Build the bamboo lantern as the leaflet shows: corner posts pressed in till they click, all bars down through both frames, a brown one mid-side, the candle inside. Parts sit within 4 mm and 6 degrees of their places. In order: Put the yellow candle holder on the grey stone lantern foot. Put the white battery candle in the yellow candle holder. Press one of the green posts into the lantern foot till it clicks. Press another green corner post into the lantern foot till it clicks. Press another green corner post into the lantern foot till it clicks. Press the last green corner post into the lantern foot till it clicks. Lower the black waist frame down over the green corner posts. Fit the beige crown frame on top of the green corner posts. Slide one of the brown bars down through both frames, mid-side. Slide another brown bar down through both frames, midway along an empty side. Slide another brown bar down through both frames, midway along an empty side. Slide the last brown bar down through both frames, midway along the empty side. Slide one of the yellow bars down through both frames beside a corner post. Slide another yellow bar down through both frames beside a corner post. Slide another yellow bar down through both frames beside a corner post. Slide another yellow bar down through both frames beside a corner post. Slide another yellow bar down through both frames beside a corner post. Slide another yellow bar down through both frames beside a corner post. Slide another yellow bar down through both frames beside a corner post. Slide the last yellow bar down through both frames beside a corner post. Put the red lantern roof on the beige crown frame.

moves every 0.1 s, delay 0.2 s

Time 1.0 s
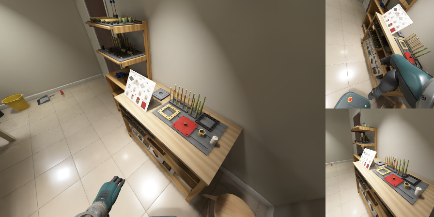C543 R443650273500600499497501600096t515488623i521606624m504606625r487607622l472604602e519637242 E499543

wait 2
Ri501500500r500489501l500498501
Ri502500500m501500500r500458494l502476507
Ri502500500m502500500r502437467l506446496
Rr503449447l507439468
Rr502477457l505461455
Rl501489465
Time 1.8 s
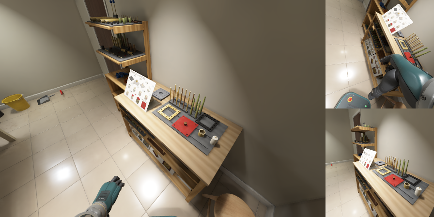C543 R443650273500600499497501600096t515488623i523605624m505606625r488562613l474577609e519637242 E499543

Rr500500496l500500486
Rr500500498l501500496
Rr500500498l501500498 B501501500
Rr500500498l501500498 B505504499
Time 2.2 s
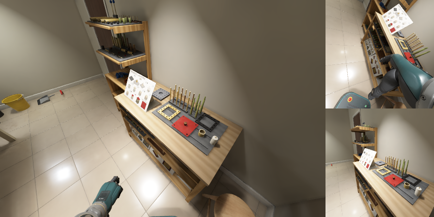C543 R443650273500600499497501600096t515488623i523606624m506606625r490539571l478538563e519637242 E499543

Rr500500498 B511509497
Rr500500498l500500499 B517513495
R498501502 B523518494
Rr500501499l500501499 B528522493
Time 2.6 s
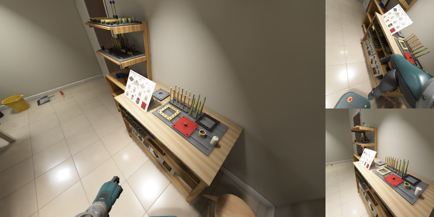C543 R442649273500600500497500600096t515488623i523606624m506606625r490539568l479538561e518637243 E499543

Rr500501499 B533525492
B537528491
B541532490
B545535489
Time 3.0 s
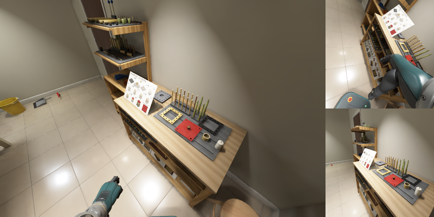C543 R442650273500600499497500600096t515488623i523606624m506606625r490540567l479539560e519637243 E499543

B549537488
B552539487
B554542486
B556543486
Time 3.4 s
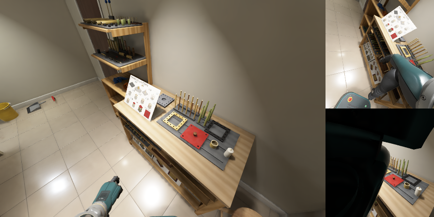C543 R443650273500600500497500600096t515488623i523606624m506606625r490540566l479539560e519637243 E499543

B558544486
B559545486
B559546485
B559545485
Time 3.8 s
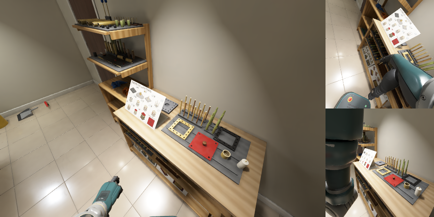C543 R443650273500600499497501600096t515488623i523606624m506606625r490540566l479539560e519637243 E499543

B558545485
B557544486
B556542486
B554540487
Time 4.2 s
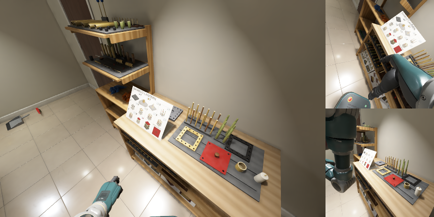C543 R443650273500600499497501600096t515488623i523606624m506606625r490540566l479539560e519637242 E499543

B550538487
B547536488
B543534489
B539531491
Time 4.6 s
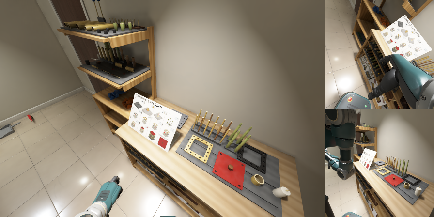C543 R443650272500600499497501600096t515488623i523606624m506606625r490540566l479539560e519637242 E499543

B534527492
B530523493
B525519493
B520515495
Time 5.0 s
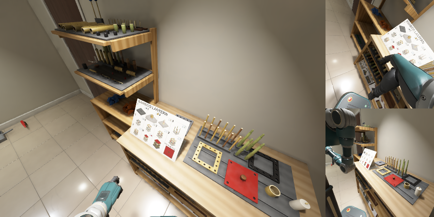C543 R443650272500600499497501600096t515488623i523606624m506606625r490540566l479539560e519637242 E499543

B514511496
B509507498
hold
hold
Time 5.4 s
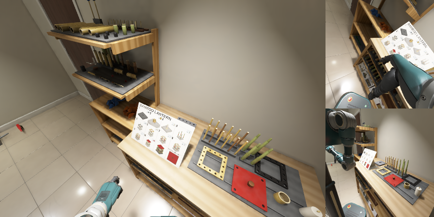C543 R443650272500600499497501600096t515488623i523606624m506606625r490540566l479539560e519637242 E499543

hold
hold
hold
hold
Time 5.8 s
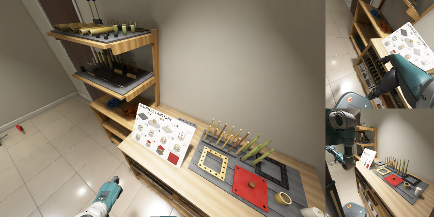C543 R443650273500600499497501600096t515488623i523606624m506606625r490540566l479539560e519637242 E499543

hold
hold
R500501499
R500506499e500506500
R500514499e500514500
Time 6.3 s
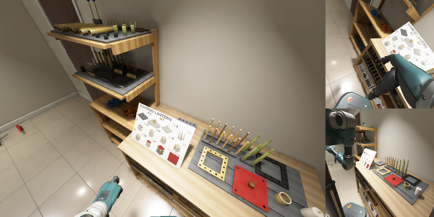C543 R443650273500600499497501600096t515488623i523606624m506606625r490540566l479539560e519637242 E499543

R500521500e500520500
R500525500e502522499
R500525500e502522499
R500522499e501521500
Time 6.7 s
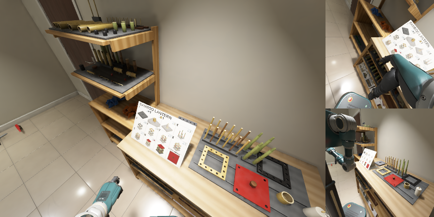C543 R443650273500600499497501600096t515488623i523606624m506606625r490540566l479539560e519637242 E499543

R500520499e500521500
R500516500e498521501
R500508500e497514501
hold
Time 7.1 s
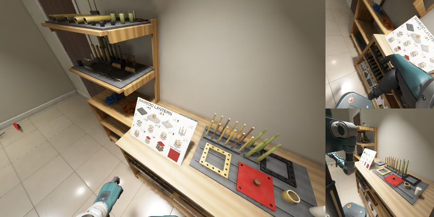C543 R443651273500600499497501600096t515488623i523606624m506606625r490540566l479539560e520637242 E499543

hold
hold
hold
E499500
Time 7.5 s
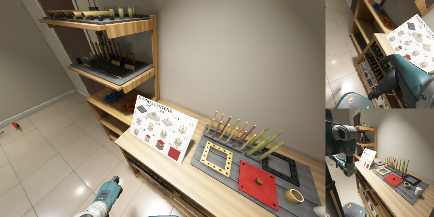C543 R443649273500600499497501600096t515488623i523606624m506606625r490540566l479539560e519637242 E499543

E484501
E456503
E422505
E393507
E378508
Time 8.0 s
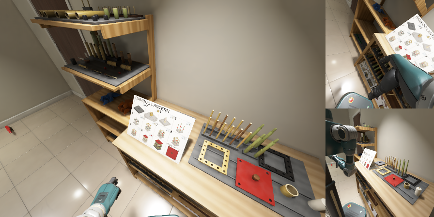C543 R440649269500600499491501600096t515488623i523606624m506606625r490540566l479539560e518637244 E496543

E380508
E400507
E434505
hold
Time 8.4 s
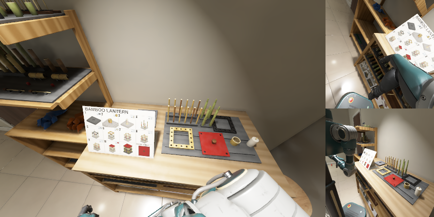C545 R429649239500600499447501585096t515488623i523606624m506606625r490540566l479539560e510636251 E469545

hold
hold
hold
hold
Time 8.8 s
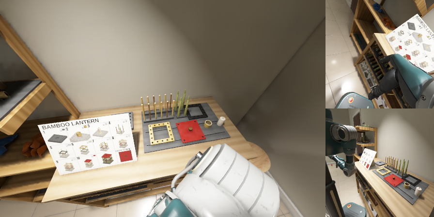C546 R429649224500600499429501571096t515488623i523606624m506606625r490540566l479539560e506636254 E456546

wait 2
R500501500
R500502502500498499500
R499504505500497499500e497500512
R497505510501495498500e494500520
R497508514501493497500e493499526
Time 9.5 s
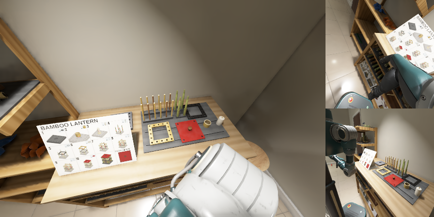C546 R429649224501600499428501569096t515488623i523606624m506606625r490540566l479539560e506636254 E455546

R496509518501491496500e492498531
R496509522501490495500e491496537
R496507527501489494500e489493543
R496506532501488493500e488489548
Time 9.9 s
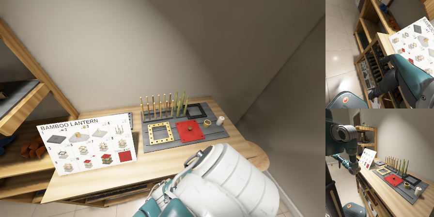C546 R428653230506600501421504561096t515488623i523606624m506606625r490540566l479539560e503636265 E455546

R496504536501488493500e488484552
R497500540501488492500e489479555
R498494544501488491500e489473557
R499489547501488491500e490467557
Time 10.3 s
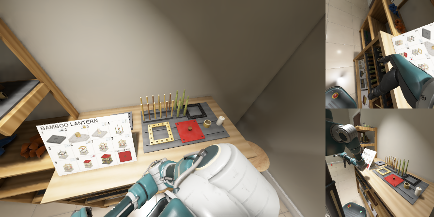C546 R427655245515599505412511546096t515488623i523606624m506606625r490540566l479539560e498631284 E455546

R501483548500489491500e493462557
R503476548499491490500e495456555
R505470547499492490500e498452552
R507464543498493491500e501448548
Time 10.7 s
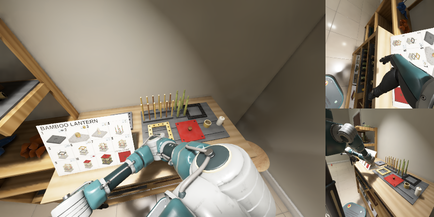C546 R427649265527596510408523531096t515488623i523606624m506606625r490540566l479539560e494618308 E455546

R510459539497493492500e506447543
R512455535496494493500e510446538
R514453530495495494500e513446533
R515452525495496494500e515447528
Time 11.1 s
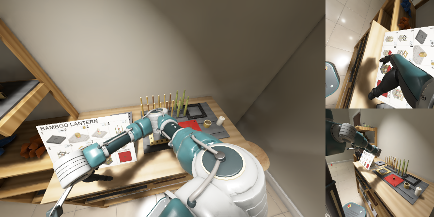C546 R431634283537592510408535520096t515488623i523606624m506606625r490540566l479539560e494597328 E455546

R516452519495497495500e516450522
R516454514494497497500e517455516
R516457509494497498500e519460513
R516461506495498498500e519466510
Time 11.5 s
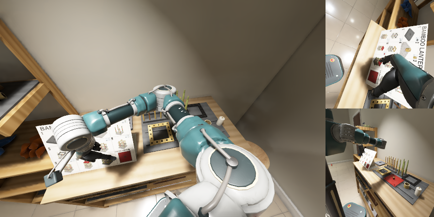C546 R437614294543590506410542512096t515488623i523606624m506606625r490540566l479539560e500574340 E455546

R515465503495498498500e516470506
R513470501496498499500e516475505
R510476500497499500500e513480504
R508483499498499500500e510487502
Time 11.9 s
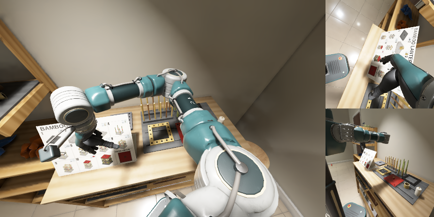C546 R444598296545589501411545505096t515488623i523606624m506606625r490540566l479539560e507559345 E455546

R505489498498499499500
R502495498499500499500
hold
hold
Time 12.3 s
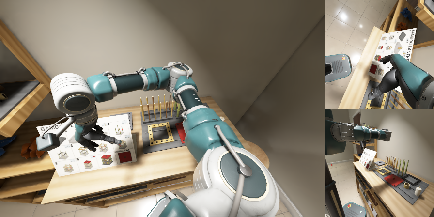C546 R447592296545589499411545502096t515488623i523606624m506606625r490540566l479539560e511553346 E455546

hold
hold
R500500498
R500500497
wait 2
R500498498
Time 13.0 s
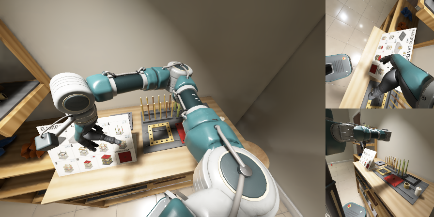C546 R447592296545589498411545503096t515488623i523606624m506606625r490540566l479539560e511553346 E455546

R499492502
R498485508
R494488522
R490494535
R487499545
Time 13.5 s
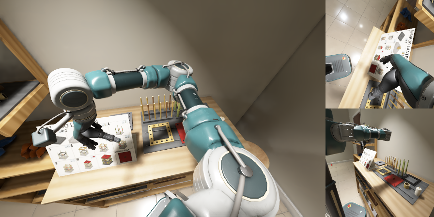C546 R446589298545589499411545503096t515488623i523606624m506606625r490540566l479539560e512552346 E455546

R486500549
R486501550
R486501549
R486504549
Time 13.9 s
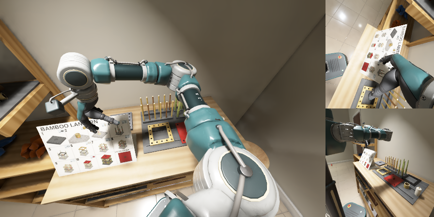C546 R441588316546589498411546503096t515488623i523606624m506606625r490540566l479539560e515553346 E455546

R487509549
R489519546e496504500
R491529541e496506500
R493536535
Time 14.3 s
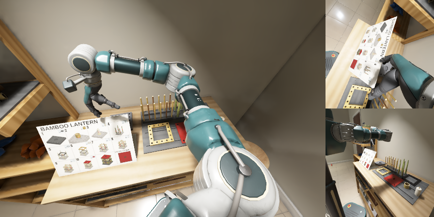C546 R435590338545589498411546503096t515488623i523606624m506606625r490540566l479539560e514554346 E455546

R495541529
R497545526
R497547524
R497547524
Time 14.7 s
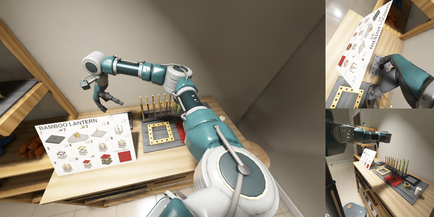C546 R432602354546589498411546503096t515488623i523606624m506606625r490540566l479539560e512557345 E455546

R497547524
R498547524
R498546523e484517492
R498545521e480516491
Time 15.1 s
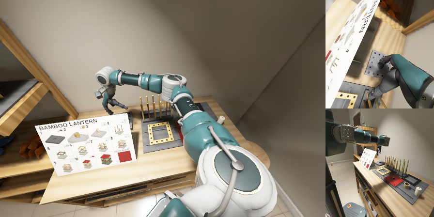C546 R430623365546589498411546503096t515488623i523606624m506606625r490540566l479539560e508566344 E455546

R497541518501499501500
R498533510
R499522503
R500511499
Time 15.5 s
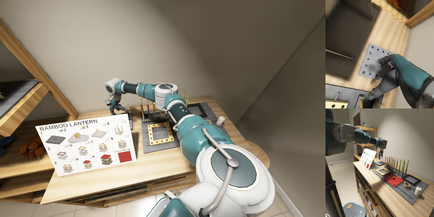C546 R429643375545589498411545502096t515488623i523606624m506606625r490540566l479539560e501574340 E455546

hold
hold
hold
hold
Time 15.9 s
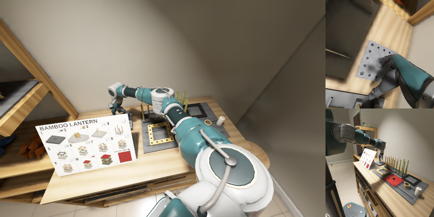C546 R429649376545589499411545502096t515488623i523606624m506606625r490540566l479539560e498577339 E455546

hold
R501498498
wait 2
R500499498
hold
R500500498
R502506500
R503512502500501500500
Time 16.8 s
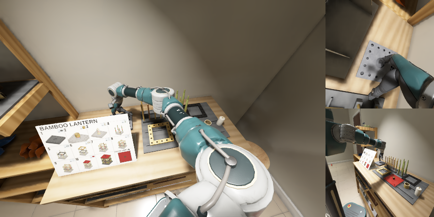C546 R429649376545589499411545502096t515488623i523606624m506606625r490540566l479539560e499577339 E455546

R503514502
R501513500
R500513498
R501512498
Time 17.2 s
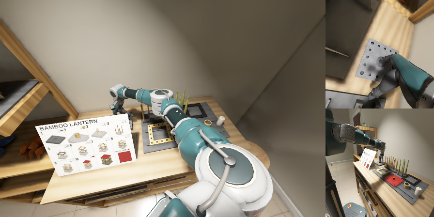C546 R430653377545589498411545503096t515488623i523606624m506606625r490540566l479539560e497579338 E455546

R504507501
R507503504
R510500505
R511499506
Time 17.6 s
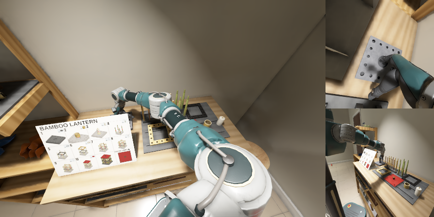C546 R430658377545589498411545503096t515488623i523606624m506606625r490540566l479539560e496581336 E455546

R514499507
R517499509
R521500512m499496501
R524500515i500498501m498493502
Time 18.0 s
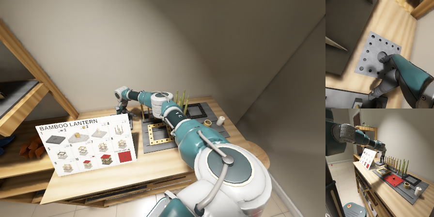C546 R434658381544590498410544503096t515488623i523606624m507610624r490540566l479539560e499581337 E455546

R521500513m498492502
R515500509m497491502
R509500504i500498501m497491502
Rm497490502
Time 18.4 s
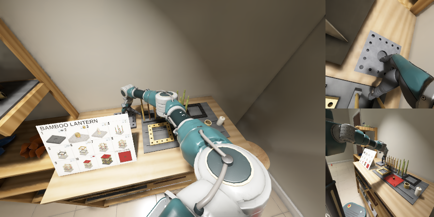C546 R442658386544590498410544502096t515488623i524607624m508611624r490540566l479539560e503581339 E455546

hold
Rm497490501
R503499500
R502497499i500501500m498490502
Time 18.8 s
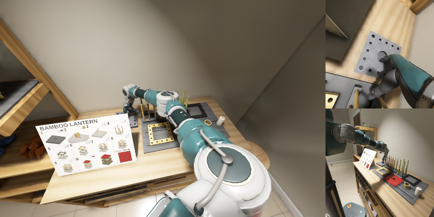C546 R443658387544590498410544502096t515488623i524605624m507609625r490540566l479539560e504581339 E455546

R500493498m498490502
R500488498m498490502e498492502
R501485498m499491501
R503487500m500497500
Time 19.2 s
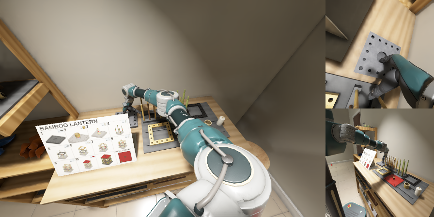C546 R443657387544590498410544502096t515488623i524605625m505605626r490540566l479539560e504581339 E455546

R503487500m501506499
R502473500m502508499
R501455499i500501500m501505499
R502445498500501500500
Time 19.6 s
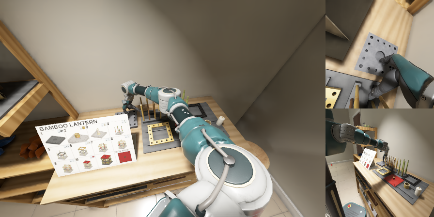C546 R443651387545589498411545503096t515488623i524605625m505602626r490540566l479539560e506578340 E455546

R505444497500502500500t500502501i500497501m500498500
R513449496501507500500t500505501i500495501m500495500e524477507
R523456495503512501500t500507501i500494501m500493500e537479507
R532465494504516502500t500507501i500496500
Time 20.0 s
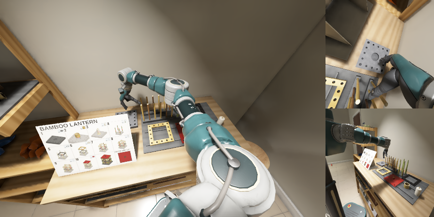C546 R445629387544590498410544505096t515489623i524604625m506604625r490540566l479539560e512570344 E455546

R536472493504518502500t500508501i500494500m500493500
R536478493503519502500t500509500i500491499
R536482493504519502500i500494500m500495500
R536486494504519501500t500506499i500496500m500495500
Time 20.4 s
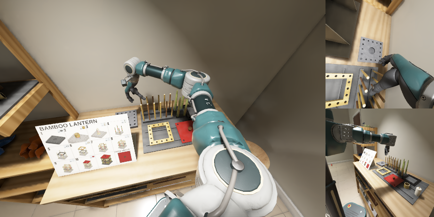C546 R458615385541591493413541529082t515499626i524595626m506596625r490540566l479539560e530562346 E455546

R538489494504519501500t500502500i500497500m500495500
R538492494504518501500t499500500i500501500m500499500
R538495494504518502500t500509500i500496500m500496500r500500499l500500499
R538496494504519502500t500501500i500498500m500498500l500500499
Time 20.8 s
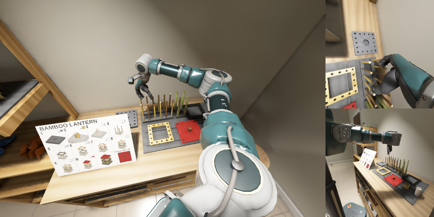C546 R474610383536593488424536554070t515505625i524589625m506590625r490540566l479539560e548560343 E455546

R539496494504519501500t500507500i500495500m500495500
R539496494504518501500t500497500i500501500m500499500l500500501
R538496494504518501500i500501500
R538496494504519501500r500500501
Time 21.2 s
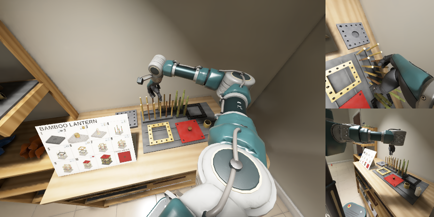C546 R490608381529594485441530575062t515510625i524586625m506586625r490540566l479539559e564558337 E455546

R538497493504519501500
R539497494505519502500
R539496494505518502500
R539496494504518501500
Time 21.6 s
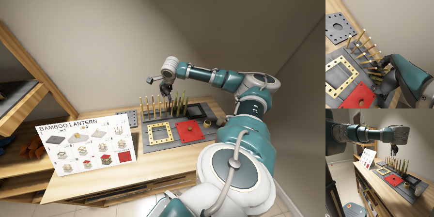C546 R506607379523596484464524590065t515507625i524587625m506587625r490540566l478539560e577555329 E455546

R538496493504519501500
R538496494504519501500
R538497494504518501500e521496476
R539502493504518502500
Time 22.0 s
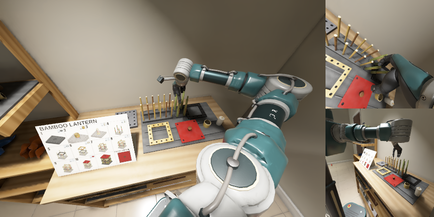C546 R522606378516598485490517598066t515507625i524587625m506587625r490540566l478539560e588552319 E455546

R539507493504519502500
R540515493504519501500
R540521494505519501500
R541529494505518501500
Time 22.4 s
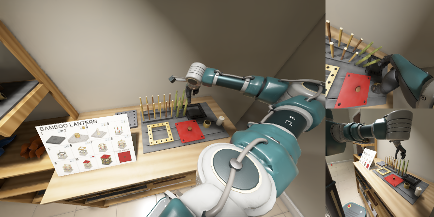C546 R538608376509599487517511598066t515507625i524587625m506587625r490540566l478539560e596550309 E455546

R540534494504518502500
R540537495504518502500
R540538495504518501500e504501492
R540539494504518501500
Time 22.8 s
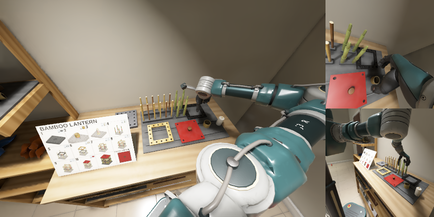C546 R555621374504600492542506590066t515507625i524587625m506587625r490540566l478539560e600547300 E455546

R538538495505518501500
R535537495504517501500
R529536495503514501500
R518530497502508501500
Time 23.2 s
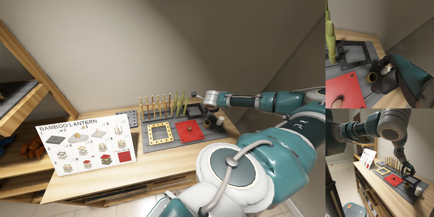C546 R572638373501600497565502576066t515507625i524587625m506587625r490540566l478539560e601547298 E455546

R507522498501503500500
R500511499
hold
hold
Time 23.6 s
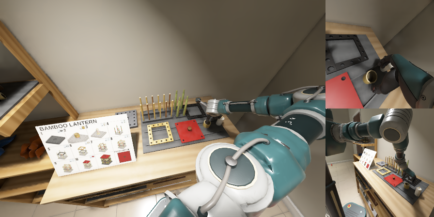C546 R579649372499600499572501569066t515507625i524587625m506587625r490540566l478539560e600548301 E455546

hold
hold
R499500500
R498500501
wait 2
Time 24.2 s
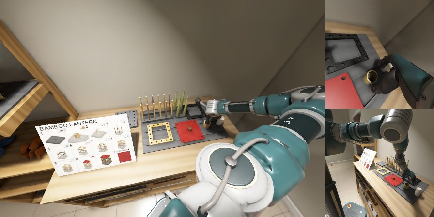C546 R579650372499600500572501569066t515507625i524587625m506587625r490540566l478539560e599548302 E455546

hold
R499507499
R498516500
R498521501
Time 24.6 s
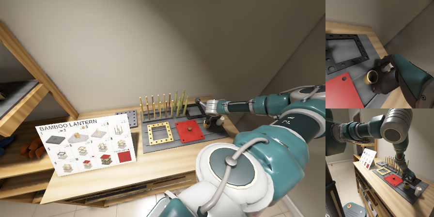C546 R578650373499600500572501569066t515507625i524587625m506587625r490540566l478539560e599548303 E455546

R498522500
R499518499
R499513499
R500506499
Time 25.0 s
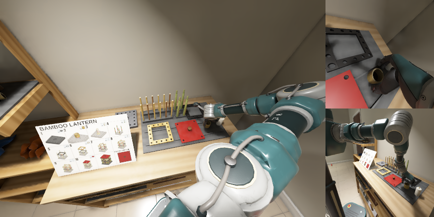C546 R578659373500600499572501569066t515507625i524587625m506587625r490540566l478539560e596550308 E455546

hold
hold
R499500499t500502500i500497500m500497500
Rt500504500i500495500m500495500
hold
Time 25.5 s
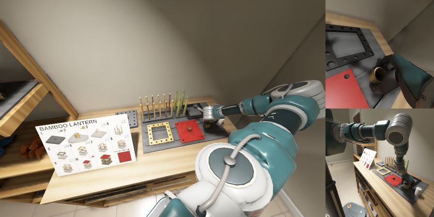C546 R578662373500600500572501569066t515507625i524587625m506587625r490540566l478539560e595551311 E455546

Rt500503500i500495500m500495500
Rt500503500i500495500m500495500
R499499499500501500500t500503500i500495500m500495500
Rt500504500i500495500m501495500
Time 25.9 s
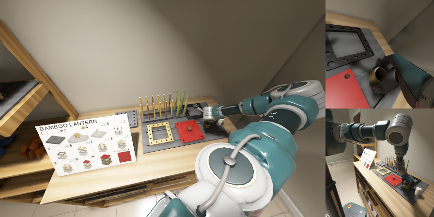C546 R578662373500600500572501569057t515510625i524582625m506582625r490540566l478539560e594552311 E455546

Rt500504500i500495500m501495500
R500500499t500504500i500495500m500495500
Rt500504500i500495500m500495500
Rt500500499i500495500m499500500
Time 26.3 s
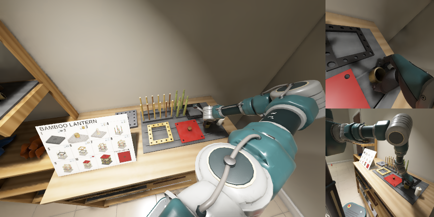C546 R578662373500600499573501569046t515514625i524576625m507575625r490540566l478539560e594552311 E455546

Rt500502500i500499500m500499500
Rt500509499i500497499m500497499r500500498l501500498
Rt501515498i499495499m500494498r500500497l501500497
Rt501516498i499494499m500493498r500500497
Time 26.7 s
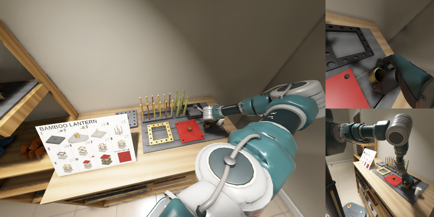C546 R578662373499600499573501569043t515514624i524572626m506573626r490540566l478539560e594552311 E455546

R499498499t501516498i499492499m500491498r500500497l501500497
R499491499r500500497
R498482499500499500500r500500497l501500498e508497488
R491474499500497500500i499492498r500500497l500500498e510498484
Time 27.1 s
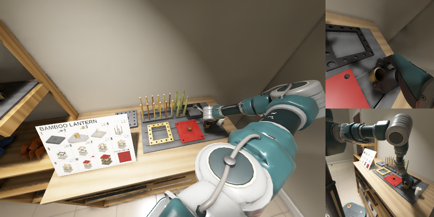C546 R578661373500600499573501569041t515517625i524572626m506573625r490540562l479539556e594552311 E455546

R481469500500495500500
R469467502500492500500t501516497r500501497l500500498
R461467502499490500500
R457468502499489500500
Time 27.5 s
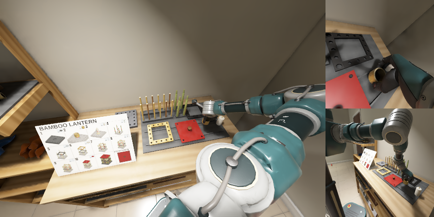C546 R572650373500600499569501572041t515516625i524571625m506572626r490540559l479539554e598550305 E455546

R456468502499489500500r500501499l500501499
R456467503499489500500
R457467503499489500500
R457467502499489500500r499501499l500501499
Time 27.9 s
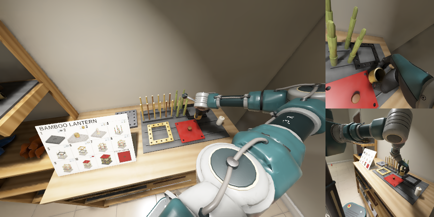C546 R555636374500600498557502582040t515516624i524571625m506572626r490541557l479540552e598549305 E455546

R456468502499489500500
R455470502499488501500
R453473503498487501500r500502499l500501499
R451477503498487500500
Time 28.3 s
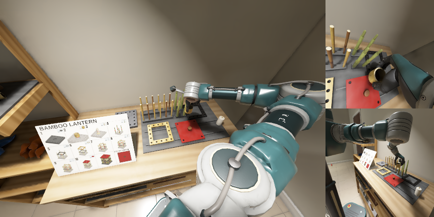C546 R536622375500600497542503591040t515516624i524571625m506572626r490542557l478541551e595551310 E455546

R449481503499487500500
R448486503499486500500
R448489503499485500500
R447491503499485501500
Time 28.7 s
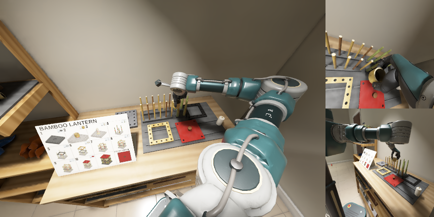C546 R516613377501600494524505597040t515516624i524571625m506572626r490543556l478542551e587553320 E455546

R447492503499486501500e469501525
R447493503499485501500e466499524
R446494504499485500500e464500523
R447497504499485500500e464503520
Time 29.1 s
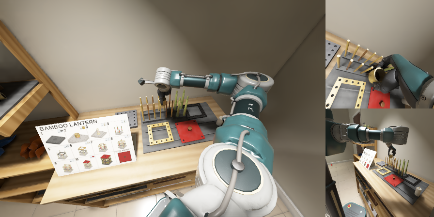C546 R493611378502600492502508600040t515516624i524571625m506572626r490543556l478542551e574556331 E455546

R447498503498485501500e462503518
R447499503499485501500e461501516
R447502503499485501500
R448508504499485500500
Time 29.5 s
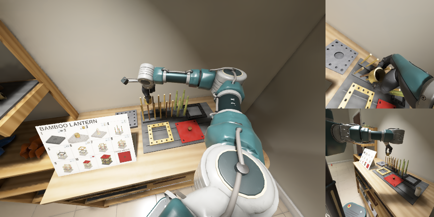C546 R471610380504599490480511597040t515516624i524571625m506572626r490543556l478542551e558556340 E455546

R451516504499485500500t502516497
R455525503499486501500
R460533503499488501500
R467540502499490501500
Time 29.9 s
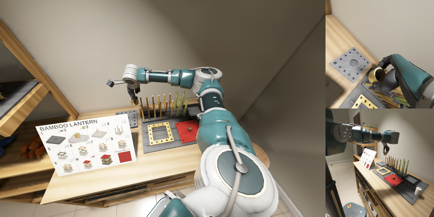C546 R449614382506599489459513590040t515516624i524571625m506572626r490543556l478542551e540558345 E455546

R471545502500491501500e471519499
R474547502500492500500e468518498
R475546501500492500500
R477545501500493501500
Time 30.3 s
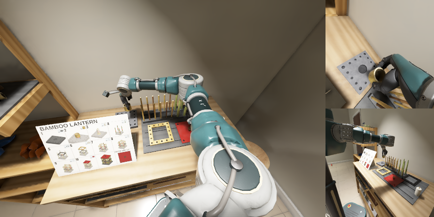C546 R435632383507599488446514583040t516516624i524571625m506572626r490543556l478542551e526565346 E455546

R481542501500494501500
R489533500
R496523499500499500500
R501512499
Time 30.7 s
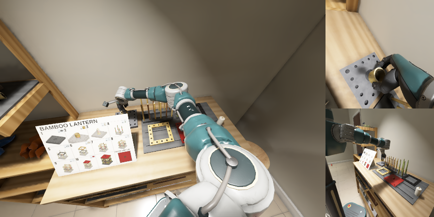C546 R426650384508599488438515577040t516516624i524571625m506572626r490543556l478542551e514573343 E455546

hold
hold
hold
hold
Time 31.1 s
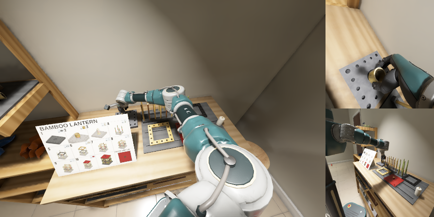C546 R425655384509599488437515577040t516516624i524571625m506572626r490543556l478542551e511577342 E455546

hold
hold
R501499498
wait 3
R500504499501500499500
R499509500
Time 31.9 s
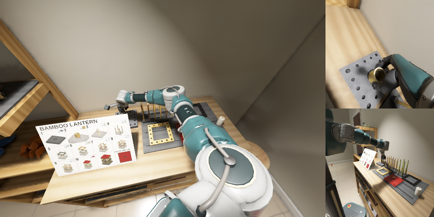C546 R426655384508599488438515577040t516516624i524571625m506572626r490543556l478542551e511577342 E455546

R499510500501500499500
R499507499501500500500
R499504500
R498502501502500501500
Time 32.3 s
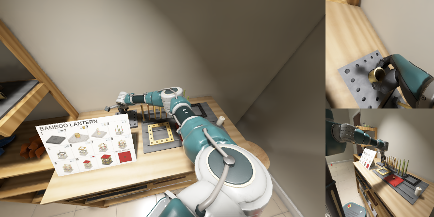C546 R425658385510599489438515577040t516516624i524571625m506572626r490543556l478542551e509578341 E455546

R499501500503500502500
R501502497504500503500t500516498
R503502496505500504500
R503503496505500504500e508501501
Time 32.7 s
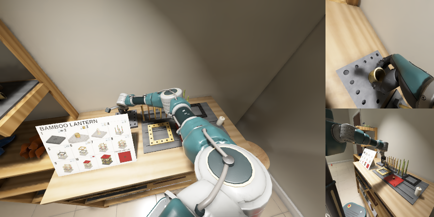C546 R425659386508599492437511577040t516516624i524571625m506572626r490543556l478542551e509580341 E455546

R502505496505500504500e507502500
R501506497504500503500e504505499
R502505497502500502500e501504500
Re500501500
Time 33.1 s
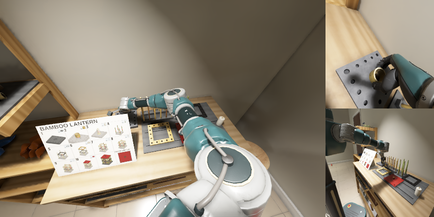C546 R425661385502600499437502578041t515516625i524571625m506572626r490543556l478542551e513580341 E455546

hold
hold
Rt500508499i500497500m500496499
Rt500499500i500499500m500499500
Ri500501500m500501500
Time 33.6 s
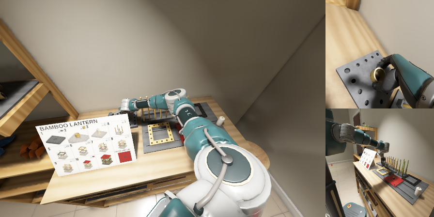C546 R425662385500600500437500578040t515516625i524571625m506572626r490543556l478542551e514581341 E455546

Rt500498500i500501500m500501500
Rt500498500i500502500m500502500
Rt500497500i500503500m500503500
Rt500493500i499510500m500510500r500498504l500499503
Rt500495500i499510500r500499503
Rt500498500r500498507l501498506
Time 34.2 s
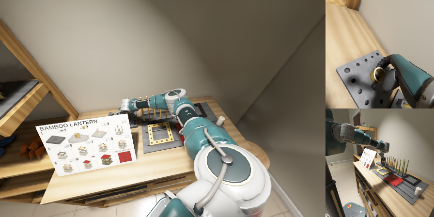C546 R426662385501600500437501578048t515512625i524575626m507576626r490543556l478542551e514581341 E455546

Rr500499504l501499503
Rr500500504l500500503
R500498498r500500502l500500502
R500492498r500500502
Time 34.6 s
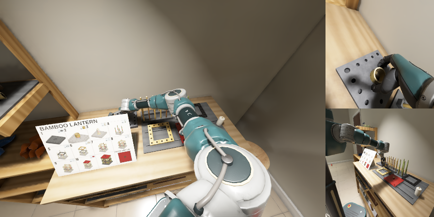C546 R426662385501600500437501578060t515509625i523584626m507584626r490541562l478540556e514581341 E455546

R500483499r500500502
R504473499500501500500t500501500r500500502l501500501
R513465498500504500500r500499501
R521459496500506500500m500498500r500499501l501499501
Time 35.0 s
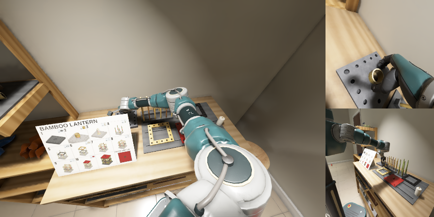C546 R425658385500600500437500578060t515509625i523584626m507584626r490541565l478540558e515579342 E455546

R526455496500507500500t500506500i500497500m500496499r500499499l500499500e530478506
R529454496500508500500t500501500i500500499m500499500r500500501l500499501e530475505
R530454496500508500500t500505499i500497499m500497499r500500499l500500499e532479502
R533456496500509500500t500499500i500499500m500501500r500500501l500500501e531482500
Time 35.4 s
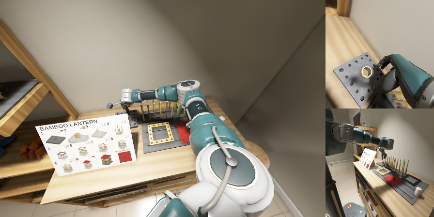C546 R434640384500600500444500583055t515512625i523583626m507582625r490540566l479539559e526572345 E455546

R537460496500510499500m499500500
R542466496499512499500m500501500
R547473496499513500500
R550481495500513500500
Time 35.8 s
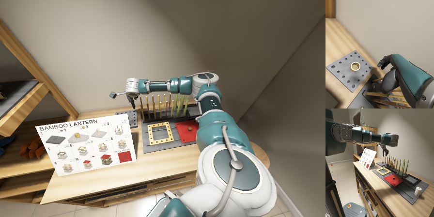C546 R449623383500600501457499590055t515512625i523582625m506582625r490540566l479539560e540563345 E455546

R553488495500514500500
R554492495499515500500
R554494496499515499500
R554494495500514499500
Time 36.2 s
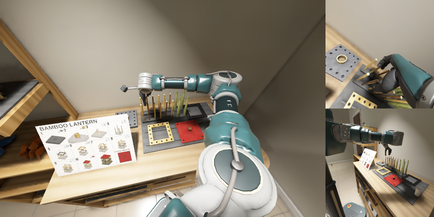C546 R470615382499600501476499597055t515512625i523582625m506582625r490540566l478539560e557559340 E455546

R554494495500514499500
R554493495499515500500
R554493496499515500500
R554494496500514500500
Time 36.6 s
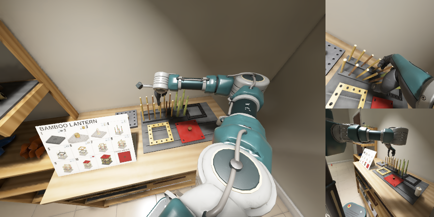C546 R493613381500600501497499600055t515512625i523582625m506582625r490540566l478539560e572557332 E455546

R554495495500514499500
R554498495500514499500
R553501496500514500500e526495471
R553505496500514500500e522497471
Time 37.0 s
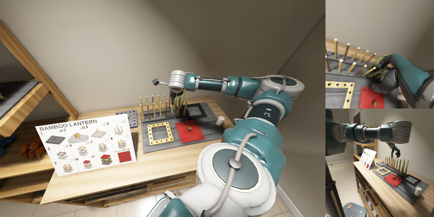C546 R516611380500600500518500598055t515512625i523582625m506582625r490540566l478539560e586553321 E455546

R553508496500514500500e519496472
R553512496500514499500e518495473
R553514496500513499500
R552515497500513500500
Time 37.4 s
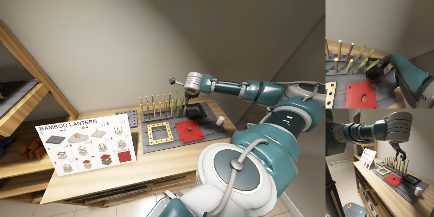C546 R539613379500600500538500593055t515512625i523582625m506582625r490540566l478539560e596551309 E455546

R552516497499513500500
R551515497500513500500
R551515497500513500500
R551515497500513500500
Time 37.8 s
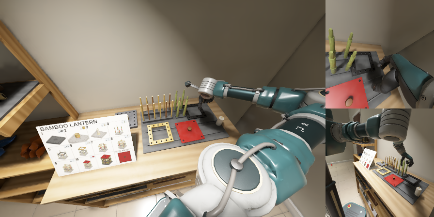C546 R561621379500600500555501584055t515512625i523582625m506582625r490540566l478539560e601549299 E455546

R551516497500513499500
R551516497500513499500e503501492
R551515497500513500500e503503492
R546517497500512500500e501505498
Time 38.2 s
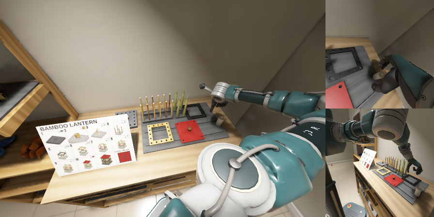C546 R583628378500600499570501572055t515512625i523582625m506582625r490540566l478539560e604547293 E455546

R537520497500510499500
R523521498500506499500
R509520499
R501514500501501500500
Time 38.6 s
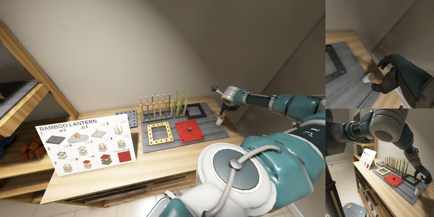C546 R601635377500600499580501559055t515512625i523582625m506582625r490540566l478539560e604548291 E455546

R499506500
R499501499
hold
hold
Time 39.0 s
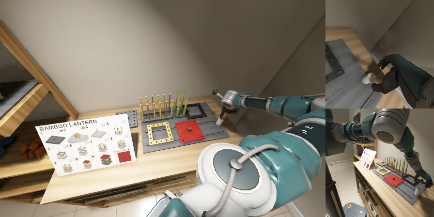C546 R603640377499600500581500558055t515512625i523582625m506582625r490540566l478539560e604549293 E455546

hold
hold
R497500500
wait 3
R499508499
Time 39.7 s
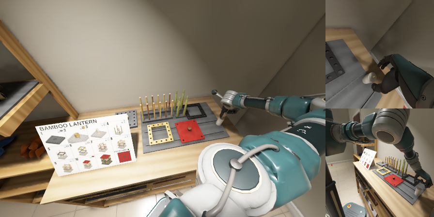C546 R602641377500600500581500558055t515512625i523582625m506582625r490540566l478539560e604549293 E455546

R499518499
R498524500
R498524500
R499521499
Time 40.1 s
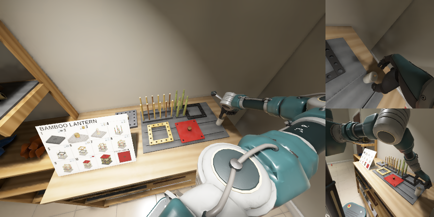C546 R602644377499600500581500558055t515512625i523582625m506582625r490540566l478539560e603550295 E455546

R499515499
R500508499
R499502499
hold
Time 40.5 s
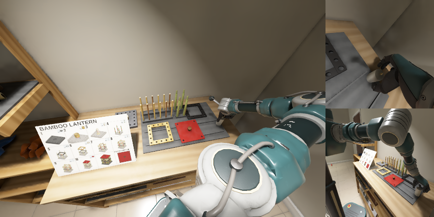C546 R602653377500600500581500558055t515512625i523582625m506582625r490540567l478539560e601551300 E455546

Rt500503500i500497500m500497500
Rt500505500i500495500m500495500
R499500499
Rt500505500i500495500m500495500
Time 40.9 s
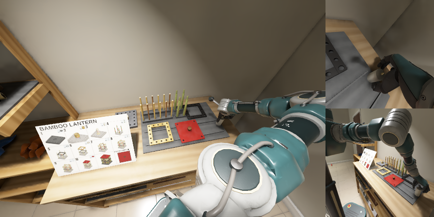C546 R602654377500600500581500558052t515513625i523580625m506580625r490540566l478539560e600552301 E455546

Rt500504500i500495500m500495500
Rt500504500i500495500m500495500
Rt500505500i500495500m500495500
Rt500505500i500495500m500495500
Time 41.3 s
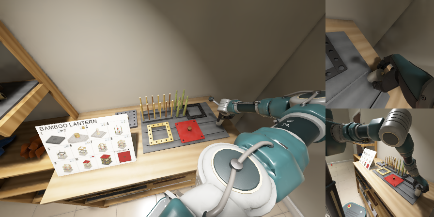C546 R602654377500600500581500558040t515519625i523574625m506574625r490540566l478539560e600552301 E455546

Rt499505500i500495500m500495500
Rt499500500i500495500m500501500
Rt500505498i500498499m500498499r500500499
Rt501513497i500496499m500495498r500500497l500501498
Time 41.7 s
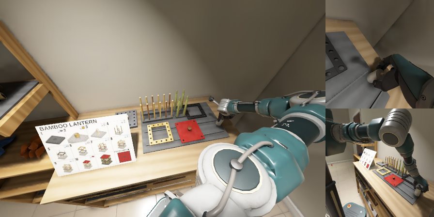C546 R602654377500600500581500558032t515522625i523569626m506570626r490540566l478539560e600552301 E455546

Rt502518496i499495498m500493498l501500497
Rt501513498r500500497l501501497
Rr500500497l501501497
Rr500500497
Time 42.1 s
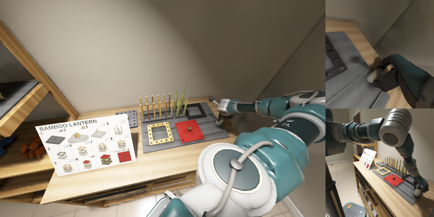C546 R602654377500600500581500558030t515524624i524569625m507570625r490540564l479539558e600552301 E455546

Rt501513497r500500497l500500498
Ri500494499r500500497l500500498
Rt501514497l500500498
R499498499i499493499r500501497l500501498
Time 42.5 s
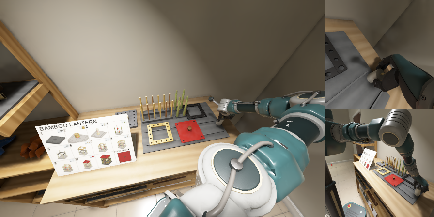C546 R602654377500600500581500558031t515524625i523568625m507570625r490540560l479540555e600552301 E455546

R499491499m499493498l500501498
R498482499500499500500t502515496i499493498
R489477499500497500500r499501499l500501499e505497489
R477475499500494499500e504499491
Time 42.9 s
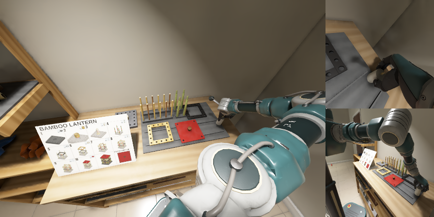C546 R602652377500600500581500558030t515524624i524568626m506570625r490541557l478541552e601551300 E455546

R463476501500491500500i499492498m500492497r500501499
R454476501500489500500
R450477502500488500500t501516496i499491498r500502499
R449476502500488500500t501517496
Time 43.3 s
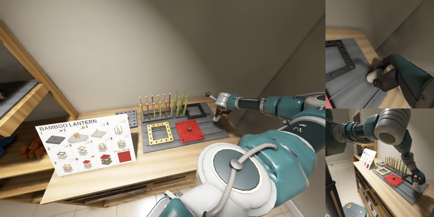C546 R591642378500600500575500566030t516524624i524568625m506569625r490542556l478542551e603550296 E455546

R449476501500488500500
R450477501500487500500
R450477501500487500500e495505511
R450476501500488500500
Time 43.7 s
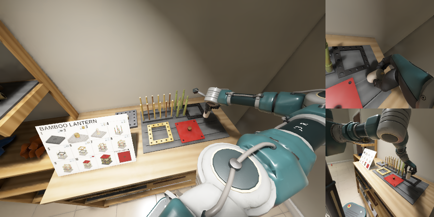C546 R570632378500600500562500579030t516524624i524568625m506569625r490543556l478542551e602549297 E455546

R450476501500488501500
R450477501500487501500
R449477502500487500500
R449477502500487500500
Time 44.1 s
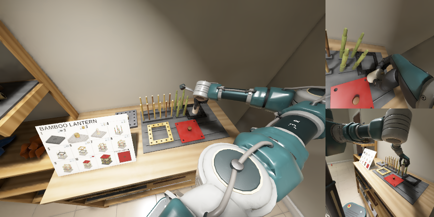C546 R549622379500600500546500589030t516524624i524568625m506569625r490543556l478542551e599550303 E455546

R449478501500487500500
R449478501500487500500
R449479501500487500500
R449480502500487501500
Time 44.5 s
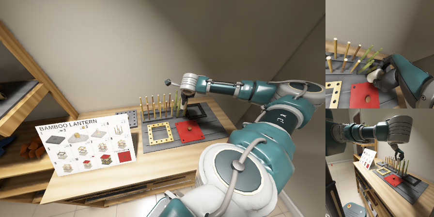C546 R528613380500600500528500596030t516524624i524568625m506569625r490543556l478542551e594552312 E455546

R448482502500487501500
R447484501500486500500
R447488501500485500500
R446491501501485500500e469501525
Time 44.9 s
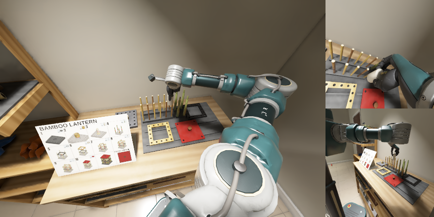C546 R506605381499600500509500600030t516524624i524568625m506569625r490543556l478542551e583554324 E455546

R446494501501486501500e467499524
R446496502500485501500e465499521
R446498502500485500500e465502519
R446500501501485500500e462501518
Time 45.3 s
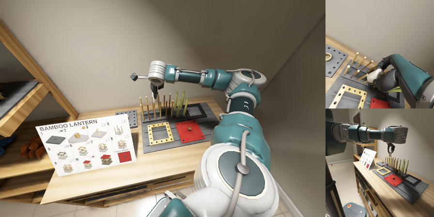C546 R483602382499600500488500599030t516524624i524568625m506569625r490543556l478542551e569555334 E455546

R446504501501485500500t500517496i498491498
R447508502500486501500
R450518502500487501500
R454526502500487501500
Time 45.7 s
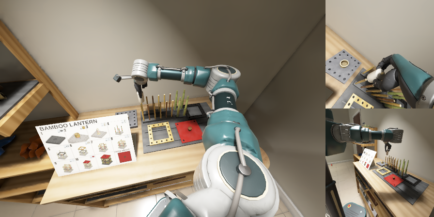C546 R460603383500600500466500594030t516524624i524568625m506569625r490543556l478542551e553555342 E455546

R460535501500488500500
R464540501501490500500
R467543501501491501500e469516502
R469544501500491501500
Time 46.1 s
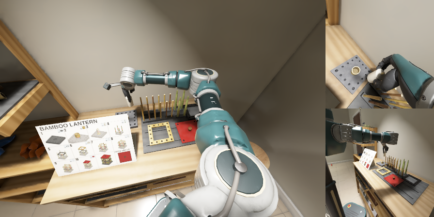C546 R441615384500600499449501586030t515524624i523568625m506569625r490543556l478542551e537559345 E455546

R472543500500492500500
R476541500500493500500
R486533500501496501500
R496523499501498501500
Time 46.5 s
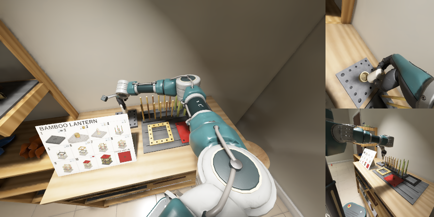C546 R428633384501600498439502579030t515524624i523568625m506569625r490543556l478542551e524566345 E455546

R501512499
hold
hold
hold
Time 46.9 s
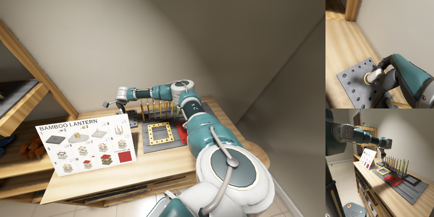C546 R425642385500600499436501577030t515524624i523568625m506569625r490543556l478542551e520572344 E455546

hold
R501499498
R502499497
hold
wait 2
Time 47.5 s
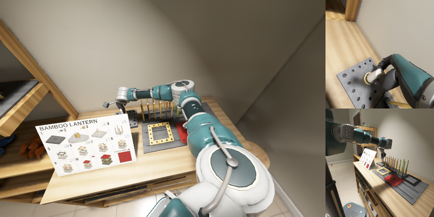C546 R426642384500600499437500577030t515524624i523568625m506569625r490543556l478542551e520572344 E455546

R500504498
R500509497499500501500
R501511497
R501509499
R500511499
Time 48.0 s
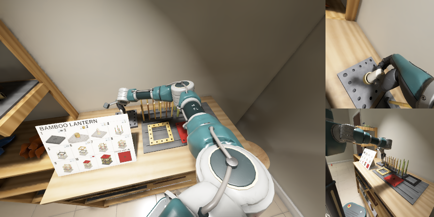C546 R426644384499600498437501577030t515524624i523568625m506569625r490543556l478542551e520573344 E455546

R500514498
R500515498e494505498
R500513499
R500508499
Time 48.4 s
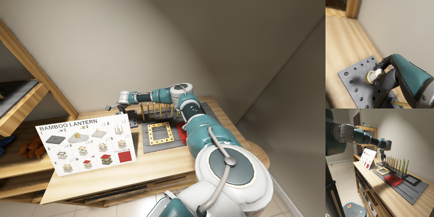C546 R426649384499600498437501577030t515524624i523568625m506569625r490543556l478542551e519575343 E455546

hold
hold
hold
Rt501513497i499493498m500494498
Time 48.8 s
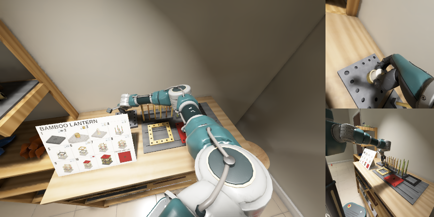C546 R426653384499600498437501577030t515524624i523568625m506569625r490543556l478542551e518577343 E455546

Rt500504499i500498499m500498499
Rt500499500i500501500m500501500
Rt500499500i500501500m500501500
R500498498t500499500i500502500m500502500
Rt500498500i500503500m500503500
Rt500495500i500506500m500506500r500499501l500499501
Rt500493500i500508500m500507500r500499502l500500503
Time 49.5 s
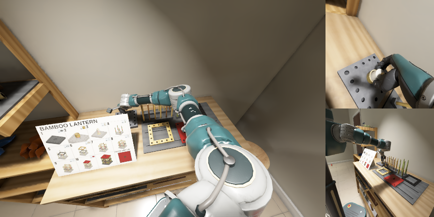C546 R426653384499600498437501577034t515522624i523570625m506571625r490543556l478542551e518577343 E455546

Rr500498506l500499504
Rr500499504l501497504
Rr500498506l501497504
Rr500499505
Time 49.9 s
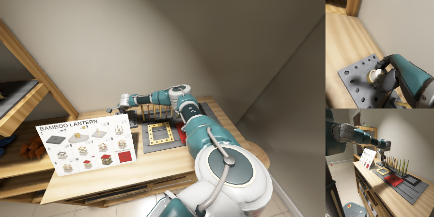C546 R426653384499600498437501577048t515516624i523578625m506578625r490542558l478541554e518577343 E455546

Rl500500503
hold
R500497499r500500501
R500489498
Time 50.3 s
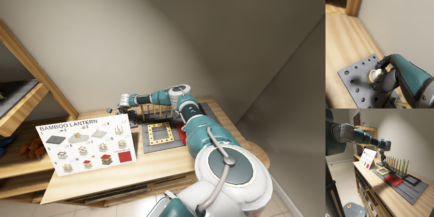C546 R426653384499600498437501577050t515514624i523579625m506579625r490540565l479538558e518577343 E455546

R502479499t500501500
R508468500501503500500t500505500i500498500m500498500
R516460503501505500500t500502500
R524457505500507500500t500503500m500499500e523478505
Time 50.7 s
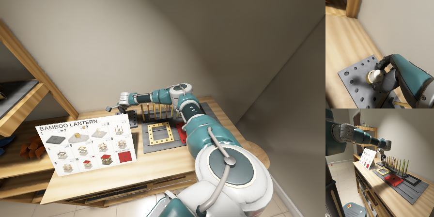C546 R426649384499600498437501577050t515514624i523579625m506579625r490540566l478539559e519575343 E455546

R529457506500509500500t500508499i500496500m500497500r500500498l501501498
R533459507500510500500t500503500m500497500r500500501l501500500
R535461507500511499500t500504500r499500500
R539466509499511499500t500499500r500500501
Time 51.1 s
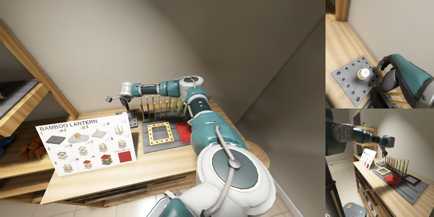C546 R435632387498600499445500583043t515519624i523576625m506577625r490540566l478539559e529566345 E455546

R542471509499512499500t500501500i500499500
R546477511500513499500t500507499i500496500m500497500r500500498l500500499
R548482511500513500500t500501500i500499500m501500500r500501500l500500501
R550487511500513500500t500506499i500497500m500497500r500500499l500500499e532491491
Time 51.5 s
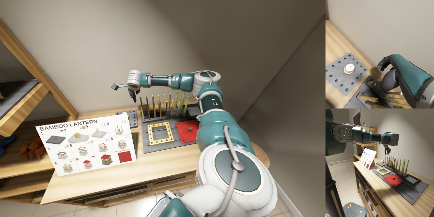C546 R451618391499600499459500591037t515522624i523573625m506574625r490540566l479539559e542561345 E455546

R550490511500513499500t500496500i500501500m500500501r500500501l500500501
R550490511500513499500
R550490512500513499500t500495501
R551490512500514499500
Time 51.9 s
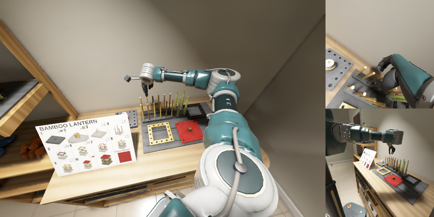C546 R472611397499600500478500598030t515526624i523571625m506572625r490540565l479539559e556557341 E455546

R551491511500514500500
R550490511500513500500
R550490511500513499500
R550490511500513499500
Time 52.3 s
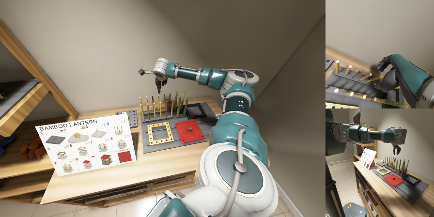C546 R493608403499600500498500600036t515521624i523572625m506573626r490540566l478539560e567556335 E455546

R547492511500513499500
R539499509500511499500
R528508506500508499500
R515515502
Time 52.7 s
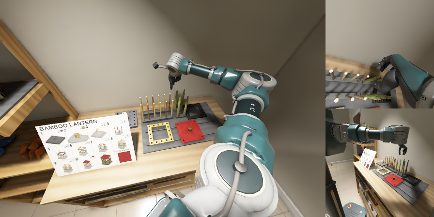C546 R514604408500600499517501599036t515521624i523572625m506573626r490540566l478539560e575555330 E455546

R506516500500501500500
R501510499
hold
R499499498
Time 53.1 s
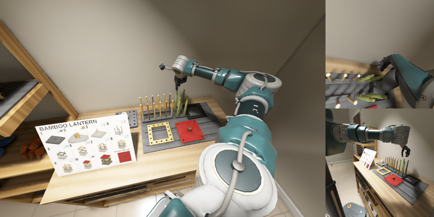C546 R522609410500600499524501597036t515521624i523572625m506573626r490540566l478539560e577555328 E455546

hold
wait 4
R499498498
hold
hold
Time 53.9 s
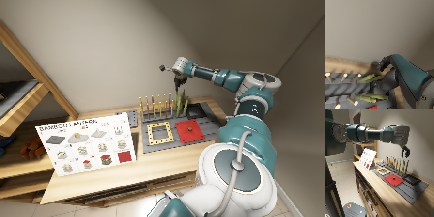C546 R522610410500600499524501597036t515521624i523572625m506573626r490540566l478539560e577555329 E455546

hold
R500507501t500505500i500496500m500495500
R501515503t500505499i500498500m500497499r500500499l500500499
R501519502t500502500r500500501l501500500
R501518499t500504500i500496500m500494500r500500501
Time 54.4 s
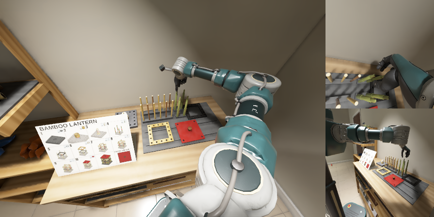C546 R522611411500600499524501597035t515522624i523571625m506572626r490540566l478539560e577555329 E455546

R500516498m500496500
R500514498t500504500i500495500m500495500
R500508499i500499500m500499500r500500499
Rt500506498i500497499m500497499r500500497l500500498
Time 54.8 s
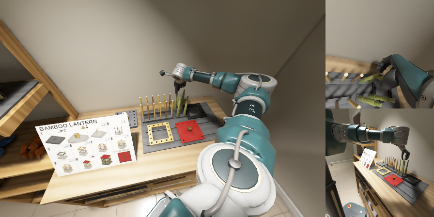C546 R522619411500600499524501597024t515527624i523567625m506566625r490540567l479539560e576556330 E455546

R500499498t499500500i500499500m500499500r500500499l499500500
Rt500503499i500498499m500498499r500500499l500500499
R500499498t500498501i500500501m500499501r500500501l500500501
Rt500502501i500497501m500496501r500500501
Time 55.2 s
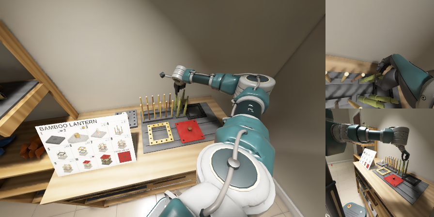C546 R522621412500600499524501597018t515531624i523564625m506563625r490540565l478539559e576557330 E455546

Rt500502501
Rt500504500i500494500m500495500
Rt500505500i500493500m500494500
Rt500505500i500493500m500494500
Rt500505500i500493500m500494500
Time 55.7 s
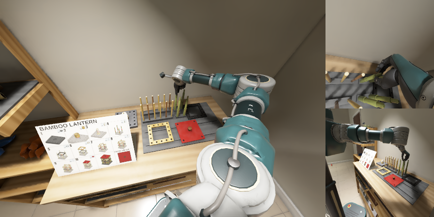C546 R522621412500600499524501597012t515533625i523560626m506559626r490540566l479539560e576557330 E455546

Rt500502499i500497499m500499499
Rt500506498i499496498m500498498r500500499l500500499
Rt501508497m500497498r500500497l501500497
Rt501509497i499496498m500496498
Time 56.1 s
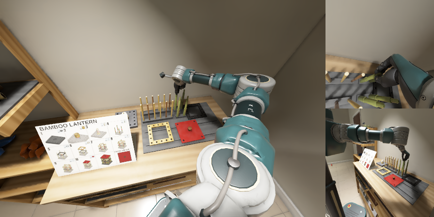C546 R522621412500600499524501597003t515536625i524554627m506554626r490540566l478539560e576557330 E455546

Rt501508498r500500497l501501497
R500498498m500495498r500500497l501501497
R500491498
R500481498r500500497l500500498
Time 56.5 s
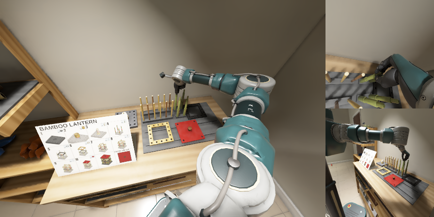C546 R522621412500600499524501597002t515537624i524554625m506554625r490540563l479539557e576557330 E455546

R500470498
R500462499
R500453499m499496498r500501499l500501499
R500447498
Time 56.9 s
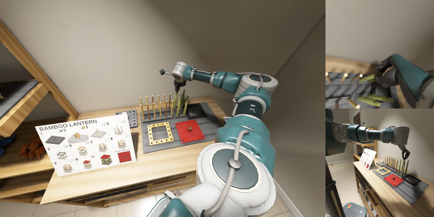C546 R522615411500600499524501597002t515537624i524554625m507554626r490540559l479540554e577556329 E455546

R500444498
R500444498r499501499l500501499
R499444498
R497446498
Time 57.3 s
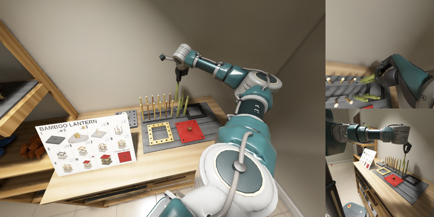C546 R522593412500600499524501597002t515537624i524554625m506554625r490541559l479541553e577554329 E455546

R487455497500499500500
R475467495500498500500
R460483493501496499500
R450495492501495499500e476489512
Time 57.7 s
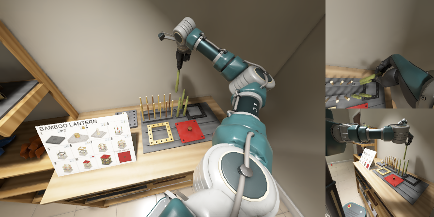C546 R520572411500600499523501597001t515537624i524554625m506554625r490542558l478541552e571552333 E455546

R446501492501495500500e475488512
R445501491501495501500e472491512
R445504491501494501500e468497513
R445503492501494500500
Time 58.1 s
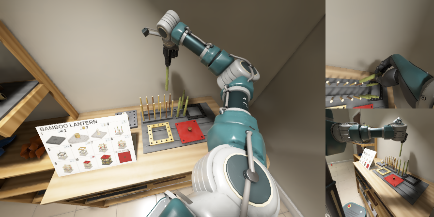C546 R501568409500600500517500599001t515537624i524554625m506554625r490542558l478541552e561548338 E455546

R445503492501494500500
R445503491501494500500
R446503491501494501500
R446505491501494501500
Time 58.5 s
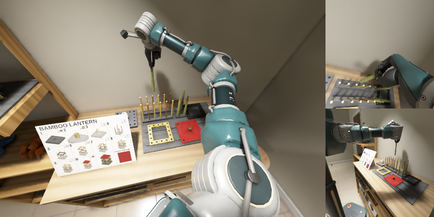C546 R477569406500600501508499600001t515537624i524554625m506554625r490542558l478541552e547546343 E455546

R447510492501494500500
R448516492500494500500e459502503
R450522493500494500500e464504500
R453527493501495500500
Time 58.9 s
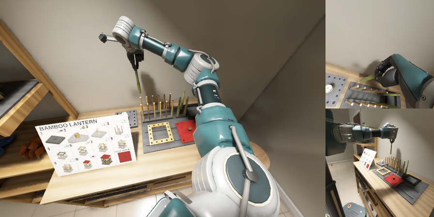C546 R455572403500600502500498600001t515537624i524554625m506554625r490542558l478541552e530547346 E455546

R456531493501495500500
R457533493501495501500
R459536494501495501500
R459536494501495500500
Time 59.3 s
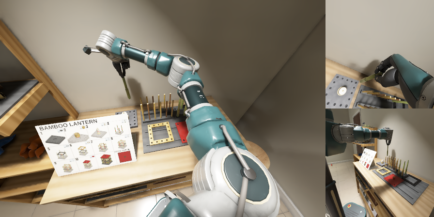C546 R435583400500600502492498600001t515537624i524554625m506554625r490542558l478541552e515549346 E455546

R459535494501495500500
R460535493501495500500
R466535494501496500500e464513486
R474534495501497500500
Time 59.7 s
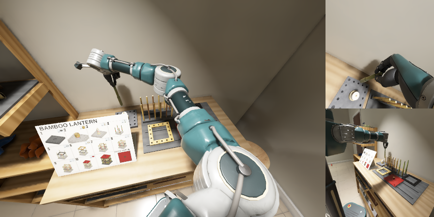C546 R417599398500600502484498599001t515537624i524554625m506553625r490542558l478541552e500556342 E455546

R486528497501498501500
R496521498
R501510499
hold
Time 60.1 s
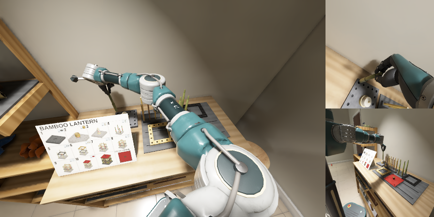C546 R406613397500600503480497598001t515537624i524554625m506553625r490542558l478541552e489562337 E455546

hold
hold
R500499498
hold
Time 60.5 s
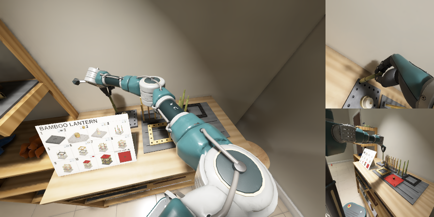C546 R405616397499600503480497598001t515537624i524554625m506553625r490542558l478541552e488563337 E455546

R502500495
R504501493
hold
R502500497
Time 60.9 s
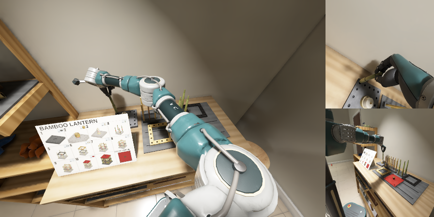C546 R406616396499600503479497598001t515537624i524554625m506553625r490542558l478541552e489563337 E455546

R500502498
R500504498
R500505498
R500504498
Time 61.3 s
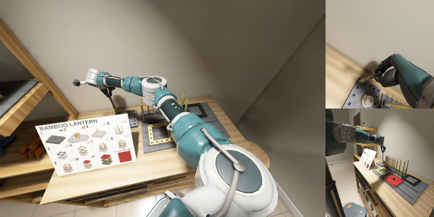C546 R406617396499600503480497598001t515537624i524554625m506553625r490542558l478541552e490564338 E455546

hold
hold
hold
hold
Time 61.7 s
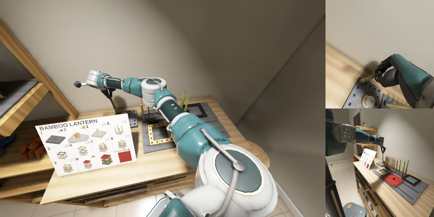C546 R406619396499600503480497598001t515537624i524554625m506553625r490542558l478541552e490565338 E455546

hold
R501499498
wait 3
R501501500t500510496i499495498r500501499
R501503501t500511496m500496498l500500499
R500503501r500501498
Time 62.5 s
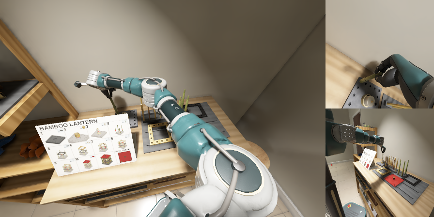C546 R406619396499600503480497598001t515538624i524554625m506553625r490542558l478541552e490565338 E455546

R500503499t501510497i498494498m500495498
R500503498
R501502498
hold
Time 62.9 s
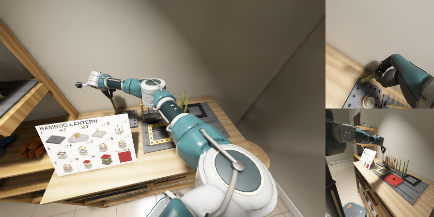C546 R406621396499600503480497598000t515539624i524554625m506553625r490543556l478541551e490566337 E455546

hold
hold
R500503498t501511496i498493498m500494497
R500504498
hold
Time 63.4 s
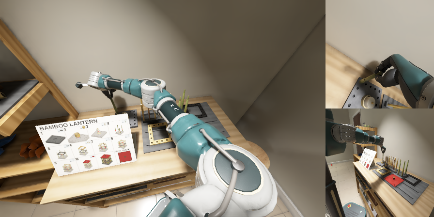C546 R406621397499600503480497598000t515539624i524554625m506553625r490543556l478541551e489566337 E455546

Ri498493497
R501503498
hold
R500499498500500500500
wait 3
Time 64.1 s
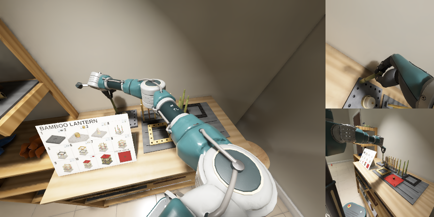C546 R406621397499600503480497598000t515539624i524554626m506553625r490543556l478541551e489566337 E455546

Rr500501500
R501501498t501508497i499496498m500498498r500500501l500500501
R501502498t501498499i500504499m500506499r500499504l500500503
R501503498t500490500i499510500m500512500r500498508l500499505
Rt500488501i500512500m500513501r500499505l501498507
Ri499511500m500512502
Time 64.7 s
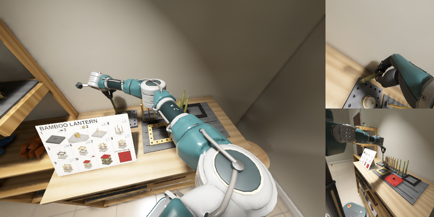C546 R406621397499600503480497598001t515539623i525555625m506554624r490542557l478541552e489566337 E455546

Ri500505500m500505501r500500502l501499503
Rt500499500i500501500m500501500
Rm500499500r500500502
R501498498i500499500r500500502
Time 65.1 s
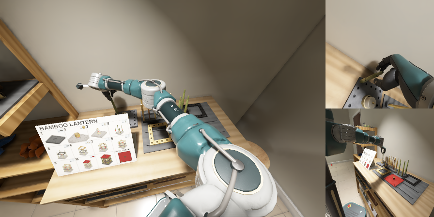C546 R406622396499600503480497598026t515527624i524568625m506568625r490541563l478539559e490567337 E455546

R501497498m500499500
R501490498r500499501
R501481498
R506472498500501500500
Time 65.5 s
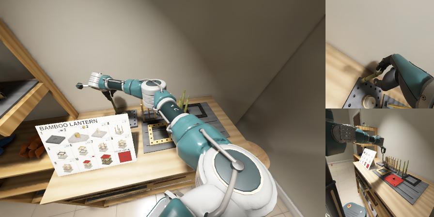C546 R407622396499600503480497598025t515527624i524567625m506567625r490541566l479539559e490566337 E455546

R513469497500502499500
R526475497500505500500
R540486497499507500500t500499500i500501500m500501500
R549493497499509500500e542496513
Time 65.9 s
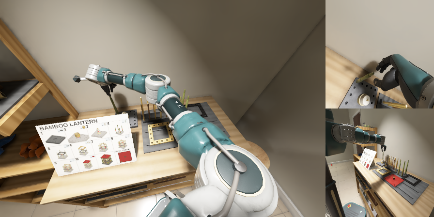C546 R410610396500600504482496598025t515527624i524567625m506567625r490540566l479539559e493562339 E455546

R552495496499509500500
R553496495499509500500t500499500i500501500m500501500
R553497496499509499500t500499500m500501500
R553497496499510499500
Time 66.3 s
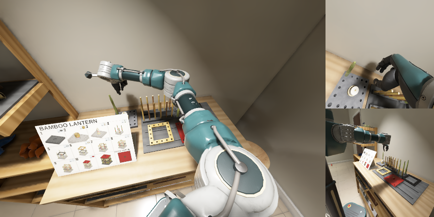C546 R431607395499600503494497600027t515526624i524567625m506568625r490540566l479539559e511560345 E455546

R553498496499510500500t500499500i500501500m500501500
R553498496499509500500e541497498
R553497496499509499500t500498500i500501500m500501500e542496495
R553496496499509499500t500499500i500501500m500501500e541496493
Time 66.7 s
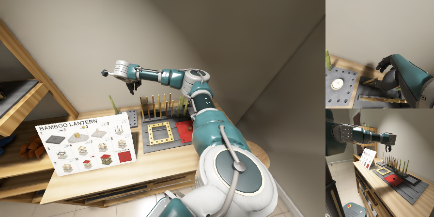C546 R453606395499600502508498600029t515525624i524569625m506569625r490540566l479539559e530561346 E455546

R552497496499509500500t500499500i500501500m500501500e540497491
R552497496499510500500t500499500m500501500e540495489
R552497496499510500500i500501500m500501500
R553496496499509499500m500501500
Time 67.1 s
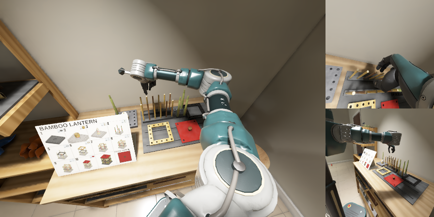C546 R475605394500600501521499598031t515524624i524570625m506570625r490540566l479539559e548559343 E455546

R553496496499509499500t500499500i500501500m500501500
R552497496499509500500i500501500m500501500
R552497496499509500500t500498500i500501500m500501500
R552496497500509500500i500501500
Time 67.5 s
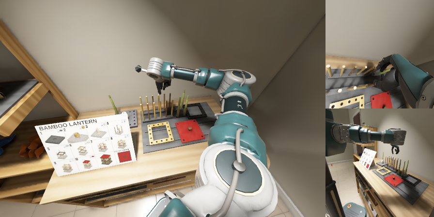C546 R497604393500600500535500594033t515523624i524571625m506571625r490540566l479539559e564557337 E455546

R551496496500509500500i500501500m500501500
R543502496499508500500
R532509497499506499500
R518515498500504499500
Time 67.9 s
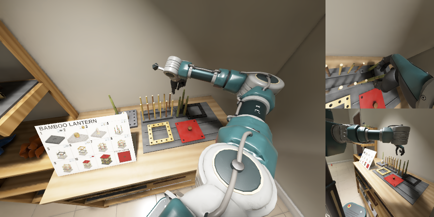C546 R519603392500600500547500588036t515522624i524572625m506572625r490540566l479539559e578554328 E455546

R507517499
R502511499
R501504498
hold
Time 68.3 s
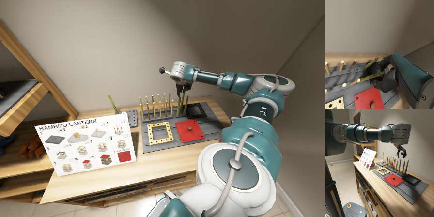C546 R526609392500600499551501586036t515522624i524572625m506572625r490540566l479539559e583554324 E455546

R500499498
hold
hold
R499499499
R499499499
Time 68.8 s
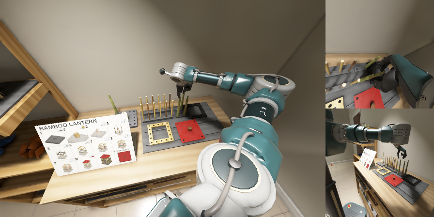C546 R526609392500600499551500586036t515522624i524572625m506572625r490540566l479539559e583554324 E455546

R499499499
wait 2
R500507500t500501500i500499500m500498500
R501515501t500505500i500496500m500495500
R501519500m500495500
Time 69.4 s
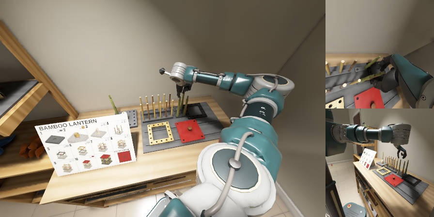C546 R526609392500600499551500586036t515522624i524572625m506572625r490540566l479539559e583554324 E455546

R500518499i500496500m500495500
R500516499t500503500i500496500m500496500
R500513498t500503500i500496500m500497500
R500508498t500499500i499500500m500499500
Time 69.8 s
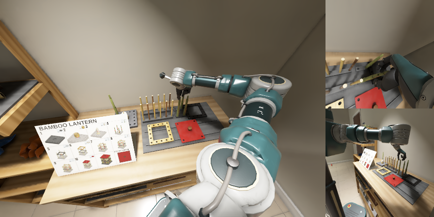C546 R526617393500600499551500586027t515526624i524568625m506567625r490540566l479539559e582555325 E455546

Rt501504499i499498499m500497499r500500499l500500499
Rt500501500i500499500m500499500r500501500l500500501
Ri500499500m500499499r500501500l501500500
Rt500504499i500498500m500498499r500500498l500500498
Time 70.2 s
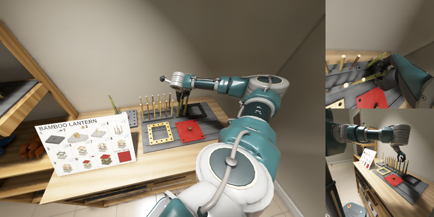C546 R526621393500600499551500586020t515529624i523565625m506563625r490540566l479539559e581555325 E455546

Rt500503500i500497500m500496500r500499500l501500500
Rt500503501i500496501l500500501
Rm500497501
Rt500503500i500495500m500496500
Rt500505500i500493499m500495500
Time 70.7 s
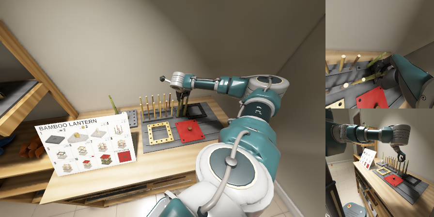C546 R526621393500600499551500586014t515532624i523561626m506559625r490540566l479539559e581555325 E455546

Rt500505500i500493500m500495500
Rt500504500i500495500m500495500
Rt500502499i500499499m500499499
R500500499t501506497i499498498m500498498r500501499l500500499
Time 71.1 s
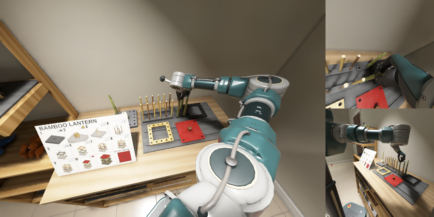C546 R526621393500600499551500586004t515535625i524555626m506555626r490540566l479539560e581555325 E455546

Rt501509497i499498498r500500497l501500497
Rt501508498i499497499m500497499
Rt500506499r500500497l501500497
Ri499496499r500500497l500500498
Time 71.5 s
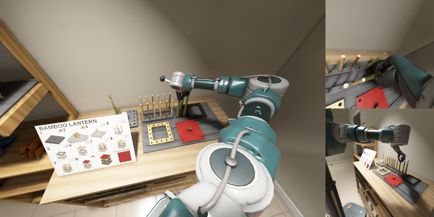C546 R526621393500600499551500586003t515537624i524555625m506554625r490540564l479539558e581555325 E455546

Rr500500497l500500498
Rt500506498r500500497l500500498
R500498498
R500491498r500501498l500501498
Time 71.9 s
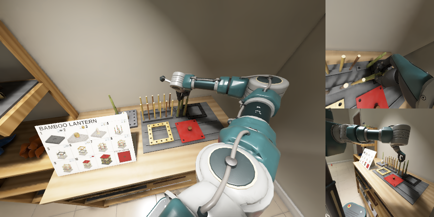C546 R526621393500600499551500586003t515537624i523555625m507554625r490540561l479539555e581555325 E455546

R500482498
R500472499
R499464499r499501499l500501499
R499455498
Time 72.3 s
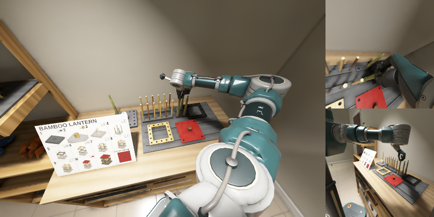C546 R526616393500600499551500586003t515537624i523555625m507554625r490540558l479540553e582555325 E455546

R500448498
R501445498
R500445498
R499446498
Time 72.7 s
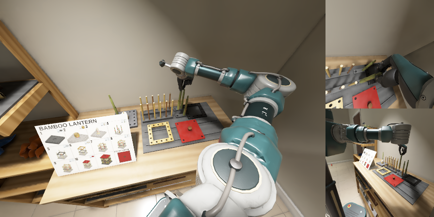C546 R526597393500600500551500586003t515537624i523555625m507554625r490541558l478541552e583553324 E455546

R497447499
R489455500500498500500
R478465501500496500500e479494516
R463480503500493500500e473494518
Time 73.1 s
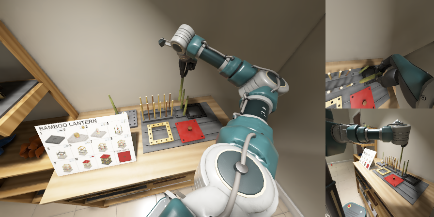C546 R525574393500600499550500586003t515537624i523555625m507554625r490541557l478541552e579553327 E455546

R452492504501492499500e469495519
R447499505501491499500
R446499505501490500500
R446500505501490500500
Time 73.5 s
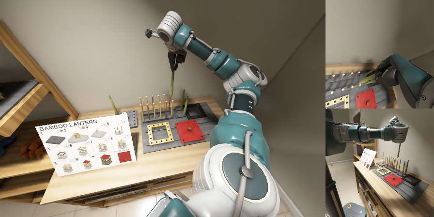C546 R509568395501600500541500591002t515537624i523555625m507554625r490541557l478541552e568551335 E455546

R447500505501491500500
R447500505501491500500e463497512
R446501504501490501500e463496510
R447500504501490501500e463497508
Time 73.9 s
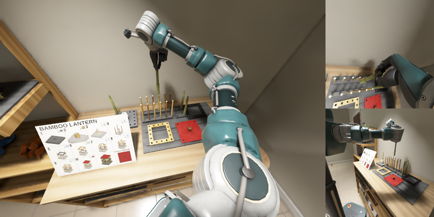C546 R486568398501600500528499596002t515537624i523555625m507554625r490541557l478541552e552550342 E455546

R447501505501491500500e461498506
R448507505502491500500
R450514504502491500500
R457526504501492500500
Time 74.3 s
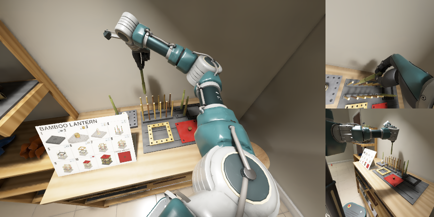C546 R463569400501600501514499599002t515537624i523555625m507554625r490541557l478541552e535549346 E455546

R465536504501493501500
R474545503501494501500
R482549501501496500500
R486551501500497500500e492519499
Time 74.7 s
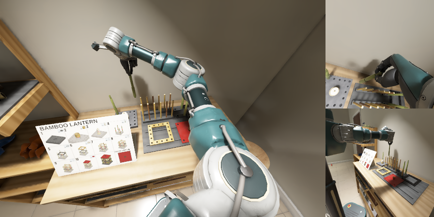C546 R446581403501600502503498600002t515537624i523555625m507554625r490541557l478541552e522552346 E455546

R487551501500497500500e492520498
R488548501e492519497
R490544499501498501500
R495533499
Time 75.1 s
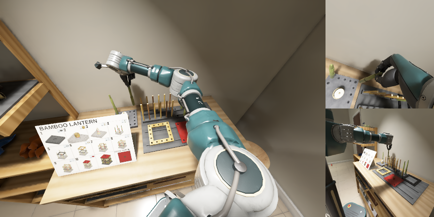C546 R440603404501600502498498600002t515537624i523555625m507554625r490541557l478541552e518560346 E455546

R499522499500499500500
R500510498
R500503498
hold
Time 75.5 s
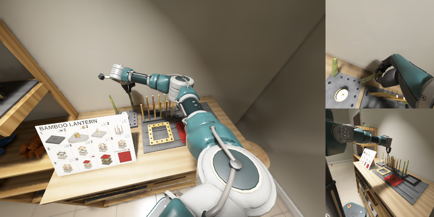C546 R438616404501600502497498600002t515537624i523555625m507554625r490541557l478541552e516566345 E455546

hold
R500500499
R499502500
R499503500
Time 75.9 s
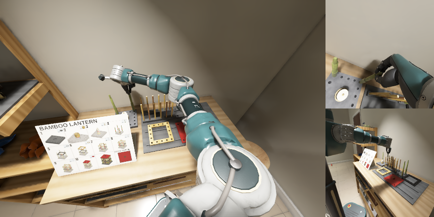C546 R438616404501600502497498600002t515537624i523555625m507554625r490541557l478541552e516567345 E455546

R500504499
R501504498
R501504498
hold
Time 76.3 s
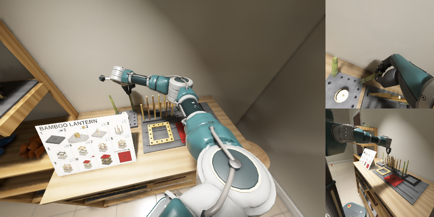C546 R437618405501600502496498600002t515537624i523555625m507554625r490541557l478541552e516568345 E455546

R500500499
hold
R500499498
Ri499495498m499496498r500501500
R501501498t501508498r500502499
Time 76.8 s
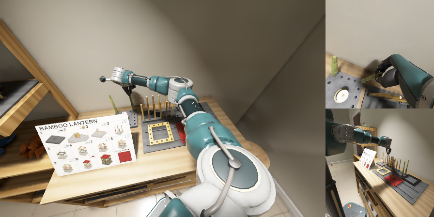C546 R438619405501600502497498600002t515537624i523555625m507554625r490541557l478541552e516568345 E455546

R502502497i499494498m500495498l500501499
R502503497t501509497m500496498r500501499
R501503498
R500503498
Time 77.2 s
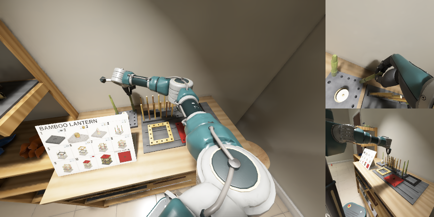C546 R438620404501600502497498600002t515537624i524555625m506553625r490543557l478542552e516569345 E455546

R499502498
hold
hold
hold
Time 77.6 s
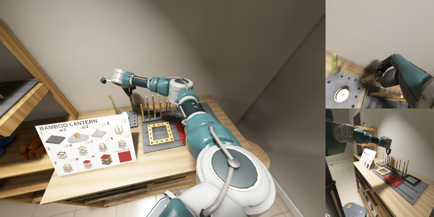C546 R438621404500600502497498600001t515538624i524555625m506553624r490543556l478542551e516569345 E455546

R501503498t500510496i498493497r500500499
R500504498t501511496m500496498
hold
Rt501511497
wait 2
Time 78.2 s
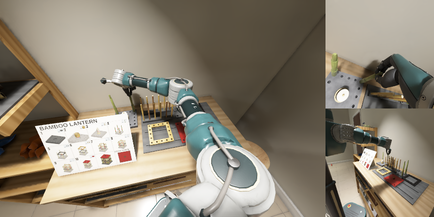C546 R438621405500600502497498600001t515537624i523554625m506552624r490543556l478542551e516569345 E455546

R500499499
hold
hold
hold
R500499498
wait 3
Rt501508497i499495498m500498499
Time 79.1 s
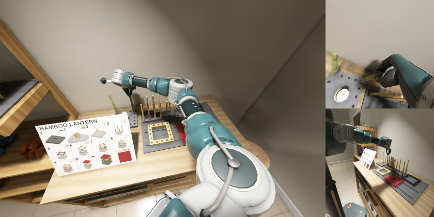C546 R438621404501600502497498600001t515537624i523554625m506552624r490543556l478542551e516569344 E455546

R500501498t500502500i500499500m500499500
R500503498t500499500i500501500m500501500
Rt500499500i500501500m500502500
Rt500498500i500502500m500503500
Rt500498500i500502500
Rt500494500i500507500m500510501r500499502l500499501
Rt500493500i500509500m500516502r500499504l501498503
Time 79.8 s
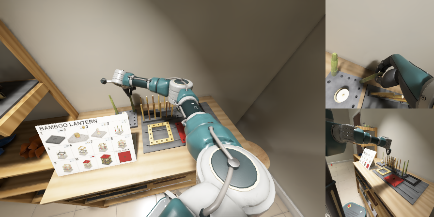C546 R438622404501600502497498600005t515535624i524556625m506553623r490543556l478542551e516570344 E455546

Ri500508500m500517502l501498506
Rm500508501r500499506l500499503
Rm500500501l500500502
Rm500497500r500499505l500500502
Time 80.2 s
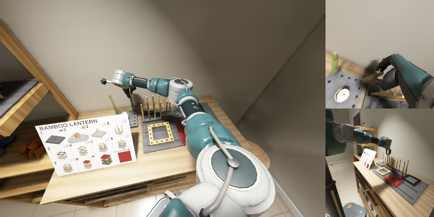C546 R438622404501600502497498600024t514528624i524565625m506569625r490542560l478540555e516570344 E455546

Rr500499503
Rr500500502
R500496499r500500501l501500501
R500487499
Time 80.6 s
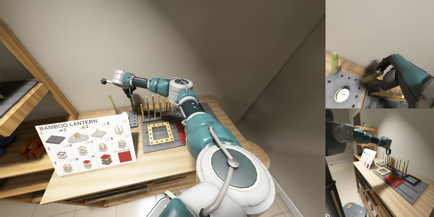C546 R438622404501600502497498600024t515527624i524566625m506567625r490540565l478540558e516570344 E455546

R502478498l500500501
R508472499500501500500
R517471500500503500500t500499500i500501500l500499501
R531479501500506500500
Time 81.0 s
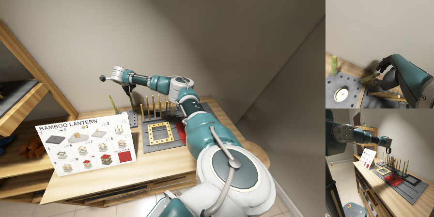C546 R439616404501600502497498600024t515527624i524566625m506567625r490540566l478540559e517568345 E455546

R544489502500508500500t500498500i500502500m500501500
R551494503499509500500i500501500e537495500
R552495503499510500500i500501500m500502500e537494498
R552495503500510500500
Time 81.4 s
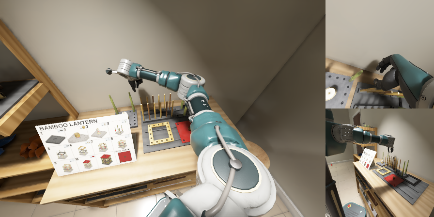C546 R453609406501600502506498600027t514526624i524568625m506567625r490540566l478539559e527565346 E455546

R552495502500510500500t501499500i500501500
R552495502499509500500
R552495503499509500500t500498500i500502500m500501500
R552495503499510500500t500499500
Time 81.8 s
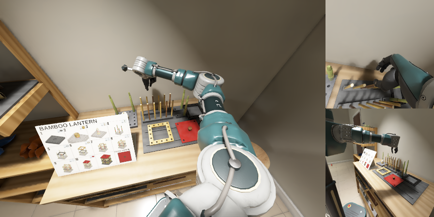C546 R475607408500600502520498598029t515525624i524568625m506569625r490540566l478539559e543563344 E455546

R553495503499510500500t500499500m500502500
R552495503500510500500t500499500
R552494503500510500500t500498500i500501500
R552495503499509500500
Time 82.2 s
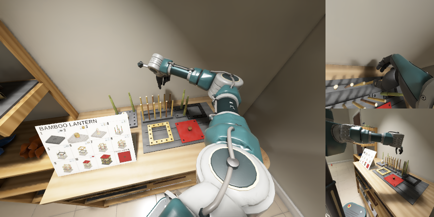C546 R497605410500600500534500594031t515524624i524570625m506570625r490540566l478539559e557561340 E455546

R552495502499509500500i500502500m500501500
R552495503500510500500t500499500i500501500
R549496503500509499500t500499500i500501500m500501500
R540503502500507499500
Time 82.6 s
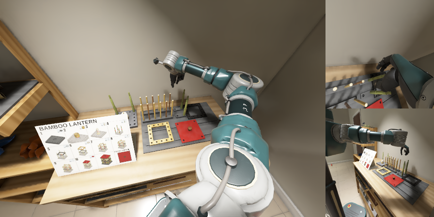C546 R519604412500600500547500588034t515522624i524572625m506571625r490540566l478539559e569558334 E455546

R529511501500505500500
R515516499500503500500
R505515498
R501509499
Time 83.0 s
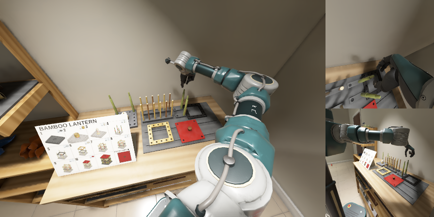C546 R534606414500600499555501583036t515522624i524572625m506572625r490540566l478539559e576556329 E455546

hold
R500499498
hold
R500500498t500504500i500497500m500497500
R501507500t500505500i500495500m500495500
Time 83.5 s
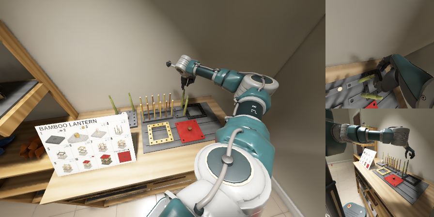C546 R535610413500600499555500583036t515522624i524572625m506572625r490540566l478539559e577557329 E455546

R502515501t500505500
R501518500t500504500i500496500m500496500
R500518499t500504499i500499500m500499500r500500499
R499516498t500502500i500498500m500498500r499500500
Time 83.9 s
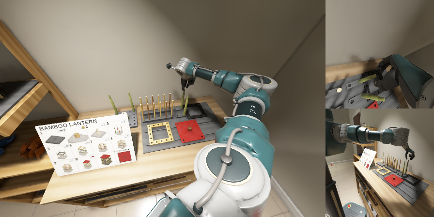C546 R536614414500600499555500583026t515526624i524568625m506567625r490540566l478539559e576557329 E455546

R499513498t500502500i500499500m500499500r500500499
R500507498t500505499i499497499m500497499r500500498l501501498
Rt500501500i500499500m500499500r501500500l501500500
Rt500504499i500498500m500498500r500500499l500500499
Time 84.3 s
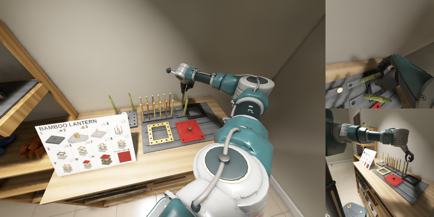C546 R535621414500600499555500583021t515530624i524565625m506565625r490540566l478539559e576558330 E455546

Rt500500501i500500501r500500501l500500501
Rt500502500i500496500m500496500l500500501
Rt500502500i500495500m500496500r500500501
Rt500504500i500495500m500496500
Ri500495500m500496500
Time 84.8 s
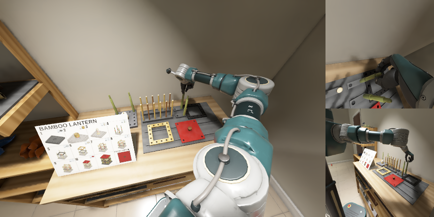C546 R536621414500600499555500583014t515533624i524562625m506562625r490540566l479539559e576558330 E455546

Rt500503500i500495500m500496500
Rt500503500i500495500m500496500
Rt500504500i500495500m500496500
Rt500500499i500498500m501500500
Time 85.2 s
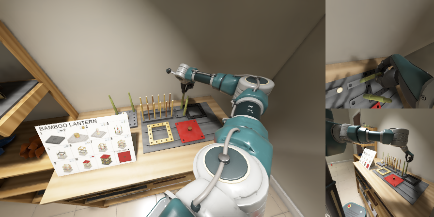C546 R536621414500600499555500583005t515536624i524556626m506557625r490540566l479539559e576558330 E455546

Rt500504498i499498499m500499499r500500499l500500499
Rt501507497i499497498m500498498r500500497l501500497
Rt501507498
Rm500497499r500500497l501501497
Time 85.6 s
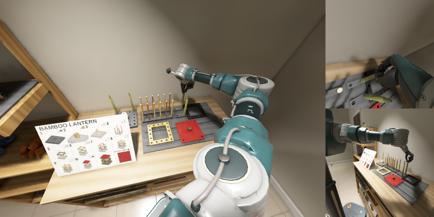C546 R536621414500600499555500583004t515537624i524554626m506556625r490540565l479539559e576558330 E455546

Rr500500497l500500498
Rl500500498
R500494498r500500497l500500498
R500485498
R497475497
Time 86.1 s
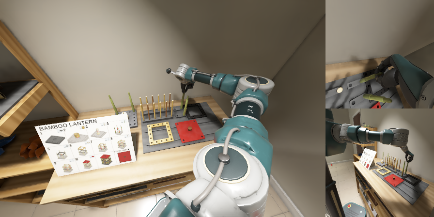C546 R536621414500600499555500583002t515538624i524554625m506556625r490540561l479539555e576558330 E455546

R493466496500499500500r500501499l500501499
R487459494500498500500
R481453491500497500500
R476450489501495500500r499501499l500501499
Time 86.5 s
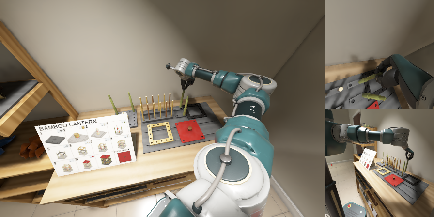C546 R534612413500600499555500584002t515538624i524554625m506556625r490540559l479540553e576557329 E455546

R476449489501495500500
R474451488500495500500
R471454487500494500500
R464460485500493500500
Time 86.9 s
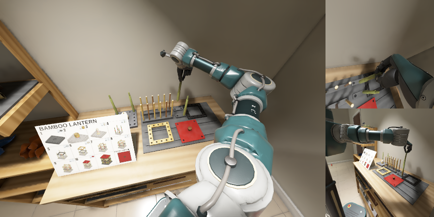C546 R525591410500600501550499587002t515538624i524554625m506556625r490541558l478541552e574556331 E455546

R458468482500492500500
R453478480500491500500
R450488479501490500500
R449493479501489500500
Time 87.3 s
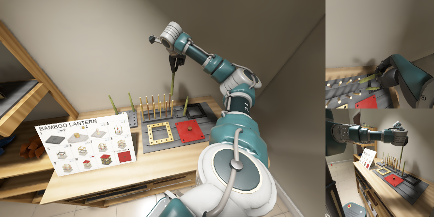C546 R510575404500600501541500591002t515538624i524554625m506556625r490541558l478541552e565556336 E455546

R448496478500489500500
R447497478500489500500
R447498478500489500500
R448498478500490500500
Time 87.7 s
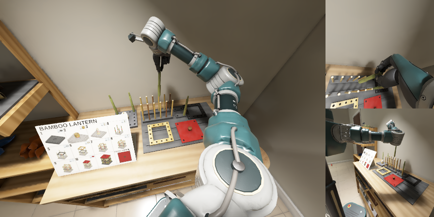C546 R489571396500600501526499596002t515538624i524554625m506556625r490541558l478541552e554557342 E455546

R448499478501490500500
R449502478501489500500
R449508478500489500500e477483504
R451516479500489501500e479484503
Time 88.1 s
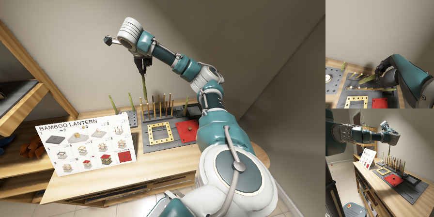C546 R467571387500600502511498599002t515538624i524554625m506556625r490541558l478541552e538558345 E455546

R455522480500490501500t501505499m500496498r500501499
R457530481500490500500
R459534482501491500500
R461537483501491501500
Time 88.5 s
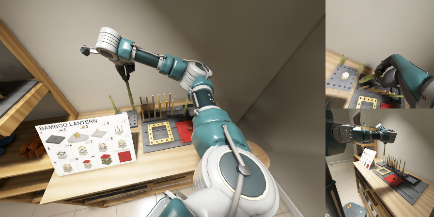C546 R447576378500600502495498600002t515538624i524554625m506556625r490542558l478541552e527554347 E455546

R463537483500491501500
R463537483500491500500
R462537483501492500500e474513495
R465537484501492500500
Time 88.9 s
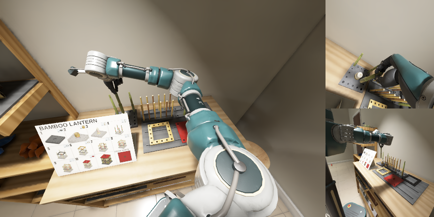C546 R430592371499600502482498598002t515537624i524554625m507555625r490542557l478541552e517561346 E455546

R472536487500493501500
R483532491500496501500
R493525495
R498515497
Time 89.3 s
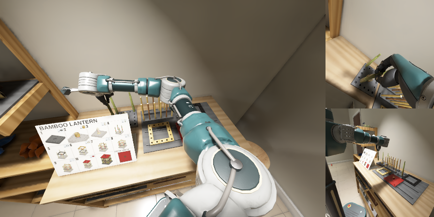C546 R416608365500600502471498596002t516538624i524554625m507555625r490542557l478541552e507568343 E455546

R500506498
hold
hold
hold
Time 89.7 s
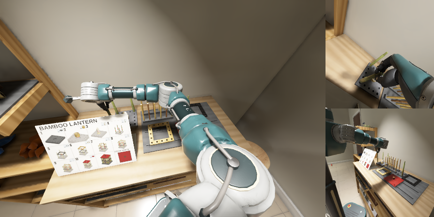C546 R413616364499600503470497595002t516538624i524554625m507555625r490542557l478541552e506572342 E455546

R502501497
R503503495
R503504495
R501504497
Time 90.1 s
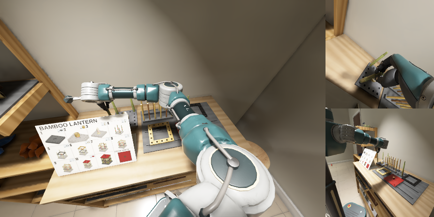C546 R414616364499600503470497595002t516538624i524554625m507555625r490542557l478541552e506572342 E455546

R500505498
R500505499
hold
R500500498
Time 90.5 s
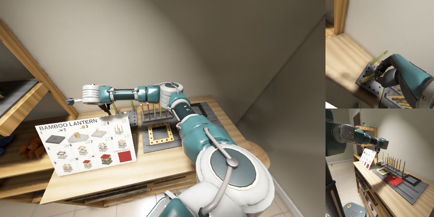C546 R414618363499600503470497595002t516538624i524554625m507555625r490542557l478541552e507573342 E455546

hold
hold
R499501501t501507498m499496498
R497503503t501509497
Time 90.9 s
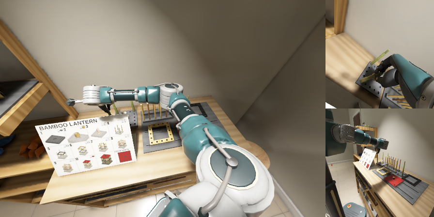C546 R414619363499600503470497595002t516538624i524554625m507555625r490542557l478541552e507573342 E455546

R498504502r500501499l500500499
R499503499i499496499
R500502498t501507498
R500502498
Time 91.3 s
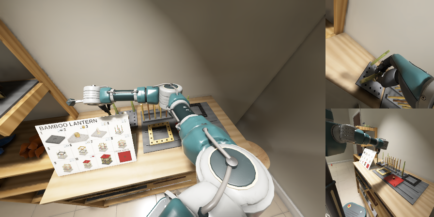C546 R414620364499600502470497595001t516539624i524555625m506555625r490542557l478541552e506574342 E455546

hold
R501502499
hold
hold
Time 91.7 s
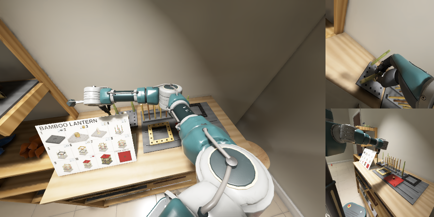C546 R413621365499600503470497595001t516539624i524554625m506555624r490543556l478541551e506574342 E455546

Rt500506498i499497499m500497499
Rt500502500i500499500m500499500
Rt500499500i500501500m500501500
Rt500499500i500501500m500501500
R500500499t500498500i500502500m500502500
Rt500498500i500503500m500503500
Rt500494500i500508500m500507500r500499501l500499501
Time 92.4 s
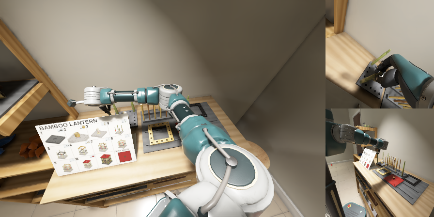C546 R414621364499600503470497595004t516537624i524556626m506556624r490543556l478541551e506574342 E455546

Rt500491500i500510500m500509501r500500503l501499504
Rt500493500r500498506l500499503
Rr500499503l501499505
Ri499501500r500497504l501499504
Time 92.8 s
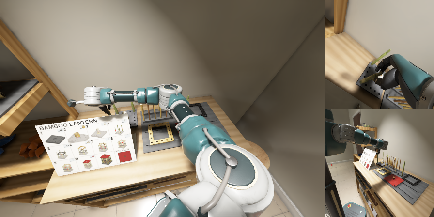C546 R414621364499600503470497595019t516530624i524564626m506564625r490542558l478540553e506574342 E455546

Rr500498503l501499504
Rr500499503l500500502
Rm501500500r500500502l500500502
R500497498
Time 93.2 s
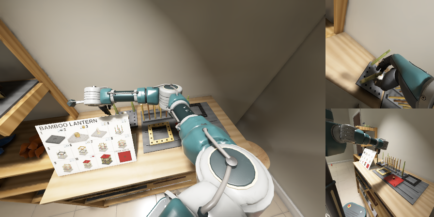C546 R414621365499600503470497595024t516528624i523567626m506566625r490539564l479539559e506574342 E455546

R500488498r500501502
R502478499e500487503
R509472500500502500500
R519472502500504500500t500499500m500501500
R533480506499507500500
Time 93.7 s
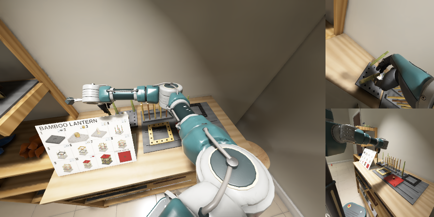C546 R414617365499600503470497595024t515528624i523567626m507566625r490540566l479539560e506572342 E455546

R545489510499509500500i500501500m500502500
R553496511499511499500
R554497511500512499500t500499500
R554497511500512500500i500501500e542495500
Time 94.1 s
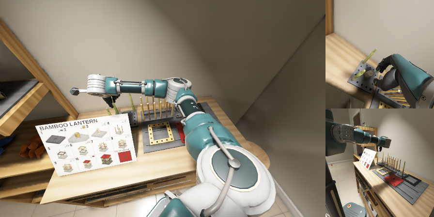C546 R427608368499600502479498598025t515527624i523567626m507567625r490540566l479539560e517569345 E455546

R554496511500511500500t500498500m500501500e544493498
R554497511499511499500e543493496
R554497511499512499500i500501500e541494494
R554496511499512500500e542493491
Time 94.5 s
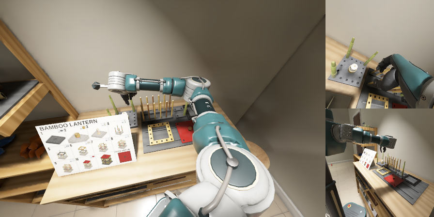C546 R450607373499600502496498600027t515526624i523568626m507568625r490540566l479539560e535567345 E455546

R554496511499512500500t500499501i500501500m500501500e542492489
R554496511500512499500e538490488
R554497511500511499500t500499500i500501500m500501500
R554496511499511500500
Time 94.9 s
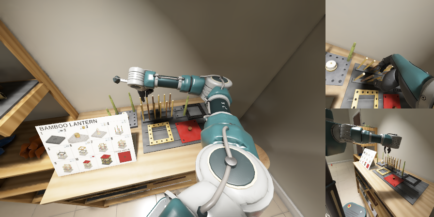C546 R472606379499600501513499599030t515524624i523569626m507569625r490540566l479539560e552564342 E455546

R554496511499512500500t500499500i500501500m500501500
R554496511500512499500t500499500i500501500
R554496512500511499500t500499500i500501500m500501500
R554496511500511500500
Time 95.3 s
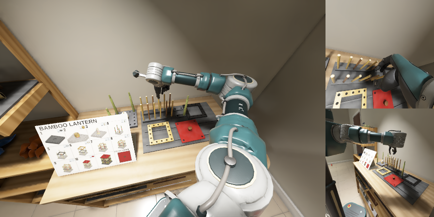C546 R495605384500600500530500595032t515523624i523570626m507570625r490540566l479539560e568559335 E455546

R554496511500512500500t500499500i500501500m500501500
R554496511500512499500
R552498511499511499500t500499500i500501500m499501500
R544503509500509500500
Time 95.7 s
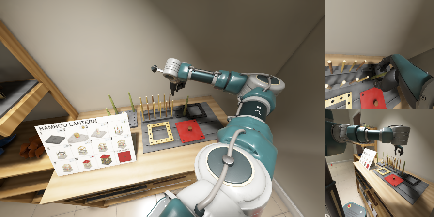C546 R518603390500600500546500589034t515523624i523571626m507571625r490540566l479539560e580555326 E455546

R534508506500507500500m500501500
R519514502500505500500
R507517500
R501511500
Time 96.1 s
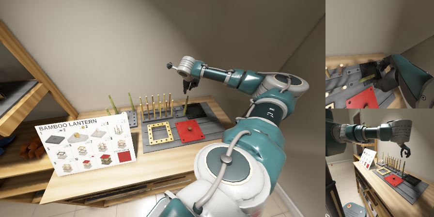C546 R537605395500600499557501582035t515522624i523572626m506572626r490540566l479539560e587551320 E455546

R500504499
hold
hold
R500507499t500503500i500496500m500497500
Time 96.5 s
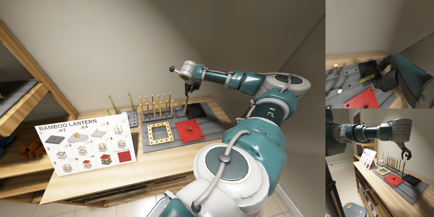C546 R539610395500600499559501581036t515522624i523572626m507573626r490540566l479539560e587551320 E455546

R501514500i500497499m500498499
R501518500t501508499i500495499m500496499r500500497l500500498
R500518500t500504500i500495500m500495500r500499500l501500500
R500517499t500504500
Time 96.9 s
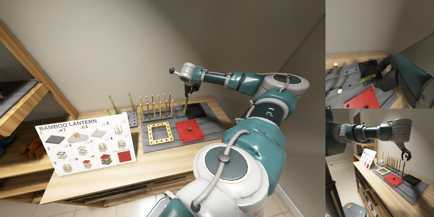C546 R539613396500600499559501581031t515524624i523569626m507571625r490540566l479539560e587551320 E455546

R500514498m500496500r500500501l500500501
R500508498t500503499i500498499m500499499
R500502498t500507498i500496499m500497499r500500497l500500498
Rt500501500i500499500m499500500r500501500l501500500
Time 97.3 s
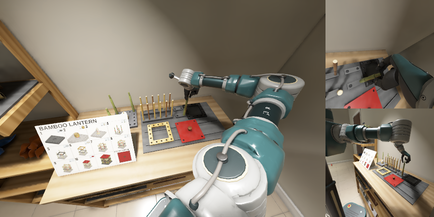C546 R539620396500600499559501581021t515529624i523564626m507566625r490540566l479539560e586552321 E455546

Rt500503500i500498500m500498500r500500499l500500499
Rt500500501i500498500m500497501r500500502l500500501
Rt500502501i500496501r500500501
Rt500502501i500496501m500496501
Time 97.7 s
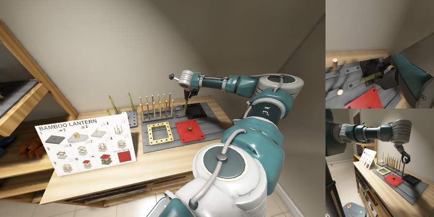C546 R539621396500600499559501581015t515533624i523562625m506564625r490540565l479539559e586552321 E455546

Rt500504500i500495500m500495500
Rt500505500i500493500m500494500
Rt500505500i500494500m500494500
Rt499500500m500499500
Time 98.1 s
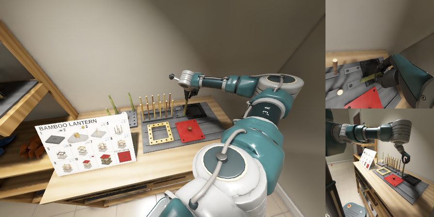C546 R539621396500600499559501581007t515536624i524556626m506558626r490540566l479539560e586552321 E455546

Rt500505498i499498498m500498498r500500499l500500499
R500500499t500508497i499498498m500497498r500500497l501500497
Rt501508497
Rt501508498i499496499m500495498r500500497
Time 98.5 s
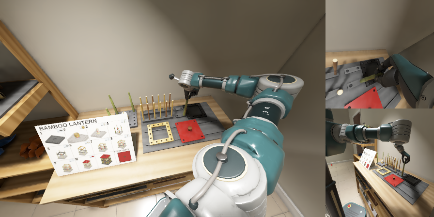C546 R539621396500600499559501581003t515537625i524553626m506556625r490540565l478539559e586552321 E455546

Rr500500497l500500498
Rl500500498
Rm499495498r500500497l500500498
R500498498l500501498
R500491498
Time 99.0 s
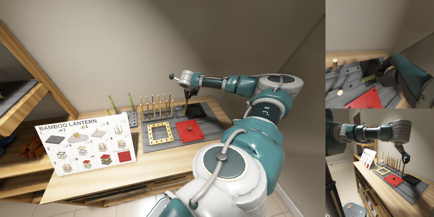C546 R539621396500600499559501581002t515538624i523553626m507556625r490540561l479539555e586552321 E455546

R499481498r500501498l500501498
R496471497500499500500
R492464496500498500500
R486457495500497500500r499502499l500501499
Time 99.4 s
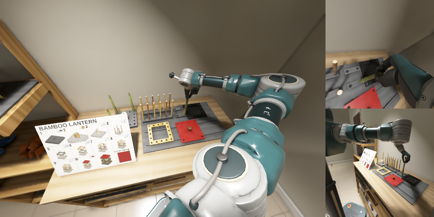C546 R539618396500600499559501581002t515538624i523553626m506556625r490540559l479540553e586551321 E455546

R481452494500497500500
R478449493500496500500
R478449493501495500500
R476450493501495500500
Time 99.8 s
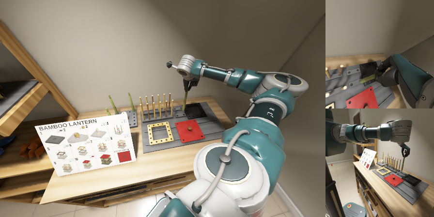C546 R534600394500600499556501583002t515538624i523553626m506556625r490542557l478541552e586551321 E455546

R474453492500495500500
R467459490500493500500e476504521
R459466489500491500500
R452478487501490499500
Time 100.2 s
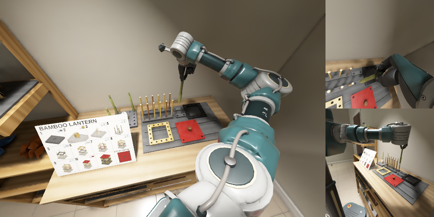C546 R524579392500600500550500587002t515538624i523553626m506556625r490542557l478542552e580553327 E455546

R449488486501489499500
R447495486500488500500
R446498485500488500500
R446501485500488500500
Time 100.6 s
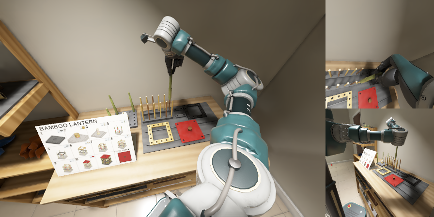C546 R505570387501600501537499593002t515538624i523553626m506556625r490542557l478542552e566556336 E455546

R446501485501488500500e470492512
R447500485501488500500
R448500485501488501500
R447505486500487501500
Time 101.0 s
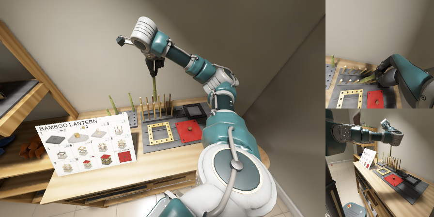C546 R482570381501600501520499598002t515538624i523553626m506555625r490542557l478542552e551556342 E455546

R448510486500487500500
R452519487500489500500
R458528488500490500500
R470535491500492500500e487513500
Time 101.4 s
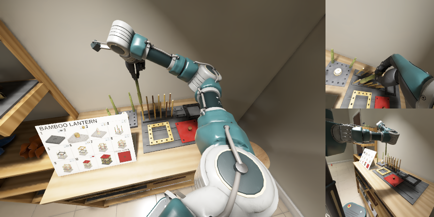C546 R460572376501600502501498600002t515538624i523553626m506555625r490542557l478542552e536556346 E455546

R481538493500495500500e495514499
R491536496501497501500e503513499
R496532497
R500529498
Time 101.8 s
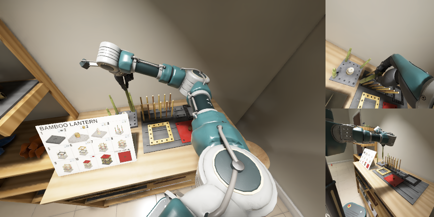C546 R447586372501600501490499599002t515538624i523553626m506555625r490542557l478542552e529562346 E455546

R500527498500500500500
R500527498
R500526499
R500526499
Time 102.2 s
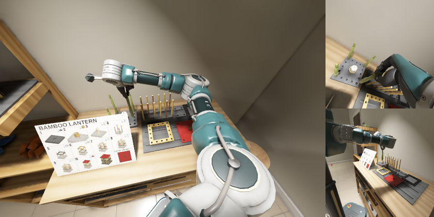C546 R445598372501600502489498599001t515538624i523553626m506555625r490542557l478542552e530566346 E455546

R500526499
R500524498
R500519498
R500510498
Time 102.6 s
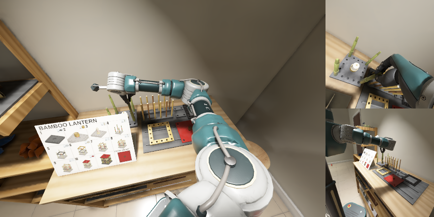C546 R445610372501600502489498599001t515538624i523553626m506555625r490542557l478542552e531571345 E455546

R500503499
hold
hold
R499500498
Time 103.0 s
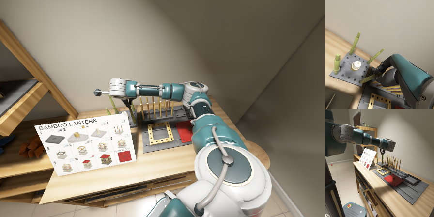C546 R445615372500600502489498599001t515538624i523553626m506555625r490542557l478542552e532573344 E455546

R497502498
R497504498
R499505498
R500505498t500508497i500497499
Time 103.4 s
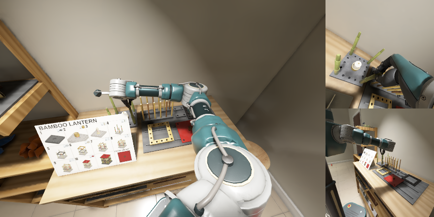C546 R445616372500600502489498599001t515538624i523553626m506555625r490542557l478542552e531574344 E455546

R501504498
R500502498
hold
hold
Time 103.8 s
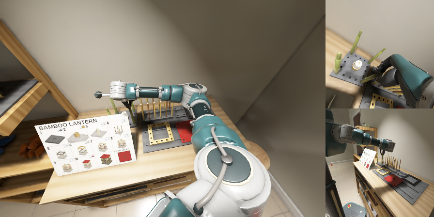C546 R445618372500600502489498599001t515538624i524553626m506556625r490542557l478542552e531575344 E455546

R501501499t501510497i499496499m500495498
R501502499r500500499
R501503499r500501499
R501504499i498496498m500494497l500500499
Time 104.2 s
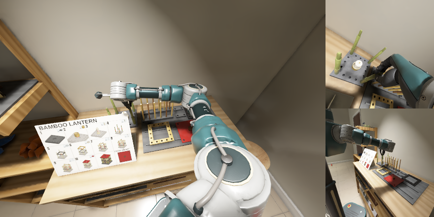C546 R445619372500600502489498599000t515539624i524552626m506556625r490542557l478542552e531575344 E455546

R500503499e501497500
R500502498e501497500
R500502498
hold
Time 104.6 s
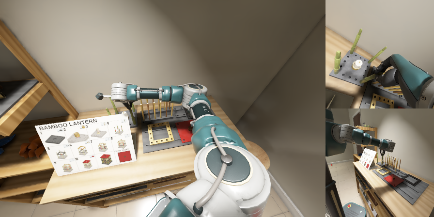C546 R445621372500600502489498599000t516539624i524552625m506556625r490543556l478542551e532575344 E455546

hold
hold
R500499499
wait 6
Ri499497499
hold
Rt500505499i500499500m500497499
Rt500499500i500499500m500501500
R499500499i500501500
Rt500499500i500502500m500502500
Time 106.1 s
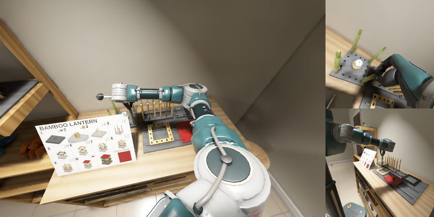C546 R445621372500600502489498599001t515538624i524553626m506556625r490543556l478542551e532575344 E455546

R500500498t500498500i500503500m500502500
Rt500497500i500504500m500503500
Rt500491500i500511500m500509500r500500503l500499501
Ri500511500m500508500r500498506l501498505
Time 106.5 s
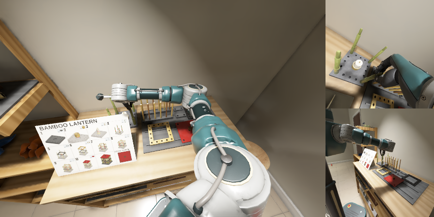C546 R445621372500600502489498599006t515536625i524555626m506558625r490543556l478542551e532575344 E455546

Rm500505500r500499503l501499504
Rt500498500r500498505l501499503
Rr500498504l500500502
hold
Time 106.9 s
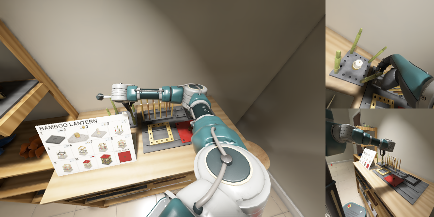C546 R445621372500600502489498599024t515527625i524566626m506566625r490542561l478540555e532575344 E455546

Rr500500502l500500502
Rr500500502
R500493498l501500502
R500483498
R504474500
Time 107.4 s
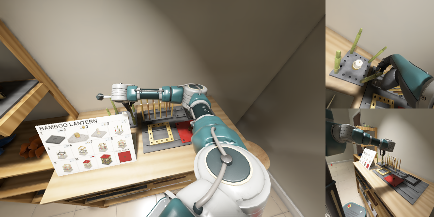C546 R445621372501600502489498599024t515527625i524566626m506566625r490540566l478539558e532575344 E455546

R510470503l500500501
R522476509t500499500i500502500m500502500
R534488515t500501500i499500500m500500499
R543497519500499500500t500497500i500503500m500503500
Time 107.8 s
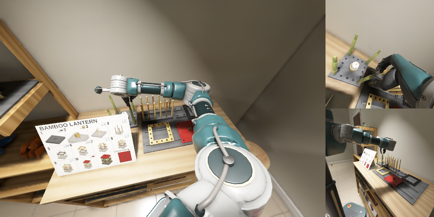C546 R448611373500600502489498599024t515527625i524566626m506566625r490540566l479539559e533572344 E455546

R547501521t500500499i500499500m500499500e545489491
R549503521500499500500t500496500i500503500m500503501e546487488
R548502521500499500500t500499500i500500499m500501500
R548502521t500496500i500504500m500504500
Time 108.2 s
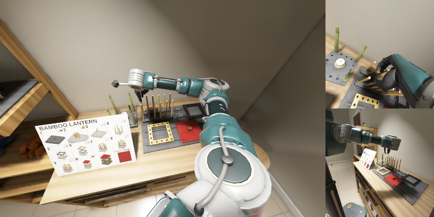C546 R466610382500600502488498599027t515526624i524568626m506568625r490540566l478539559e549568342 E455546

R548503521500499500500t500499500i500501500m500500499
R548503522t500496500i500504500m500504500
R548502522500499500500t500499500i500501500m500501500
R548503521t500497500i500504500m500504500
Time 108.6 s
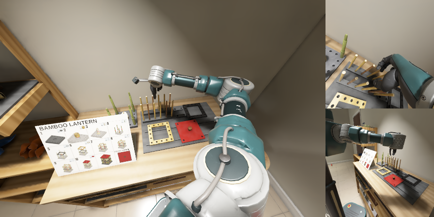C546 R486611392500600501486499599032t515523624i524570625m506570625r490540566l478539559e566563336 E455546

R548505520500499500500t500499500i500501500m500501500
R548509520t500497500i500503500m500503500
R546514520t500499500i500501500m500501500
R544520519500499500500t500498500i500502500m500502500
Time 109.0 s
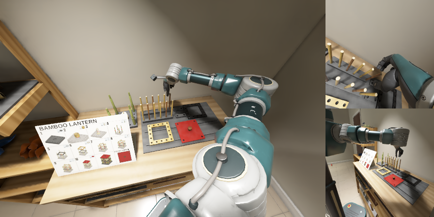C546 R506614402500600501485499599038t515521624i524573625m506573625r490540566l478539559e577558329 E455546

R542524518
R541528517
R539531516500500500500
R538532515
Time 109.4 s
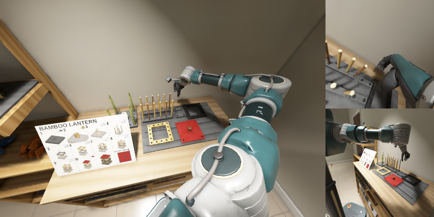C546 R525623411500600500484500599042t515519624i524575625m506575625r490540566l478539559e582554325 E455546

R537533515500499500500
R537533515
R537533515500499500500
R535532514
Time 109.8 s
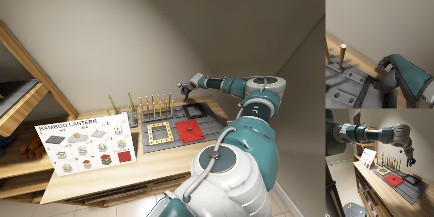C546 R541637418500600500483500598042t515519624i524575625m506575625r490540566l478539559e581556325 E455546

R530532511
R519528507500500499500
R508523502
R501514498
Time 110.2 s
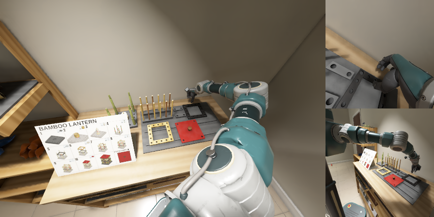C546 R555651424499600499482501598042t515519624i524575625m506575625r490540566l478539559e577563328 E455546

hold
hold
R499498498
hold
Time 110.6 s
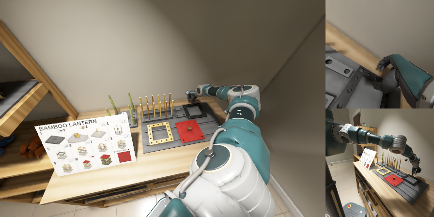C546 R556657425500600499482501598042t515519624i524575625m506575625r490540566l478539559e574568330 E455546

R499501498t500502500i500498500m500498500
R499507498t501505500r500500499e493506504
R499514497t500502500i500498500m500498500
R498517498t500504500i500498500m500498500
R499517497t500499500i500499500m500499500
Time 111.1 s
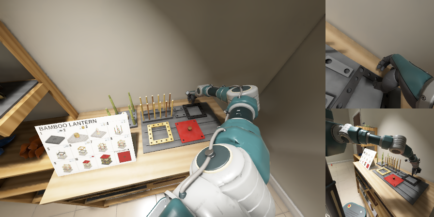C546 R556658425500600499482501598039t515520624i524574625m506574625r490540566l478539559e573568330 E455546

R499512497
R500506497
hold
R499500498
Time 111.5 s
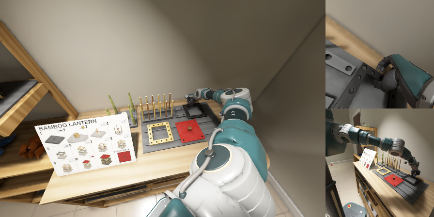C546 R556665425500600499482501598036t515522624i524573625m506573625r490540566l478539559e570573331 E455546

hold
Rt499503500i500497500m500497500
Rt499504500i500495500m500495500
hold
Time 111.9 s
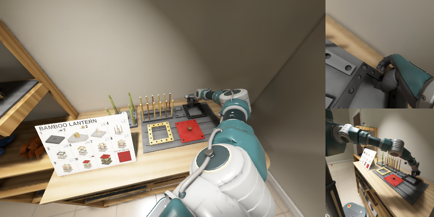C546 R556666425500600499482501598037t516521624i524573625m506573625r490540566l478539559e569574332 E455546

Rt500505500i500495500m500495500
R499501498i500495500m500495500
Rt500505500i500495500m500495500
Rt499506500i500495500m500495500
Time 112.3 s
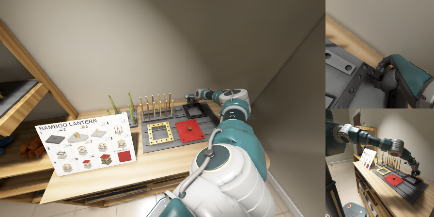C546 R556666425500600499482501598030t515522625i524567625m506567625r490540566l478539559e569574332 E455546

Rt499507500i500500499m500495500
R498501497t499508500i500501500m500499500
Rt500507498i500497499m500498499
Rt501512497i499494499m500495498r500501498l501500498
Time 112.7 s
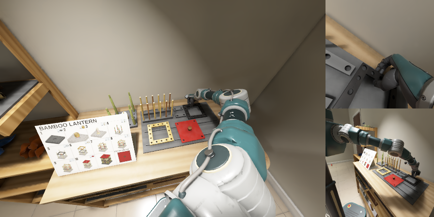C546 R556665426500600499482501598025t515523625i524564626m506562626r490540566l478539559e569574332 E455546

Rt501512496i499493498m500494497r500500497
Rt501514497i499494499m499493498r500500497l501500497
Rt501515496m499493497r500500497
Rt501516496i499494498r500500497l500500498
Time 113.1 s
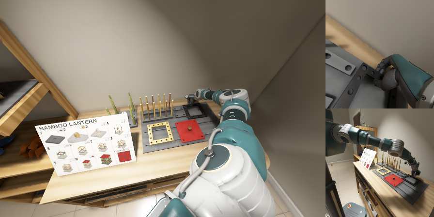C546 R556665425500600499482501598022t515525625i524562625m507562625r490540564l479540558e569574332 E455546

Rt501518496i499494498m500492497r500500497l500500498
hold
Rt502520495i499493498r500501497l500501498
R499499498
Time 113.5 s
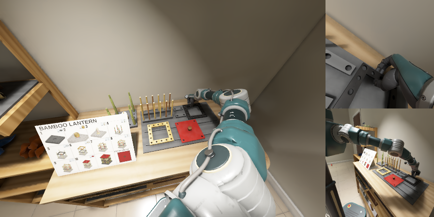C546 R556665425500600499482501598021t515525625i523561625m506561625r490540560l479540554e569574332 E455546

R499493498i499492498m499491496l500501498
R498484498
R493473497r500501498l500501498
R488466494
R480458493
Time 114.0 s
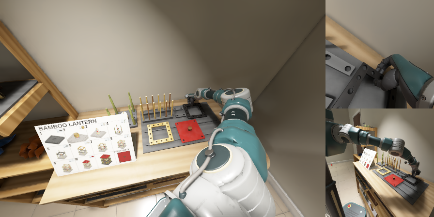C546 R556663425500600499482501598021t515526625i524562625m506562625r490541558l478541552e570571331 E455546

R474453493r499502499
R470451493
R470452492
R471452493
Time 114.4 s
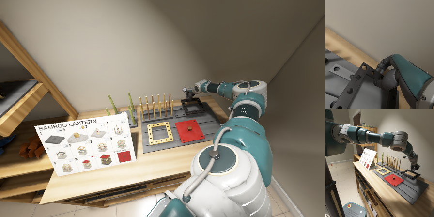C546 R548647424500600500482500598021t515526625i524562625m506561625r490542556l478542551e577562329 E455546

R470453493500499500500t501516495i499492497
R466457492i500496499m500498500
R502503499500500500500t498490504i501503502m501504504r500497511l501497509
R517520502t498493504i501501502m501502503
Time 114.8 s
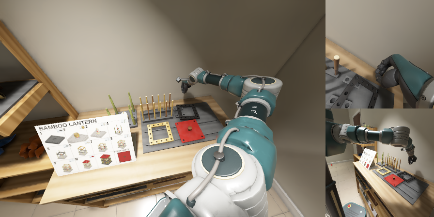C546 R536627421501600500482500598000t517543620i523554623m506553622r490543556l478542551e580557327 E455546

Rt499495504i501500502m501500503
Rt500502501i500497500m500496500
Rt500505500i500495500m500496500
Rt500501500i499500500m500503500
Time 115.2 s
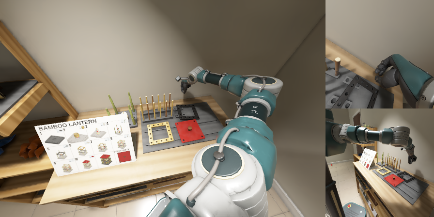C546 R537628422500600500482500598004t515536624i524555625m507555625r490540566l479539559e580557326 E455546

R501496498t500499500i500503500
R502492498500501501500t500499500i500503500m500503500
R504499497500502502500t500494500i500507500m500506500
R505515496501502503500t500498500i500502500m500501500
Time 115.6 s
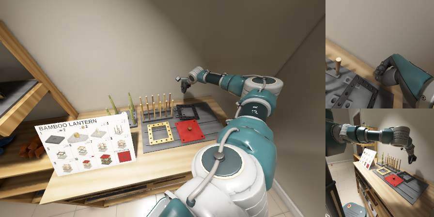C546 R537627421501600500482500598000t515539624i523554625m507555625r490540566l479539560e580557326 E455546

R507532495501503504500t500493500i500506500m500506500
R508542495500504504500t500498500i500501500m500501500
R507545495500503504500t500493500i500507500m500507500
R506543495501503504500t500490500i500511500m500510500
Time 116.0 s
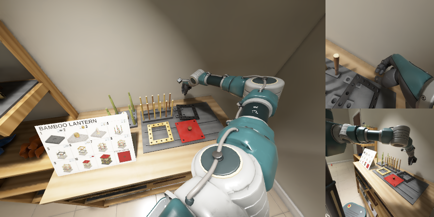C546 R539633421496600500485499599009t515535624i524559625m507559625r490540566l479539560e580557326 E455546

R505533496t500486500i500514500m500514500
R501522497
R500511498
R499504498500500500500
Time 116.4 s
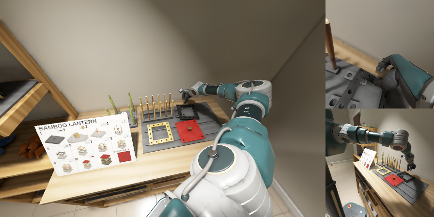C546 R541651420491600501489498599031t515524624i524570625m507570625r490540566l479539560e577562328 E455546

hold
hold
hold
hold
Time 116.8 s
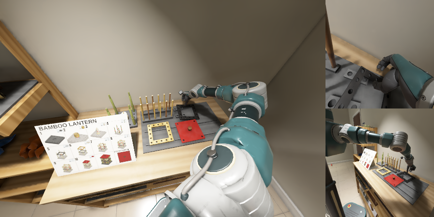C546 R542654420491600501489498599042t515518624i524575625m507575625r490540566l479539560e576563329 E455546

R499498497
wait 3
R499507497t500502500i500499500m500499500
R499515497t501507499i500497499m500497499r500500498l500501499
R499519497t500503500i500499500m500499500r500500499
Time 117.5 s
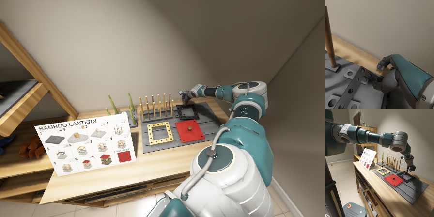C546 R542654420491600501489498599042t515518624i524575625m507575625r490540566l479539560e576563329 E455546

R499517498t501508499i500496500m500496499r500500498l500500499
R500513498t500501500i500500501m500499500r500500501l501500500
R500508497t500497500l501500501
Ri500501500m500501501
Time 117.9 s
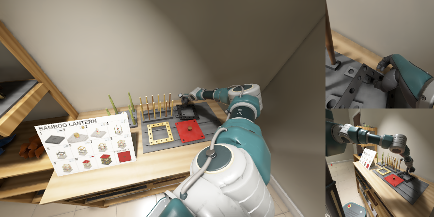C546 R542661419491600501489499599035t515523624i524573625m507573625r490540565l478539559e574567330 E455546

R499500497
Rt500502501i500496500m500498501
Rt500504501i500495500m500495500
Rt500505500i500495500m500494500
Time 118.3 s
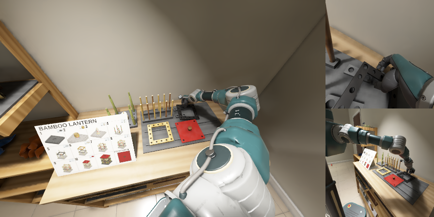C546 R542663419491600501489498599037t515521624i524572625m507573625r490540566l479539560e573568330 E455546

Rt500506500i500494500m500494500
Rt500505500i500495500m500494500
Rt500505500i500494500m500494500
Rt500504499i500498499m500498499
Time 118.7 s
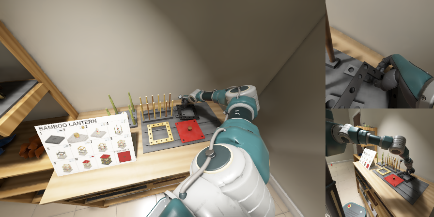C546 R542663419491600501489498599026t515526624i524567626m507567626r490540566l479539560e573569330 E455546

Rt501511497i499495498m499496497r500500498l500500498
Rt501517494i499493497m499493496r500500497
Rt501518495i499492498m499492497l501500497
Ri499491498m500491497r500500497
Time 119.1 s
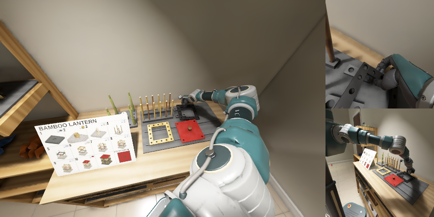C546 R542663419491600501489498599023t515527625i524564625m507565626r490540566l479539559e573569330 E455546

Rr500500497l501500497
hold
R499499497r500500497l500500498
Rt502518495l500500498
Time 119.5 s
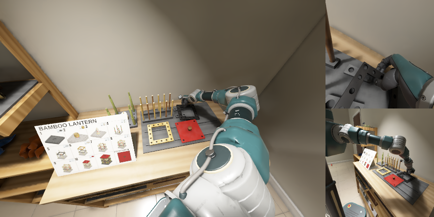C546 R542663419491600501489498599021t515528624i524564626m507564625r490540562l479539555e573569330 E455546

Rr500501497l500500498
hold
Rr500501498l500501498
hold
R498499497
Rr500501499l500501499
hold
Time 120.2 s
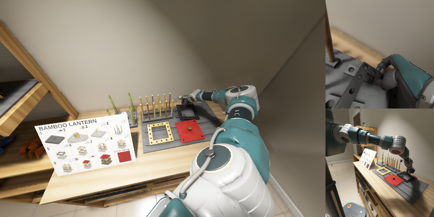C546 R542663419491600501489498599021t515528624i524564626m507564625r490541557l478540552e573569330 E455546

R499499497
R499495497m499492497r500501499l500501500
R499488497
R499478497
R500469497
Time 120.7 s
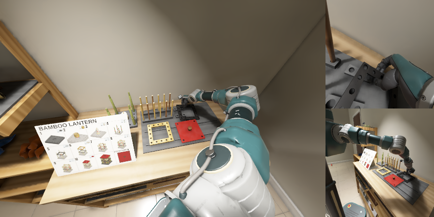C546 R542663419491600500489499599021t515528624i524564626m507564625r490542556l478542551e573568330 E455546

R500459497
R500450497
R499444498
R499443497
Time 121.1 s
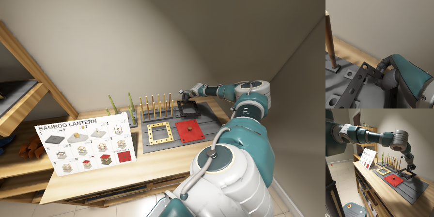C546 R542649419491600501489498599021t515528624i524564626m506564625r490543556l478542551e578562328 E455546

R495445497
R489449496
R479460495
R467472493
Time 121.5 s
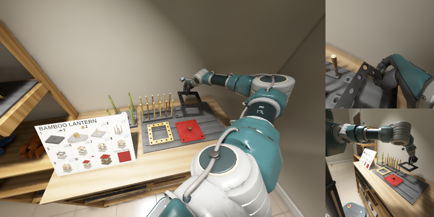C546 R540625419491600501489498599021t515528624i524564626m506564625r490543556l478542551e583553323 E455546

R455483492500499499500
R448488491500498499500
R445491490500498499500
R444492490e478514518
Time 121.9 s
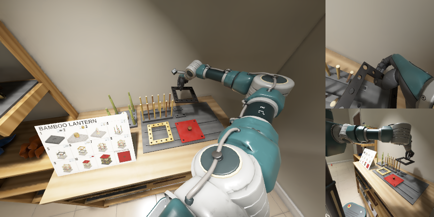C546 R525615417492600501488498599021t515528624i524564626m506564625r490543556l478542551e582554324 E455546

R444493490500499499500e473511520
R444494490500498499500e471511519
R445495490500498499500e466514520
R445495490500498499500
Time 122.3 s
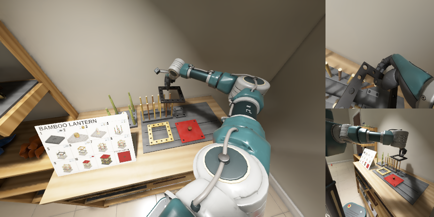C546 R502612413493600501486498599021t515528624i524564626m506564625r490543556l478542551e573559331 E455546

R445495490500499499500
R445494490500499499500
R445494490500498498500
R445494490
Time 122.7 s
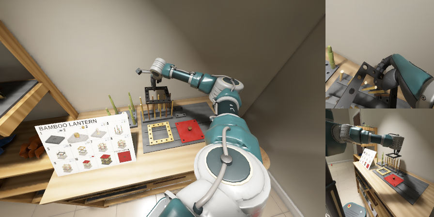C546 R479610409495600501484498599021t515528624i524564626m506564625r490543556l478542551e559565339 E455546

R445495490500499499500e452503511
R444494490500499499500
R445493490500498499500
R445493490500498499500
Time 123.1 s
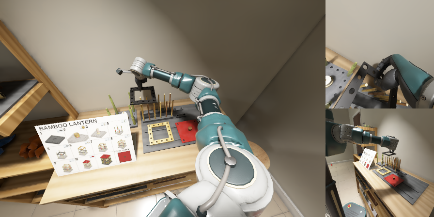C546 R456608405497600500482499598021t515528624i524564626m506564625r490543556l478542551e540568344 E455546

R446493490500498498500
R445493490i498491497
R451497491500498499500
R462504493
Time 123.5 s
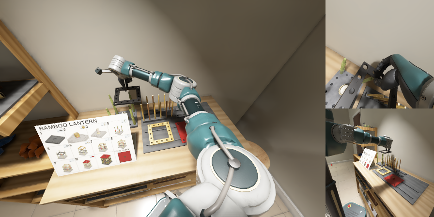C546 R432606401499600500479500598021t515528624i524564626m506564625r490543556l478542551e518567345 E455546

R476512495e474501493
R489517497e486503496
R498514498
R500507498500500500500
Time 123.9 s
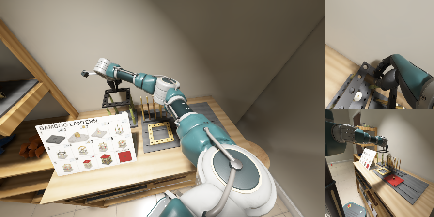C546 R418609399500600500478500597021t515528624i523564625m506564625r490543556l478542551e502567342 E455546

hold
hold
hold
hold
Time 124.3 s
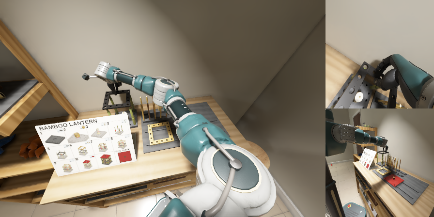C546 R418612399500600500478500597021t515528624i523564625m506564625r490543556l478542551e501568341 E455546

hold
R502499499
hold
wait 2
R500499499499499498500
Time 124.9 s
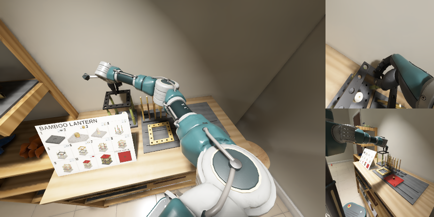C546 R418612400500600500478500597021t515528624i523564625m506564625r490543556l478542551e501568341 E455546

R500500499498499497500
R500500499498500497500
R500500499498500498500
R500499499
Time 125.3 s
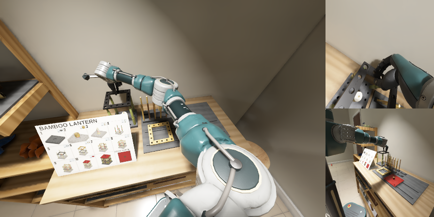C546 R418612400502600498477502597021t515528624i523564625m506564625r490543556l478542551e500568341 E455546

hold
R501501498
R500503498
R500505498
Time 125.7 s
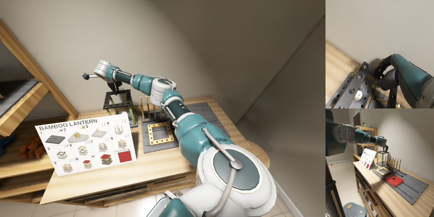C546 R418613400504600496477504597021t515528624i523564625m506564625r490543556l478542551e498567340 E455546

R500505498
R501506498t501518495m500493498
R501506498
R500507498
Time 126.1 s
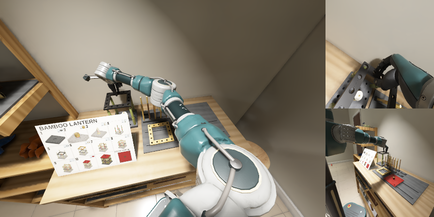C546 R418615400504600497477504597021t515528624i523564625m506564625r490543556l478542551e498568340 E455546

R500508498
R500507498
R501505499
hold
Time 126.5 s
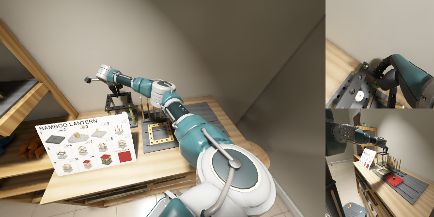C546 R418618400504600496477504597021t515528624i523564625m507564626r490543556l478542551e498570340 E455546

R501500498
hold
R500499498
hold
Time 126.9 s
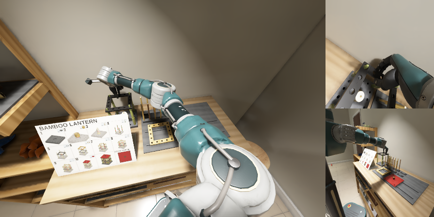C546 R418620400504600497477504597021t515528624i523564625m507564626r490543556l478542551e498571340 E455546

R500500498501500499500
R500501498501501498500
R500502497501501498500
R500501497
R499501497500500499500
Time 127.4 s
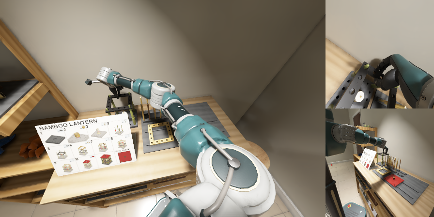C546 R418621400505600497477504597021t515528624i523564625m507564626r490543556l478542551e497571339 E455546

R499501498
R500501497
R502500497500501500500
R502500498
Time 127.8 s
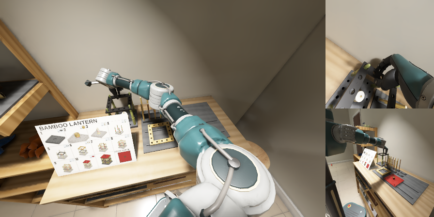C546 R418622400507600498478504597021t515528624i523564625m507564626r490543556l478542551e496571339 E455546

R501500499
R501500499500499500500
R500499499
R500499499
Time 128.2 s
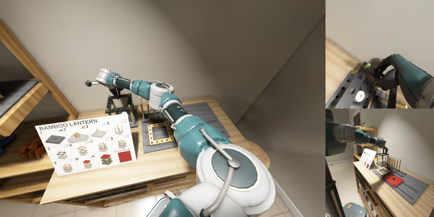C546 R418622400507600498479504598021t515528624i523564625m507564626r490543556l478542551e496571339 E455546

R499499499
R499499498
hold
R501500497
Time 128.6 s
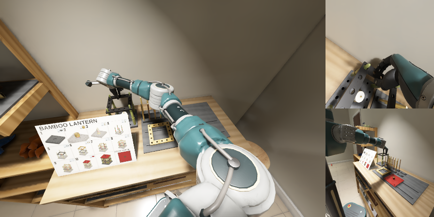C546 R418622400507600498478504597021t515528624i523564625m507564626r490543556l478542551e496571339 E455546

hold
R501501498
R500502498
R500502498
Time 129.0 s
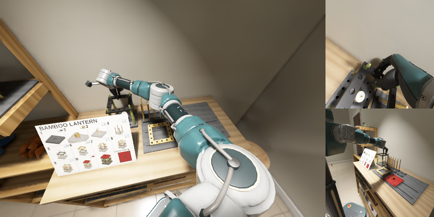C546 R418623400507600498478504597021t515528624i523564625m507564626r490543556l478542551e496572339 E455546

hold
hold
R501506498
R501513498
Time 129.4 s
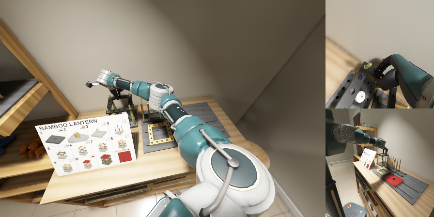C546 R418624400507600498478504597021t515528624i523564625m507564626r490543556l478542551e496572339 E455546

R500518498
R500518498
R500518498
R500518498501500499500
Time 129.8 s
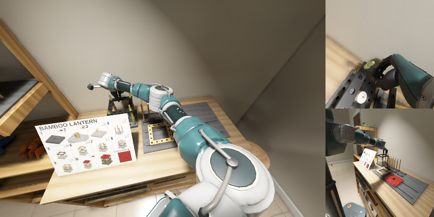C546 R418629400507600498478504598021t515528624i523564625m507564626r490543556l478542551e496574338 E455546

R500518498
R501518498
R501515498
R501514498
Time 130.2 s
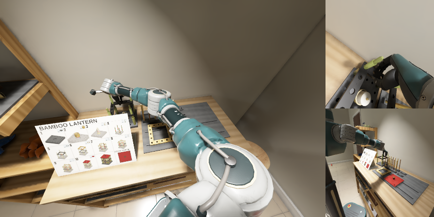C546 R418637400508600498478503598021t515528624i523564625m507564626r490543556l478542551e494578336 E455546

R500511498
R500507498
R500503498
hold
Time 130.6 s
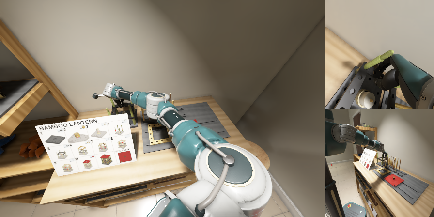C546 R418644400507600498478503598021t515528624i523564625m507564626r490543556l478542551e493581335 E455546

hold
Rt502514496i500494498m499494497
Rt501505499i500498499m500498499
Rt500499500i500501500m500501500
Rt500499500i499501500m500501500
Rt500498500i500502500m500502500
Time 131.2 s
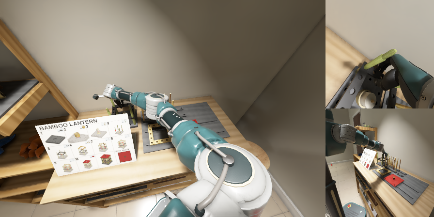C546 R418644400507600499478503598022t515527625i524564625m506565626r490543556l478542551e492581335 E455546

R501499498t500498500i500502500m500502500
Rt500495500i500505500m500506500r500499502l500499501
Ri500506500m500506500r500497503l500500503
Rr500498506l500499504
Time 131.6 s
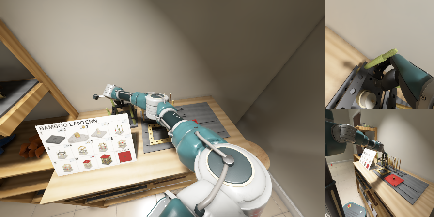C546 R418645400507600498478503598027t515525625i523567625m506567626r490543556l478542551e492581334 E455546

Rr500499504l501498506
Rr500500503
Rr500500502l500500502
R500496498r500500502l500500502
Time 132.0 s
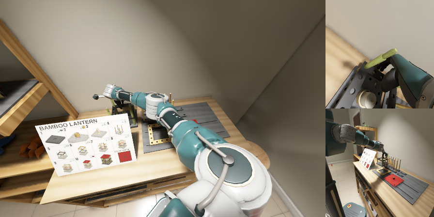C546 R418645400507600498478503598037t514521625i523572625m506573626r490540561l478540556e492581335 E455546

R500488498r500500502e500492503
R501477498r500500502l501499502
R501464499r500500502
R501455497500499500500
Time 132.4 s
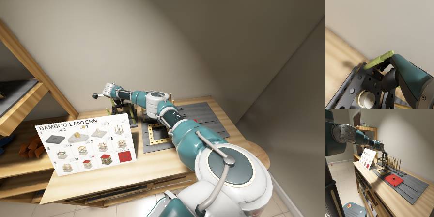C546 R418641400507600499478503598037t514521625i523572625m506573626r490540564l478540559e493580335 E455546

R504452493500496500500
R509457488499492500500i500501500m500501500
R515468483499487501500
R519476479500484501500t501499500i500502500
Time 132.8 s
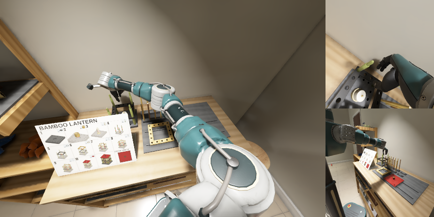C546 R419623399507600499474503597037t514521625i523572625m506573626r490540565l479539560e498573339 E455546

R521482477500482500500e540494509
R520483476499482500500t500498500m500501500
R520485476499482501500
R521486476499481501500i500501500m500501500
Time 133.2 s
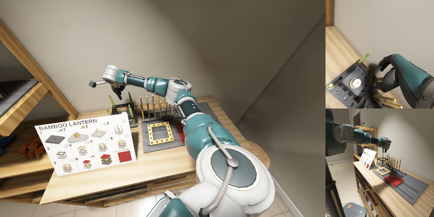C546 R427613391507600501453503588039t515520625i523574625m506574626r490540566l479539560e514570344 E455546

R522488477499481501500t500499500
R522491477499481501500
R522494477499481500500
R523496477499482500500
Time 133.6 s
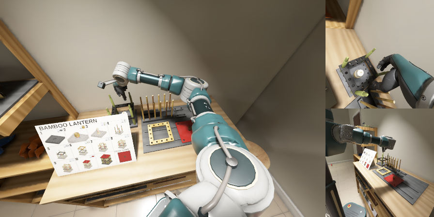C546 R436608381505600502431502572041t515519625i523575625m507575626r490540566l479539560e530569345 E455546

R524498477499482501500
R524499478499481501500
R524502478499481501500
R524505478498482500500
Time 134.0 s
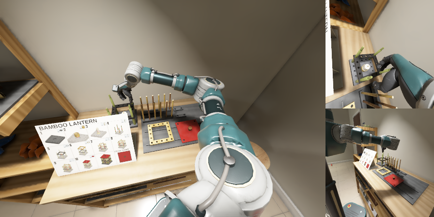C546 R446606372503600502414502551042t515519625i523575625m507575626r490540566l479539560e545567343 E455546

R525512478498482500500
R525520478499482501500
R525531479499482501500
R525539480499483500500
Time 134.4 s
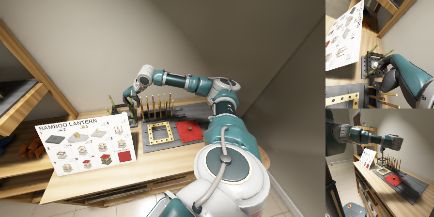C546 R456610364502600501403502526042t515518625i523575625m507575626r490540566l479539560e557566340 E455546

R523544482499485500500
R522545483499486500500
R521546483499486500500e510500494
R521545484499486501500
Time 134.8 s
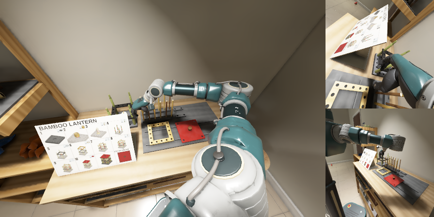C546 R466627356501600501400501502042t515518625i523575625m507575626r490540566l479539560e567566335 E455546

R519543485499487501500
R517541487500489500500
R510532492500493500500
R503522495
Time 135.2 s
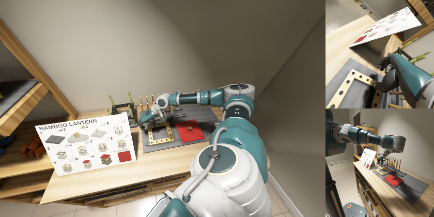C546 R475646350500600499401500483042t515518625i523575625m507575626r490540566l479539560e570568333 E455546

R500511498
hold
hold
hold
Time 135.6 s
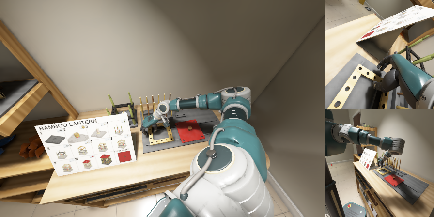C546 R477654349500600499402500479042t515518625i523575625m507575626r490540566l479539560e569571332 E455546

hold
hold
R499499499
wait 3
R499507498t500503499m500498499
R498515499t500507499i500497500m500496499r500500499l500500499
R499519499t500501500i501500500m500499500r500500501l500500499
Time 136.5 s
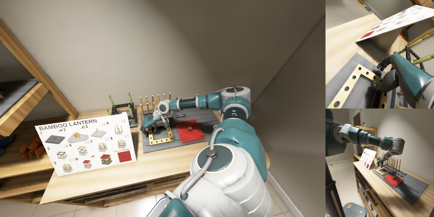C546 R477654349500600499402500479042t515518625i523575625m507575626r490540566l479539560e569571332 E455546

R500518499t500505500i500497500m500497500r500501500
R500514498t500498500i500499500m500501500r500500501l500500501
R500508498t500498500l500500501
R500503498501500500500
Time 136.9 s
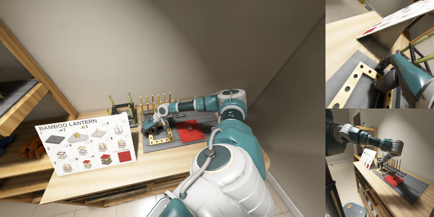C546 R476661349500600499402500479036t515522624i524574625m506572625r490540566l479539559e567575333 E455546

hold
hold
Rt500502500i500498500m500498500
Rt500504500i500495500m500495500
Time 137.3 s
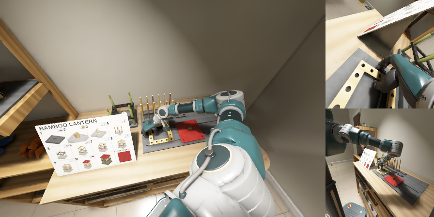C546 R476664349500600499402500479037t515521624i524573625m507573625r490540566l478539560e566576333 E455546

R500500499
Rt500504500i500495500m500495500
Rt500503500i500495500m500495500
Rt500503500i500495500m500495500
Rt500503500i500495500m500495500
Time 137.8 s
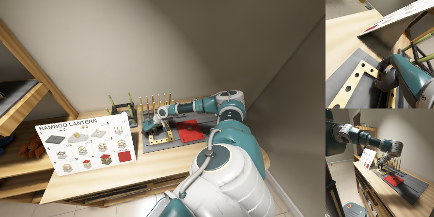C546 R476664349500600499402500479028t515525624i524568625m506568625r490540566l478539560e566576333 E455546

Rt500502500i500499500m500499500
Rt501509498i499497499m500497499r500501498l501500498
Rt501516496i499494498m499495497r500500497l501500497
Rt502517495i499493498m499493497
Rt501517495i499491497m499491496r500500497l501500497
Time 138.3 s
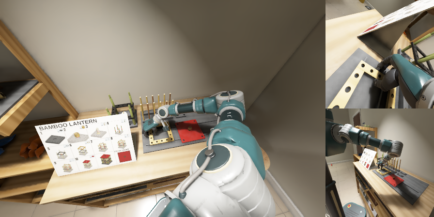C546 R476664349500600499402500479023t515526624i524564626m507564626r490540566l479539560e566576333 E455546

Rm500491497r500500497
Rl500500498
Rr500500497l500500498
R499498498
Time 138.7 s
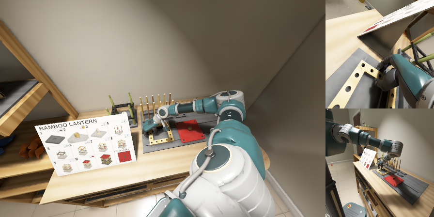C546 R476664349500600499402500479021t515528624i524564625m506564625r491540562l480539556e566576333 E455546

R499492498r499500497l500501498
R500484498
R500475499
R500467499i499492498r500501499l500501498
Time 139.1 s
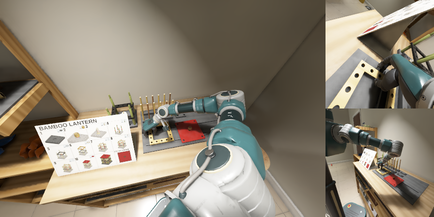C546 R476662349500600499402500479021t515527624i524563625m507563625r490540558l479540553e567576333 E455546

R500457499
R500449499
R496445501500502500500m499492497r500501499l500501499
R493446503500505500500
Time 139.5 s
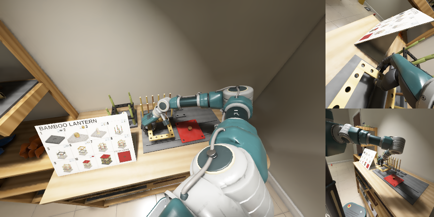C546 R476647349500600500402500479021t515527624i524563625m507563625r490541557l478541551e570570332 E455546

R488448507500508500500
R484449510500510500500t502517495r500502499
R481449511500512500500
R480450513500513500500e489496508
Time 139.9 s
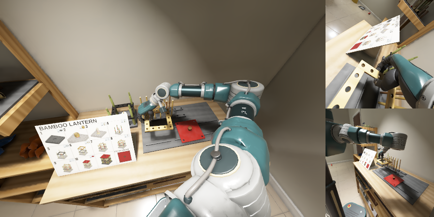C546 R472625352499600500401499487021t515527624i524563625m506563625r490541556l478542551e573563332 E455546

R478454515500515500500e483496511
R476459517501517500500
R475469519501519500500
R475479520500519500500
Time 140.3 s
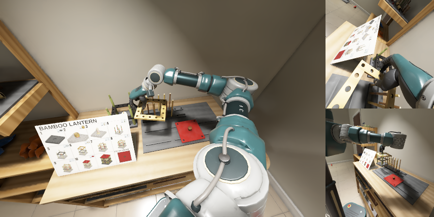C546 R464604359499600500400499508021t515527624i524563625m506563625r490543556l478542550e568562335 E455546

R475487520500519500500
R475492520501519500500
R476495519501519500500
R476496519500519500500
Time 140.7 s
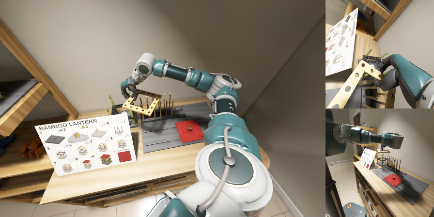C546 R453596368499600500406499535021t515527624i524563625m506563625r490543556l478542550e556563340 E455546

R476496520500519500500
R476496520501519500500
R477498520501519499500e467498506
R477501520501518499500e465497505
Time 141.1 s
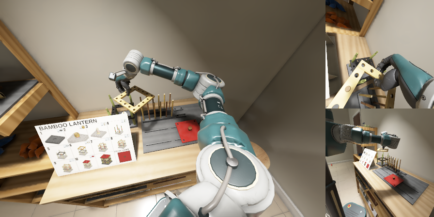C546 R443595377500600500420500560021t515527624i524563625m506563625r490543556l478542550e544565344 E455546

R477504521501518500500
R479508520500519500500
R480512520500519500500
R480514521501519500500
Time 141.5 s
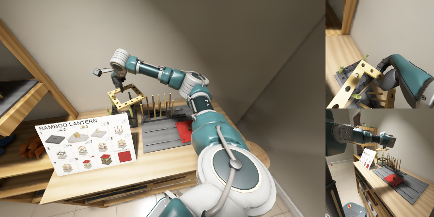C546 R433596386500600500439500579021t515527624i524563625m506563625r490543556l478542550e529564346 E455546

R480515521501519500500
R481515520500518500500
R485515516500515499500
R489516512501511499500
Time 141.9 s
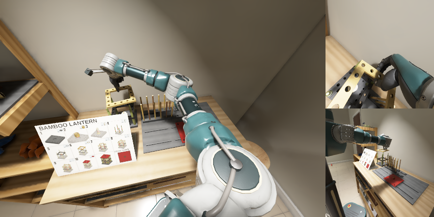C546 R424602395500600500464500593021t515527624i524563625m506563625r490543556l478542550e514565345 E455546

R494518506501506500500t500517495
R498518502
R500511499500501500500
hold
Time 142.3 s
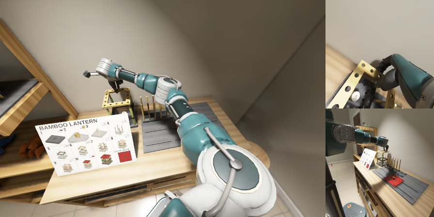C546 R420610400501600500477500597021t515527624i524563625m506563625r490543556l478542550e503567342 E455546

hold
hold
hold
hold
R501499498
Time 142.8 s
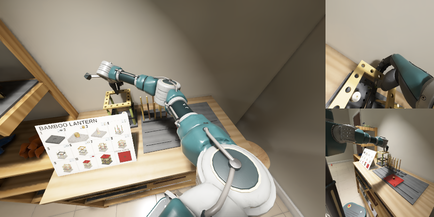C546 R420612401501600500477500597021t514527624i524563625m506563625r490543556l478542550e503568342 E455546

hold
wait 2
R500500499499500500500
R500501499498500499500
R500501499498500498500
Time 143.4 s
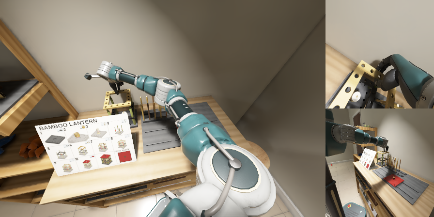C546 R420612400501600500477500597021t514527624i524563625m506563625r490543556l478542550e503569342 E455546

R500500498498500498500
R500500498
hold
R501501498
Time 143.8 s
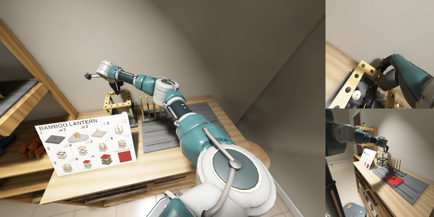C546 R420613401503600497477504597021t514527624i524563625m506563625r490543556l478542550e501568341 E455546

R500503498
R500504498
R500503498
R501503498
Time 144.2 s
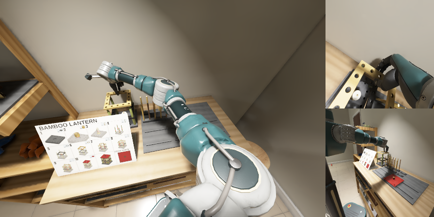C546 R420614401503600497477504597021t514527624i524563625m506563625r490543556l478542550e501569341 E455546

R501503498
R500503498
R500502498
hold
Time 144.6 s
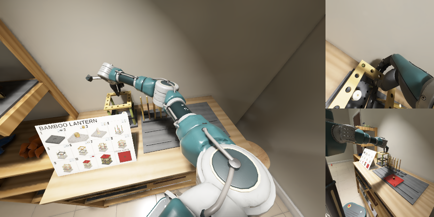C546 R421616401503600497477504597021t514527624i524563625m506563625r490543556l478542550e501569341 E455546

Rt502517495i498491497
hold
hold
R500503498e498499499
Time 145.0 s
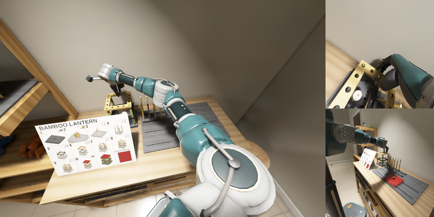C546 R420616401503600497477504597021t515527624i523563625m506563625r490543556l478542550e501570341 E455546

R500506498e497500499
R500507499e496501499
R500507498
R500507498
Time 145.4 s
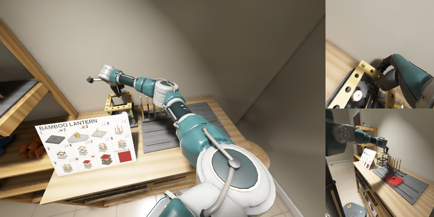C546 R420618401503600497477504597021t515527624i523563625m506563625r490543556l478542550e501570341 E455546

R500507498t501513497i500494498m500494498
Rt500505499i500498499m500498499
R501501498t500499500i500501500m500501500
Rt500499500m500501500
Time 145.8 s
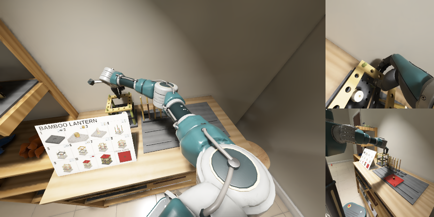C546 R420622401503600497477504597021t514527624i523563625m506563625r490543556l478542550e500571341 E455546

Rt500498500i500502500m500502500
Rt500498500i500502500m500502500
Rt500495500i500506500m500506500r500499501l500499501
Rt500496500m500506500r500499502l501497503
Rt501498500i500504500r500498506l500499504
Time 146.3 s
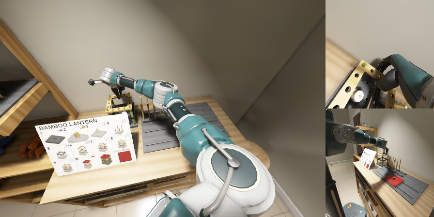C546 R420622401503600497477504597027t514525624i523566625m506566625r490543556l478542550e501571341 E455546

Rr500499504l500499503
Rr500497504l501499506
Rr500498503l501499504
Rr500499503l501500504
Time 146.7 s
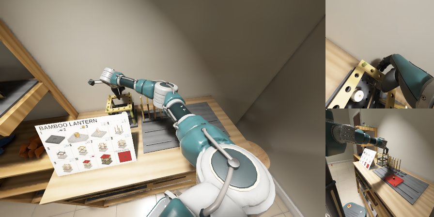C546 R420622401503600497477504597035t515521624i523571625m506572625r490541560l478540554e501571341 E455546

hold
Rr500500502
R500497498r500500502
R500488498
R501477498r500501501
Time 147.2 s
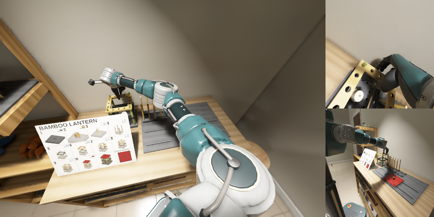C546 R420622401503600497477504597035t515521624i523571625m506572625r490539564l479539559e501571341 E455546

R506473495
R513475491501501500500i500501500
R526481486501502500500
R538486481501502501500
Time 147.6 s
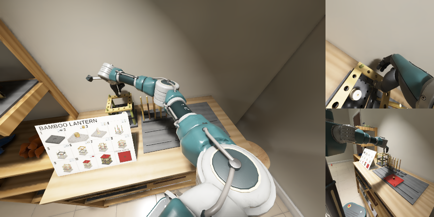C546 R421614400503600497477504597035t515521624i523571625m506572625r491540566l479539559e502568342 E455546

R547491479500502501500e554501506
R551494478500502501500e556498503
R552498478
R552499478500501500500
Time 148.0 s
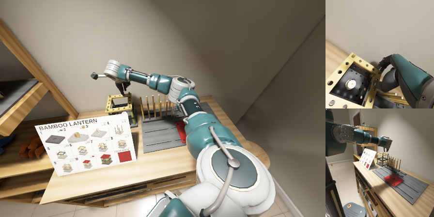C546 R436608394502600499480502598036t515521624i523572625m506572625r491540566l479539559e520568345 E455546

R552500479500502500500
R551500480
R543505483500501500500
R533510486499501500500
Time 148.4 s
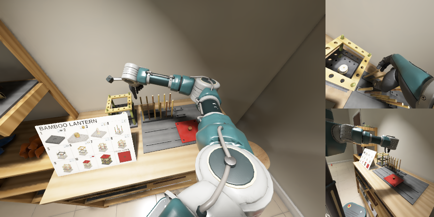C546 R458608386501600500482500598036t515521624i523572625m506572625r491540566l479539559e544568343 E455546

R519516491499501500500
R508517496
R501512498
hold
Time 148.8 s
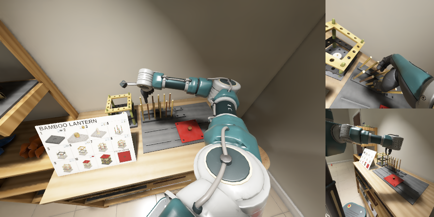C546 R472612381500600500484500599036t515521624i523572625m506572625r491540566l479539559e558566339 E455546

hold
hold
R500505500t500504500i500496500m500496500
R499512502i500498500m500498500r500500499
R499517501t500502500r499500500
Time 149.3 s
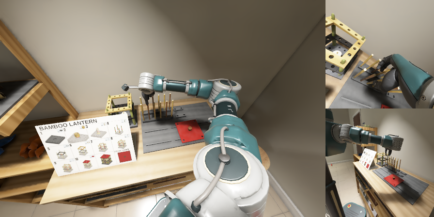C546 R472615381500600499484501599036t515521624i523572625m506572625r491540566l479539559e558567339 E455546

R500517500t500504500i500496500m500495500e500501500
R500514499
R500510499t500504500i500495500m500495500
R500507498i500499500m500499500
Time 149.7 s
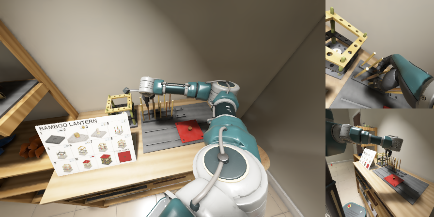C546 R472621381500600499484501599029t515525624i523569625m506569625r490540566l479539559e558568339 E455546

Rt500506499i500497500m500497499r500501498l500500498
Rt499500500i501500500m500499500r501500500l500499500
Rt500504499i500497499m500497499r500500499l500500499
Rt500500501i500498500m500499500r500500501l500500501
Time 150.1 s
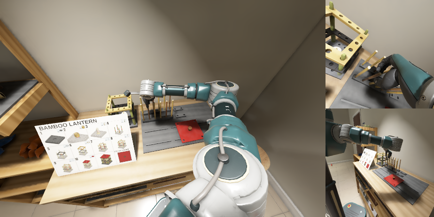C546 R472624382500600499484501599020t515530624i523565625m506564625r490540565l479539559e558569339 E455546

Rt500503500i500496500m500496500
Rt500503501r500500501
Rt500504500i500496500m500496500
Rt500504500i500496500m500496500
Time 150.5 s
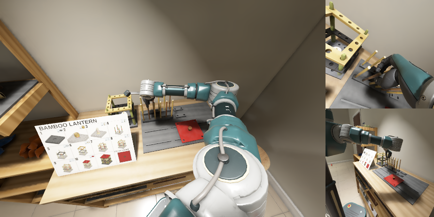C546 R472624382500600499484501599013t515532624i524561625m506560625r490540566l478539559e558569339 E455546

Rt500505500i500496500m500496500
Rt500505500i500495500m500496500
Rt500505500i500495500m500496500
Rt500502499i500499500m501500500
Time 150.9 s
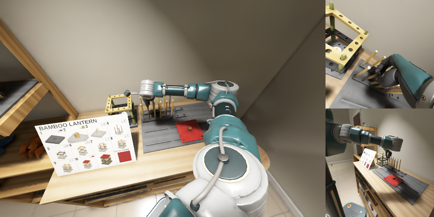C546 R472624382500600499484501599004t515537625i524557625m506556625r490540566l478539559e558569339 E455546

R500500498t500506498i499499499m500498499r500500499l501500499
Rt500508497i499498499m500497498r500500497l501500497
Rt500508497i499496498m500495498
Rr500500497l501500497
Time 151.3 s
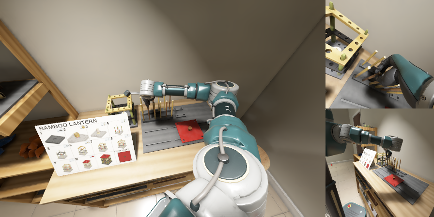C546 R472624382500600499484501599002t515539625i524556626m506555625r490540565l479539559e558569339 E455546

Rr500500497l500500498
Rl500500498
Rt501508498i499497499r500500497l500500498
R500498499t501505499i499498500m499498499r500501498l500501498
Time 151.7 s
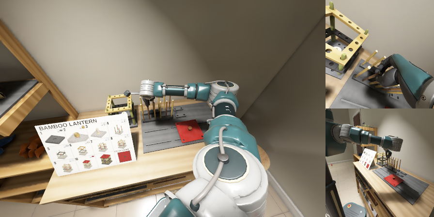C546 R472624381500600499484501599001t515539624i524555625m507554625r490540561l479539555e558569339 E455546

R500490499l500501499
R500480499i499497499r500502500
R500471498
R500466498
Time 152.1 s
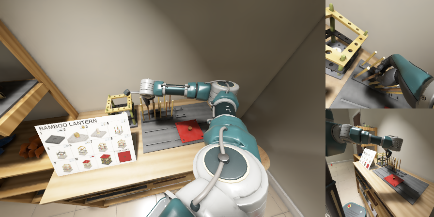C546 R472622382500600499484501599002t516539624i524556626m506554625r490541559l478540553e558568339 E455546

R500457498
R500450498t500506498m500497499
R500446498
R500446498
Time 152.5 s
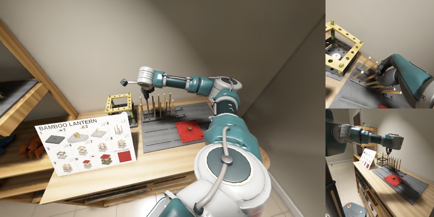C546 R472606382500600499484501599002t516539625i524556625m506554625r490542559l478540554e558565339 E455546

R498446499t499506498i499496499r500500499e491485505
R495448500
R484458503
R472470507501501500500t500506498
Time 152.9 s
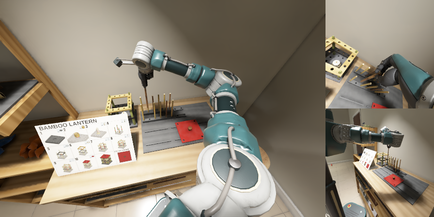C546 R472584382500600499484501599001t515539624i524556626m506554625r490542559l478540554e555560341 E455546

R460483511t500507498m500497498l500501499
R452491513502501500500
R450494515502501501500r499501499
R450493516502501501500e450492503
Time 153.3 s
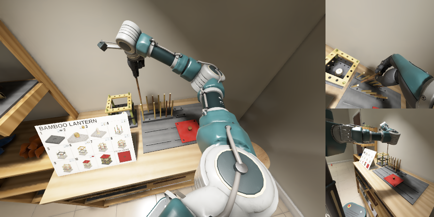C546 R458572386500600500485500599001t515539624i523556626m506554625r490542559l478541553e541556345 E455546

R451491517
R452490518502501500500
R455491518
R460494516502501501500
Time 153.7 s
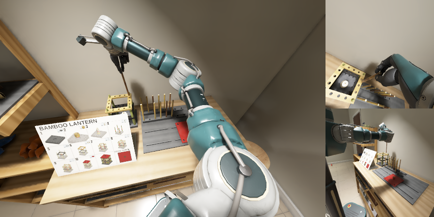C546 R437570393500600501486499599001t515539624i523556626m506554625r490543558l478541553e519553346 E455546

R471505512502501501500
R483517508
R493522504
R499519500
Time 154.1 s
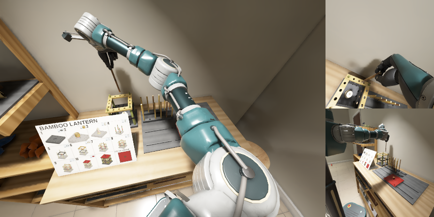C546 R423570400500600502487498599001t515539624i523556626m506554625r490543558l478541553e500549342 E455546

R500510498
hold
R500499498
hold
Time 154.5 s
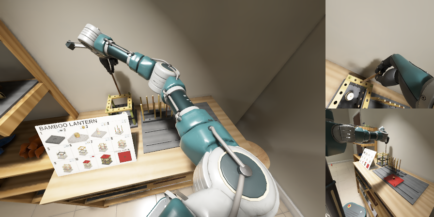C546 R421576400499600503487497599001t515539624i523556626m506554625r490543558l478541553e499553342 E455546

hold
R500500497
R498500495e499498499
R498500495
hold
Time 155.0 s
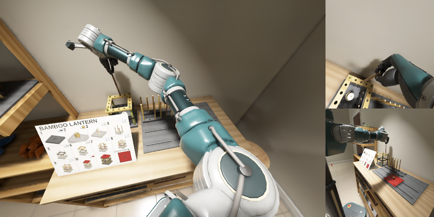C546 R421577400499600503487497599001t515539624i523556626m506554625r490543558l478541553e499553342 E455546

R500502498500500501500
R501505498
R501507498
R500505498
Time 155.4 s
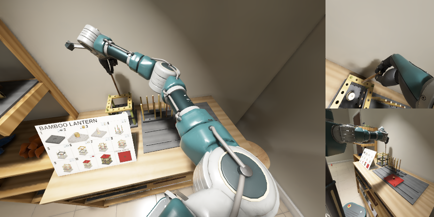C546 R421577400499600503488497599001t515539624i523556626m506554625r490543558l478541553e499552342 E455546

hold
hold
Ri499495498m500497499r500500499
hold
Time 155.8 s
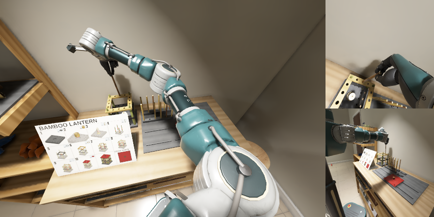C546 R421579400499600503488497599001t515539624i523556626m506554625r490543558l478541553e500554342 E455546

R500501498
R501510498
R502521498500500501500
R504531499500500502500
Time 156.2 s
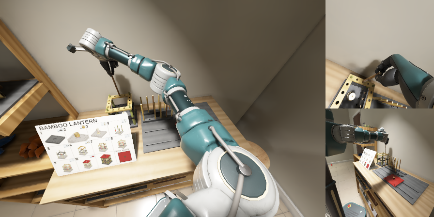C546 R421580400499600503487497599001t515539624i523555625m506554625r490542557l478541552e500554342 E455546

R504535499500500502500
R503534499
R500529498e503513499
R500521498e502508499
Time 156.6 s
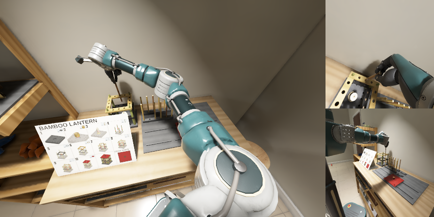C546 R422593400496600503488497599001t515539624i523555625m506554625r490542557l478541552e504561343 E455546

R500514498e500506499
Re499504499
R500501498
hold
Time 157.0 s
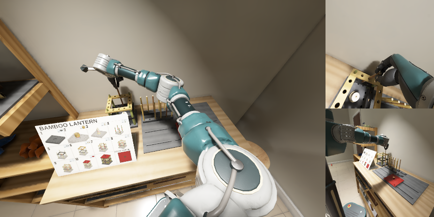C546 R422602400497600503488497599001t515539624i523555625m506554625r490542557l478541552e505565343 E455546

hold
R500509498
R501520498
R501529498
R501529499
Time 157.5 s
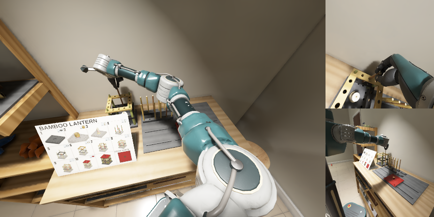C546 R422603400496600503488497599001t515539624i523555625m506554625r490542557l478541552e505566343 E455546

R500526498
R500519498t500505499i500497499m500498499e499507498
R500510498t500502500i500499500m500499500e499502499
Rt500499500i500501500m500501500
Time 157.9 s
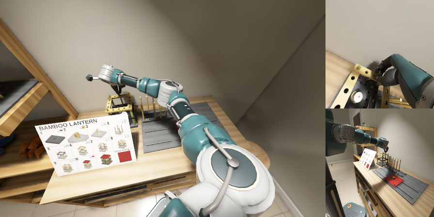C546 R422615400497600502488497599001t515539624i523555625m506554625r490542557l478541552e505572342 E455546

R501500498t500499500i499501500m500501500
Rt500498500i499502500m500502500
Rt500497500i500502500m500503500
Rt500494500i500505500m500507500r500499501l500500501
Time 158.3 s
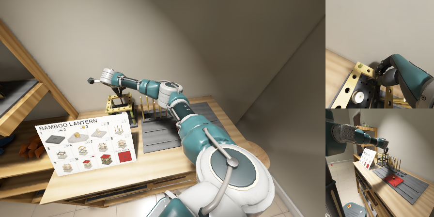C546 R422618400496600503488497599003t515538625i524557626m506555625r490542557l478541552e506572342 E455546

Rt500493499i500508499m500509499r500500503l500500503
Ri500505500m500506500r500500504l501498505
Rt500497500i500502500r500500504
R500499499r500500503l500500502
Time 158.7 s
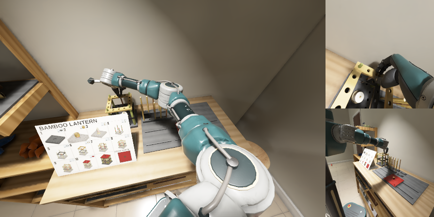C546 R422618399496600503488497599014t515533625i523562625m506562625r490542559l478541553e506572342 E455546

Rl500500502
Rr500500502
hold
Rl501500501
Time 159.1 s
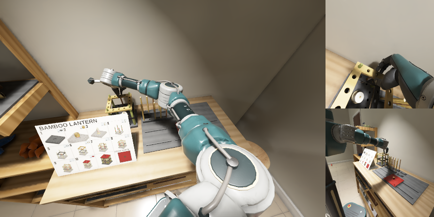C546 R422618400496600503488497599020t515529625i523564625m506565625r490542563l478540558e506572342 E455546

R500497498r500499501
R500489498
R501480498t500499500i500501500
R504474498500501500500r500499501
R509474498500502500500t500498500i500502500m500502500
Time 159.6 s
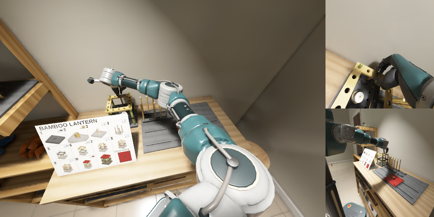C546 R422617400497600502488497599020t515529625i523564625m506565625r490541565l479539559e506572342 E455546

R518483498500504500500t500496500i500504500m500504500
R529493498500506499500t500498500i500502500m500502500
R540500499499507499500t500495500i500505500m500505500
R547501499499508499500t500498500i500501500m500502500e538499504
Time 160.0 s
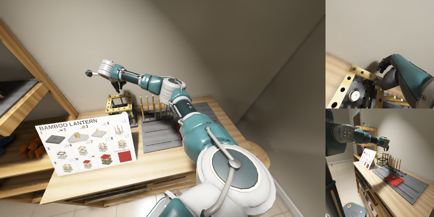C546 R426607400496600503491497600024t515527625i523566625m506566625r490540566l479540559e509568344 E455546

R550501499499508499500t500496500i500504500m500504500
R550499499499508499500
R550499499498508499500
R550499500498508499500
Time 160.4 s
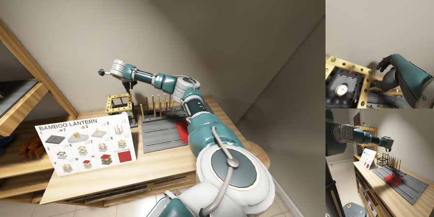C546 R445608400498600502502498600031t515524625i523570626m506570625r490540566l479540559e524568345 E455546

R549500500499507499500
R547501500499507499500
R539505500499506499500
R528512499499504499500
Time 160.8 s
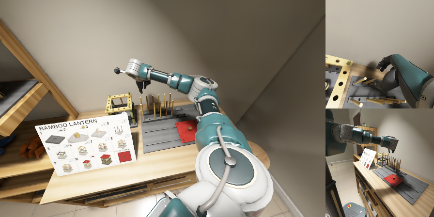C546 R466608400499600501513499599035t515522625i524572626m506572625r490540566l479540559e541568344 E455546

R514516499499502499500
R505515499
R500509499
R500503498
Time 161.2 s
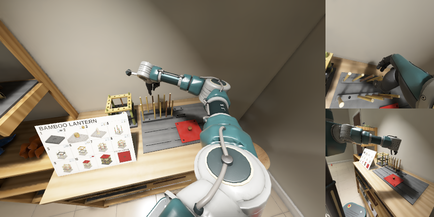C546 R478612401500600499520501598035t515522625i524572626m506572625r490540566l479540559e550568342 E455546

hold
hold
R501506500t500504500i500497500m500497500e501498500
R501512502i500498500m500499500
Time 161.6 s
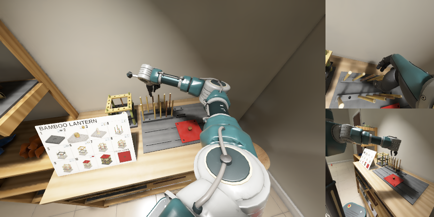C546 R478615401500600499520501598035t515522625i524572626m506572625r490540566l479540559e550569341 E455546

R501515501t501509498i500496499m500497499r500500498l500500498
R500516500t500505500i500496500m500496500r501500500l500499500
R500515499i500495500r500500501
R500511498m500496501r500500501l500500501
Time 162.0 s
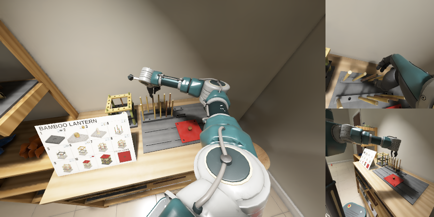C546 R479620402500600499520501598026t515528624i523569625m506569625r490540565l479540558e550569341 E455546

R500506498t500501500i500499500m500499500
Rt501507498i500497499m500497499r500500498l500501498
Rt500501500i500499500m500498500r499500500l501500500
Rt500501500i500498500m500498500r500500501l500500501
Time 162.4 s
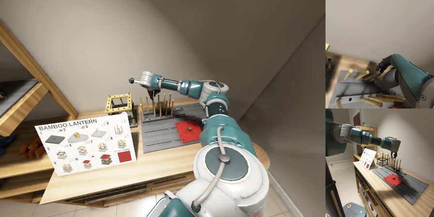C546 R479624402500600499520501598021t515530624i523565625m506565625r490540566l479539559e550571341 E455546

Rt499502501i500497501m500496501r500500501
Ri500496500m500495500
Rt500504500i500495500m500495500
Rt500505500i500494500m500494500
R500500498t500505500i500495500m501495500
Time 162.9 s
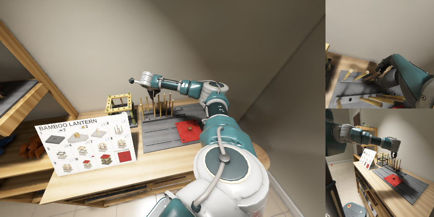C546 R479624402500600499520501598012t515534625i524561626m506561626r490540566l478539560e550571341 E455546

Rt500505500i500494500m500495500
Rt500501499i500498499m500499499
Rt501506498i499497499m500498499r500500499l501500499
Rt501509497i499497498m500497498r500500497l501500497
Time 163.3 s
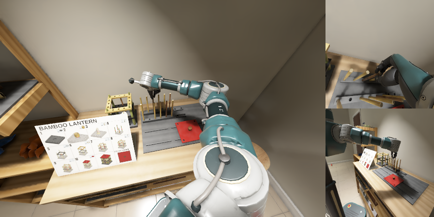C546 R479625402500600499520501598003t515538625i524556626m506555626r490540566l478539560e550571341 E455546

R500499499
Rm500496498r500500497l501500497
Rt501507498i499496499r500500497l500500498
Rl500500498
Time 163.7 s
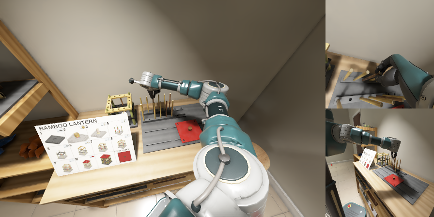C546 R479625402500600499520501598001t515539624i524555625m506555625r490540564l479539557e550571341 E455546

Rr500500497l500500498
R500497498
R500490498r500501498l500501498
R500480498
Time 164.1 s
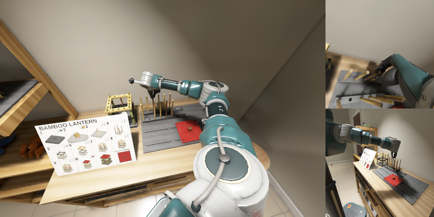C546 R479625402500600499520501598001t515539624i524555626m507555625r490540561l479539555e550571341 E455546

R500472498
R500467499i499495498m500498499r500501499l500501499
R500458499
R500451498m500501501r500501499
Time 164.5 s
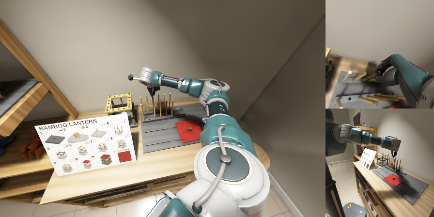C546 R479618402500600499520501598000t515539624i524556626m506553624r490541559l478540553e550569341 E455546

R501447498e495483504
R500447498e493484504
R500446498e491484504
R498448498e489485504
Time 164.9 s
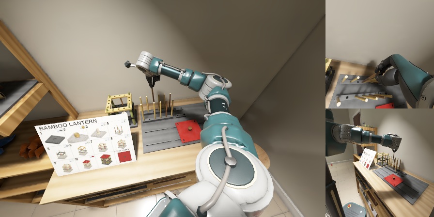C546 R479598402500600499520501598000t515540624i524556626m506552624r490542558l478541552e549563343 E455546

R491453496500499500500e484484505
R482461493500497500500
R468473488501494500500
R457485485501492500500
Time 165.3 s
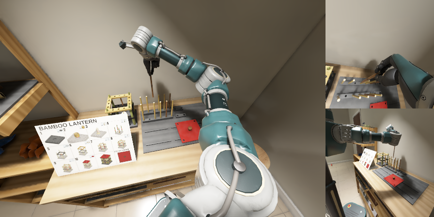C546 R477577402500600499519501598000t515540624i524556626m506552624r490542558l478541552e544556344 E455546

R451493484501491500500
R449495483501491500500
R449496483501490500500
R450496482501490501500e466496499
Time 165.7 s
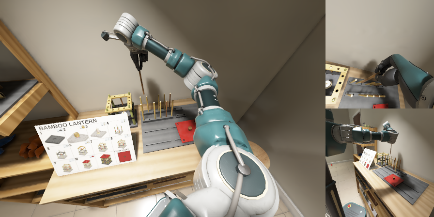C546 R461569397500600500508500600000t515540624i524556626m506552624r490542558l478541552e532554346 E455546

R451496483501491501500e465493498
R450496483501491501500
R449497483501490501500
R450497483502490500500i498494498m500502501
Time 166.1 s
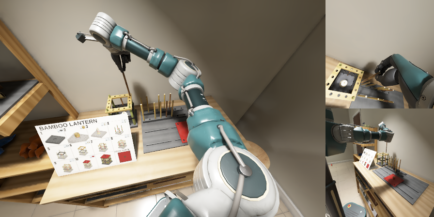C546 R440568390500600501495499600000t515540624i524556626m506552624r490542558l478541552e517553346 E455546

R453497484502491501500
R457500485501492501500
R469511488501494501500
R481520492
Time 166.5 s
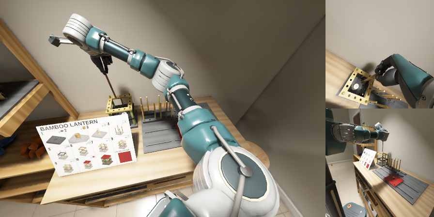C546 R419568383499600502481497598000t515540624i524556626m506553625r490542558l478541552e501551343 E455546

R493522496500499500500
R498517498
R500510498e502503501
R500503498
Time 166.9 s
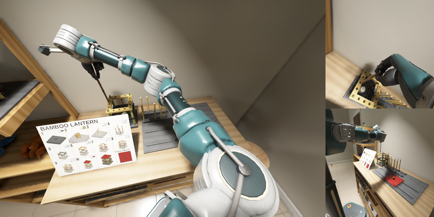C546 R410575380499600503475497597000t515540624i524557626m506553625r490542558l478541552e495554341 E455546

hold
hold
R500500498501500501500
R499501499
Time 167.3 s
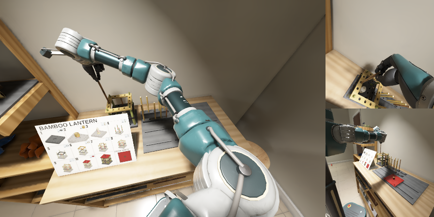C546 R409576380499600503475497597000t515540624i524557626m506553625r490542558l478541552e495554341 E455546

R499503499
R499505498
R500506498
R501505498
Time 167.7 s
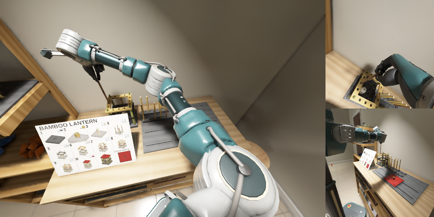C546 R409577381498600503475496597000t515540624i524557626m506553625r490542558l478541552e496554341 E455546

hold
R500500498
hold
hold
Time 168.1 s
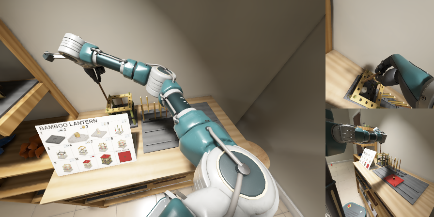C546 R409579381498600503475496597000t515540624i524557626m506553625r490542558l478541552e496556341 E455546

R501510498
R502521497501500501500
R503532497
R503535497501500502500
R502534497t503505498
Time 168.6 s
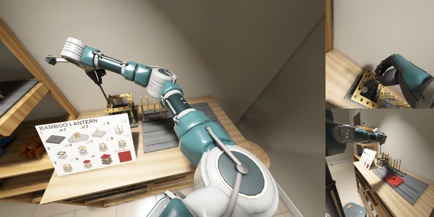C546 R409584380497600504475496597000t515540624i524557626m506553625r490542558l478541552e497558341 E455546

R501529498
R500521498e501509499
R499514498e500505499
R500506498e500501500
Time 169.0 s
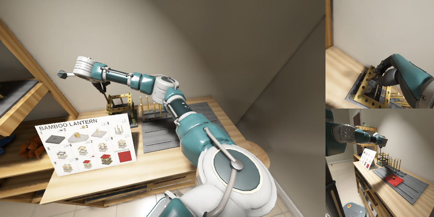C546 R410598380496600504475495597000t515540624i524557626m506553625r490542558l478541552e501566342 E455546

Rt501503499i499495498
Rr500500501l501500501
Rt500503499l501499501
R500501498i498494498
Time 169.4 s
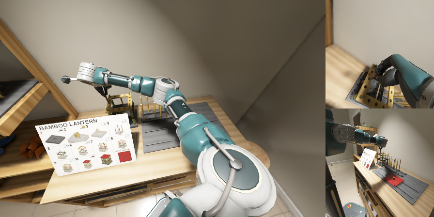C546 R410602380496600504475495597000t516540624i524557626m506553625r490542558l478541552e501567342 E455546

R500509498
R500519498
R501527499
R501530498
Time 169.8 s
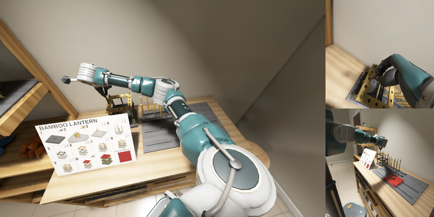C546 R410603380495600504475495597000t516540624i524556626m506553625r490542559l479540553e501568342 E455546

R501526498
R500519498t501503499i499496498m500501500
R500510498t500501500i500499500m500501500
R500503498t500499500i500501500
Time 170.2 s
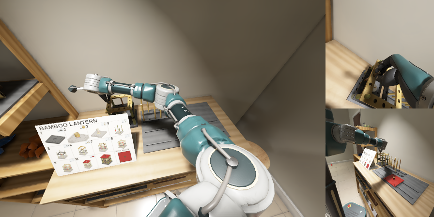C546 R410615380496600504475495597000t516540624i524556626m506553625r490542559l479540553e502574341 E455546

Rt500498500i500501500m500502500
Rt500498500i499501500m500502500
Rt500497500i499502500m500503501
Rt500494500i500505499m500508500r500500501l500500501
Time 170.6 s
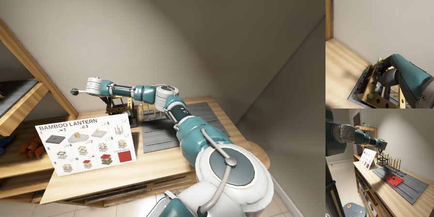C546 R410618380496600504475495597002t515539624i524558626m506554624r490542559l479540553e502575340 E455546

Rt500493500i500507499m500510500r500500503l500499502
Ri500504499m500507500r500500504l500498503
Ri500501500l501498503
Rt500498500
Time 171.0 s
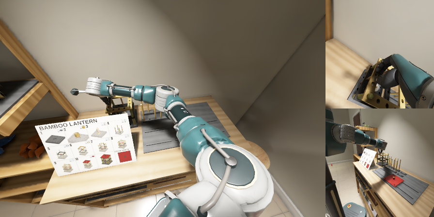C546 R410618380496600504475495597014t515533624i524563625m506561625r490542560l479540554e502575340 E455546

Rr499500502l500500502
hold
Rr500500502
Rr500499501l500500501
R500498499r500499501l500501501
R500488499r500499501
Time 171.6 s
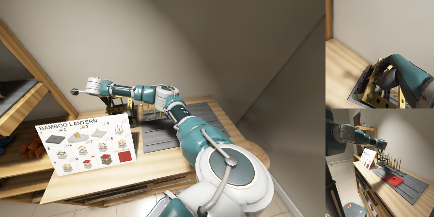C546 R410618380496600504475495597019t515530624i524564625m506564625r490541565l479538558e502575340 E455546

R502478498t500499500i500501500
R509474498501502500500e506487505
R518477499500504500500t500496500i500504500m500504500
R533487501499507500500
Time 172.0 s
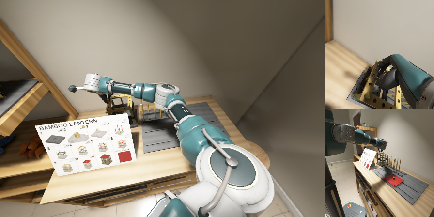C546 R411612380495600505475494597020t515529624i524564625m506564625r490540566l478539559e502573341 E455546

R546497502499509500500t500497500i500503500
R553502502499511499500t500496500i500503500m500503500
R555501502499511499500i500503500m500503500
R555502501499511499500t500496500i500503500m500503500
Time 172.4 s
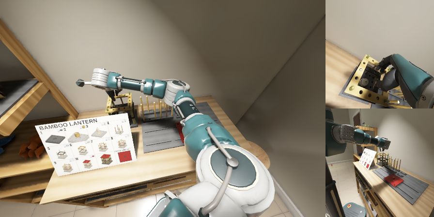C546 R426608381496600505486495599028t515526624i524568625m506568625r490540566l478539559e513571344 E455546

R556501502498511499500i500502500m500502500e544496500
R555500503498510499500e543493498
R555499503499510499500i500501500
R555499502499510499500
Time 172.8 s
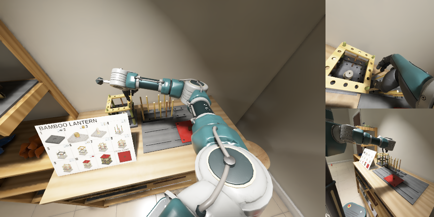C546 R450608383497600503502497600035t515522624i524571625m506572625r490540566l478539559e531571345 E455546

R556498503498510499500
R556498503498510499500
R555498503499509499500
R554498503499509499500
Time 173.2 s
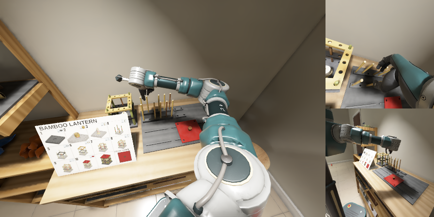C546 R473608385498600502517499599036t515521624i524572625m506572625r490540566l478539559e549569342 E455546

R553499503498509499500
R546503502498508499500
R535509501499506499500
R519515500500504499500
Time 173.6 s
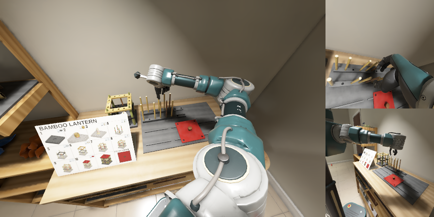C546 R496608387500600500530500595036t515521624i524572625m506572625r490540566l478539559e566563336 E455546

R508517500
R502511499
hold
R500500498
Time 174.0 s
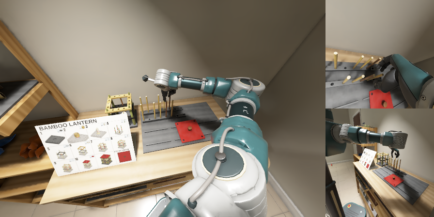C546 R503615387501600499534501594036t515521624i524572625m506572625r490540566l478539559e572561332 E455546

hold
hold
hold
R499499499
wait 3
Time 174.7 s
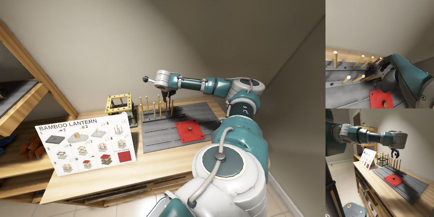C546 R503615387501600499534500594036t515521624i524572625m506572625r490540566l478539559e572562332 E455546

R500505500t500504500i500496500m500496500
R500512501
R501516501i500496500m500496500
R501516500t500503500i500496500m500496500
R500514499i500496500m500496500
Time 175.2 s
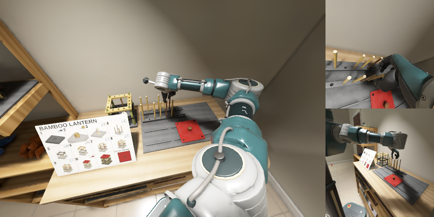C546 R503619388501600499534501594029t515525624i524569625m506568625r490540566l478539559e572562332 E455546

R500512498t500503500i500496500
R500506498t500503500
Rt500500501i499500500
Rt500504499i499498499m500497499r500500499l501500499
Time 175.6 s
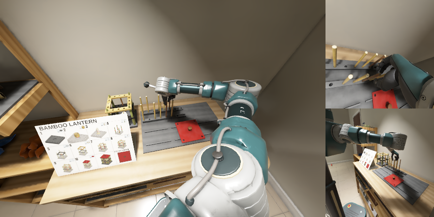C546 R503624388501600499534501594022t515527624i524564625m506564625r490540566l478539559e571564332 E455546

Rt500503500i500497500m500497500r500500501l501500500
Rt500505500m500496500
R500500499i500497501m500497501r500500501l500500501
Rt500503500i500496500m500496500
Rt500504500i500495500m500496500
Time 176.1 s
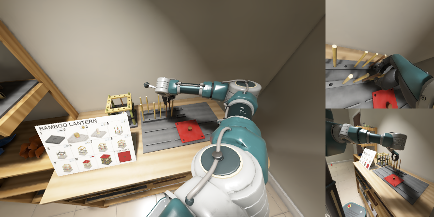C546 R503624388501600499534500594015t515531624i524561625m506561625r490540566l479539559e571564332 E455546

Rt500504500i500495500m500495500
Rt500504500i500495500m500496500
Rt500504500i500495500m500495500
Rt500501500i500498500m501500500
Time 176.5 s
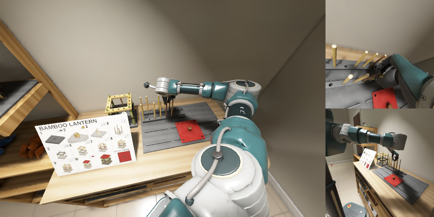C546 R503625388501600499534500594006t515536624i524556626m506556625r490540566l479539560e571564333 E455546

Rt500505498i499498499m500498499r500500498l500500499
Rt500507497i499498498m500498498r500500497l500500497
Rt501509497i499496498m500495498l501500497
Rr500500497
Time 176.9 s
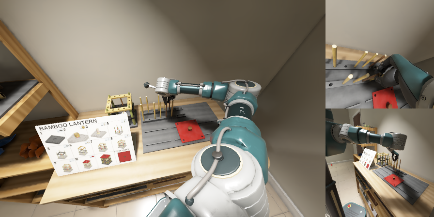C546 R503625388501600499534500594003t515536625i524554626m506555626r490540566l479539559e571564333 E455546

R499497498t500507498r500500497l501501498
R500490498l500500498
R500481498r500500497l500500498
R500472499l500500498
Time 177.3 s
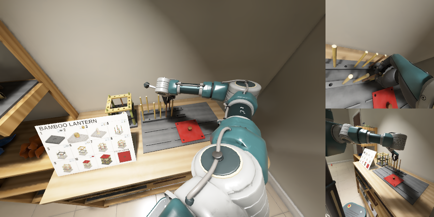C546 R503625388501600499534500594001t516538624i524554625m507554625r490540562l479540556e571564333 E455546

R500466499
R500458498m499496498r500501498l500501498
R500451498
R500447498e499491502
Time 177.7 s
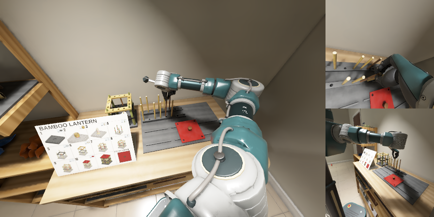C546 R503614388500600499534500594001t516538624i524554625m507554625r490540560l479540554e572562332 E455546

R500446498r500501499e496490504
R500446499
R498447499
R490453498500497500500
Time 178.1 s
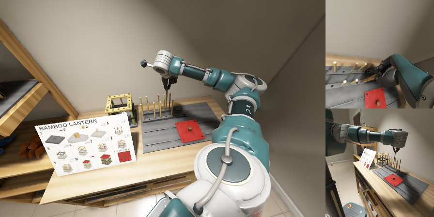C546 R503592388500600500534500594001t515538624i524554625m506553625r490541558l478541552e571558333 E455546

R480461498500494500500
R466474498501490500500
R455485498501486501500
R449493498501484501500
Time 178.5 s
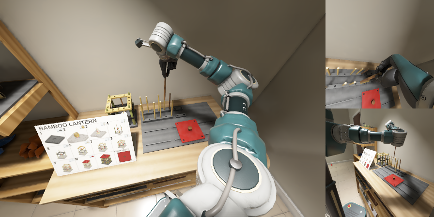C546 R499573388500600499530501595001t515538624i524554625m506553625r490542558l478541552e563556338 E455546

R448495498502483500500
R447496498502483500500
R447495498502484501500e468498508
R447495498502484501500
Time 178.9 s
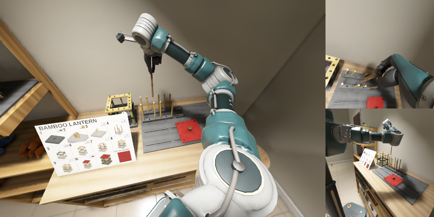C546 R479568388500600501508499600001t515538624i524554625m506553625r490542558l478541552e549557343 E455546

R448496498502483501500
R450498498501484501500
R455501498501486501500
R467510498501489501500
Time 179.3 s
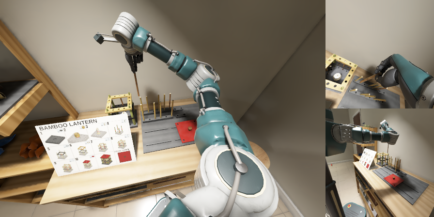C546 R456567388499600503484497599001t515538624i524554625m506553625r490542558l478541552e534556346 E455546

R481519499501493501500
R493522499
R498518498
R500510498
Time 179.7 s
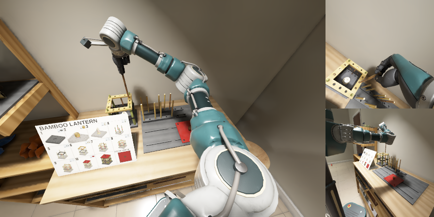C546 R442571388498600503468497595001t515538624i524554625m506553625r490542558l478541552e526558346 E455546

R500503498
hold
hold
R502500499
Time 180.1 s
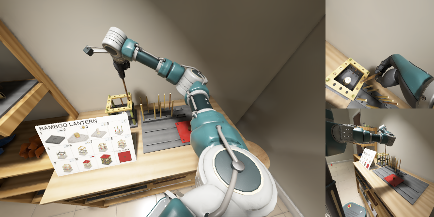C546 R441576388497600503468496595001t515538624i524554625m506553625r490542558l478541552e527561346 E455546

R503502501
R503504500
R501505499
R500505498
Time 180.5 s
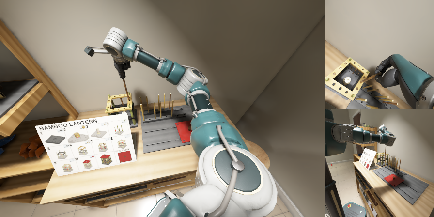C546 R442577388497600503468496595001t515538624i524554625m506553625r490542558l478541552e527561346 E455546

R500505498
hold
hold
hold
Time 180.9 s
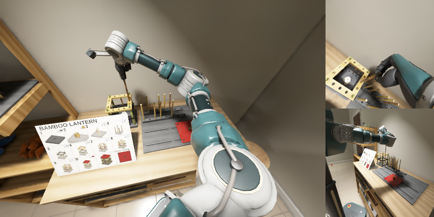C546 R442579388497600503468496594001t515538624i524554625m506553625r490542558l478541552e528562346 E455546

hold
R499510498
R498521497501500499500e504507499
R498531497e505508499
R499535497501500499500e505513498
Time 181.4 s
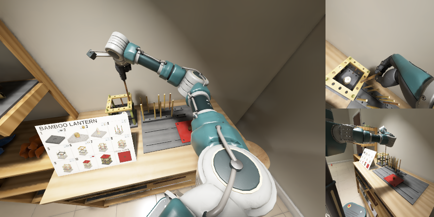C546 R442581388497600503468496595001t515538624i524554625m506553625r490542558l478541552e528563346 E455546

R499534497e504513498
R499529498e504511498
R500521498e503510498
R500514498e501506499
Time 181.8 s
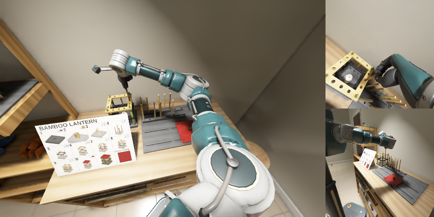C546 R442595388499600504468496595001t515538624i524554625m506553625r490542558l478541552e530567345 E455546

R500506498e502504499
hold
hold
hold
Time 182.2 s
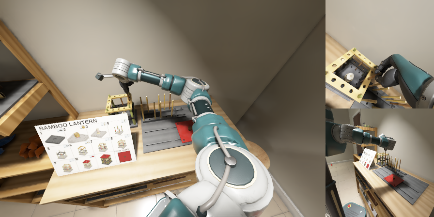C546 R442602388499600504468496595001t515538624i524554625m506553625r490542558l478541552e531570345 E455546

R500508498
R500519498
R500528499
R500530499
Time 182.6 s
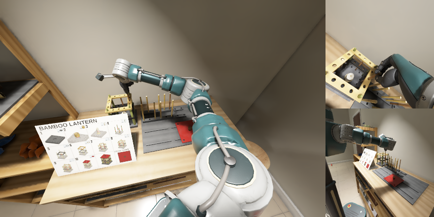C546 R442603388498600504468496594001t515538624i524554625m506553625r490542558l478541552e531571345 E455546

R500526498
R500519498501500499500i499496499m500497499r499501500
R500511498t500503499i499499499m500500499r500500501l500500501
Rt500497500i500505500m500506500r500500502l501498503
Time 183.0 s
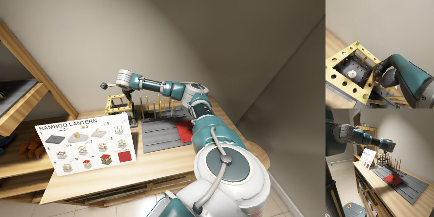C546 R442615388499600504468496595000t515538624i524554625m506553625r490542558l478541552e532575343 E455546

Rt500492500i500510500m500510500r500500505l500499504
Rt500492500i501509500m500509500r500499504
Ri500506500l500500502
Rr500500502l500500502
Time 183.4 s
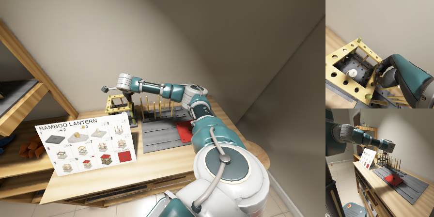C546 R442618388500600505468495595008t515535624i524558625m506559625r490542560l479539555e532576343 E455546

Rr500500502
Rr500500502l500500502
Rr500500502
Rr500500502l501500501
Rr500499501l501500501
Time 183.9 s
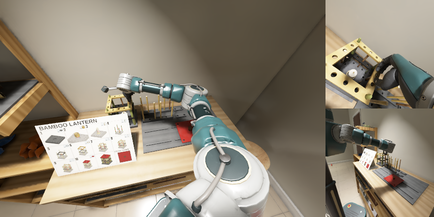C546 R442618388500600505468495595020t515530624i524564625m506564625r490541565l478539559e532576343 E455546

hold
R500497498
R500488498
R501477499
R508473501500502500500e505486503
R518476503500504500500t500498500i500502500m500502500
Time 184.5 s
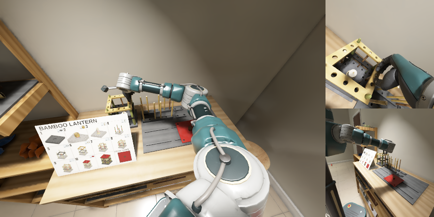C546 R442616388499600505468495595020t515530624i524564625m506564625r490540566l479539559e532576343 E455546

R534486508499506500500
R546494511499509500500t500497500i500503500m500503500
R553499514499511500500
R554500514499511500500t500497500i500502500m500502500
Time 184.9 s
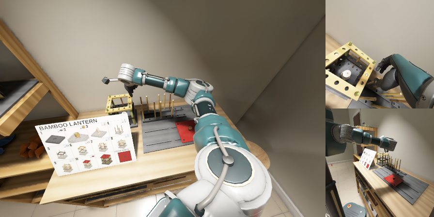C546 R449607390500600504473496596023t515528624i524566625m506566625r490540566l479539559e538571344 E455546

R554500514498511500500
R554499513499511500500t500497500i500502500m500502500
R554499513499511500500i500502500
R554499514499511500500t500497500i500503500m500503500
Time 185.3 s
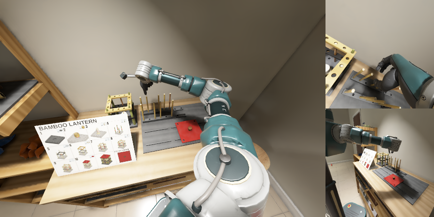C546 R472607397500600502488498599028t515525624i524568625m506568625r490540566l479539559e553568341 E455546

R554500514499511500500
R552501514499510499500i500502500m500502500
R545505512499509500500
R534510508499507500500m500501500
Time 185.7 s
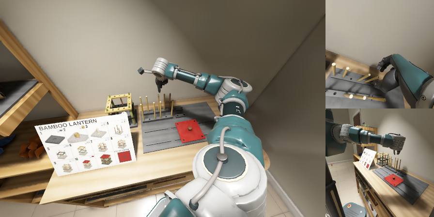C546 R494607403500600501505499600034t515522624i524571625m506571625r490540566l479539559e566564335 E455546

R520515504500504500500
R508517501500502499500
R501511499
R499504498500500500500
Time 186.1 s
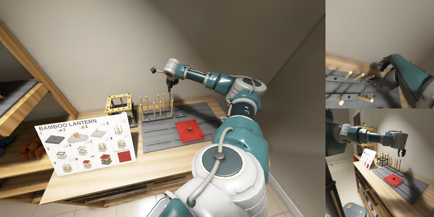C546 R509612408500600500515500599035t515522624i524572625m506572625r490540566l479539559e573561332 E455546

hold
hold
hold
hold
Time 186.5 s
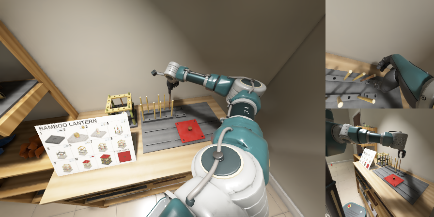C546 R510615408500600499515501599035t515522624i524572625m506572625r490540566l479539559e573562332 E455546

R501505500t500504500i500496500m500496500
R501512501t500503500i500498500m500498500l500500499
R501516501t500500501l500499500
R500516500t500503500i500496500m500496500l500500501
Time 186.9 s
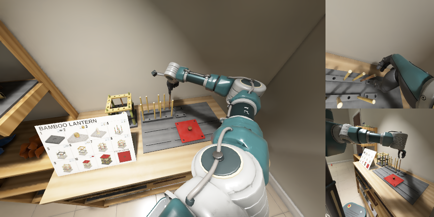C546 R510616408500600499515501599032t515524624i524570625m506570625r490540566l479539559e573562332 E455546

R500514499t500503500l500500501
R500511498t500504500i500495500m500495500
R501506498t500503500
Rt500501500i500499500m500499500l500500499
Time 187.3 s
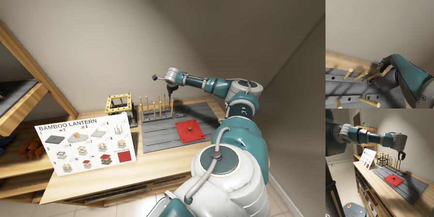C546 R510623409500600499515501599025t515526624i524566625m506566625r490540566l479539560e572564332 E455546

R500499499t500506499i499497499m500497499r500501498l500500498
Rt500503500i500497500m500496500r500500501l501500500
Rt500503500i500496500m500496500r500500501
Rt500502501m500496501l500500501
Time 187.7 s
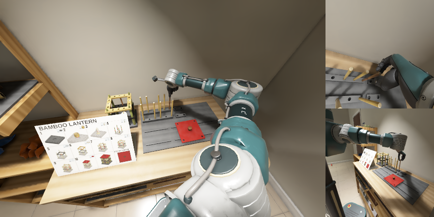C546 R510624409500600499515501599018t515531624i523563625m506563625r490540565l478539559e572564332 E455546

R500500498t500503500i500496500m500496500
Rt500504500i500496500m500495500
Rt500505500i500496500m500495500
Ri500496500m500495500
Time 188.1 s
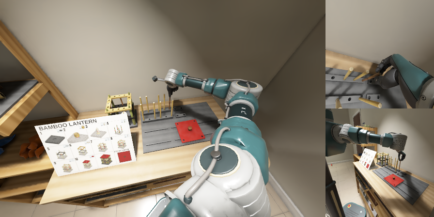C546 R510625409500600499515501599010t515534624i524559625m506558625r490540566l478539560e572564332 E455546

Rt500504500i500496500m500495500
Rt500501500i500498500m500499500
Rt500505498i499499499m500499499r500500499l501500499
Rt500508497i499498499m500498498r500500497l501500497
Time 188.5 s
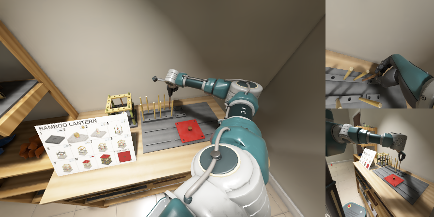C546 R510625409500600499515501599003t515536625i524555626m506553626r490540566l478539560e572564332 E455546

hold
Ri499495498m500496498r500500497l501500497
R499497498r500500497l500500497e499497501
R500489498r500500497
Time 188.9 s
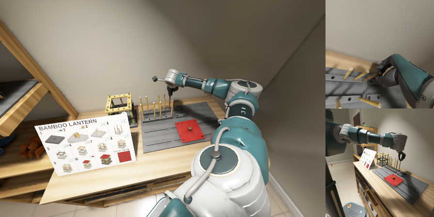C546 R510625409500600499515501599001t515538624i524556626m506553625r490540563l479539557e572564332 E455546

R500479499i499496499m500497499r500500497l500500498
R500471498
R500464498r500501498l500501498
R500455498
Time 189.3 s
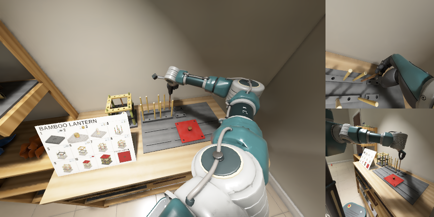C546 R510619409500600499515501599001t515538624i524555625m506553625r491540560l479539554e572562332 E455546

R500448498
R500444498r499501499l500501499
R499444498
R498445498
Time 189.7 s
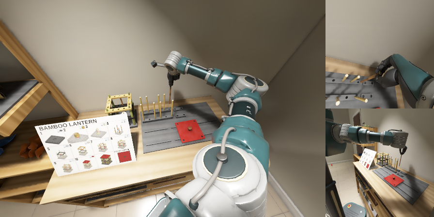C546 R510600409500600500515500599001t515538624i523555625m506553625r491541558l479540553e573560332 E455546

R494448496500499500500
R483458490500496500500e484496510
R470470484500494500500e481496511
R459482479501492500500
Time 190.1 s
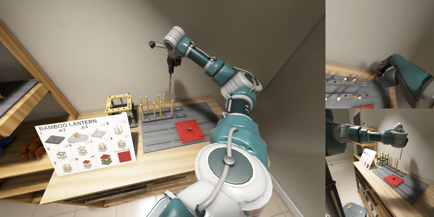C546 R508578408500600500514501599001t515538624i523555625m506553625r490541558l478541552e568558335 E455546

R453491476501490500500
R450495474501489500500
R450496474501489501500
R450495474501489501500
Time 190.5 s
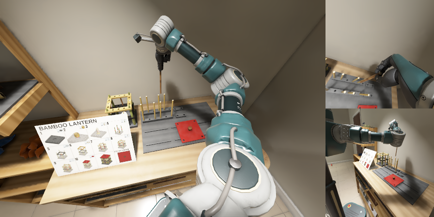C546 R491571399500600500501500600001t515538624i523555625m506553625r490541558l478541552e560557339 E455546

R451495474501489500500e472500509
R451495474501489500500
R451495474501489501500
R450495474501489501500
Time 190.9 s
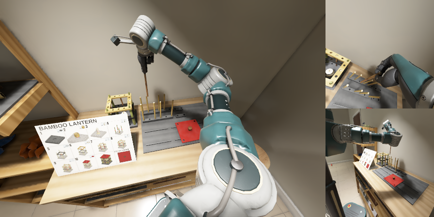C546 R470569389499600502485498599001t515538624i523555625m506553625r490541558l478541552e548558343 E455546

R450496474501489501500
R451496474501489501500
R452496474501489500500e466496502
R457497476500490500500
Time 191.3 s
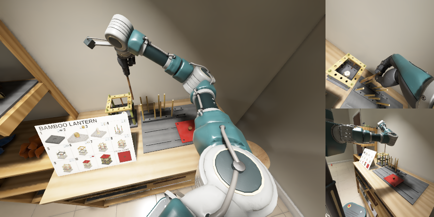C546 R449567378498600503469496595001t515538624i524555625m506553625r490541558l478541552e533559346 E455546

R463500480500491501500
R474509485500493501500
R486519490501496500500
R494522495
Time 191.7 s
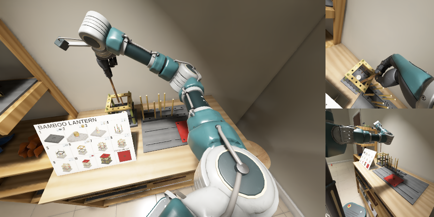C546 R432565369497600503456496590001t515538624i524555625m506553625r490541558l478541552e520556346 E455546

R499519498
R500511498
hold
hold
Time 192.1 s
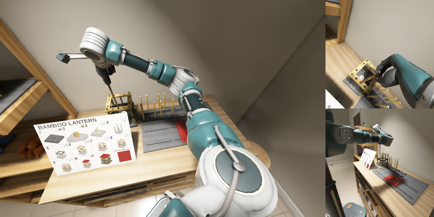C546 R430574368497600504454496589001t515538624i524555625m506553625r490541558l478541552e519560346 E455546

hold
R500500500
R500502500
R500504500
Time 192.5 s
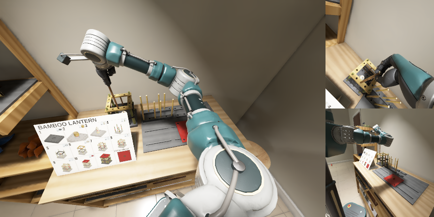C546 R429574368497600504454495589001t515538624i524555625m506553625r490541558l478541552e519561346 E455546

R500505499
R500506498
R500505498
R500503498
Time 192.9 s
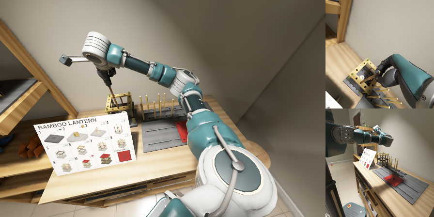C546 R429576369497600504454496589001t515538624i524555625m506553625r490541558l478541552e519561346 E455546

hold
hold
hold
R501509498
R501521498
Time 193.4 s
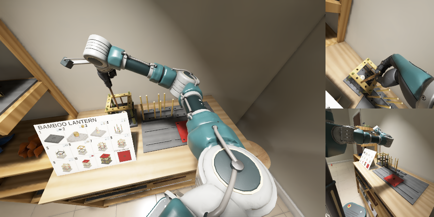C546 R429578368497600504454496589001t515538624i524555625m506553625r490541558l478541552e519562346 E455546

R501532498501500500500
R500535497
R500534497
R500529498
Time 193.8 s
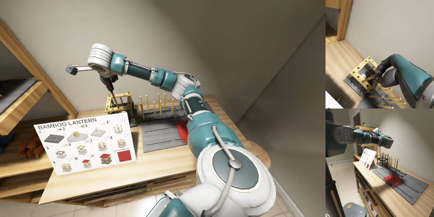C546 R430586368497600504454495589001t515538624i524555625m506553625r490541558l478541552e521566346 E455546

R500521498
R500514498
R500506498
hold
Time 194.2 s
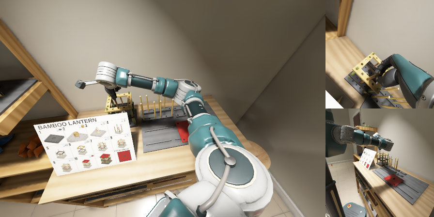C546 R430598368497600504454495589001t515538624i524555625m506553625r490541558l478541552e524572345 E455546

hold
R500510499t501506499i499495498r500501499e503501500
R500520499
R500527499
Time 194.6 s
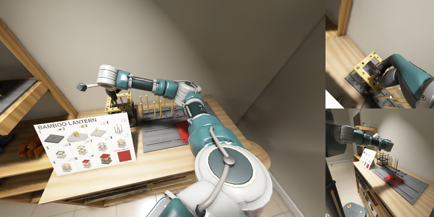C546 R430600368497600504454495589001t515538624i524555625m506553625r490541558l478541552e524573344 E455546

R501529499
R500526498
R500520498t500505499i499497499m500498499
R500511498t500502500i500499500m500499500
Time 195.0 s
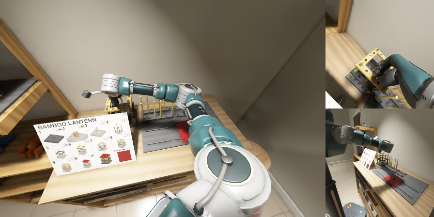C546 R430611368497600504454495589001t516538625i524555625m506553625r490542557l478541552e526576344 E455546

Rt500499500i500501500m500501500
Rt500499500i500501500m500501500
Rt500498500i500502500m500502500
Rt500497500i500502500m500503500
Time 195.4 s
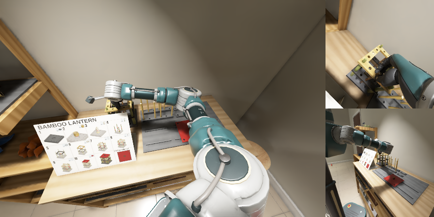C546 R430616368497600504454495589002t516537625i524556626m506553625r490542557l478541552e526579343 E455546

Rt500494500i500505500m500508500r500499501l500500501
Rt500494500i500507500m500509500r500500502l500500503
Ri500505500r500498506l500499503
Rl501497504
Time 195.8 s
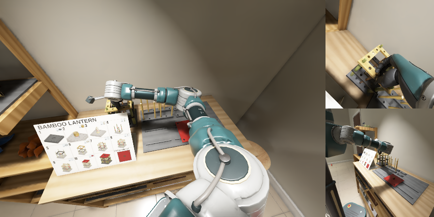C546 R430616368497600504454495589009t515534625i524559626m506557625r490542557l478541552e526579343 E455546

Rr500500504l501498503
Rr500501503l501499503
Rr500500502
Rr500500502
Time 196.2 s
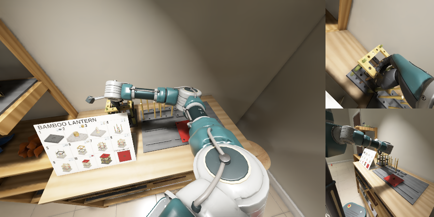C546 R430616368497600504454495589019t515530625i524564626m506564625r490540563l479538557e526579343 E455546

Rr500499501l500500501
hold
Rr500500501l500501501
R500498499
R500489499
R500479499t500499500i500502500m500502500
R503475502500501500500
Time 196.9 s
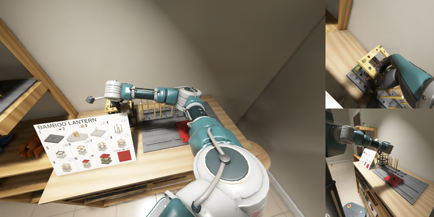C546 R430616368497600504454495589019t515530625i524564626m506564625r490540566l479539559e526579343 E455546

R507477507499503500500
R516485517499505500500t500495500i500504500m500505500e509490502
R524494526499508500500t500498500i500501500m500501500e515490502
R531498533499510499500t500494500i500505500m500505500
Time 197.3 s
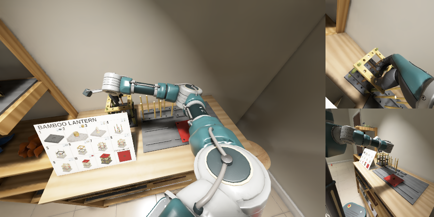C546 R431607370497600504456495590022t515529625i524566626m506566625r490540566l479539559e526575344 E455546

R536500535498510499500t500499500i500501500m500501500
R539500535498510499500t500496500i500504500m500504500
R538501533498509499500
R532505527499507499500
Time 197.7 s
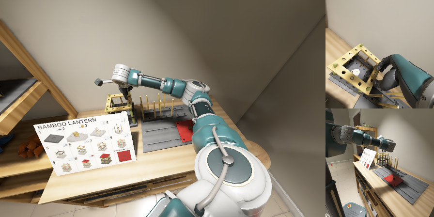C546 R443606383498600502468498595031t515524625i524570626m506570625r490540566l479539559e534572344 E455546

R524510520499505499500
R514515510500503499500
R505516503
R501510499
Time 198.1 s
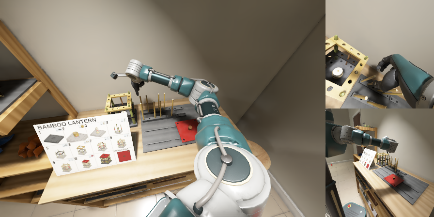C546 R456608396500600499478501598035t515522625i524572626m506572625r490540566l479539559e540572343 E455546

hold
R500499498500500500500
hold
R500500499t500504500i500496500m500497500
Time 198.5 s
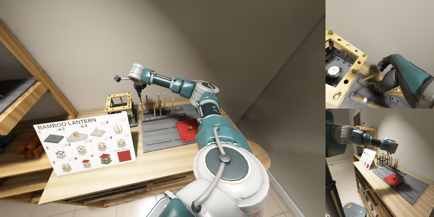C546 R458613397500600500479500598036t515522625i524572626m506572625r490540566l479539559e542573343 E455546

R499506500t500506499i500497500m500498500r500500499
R499512501t500509498i499496499m500497499r500500497l500500498
R499515500t500504500i500496500m500496500r500499500l501500500
R500515499t500502500i500498500m500498500r500500501
R500514499t500504499i500497499m500498499r500500498l500500499e500502499
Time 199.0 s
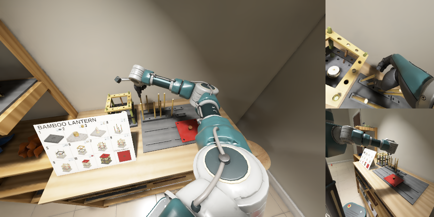C546 R458616397500600499479501598027t515527624i524569625m506570625r490541565l479539559e541574343 E455546

R500512499t500501500i500497500m500496500r500500501l500500501
R500506499t500502500i500498500m500498500r500500501l500500501
Rt500498501i500500501m500500501
Rt499500500i500499500m500499500
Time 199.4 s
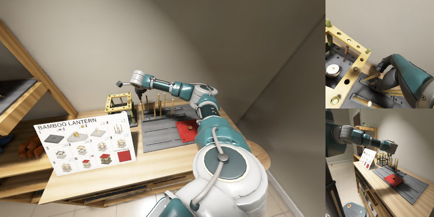C546 R458622398500600499479501598019t515531624i524565625m506566625r490540564l479539558e541576342 E455546

Rt500501500i500497500m500497500
Rt500504500i500494500m500495500
R500500498m500495500
Rt500504500i500494500m500495500
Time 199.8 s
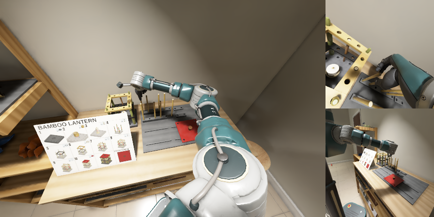C546 R458623398500600499479501598017t515531624i524562625m506563625r490540566l479539560e541576342 E455546

Rt500504500i500494500m500495500
Rt500504500i500494500m500495500
Rt500504500i500494500m500495500
Rt499500500i500497500m500499500
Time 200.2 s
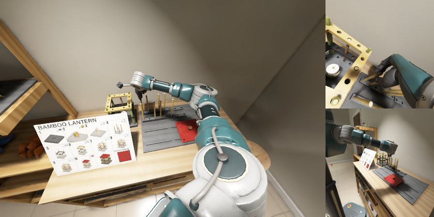C546 R458623398500600499479501598005t515536624i524555626m506557625r490540566l479539560e541576342 E455546

Rt500504498i499497498m500498498r500500499l500500499
Rt501508497i499497498m500497498r500500497l500500497
Ri499500499
Rt501507499i501502500m499496499r500500497l501500497
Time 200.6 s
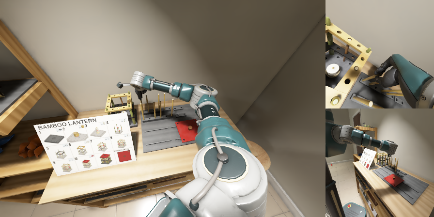C546 R458623398500600499479501598002t515536624i523550625m507555625r490540566l479539559e541576342 E455546

Ri501503501r500500497l501501498
Rl500501498
Rr500501498
R500497498
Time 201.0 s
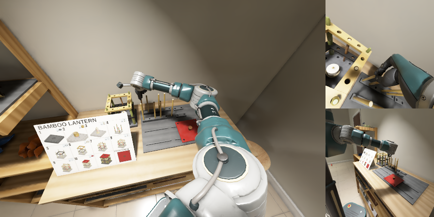C546 R458623398500600499479501598000t515538625i523549625m506556626r490540562l479540556e541576342 E455546

R500490498
R500480499
R500471499i500500499m500495498r500501499l500500499
R500465499t499506498
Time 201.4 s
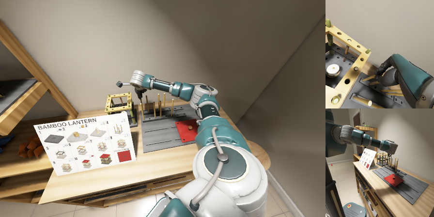C546 R458621397500600499479501598000t516538625i524550626m506556626r490541560l478540555e541576342 E455546

R501457498
R501450498i501503500m500494497r500500499
R500445498i501504501e493480505
R498445498500501500500l500500499e490479505
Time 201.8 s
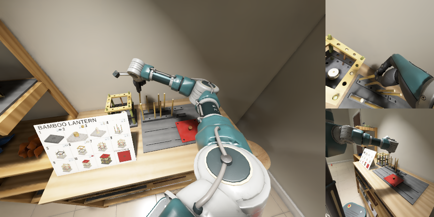C546 R458605398500600500479500598000t515538625i523547625m506556626r490542560l478540554e541571343 E455546

R492447499t499507498m500495498
R484451500500502500500
R471458500501503500500r499501499l501501499
R462464501502504501500t499507497
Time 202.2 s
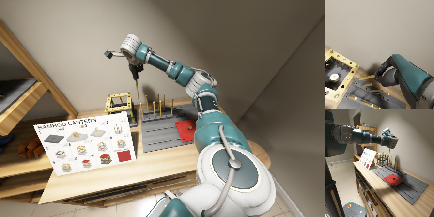C546 R456582398500600499480500598000t515538624i523547625m506556626r490542559l478540553e536563345 E455546

R457470503503505501500m500494497
R458475504503505500500r500500499
R465483504502505500500
R475493504502504501500
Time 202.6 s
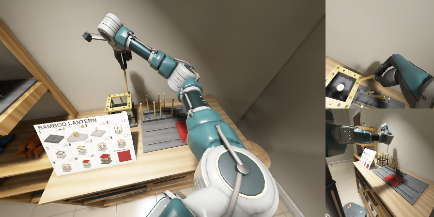C546 R440568400499600502487498599000t515538624i523548625m506556626r490542558l479541552e518555346 E455546

R485509503502503501500
R493521501
R497524500e502510501
R499519499
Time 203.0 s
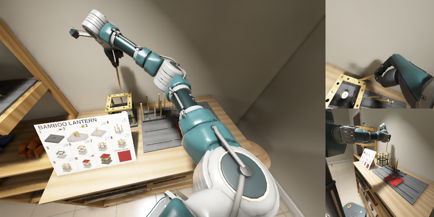C546 R430568402499600504492496600000t515538624i523548625m506556626r490542558l479541552e505552344 E455546

R500510498
hold
hold
hold
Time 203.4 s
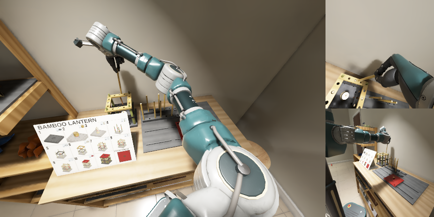C546 R430574402498600504492496600000t515538624i523548625m506556626r490542558l479541552e506555344 E455546

hold
R499499498500500498500
R499499498500500497500
R498498498500500496500
R499498498501500495500
R499499498501500495500
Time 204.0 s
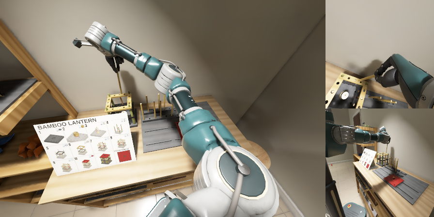C546 R429574402501600504492496600000t515538624i523548625m506556626r490542558l479541552e504555344 E455546

R499499498500500496500
R499499498500500496500
R499499498500500497500
R500499498500500498500
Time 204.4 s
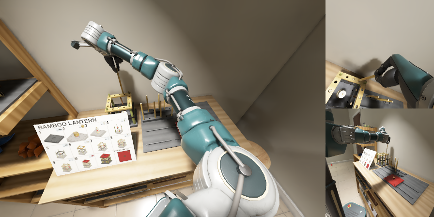C546 R429574402507600504491496600000t515538624i523548625m506556626r490542558l479541552e501553343 E455546

hold
hold
Rt498507498m499493497
hold
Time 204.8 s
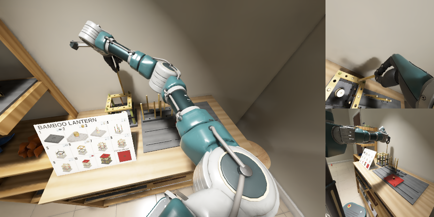C546 R429574402511599504491497600000t515538624i523548625m506556626r490542558l479541552e500552342 E455546

hold
R500501499
R500502499
R500504499
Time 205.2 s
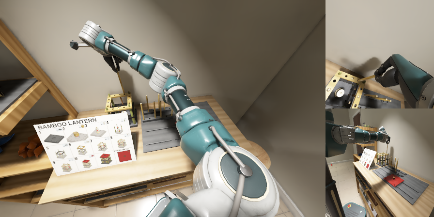C546 R429574402510599504491497600000t515538624i523548625m505556626r490542558l479541552e500552342 E455546

R500505498
R501506498
R501505498
hold
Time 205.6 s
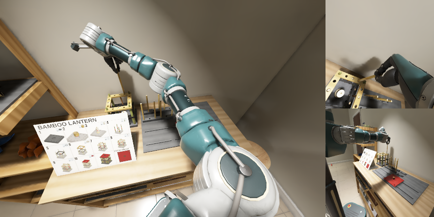C546 R429576402510599504491497600000t515538624i523548625m505556626r490542558l479541552e500553342 E455546

hold
hold
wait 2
R500499497
hold
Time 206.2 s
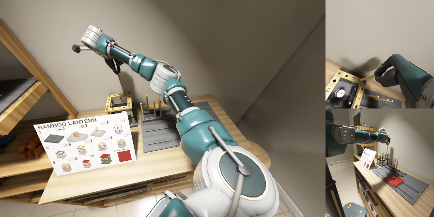C546 R429577402510599504491497600000t515538624i523548625m505556626r490542558l479541552e500554342 E455546

hold
hold
R500510498
R500521498
R499532498
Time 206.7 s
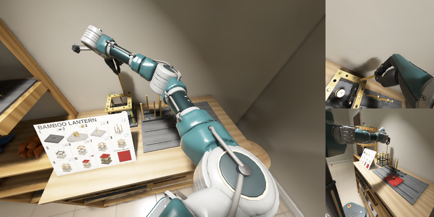C546 R429577402510599504491497600000t515538624i523548625m505556626r490542558l479541552e500554342 E455546

R499535498
R500534498
R500529498
R501521498e502507500
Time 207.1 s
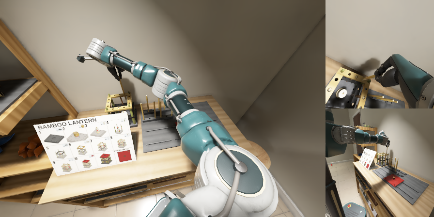C546 R429590402511599504491497600000t515538624i523548625m505556626r490542558l479541552e502561343 E455546

R500513498
R500505499
R500502498
hold
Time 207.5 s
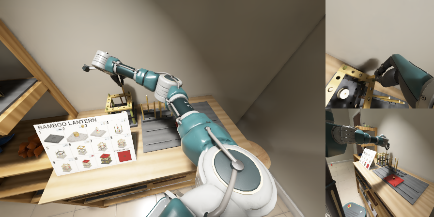C546 R429599402511599504491497600000t515538624i523548625m505556626r490542558l479541552e503565343 E455546

hold
R500509498
R500519498
R500528498
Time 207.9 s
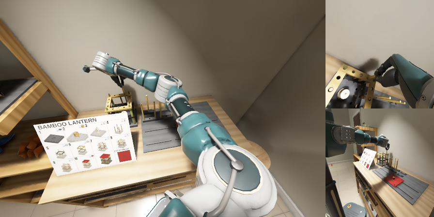C546 R429600402510599504491497600000t515539624i523548625m505556626r490542558l479541552e503565343 E455546

R500529499
R501526498
R501519498t498505499m500495498
R501510498t499502499i500501500m500498499
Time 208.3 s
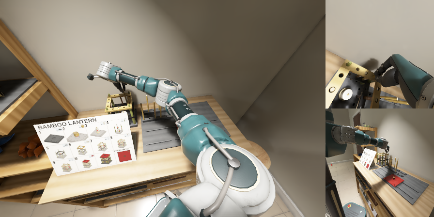C546 R429612402511599504491497600000t515539624i523548625m505556626r490542558l479541552e504570342 E455546

Rt500499500m500501500
Rt500499500i500502501m500501500
Rt500498500i501504501m500502500
Rt501498500i501506502m500502500
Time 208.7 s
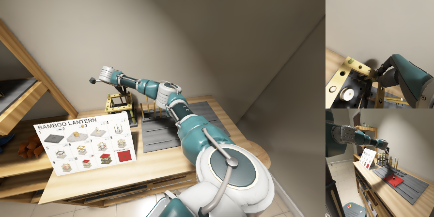C546 R429616402510599504491497600000t514537624i522546624m505557626r490542558l479541552e504573341 E455546

Rt501495499i501508500m500505499r500499501l500500501
Rt501493500i501518501m500507499r500500503l500500503
Rt500495500i501519499m501505499r500500504l500499503
Ri500510500m501502500r500499503l500500503
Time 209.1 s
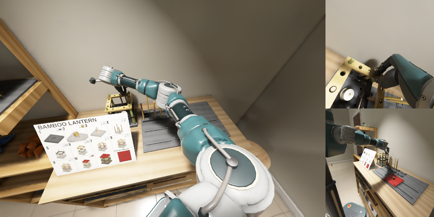C546 R429616402510599504491497600008t515533624i523552625m505561626r490542558l478541553e504573341 E455546

Ri500501500r500500502l501498503
Rm500499500r500500502l501498503
R500500498r500500502l501499503
Rr500500502l500500502
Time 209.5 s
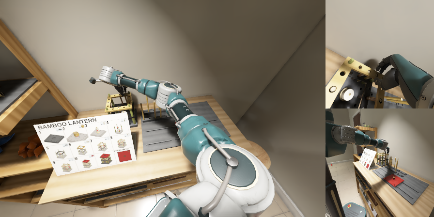C546 R429616402510599504491497600020t515530624i524565625m506565625r490541562l479540557e504573341 E455546

Rr500500502
R500497499
R500487499r500499501
R501476498t500499500i500502500m500502500
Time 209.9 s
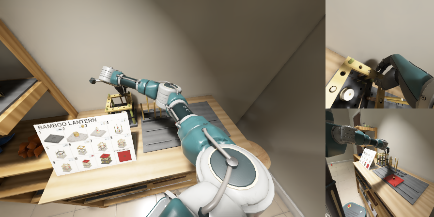C546 R429616402510599504491497600020t515529624i524564625m506564625r490541565l479539559e504573341 E455546

R503471495r500499501
R507473491500499501500t500497500i500503500m500503500
R515485484499498502500t500495500i500504500m500504500e523496506
R524497478499497502500t500497500i500502500m500502500
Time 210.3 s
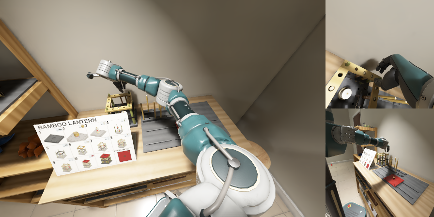C546 R430607401510599504491497600022t515529624i524566625m506566625r490540566l479539559e505570342 E455546

R534504472498495503500t500495500i500505500m500505500
R542504468498494504500
R547501467497494503500
R547501469497494503500e560496495
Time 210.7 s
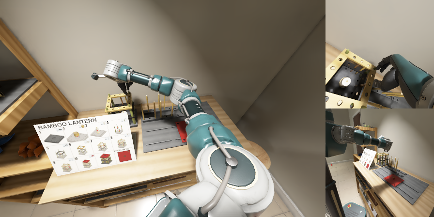C546 R441606392506600503486498599032t515524624i524570625m506570625r490540566l479539559e519571344 E455546

R540505474497495503500e553496492
R531510479498496502500e541497491
R517515487498497501500
R507517494
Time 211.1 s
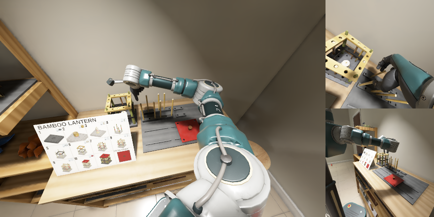C546 R459607381501600501478500598035t514522624i524572625m506572625r490540566l479539559e544571343 E455546

R501512498
hold
hold
R501499498
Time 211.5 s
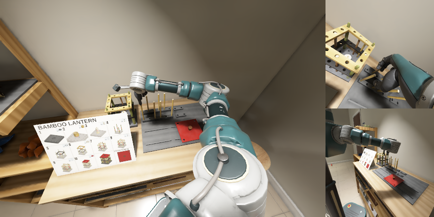C546 R462613379500600499476501597035t514522624i524572625m506572625r490540566l479539559e550572341 E455546

hold
hold
hold
R500500499
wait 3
R499505500t501501500i500498500m500498500
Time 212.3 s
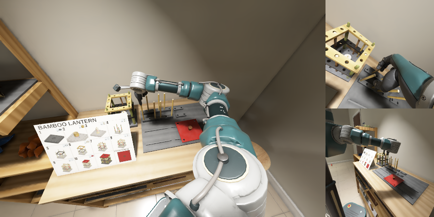C546 R462613379500600499476501597035t514522624i524572625m506572625r490540566l479539559e550572341 E455546

R499512501t501505499m500498499r500500499l500500499
R499516501t500503500m500498500r500500501l501500500
R500516500t500504500i500495500m500495500r500500501
R500514499i500495500r500500501l500500501
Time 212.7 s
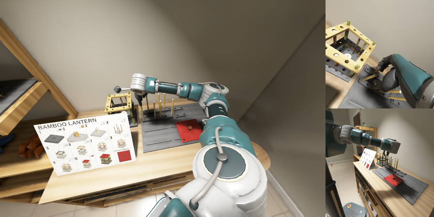C546 R462617379501600499476501597031t515524624i524570625m506570625r490540566l478539559e550572341 E455546

R500512498t500503500i500495500m500495500
Rt500503500i500497500m500497500r500500499
R500501499t500502500m500499500
Rt500506499i500497499m500497499r500500497l501500497
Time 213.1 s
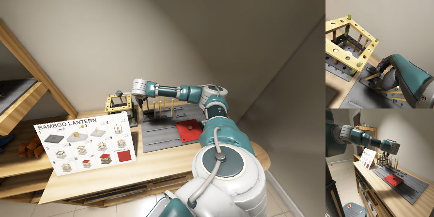C546 R462623379500600499476501597023t515527624i524565625m506565625r490540567l478539560e550575340 E455546

Rt500503500i500495500m500495500r499500500l501500500
R500500498t500503500r500500501
Rt500502501i500496501m500496501
Rt500503500i500495500m500495500
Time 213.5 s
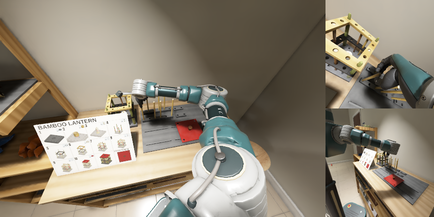C546 R462623380500600499476501597014t515532624i524561625m506561625r490540565l479539559e550575340 E455546

R500499499t500503500i500494500m500495500
Rt500504500i500493500m500494500
Rt500504500i500494500m500495500
Rt499500500i500498499m500499499
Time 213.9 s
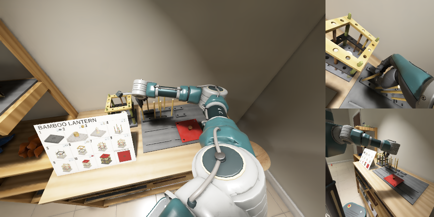C546 R462623380500600499476501597006t515535624i524555626m506555625r490540566l479539560e550575340 E455546

Rt500504498i499497498m500499498r500500499l500500499
Rt501507497i499497498m500498498r500500497l500500497
Rt501507498i500501499
Rm500496499r500500497l501500497
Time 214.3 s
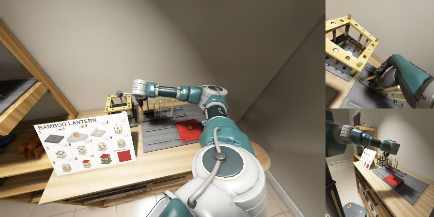C546 R462623380500600499476501597002t515535624i523549625m506554625r490540566l479539559e550575340 E455546

Rr500500497l501500498
Rl500501498
Rr500501498
R500494498
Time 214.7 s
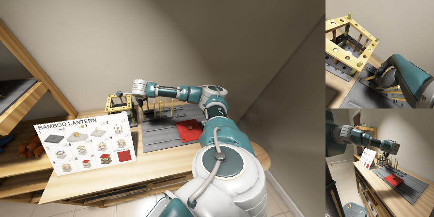C546 R462623380500600499476501597001t515535624i523548625m507554625r490540562l479539556e550575340 E455546

R500485498
R500474499
R500466498
R500459498
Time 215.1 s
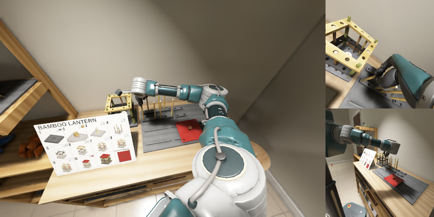C546 R462619380500600499476501597001t515535624i523548625m507554625r490541560l479540555e550574340 E455546

R500450498
R500445498e495483505
R500443498e491480506
R495446500
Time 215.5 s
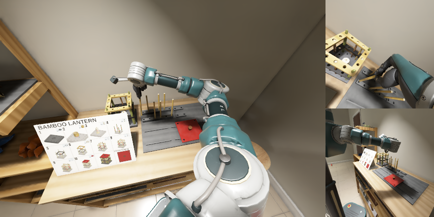C546 R462601380500600499476501597001t515535624i523548625m507554625r490541560l479540555e549570342 E455546

R488449502500501500500
R476457505501501500500
R464467509502502500500
R455477513t501507499m499495498r500501499l500500499
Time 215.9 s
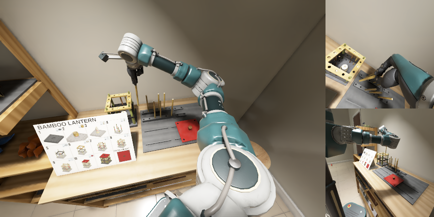C546 R458578381500600499477501597001t515535624i523548625m507554625r490541560l479540555e542562345 E455546

R451482516502502499500
R451486518502502499500t501508498e446483498
R450488519502502500500t501509497r499500499l500501499
R451490520503502500500m500495497r499500498
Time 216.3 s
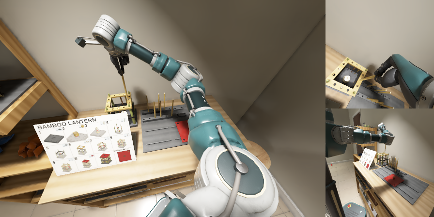C546 R439569387501600501479499598000t515536625i523548625m506554626r490542560l478540554e521557346 E455546

R453493519503502500500t500508497m500494497
R461501516502502500500r500501499l501500499
R473513511502502500500m500495498
R486521506
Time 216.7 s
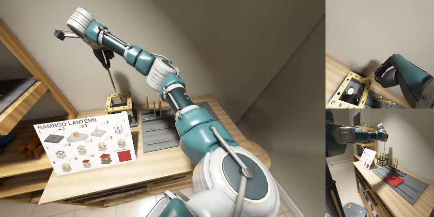C546 R419565395502600503482498598000t516536624i523549625m506554625r490542558l478541553e498549341 E455546

R495522502
R500516500
hold
R500501498
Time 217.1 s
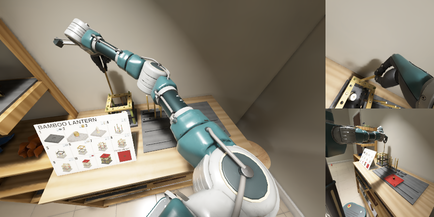C546 R414573398503600504483497599000t516536624i523549625m506554626r490542558l479541552e490550338 E455546

hold
hold
R500500498
hold
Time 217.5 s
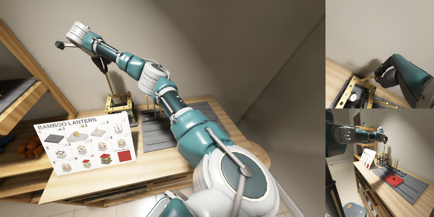C546 R414574398502600504483496599000t516536624i523549625m506554626r490542558l479541552e490551338 E455546

R500500497
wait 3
R502499499500500499500
R503500500500500497500
Rt499508498m499494497r500500499
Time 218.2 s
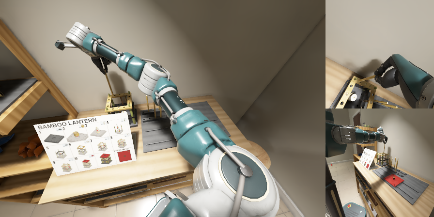C546 R414575398502600504483496599000t516536624i523549625m506554626r490542558l479541552e490552338 E455546

R501500498
R501502498
R501505498
R500506498
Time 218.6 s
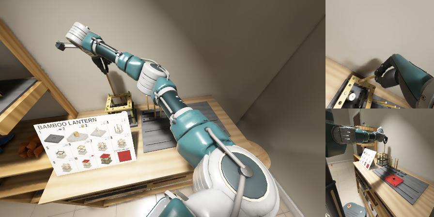C546 R414575399505600504483497599000t515536624i523549625m506554626r490542557l479541552e490551338 E455546

R500506498
hold
R500503499
hold
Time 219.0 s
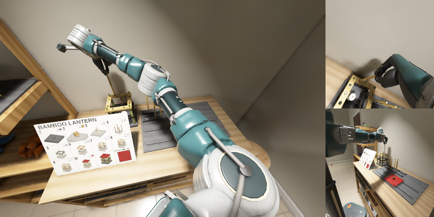C546 R414577399505600504483497599000t515537624i523549625m506554625r490542557l479541552e490552339 E455546

hold
R500498498
R500495498
R500493498
R500492498501500500500
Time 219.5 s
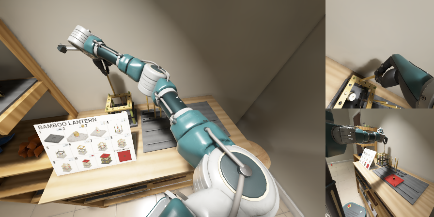C546 R414577399505600504483497599000t515537624i523549625m506554625r490542557l479541552e490552338 E455546

hold
hold
R501499498
hold
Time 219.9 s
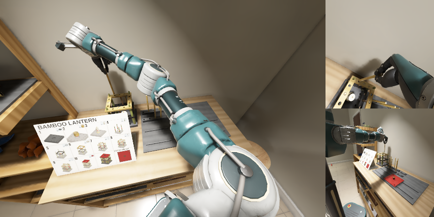C546 R414575399505600505483496599000t515537624i523549625m506554625r490542557l479541552e489551338 E455546

R501500497
R500502496500500499500
R500504496
R499506497
R500506498
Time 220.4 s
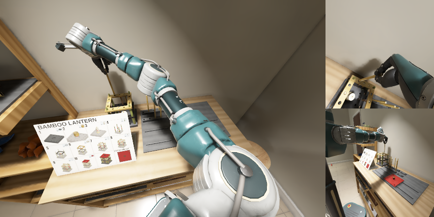C546 R414575398506600504483497599000t515537624i523549625m506554625r490542557l479541552e489552338 E455546

R500505498
R501504498e500499500
R501503498
hold
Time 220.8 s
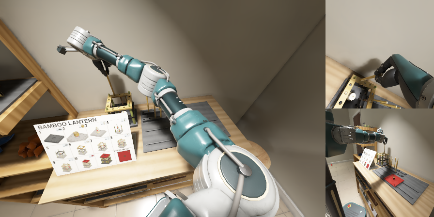C546 R414578398506600504483497599000t515537624i523549625m506554625r490542557l479541552e490553338 E455546

hold
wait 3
R500498498
hold
hold
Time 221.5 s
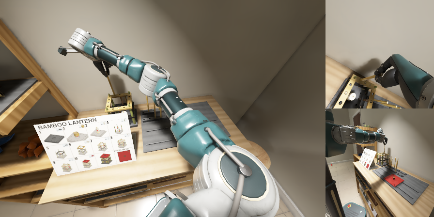C546 R414579398506600504483497599000t515537624i523549625m506554625r490542557l479541552e490553339 E455546

hold
R500509498
R499521498499500499500
R498532499499500498500
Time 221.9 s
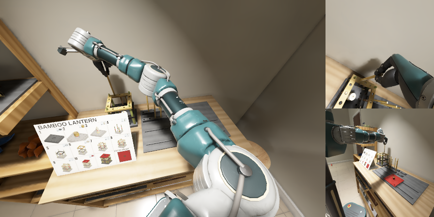C546 R414579398506600504483497599000t515537624i523549625m506554625r490542557l479541552e490553338 E455546

R497536499
R499534498
R500528498
R501521498
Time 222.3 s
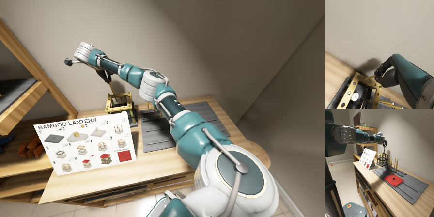C546 R413593398508600503483498599000t515537624i523549625m506554625r490542557l479541552e490559338 E455546

R500514498
R500506498
hold
hold
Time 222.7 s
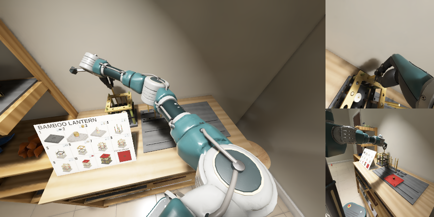C546 R413601398508600503483498599000t515537624i523549625m506554625r490542557l479541552e490564338 E455546

hold
hold
R500509498
R500519498
R501527499500500499500
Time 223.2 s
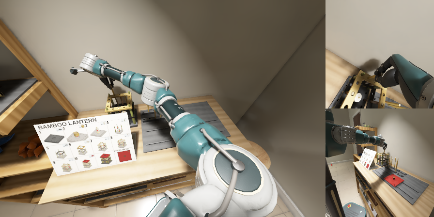C546 R413601398507600503483498599000t515537624i523549625m506554625r490542557l479541552e490564338 E455546

R501528499e498510497
R500525498e498508497
R500518498t499505498m500495498
R501510498t500502499i500501500m500498499
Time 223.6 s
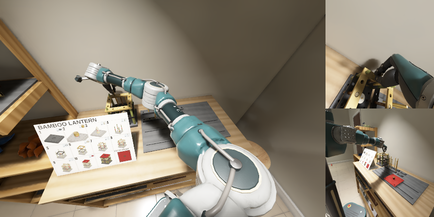C546 R413613398509600503483498599000t515537624i523549625m506554625r490542557l479541552e490569337 E455546

R501504498t500499500m500501500
Rt500499500i500502501
Rt500499500i501505502m500502500
Rt500498500i500505501m500503500
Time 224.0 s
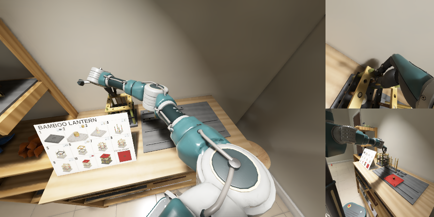C546 R413617398508600503483498599001t515535624i523548625m506555626r490542557l479541552e490571337 E455546

Rt500495500i501510501m500506500r500499501l500500501
Rt500493500i502518500m500509499r500500502l500499502
Rt500496500i501518500m500507499r500498506l500498505
Rt500499500i500518499m501503500
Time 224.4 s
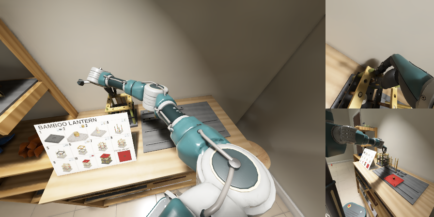C546 R413617399508600503483498599009t515532624i523552625m506560626r490542558l479541553e490571337 E455546

Rr500500504l500499504
Ri500499500r500500502
Ri500494501m500499500r500500502l501500502
Ri500493501r500500502
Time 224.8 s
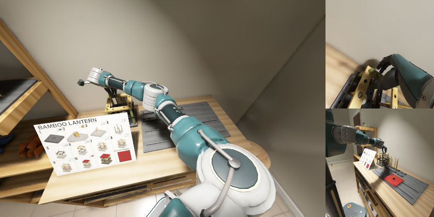C546 R413617398508600503483498599024t515529624i523572624m506565625r490541564l478539558e490571337 E455546

Rr500500502
hold
R500498498
Rt500502500i500498500m500497500
Rt500504500i500496500m500495500
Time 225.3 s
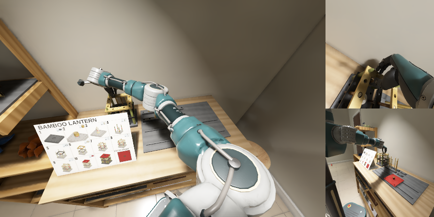C546 R413617398508600503483498599020t515530624i523564625m506564625r490540566l479539559e490571337 E455546

Rt500505500m500495500
Rt500505500i500496500m500495500
Rt500504500i500496500m500495500
Rt500504500i500496500m500495500
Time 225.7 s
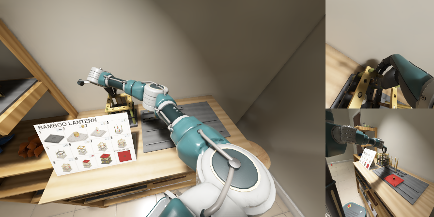C546 R413617398508600503483498599012t515533624i523561625m506560625r490540566l479539559e490571337 E455546

Rt500501500i500499500m500499500
Rt500505498i500498499m500498498r500500499l500500499
Rt500507497i500497498m500497497r500500497l500500497
hold
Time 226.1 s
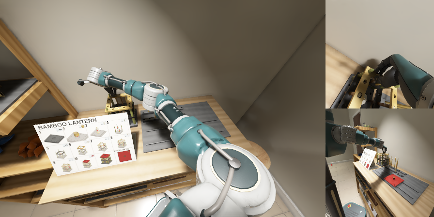C546 R413617398508600503483498599007t515536625i524559626m506556626r490540566l479539559e490571337 E455546

Rt500507498i499495499m499496499r500500497
Rr500500497l501501497
hold
Rr500500497
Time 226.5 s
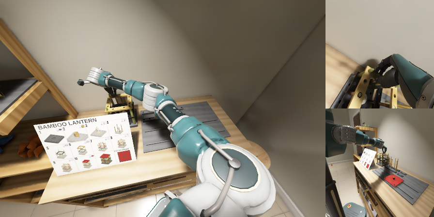C546 R413617398508600503483498599007t515536624i524560625m506556625r490540563l479539557e490571337 E455546

Rr500500497l500501498
hold
R500498498
R500497498i499495498r500501499l500501499
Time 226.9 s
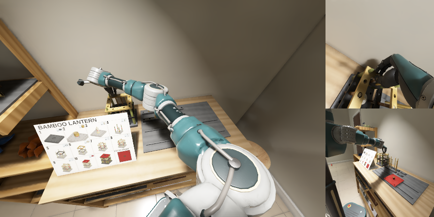C546 R413617398508600503483498599006t515537624i524559626m506556625r490540560l479540554e490571337 E455546

hold
hold
R501499498r499501499
R501500498t500505499i500496499m500497499
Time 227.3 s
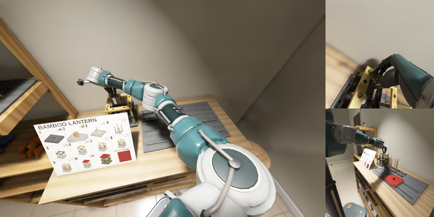C546 R413616398508600503483498599006t515537624i523559626m506556625r490541558l479541552e490570337 E455546

R501501498t500502500i500499500m500499500r500501500
Rt500499500i500501500m500501500r501499501
Rt500498500i500502500m500501500
Rt500498500i500502500m500502500
Rt500497500i500503500m500503500
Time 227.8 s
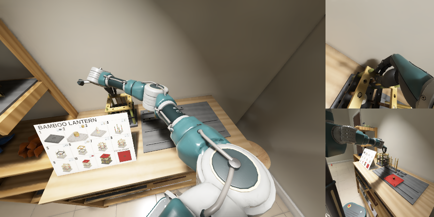C546 R413617398508600503483498599007t516536624i524560626m506556626r490542558l478541552e490571337 E455546

Rt500496500i500505500m500507500r500500501l500499501
Rt500496500i500504500r499500503l500498503
Ri500501500r499500504
Rm501503500r499500504l500499505
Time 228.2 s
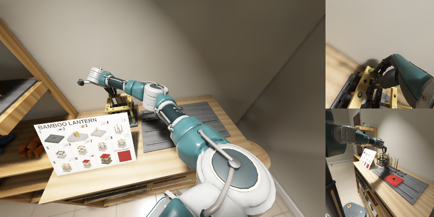C546 R413617398508600503483498599014t516533624i524563626m506560626r491541558l479541552e490571337 E455546

Rr500501503
Rm501500500r500500502l501500504
R500499498m500499500r500500502
hold
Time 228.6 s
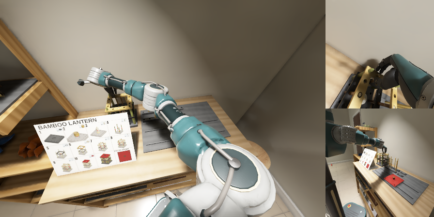C546 R413617398508600503483498599019t515531624i524564626m506565626r490541563l478539557e491571337 E455546

hold
R500498499r500499501
Rt499503500i500497500m500497500
Rt499505500i500494500m500494500
R500499498i500494500
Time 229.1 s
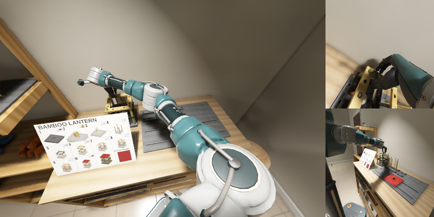C546 R413617399508600503483498599019t515531624i524564626m506564626r490540566l479539560e490571337 E455546

Rt500505500i500494500m500494500
Rt500505500i500494500m500494500
Rt500505500i500499500m500494500
Rt501504498i499497498m500498498
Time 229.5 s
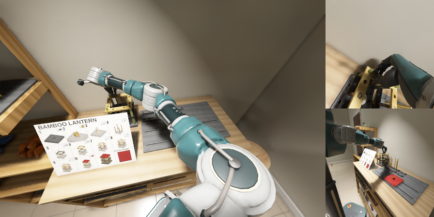C546 R413617399508600503483498599007t515536625i524558626m507557626r490540566l479539560e490570337 E455546

Rt501508497i499495497m499497497r500500497l500500498
Ri499494498
Rr500500497l501500497
Rr500500497
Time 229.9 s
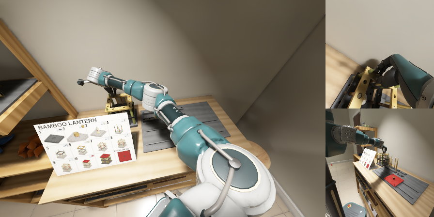C546 R413617399508600503483498599006t515536625i524558626m506556625r490540564l479539559e490570337 E455546

Rl501500498
Rr500500497l500500498
hold
R500498498r500501498l500500498
R500497498
R499497499
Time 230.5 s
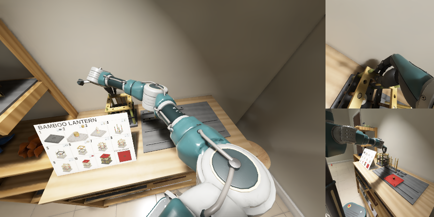C546 R413617399508600503483498599006t515536624i524558626m506556625r490540560l479539555e490570337 E455546

Rt500506498r500501498l500501499
hold
R500500498t499504499i500499500m500497499r500501499
Rt500501500i501503501m500499500r500500501
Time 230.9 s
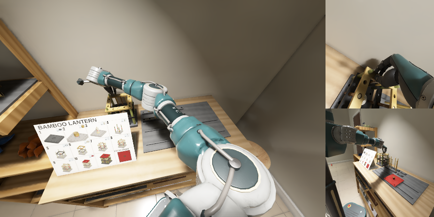C546 R413616399508600503484498599002t516538624i524554625m506556625r490541559l479540553e490570336 E455546

Rt500499500i501504501m500500499r500499501l500499501
R500500498t500498500i500505501m500501500
Rt500497500i500504501m500502500
Rt500497500i500504500m500503500
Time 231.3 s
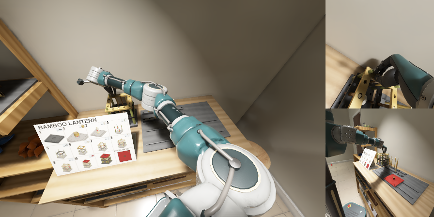C546 R413616399508600503483498599004t516537624i524555625m506557625r490541558l478540553e489570336 E455546

Rt500494500i500508500m500506500r500500501l501500501
Rt499495500i500509499m500506500r500500502l500500503
Rt499496500i500505500r500498503l500500503
Rr500498503l500500503
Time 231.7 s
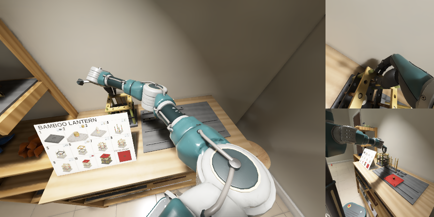C546 R413616399508600503483498599012t516533624i524560626m506560625r490540559l478539554e489570336 E455546

Ri500499500r500500502
Rt500499500r500500502l501500502
hold
Rr500500502l500500502
Rl500500501
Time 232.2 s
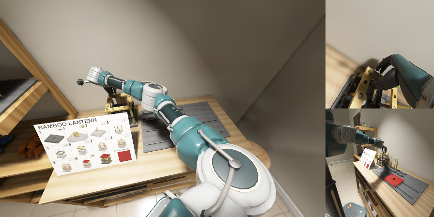C546 R413616399508600503483498599021t515529624i524565625m506565625r491539563l479539558e489570336 E455546

R501497498
R501488498r500501501
R502478498t500499500i500501500m500502500
R508474498500501501500
R517477498499503501500t500497500i500503500m500503500
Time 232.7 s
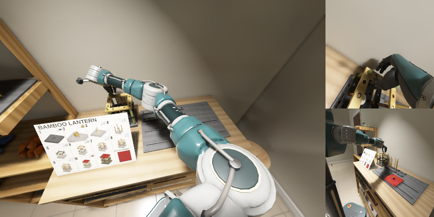C546 R413613399508600503483498599021t515529624i524565625m506565625r491540565l479539559e490570337 E455546

R532485498499506502500t500496500i500504500m500503500
R545493497500508502500t500497500i500503500
R553498497500509502500t500496500i500504500m500504500e549505513
R555499497499509502500
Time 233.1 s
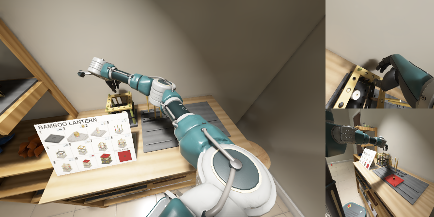C546 R423606399506600502489498599028t515525624i524568625m506568625r491540566l479539559e498568340 E455546

R555500498498508502500t500497500i500503500m500503500
R554501498498508502500
R554501499499508502500
R552502499499507501500
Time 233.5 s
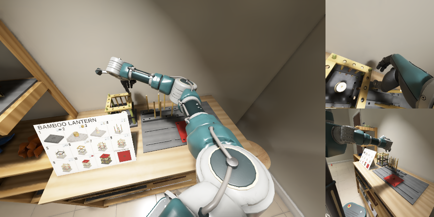C546 R445605398503600501502499600035t515522624i524572625m506572625r491540566l479539559e519570345 E455546

R544506499499506501500
R534511499499504501500
R519515499499502500500
R507516499e507502498
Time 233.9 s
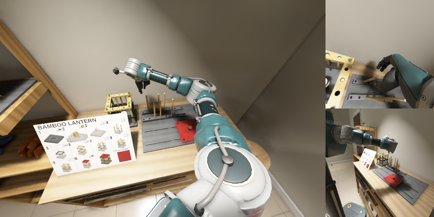C546 R465607399500600500511500599036t515522624i524572625m506572625r491540566l479539559e538571344 E455546

R501511499e501499500
R500503499e500500500
hold
hold
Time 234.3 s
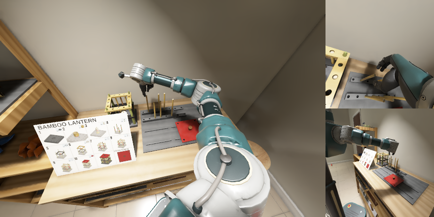C546 R468613399501600499512501599036t515522624i524572625m506572625r491540566l479539559e543571343 E455546

R500505500t500503500i500498500m500497500
R500512501t500505500i500496500m500495500
R500517501t500505500i500496500m500495500
R500516500t500504500i500496500m500495500
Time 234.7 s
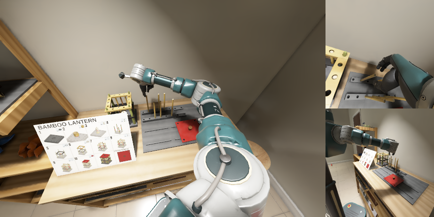C546 R468615399501600499512501599033t515523624i524571625m506571625r491540566l479539559e543572343 E455546

R501514498t500504500i500496500m500496500
R500511498t500501500i500498500m501500500
R500506498t500504499i500498500m500498499l500500499
Rt500501500i500498500m500499500l500500501
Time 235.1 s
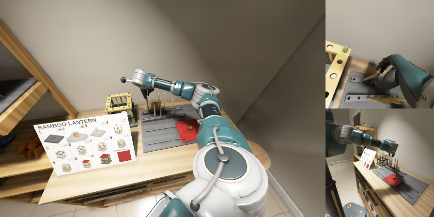C546 R468622400501600499512501599022t515528624i524566625m506565625r491540566l479539559e543574342 E455546

Rt500502500i500499500m500498500l501500500
Rt500504499i500498499m500498499r499501498l500500498
R500500499t500503500i500496500m500496500r499500500l500499500
Rt500503500m500496500r500500501l500500501
Rt500501501i500497501m500497501
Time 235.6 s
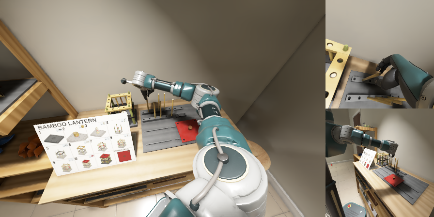C546 R468623400501600499512501599018t515531624i524564625m506563625r490540565l479539559e543575342 E455546

Rt500502500i500496500m500496500
Rt500503500i500495500m500495500
Rt500504500i500494500m500495500
Ri500495500m500495500
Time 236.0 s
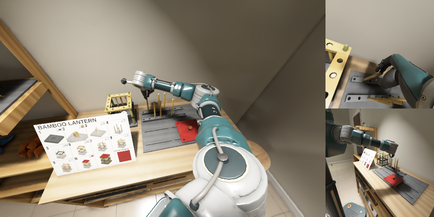C546 R468623400501600499512501599011t515534624i524560626m506559625r490540566l479539560e543575342 E455546

Rt500504500i500494500m500495500
Rt500502499i499498499m500499499l500500499
Rt501507497i499497498m500499498r500500497l500500497
hold
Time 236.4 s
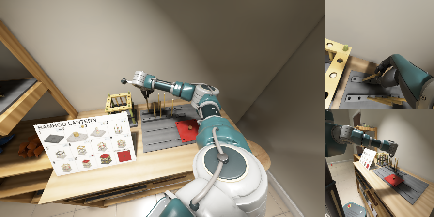C546 R468623400501600499512501599003t515536625i524554626m506553626r490540566l479539560e542575342 E455546

Rt501508498i499496499m500496499r500500497l501500497
Rt500506499i499495499r500500497l501501498
Rr500500497l501501498
Rt500507498r500500497l500500498
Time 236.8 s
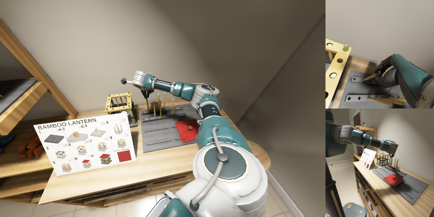C546 R468623400501600499512501599001t515538623i524555626m506554625r490540563l479539557e542575342 E455546

Rr500500497l500500498
R500497498
R500489498
R500479498t501507498r499501499l500501499
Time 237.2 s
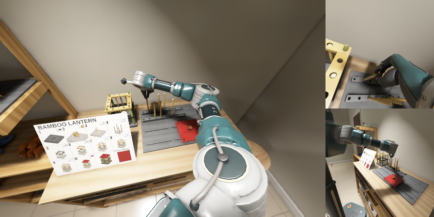C546 R468623400501600499512501599001t515537624i524554626m507553625r491540560l479540554e543575342 E455546

R498471498
R495466497
R487458496500499500500r500501499e488486505
R480453495501497500500e482485506
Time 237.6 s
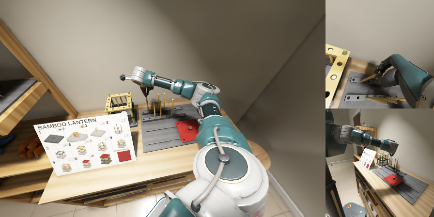C546 R468615400501600499512501599001t515537624i524554626m507553625r490541558l478541553e542573343 E455546

R476450494501497500500e478483506
R475450493501497499500
R475450494501496499500
R473452493501496500500
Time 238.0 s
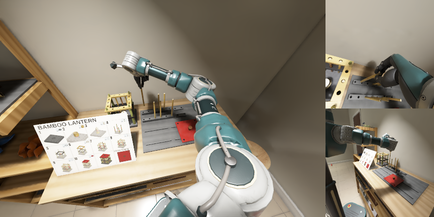C546 R461597398500600500509500600001t515538624i524554626m507553625r490542558l478541553e535567345 E455546

R468457492501495500500
R462462491501494499500
R455471490501492499500
R450478489501491499500
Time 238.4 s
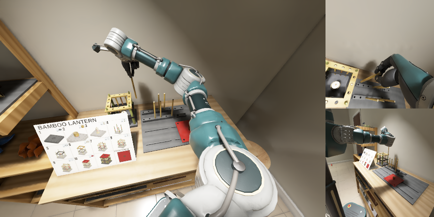C546 R449577396501600501503499600001t515538624i524554626m507553625r490542558l478541553e522559346 E455546

R448485489501491499500e457484490
R448489489502491499500e457484488
R450492490502491499500
R453496490502491499500
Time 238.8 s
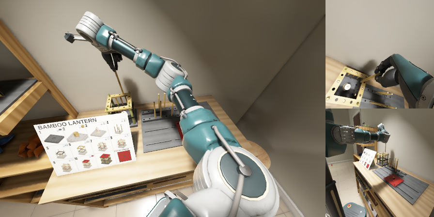C546 R429567392503600502491499600001t515538624i524554626m507553625r490542558l478541553e504551343 E455546

R465508492501493500500
R479518494501496500500
R492522497
R498519498
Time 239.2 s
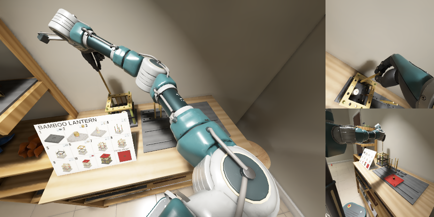C546 R410566389504600504479497598001t515538624i524554626m507553625r490542558l478541553e488548338 E455546

R500511499
hold
hold
hold
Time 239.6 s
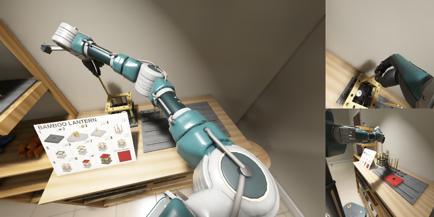C546 R408574388504600504478497597001t515538624i524554626m507553625r490542558l478541553e488552337 E455546

R499500497500500501500
R498501497499500502500
hold
R499500498
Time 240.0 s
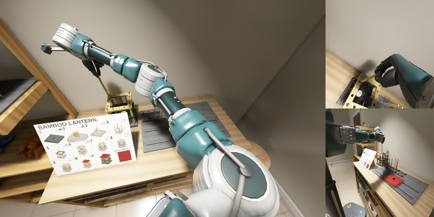C546 R407574388504600504478497597001t515538624i524554626m507553625r490542558l478541553e488552337 E455546

R500502498
R500505498
R501506498
R500505498
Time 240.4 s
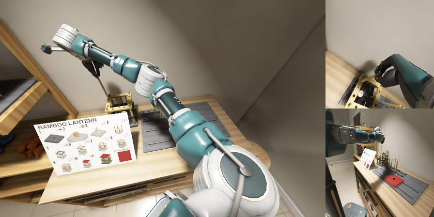C546 R407575388502600503478497597001t515538624i524554626m507553625r490542558l478541553e487553337 E455546

hold
R500501498
hold
hold
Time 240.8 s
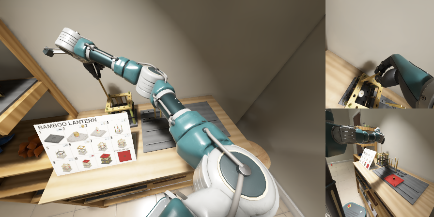C546 R407577388502600503478497597001t515538624i524554626m507553625r490542558l478541553e488554337 E455546

R502509499500500501500
R503521499499500502500
R503532500
R503535499499500502500e509518503
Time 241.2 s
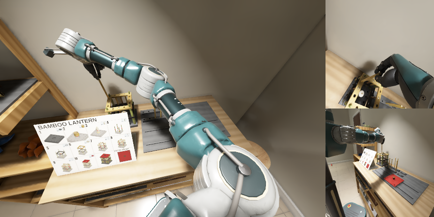C546 R407579388502600503478497597001t515538624i524554626m507553625r490542558l478541553e489555338 E455546

R502534498e507517502
R501529498e503515500
R500521498e501510499
R500514498
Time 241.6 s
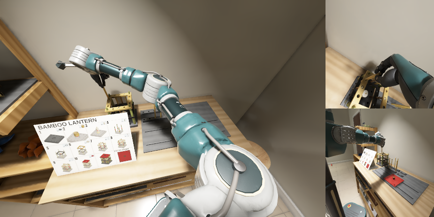C546 R408593389500600502478498597001t515538624i524554626m507552625r490542558l478541553e493563339 E455546

hold
R501502498
hold
Rt502507498i498495498m500498499r500501500
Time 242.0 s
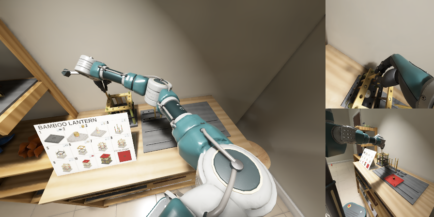C546 R408600389499600502478498597001t515538624i524554626m507552625r490542558l478541553e493566339 E455546

R500500498
R500509498
R500519498
R501527499
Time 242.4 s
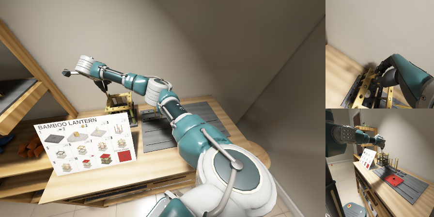C546 R408600389499600502478498597001t516538624i524554626m507552625r490542558l478541553e494566339 E455546

R501529499
R501526498
R500519498500500501500t501505498i499496498m500499499
R500510498t500502500i500499500m500499500
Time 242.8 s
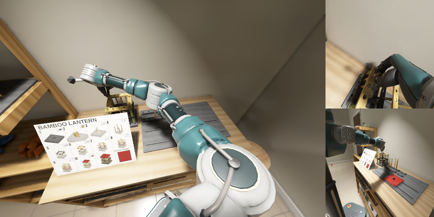C546 R408611389499600502478498597001t516538624i524554626m507552625r490542558l478541553e494571338 E455546

Rt500499500i500501500m500501500
Rt500499500i500501500m500501500
Rt500498500i499502500m500502500
Rt500497500i500502500m500503500
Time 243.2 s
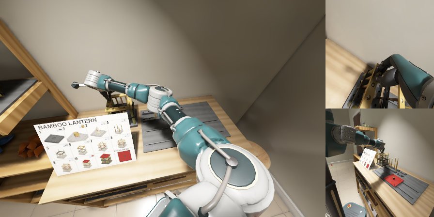C546 R408616389499600501478498597002t516537624i524555626m507553625r490542558l478541553e495574338 E455546

Rt500494500i500507500m500508500r500499501l500500501
Rt500494500i500508499m500510500r500500503
Rt499497500i500506499m500507500r500500504l501497503
Rt499499500i500502500r500500504l501498503
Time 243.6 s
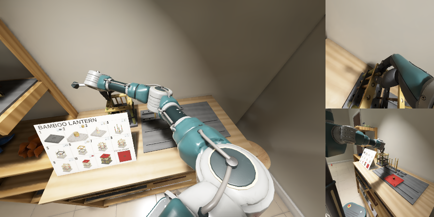C546 R408616389499600501478498597010t516533624i524559626m507557625r490542558l478541553e495574338 E455546

R500500499m500504501r500500503l500499503
Rm500504501l500500502
Rm500505501r500500502l500500502
hold
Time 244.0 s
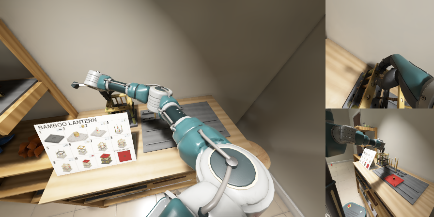C546 R408616389499600502478498598018t515530624i524564626m506561624r490542563l479539556e495574338 E455546

Rm500505501l500500502
R500498499r500499501
R500489499m500505502
R500479498r500499501
R506472497500501500500m500500501r500499501
R515473497500502500500t500498500i500501500m500499499e511489507
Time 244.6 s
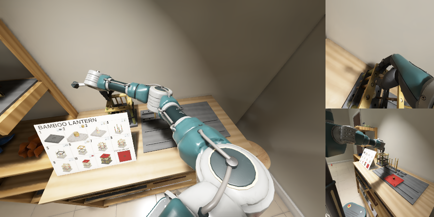C546 R408615389499600502478498598020t515530624i524564626m506566626r490541565l478539559e495574338 E455546

R530481496500504500500m500498499e524492511
R542493495499506499500t500498500i500502500m500500499e535502510
R549499495499508499500t500498500e541507508
R551501494499508500500t500498500i500502500m500502500e543505507
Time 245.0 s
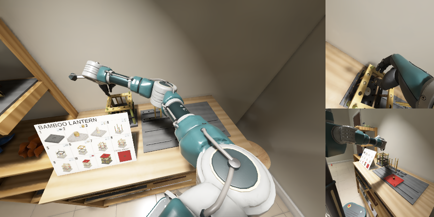C546 R415605388499600502481498598022t515529624i524565626m506566626r490540566l478539559e501570341 E455546

R552500494499508500500i500502500
R553501494499508499500t500498500i500502500m500502500
R552501494499509499500i500502500m500502500
R552501494499509499500t500498500
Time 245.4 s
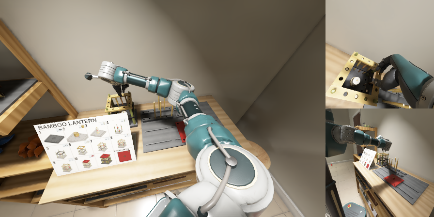C546 R435605386499600501492499600026t515526624i524567626m506567625r490540566l478539559e519572344 E455546

R553501494499508499500t500498500i500502500m500502500
R553501494499508499500
R552501494499508499500t501497500i500503500m500502500
R549502494499508499500e543490490
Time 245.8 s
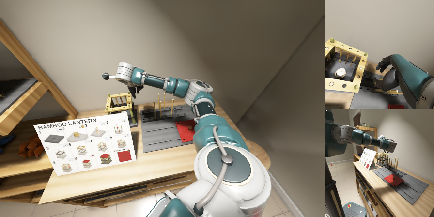C546 R458605385500600500504500600030t514525624i524569626m506570625r490540566l478539559e538572344 E455546

R541507495499507499500m500502500e537490490
R530512496499505500500t500499500
R516516497
R506516498500501499500
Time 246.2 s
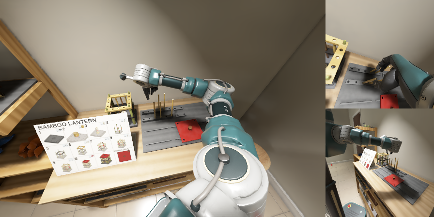C546 R478607383500600499516500599035t515522624i524572626m506572625r490540566l478539559e555569340 E455546

R501510499
R500503499
hold
hold
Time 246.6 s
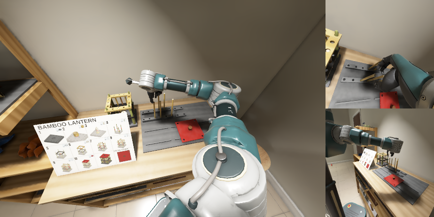C546 R482613383501600499518501598036t515522624i524572626m506573625r490540566l478539559e559569338 E455546

R501506500t500503500i500496500m500497500
R501512501i500497499m500498499
R500516501t500507499i499495499m500496499r500500498l501501498
R500515500t500504500i500495500m500496500r499500500l501500500
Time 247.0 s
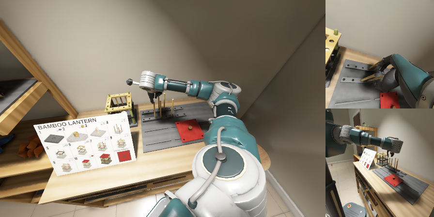C546 R483615383501600499518501598033t515523624i524570626m506571625r490540566l478539559e559569338 E455546

R500514499t500504500
R500511498t500503500i500497500m500496500r500500501l500500501
R500506498t500502500m500499500
Rt500506499i499496499m500497499r500501498l500501498
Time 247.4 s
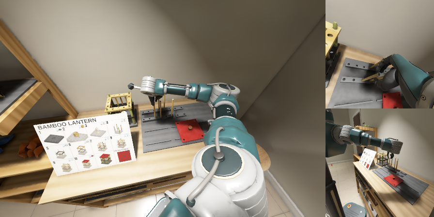C546 R483621384501600499518501598023t515528624i524565626m506567625r490540566l479539559e559571338 E455546

Rt500499500i500499500m501500500r500501500l500500501
Rt500503499i500498499m500498499r500500499l500500499
R500500499t499499501i501500501m500499501r500499501l500499501
Rt500502501i500497501m500496501
Rt500502501r500500501
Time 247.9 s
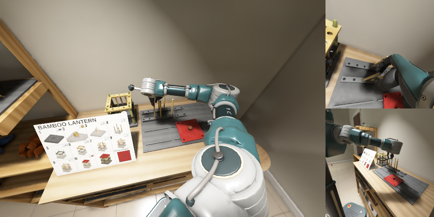C546 R483623384501600499518501598018t515531624i523562625m507565625r490541565l478539559e559571338 E455546

Rt500505500i500494500m500495500
Rt500506500i500493500m500494500
Rt500505500i500493500m500494500
Rt500505500i500494500m500494500
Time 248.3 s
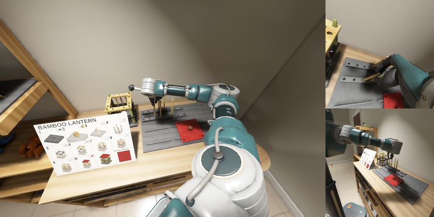C546 R483623384501600499518501598011t515534625i524559626m507560626r490540566l478539559e559572338 E455546

Rt500502499i500497499m500498499
Rt500507497i499497498m499497498r500500498l501501499
Rt501509496i499497498r500500497l501501497
Rt501509497m500496498
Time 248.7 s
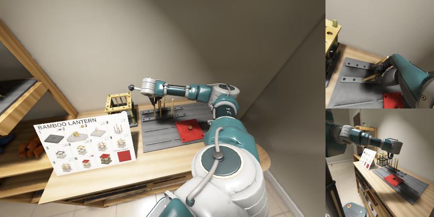C546 R483623384501600499518501598002t515537625i524552626m507556626r490540566l478539559e559572338 E455546

Rm500495498r500500497l500500497
R500498498t500507498r500500497
R500490498l500500498
R499480498r500500497l501501498
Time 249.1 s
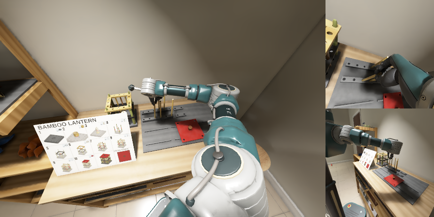C546 R483623384501600499518501598000t516539624i524552625m506556626r490540563l479540556e559572338 E455546

R497473498
R494468497500499501500
R485464496501496500500r500501498l500501498
R475460495501493500500
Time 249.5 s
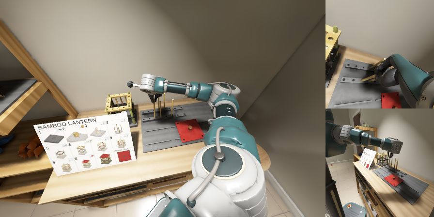C546 R482616384501600499518501598000t516539624i524552625m506556626r490540559l479540554e559570338 E455546

R468458493500492499500e474493511
R467458493500492499500r499502499
R467458493501491500500
R468459493501491500500
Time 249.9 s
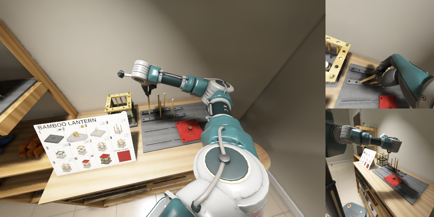C546 R473600382501600500510500600000t516539624i524552625m506556626r490541558l479541552e551568341 E455546

R468459493501491500500
R466460493501491500500
R463463493501490500500
R459467492501489500500e463482503
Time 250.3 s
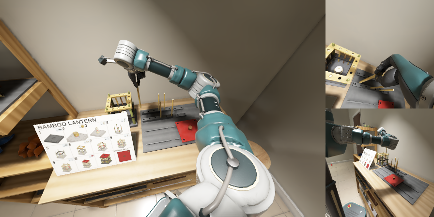C546 R459582380501600501497499600000t516539624i524552625m506556626r490543557l479541552e537564345 E455546

R455474491501487499500
R452480491501485500500
R450488491501484500500t499506498m500495497
R450493491502484500500
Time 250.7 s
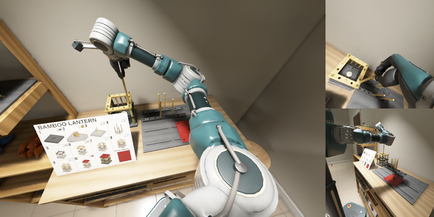C546 R442569377502600502480498598000t516539624i524552625m506556626r490543557l479541552e521557346 E455546

R452497491502485500500
R456500492501486500500
R467510494501489500500
R480520495501493500500
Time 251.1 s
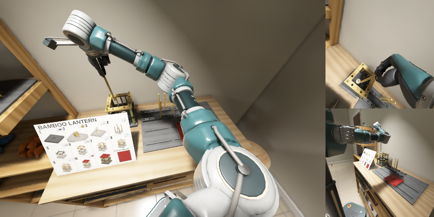C546 R421565374502600504458498591000t515539624i524552625m506556625r490543557l479541552e506554344 E455546

R492523497
R499518498
R501510499
hold
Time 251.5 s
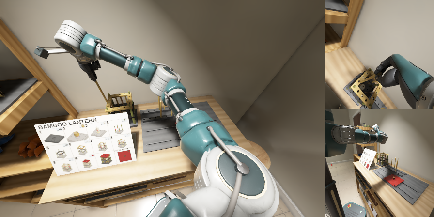C546 R412572372502600504448497585000t515539624i524552625m506556625r490543557l479541552e500557342 E455546

hold
hold
R497500497500500501500
R496501496
R497501497
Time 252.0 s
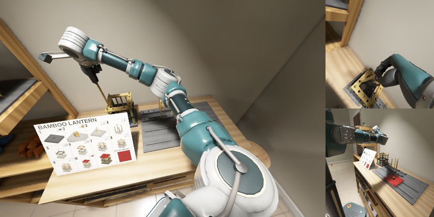C546 R412574373502600505448497586000t515539624i524552625m506556625r490543557l479541552e501559343 E455546

hold
R500502498e500499500
R500505498e503499501
R500506498e503501501
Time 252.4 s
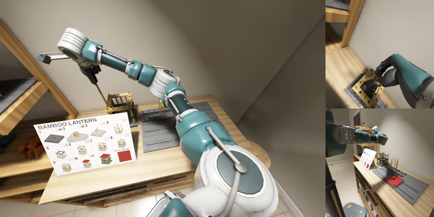C546 R410575372501600504448497586000t515539624i524552625m506556625r490543557l479541552e500559342 E455546

R500505499e501503500
Re498503499
R500501498
hold
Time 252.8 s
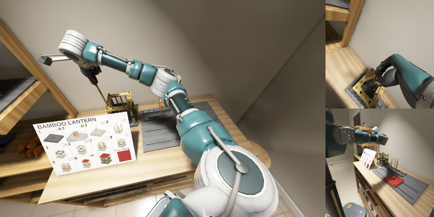C546 R410577372501600504448497586000t515539624i524552625m506556625r490543557l479541552e501558343 E455546

hold
hold
hold
R501510498500500501500
R502521498t498507498i500498500
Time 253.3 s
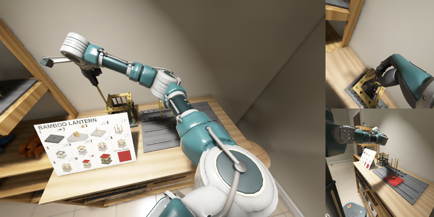C546 R410578372501600504448497586000t515539624i524552625m506556625r490543557l479541552e501560342 E455546

R504532498500500501500
R503535499500500502500
R502534498t499506498m500496498
R501528498t499504499m500496499r500500501l500500501e506511500
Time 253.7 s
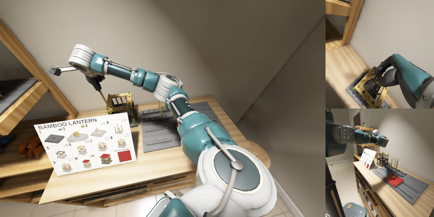C546 R411588372499600504449496586000t515539624i524551626m506556625r490543557l479541552e504565343 E455546

R500521498r500499502l500499502
R500514498i499499499m500495498
R500507498
hold
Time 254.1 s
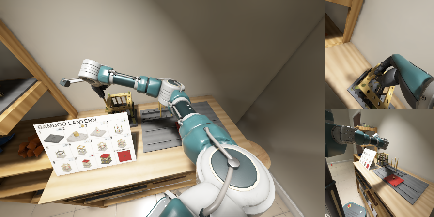C546 R411599372498600504448496586000t515538624i524551626m507556626r490542559l478541553e507570343 E455546

hold
R500509498
R500519499
R500528499
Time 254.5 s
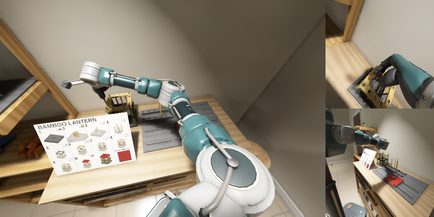C546 R411600372498600504448496586001t514538624i524552625m507556625r490541559l478540554e507571343 E455546

R500529499
R501526498t500506498m499496498
R501519498t500504499m499497499
R501511498t500501500i500499500m500499500
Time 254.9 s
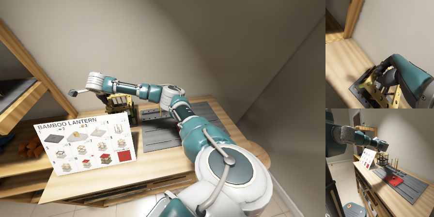C546 R411612372498600504448496586001t514538624i524552625m507556625r490541559l478540554e508576342 E455546

R500504498500500500500t500499500i500501500m501500500
Rt500498500m501501500
Rt500498500i500502500m500502500
Rt500497500i500503500m500503500
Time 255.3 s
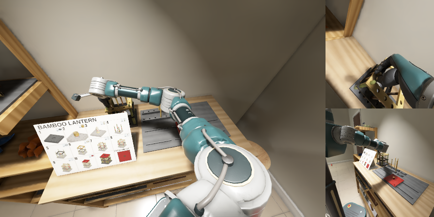C546 R412616372498600504449496586002t514537625i524553625m507557626r490541559l478540554e509579341 E455546

Rt500493500i501509500m500506499r500500501l500500501
Rt500490500i500511500m500508499r500499503l501499502
Rt501491500i499508500m500504500r500499505l501499504
Rt501492500i499503500r500499505l501499504
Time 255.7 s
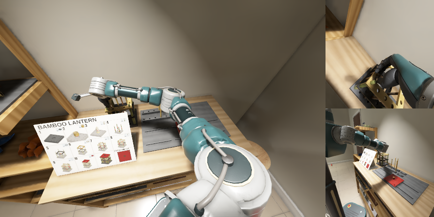C546 R412616372498600504448496586012t514533624i525559625m507561625r490541560l478540554e508579341 E455546

R500499498r500499503l500500503
Rr500500502l500500502
hold
hold
R500489497t502495501
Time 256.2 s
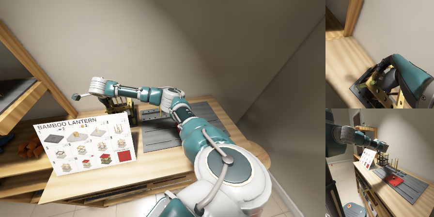C546 R412616372498600504449496586021t514529623i524564625m507564626r490540565l478539559e508579341 E455546

R501479497t501497501
R505471500500501500500t501501500i500499500m499499499
R512471504500503500500t500503500i500501500m499501499e507485505
R525479509499505500500m500501500
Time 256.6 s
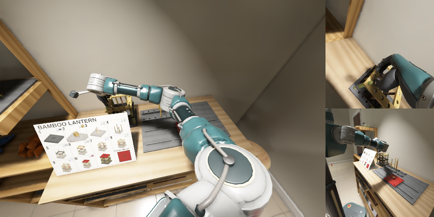C546 R412611372498600504448496586024t515525624i524564625m507564626r490540566l479539559e508577341 E455546

R537490513499507500500t500501500i500503500m500503500
R545498516499509500500i500502500
R547500517499510500500t500498500i500502500m500502500
R548500517499510500500
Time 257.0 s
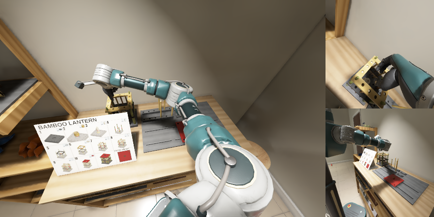C546 R424604377499600503456497590023t515528624i524566625m506566625r490540566l479539559e516573344 E455546

R548501517499510499500t500498500i500502500m500502500e537495500
R548501517499510499500
R548501517499509499500t500498500i500502500m500502500
R547501517499509500500
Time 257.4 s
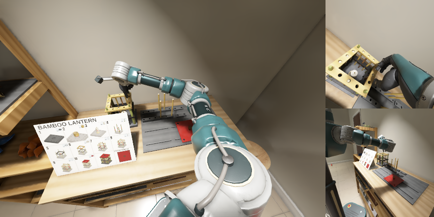C546 R444604385499600502470498595027t515526624i524568625m506568625r490540566l479539559e531573344 E455546

R548500517500510500500t500497500i500502500m500502500
R548501517500510499500
R547501517499510499500t500498500i500502500m500502500
R547501517499509500500
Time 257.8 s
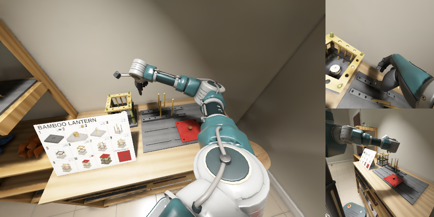C546 R464605393499600501483499599031t515524624i524570625m506570625r490540566l479539559e546571342 E455546

R546501516499509500500t500498500i500502500m500502500
R538506513500508499500
R527512509500506499500e515494494
R514517505
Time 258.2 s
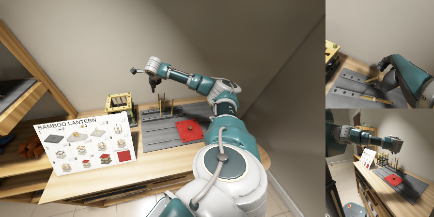C546 R483606401500600499497501600035t515522624i524572625m506572625r490540566l479539559e558568339 E455546

R506515502500501500500
R501510499
R500503498
hold
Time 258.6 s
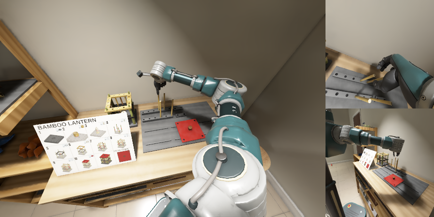C546 R489613403500600499501501600036t515521624i524572625m506572625r490540566l479539559e562567337 E455546

hold
R500506500t500502500i500497500m500498500
R500512501i500499500m500499500
R500516500t500506499i500497499m500497499r500500498l500500498
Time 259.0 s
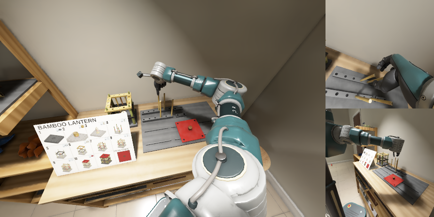C546 R489613403500600499501501600036t515521624i524572625m506572625r490540566l479539559e562567337 E455546

R500515499t500504500i500496500m500496500r500500501l501500500
R500514499r500500501
R500511499t500502501i500497501m500496501r500500501l500500501
R500506498t500502500i500496500m500496500
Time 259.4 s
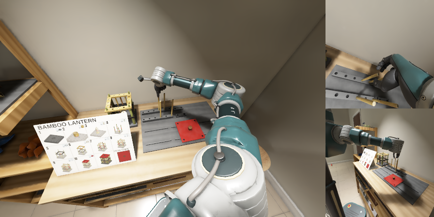C546 R489620404500600499501501600028t515526624i524568625m506569625r490540566l479539559e562569337 E455546

R500502498t500503500
Rt500504499i500497499r500500499
Rt500501500i500498500m500498500r501500500
Rt500503500i500496500m500496500r500500501
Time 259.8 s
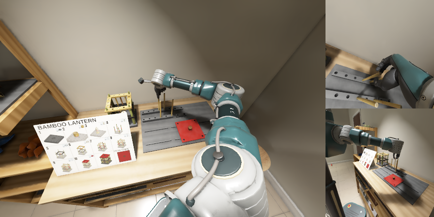C546 R489623404500600499501501600021t515528624i524564625m506564625r490540566l478539559e562570337 E455546

Rm500496500r500500501
Rt500503500i500495500m500495500
Rt500503500i500495500m500495500
Rt500503500i500495500m500495500
Rt499503500i500495500m500495500
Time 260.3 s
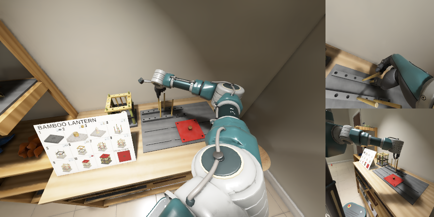C546 R489623404500600499501501600013t515532624i524559625m506560625r490540566l478539559e562570337 E455546

Rt499503500i500495500m500495500
Rt500503500i500495500m500495500
Rt500502499i499499499m500499499r500500499
Rt501506498i499498498m500498498r500500497l501500498
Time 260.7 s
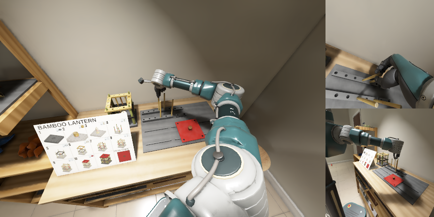C546 R489623404500600499501501600004t515535624i524554626m506554625r490540566l478539559e562570337 E455546

Rt501507498
Rr500500497l501500497
Rt500504499i499498500r500500497
Rr500500497l500500498
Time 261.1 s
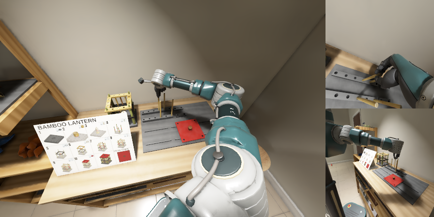C546 R489623404500600499501501600002t515536624i524553625m506553625r490540564l479539558e562570337 E455546

Rr500501498l500501498
Rr500501498
R500498499
R500490498
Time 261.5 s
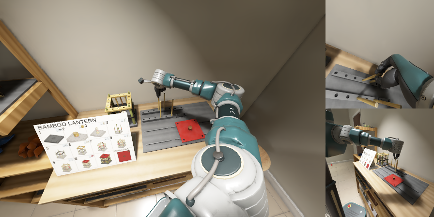C546 R489623404500600499501501600002t515536624i523553626m506553625r490540561l479540555e562570337 E455546

R499481498
R498473497
R494468495500499500500
R483465490501497500500
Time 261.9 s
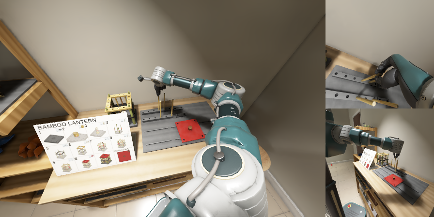C546 R489618404500600499501501600002t515536624i523553626m506553625r490541560l479540554e562569337 E455546

R472463485501494500500
R466463482501493499500
R464464481501493499500
R464464481501493500500e475493510
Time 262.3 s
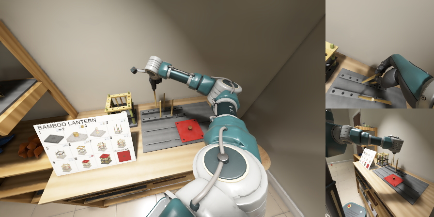C546 R481603400500600500495500600002t515536624i523553626m506553625r490541560l479540554e558567339 E455546

R465464481501493500500
R466464481501492500500
R465464481501492500500
R466463481501493500500
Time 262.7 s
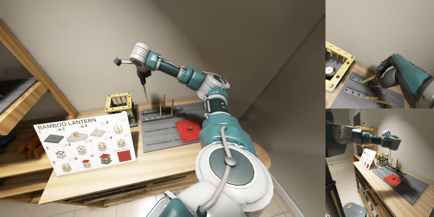C546 R466588392501600502485498599002t515536624i523553626m506553625r490541560l479540554e548565343 E455546

R467463481501493500500
R469463482501493499500
R473466483500493499500t499503499i500498499
R479477486500494500500
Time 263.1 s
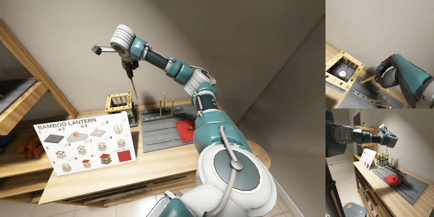C546 R452573385501600503474497596002t515536624i523553626m506553625r490541560l479540554e534561346 E455546

R485491489500495500500
R492508493
R496520496501499500500
R499523498e509510499
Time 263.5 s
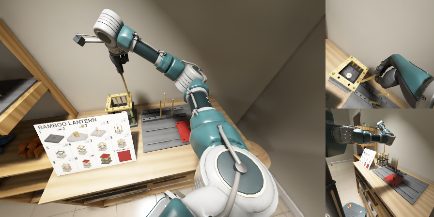C546 R444565380501600503466497594002t515536624i524552625m506553625r490541560l479540554e525557347 E455546

R500519498e509507499
R500510498
hold
hold
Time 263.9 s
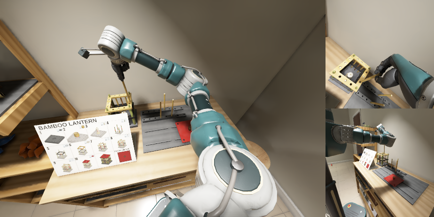C546 R443575380501600504466496594002t515536624i524552625m506553625r490541560l479540554e527561346 E455546

hold
R499500497499500501500
R498500496
R498500496499500501500
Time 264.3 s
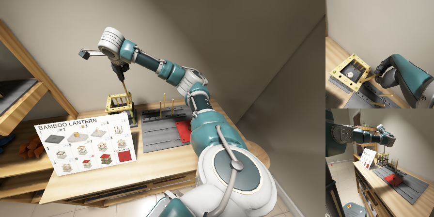C546 R443575380501600504466497594002t515536624i524552625m506553625r490541560l479540554e527562346 E455546

R499500497
R500502498
R501505499
R501506499
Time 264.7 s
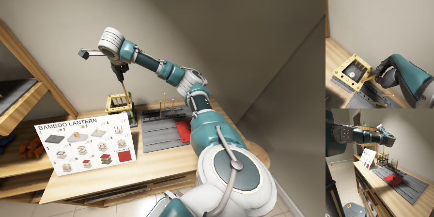C546 R442576379500600503466497594002t515536624i524552625m506553625r490541560l479540554e527562346 E455546

R500505498
hold
hold
hold
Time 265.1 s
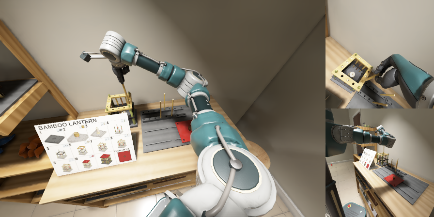C546 R442578379500600502466498594002t515536624i524552625m506553625r490541560l479540554e528563346 E455546

R501510499
R501522500499500501500
R502532501498500501500
R502535501498500501500
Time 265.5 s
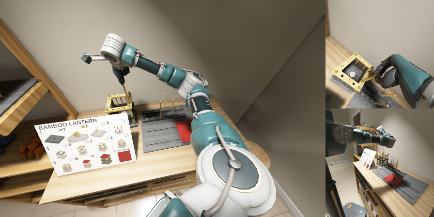C546 R442581379500600502466498594002t515536624i524552625m506553625r490541560l479540554e528564346 E455546

R501534499
R500529498
R500521498
R500513499
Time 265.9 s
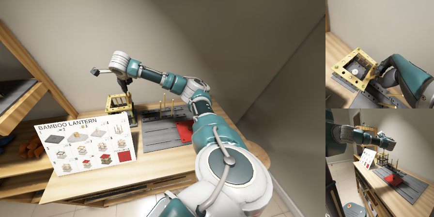C546 R443595380498600500466500594002t515536624i524552625m506553625r490541560l479540554e532570345 E455546

R500506499
hold
hold
hold
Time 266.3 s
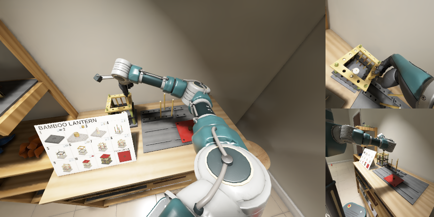C546 R443601380498600500466499594002t515536624i524552625m506553625r490541560l479540554e533573344 E455546

hold
hold
R500499499
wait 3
R500509498e503501500
R500520498
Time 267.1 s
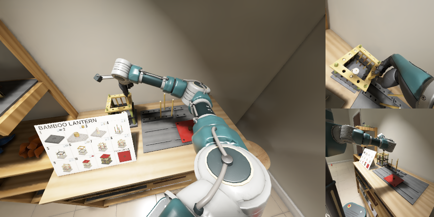C546 R443601380498600500466499594002t515536624i524552625m506553625r490541560l479540554e533573344 E455546

R501528499
R501529499
R500526498
R500520498t500503499i500499500
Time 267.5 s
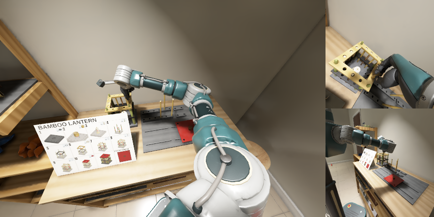C546 R443609380498600500466500594002t515536624i524552625m506553625r490541560l479540554e534574344 E455546

R500511498t500501500i500499500m500499500
Rt500499500i500501500m500501500
Rt500498500m500502500
R500499498t500498500i500502500m500502500
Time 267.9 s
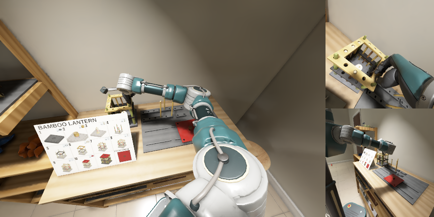C546 R443616380498600500466500594003t515535624i524553626m506554625r490541560l479540554e535578343 E455546

Rt500497500i500503500m500503500
Rt500494500i500508500m500507500r500500501l500500501
Rt500496500i500509500m500508500r500500502l500500502
Rt500498500l500500503
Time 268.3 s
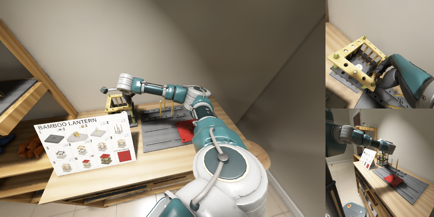C546 R443616380498600500466499594009t515533624i524555625m506557625r490541560l479540554e535578343 E455546

Rt500498501r500500502l500500502
Rr500500502l500500502
hold
Rt500498501r500500502
Rt500497501r500500502l500499501
hold
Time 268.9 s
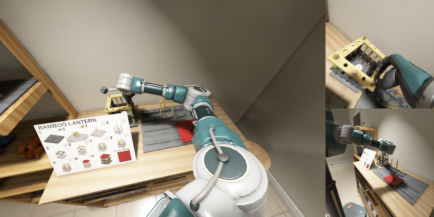C546 R443616380498600500466500594018t515531625i524564625m507564625r490541564l478540558e535578343 E455546

Rt500497500r500500501
Rt500497500l501500501e502489503
Re504479505
Rt500496500e504477505
Re503478504
Re501477504
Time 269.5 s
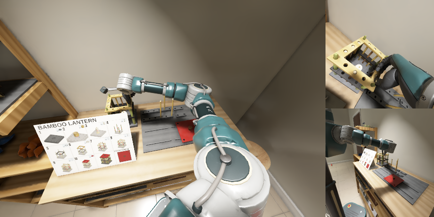C546 R443616380498600500466499594018t515531624i524564625m507564625r490541566l479539560e535573344 E455546

Re501478503
Rt500495501e501479502
Re499477502
Re497476502
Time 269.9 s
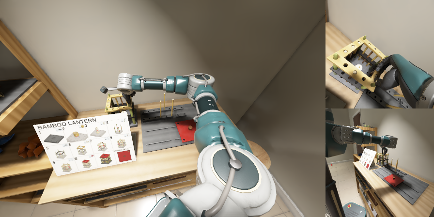C546 R443616380498600500466499594018t515531624i524564625m507564625r490541566l479539560e536563345 E455546

hold
R499500497t500495501
R499500497e497480500
hold
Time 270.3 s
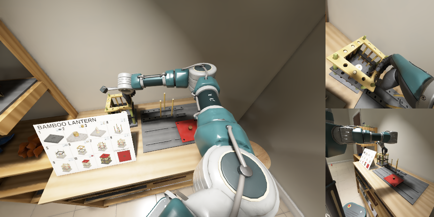C546 R443616380499600500466499594019t515530624i524564625m507564625r490541566l479539560e535555346 E455546

Re498480500
Rt501495502e498480500
Re498480499
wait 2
R500490497t501496500
R501480497t501495500
R505471498500502501500
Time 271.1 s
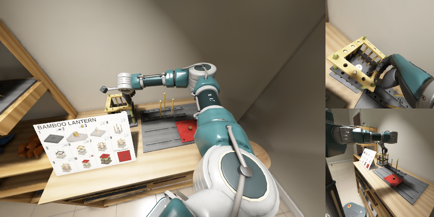C546 R443616380499600500466500594020t515529625i524564625m507564625r490541566l479539560e535555346 E455546

R513471500500505500500t500499499i500502500m500502500
R526480501500509500500t500502499
R538492503500513499500i500503500m500503500
R546499503500516499500t499500500i500503500
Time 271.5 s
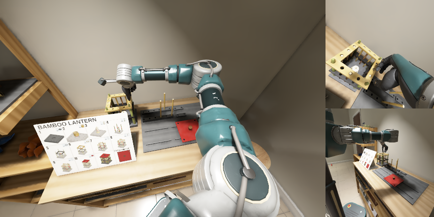C546 R447605380498600500470500596025t516525625i524565625m507565625r490541566l479539560e538552346 E455546

R549501503500517499500t499498500i500503500m500503500e530500492
R550502503499518499500i500503500m500503500e532498490
R550502503499518499500t500498500
R549502503500518499500t500497500i500503500m500503500
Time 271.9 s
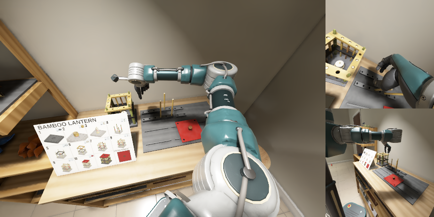C546 R466605382499600500493500600028t515525624i524568625m507568625r490541566l479539560e550552343 E455546

R547503503500517499500
R540508502500514499500i500502500m500502500
R529513501500510499500
R516516500500506499500t500499500
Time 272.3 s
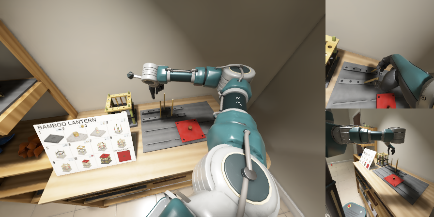C546 R487606385499600500519500598034t515522624i524571625m507571625r490541566l479539560e562552338 E455546

R505516499
R501510499
hold
hold
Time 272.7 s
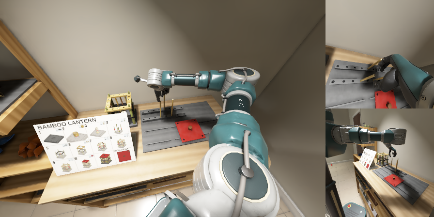C546 R493613385500600500526500597036t515522624i524572625m507572625r490541566l479539560e566554336 E455546

hold
R500506500t500503500i500497500m500497500
R501512501i499498500m500499500
R501516501t501508499i499496499m500497499r500500498l500500498
R501515500t500504500i500496500m500496500r500499500l500499500
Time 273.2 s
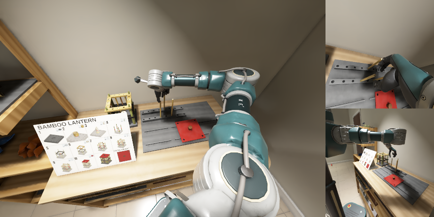C546 R493614386500600500526500597035t515522624i524571625m507572625r490541566l479539560e566554337 E455546

R500514499t500504500i500496500m500495500
R500512498t500502500i500497500l500500501
Ri500499500m500499500
R500501498500500500500t500506498i500497499m500498499r499501498l500501498
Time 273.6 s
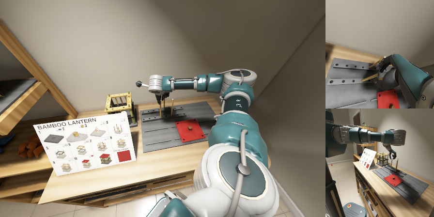C546 R493621386501600500526500597024t515528624i524567625m507567625r491540565l479539559e565556337 E455546

Rt500499500i500501500m499500500r500501500l500501500
Rt500503500i500499500m500498500r500500499l500500499
R500500499t500498501m500499501r500500502l500500501
Rt500502501i500497501m500496501
Rt500503500i500496500m500495500
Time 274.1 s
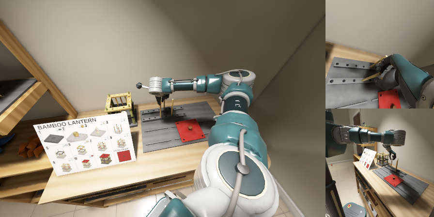C546 R493622386500600500526500597018t515531624i524565625m506564625r490540565l479540559e565556337 E455546

Rt500504500i500495500m500494500
Rt500504500i500494500m500494500
Rt500504500m500495500
Rt500504500i500495500m500494500
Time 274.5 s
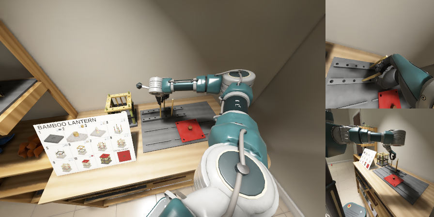C546 R493623386500600500526500597010t515534624i524560625m506559626r490540566l478540560e565556337 E455546

Rt500504500i500494500m500494500
Rt500499500m500499500
Rt500504498i499498498m500499498r500500499
Rt501509497i499498498m500498498r500500497l500500497
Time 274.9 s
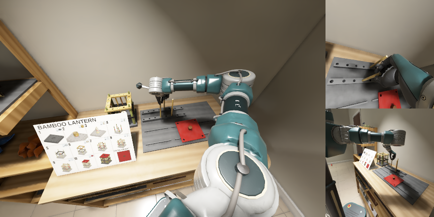C546 R493622386500600500526500597003t515536625i524555626m506552626r490540566l478540560e565556337 E455546

Rt501508498i499499499m500498499l501500497
Rt501505499r500500497
Ri499496499r500500497l501500498
R500494498l500500498
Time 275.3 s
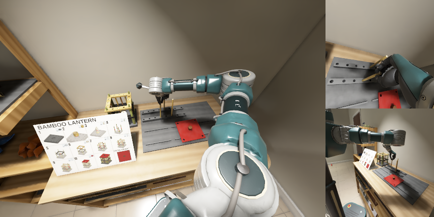C546 R493623386500600500526500597001t515538624i524556626m506553625r490540564l479540557e565556337 E455546

R500485498r500501498
R499476499r500501498l500501498
R496471499500501500500
R488467500500503500500
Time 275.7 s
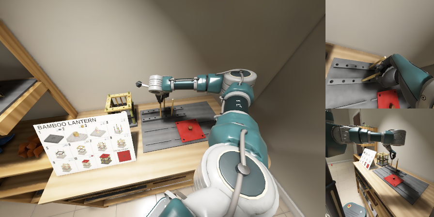C546 R493619386500600500526500597001t515538624i524556626m506553625r490541561l479540555e565556337 E455546

R475465503500506500500
R465464505500508499500e461486516
R460464505501509499500e457484516
R460464505501509499500e455484513
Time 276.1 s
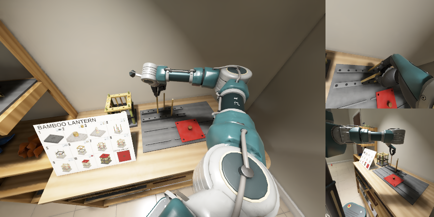C546 R486605387500600499532501595001t515538624i524556626m506553625r490541560l479541554e560554339 E455546

R461465505501509500500
R462465505501510500500
R461465505501510499500
R461465505501509499500
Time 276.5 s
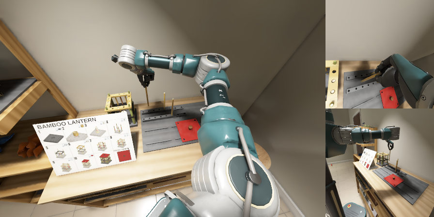C546 R469589390501600500544499590001t515538624i524556626m506553625r490541560l479541554e541546345 E455546

R461465505501509499500
R462464506501509500500
R464465506501509500500
R469471506501508499500
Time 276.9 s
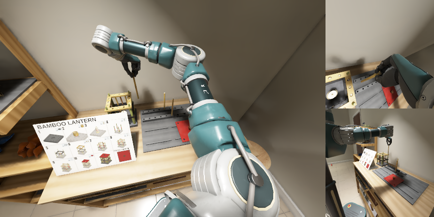C546 R453575393503600501557498582001t515538624i524556626m506553625r490541560l479541554e519539345 E455546

R476480505501507499500t501506498i499495498m500498499r500501499
R484495503501505500500t501507498i499494498l500500499
R491512502501503500500r499501498e484504495
R497522501t501505499i499496499r499500499e494510501
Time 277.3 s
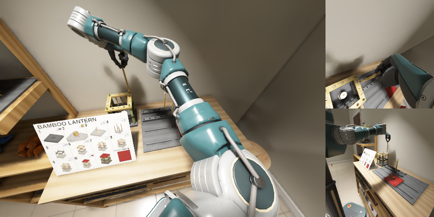C546 R441564396504600501565497576001t515538624i524555626m506552625r490542559l479541554e498533339 E455546

R499522499e500509502
R500515498r500500501l500500501e500508502
R500506497
hold
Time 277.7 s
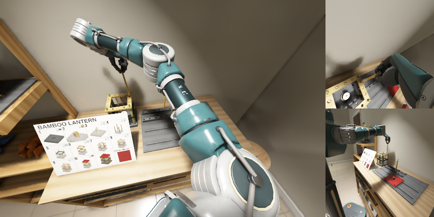C546 R439573397504600501567497575001t515538624i524555626m507552625r490542558l478541553e494536338 E455546

hold
hold
R500500498501500501500
R499501498
R499503498
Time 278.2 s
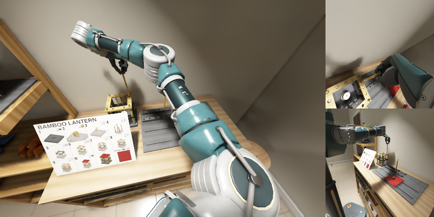C546 R439574397504600501567497575001t515538624i524555626m507552625r490542559l478541554e495537339 E455546

R499505498i499495498m500499500r500500501
R500506497
R501505498
R501502498
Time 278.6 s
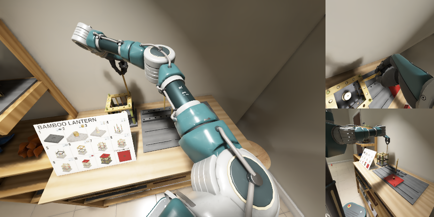C546 R438576397503600502567497575001t515538624i524555626m507552625r490542559l478541554e495538339 E455546

hold
hold
hold
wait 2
R500500497
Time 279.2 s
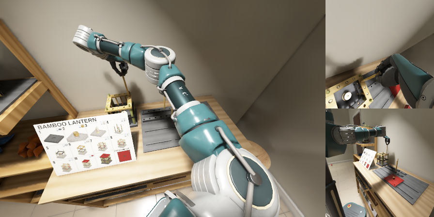C546 R439577396503600502567497575001t515538624i524555626m507553626r490542560l478541554e495539339 E455546

hold
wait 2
R502510498500500501500
R503521497
R503531497501500502500
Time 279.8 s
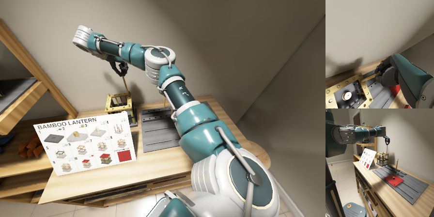C546 R438577396503600502567497575001t515538624i524555626m507553626r490542560l478541554e496539339 E455546

R502535497
R502534497
R501529498e501511501
R500520498e499509500
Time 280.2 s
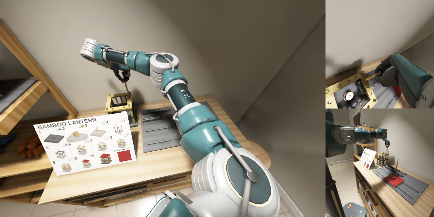C546 R439589396501600503567498574001t515538624i524555626m507553626r490542560l478541554e499546342 E455546

R500513498e497506500
Re497505500
R500501498t502506498
R500499498
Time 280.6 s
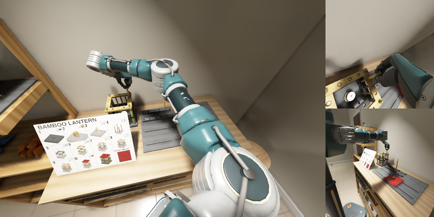C546 R440599396501600503567498574001t515538624i524555626m507553626r490542560l478541554e500550342 E455546

hold
R500501498
R500509498
R501519498
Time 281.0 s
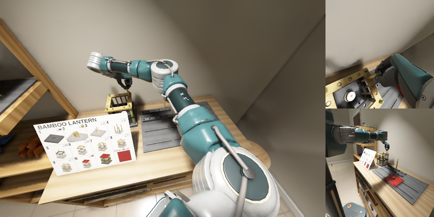C546 R440600396501600503567498574001t516538624i524555626m507553626r490542560l478541554e500550342 E455546

R501527498
R501529499
R500526498
R500519498500500501500t501504499i499497499
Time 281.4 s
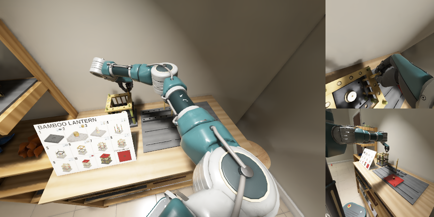C546 R440607396501600502567498574001t516538624i524555626m507553626r490542560l478541554e500554342 E455546

R500510498t500501500i500499500m500499500
R501503498t500499500i500501500m500501500e497499500
Rt500499500i500501500m500502500
Rt500498500i500502500m500503500
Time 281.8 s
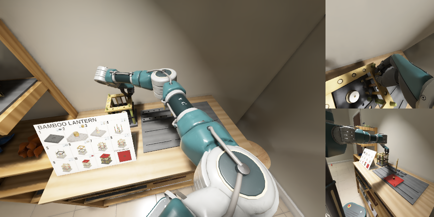C546 R440616396500600502567498574002t516538624i524556626m507553626r490542560l478541554e500558342 E455546

Rt500497500i500502500m500503500
Rt500494500i500506500m500508500r500500501l500500501
Rt500493500i500509499m500511500r500499503l500500502
Rm500508500r500498503l500500503
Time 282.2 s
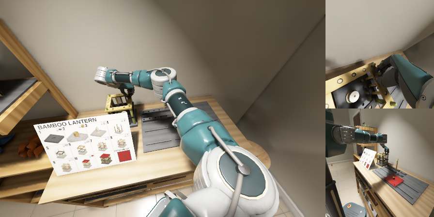C546 R440616396500600502567498574006t515536624i525557626m507555625r490542560l478541554e500557342 E455546

Rt500498500i499503500m500503500r500498503l500500502
Ri499499500r500499503l500500502
hold
hold
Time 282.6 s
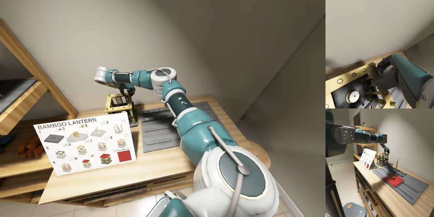C546 R440616395500600502567498574021t515529624i524566625m507564625r490540563l478541557e500558342 E455546

Rr500501501l501500501
R500494499
R500484499l501499501
R503476499
R509473499500498500500
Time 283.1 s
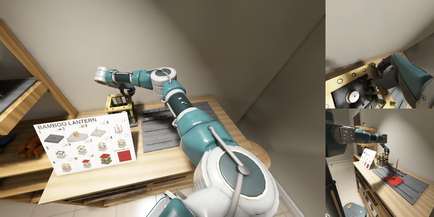C546 R440616396500600502567498574020t515529624i524564625m507564625r490540566l478541558e500557342 E455546

R520478501500496500500t500499500i500501500m500502500l500499501
R534488503500494500500
R544496505499493500500t500497500i500503500m500503500
R548499506499492500500e551496505
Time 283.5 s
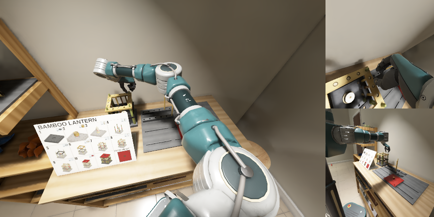C546 R444606396500600502565498576020t515529624i524564625m507564625r490540566l479539559e506553344 E455546

R549500506499491499500t500497500i500503500m500503500
R550500506499490499500m500502500
R550500506499490500500t500497500i500503500m500503500
R550499506499491500500
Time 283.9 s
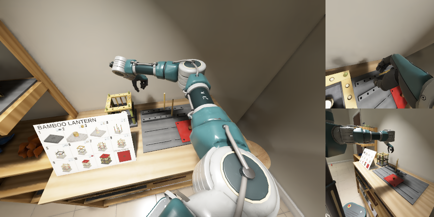C546 R463605399500600501555499583026t515526624i524567625m507568625r490541566l478539560e527551346 E455546

R550499506499491500500t500497500i500503500m500502500
R549500506500491500500
R544504505500492500500t500498500i500502500m500502500
R534509504500494500500
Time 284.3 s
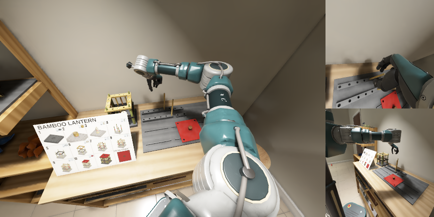C546 R484605403500600500543500590032t515523624i524570625m507570625r490541566l478539560e549552343 E455546

R521514502500496499500
R509517500
R502513499
R500506499
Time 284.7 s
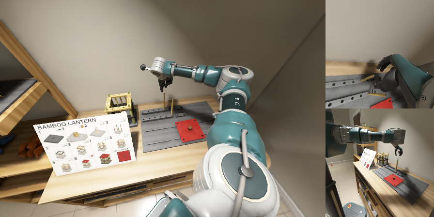C546 R499609406500600500534500594036t515522624i524572625m507572625r490541566l478539560e562554338 E455546

hold
R500499498
hold
R500502499t500504500i500496500m500495500
R501509501t500505499i500499500m500498499r500500499l500500499
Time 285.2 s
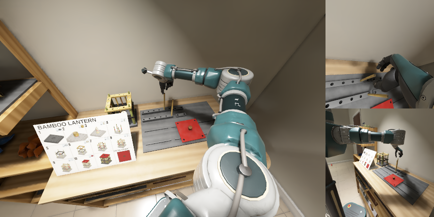C546 R499613406500600500534500594036t515522624i524572625m507572625r490541566l478539560e562555338 E455546

R501514501t500502500i500499500m500498500r500499500l501500500e498500502
R501516500t500504500i500496500m500496500
R500514499500500501500r500500501
R500513498t500504500i500496500m500495500
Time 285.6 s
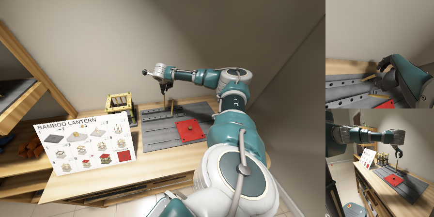C546 R500616406501600500534500594030t515526624i524570625m507570625r490540566l479539559e562555338 E455546

R500509498t500501500i500499500m500499500
Rt500505499i500498500m500497499r500500498l500500499
Rt499500500i500500501m500499500r500500499l499500500
Rt500504499i500498499m500497499r500500499l500500499
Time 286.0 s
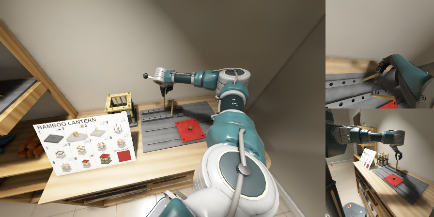C546 R500622406500600499534501594022t515529624i524566625m507565625r490540566l479539560e561556339 E455546

Rt500500501i500498500m500499501r500500501l500500501
R500499499t500503501i500494500m500496501
R500500499t500503501i500497501m500496501
Rt500505500i500495500m500494500
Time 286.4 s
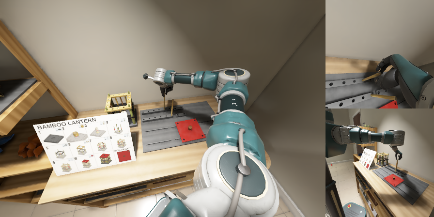C546 R500622406500600499534501594017t515531624i524564625m507562625r490540566l479539559e561556339 E455546

Rt500506500i500494500m500494500
Rt500506500i500494500m500494500
Rt500505500i500494500m500494500
Rt500503499i500498499m500498499
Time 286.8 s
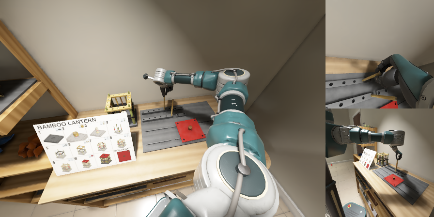C546 R500622406500600499534501594005t515537625i524557626m507556626r490540566l478539560e561556339 E455546

Rt500507497i499496498m499498498r500500498l501500498
Rt501509497m499498498r500500497l501500497
Rt501509497i499494498m500496498
Rr500500497l501500497
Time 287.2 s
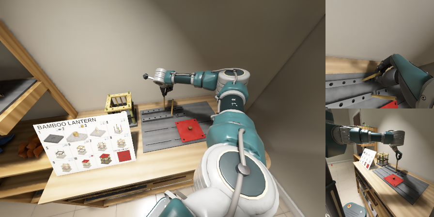C546 R500622407500600499534501594001t515539625i524556626m506553625r490540565l479539559e561556339 E455546

Ri498493498m500498499r500500497
Rm500499500l500500498
Rr500500497l500500498
R500494498
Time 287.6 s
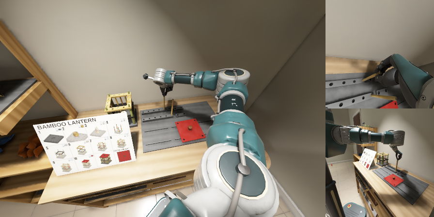C546 R500622406500600499534501594000t515540624i525556626m506551625r490540562l479539556e561556339 E455546

R500485498
R499476498r500501499l500501499
R496471496
R488468493500498500500
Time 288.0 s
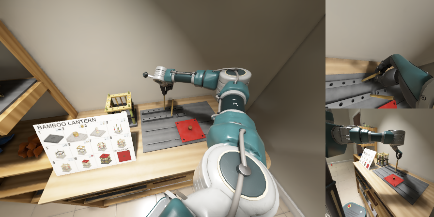C546 R500619406500600500534501594000t515540624i524556626m506551625r490540559l479539554e562555338 E455546

R476467487500495500500t502507498r499501499l500501499
R466467483500493500500
R463468480501492500500e483491507
R462469480501492500500r500501499e481487507
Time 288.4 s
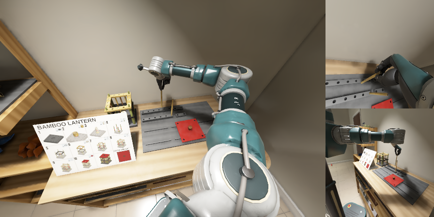C546 R493605403499600500530501596000t515540624i524556626m506551625r490541558l478540553e560553339 E455546

R462469480500492500500e480489507
R462469480500492500500e478491507
R462470479500492500500e478489506
R462469480501492500500
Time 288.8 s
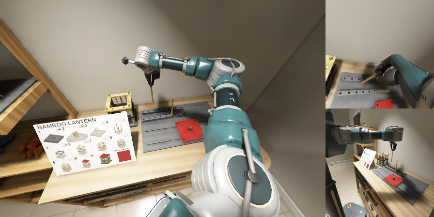C546 R477592395500600500518500598000t515540624i524556626m506551625r490542557l478541552e553549342 E455546

R462468480501492500500
R461469480500492500500
R461471479500491501500
R460473478501491501500
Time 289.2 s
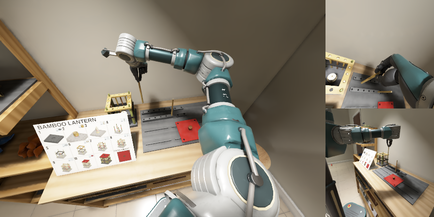C546 R461579387500600501506499600000t515540624i524556626m506551625r490542557l478541552e542544344 E455546

R459476478501491500500e470485500
R457480476501490500500
R456484475501489500500t502507498i498492497m500501500
R457489475500489500500
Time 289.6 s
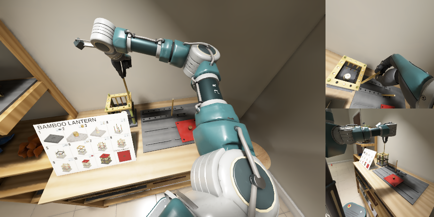C546 R444569378499600502493498600000t515540624i524556626m506551625r490542557l478541552e530538345 E455546

R459494477500490500500
R467503481500492500500
R478514486501494500500t502505499i498494498
R489520492r500500501l500500501e494508501
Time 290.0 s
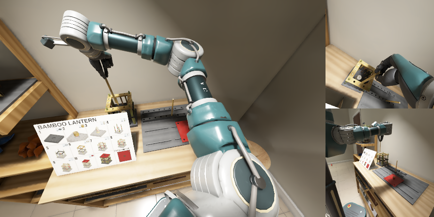C546 R426565369499600502478498597000t515540624i524556626m506552625r490542557l478541552e516535344 E455546

R496521496e499506501
R499514498r500500502e501505501
R500506498
hold
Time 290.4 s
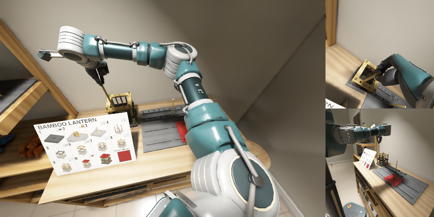C546 R422574366499600502474497597000t515540625i524556626m506552625r490542558l478541553e512537344 E455546

hold
R499500498500500502500
R498501497499500503500
R498500497
R499500498
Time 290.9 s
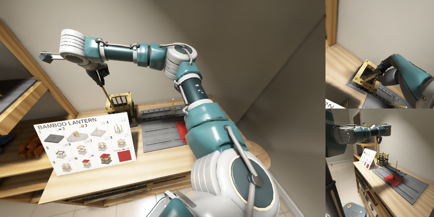C546 R421574366498600503474497597000t515540625i524556626m506552625r490542559l478541553e512538344 E455546

R499502498
R500505498
R500506498
R501505499
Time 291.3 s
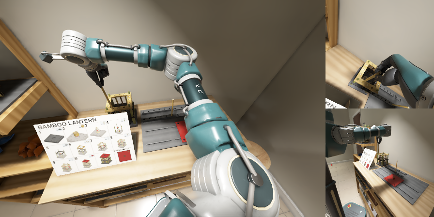C546 R421575366497600502474498597000t515540625i524556626m506552625r490542559l478541553e512539344 E455546

R500503499
hold
R500499498
hold
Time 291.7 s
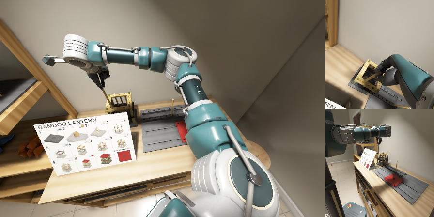C546 R421577366497600502474498597000t515540625i524556626m506552625r490542559l478541553e512540344 E455546

hold
hold
R501510498
R502521498500500501500
R503532499500500502500
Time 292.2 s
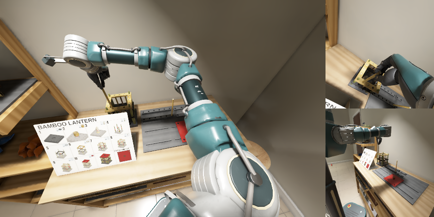C546 R421578366496600502474498597000t515540625i524556626m506552625r490542559l478541553e512540344 E455546

R503536499500500503500
R503535498e506513502
R501529498e502510501
R500520498
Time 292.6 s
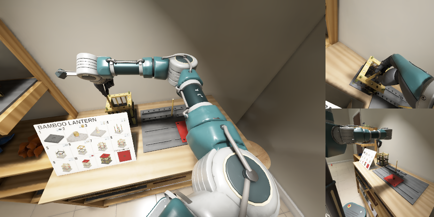C546 R422592366494600501475497597000t515540625i524556626m506552625r490542559l478541553e515546345 E455546

R499514498
R500506498
hold
hold
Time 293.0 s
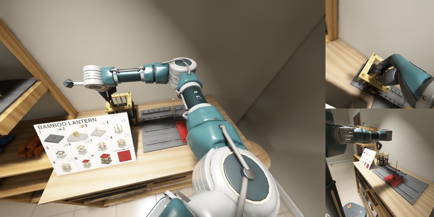C546 R422600366494600501475497597000t515540625i524556626m506552625r490542559l478541553e516550346 E455546

hold
R500509499
R500520499
R500528498
R500529498
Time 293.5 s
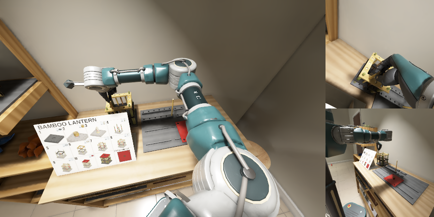C546 R422601366493600501475497597000t515540625i524556626m506552625r490542559l478541553e516551346 E455546

R501526498
R501520498t502504499i499495499l501500501
R501510498t501501499i500498499l500500501
R500503499t500499500i500500499l500500499
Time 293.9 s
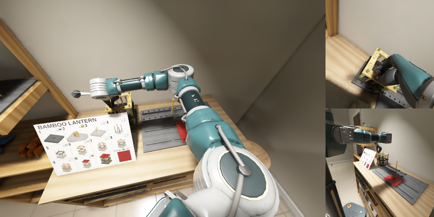C546 R422613366494600501475497597000t515540625i524556626m506552625r490542559l478541553e515557346 E455546

Rt500499500i500501500m500502500l500500499e499498500
Rt500498500i499502500m500503500
Rt500497500i499502500m500504500
R500499498t500494500i500505499m500507500r500500501l500500501
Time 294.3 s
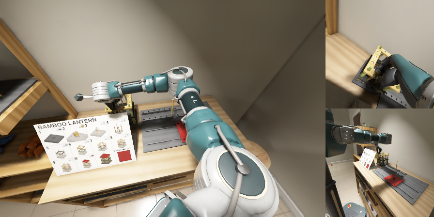C546 R422616366494600501475497597002t515538625i525558626m506552625r490542560l478541553e515558346 E455546

Rt500492500i500507499m500509500r500499503l501498503
Rt500494500i500505500m500508501r500498503
Ri500502500r500499504l501499503
Ri500499500r500499503
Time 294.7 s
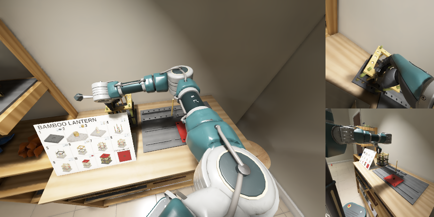C546 R422616366493600501475497597013t515533625i524563625m506559624r490542561l478540554e515557346 E455546

Rr500500502l500500502
Rr500500502l500500502
hold
hold
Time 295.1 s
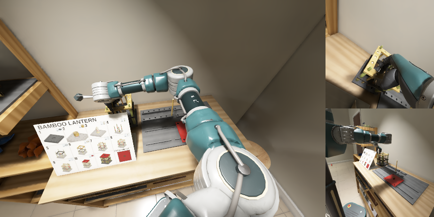C546 R422616366493600501475497597020t515530625i524564626m506564625r490540565l479539557e515557346 E455546

R500488498l500500501
R502476499
R509472501500502500500
R519476503500504500500t500499500i500501500m500501500
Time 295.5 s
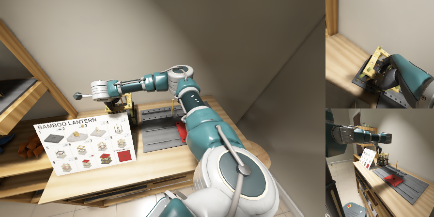C546 R422613366493600501475497597020t515529625i524564625m506564625r490540566l478539559e515557346 E455546

R533485507500507500500
R545495509499509499500t500498500i500502500m500502500e534495500
R552500511499511498500e539495499
R554499512499512499500t500498500i500502500m500502500
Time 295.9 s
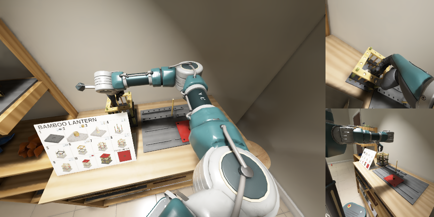C546 R433605369494600502482497598021t515529625i524565625m506565625r490540566l478539560e522553347 E455546

R554500512499512499500
R554500512499512498500t500498500i500502500m500502500
R554500511499512498500
R554499511499512498500t500498500i500502500m500502500
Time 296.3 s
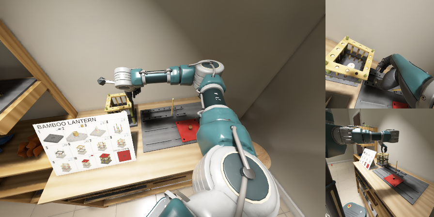C546 R455604375495600501499499600025t515527625i524567625m506567625r490540566l478539560e539552345 E455546

R554500512499512499500e538500487
R554500512500512499500t500498500i500502500m500502500e537499485
R554500512500511498500i500502500e535500484
R554500512499511498500t501498500m500502500e533501483
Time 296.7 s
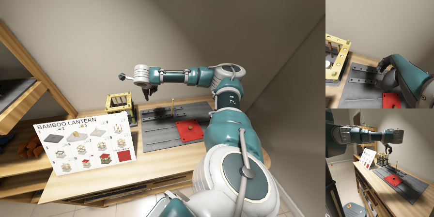C546 R478605380497600501517500599029t514525625i524569625m506569625r490540566l478539560e556553341 E455546

R554499512499512499500t501498500i500502500
R553500511499512499500m500502500
R545505509500510498500t500498500
R534511507500507498500
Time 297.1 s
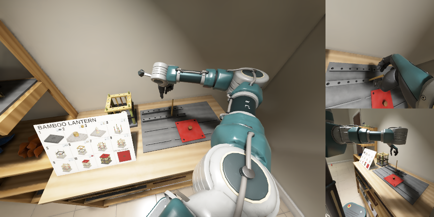C546 R501606386499600500533501594034t515523625i524571626m506571625r490540566l478539560e570553334 E455546

R519516504500504499500
R508517501500502500500
R502511499
hold
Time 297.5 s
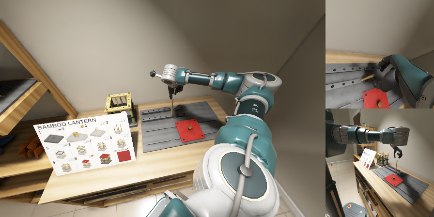C546 R513611389500600499542501591036t515521625i524572626m506572626r490540566l478539560e577554329 E455546

hold
hold
R500506500t500504500i500497500m500497500
R500512501t500504499i499498499m500498499
R500516500t500508499i499496499m500496499r500500497l501501498
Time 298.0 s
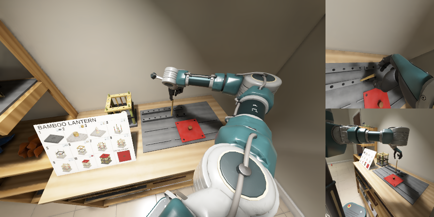C546 R514613389500600499542501591036t515521625i524572626m506572626r490540566l478539560e578555329 E455546

R500516499t500504500i500495500m500496500r500501500l501500500
R501514499i500497501m500496501r500500501
R501511499t500502501i500497501m500496501
R500506498t500502500i500499500m500499500r500499500
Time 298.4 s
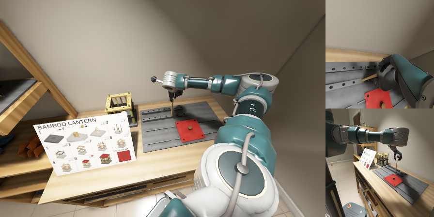C546 R514619390500600499542501591025t515528624i523567625m506568625r490540565l479539558e577555329 E455546

Rt500507498i500496499m500496498r500500497l500500498
Rt500501500i500499500m500499500r500500499l499500500
R500499499t500501500i500497500m500497500r500500501l500500501
Rt500501501i500496500m500496501l500500501
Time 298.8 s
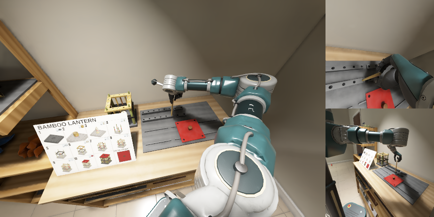C546 R514622390500600499542501591017t515532624i524563625m506564625r490540565l479539558e576556330 E455546

Rt500503500i500495500m500495500
Rt500504500i500495500m500495500
Rt500504500i500495500m500495500
Rt500504500i500495500m500495500
Rt500504500i500495500m500495500
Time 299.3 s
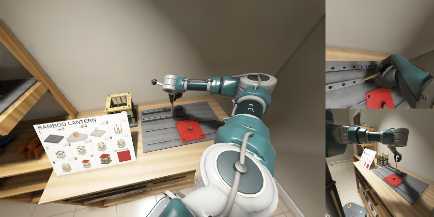C546 R514622390500600499542501591010t515534624i524559625m506559625r490540566l479539560e576556330 E455546

Rt499500500i500496500
Rt500504499i499498499m500498499r500500499
Rt501508497i499498498m500498498r500500497l501500497
hold
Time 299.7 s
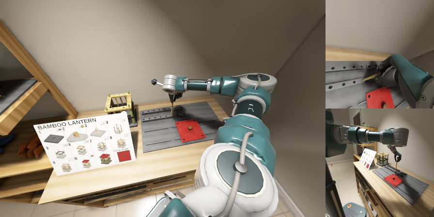C546 R514622390500600499542501591003t515536625i524554626m506554626r490540566l479539559e576556330 E455546

Rt501509498i499496499m500496499r500500497
Rt500507498i499495499m499495498r500500497l500500497
Rr500500497
Rr500500497
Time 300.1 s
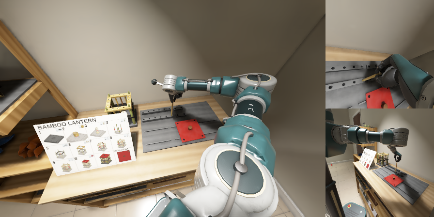C546 R514622390500600499542501591002t516538624i524555625m507554625r490540563l479539557e576556330 E455546

R500498498i499495498m500497499l500501498
R500491498
R500481498t500507498r500501498
R498473498
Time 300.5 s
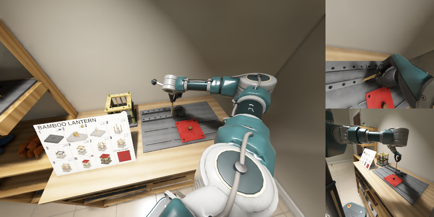C546 R514622390500600499542501591000t515538624i524554626m506553625r490540560l479539554e576556330 E455546

R493470497500499500500r500501499l500501499
R480467494500496500500
R468467490500493500500r499502499
R461468489501492500500
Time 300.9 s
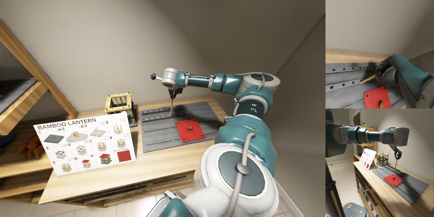C546 R513613390500600500541500591000t515539624i524554625m506552625r490541558l479540553e577555329 E455546

R459470488501491500500
R458470488501491500500
R458470488501491500500e474488513
R458469488501491501500e473486513
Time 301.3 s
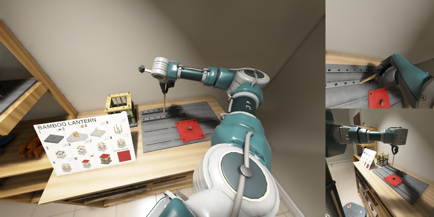C546 R498599386500600500531500595000t515539624i524554625m506552625r490542557l478541552e569553334 E455546

R459469487501491501500e472488512
R459471487500491500500e471488511
R459470488500491500500
R458469488501491500500
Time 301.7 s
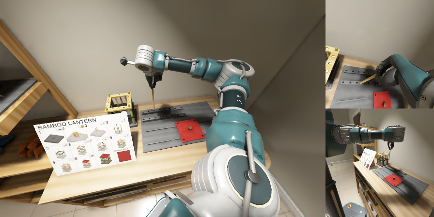C546 R480587381499600502518499598000t515539624i524554625m506552625r490542557l478541552e558549340 E455546

R458470487501491501500
R458471487501491501500
R458472488501490501500
R458475488501490500500
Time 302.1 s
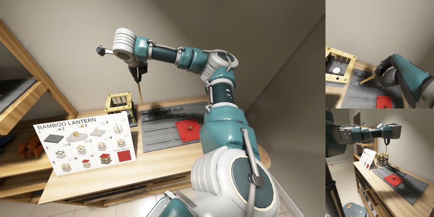C546 R463574377499600502505498600000t515539624i524554625m506552625r490542557l478541552e544542344 E455546

R460480488500490500500e469486500
R466489489500492500500
R476500491501494500500
R486515495501496501500
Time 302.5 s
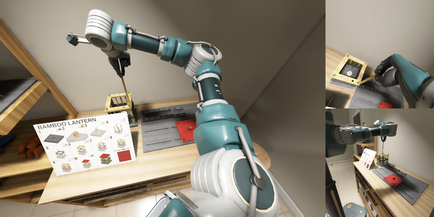C546 R445564372499600502490498600000t515539624i524554625m506552625r490542557l478541552e529537345 E455546

R493525497500497501500
R497525498
R499519498
R500510497
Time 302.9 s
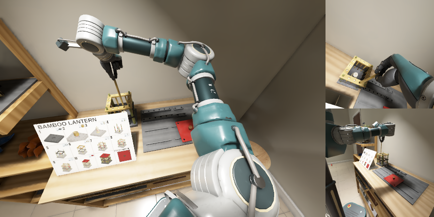C546 R438568370498600502484497599000t515539624i524554625m506552625r490542557l478541552e525538345 E455546

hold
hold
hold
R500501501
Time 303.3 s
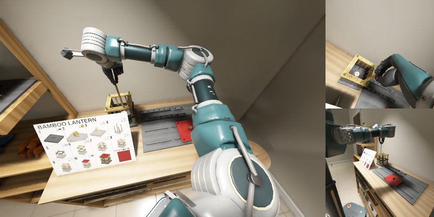C546 R437574370498600503483497599000t515539624i524554625m506552625r490542557l478541552e525541346 E455546

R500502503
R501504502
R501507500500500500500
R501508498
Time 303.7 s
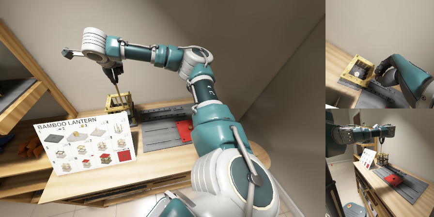C546 R437574371498600502483497599000t515539624i524554625m506552625r490542557l478541552e525541346 E455546

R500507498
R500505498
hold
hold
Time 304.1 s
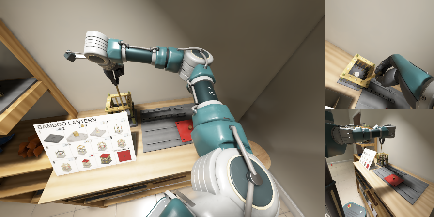C546 R437576371498600502483497599000t515540624i524554626m506550624r490542557l478541552e526542346 E455546

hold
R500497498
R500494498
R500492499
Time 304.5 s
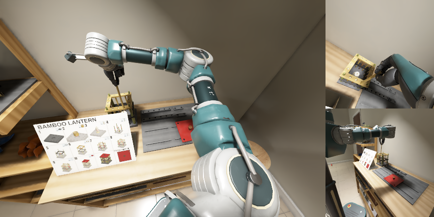C546 R437577371498600502483497599000t515541623i524554626m506550624r490542557l478541552e526542346 E455546

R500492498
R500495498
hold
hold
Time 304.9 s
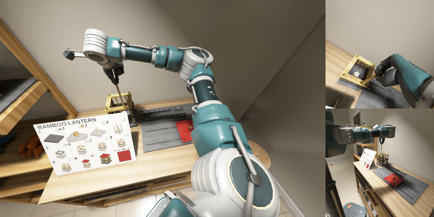C546 R438574371498600502483497599000t515541623i524554626m506550624r490542557l478541552e526541346 E455546

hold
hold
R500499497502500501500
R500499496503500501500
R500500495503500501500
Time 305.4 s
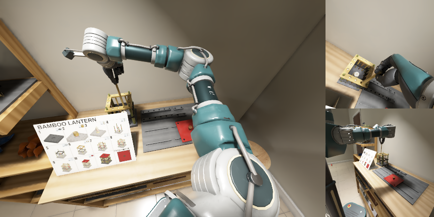C546 R437574371498600503483497599000t515541623i524554626m506550624r490542557l478541552e526541346 E455546

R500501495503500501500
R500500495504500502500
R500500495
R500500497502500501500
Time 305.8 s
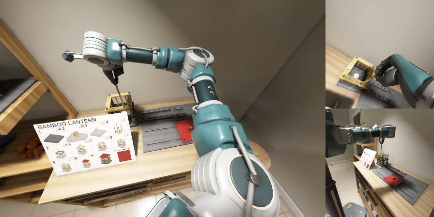C546 R437574370496600507483492598000t515541623i524554626m506550624r490542557l478541552e526542346 E455546

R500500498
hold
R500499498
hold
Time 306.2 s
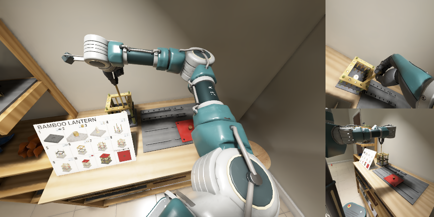C546 R437574369494599510483489598000t515541623i524554626m506550624r490542557l478541552e527542346 E455546

R500500498e502498500
R500502497e502499500
R500504497e501501500
R500506498
R500506499
R500505498
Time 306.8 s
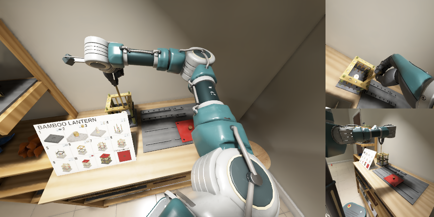C546 R437576369494599510483489598000t515541623i524554626m506550624r490542557l478541552e527542346 E455546

hold
R500500498
hold
hold
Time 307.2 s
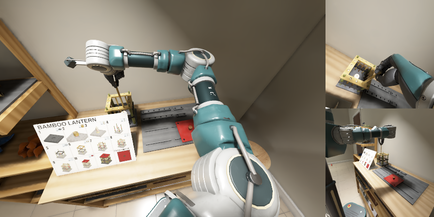C546 R437578369494599510483489598000t515541623i524554626m506550624r490542557l478541552e528543346 E455546

R501510499
R501522499
R501532499
R500535498
R500534498e503513501
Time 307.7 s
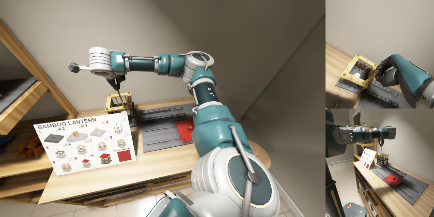C546 R438584369494599510483490598000t515541623i524554626m506550624r490542557l478541552e528545346 E455546

R500529498e501508500
R500521498
R500513498
R500505498
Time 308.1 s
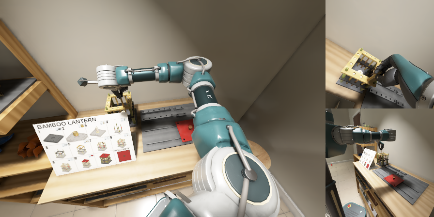C546 R438596369494599510483490598000t515541623i524554626m506550624r490542557l478541552e529548346 E455546

hold
hold
R500509499
R500519499
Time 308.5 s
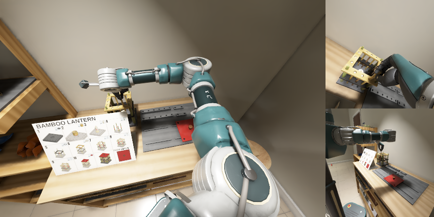C546 R438599369494599510483489598000t515541623i524554626m506550624r490542557l478541552e529549346 E455546

R500527499
R500529498
R500526498
R500519498
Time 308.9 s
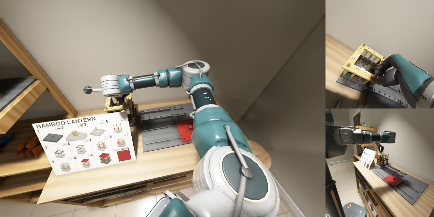C546 R438607369494599510483490598000t515541623i524554626m506550624r490542557l478541552e528553347 E455546

R500510499t500501499i499498499m500503500r500500502l501500502
Rt500494500i500504499m501510501r501497504l501498503
Rt500490501i501509500m501513501r500499505l500499504
Rt500490502m501513502
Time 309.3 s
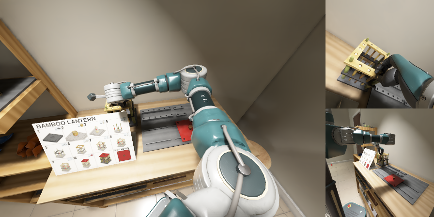C546 R438614369494599510483490598000t515541623i525555626m506551624r490542558l479541553e528557346 E455546

Rt500494501i499505500m500510502r500500502l500500502
Rt500497500i498502500m500503501r500500502l500500502
Rr500500502
Rm500498500r500500502l500500502
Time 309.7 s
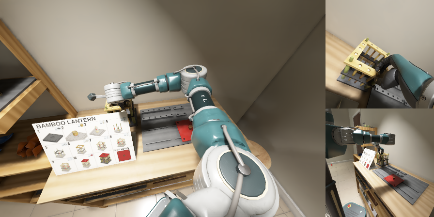C546 R438614369494599510483490598019t515531625i525564626m506565626r490541563l478540557e528557347 E455546

Ri500499500r500500502
Rl501500501
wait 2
R499500499
R499500500t500502500i500497500m500496500l500499500
R499500500t500504500i500495500m500494500
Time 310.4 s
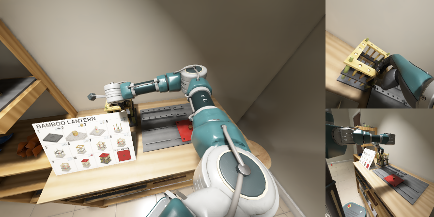C546 R438614369494599510483489598019t515530624i524563626m506564626r490541566l479540559e528557347 E455546

Rt500504500i500494500m500494500
R500500498t500504500i500494499m500494499
Rt500504500i500494499m500494499
Rt500504500i500495500m500494500
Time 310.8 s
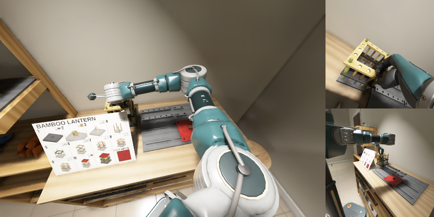C546 R437614370494599510483489598010t515533624i524558626m506558626r490541566l479539559e527557347 E455546

Rt500504500m500495500
Rt500504500i500496500
Rt500504500i500497500
Rt500501500i500499500
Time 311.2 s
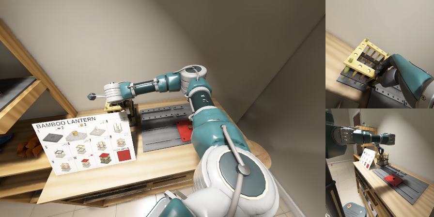C546 R437614370494599510483489598000t515538624i524553626m506551625r490541566l479539559e527557347 E455546

Rt500504498i499499499m500498499r500500499
Rt500506497i499498498m499497498r500500497l501500497
hold
Rr500500497
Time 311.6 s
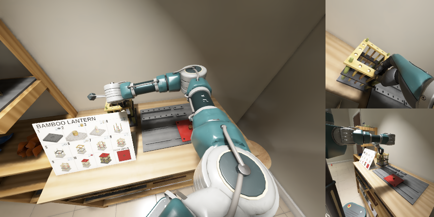C546 R437614370494599510483489598000t515539624i523550625m506550625r490541565l479539559e527557347 E455546

R500498499r500500497l501500497
R500496499
Rr500500497e499496500
Rt501505499i500498500r500501497l500501499
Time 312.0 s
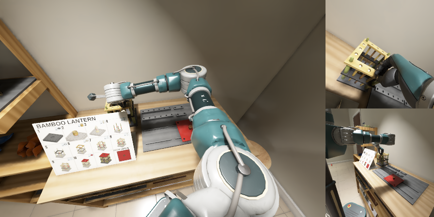C546 R437614370494599510483490598000t515540623i523550624m506549624r490540561l479539555e527557347 E455546

Rl500501499
Rl500501499
Rr500501499l500501499
hold
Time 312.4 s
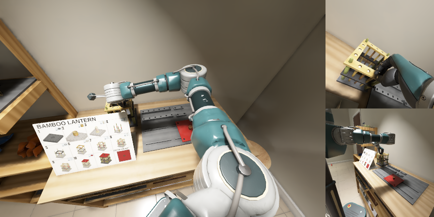C546 R437614370494599510483489598000t515541624i524550625m506549624r490542558l479540553e527556347 E455546

R500500498
Rt500500499i500502500m501502500r500500501l500500501
R500500498t500493500i501509500m501510501r500498503l500500503
Rt500489501i501512500m501514501r500498506l500499503
Rt500489501i500512500m500512501r499500504l501497504
Ri499507501r500500504l501498503
Rr500500502
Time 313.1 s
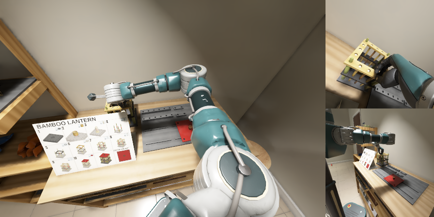C546 R437615369494599510483490598007t515535624i524557625m507558625r490540561l479540555e527556347 E455546

R500498498m500501500r500500502l500500501
R500488498l500501501
R501477498t500498500i500503499m500503500r500500501
R505471498500501500500l500501501
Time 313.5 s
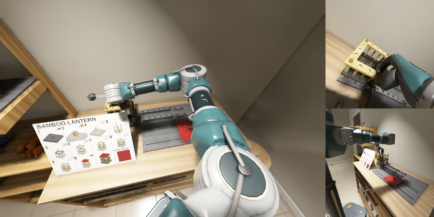C546 R437615369494599510483490598021t515529624i523564626m506564625r490540565l479538558e527556347 E455546

R511473497500503500500t500497500i500503500
R524486495499506500500t500493500i500507500m500507500
R535500494499509500500t500496500i500503500m500503500
R545511493499512500500t500493500i500507500m500507500
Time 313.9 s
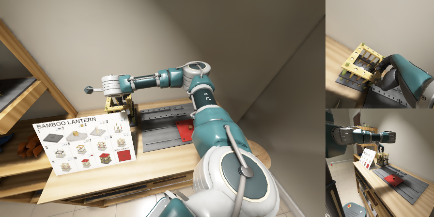C546 R440604369494599510485490598025t515527624i523567625m506567625r490540566l479539559e530553347 E455546

R550515493498513500500t500497500i500502500m500502500
R552517493498513500500t500494500i500506500m500506500e539503492
R552518493498512499500e538501490
R551518494498512499500m500503500e537502488
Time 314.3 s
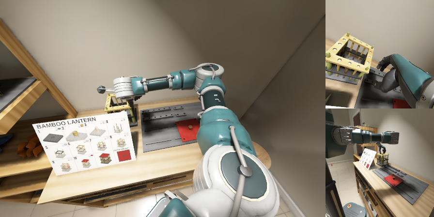C546 R457607367495600509501491600039t515520624i523574625m506574625r490540566l479539559e543555345 E455546

R552519494498512499500
R552520494498512499500
R552520493498512499500
R551519493498512500500
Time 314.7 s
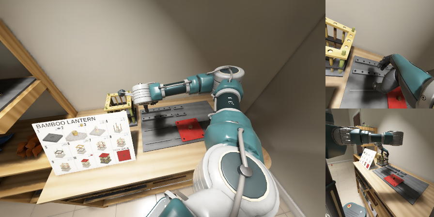C546 R480614365497600507519494598046t515516624i524578625m506577625r490540566l479539559e559555340 E455546

R551518494498512500500
R552518494498512499500
R552519494498512499500
R552519494498512499500
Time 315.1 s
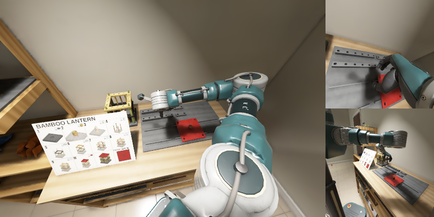C546 R502623363498600504536497593046t515516624i524578625m506577625r490540566l479539559e574556331 E455546

R552519494499512499500
R552519494499512499500
R551519494498512500500
R544521495498511500500e517496479
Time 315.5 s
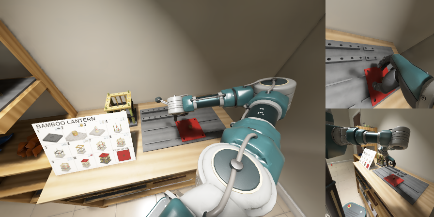C546 R524631361500600502552499586046t515516624i524578625m506577625r490540566l479539559e587555320 E455546

R534523495499508500500
R518522497500504499500
R506519498500502499500
R500512499
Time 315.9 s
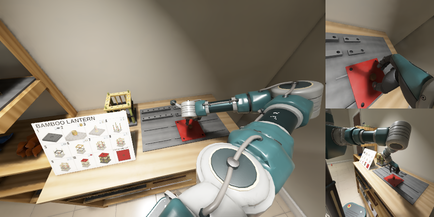C546 R542640360500600499564501577046t515516624i524578625m506577625r490540566l479539559e594552312 E455546

R499504500500500500500
hold
hold
hold
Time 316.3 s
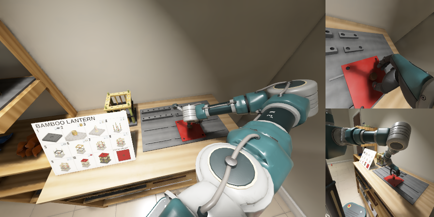C546 R544645359500600499565500576046t515516624i524578625m506577625r490540566l479539559e592552314 E455546

hold
hold
R499499500
hold
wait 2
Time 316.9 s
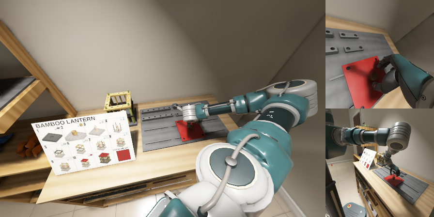C546 R544645360500600499565500576046t515516624i524578625m506577625r490540566l479539559e592552314 E455546

R500507499
R500515499
R500520499
R499520499
R499517499
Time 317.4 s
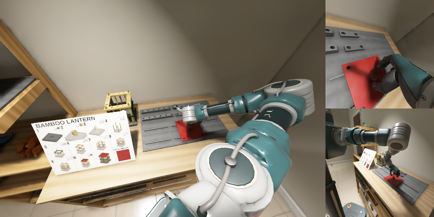C546 R544648360500600499565500576046t515516624i524578625m506577625r490540566l479539559e591553316 E455546

R499512499
R500506499
hold
hold
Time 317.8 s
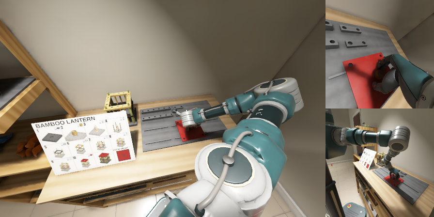C546 R544656360500600499565500576046t515516624i524578625m506577625r490540566l479539559e588555319 E455546

Rt500503500i500498500m500497500
Rt500506500i500496500m500495500
Ri500496500m500495500
Rt500504500i500496500m500495500
Rt500503500i500496500m500495500
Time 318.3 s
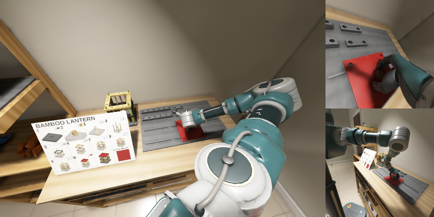C546 R544656360500600499565500576042t515519624i524576625m506575625r490540566l479539559e587555320 E455546

Rt500503500i500496500m500495500
Rt500503500i500496500m500495500
Rt500503500i500496500m500495500
Rt500504500i500496500m500495500
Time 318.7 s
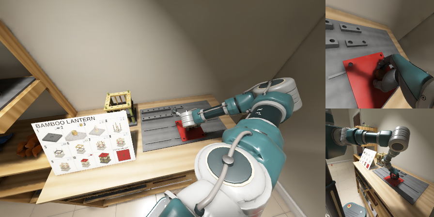C546 R544656360500600499565500576031t515523624i523571625m506568625r490540566l479539559e587555320 E455546

Rt500504500i500496500m500495500
Rt500504500i500496500m500495500
Rt500504500i500496500m500495500
Rt500501500i500496500m500500499
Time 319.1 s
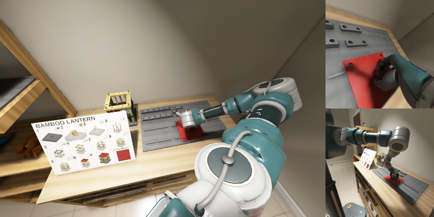C546 R544656360500600499565500576022t515528624i523566625m506563625r490540566l479539559e587555320 E455546

Rt500499500i500496500m500501499
Rt500502499i500501500m500498499
Rt500509498i500499499m500494499r500500499l500500499
Rt501515496i499496498m499491497r500500497l500500497
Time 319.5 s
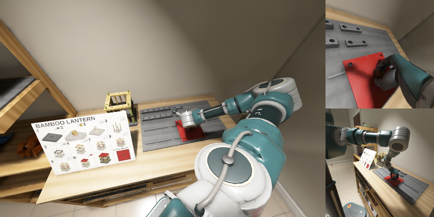C546 R544656360500600499565500576019t515528625i524562625m506561625r490540566l479539559e587555320 E455546

R500498499t501516496i499493498m499491497l501500497
R500491499r500500497
R498481499r500500497l501501498
R488474501500496500500t500513496l500500498
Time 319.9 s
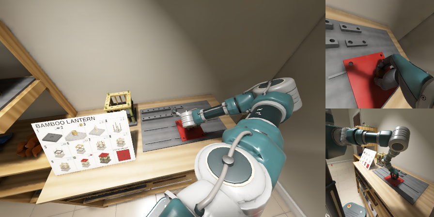C546 R544656360500600499565500576014t516532624i524562625m506559625r490540563l479539557e587555320 E455546

R478470504500492500500t500514496i499493498m500492496r500500497l500500498
R466469506500488500500t500515495r500500497l500500498
R457469508501485500500l500501498
R453469508501483500500i498492497r500501498l500501498
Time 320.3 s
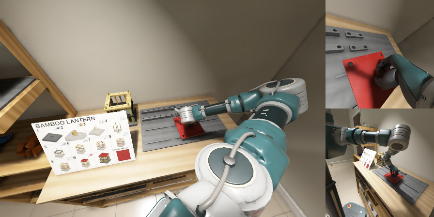C546 R539647361500600499561501579013t516532624i524562625m506559625r490540560l479540555e589553317 E455546

R454469508500483500500
R454469508500483500500
R454469508500483500500r499501499l500501499
R454469508500484501500e482498516
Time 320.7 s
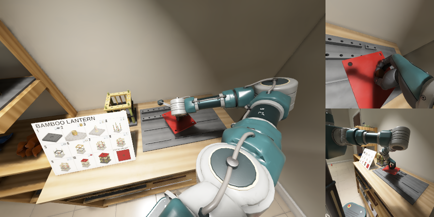C546 R521634364501600499541500591013t516532624i524561625m506559625r491541558l479541552e585555322 E455546

R454469508500484501500e480497517
R454469508501483500500r500501499
R455469507501483500500
R455468507500484500500
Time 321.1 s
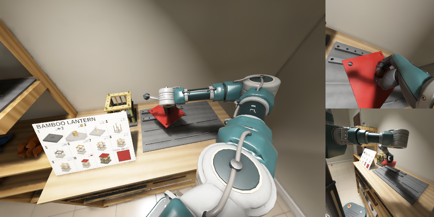C546 R501623368500600499518501598013t516532624i524561625m506559625r490542557l478542551e577556329 E455546

R454469508500483501500
R453471509500482501500
R452474509501482500500
R451479509501482500500
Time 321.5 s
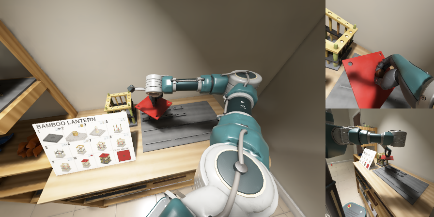C546 R482610372501600499493501600013t516532624i524561625m506559625r490542556l478542551e567556336 E455546

R452484509500481501500
R453489510500481501500
R453492510501481501500
R453494510501481500500
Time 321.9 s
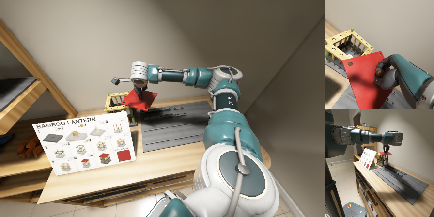C546 R461601376501600499466501594013t516532624i524561625m506559625r490542556l478542551e553555342 E455546

R454495510500481500500
R455495511500481501500
R458497510500482501500
R466505507501486501500
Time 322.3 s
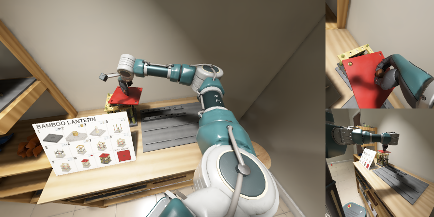C546 R441599381501600499441502581013t516532624i524561625m506559625r490542556l478542551e538555346 E455546

R475513505501490501500
R488519502
R496518500500498500500
R501511499e500482501
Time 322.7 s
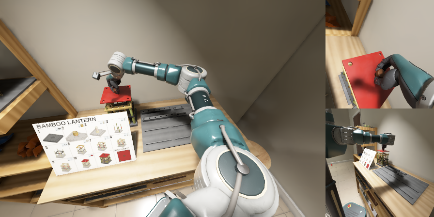C546 R427601384501600499425501566013t515532624i524561624m506559625r490542556l478542551e525557346 E455546

R500503498
hold
hold
hold
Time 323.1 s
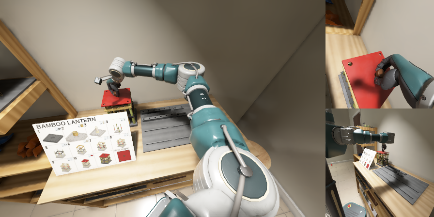C546 R425606385501600499424501565013t515532624i524561624m506559625r490542556l478542551e524553346 E455546

hold
R501499498
hold
R501499498
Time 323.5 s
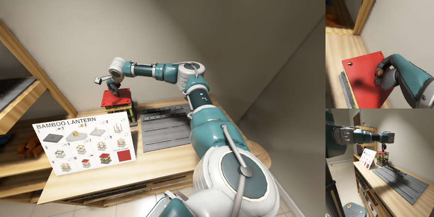C546 R425606385501600499424501565013t515532624i524561624m506559625r490542556l478542551e524554346 E455546

hold
Rt499514496r500501499
hold
R500499498501500500500
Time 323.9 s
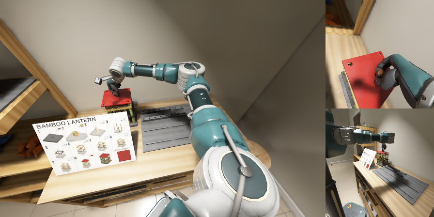C546 R426606385501600499424501565013t515532624i524561624m506559625r490542556l478542551e524554346 E455546

R500499498502501499500
R501500497502502498500
R500500497502502498500
R500500497503501498500
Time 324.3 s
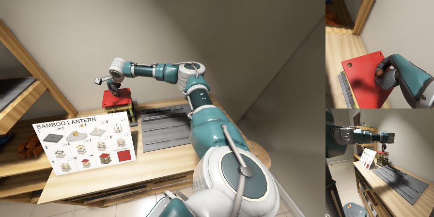C546 R426606385501600500424501565013t515532624i524561624m506559625r490543556l478542551e524554346 E455546

R500499497502501498500
R500499497502501499500
hold
R500500498
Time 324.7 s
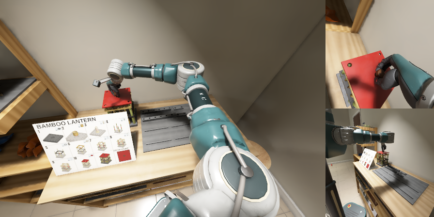C546 R426607384504600503426501567013t515532624i524561624m506559625r490543556l478542551e524553346 E455546

R501502499
R500503499
R500504498
R500504498
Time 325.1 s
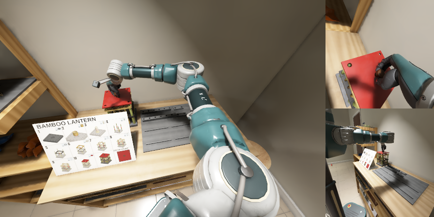C546 R426607384504600504426500567013t515532624i524561624m506559625r490543556l478542551e524553346 E455546

R500504498t501514496
R500506498
R500507498500500500500
R500508498
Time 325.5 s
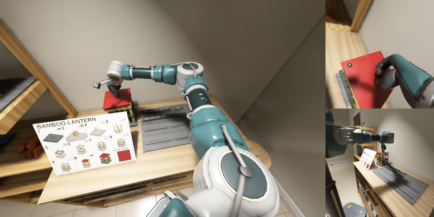C546 R426608385505600504426501567013t514533624i524561625m506560625r490543556l478542551e523554347 E455546

hold
hold
R501503499
R501498499
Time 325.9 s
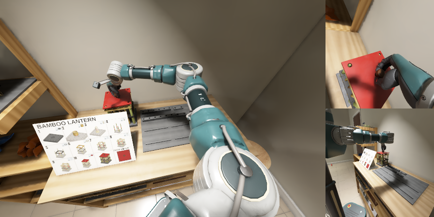C546 R425608385505600504426501568013t514533624i524562625m506559625r490543556l478542551e522554347 E455546

R501494498
R501491498
R501491497t502514496
hold
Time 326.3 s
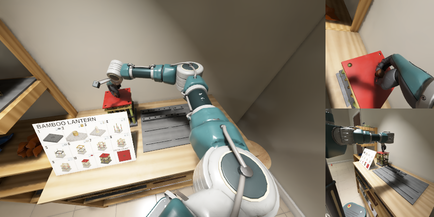C546 R426607384505600504426501567013t514533624i524561624m506559625r490543556l478542551e523554346 E455546

R500498498
hold
hold
R500500498500502500500
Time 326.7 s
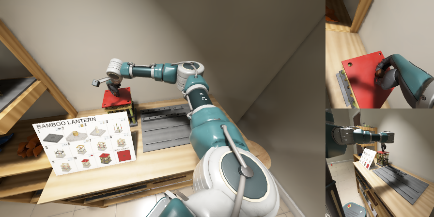C546 R426606384505600504426501567013t515532624i524561624m506559625r490543556l478542551e524553346 E455546

R499501497500503500500
R499501497
hold
R501501498
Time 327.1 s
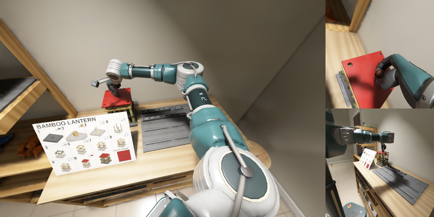C546 R426607384505600504428501569013t515532624i524561624m506559625r490543556l478542551e523553346 E455546

R501503498
R500504499
R499504499
R500504498
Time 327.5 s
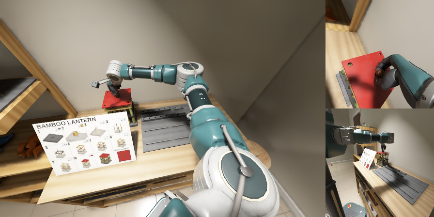C546 R426608384505600504428501569013t515532624i524561624m506559625r490543556l478542551e523554346 E455546

R500503498
R501502498
R500502498
hold
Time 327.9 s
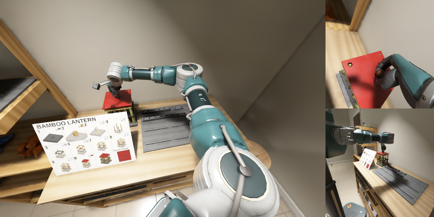C546 R426610384505600504428501569013t515532624i524561624m506559625r490543556l478542551e523555346 E455546

hold
hold
R500502499
R500505499501500499500e498498500
R500506498e496499500
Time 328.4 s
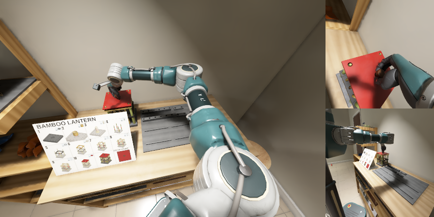C546 R426610384505600504428501569013t515532624i524561624m506559625r490543556l478542551e523555346 E455546

R500504498t502511496i499494498m500494497
R501503498t501504499i499498499m500498499
Rt500499500i500501500m500501500
Rt500499500i500502500m500502500
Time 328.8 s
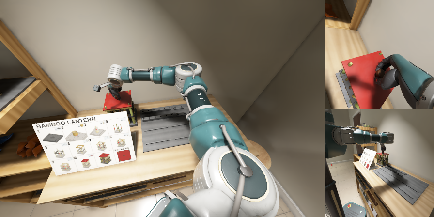C546 R426612384506600504428501569013t515532624i524561624m506559625r490543556l478542551e522555346 E455546

R500500499t500498500i500502500m500502500
Rt500497500i500503500m500502500
Rt500494500i500506501m500507500r500499501l500499501
Rt500487500i500514501m500514500r500499502l501498503
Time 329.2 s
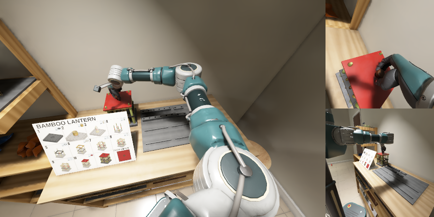C546 R426613384506600504428501569017t515530624i524563624m506561625r490543556l478542551e522555346 E455546

Rt500485500i500517501r500498506l501498505
Rt500492500i500517500r500499504
Rt500499501i500512500r500497504
Rr500498503l500500502
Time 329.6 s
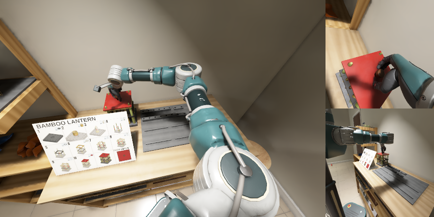C546 R426613384505600504428501569043t515517624i524576625m506574625r490541560l479539555e522555347 E455546

Rt500502500r500499503
Ri500501500r500501504l500500503
Ri500496501
Ri500495500
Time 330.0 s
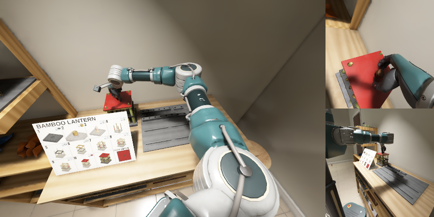C546 R426613384506600504428501569048t515518625i524585625m506576625r490539564l479539557e522555347 E455546

Ri500495500
R501500498i500495500
R501492498i500495500
R501482497t500499500i500495500
R501473497t500501500i500499500m500499500
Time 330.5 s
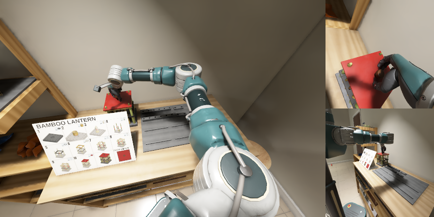C546 R426613384505600505428501569045t515519624i524581625m506576625r490540566l479539559e522555346 E455546

R503470494t500496500i500502500m500504500
R509471486
R516475477i500501500
R523477470t500494500i500505500m500506500e527488498
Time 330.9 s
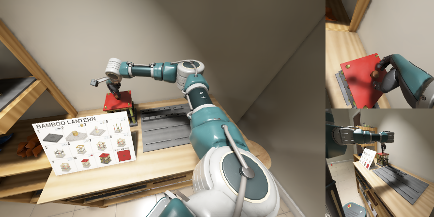C546 R427603384505600505428501569044t515518624i524578625m506576625r490540566l479539559e524551346 E455546

R526479467t500497500i500502500m500502500
R525481467t500493500i500507500m500506500
R522484470t500498500i500502500m500501500
R516488477t500493500i500507500m500507500
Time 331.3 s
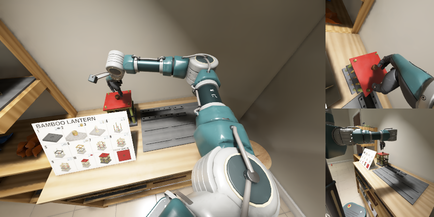C546 R435593373505600505428500569055t515512624i524582625m506582625r490540566l479539559e534546346 E455546

R511491485m500505500
R505495492
Ri500501500
R500500498
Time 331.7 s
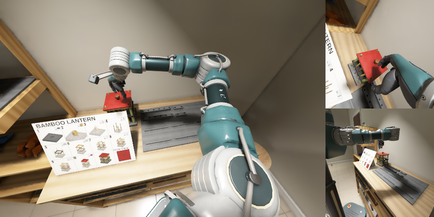C546 R443587364505600505428500569067t515506624i524588625m506588626r490540566l479539559e541545345 E455546

hold
hold
hold
hold
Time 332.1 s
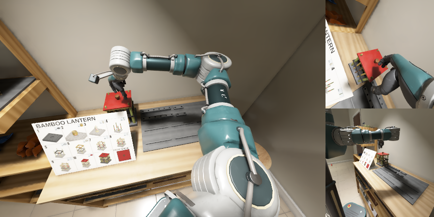C546 R443587363506600504428501569070t515504624i524589625m506589625r490540566l479539559e542545345 E455546

hold
hold
hold
hold
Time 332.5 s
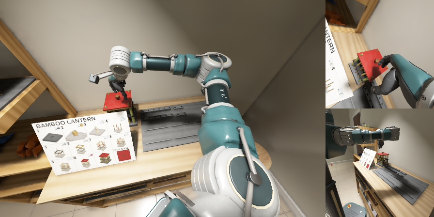C546 R443587363506600504428501569070t515504624i524589625m506589625r490540566l479539559e542545345 E455546

done
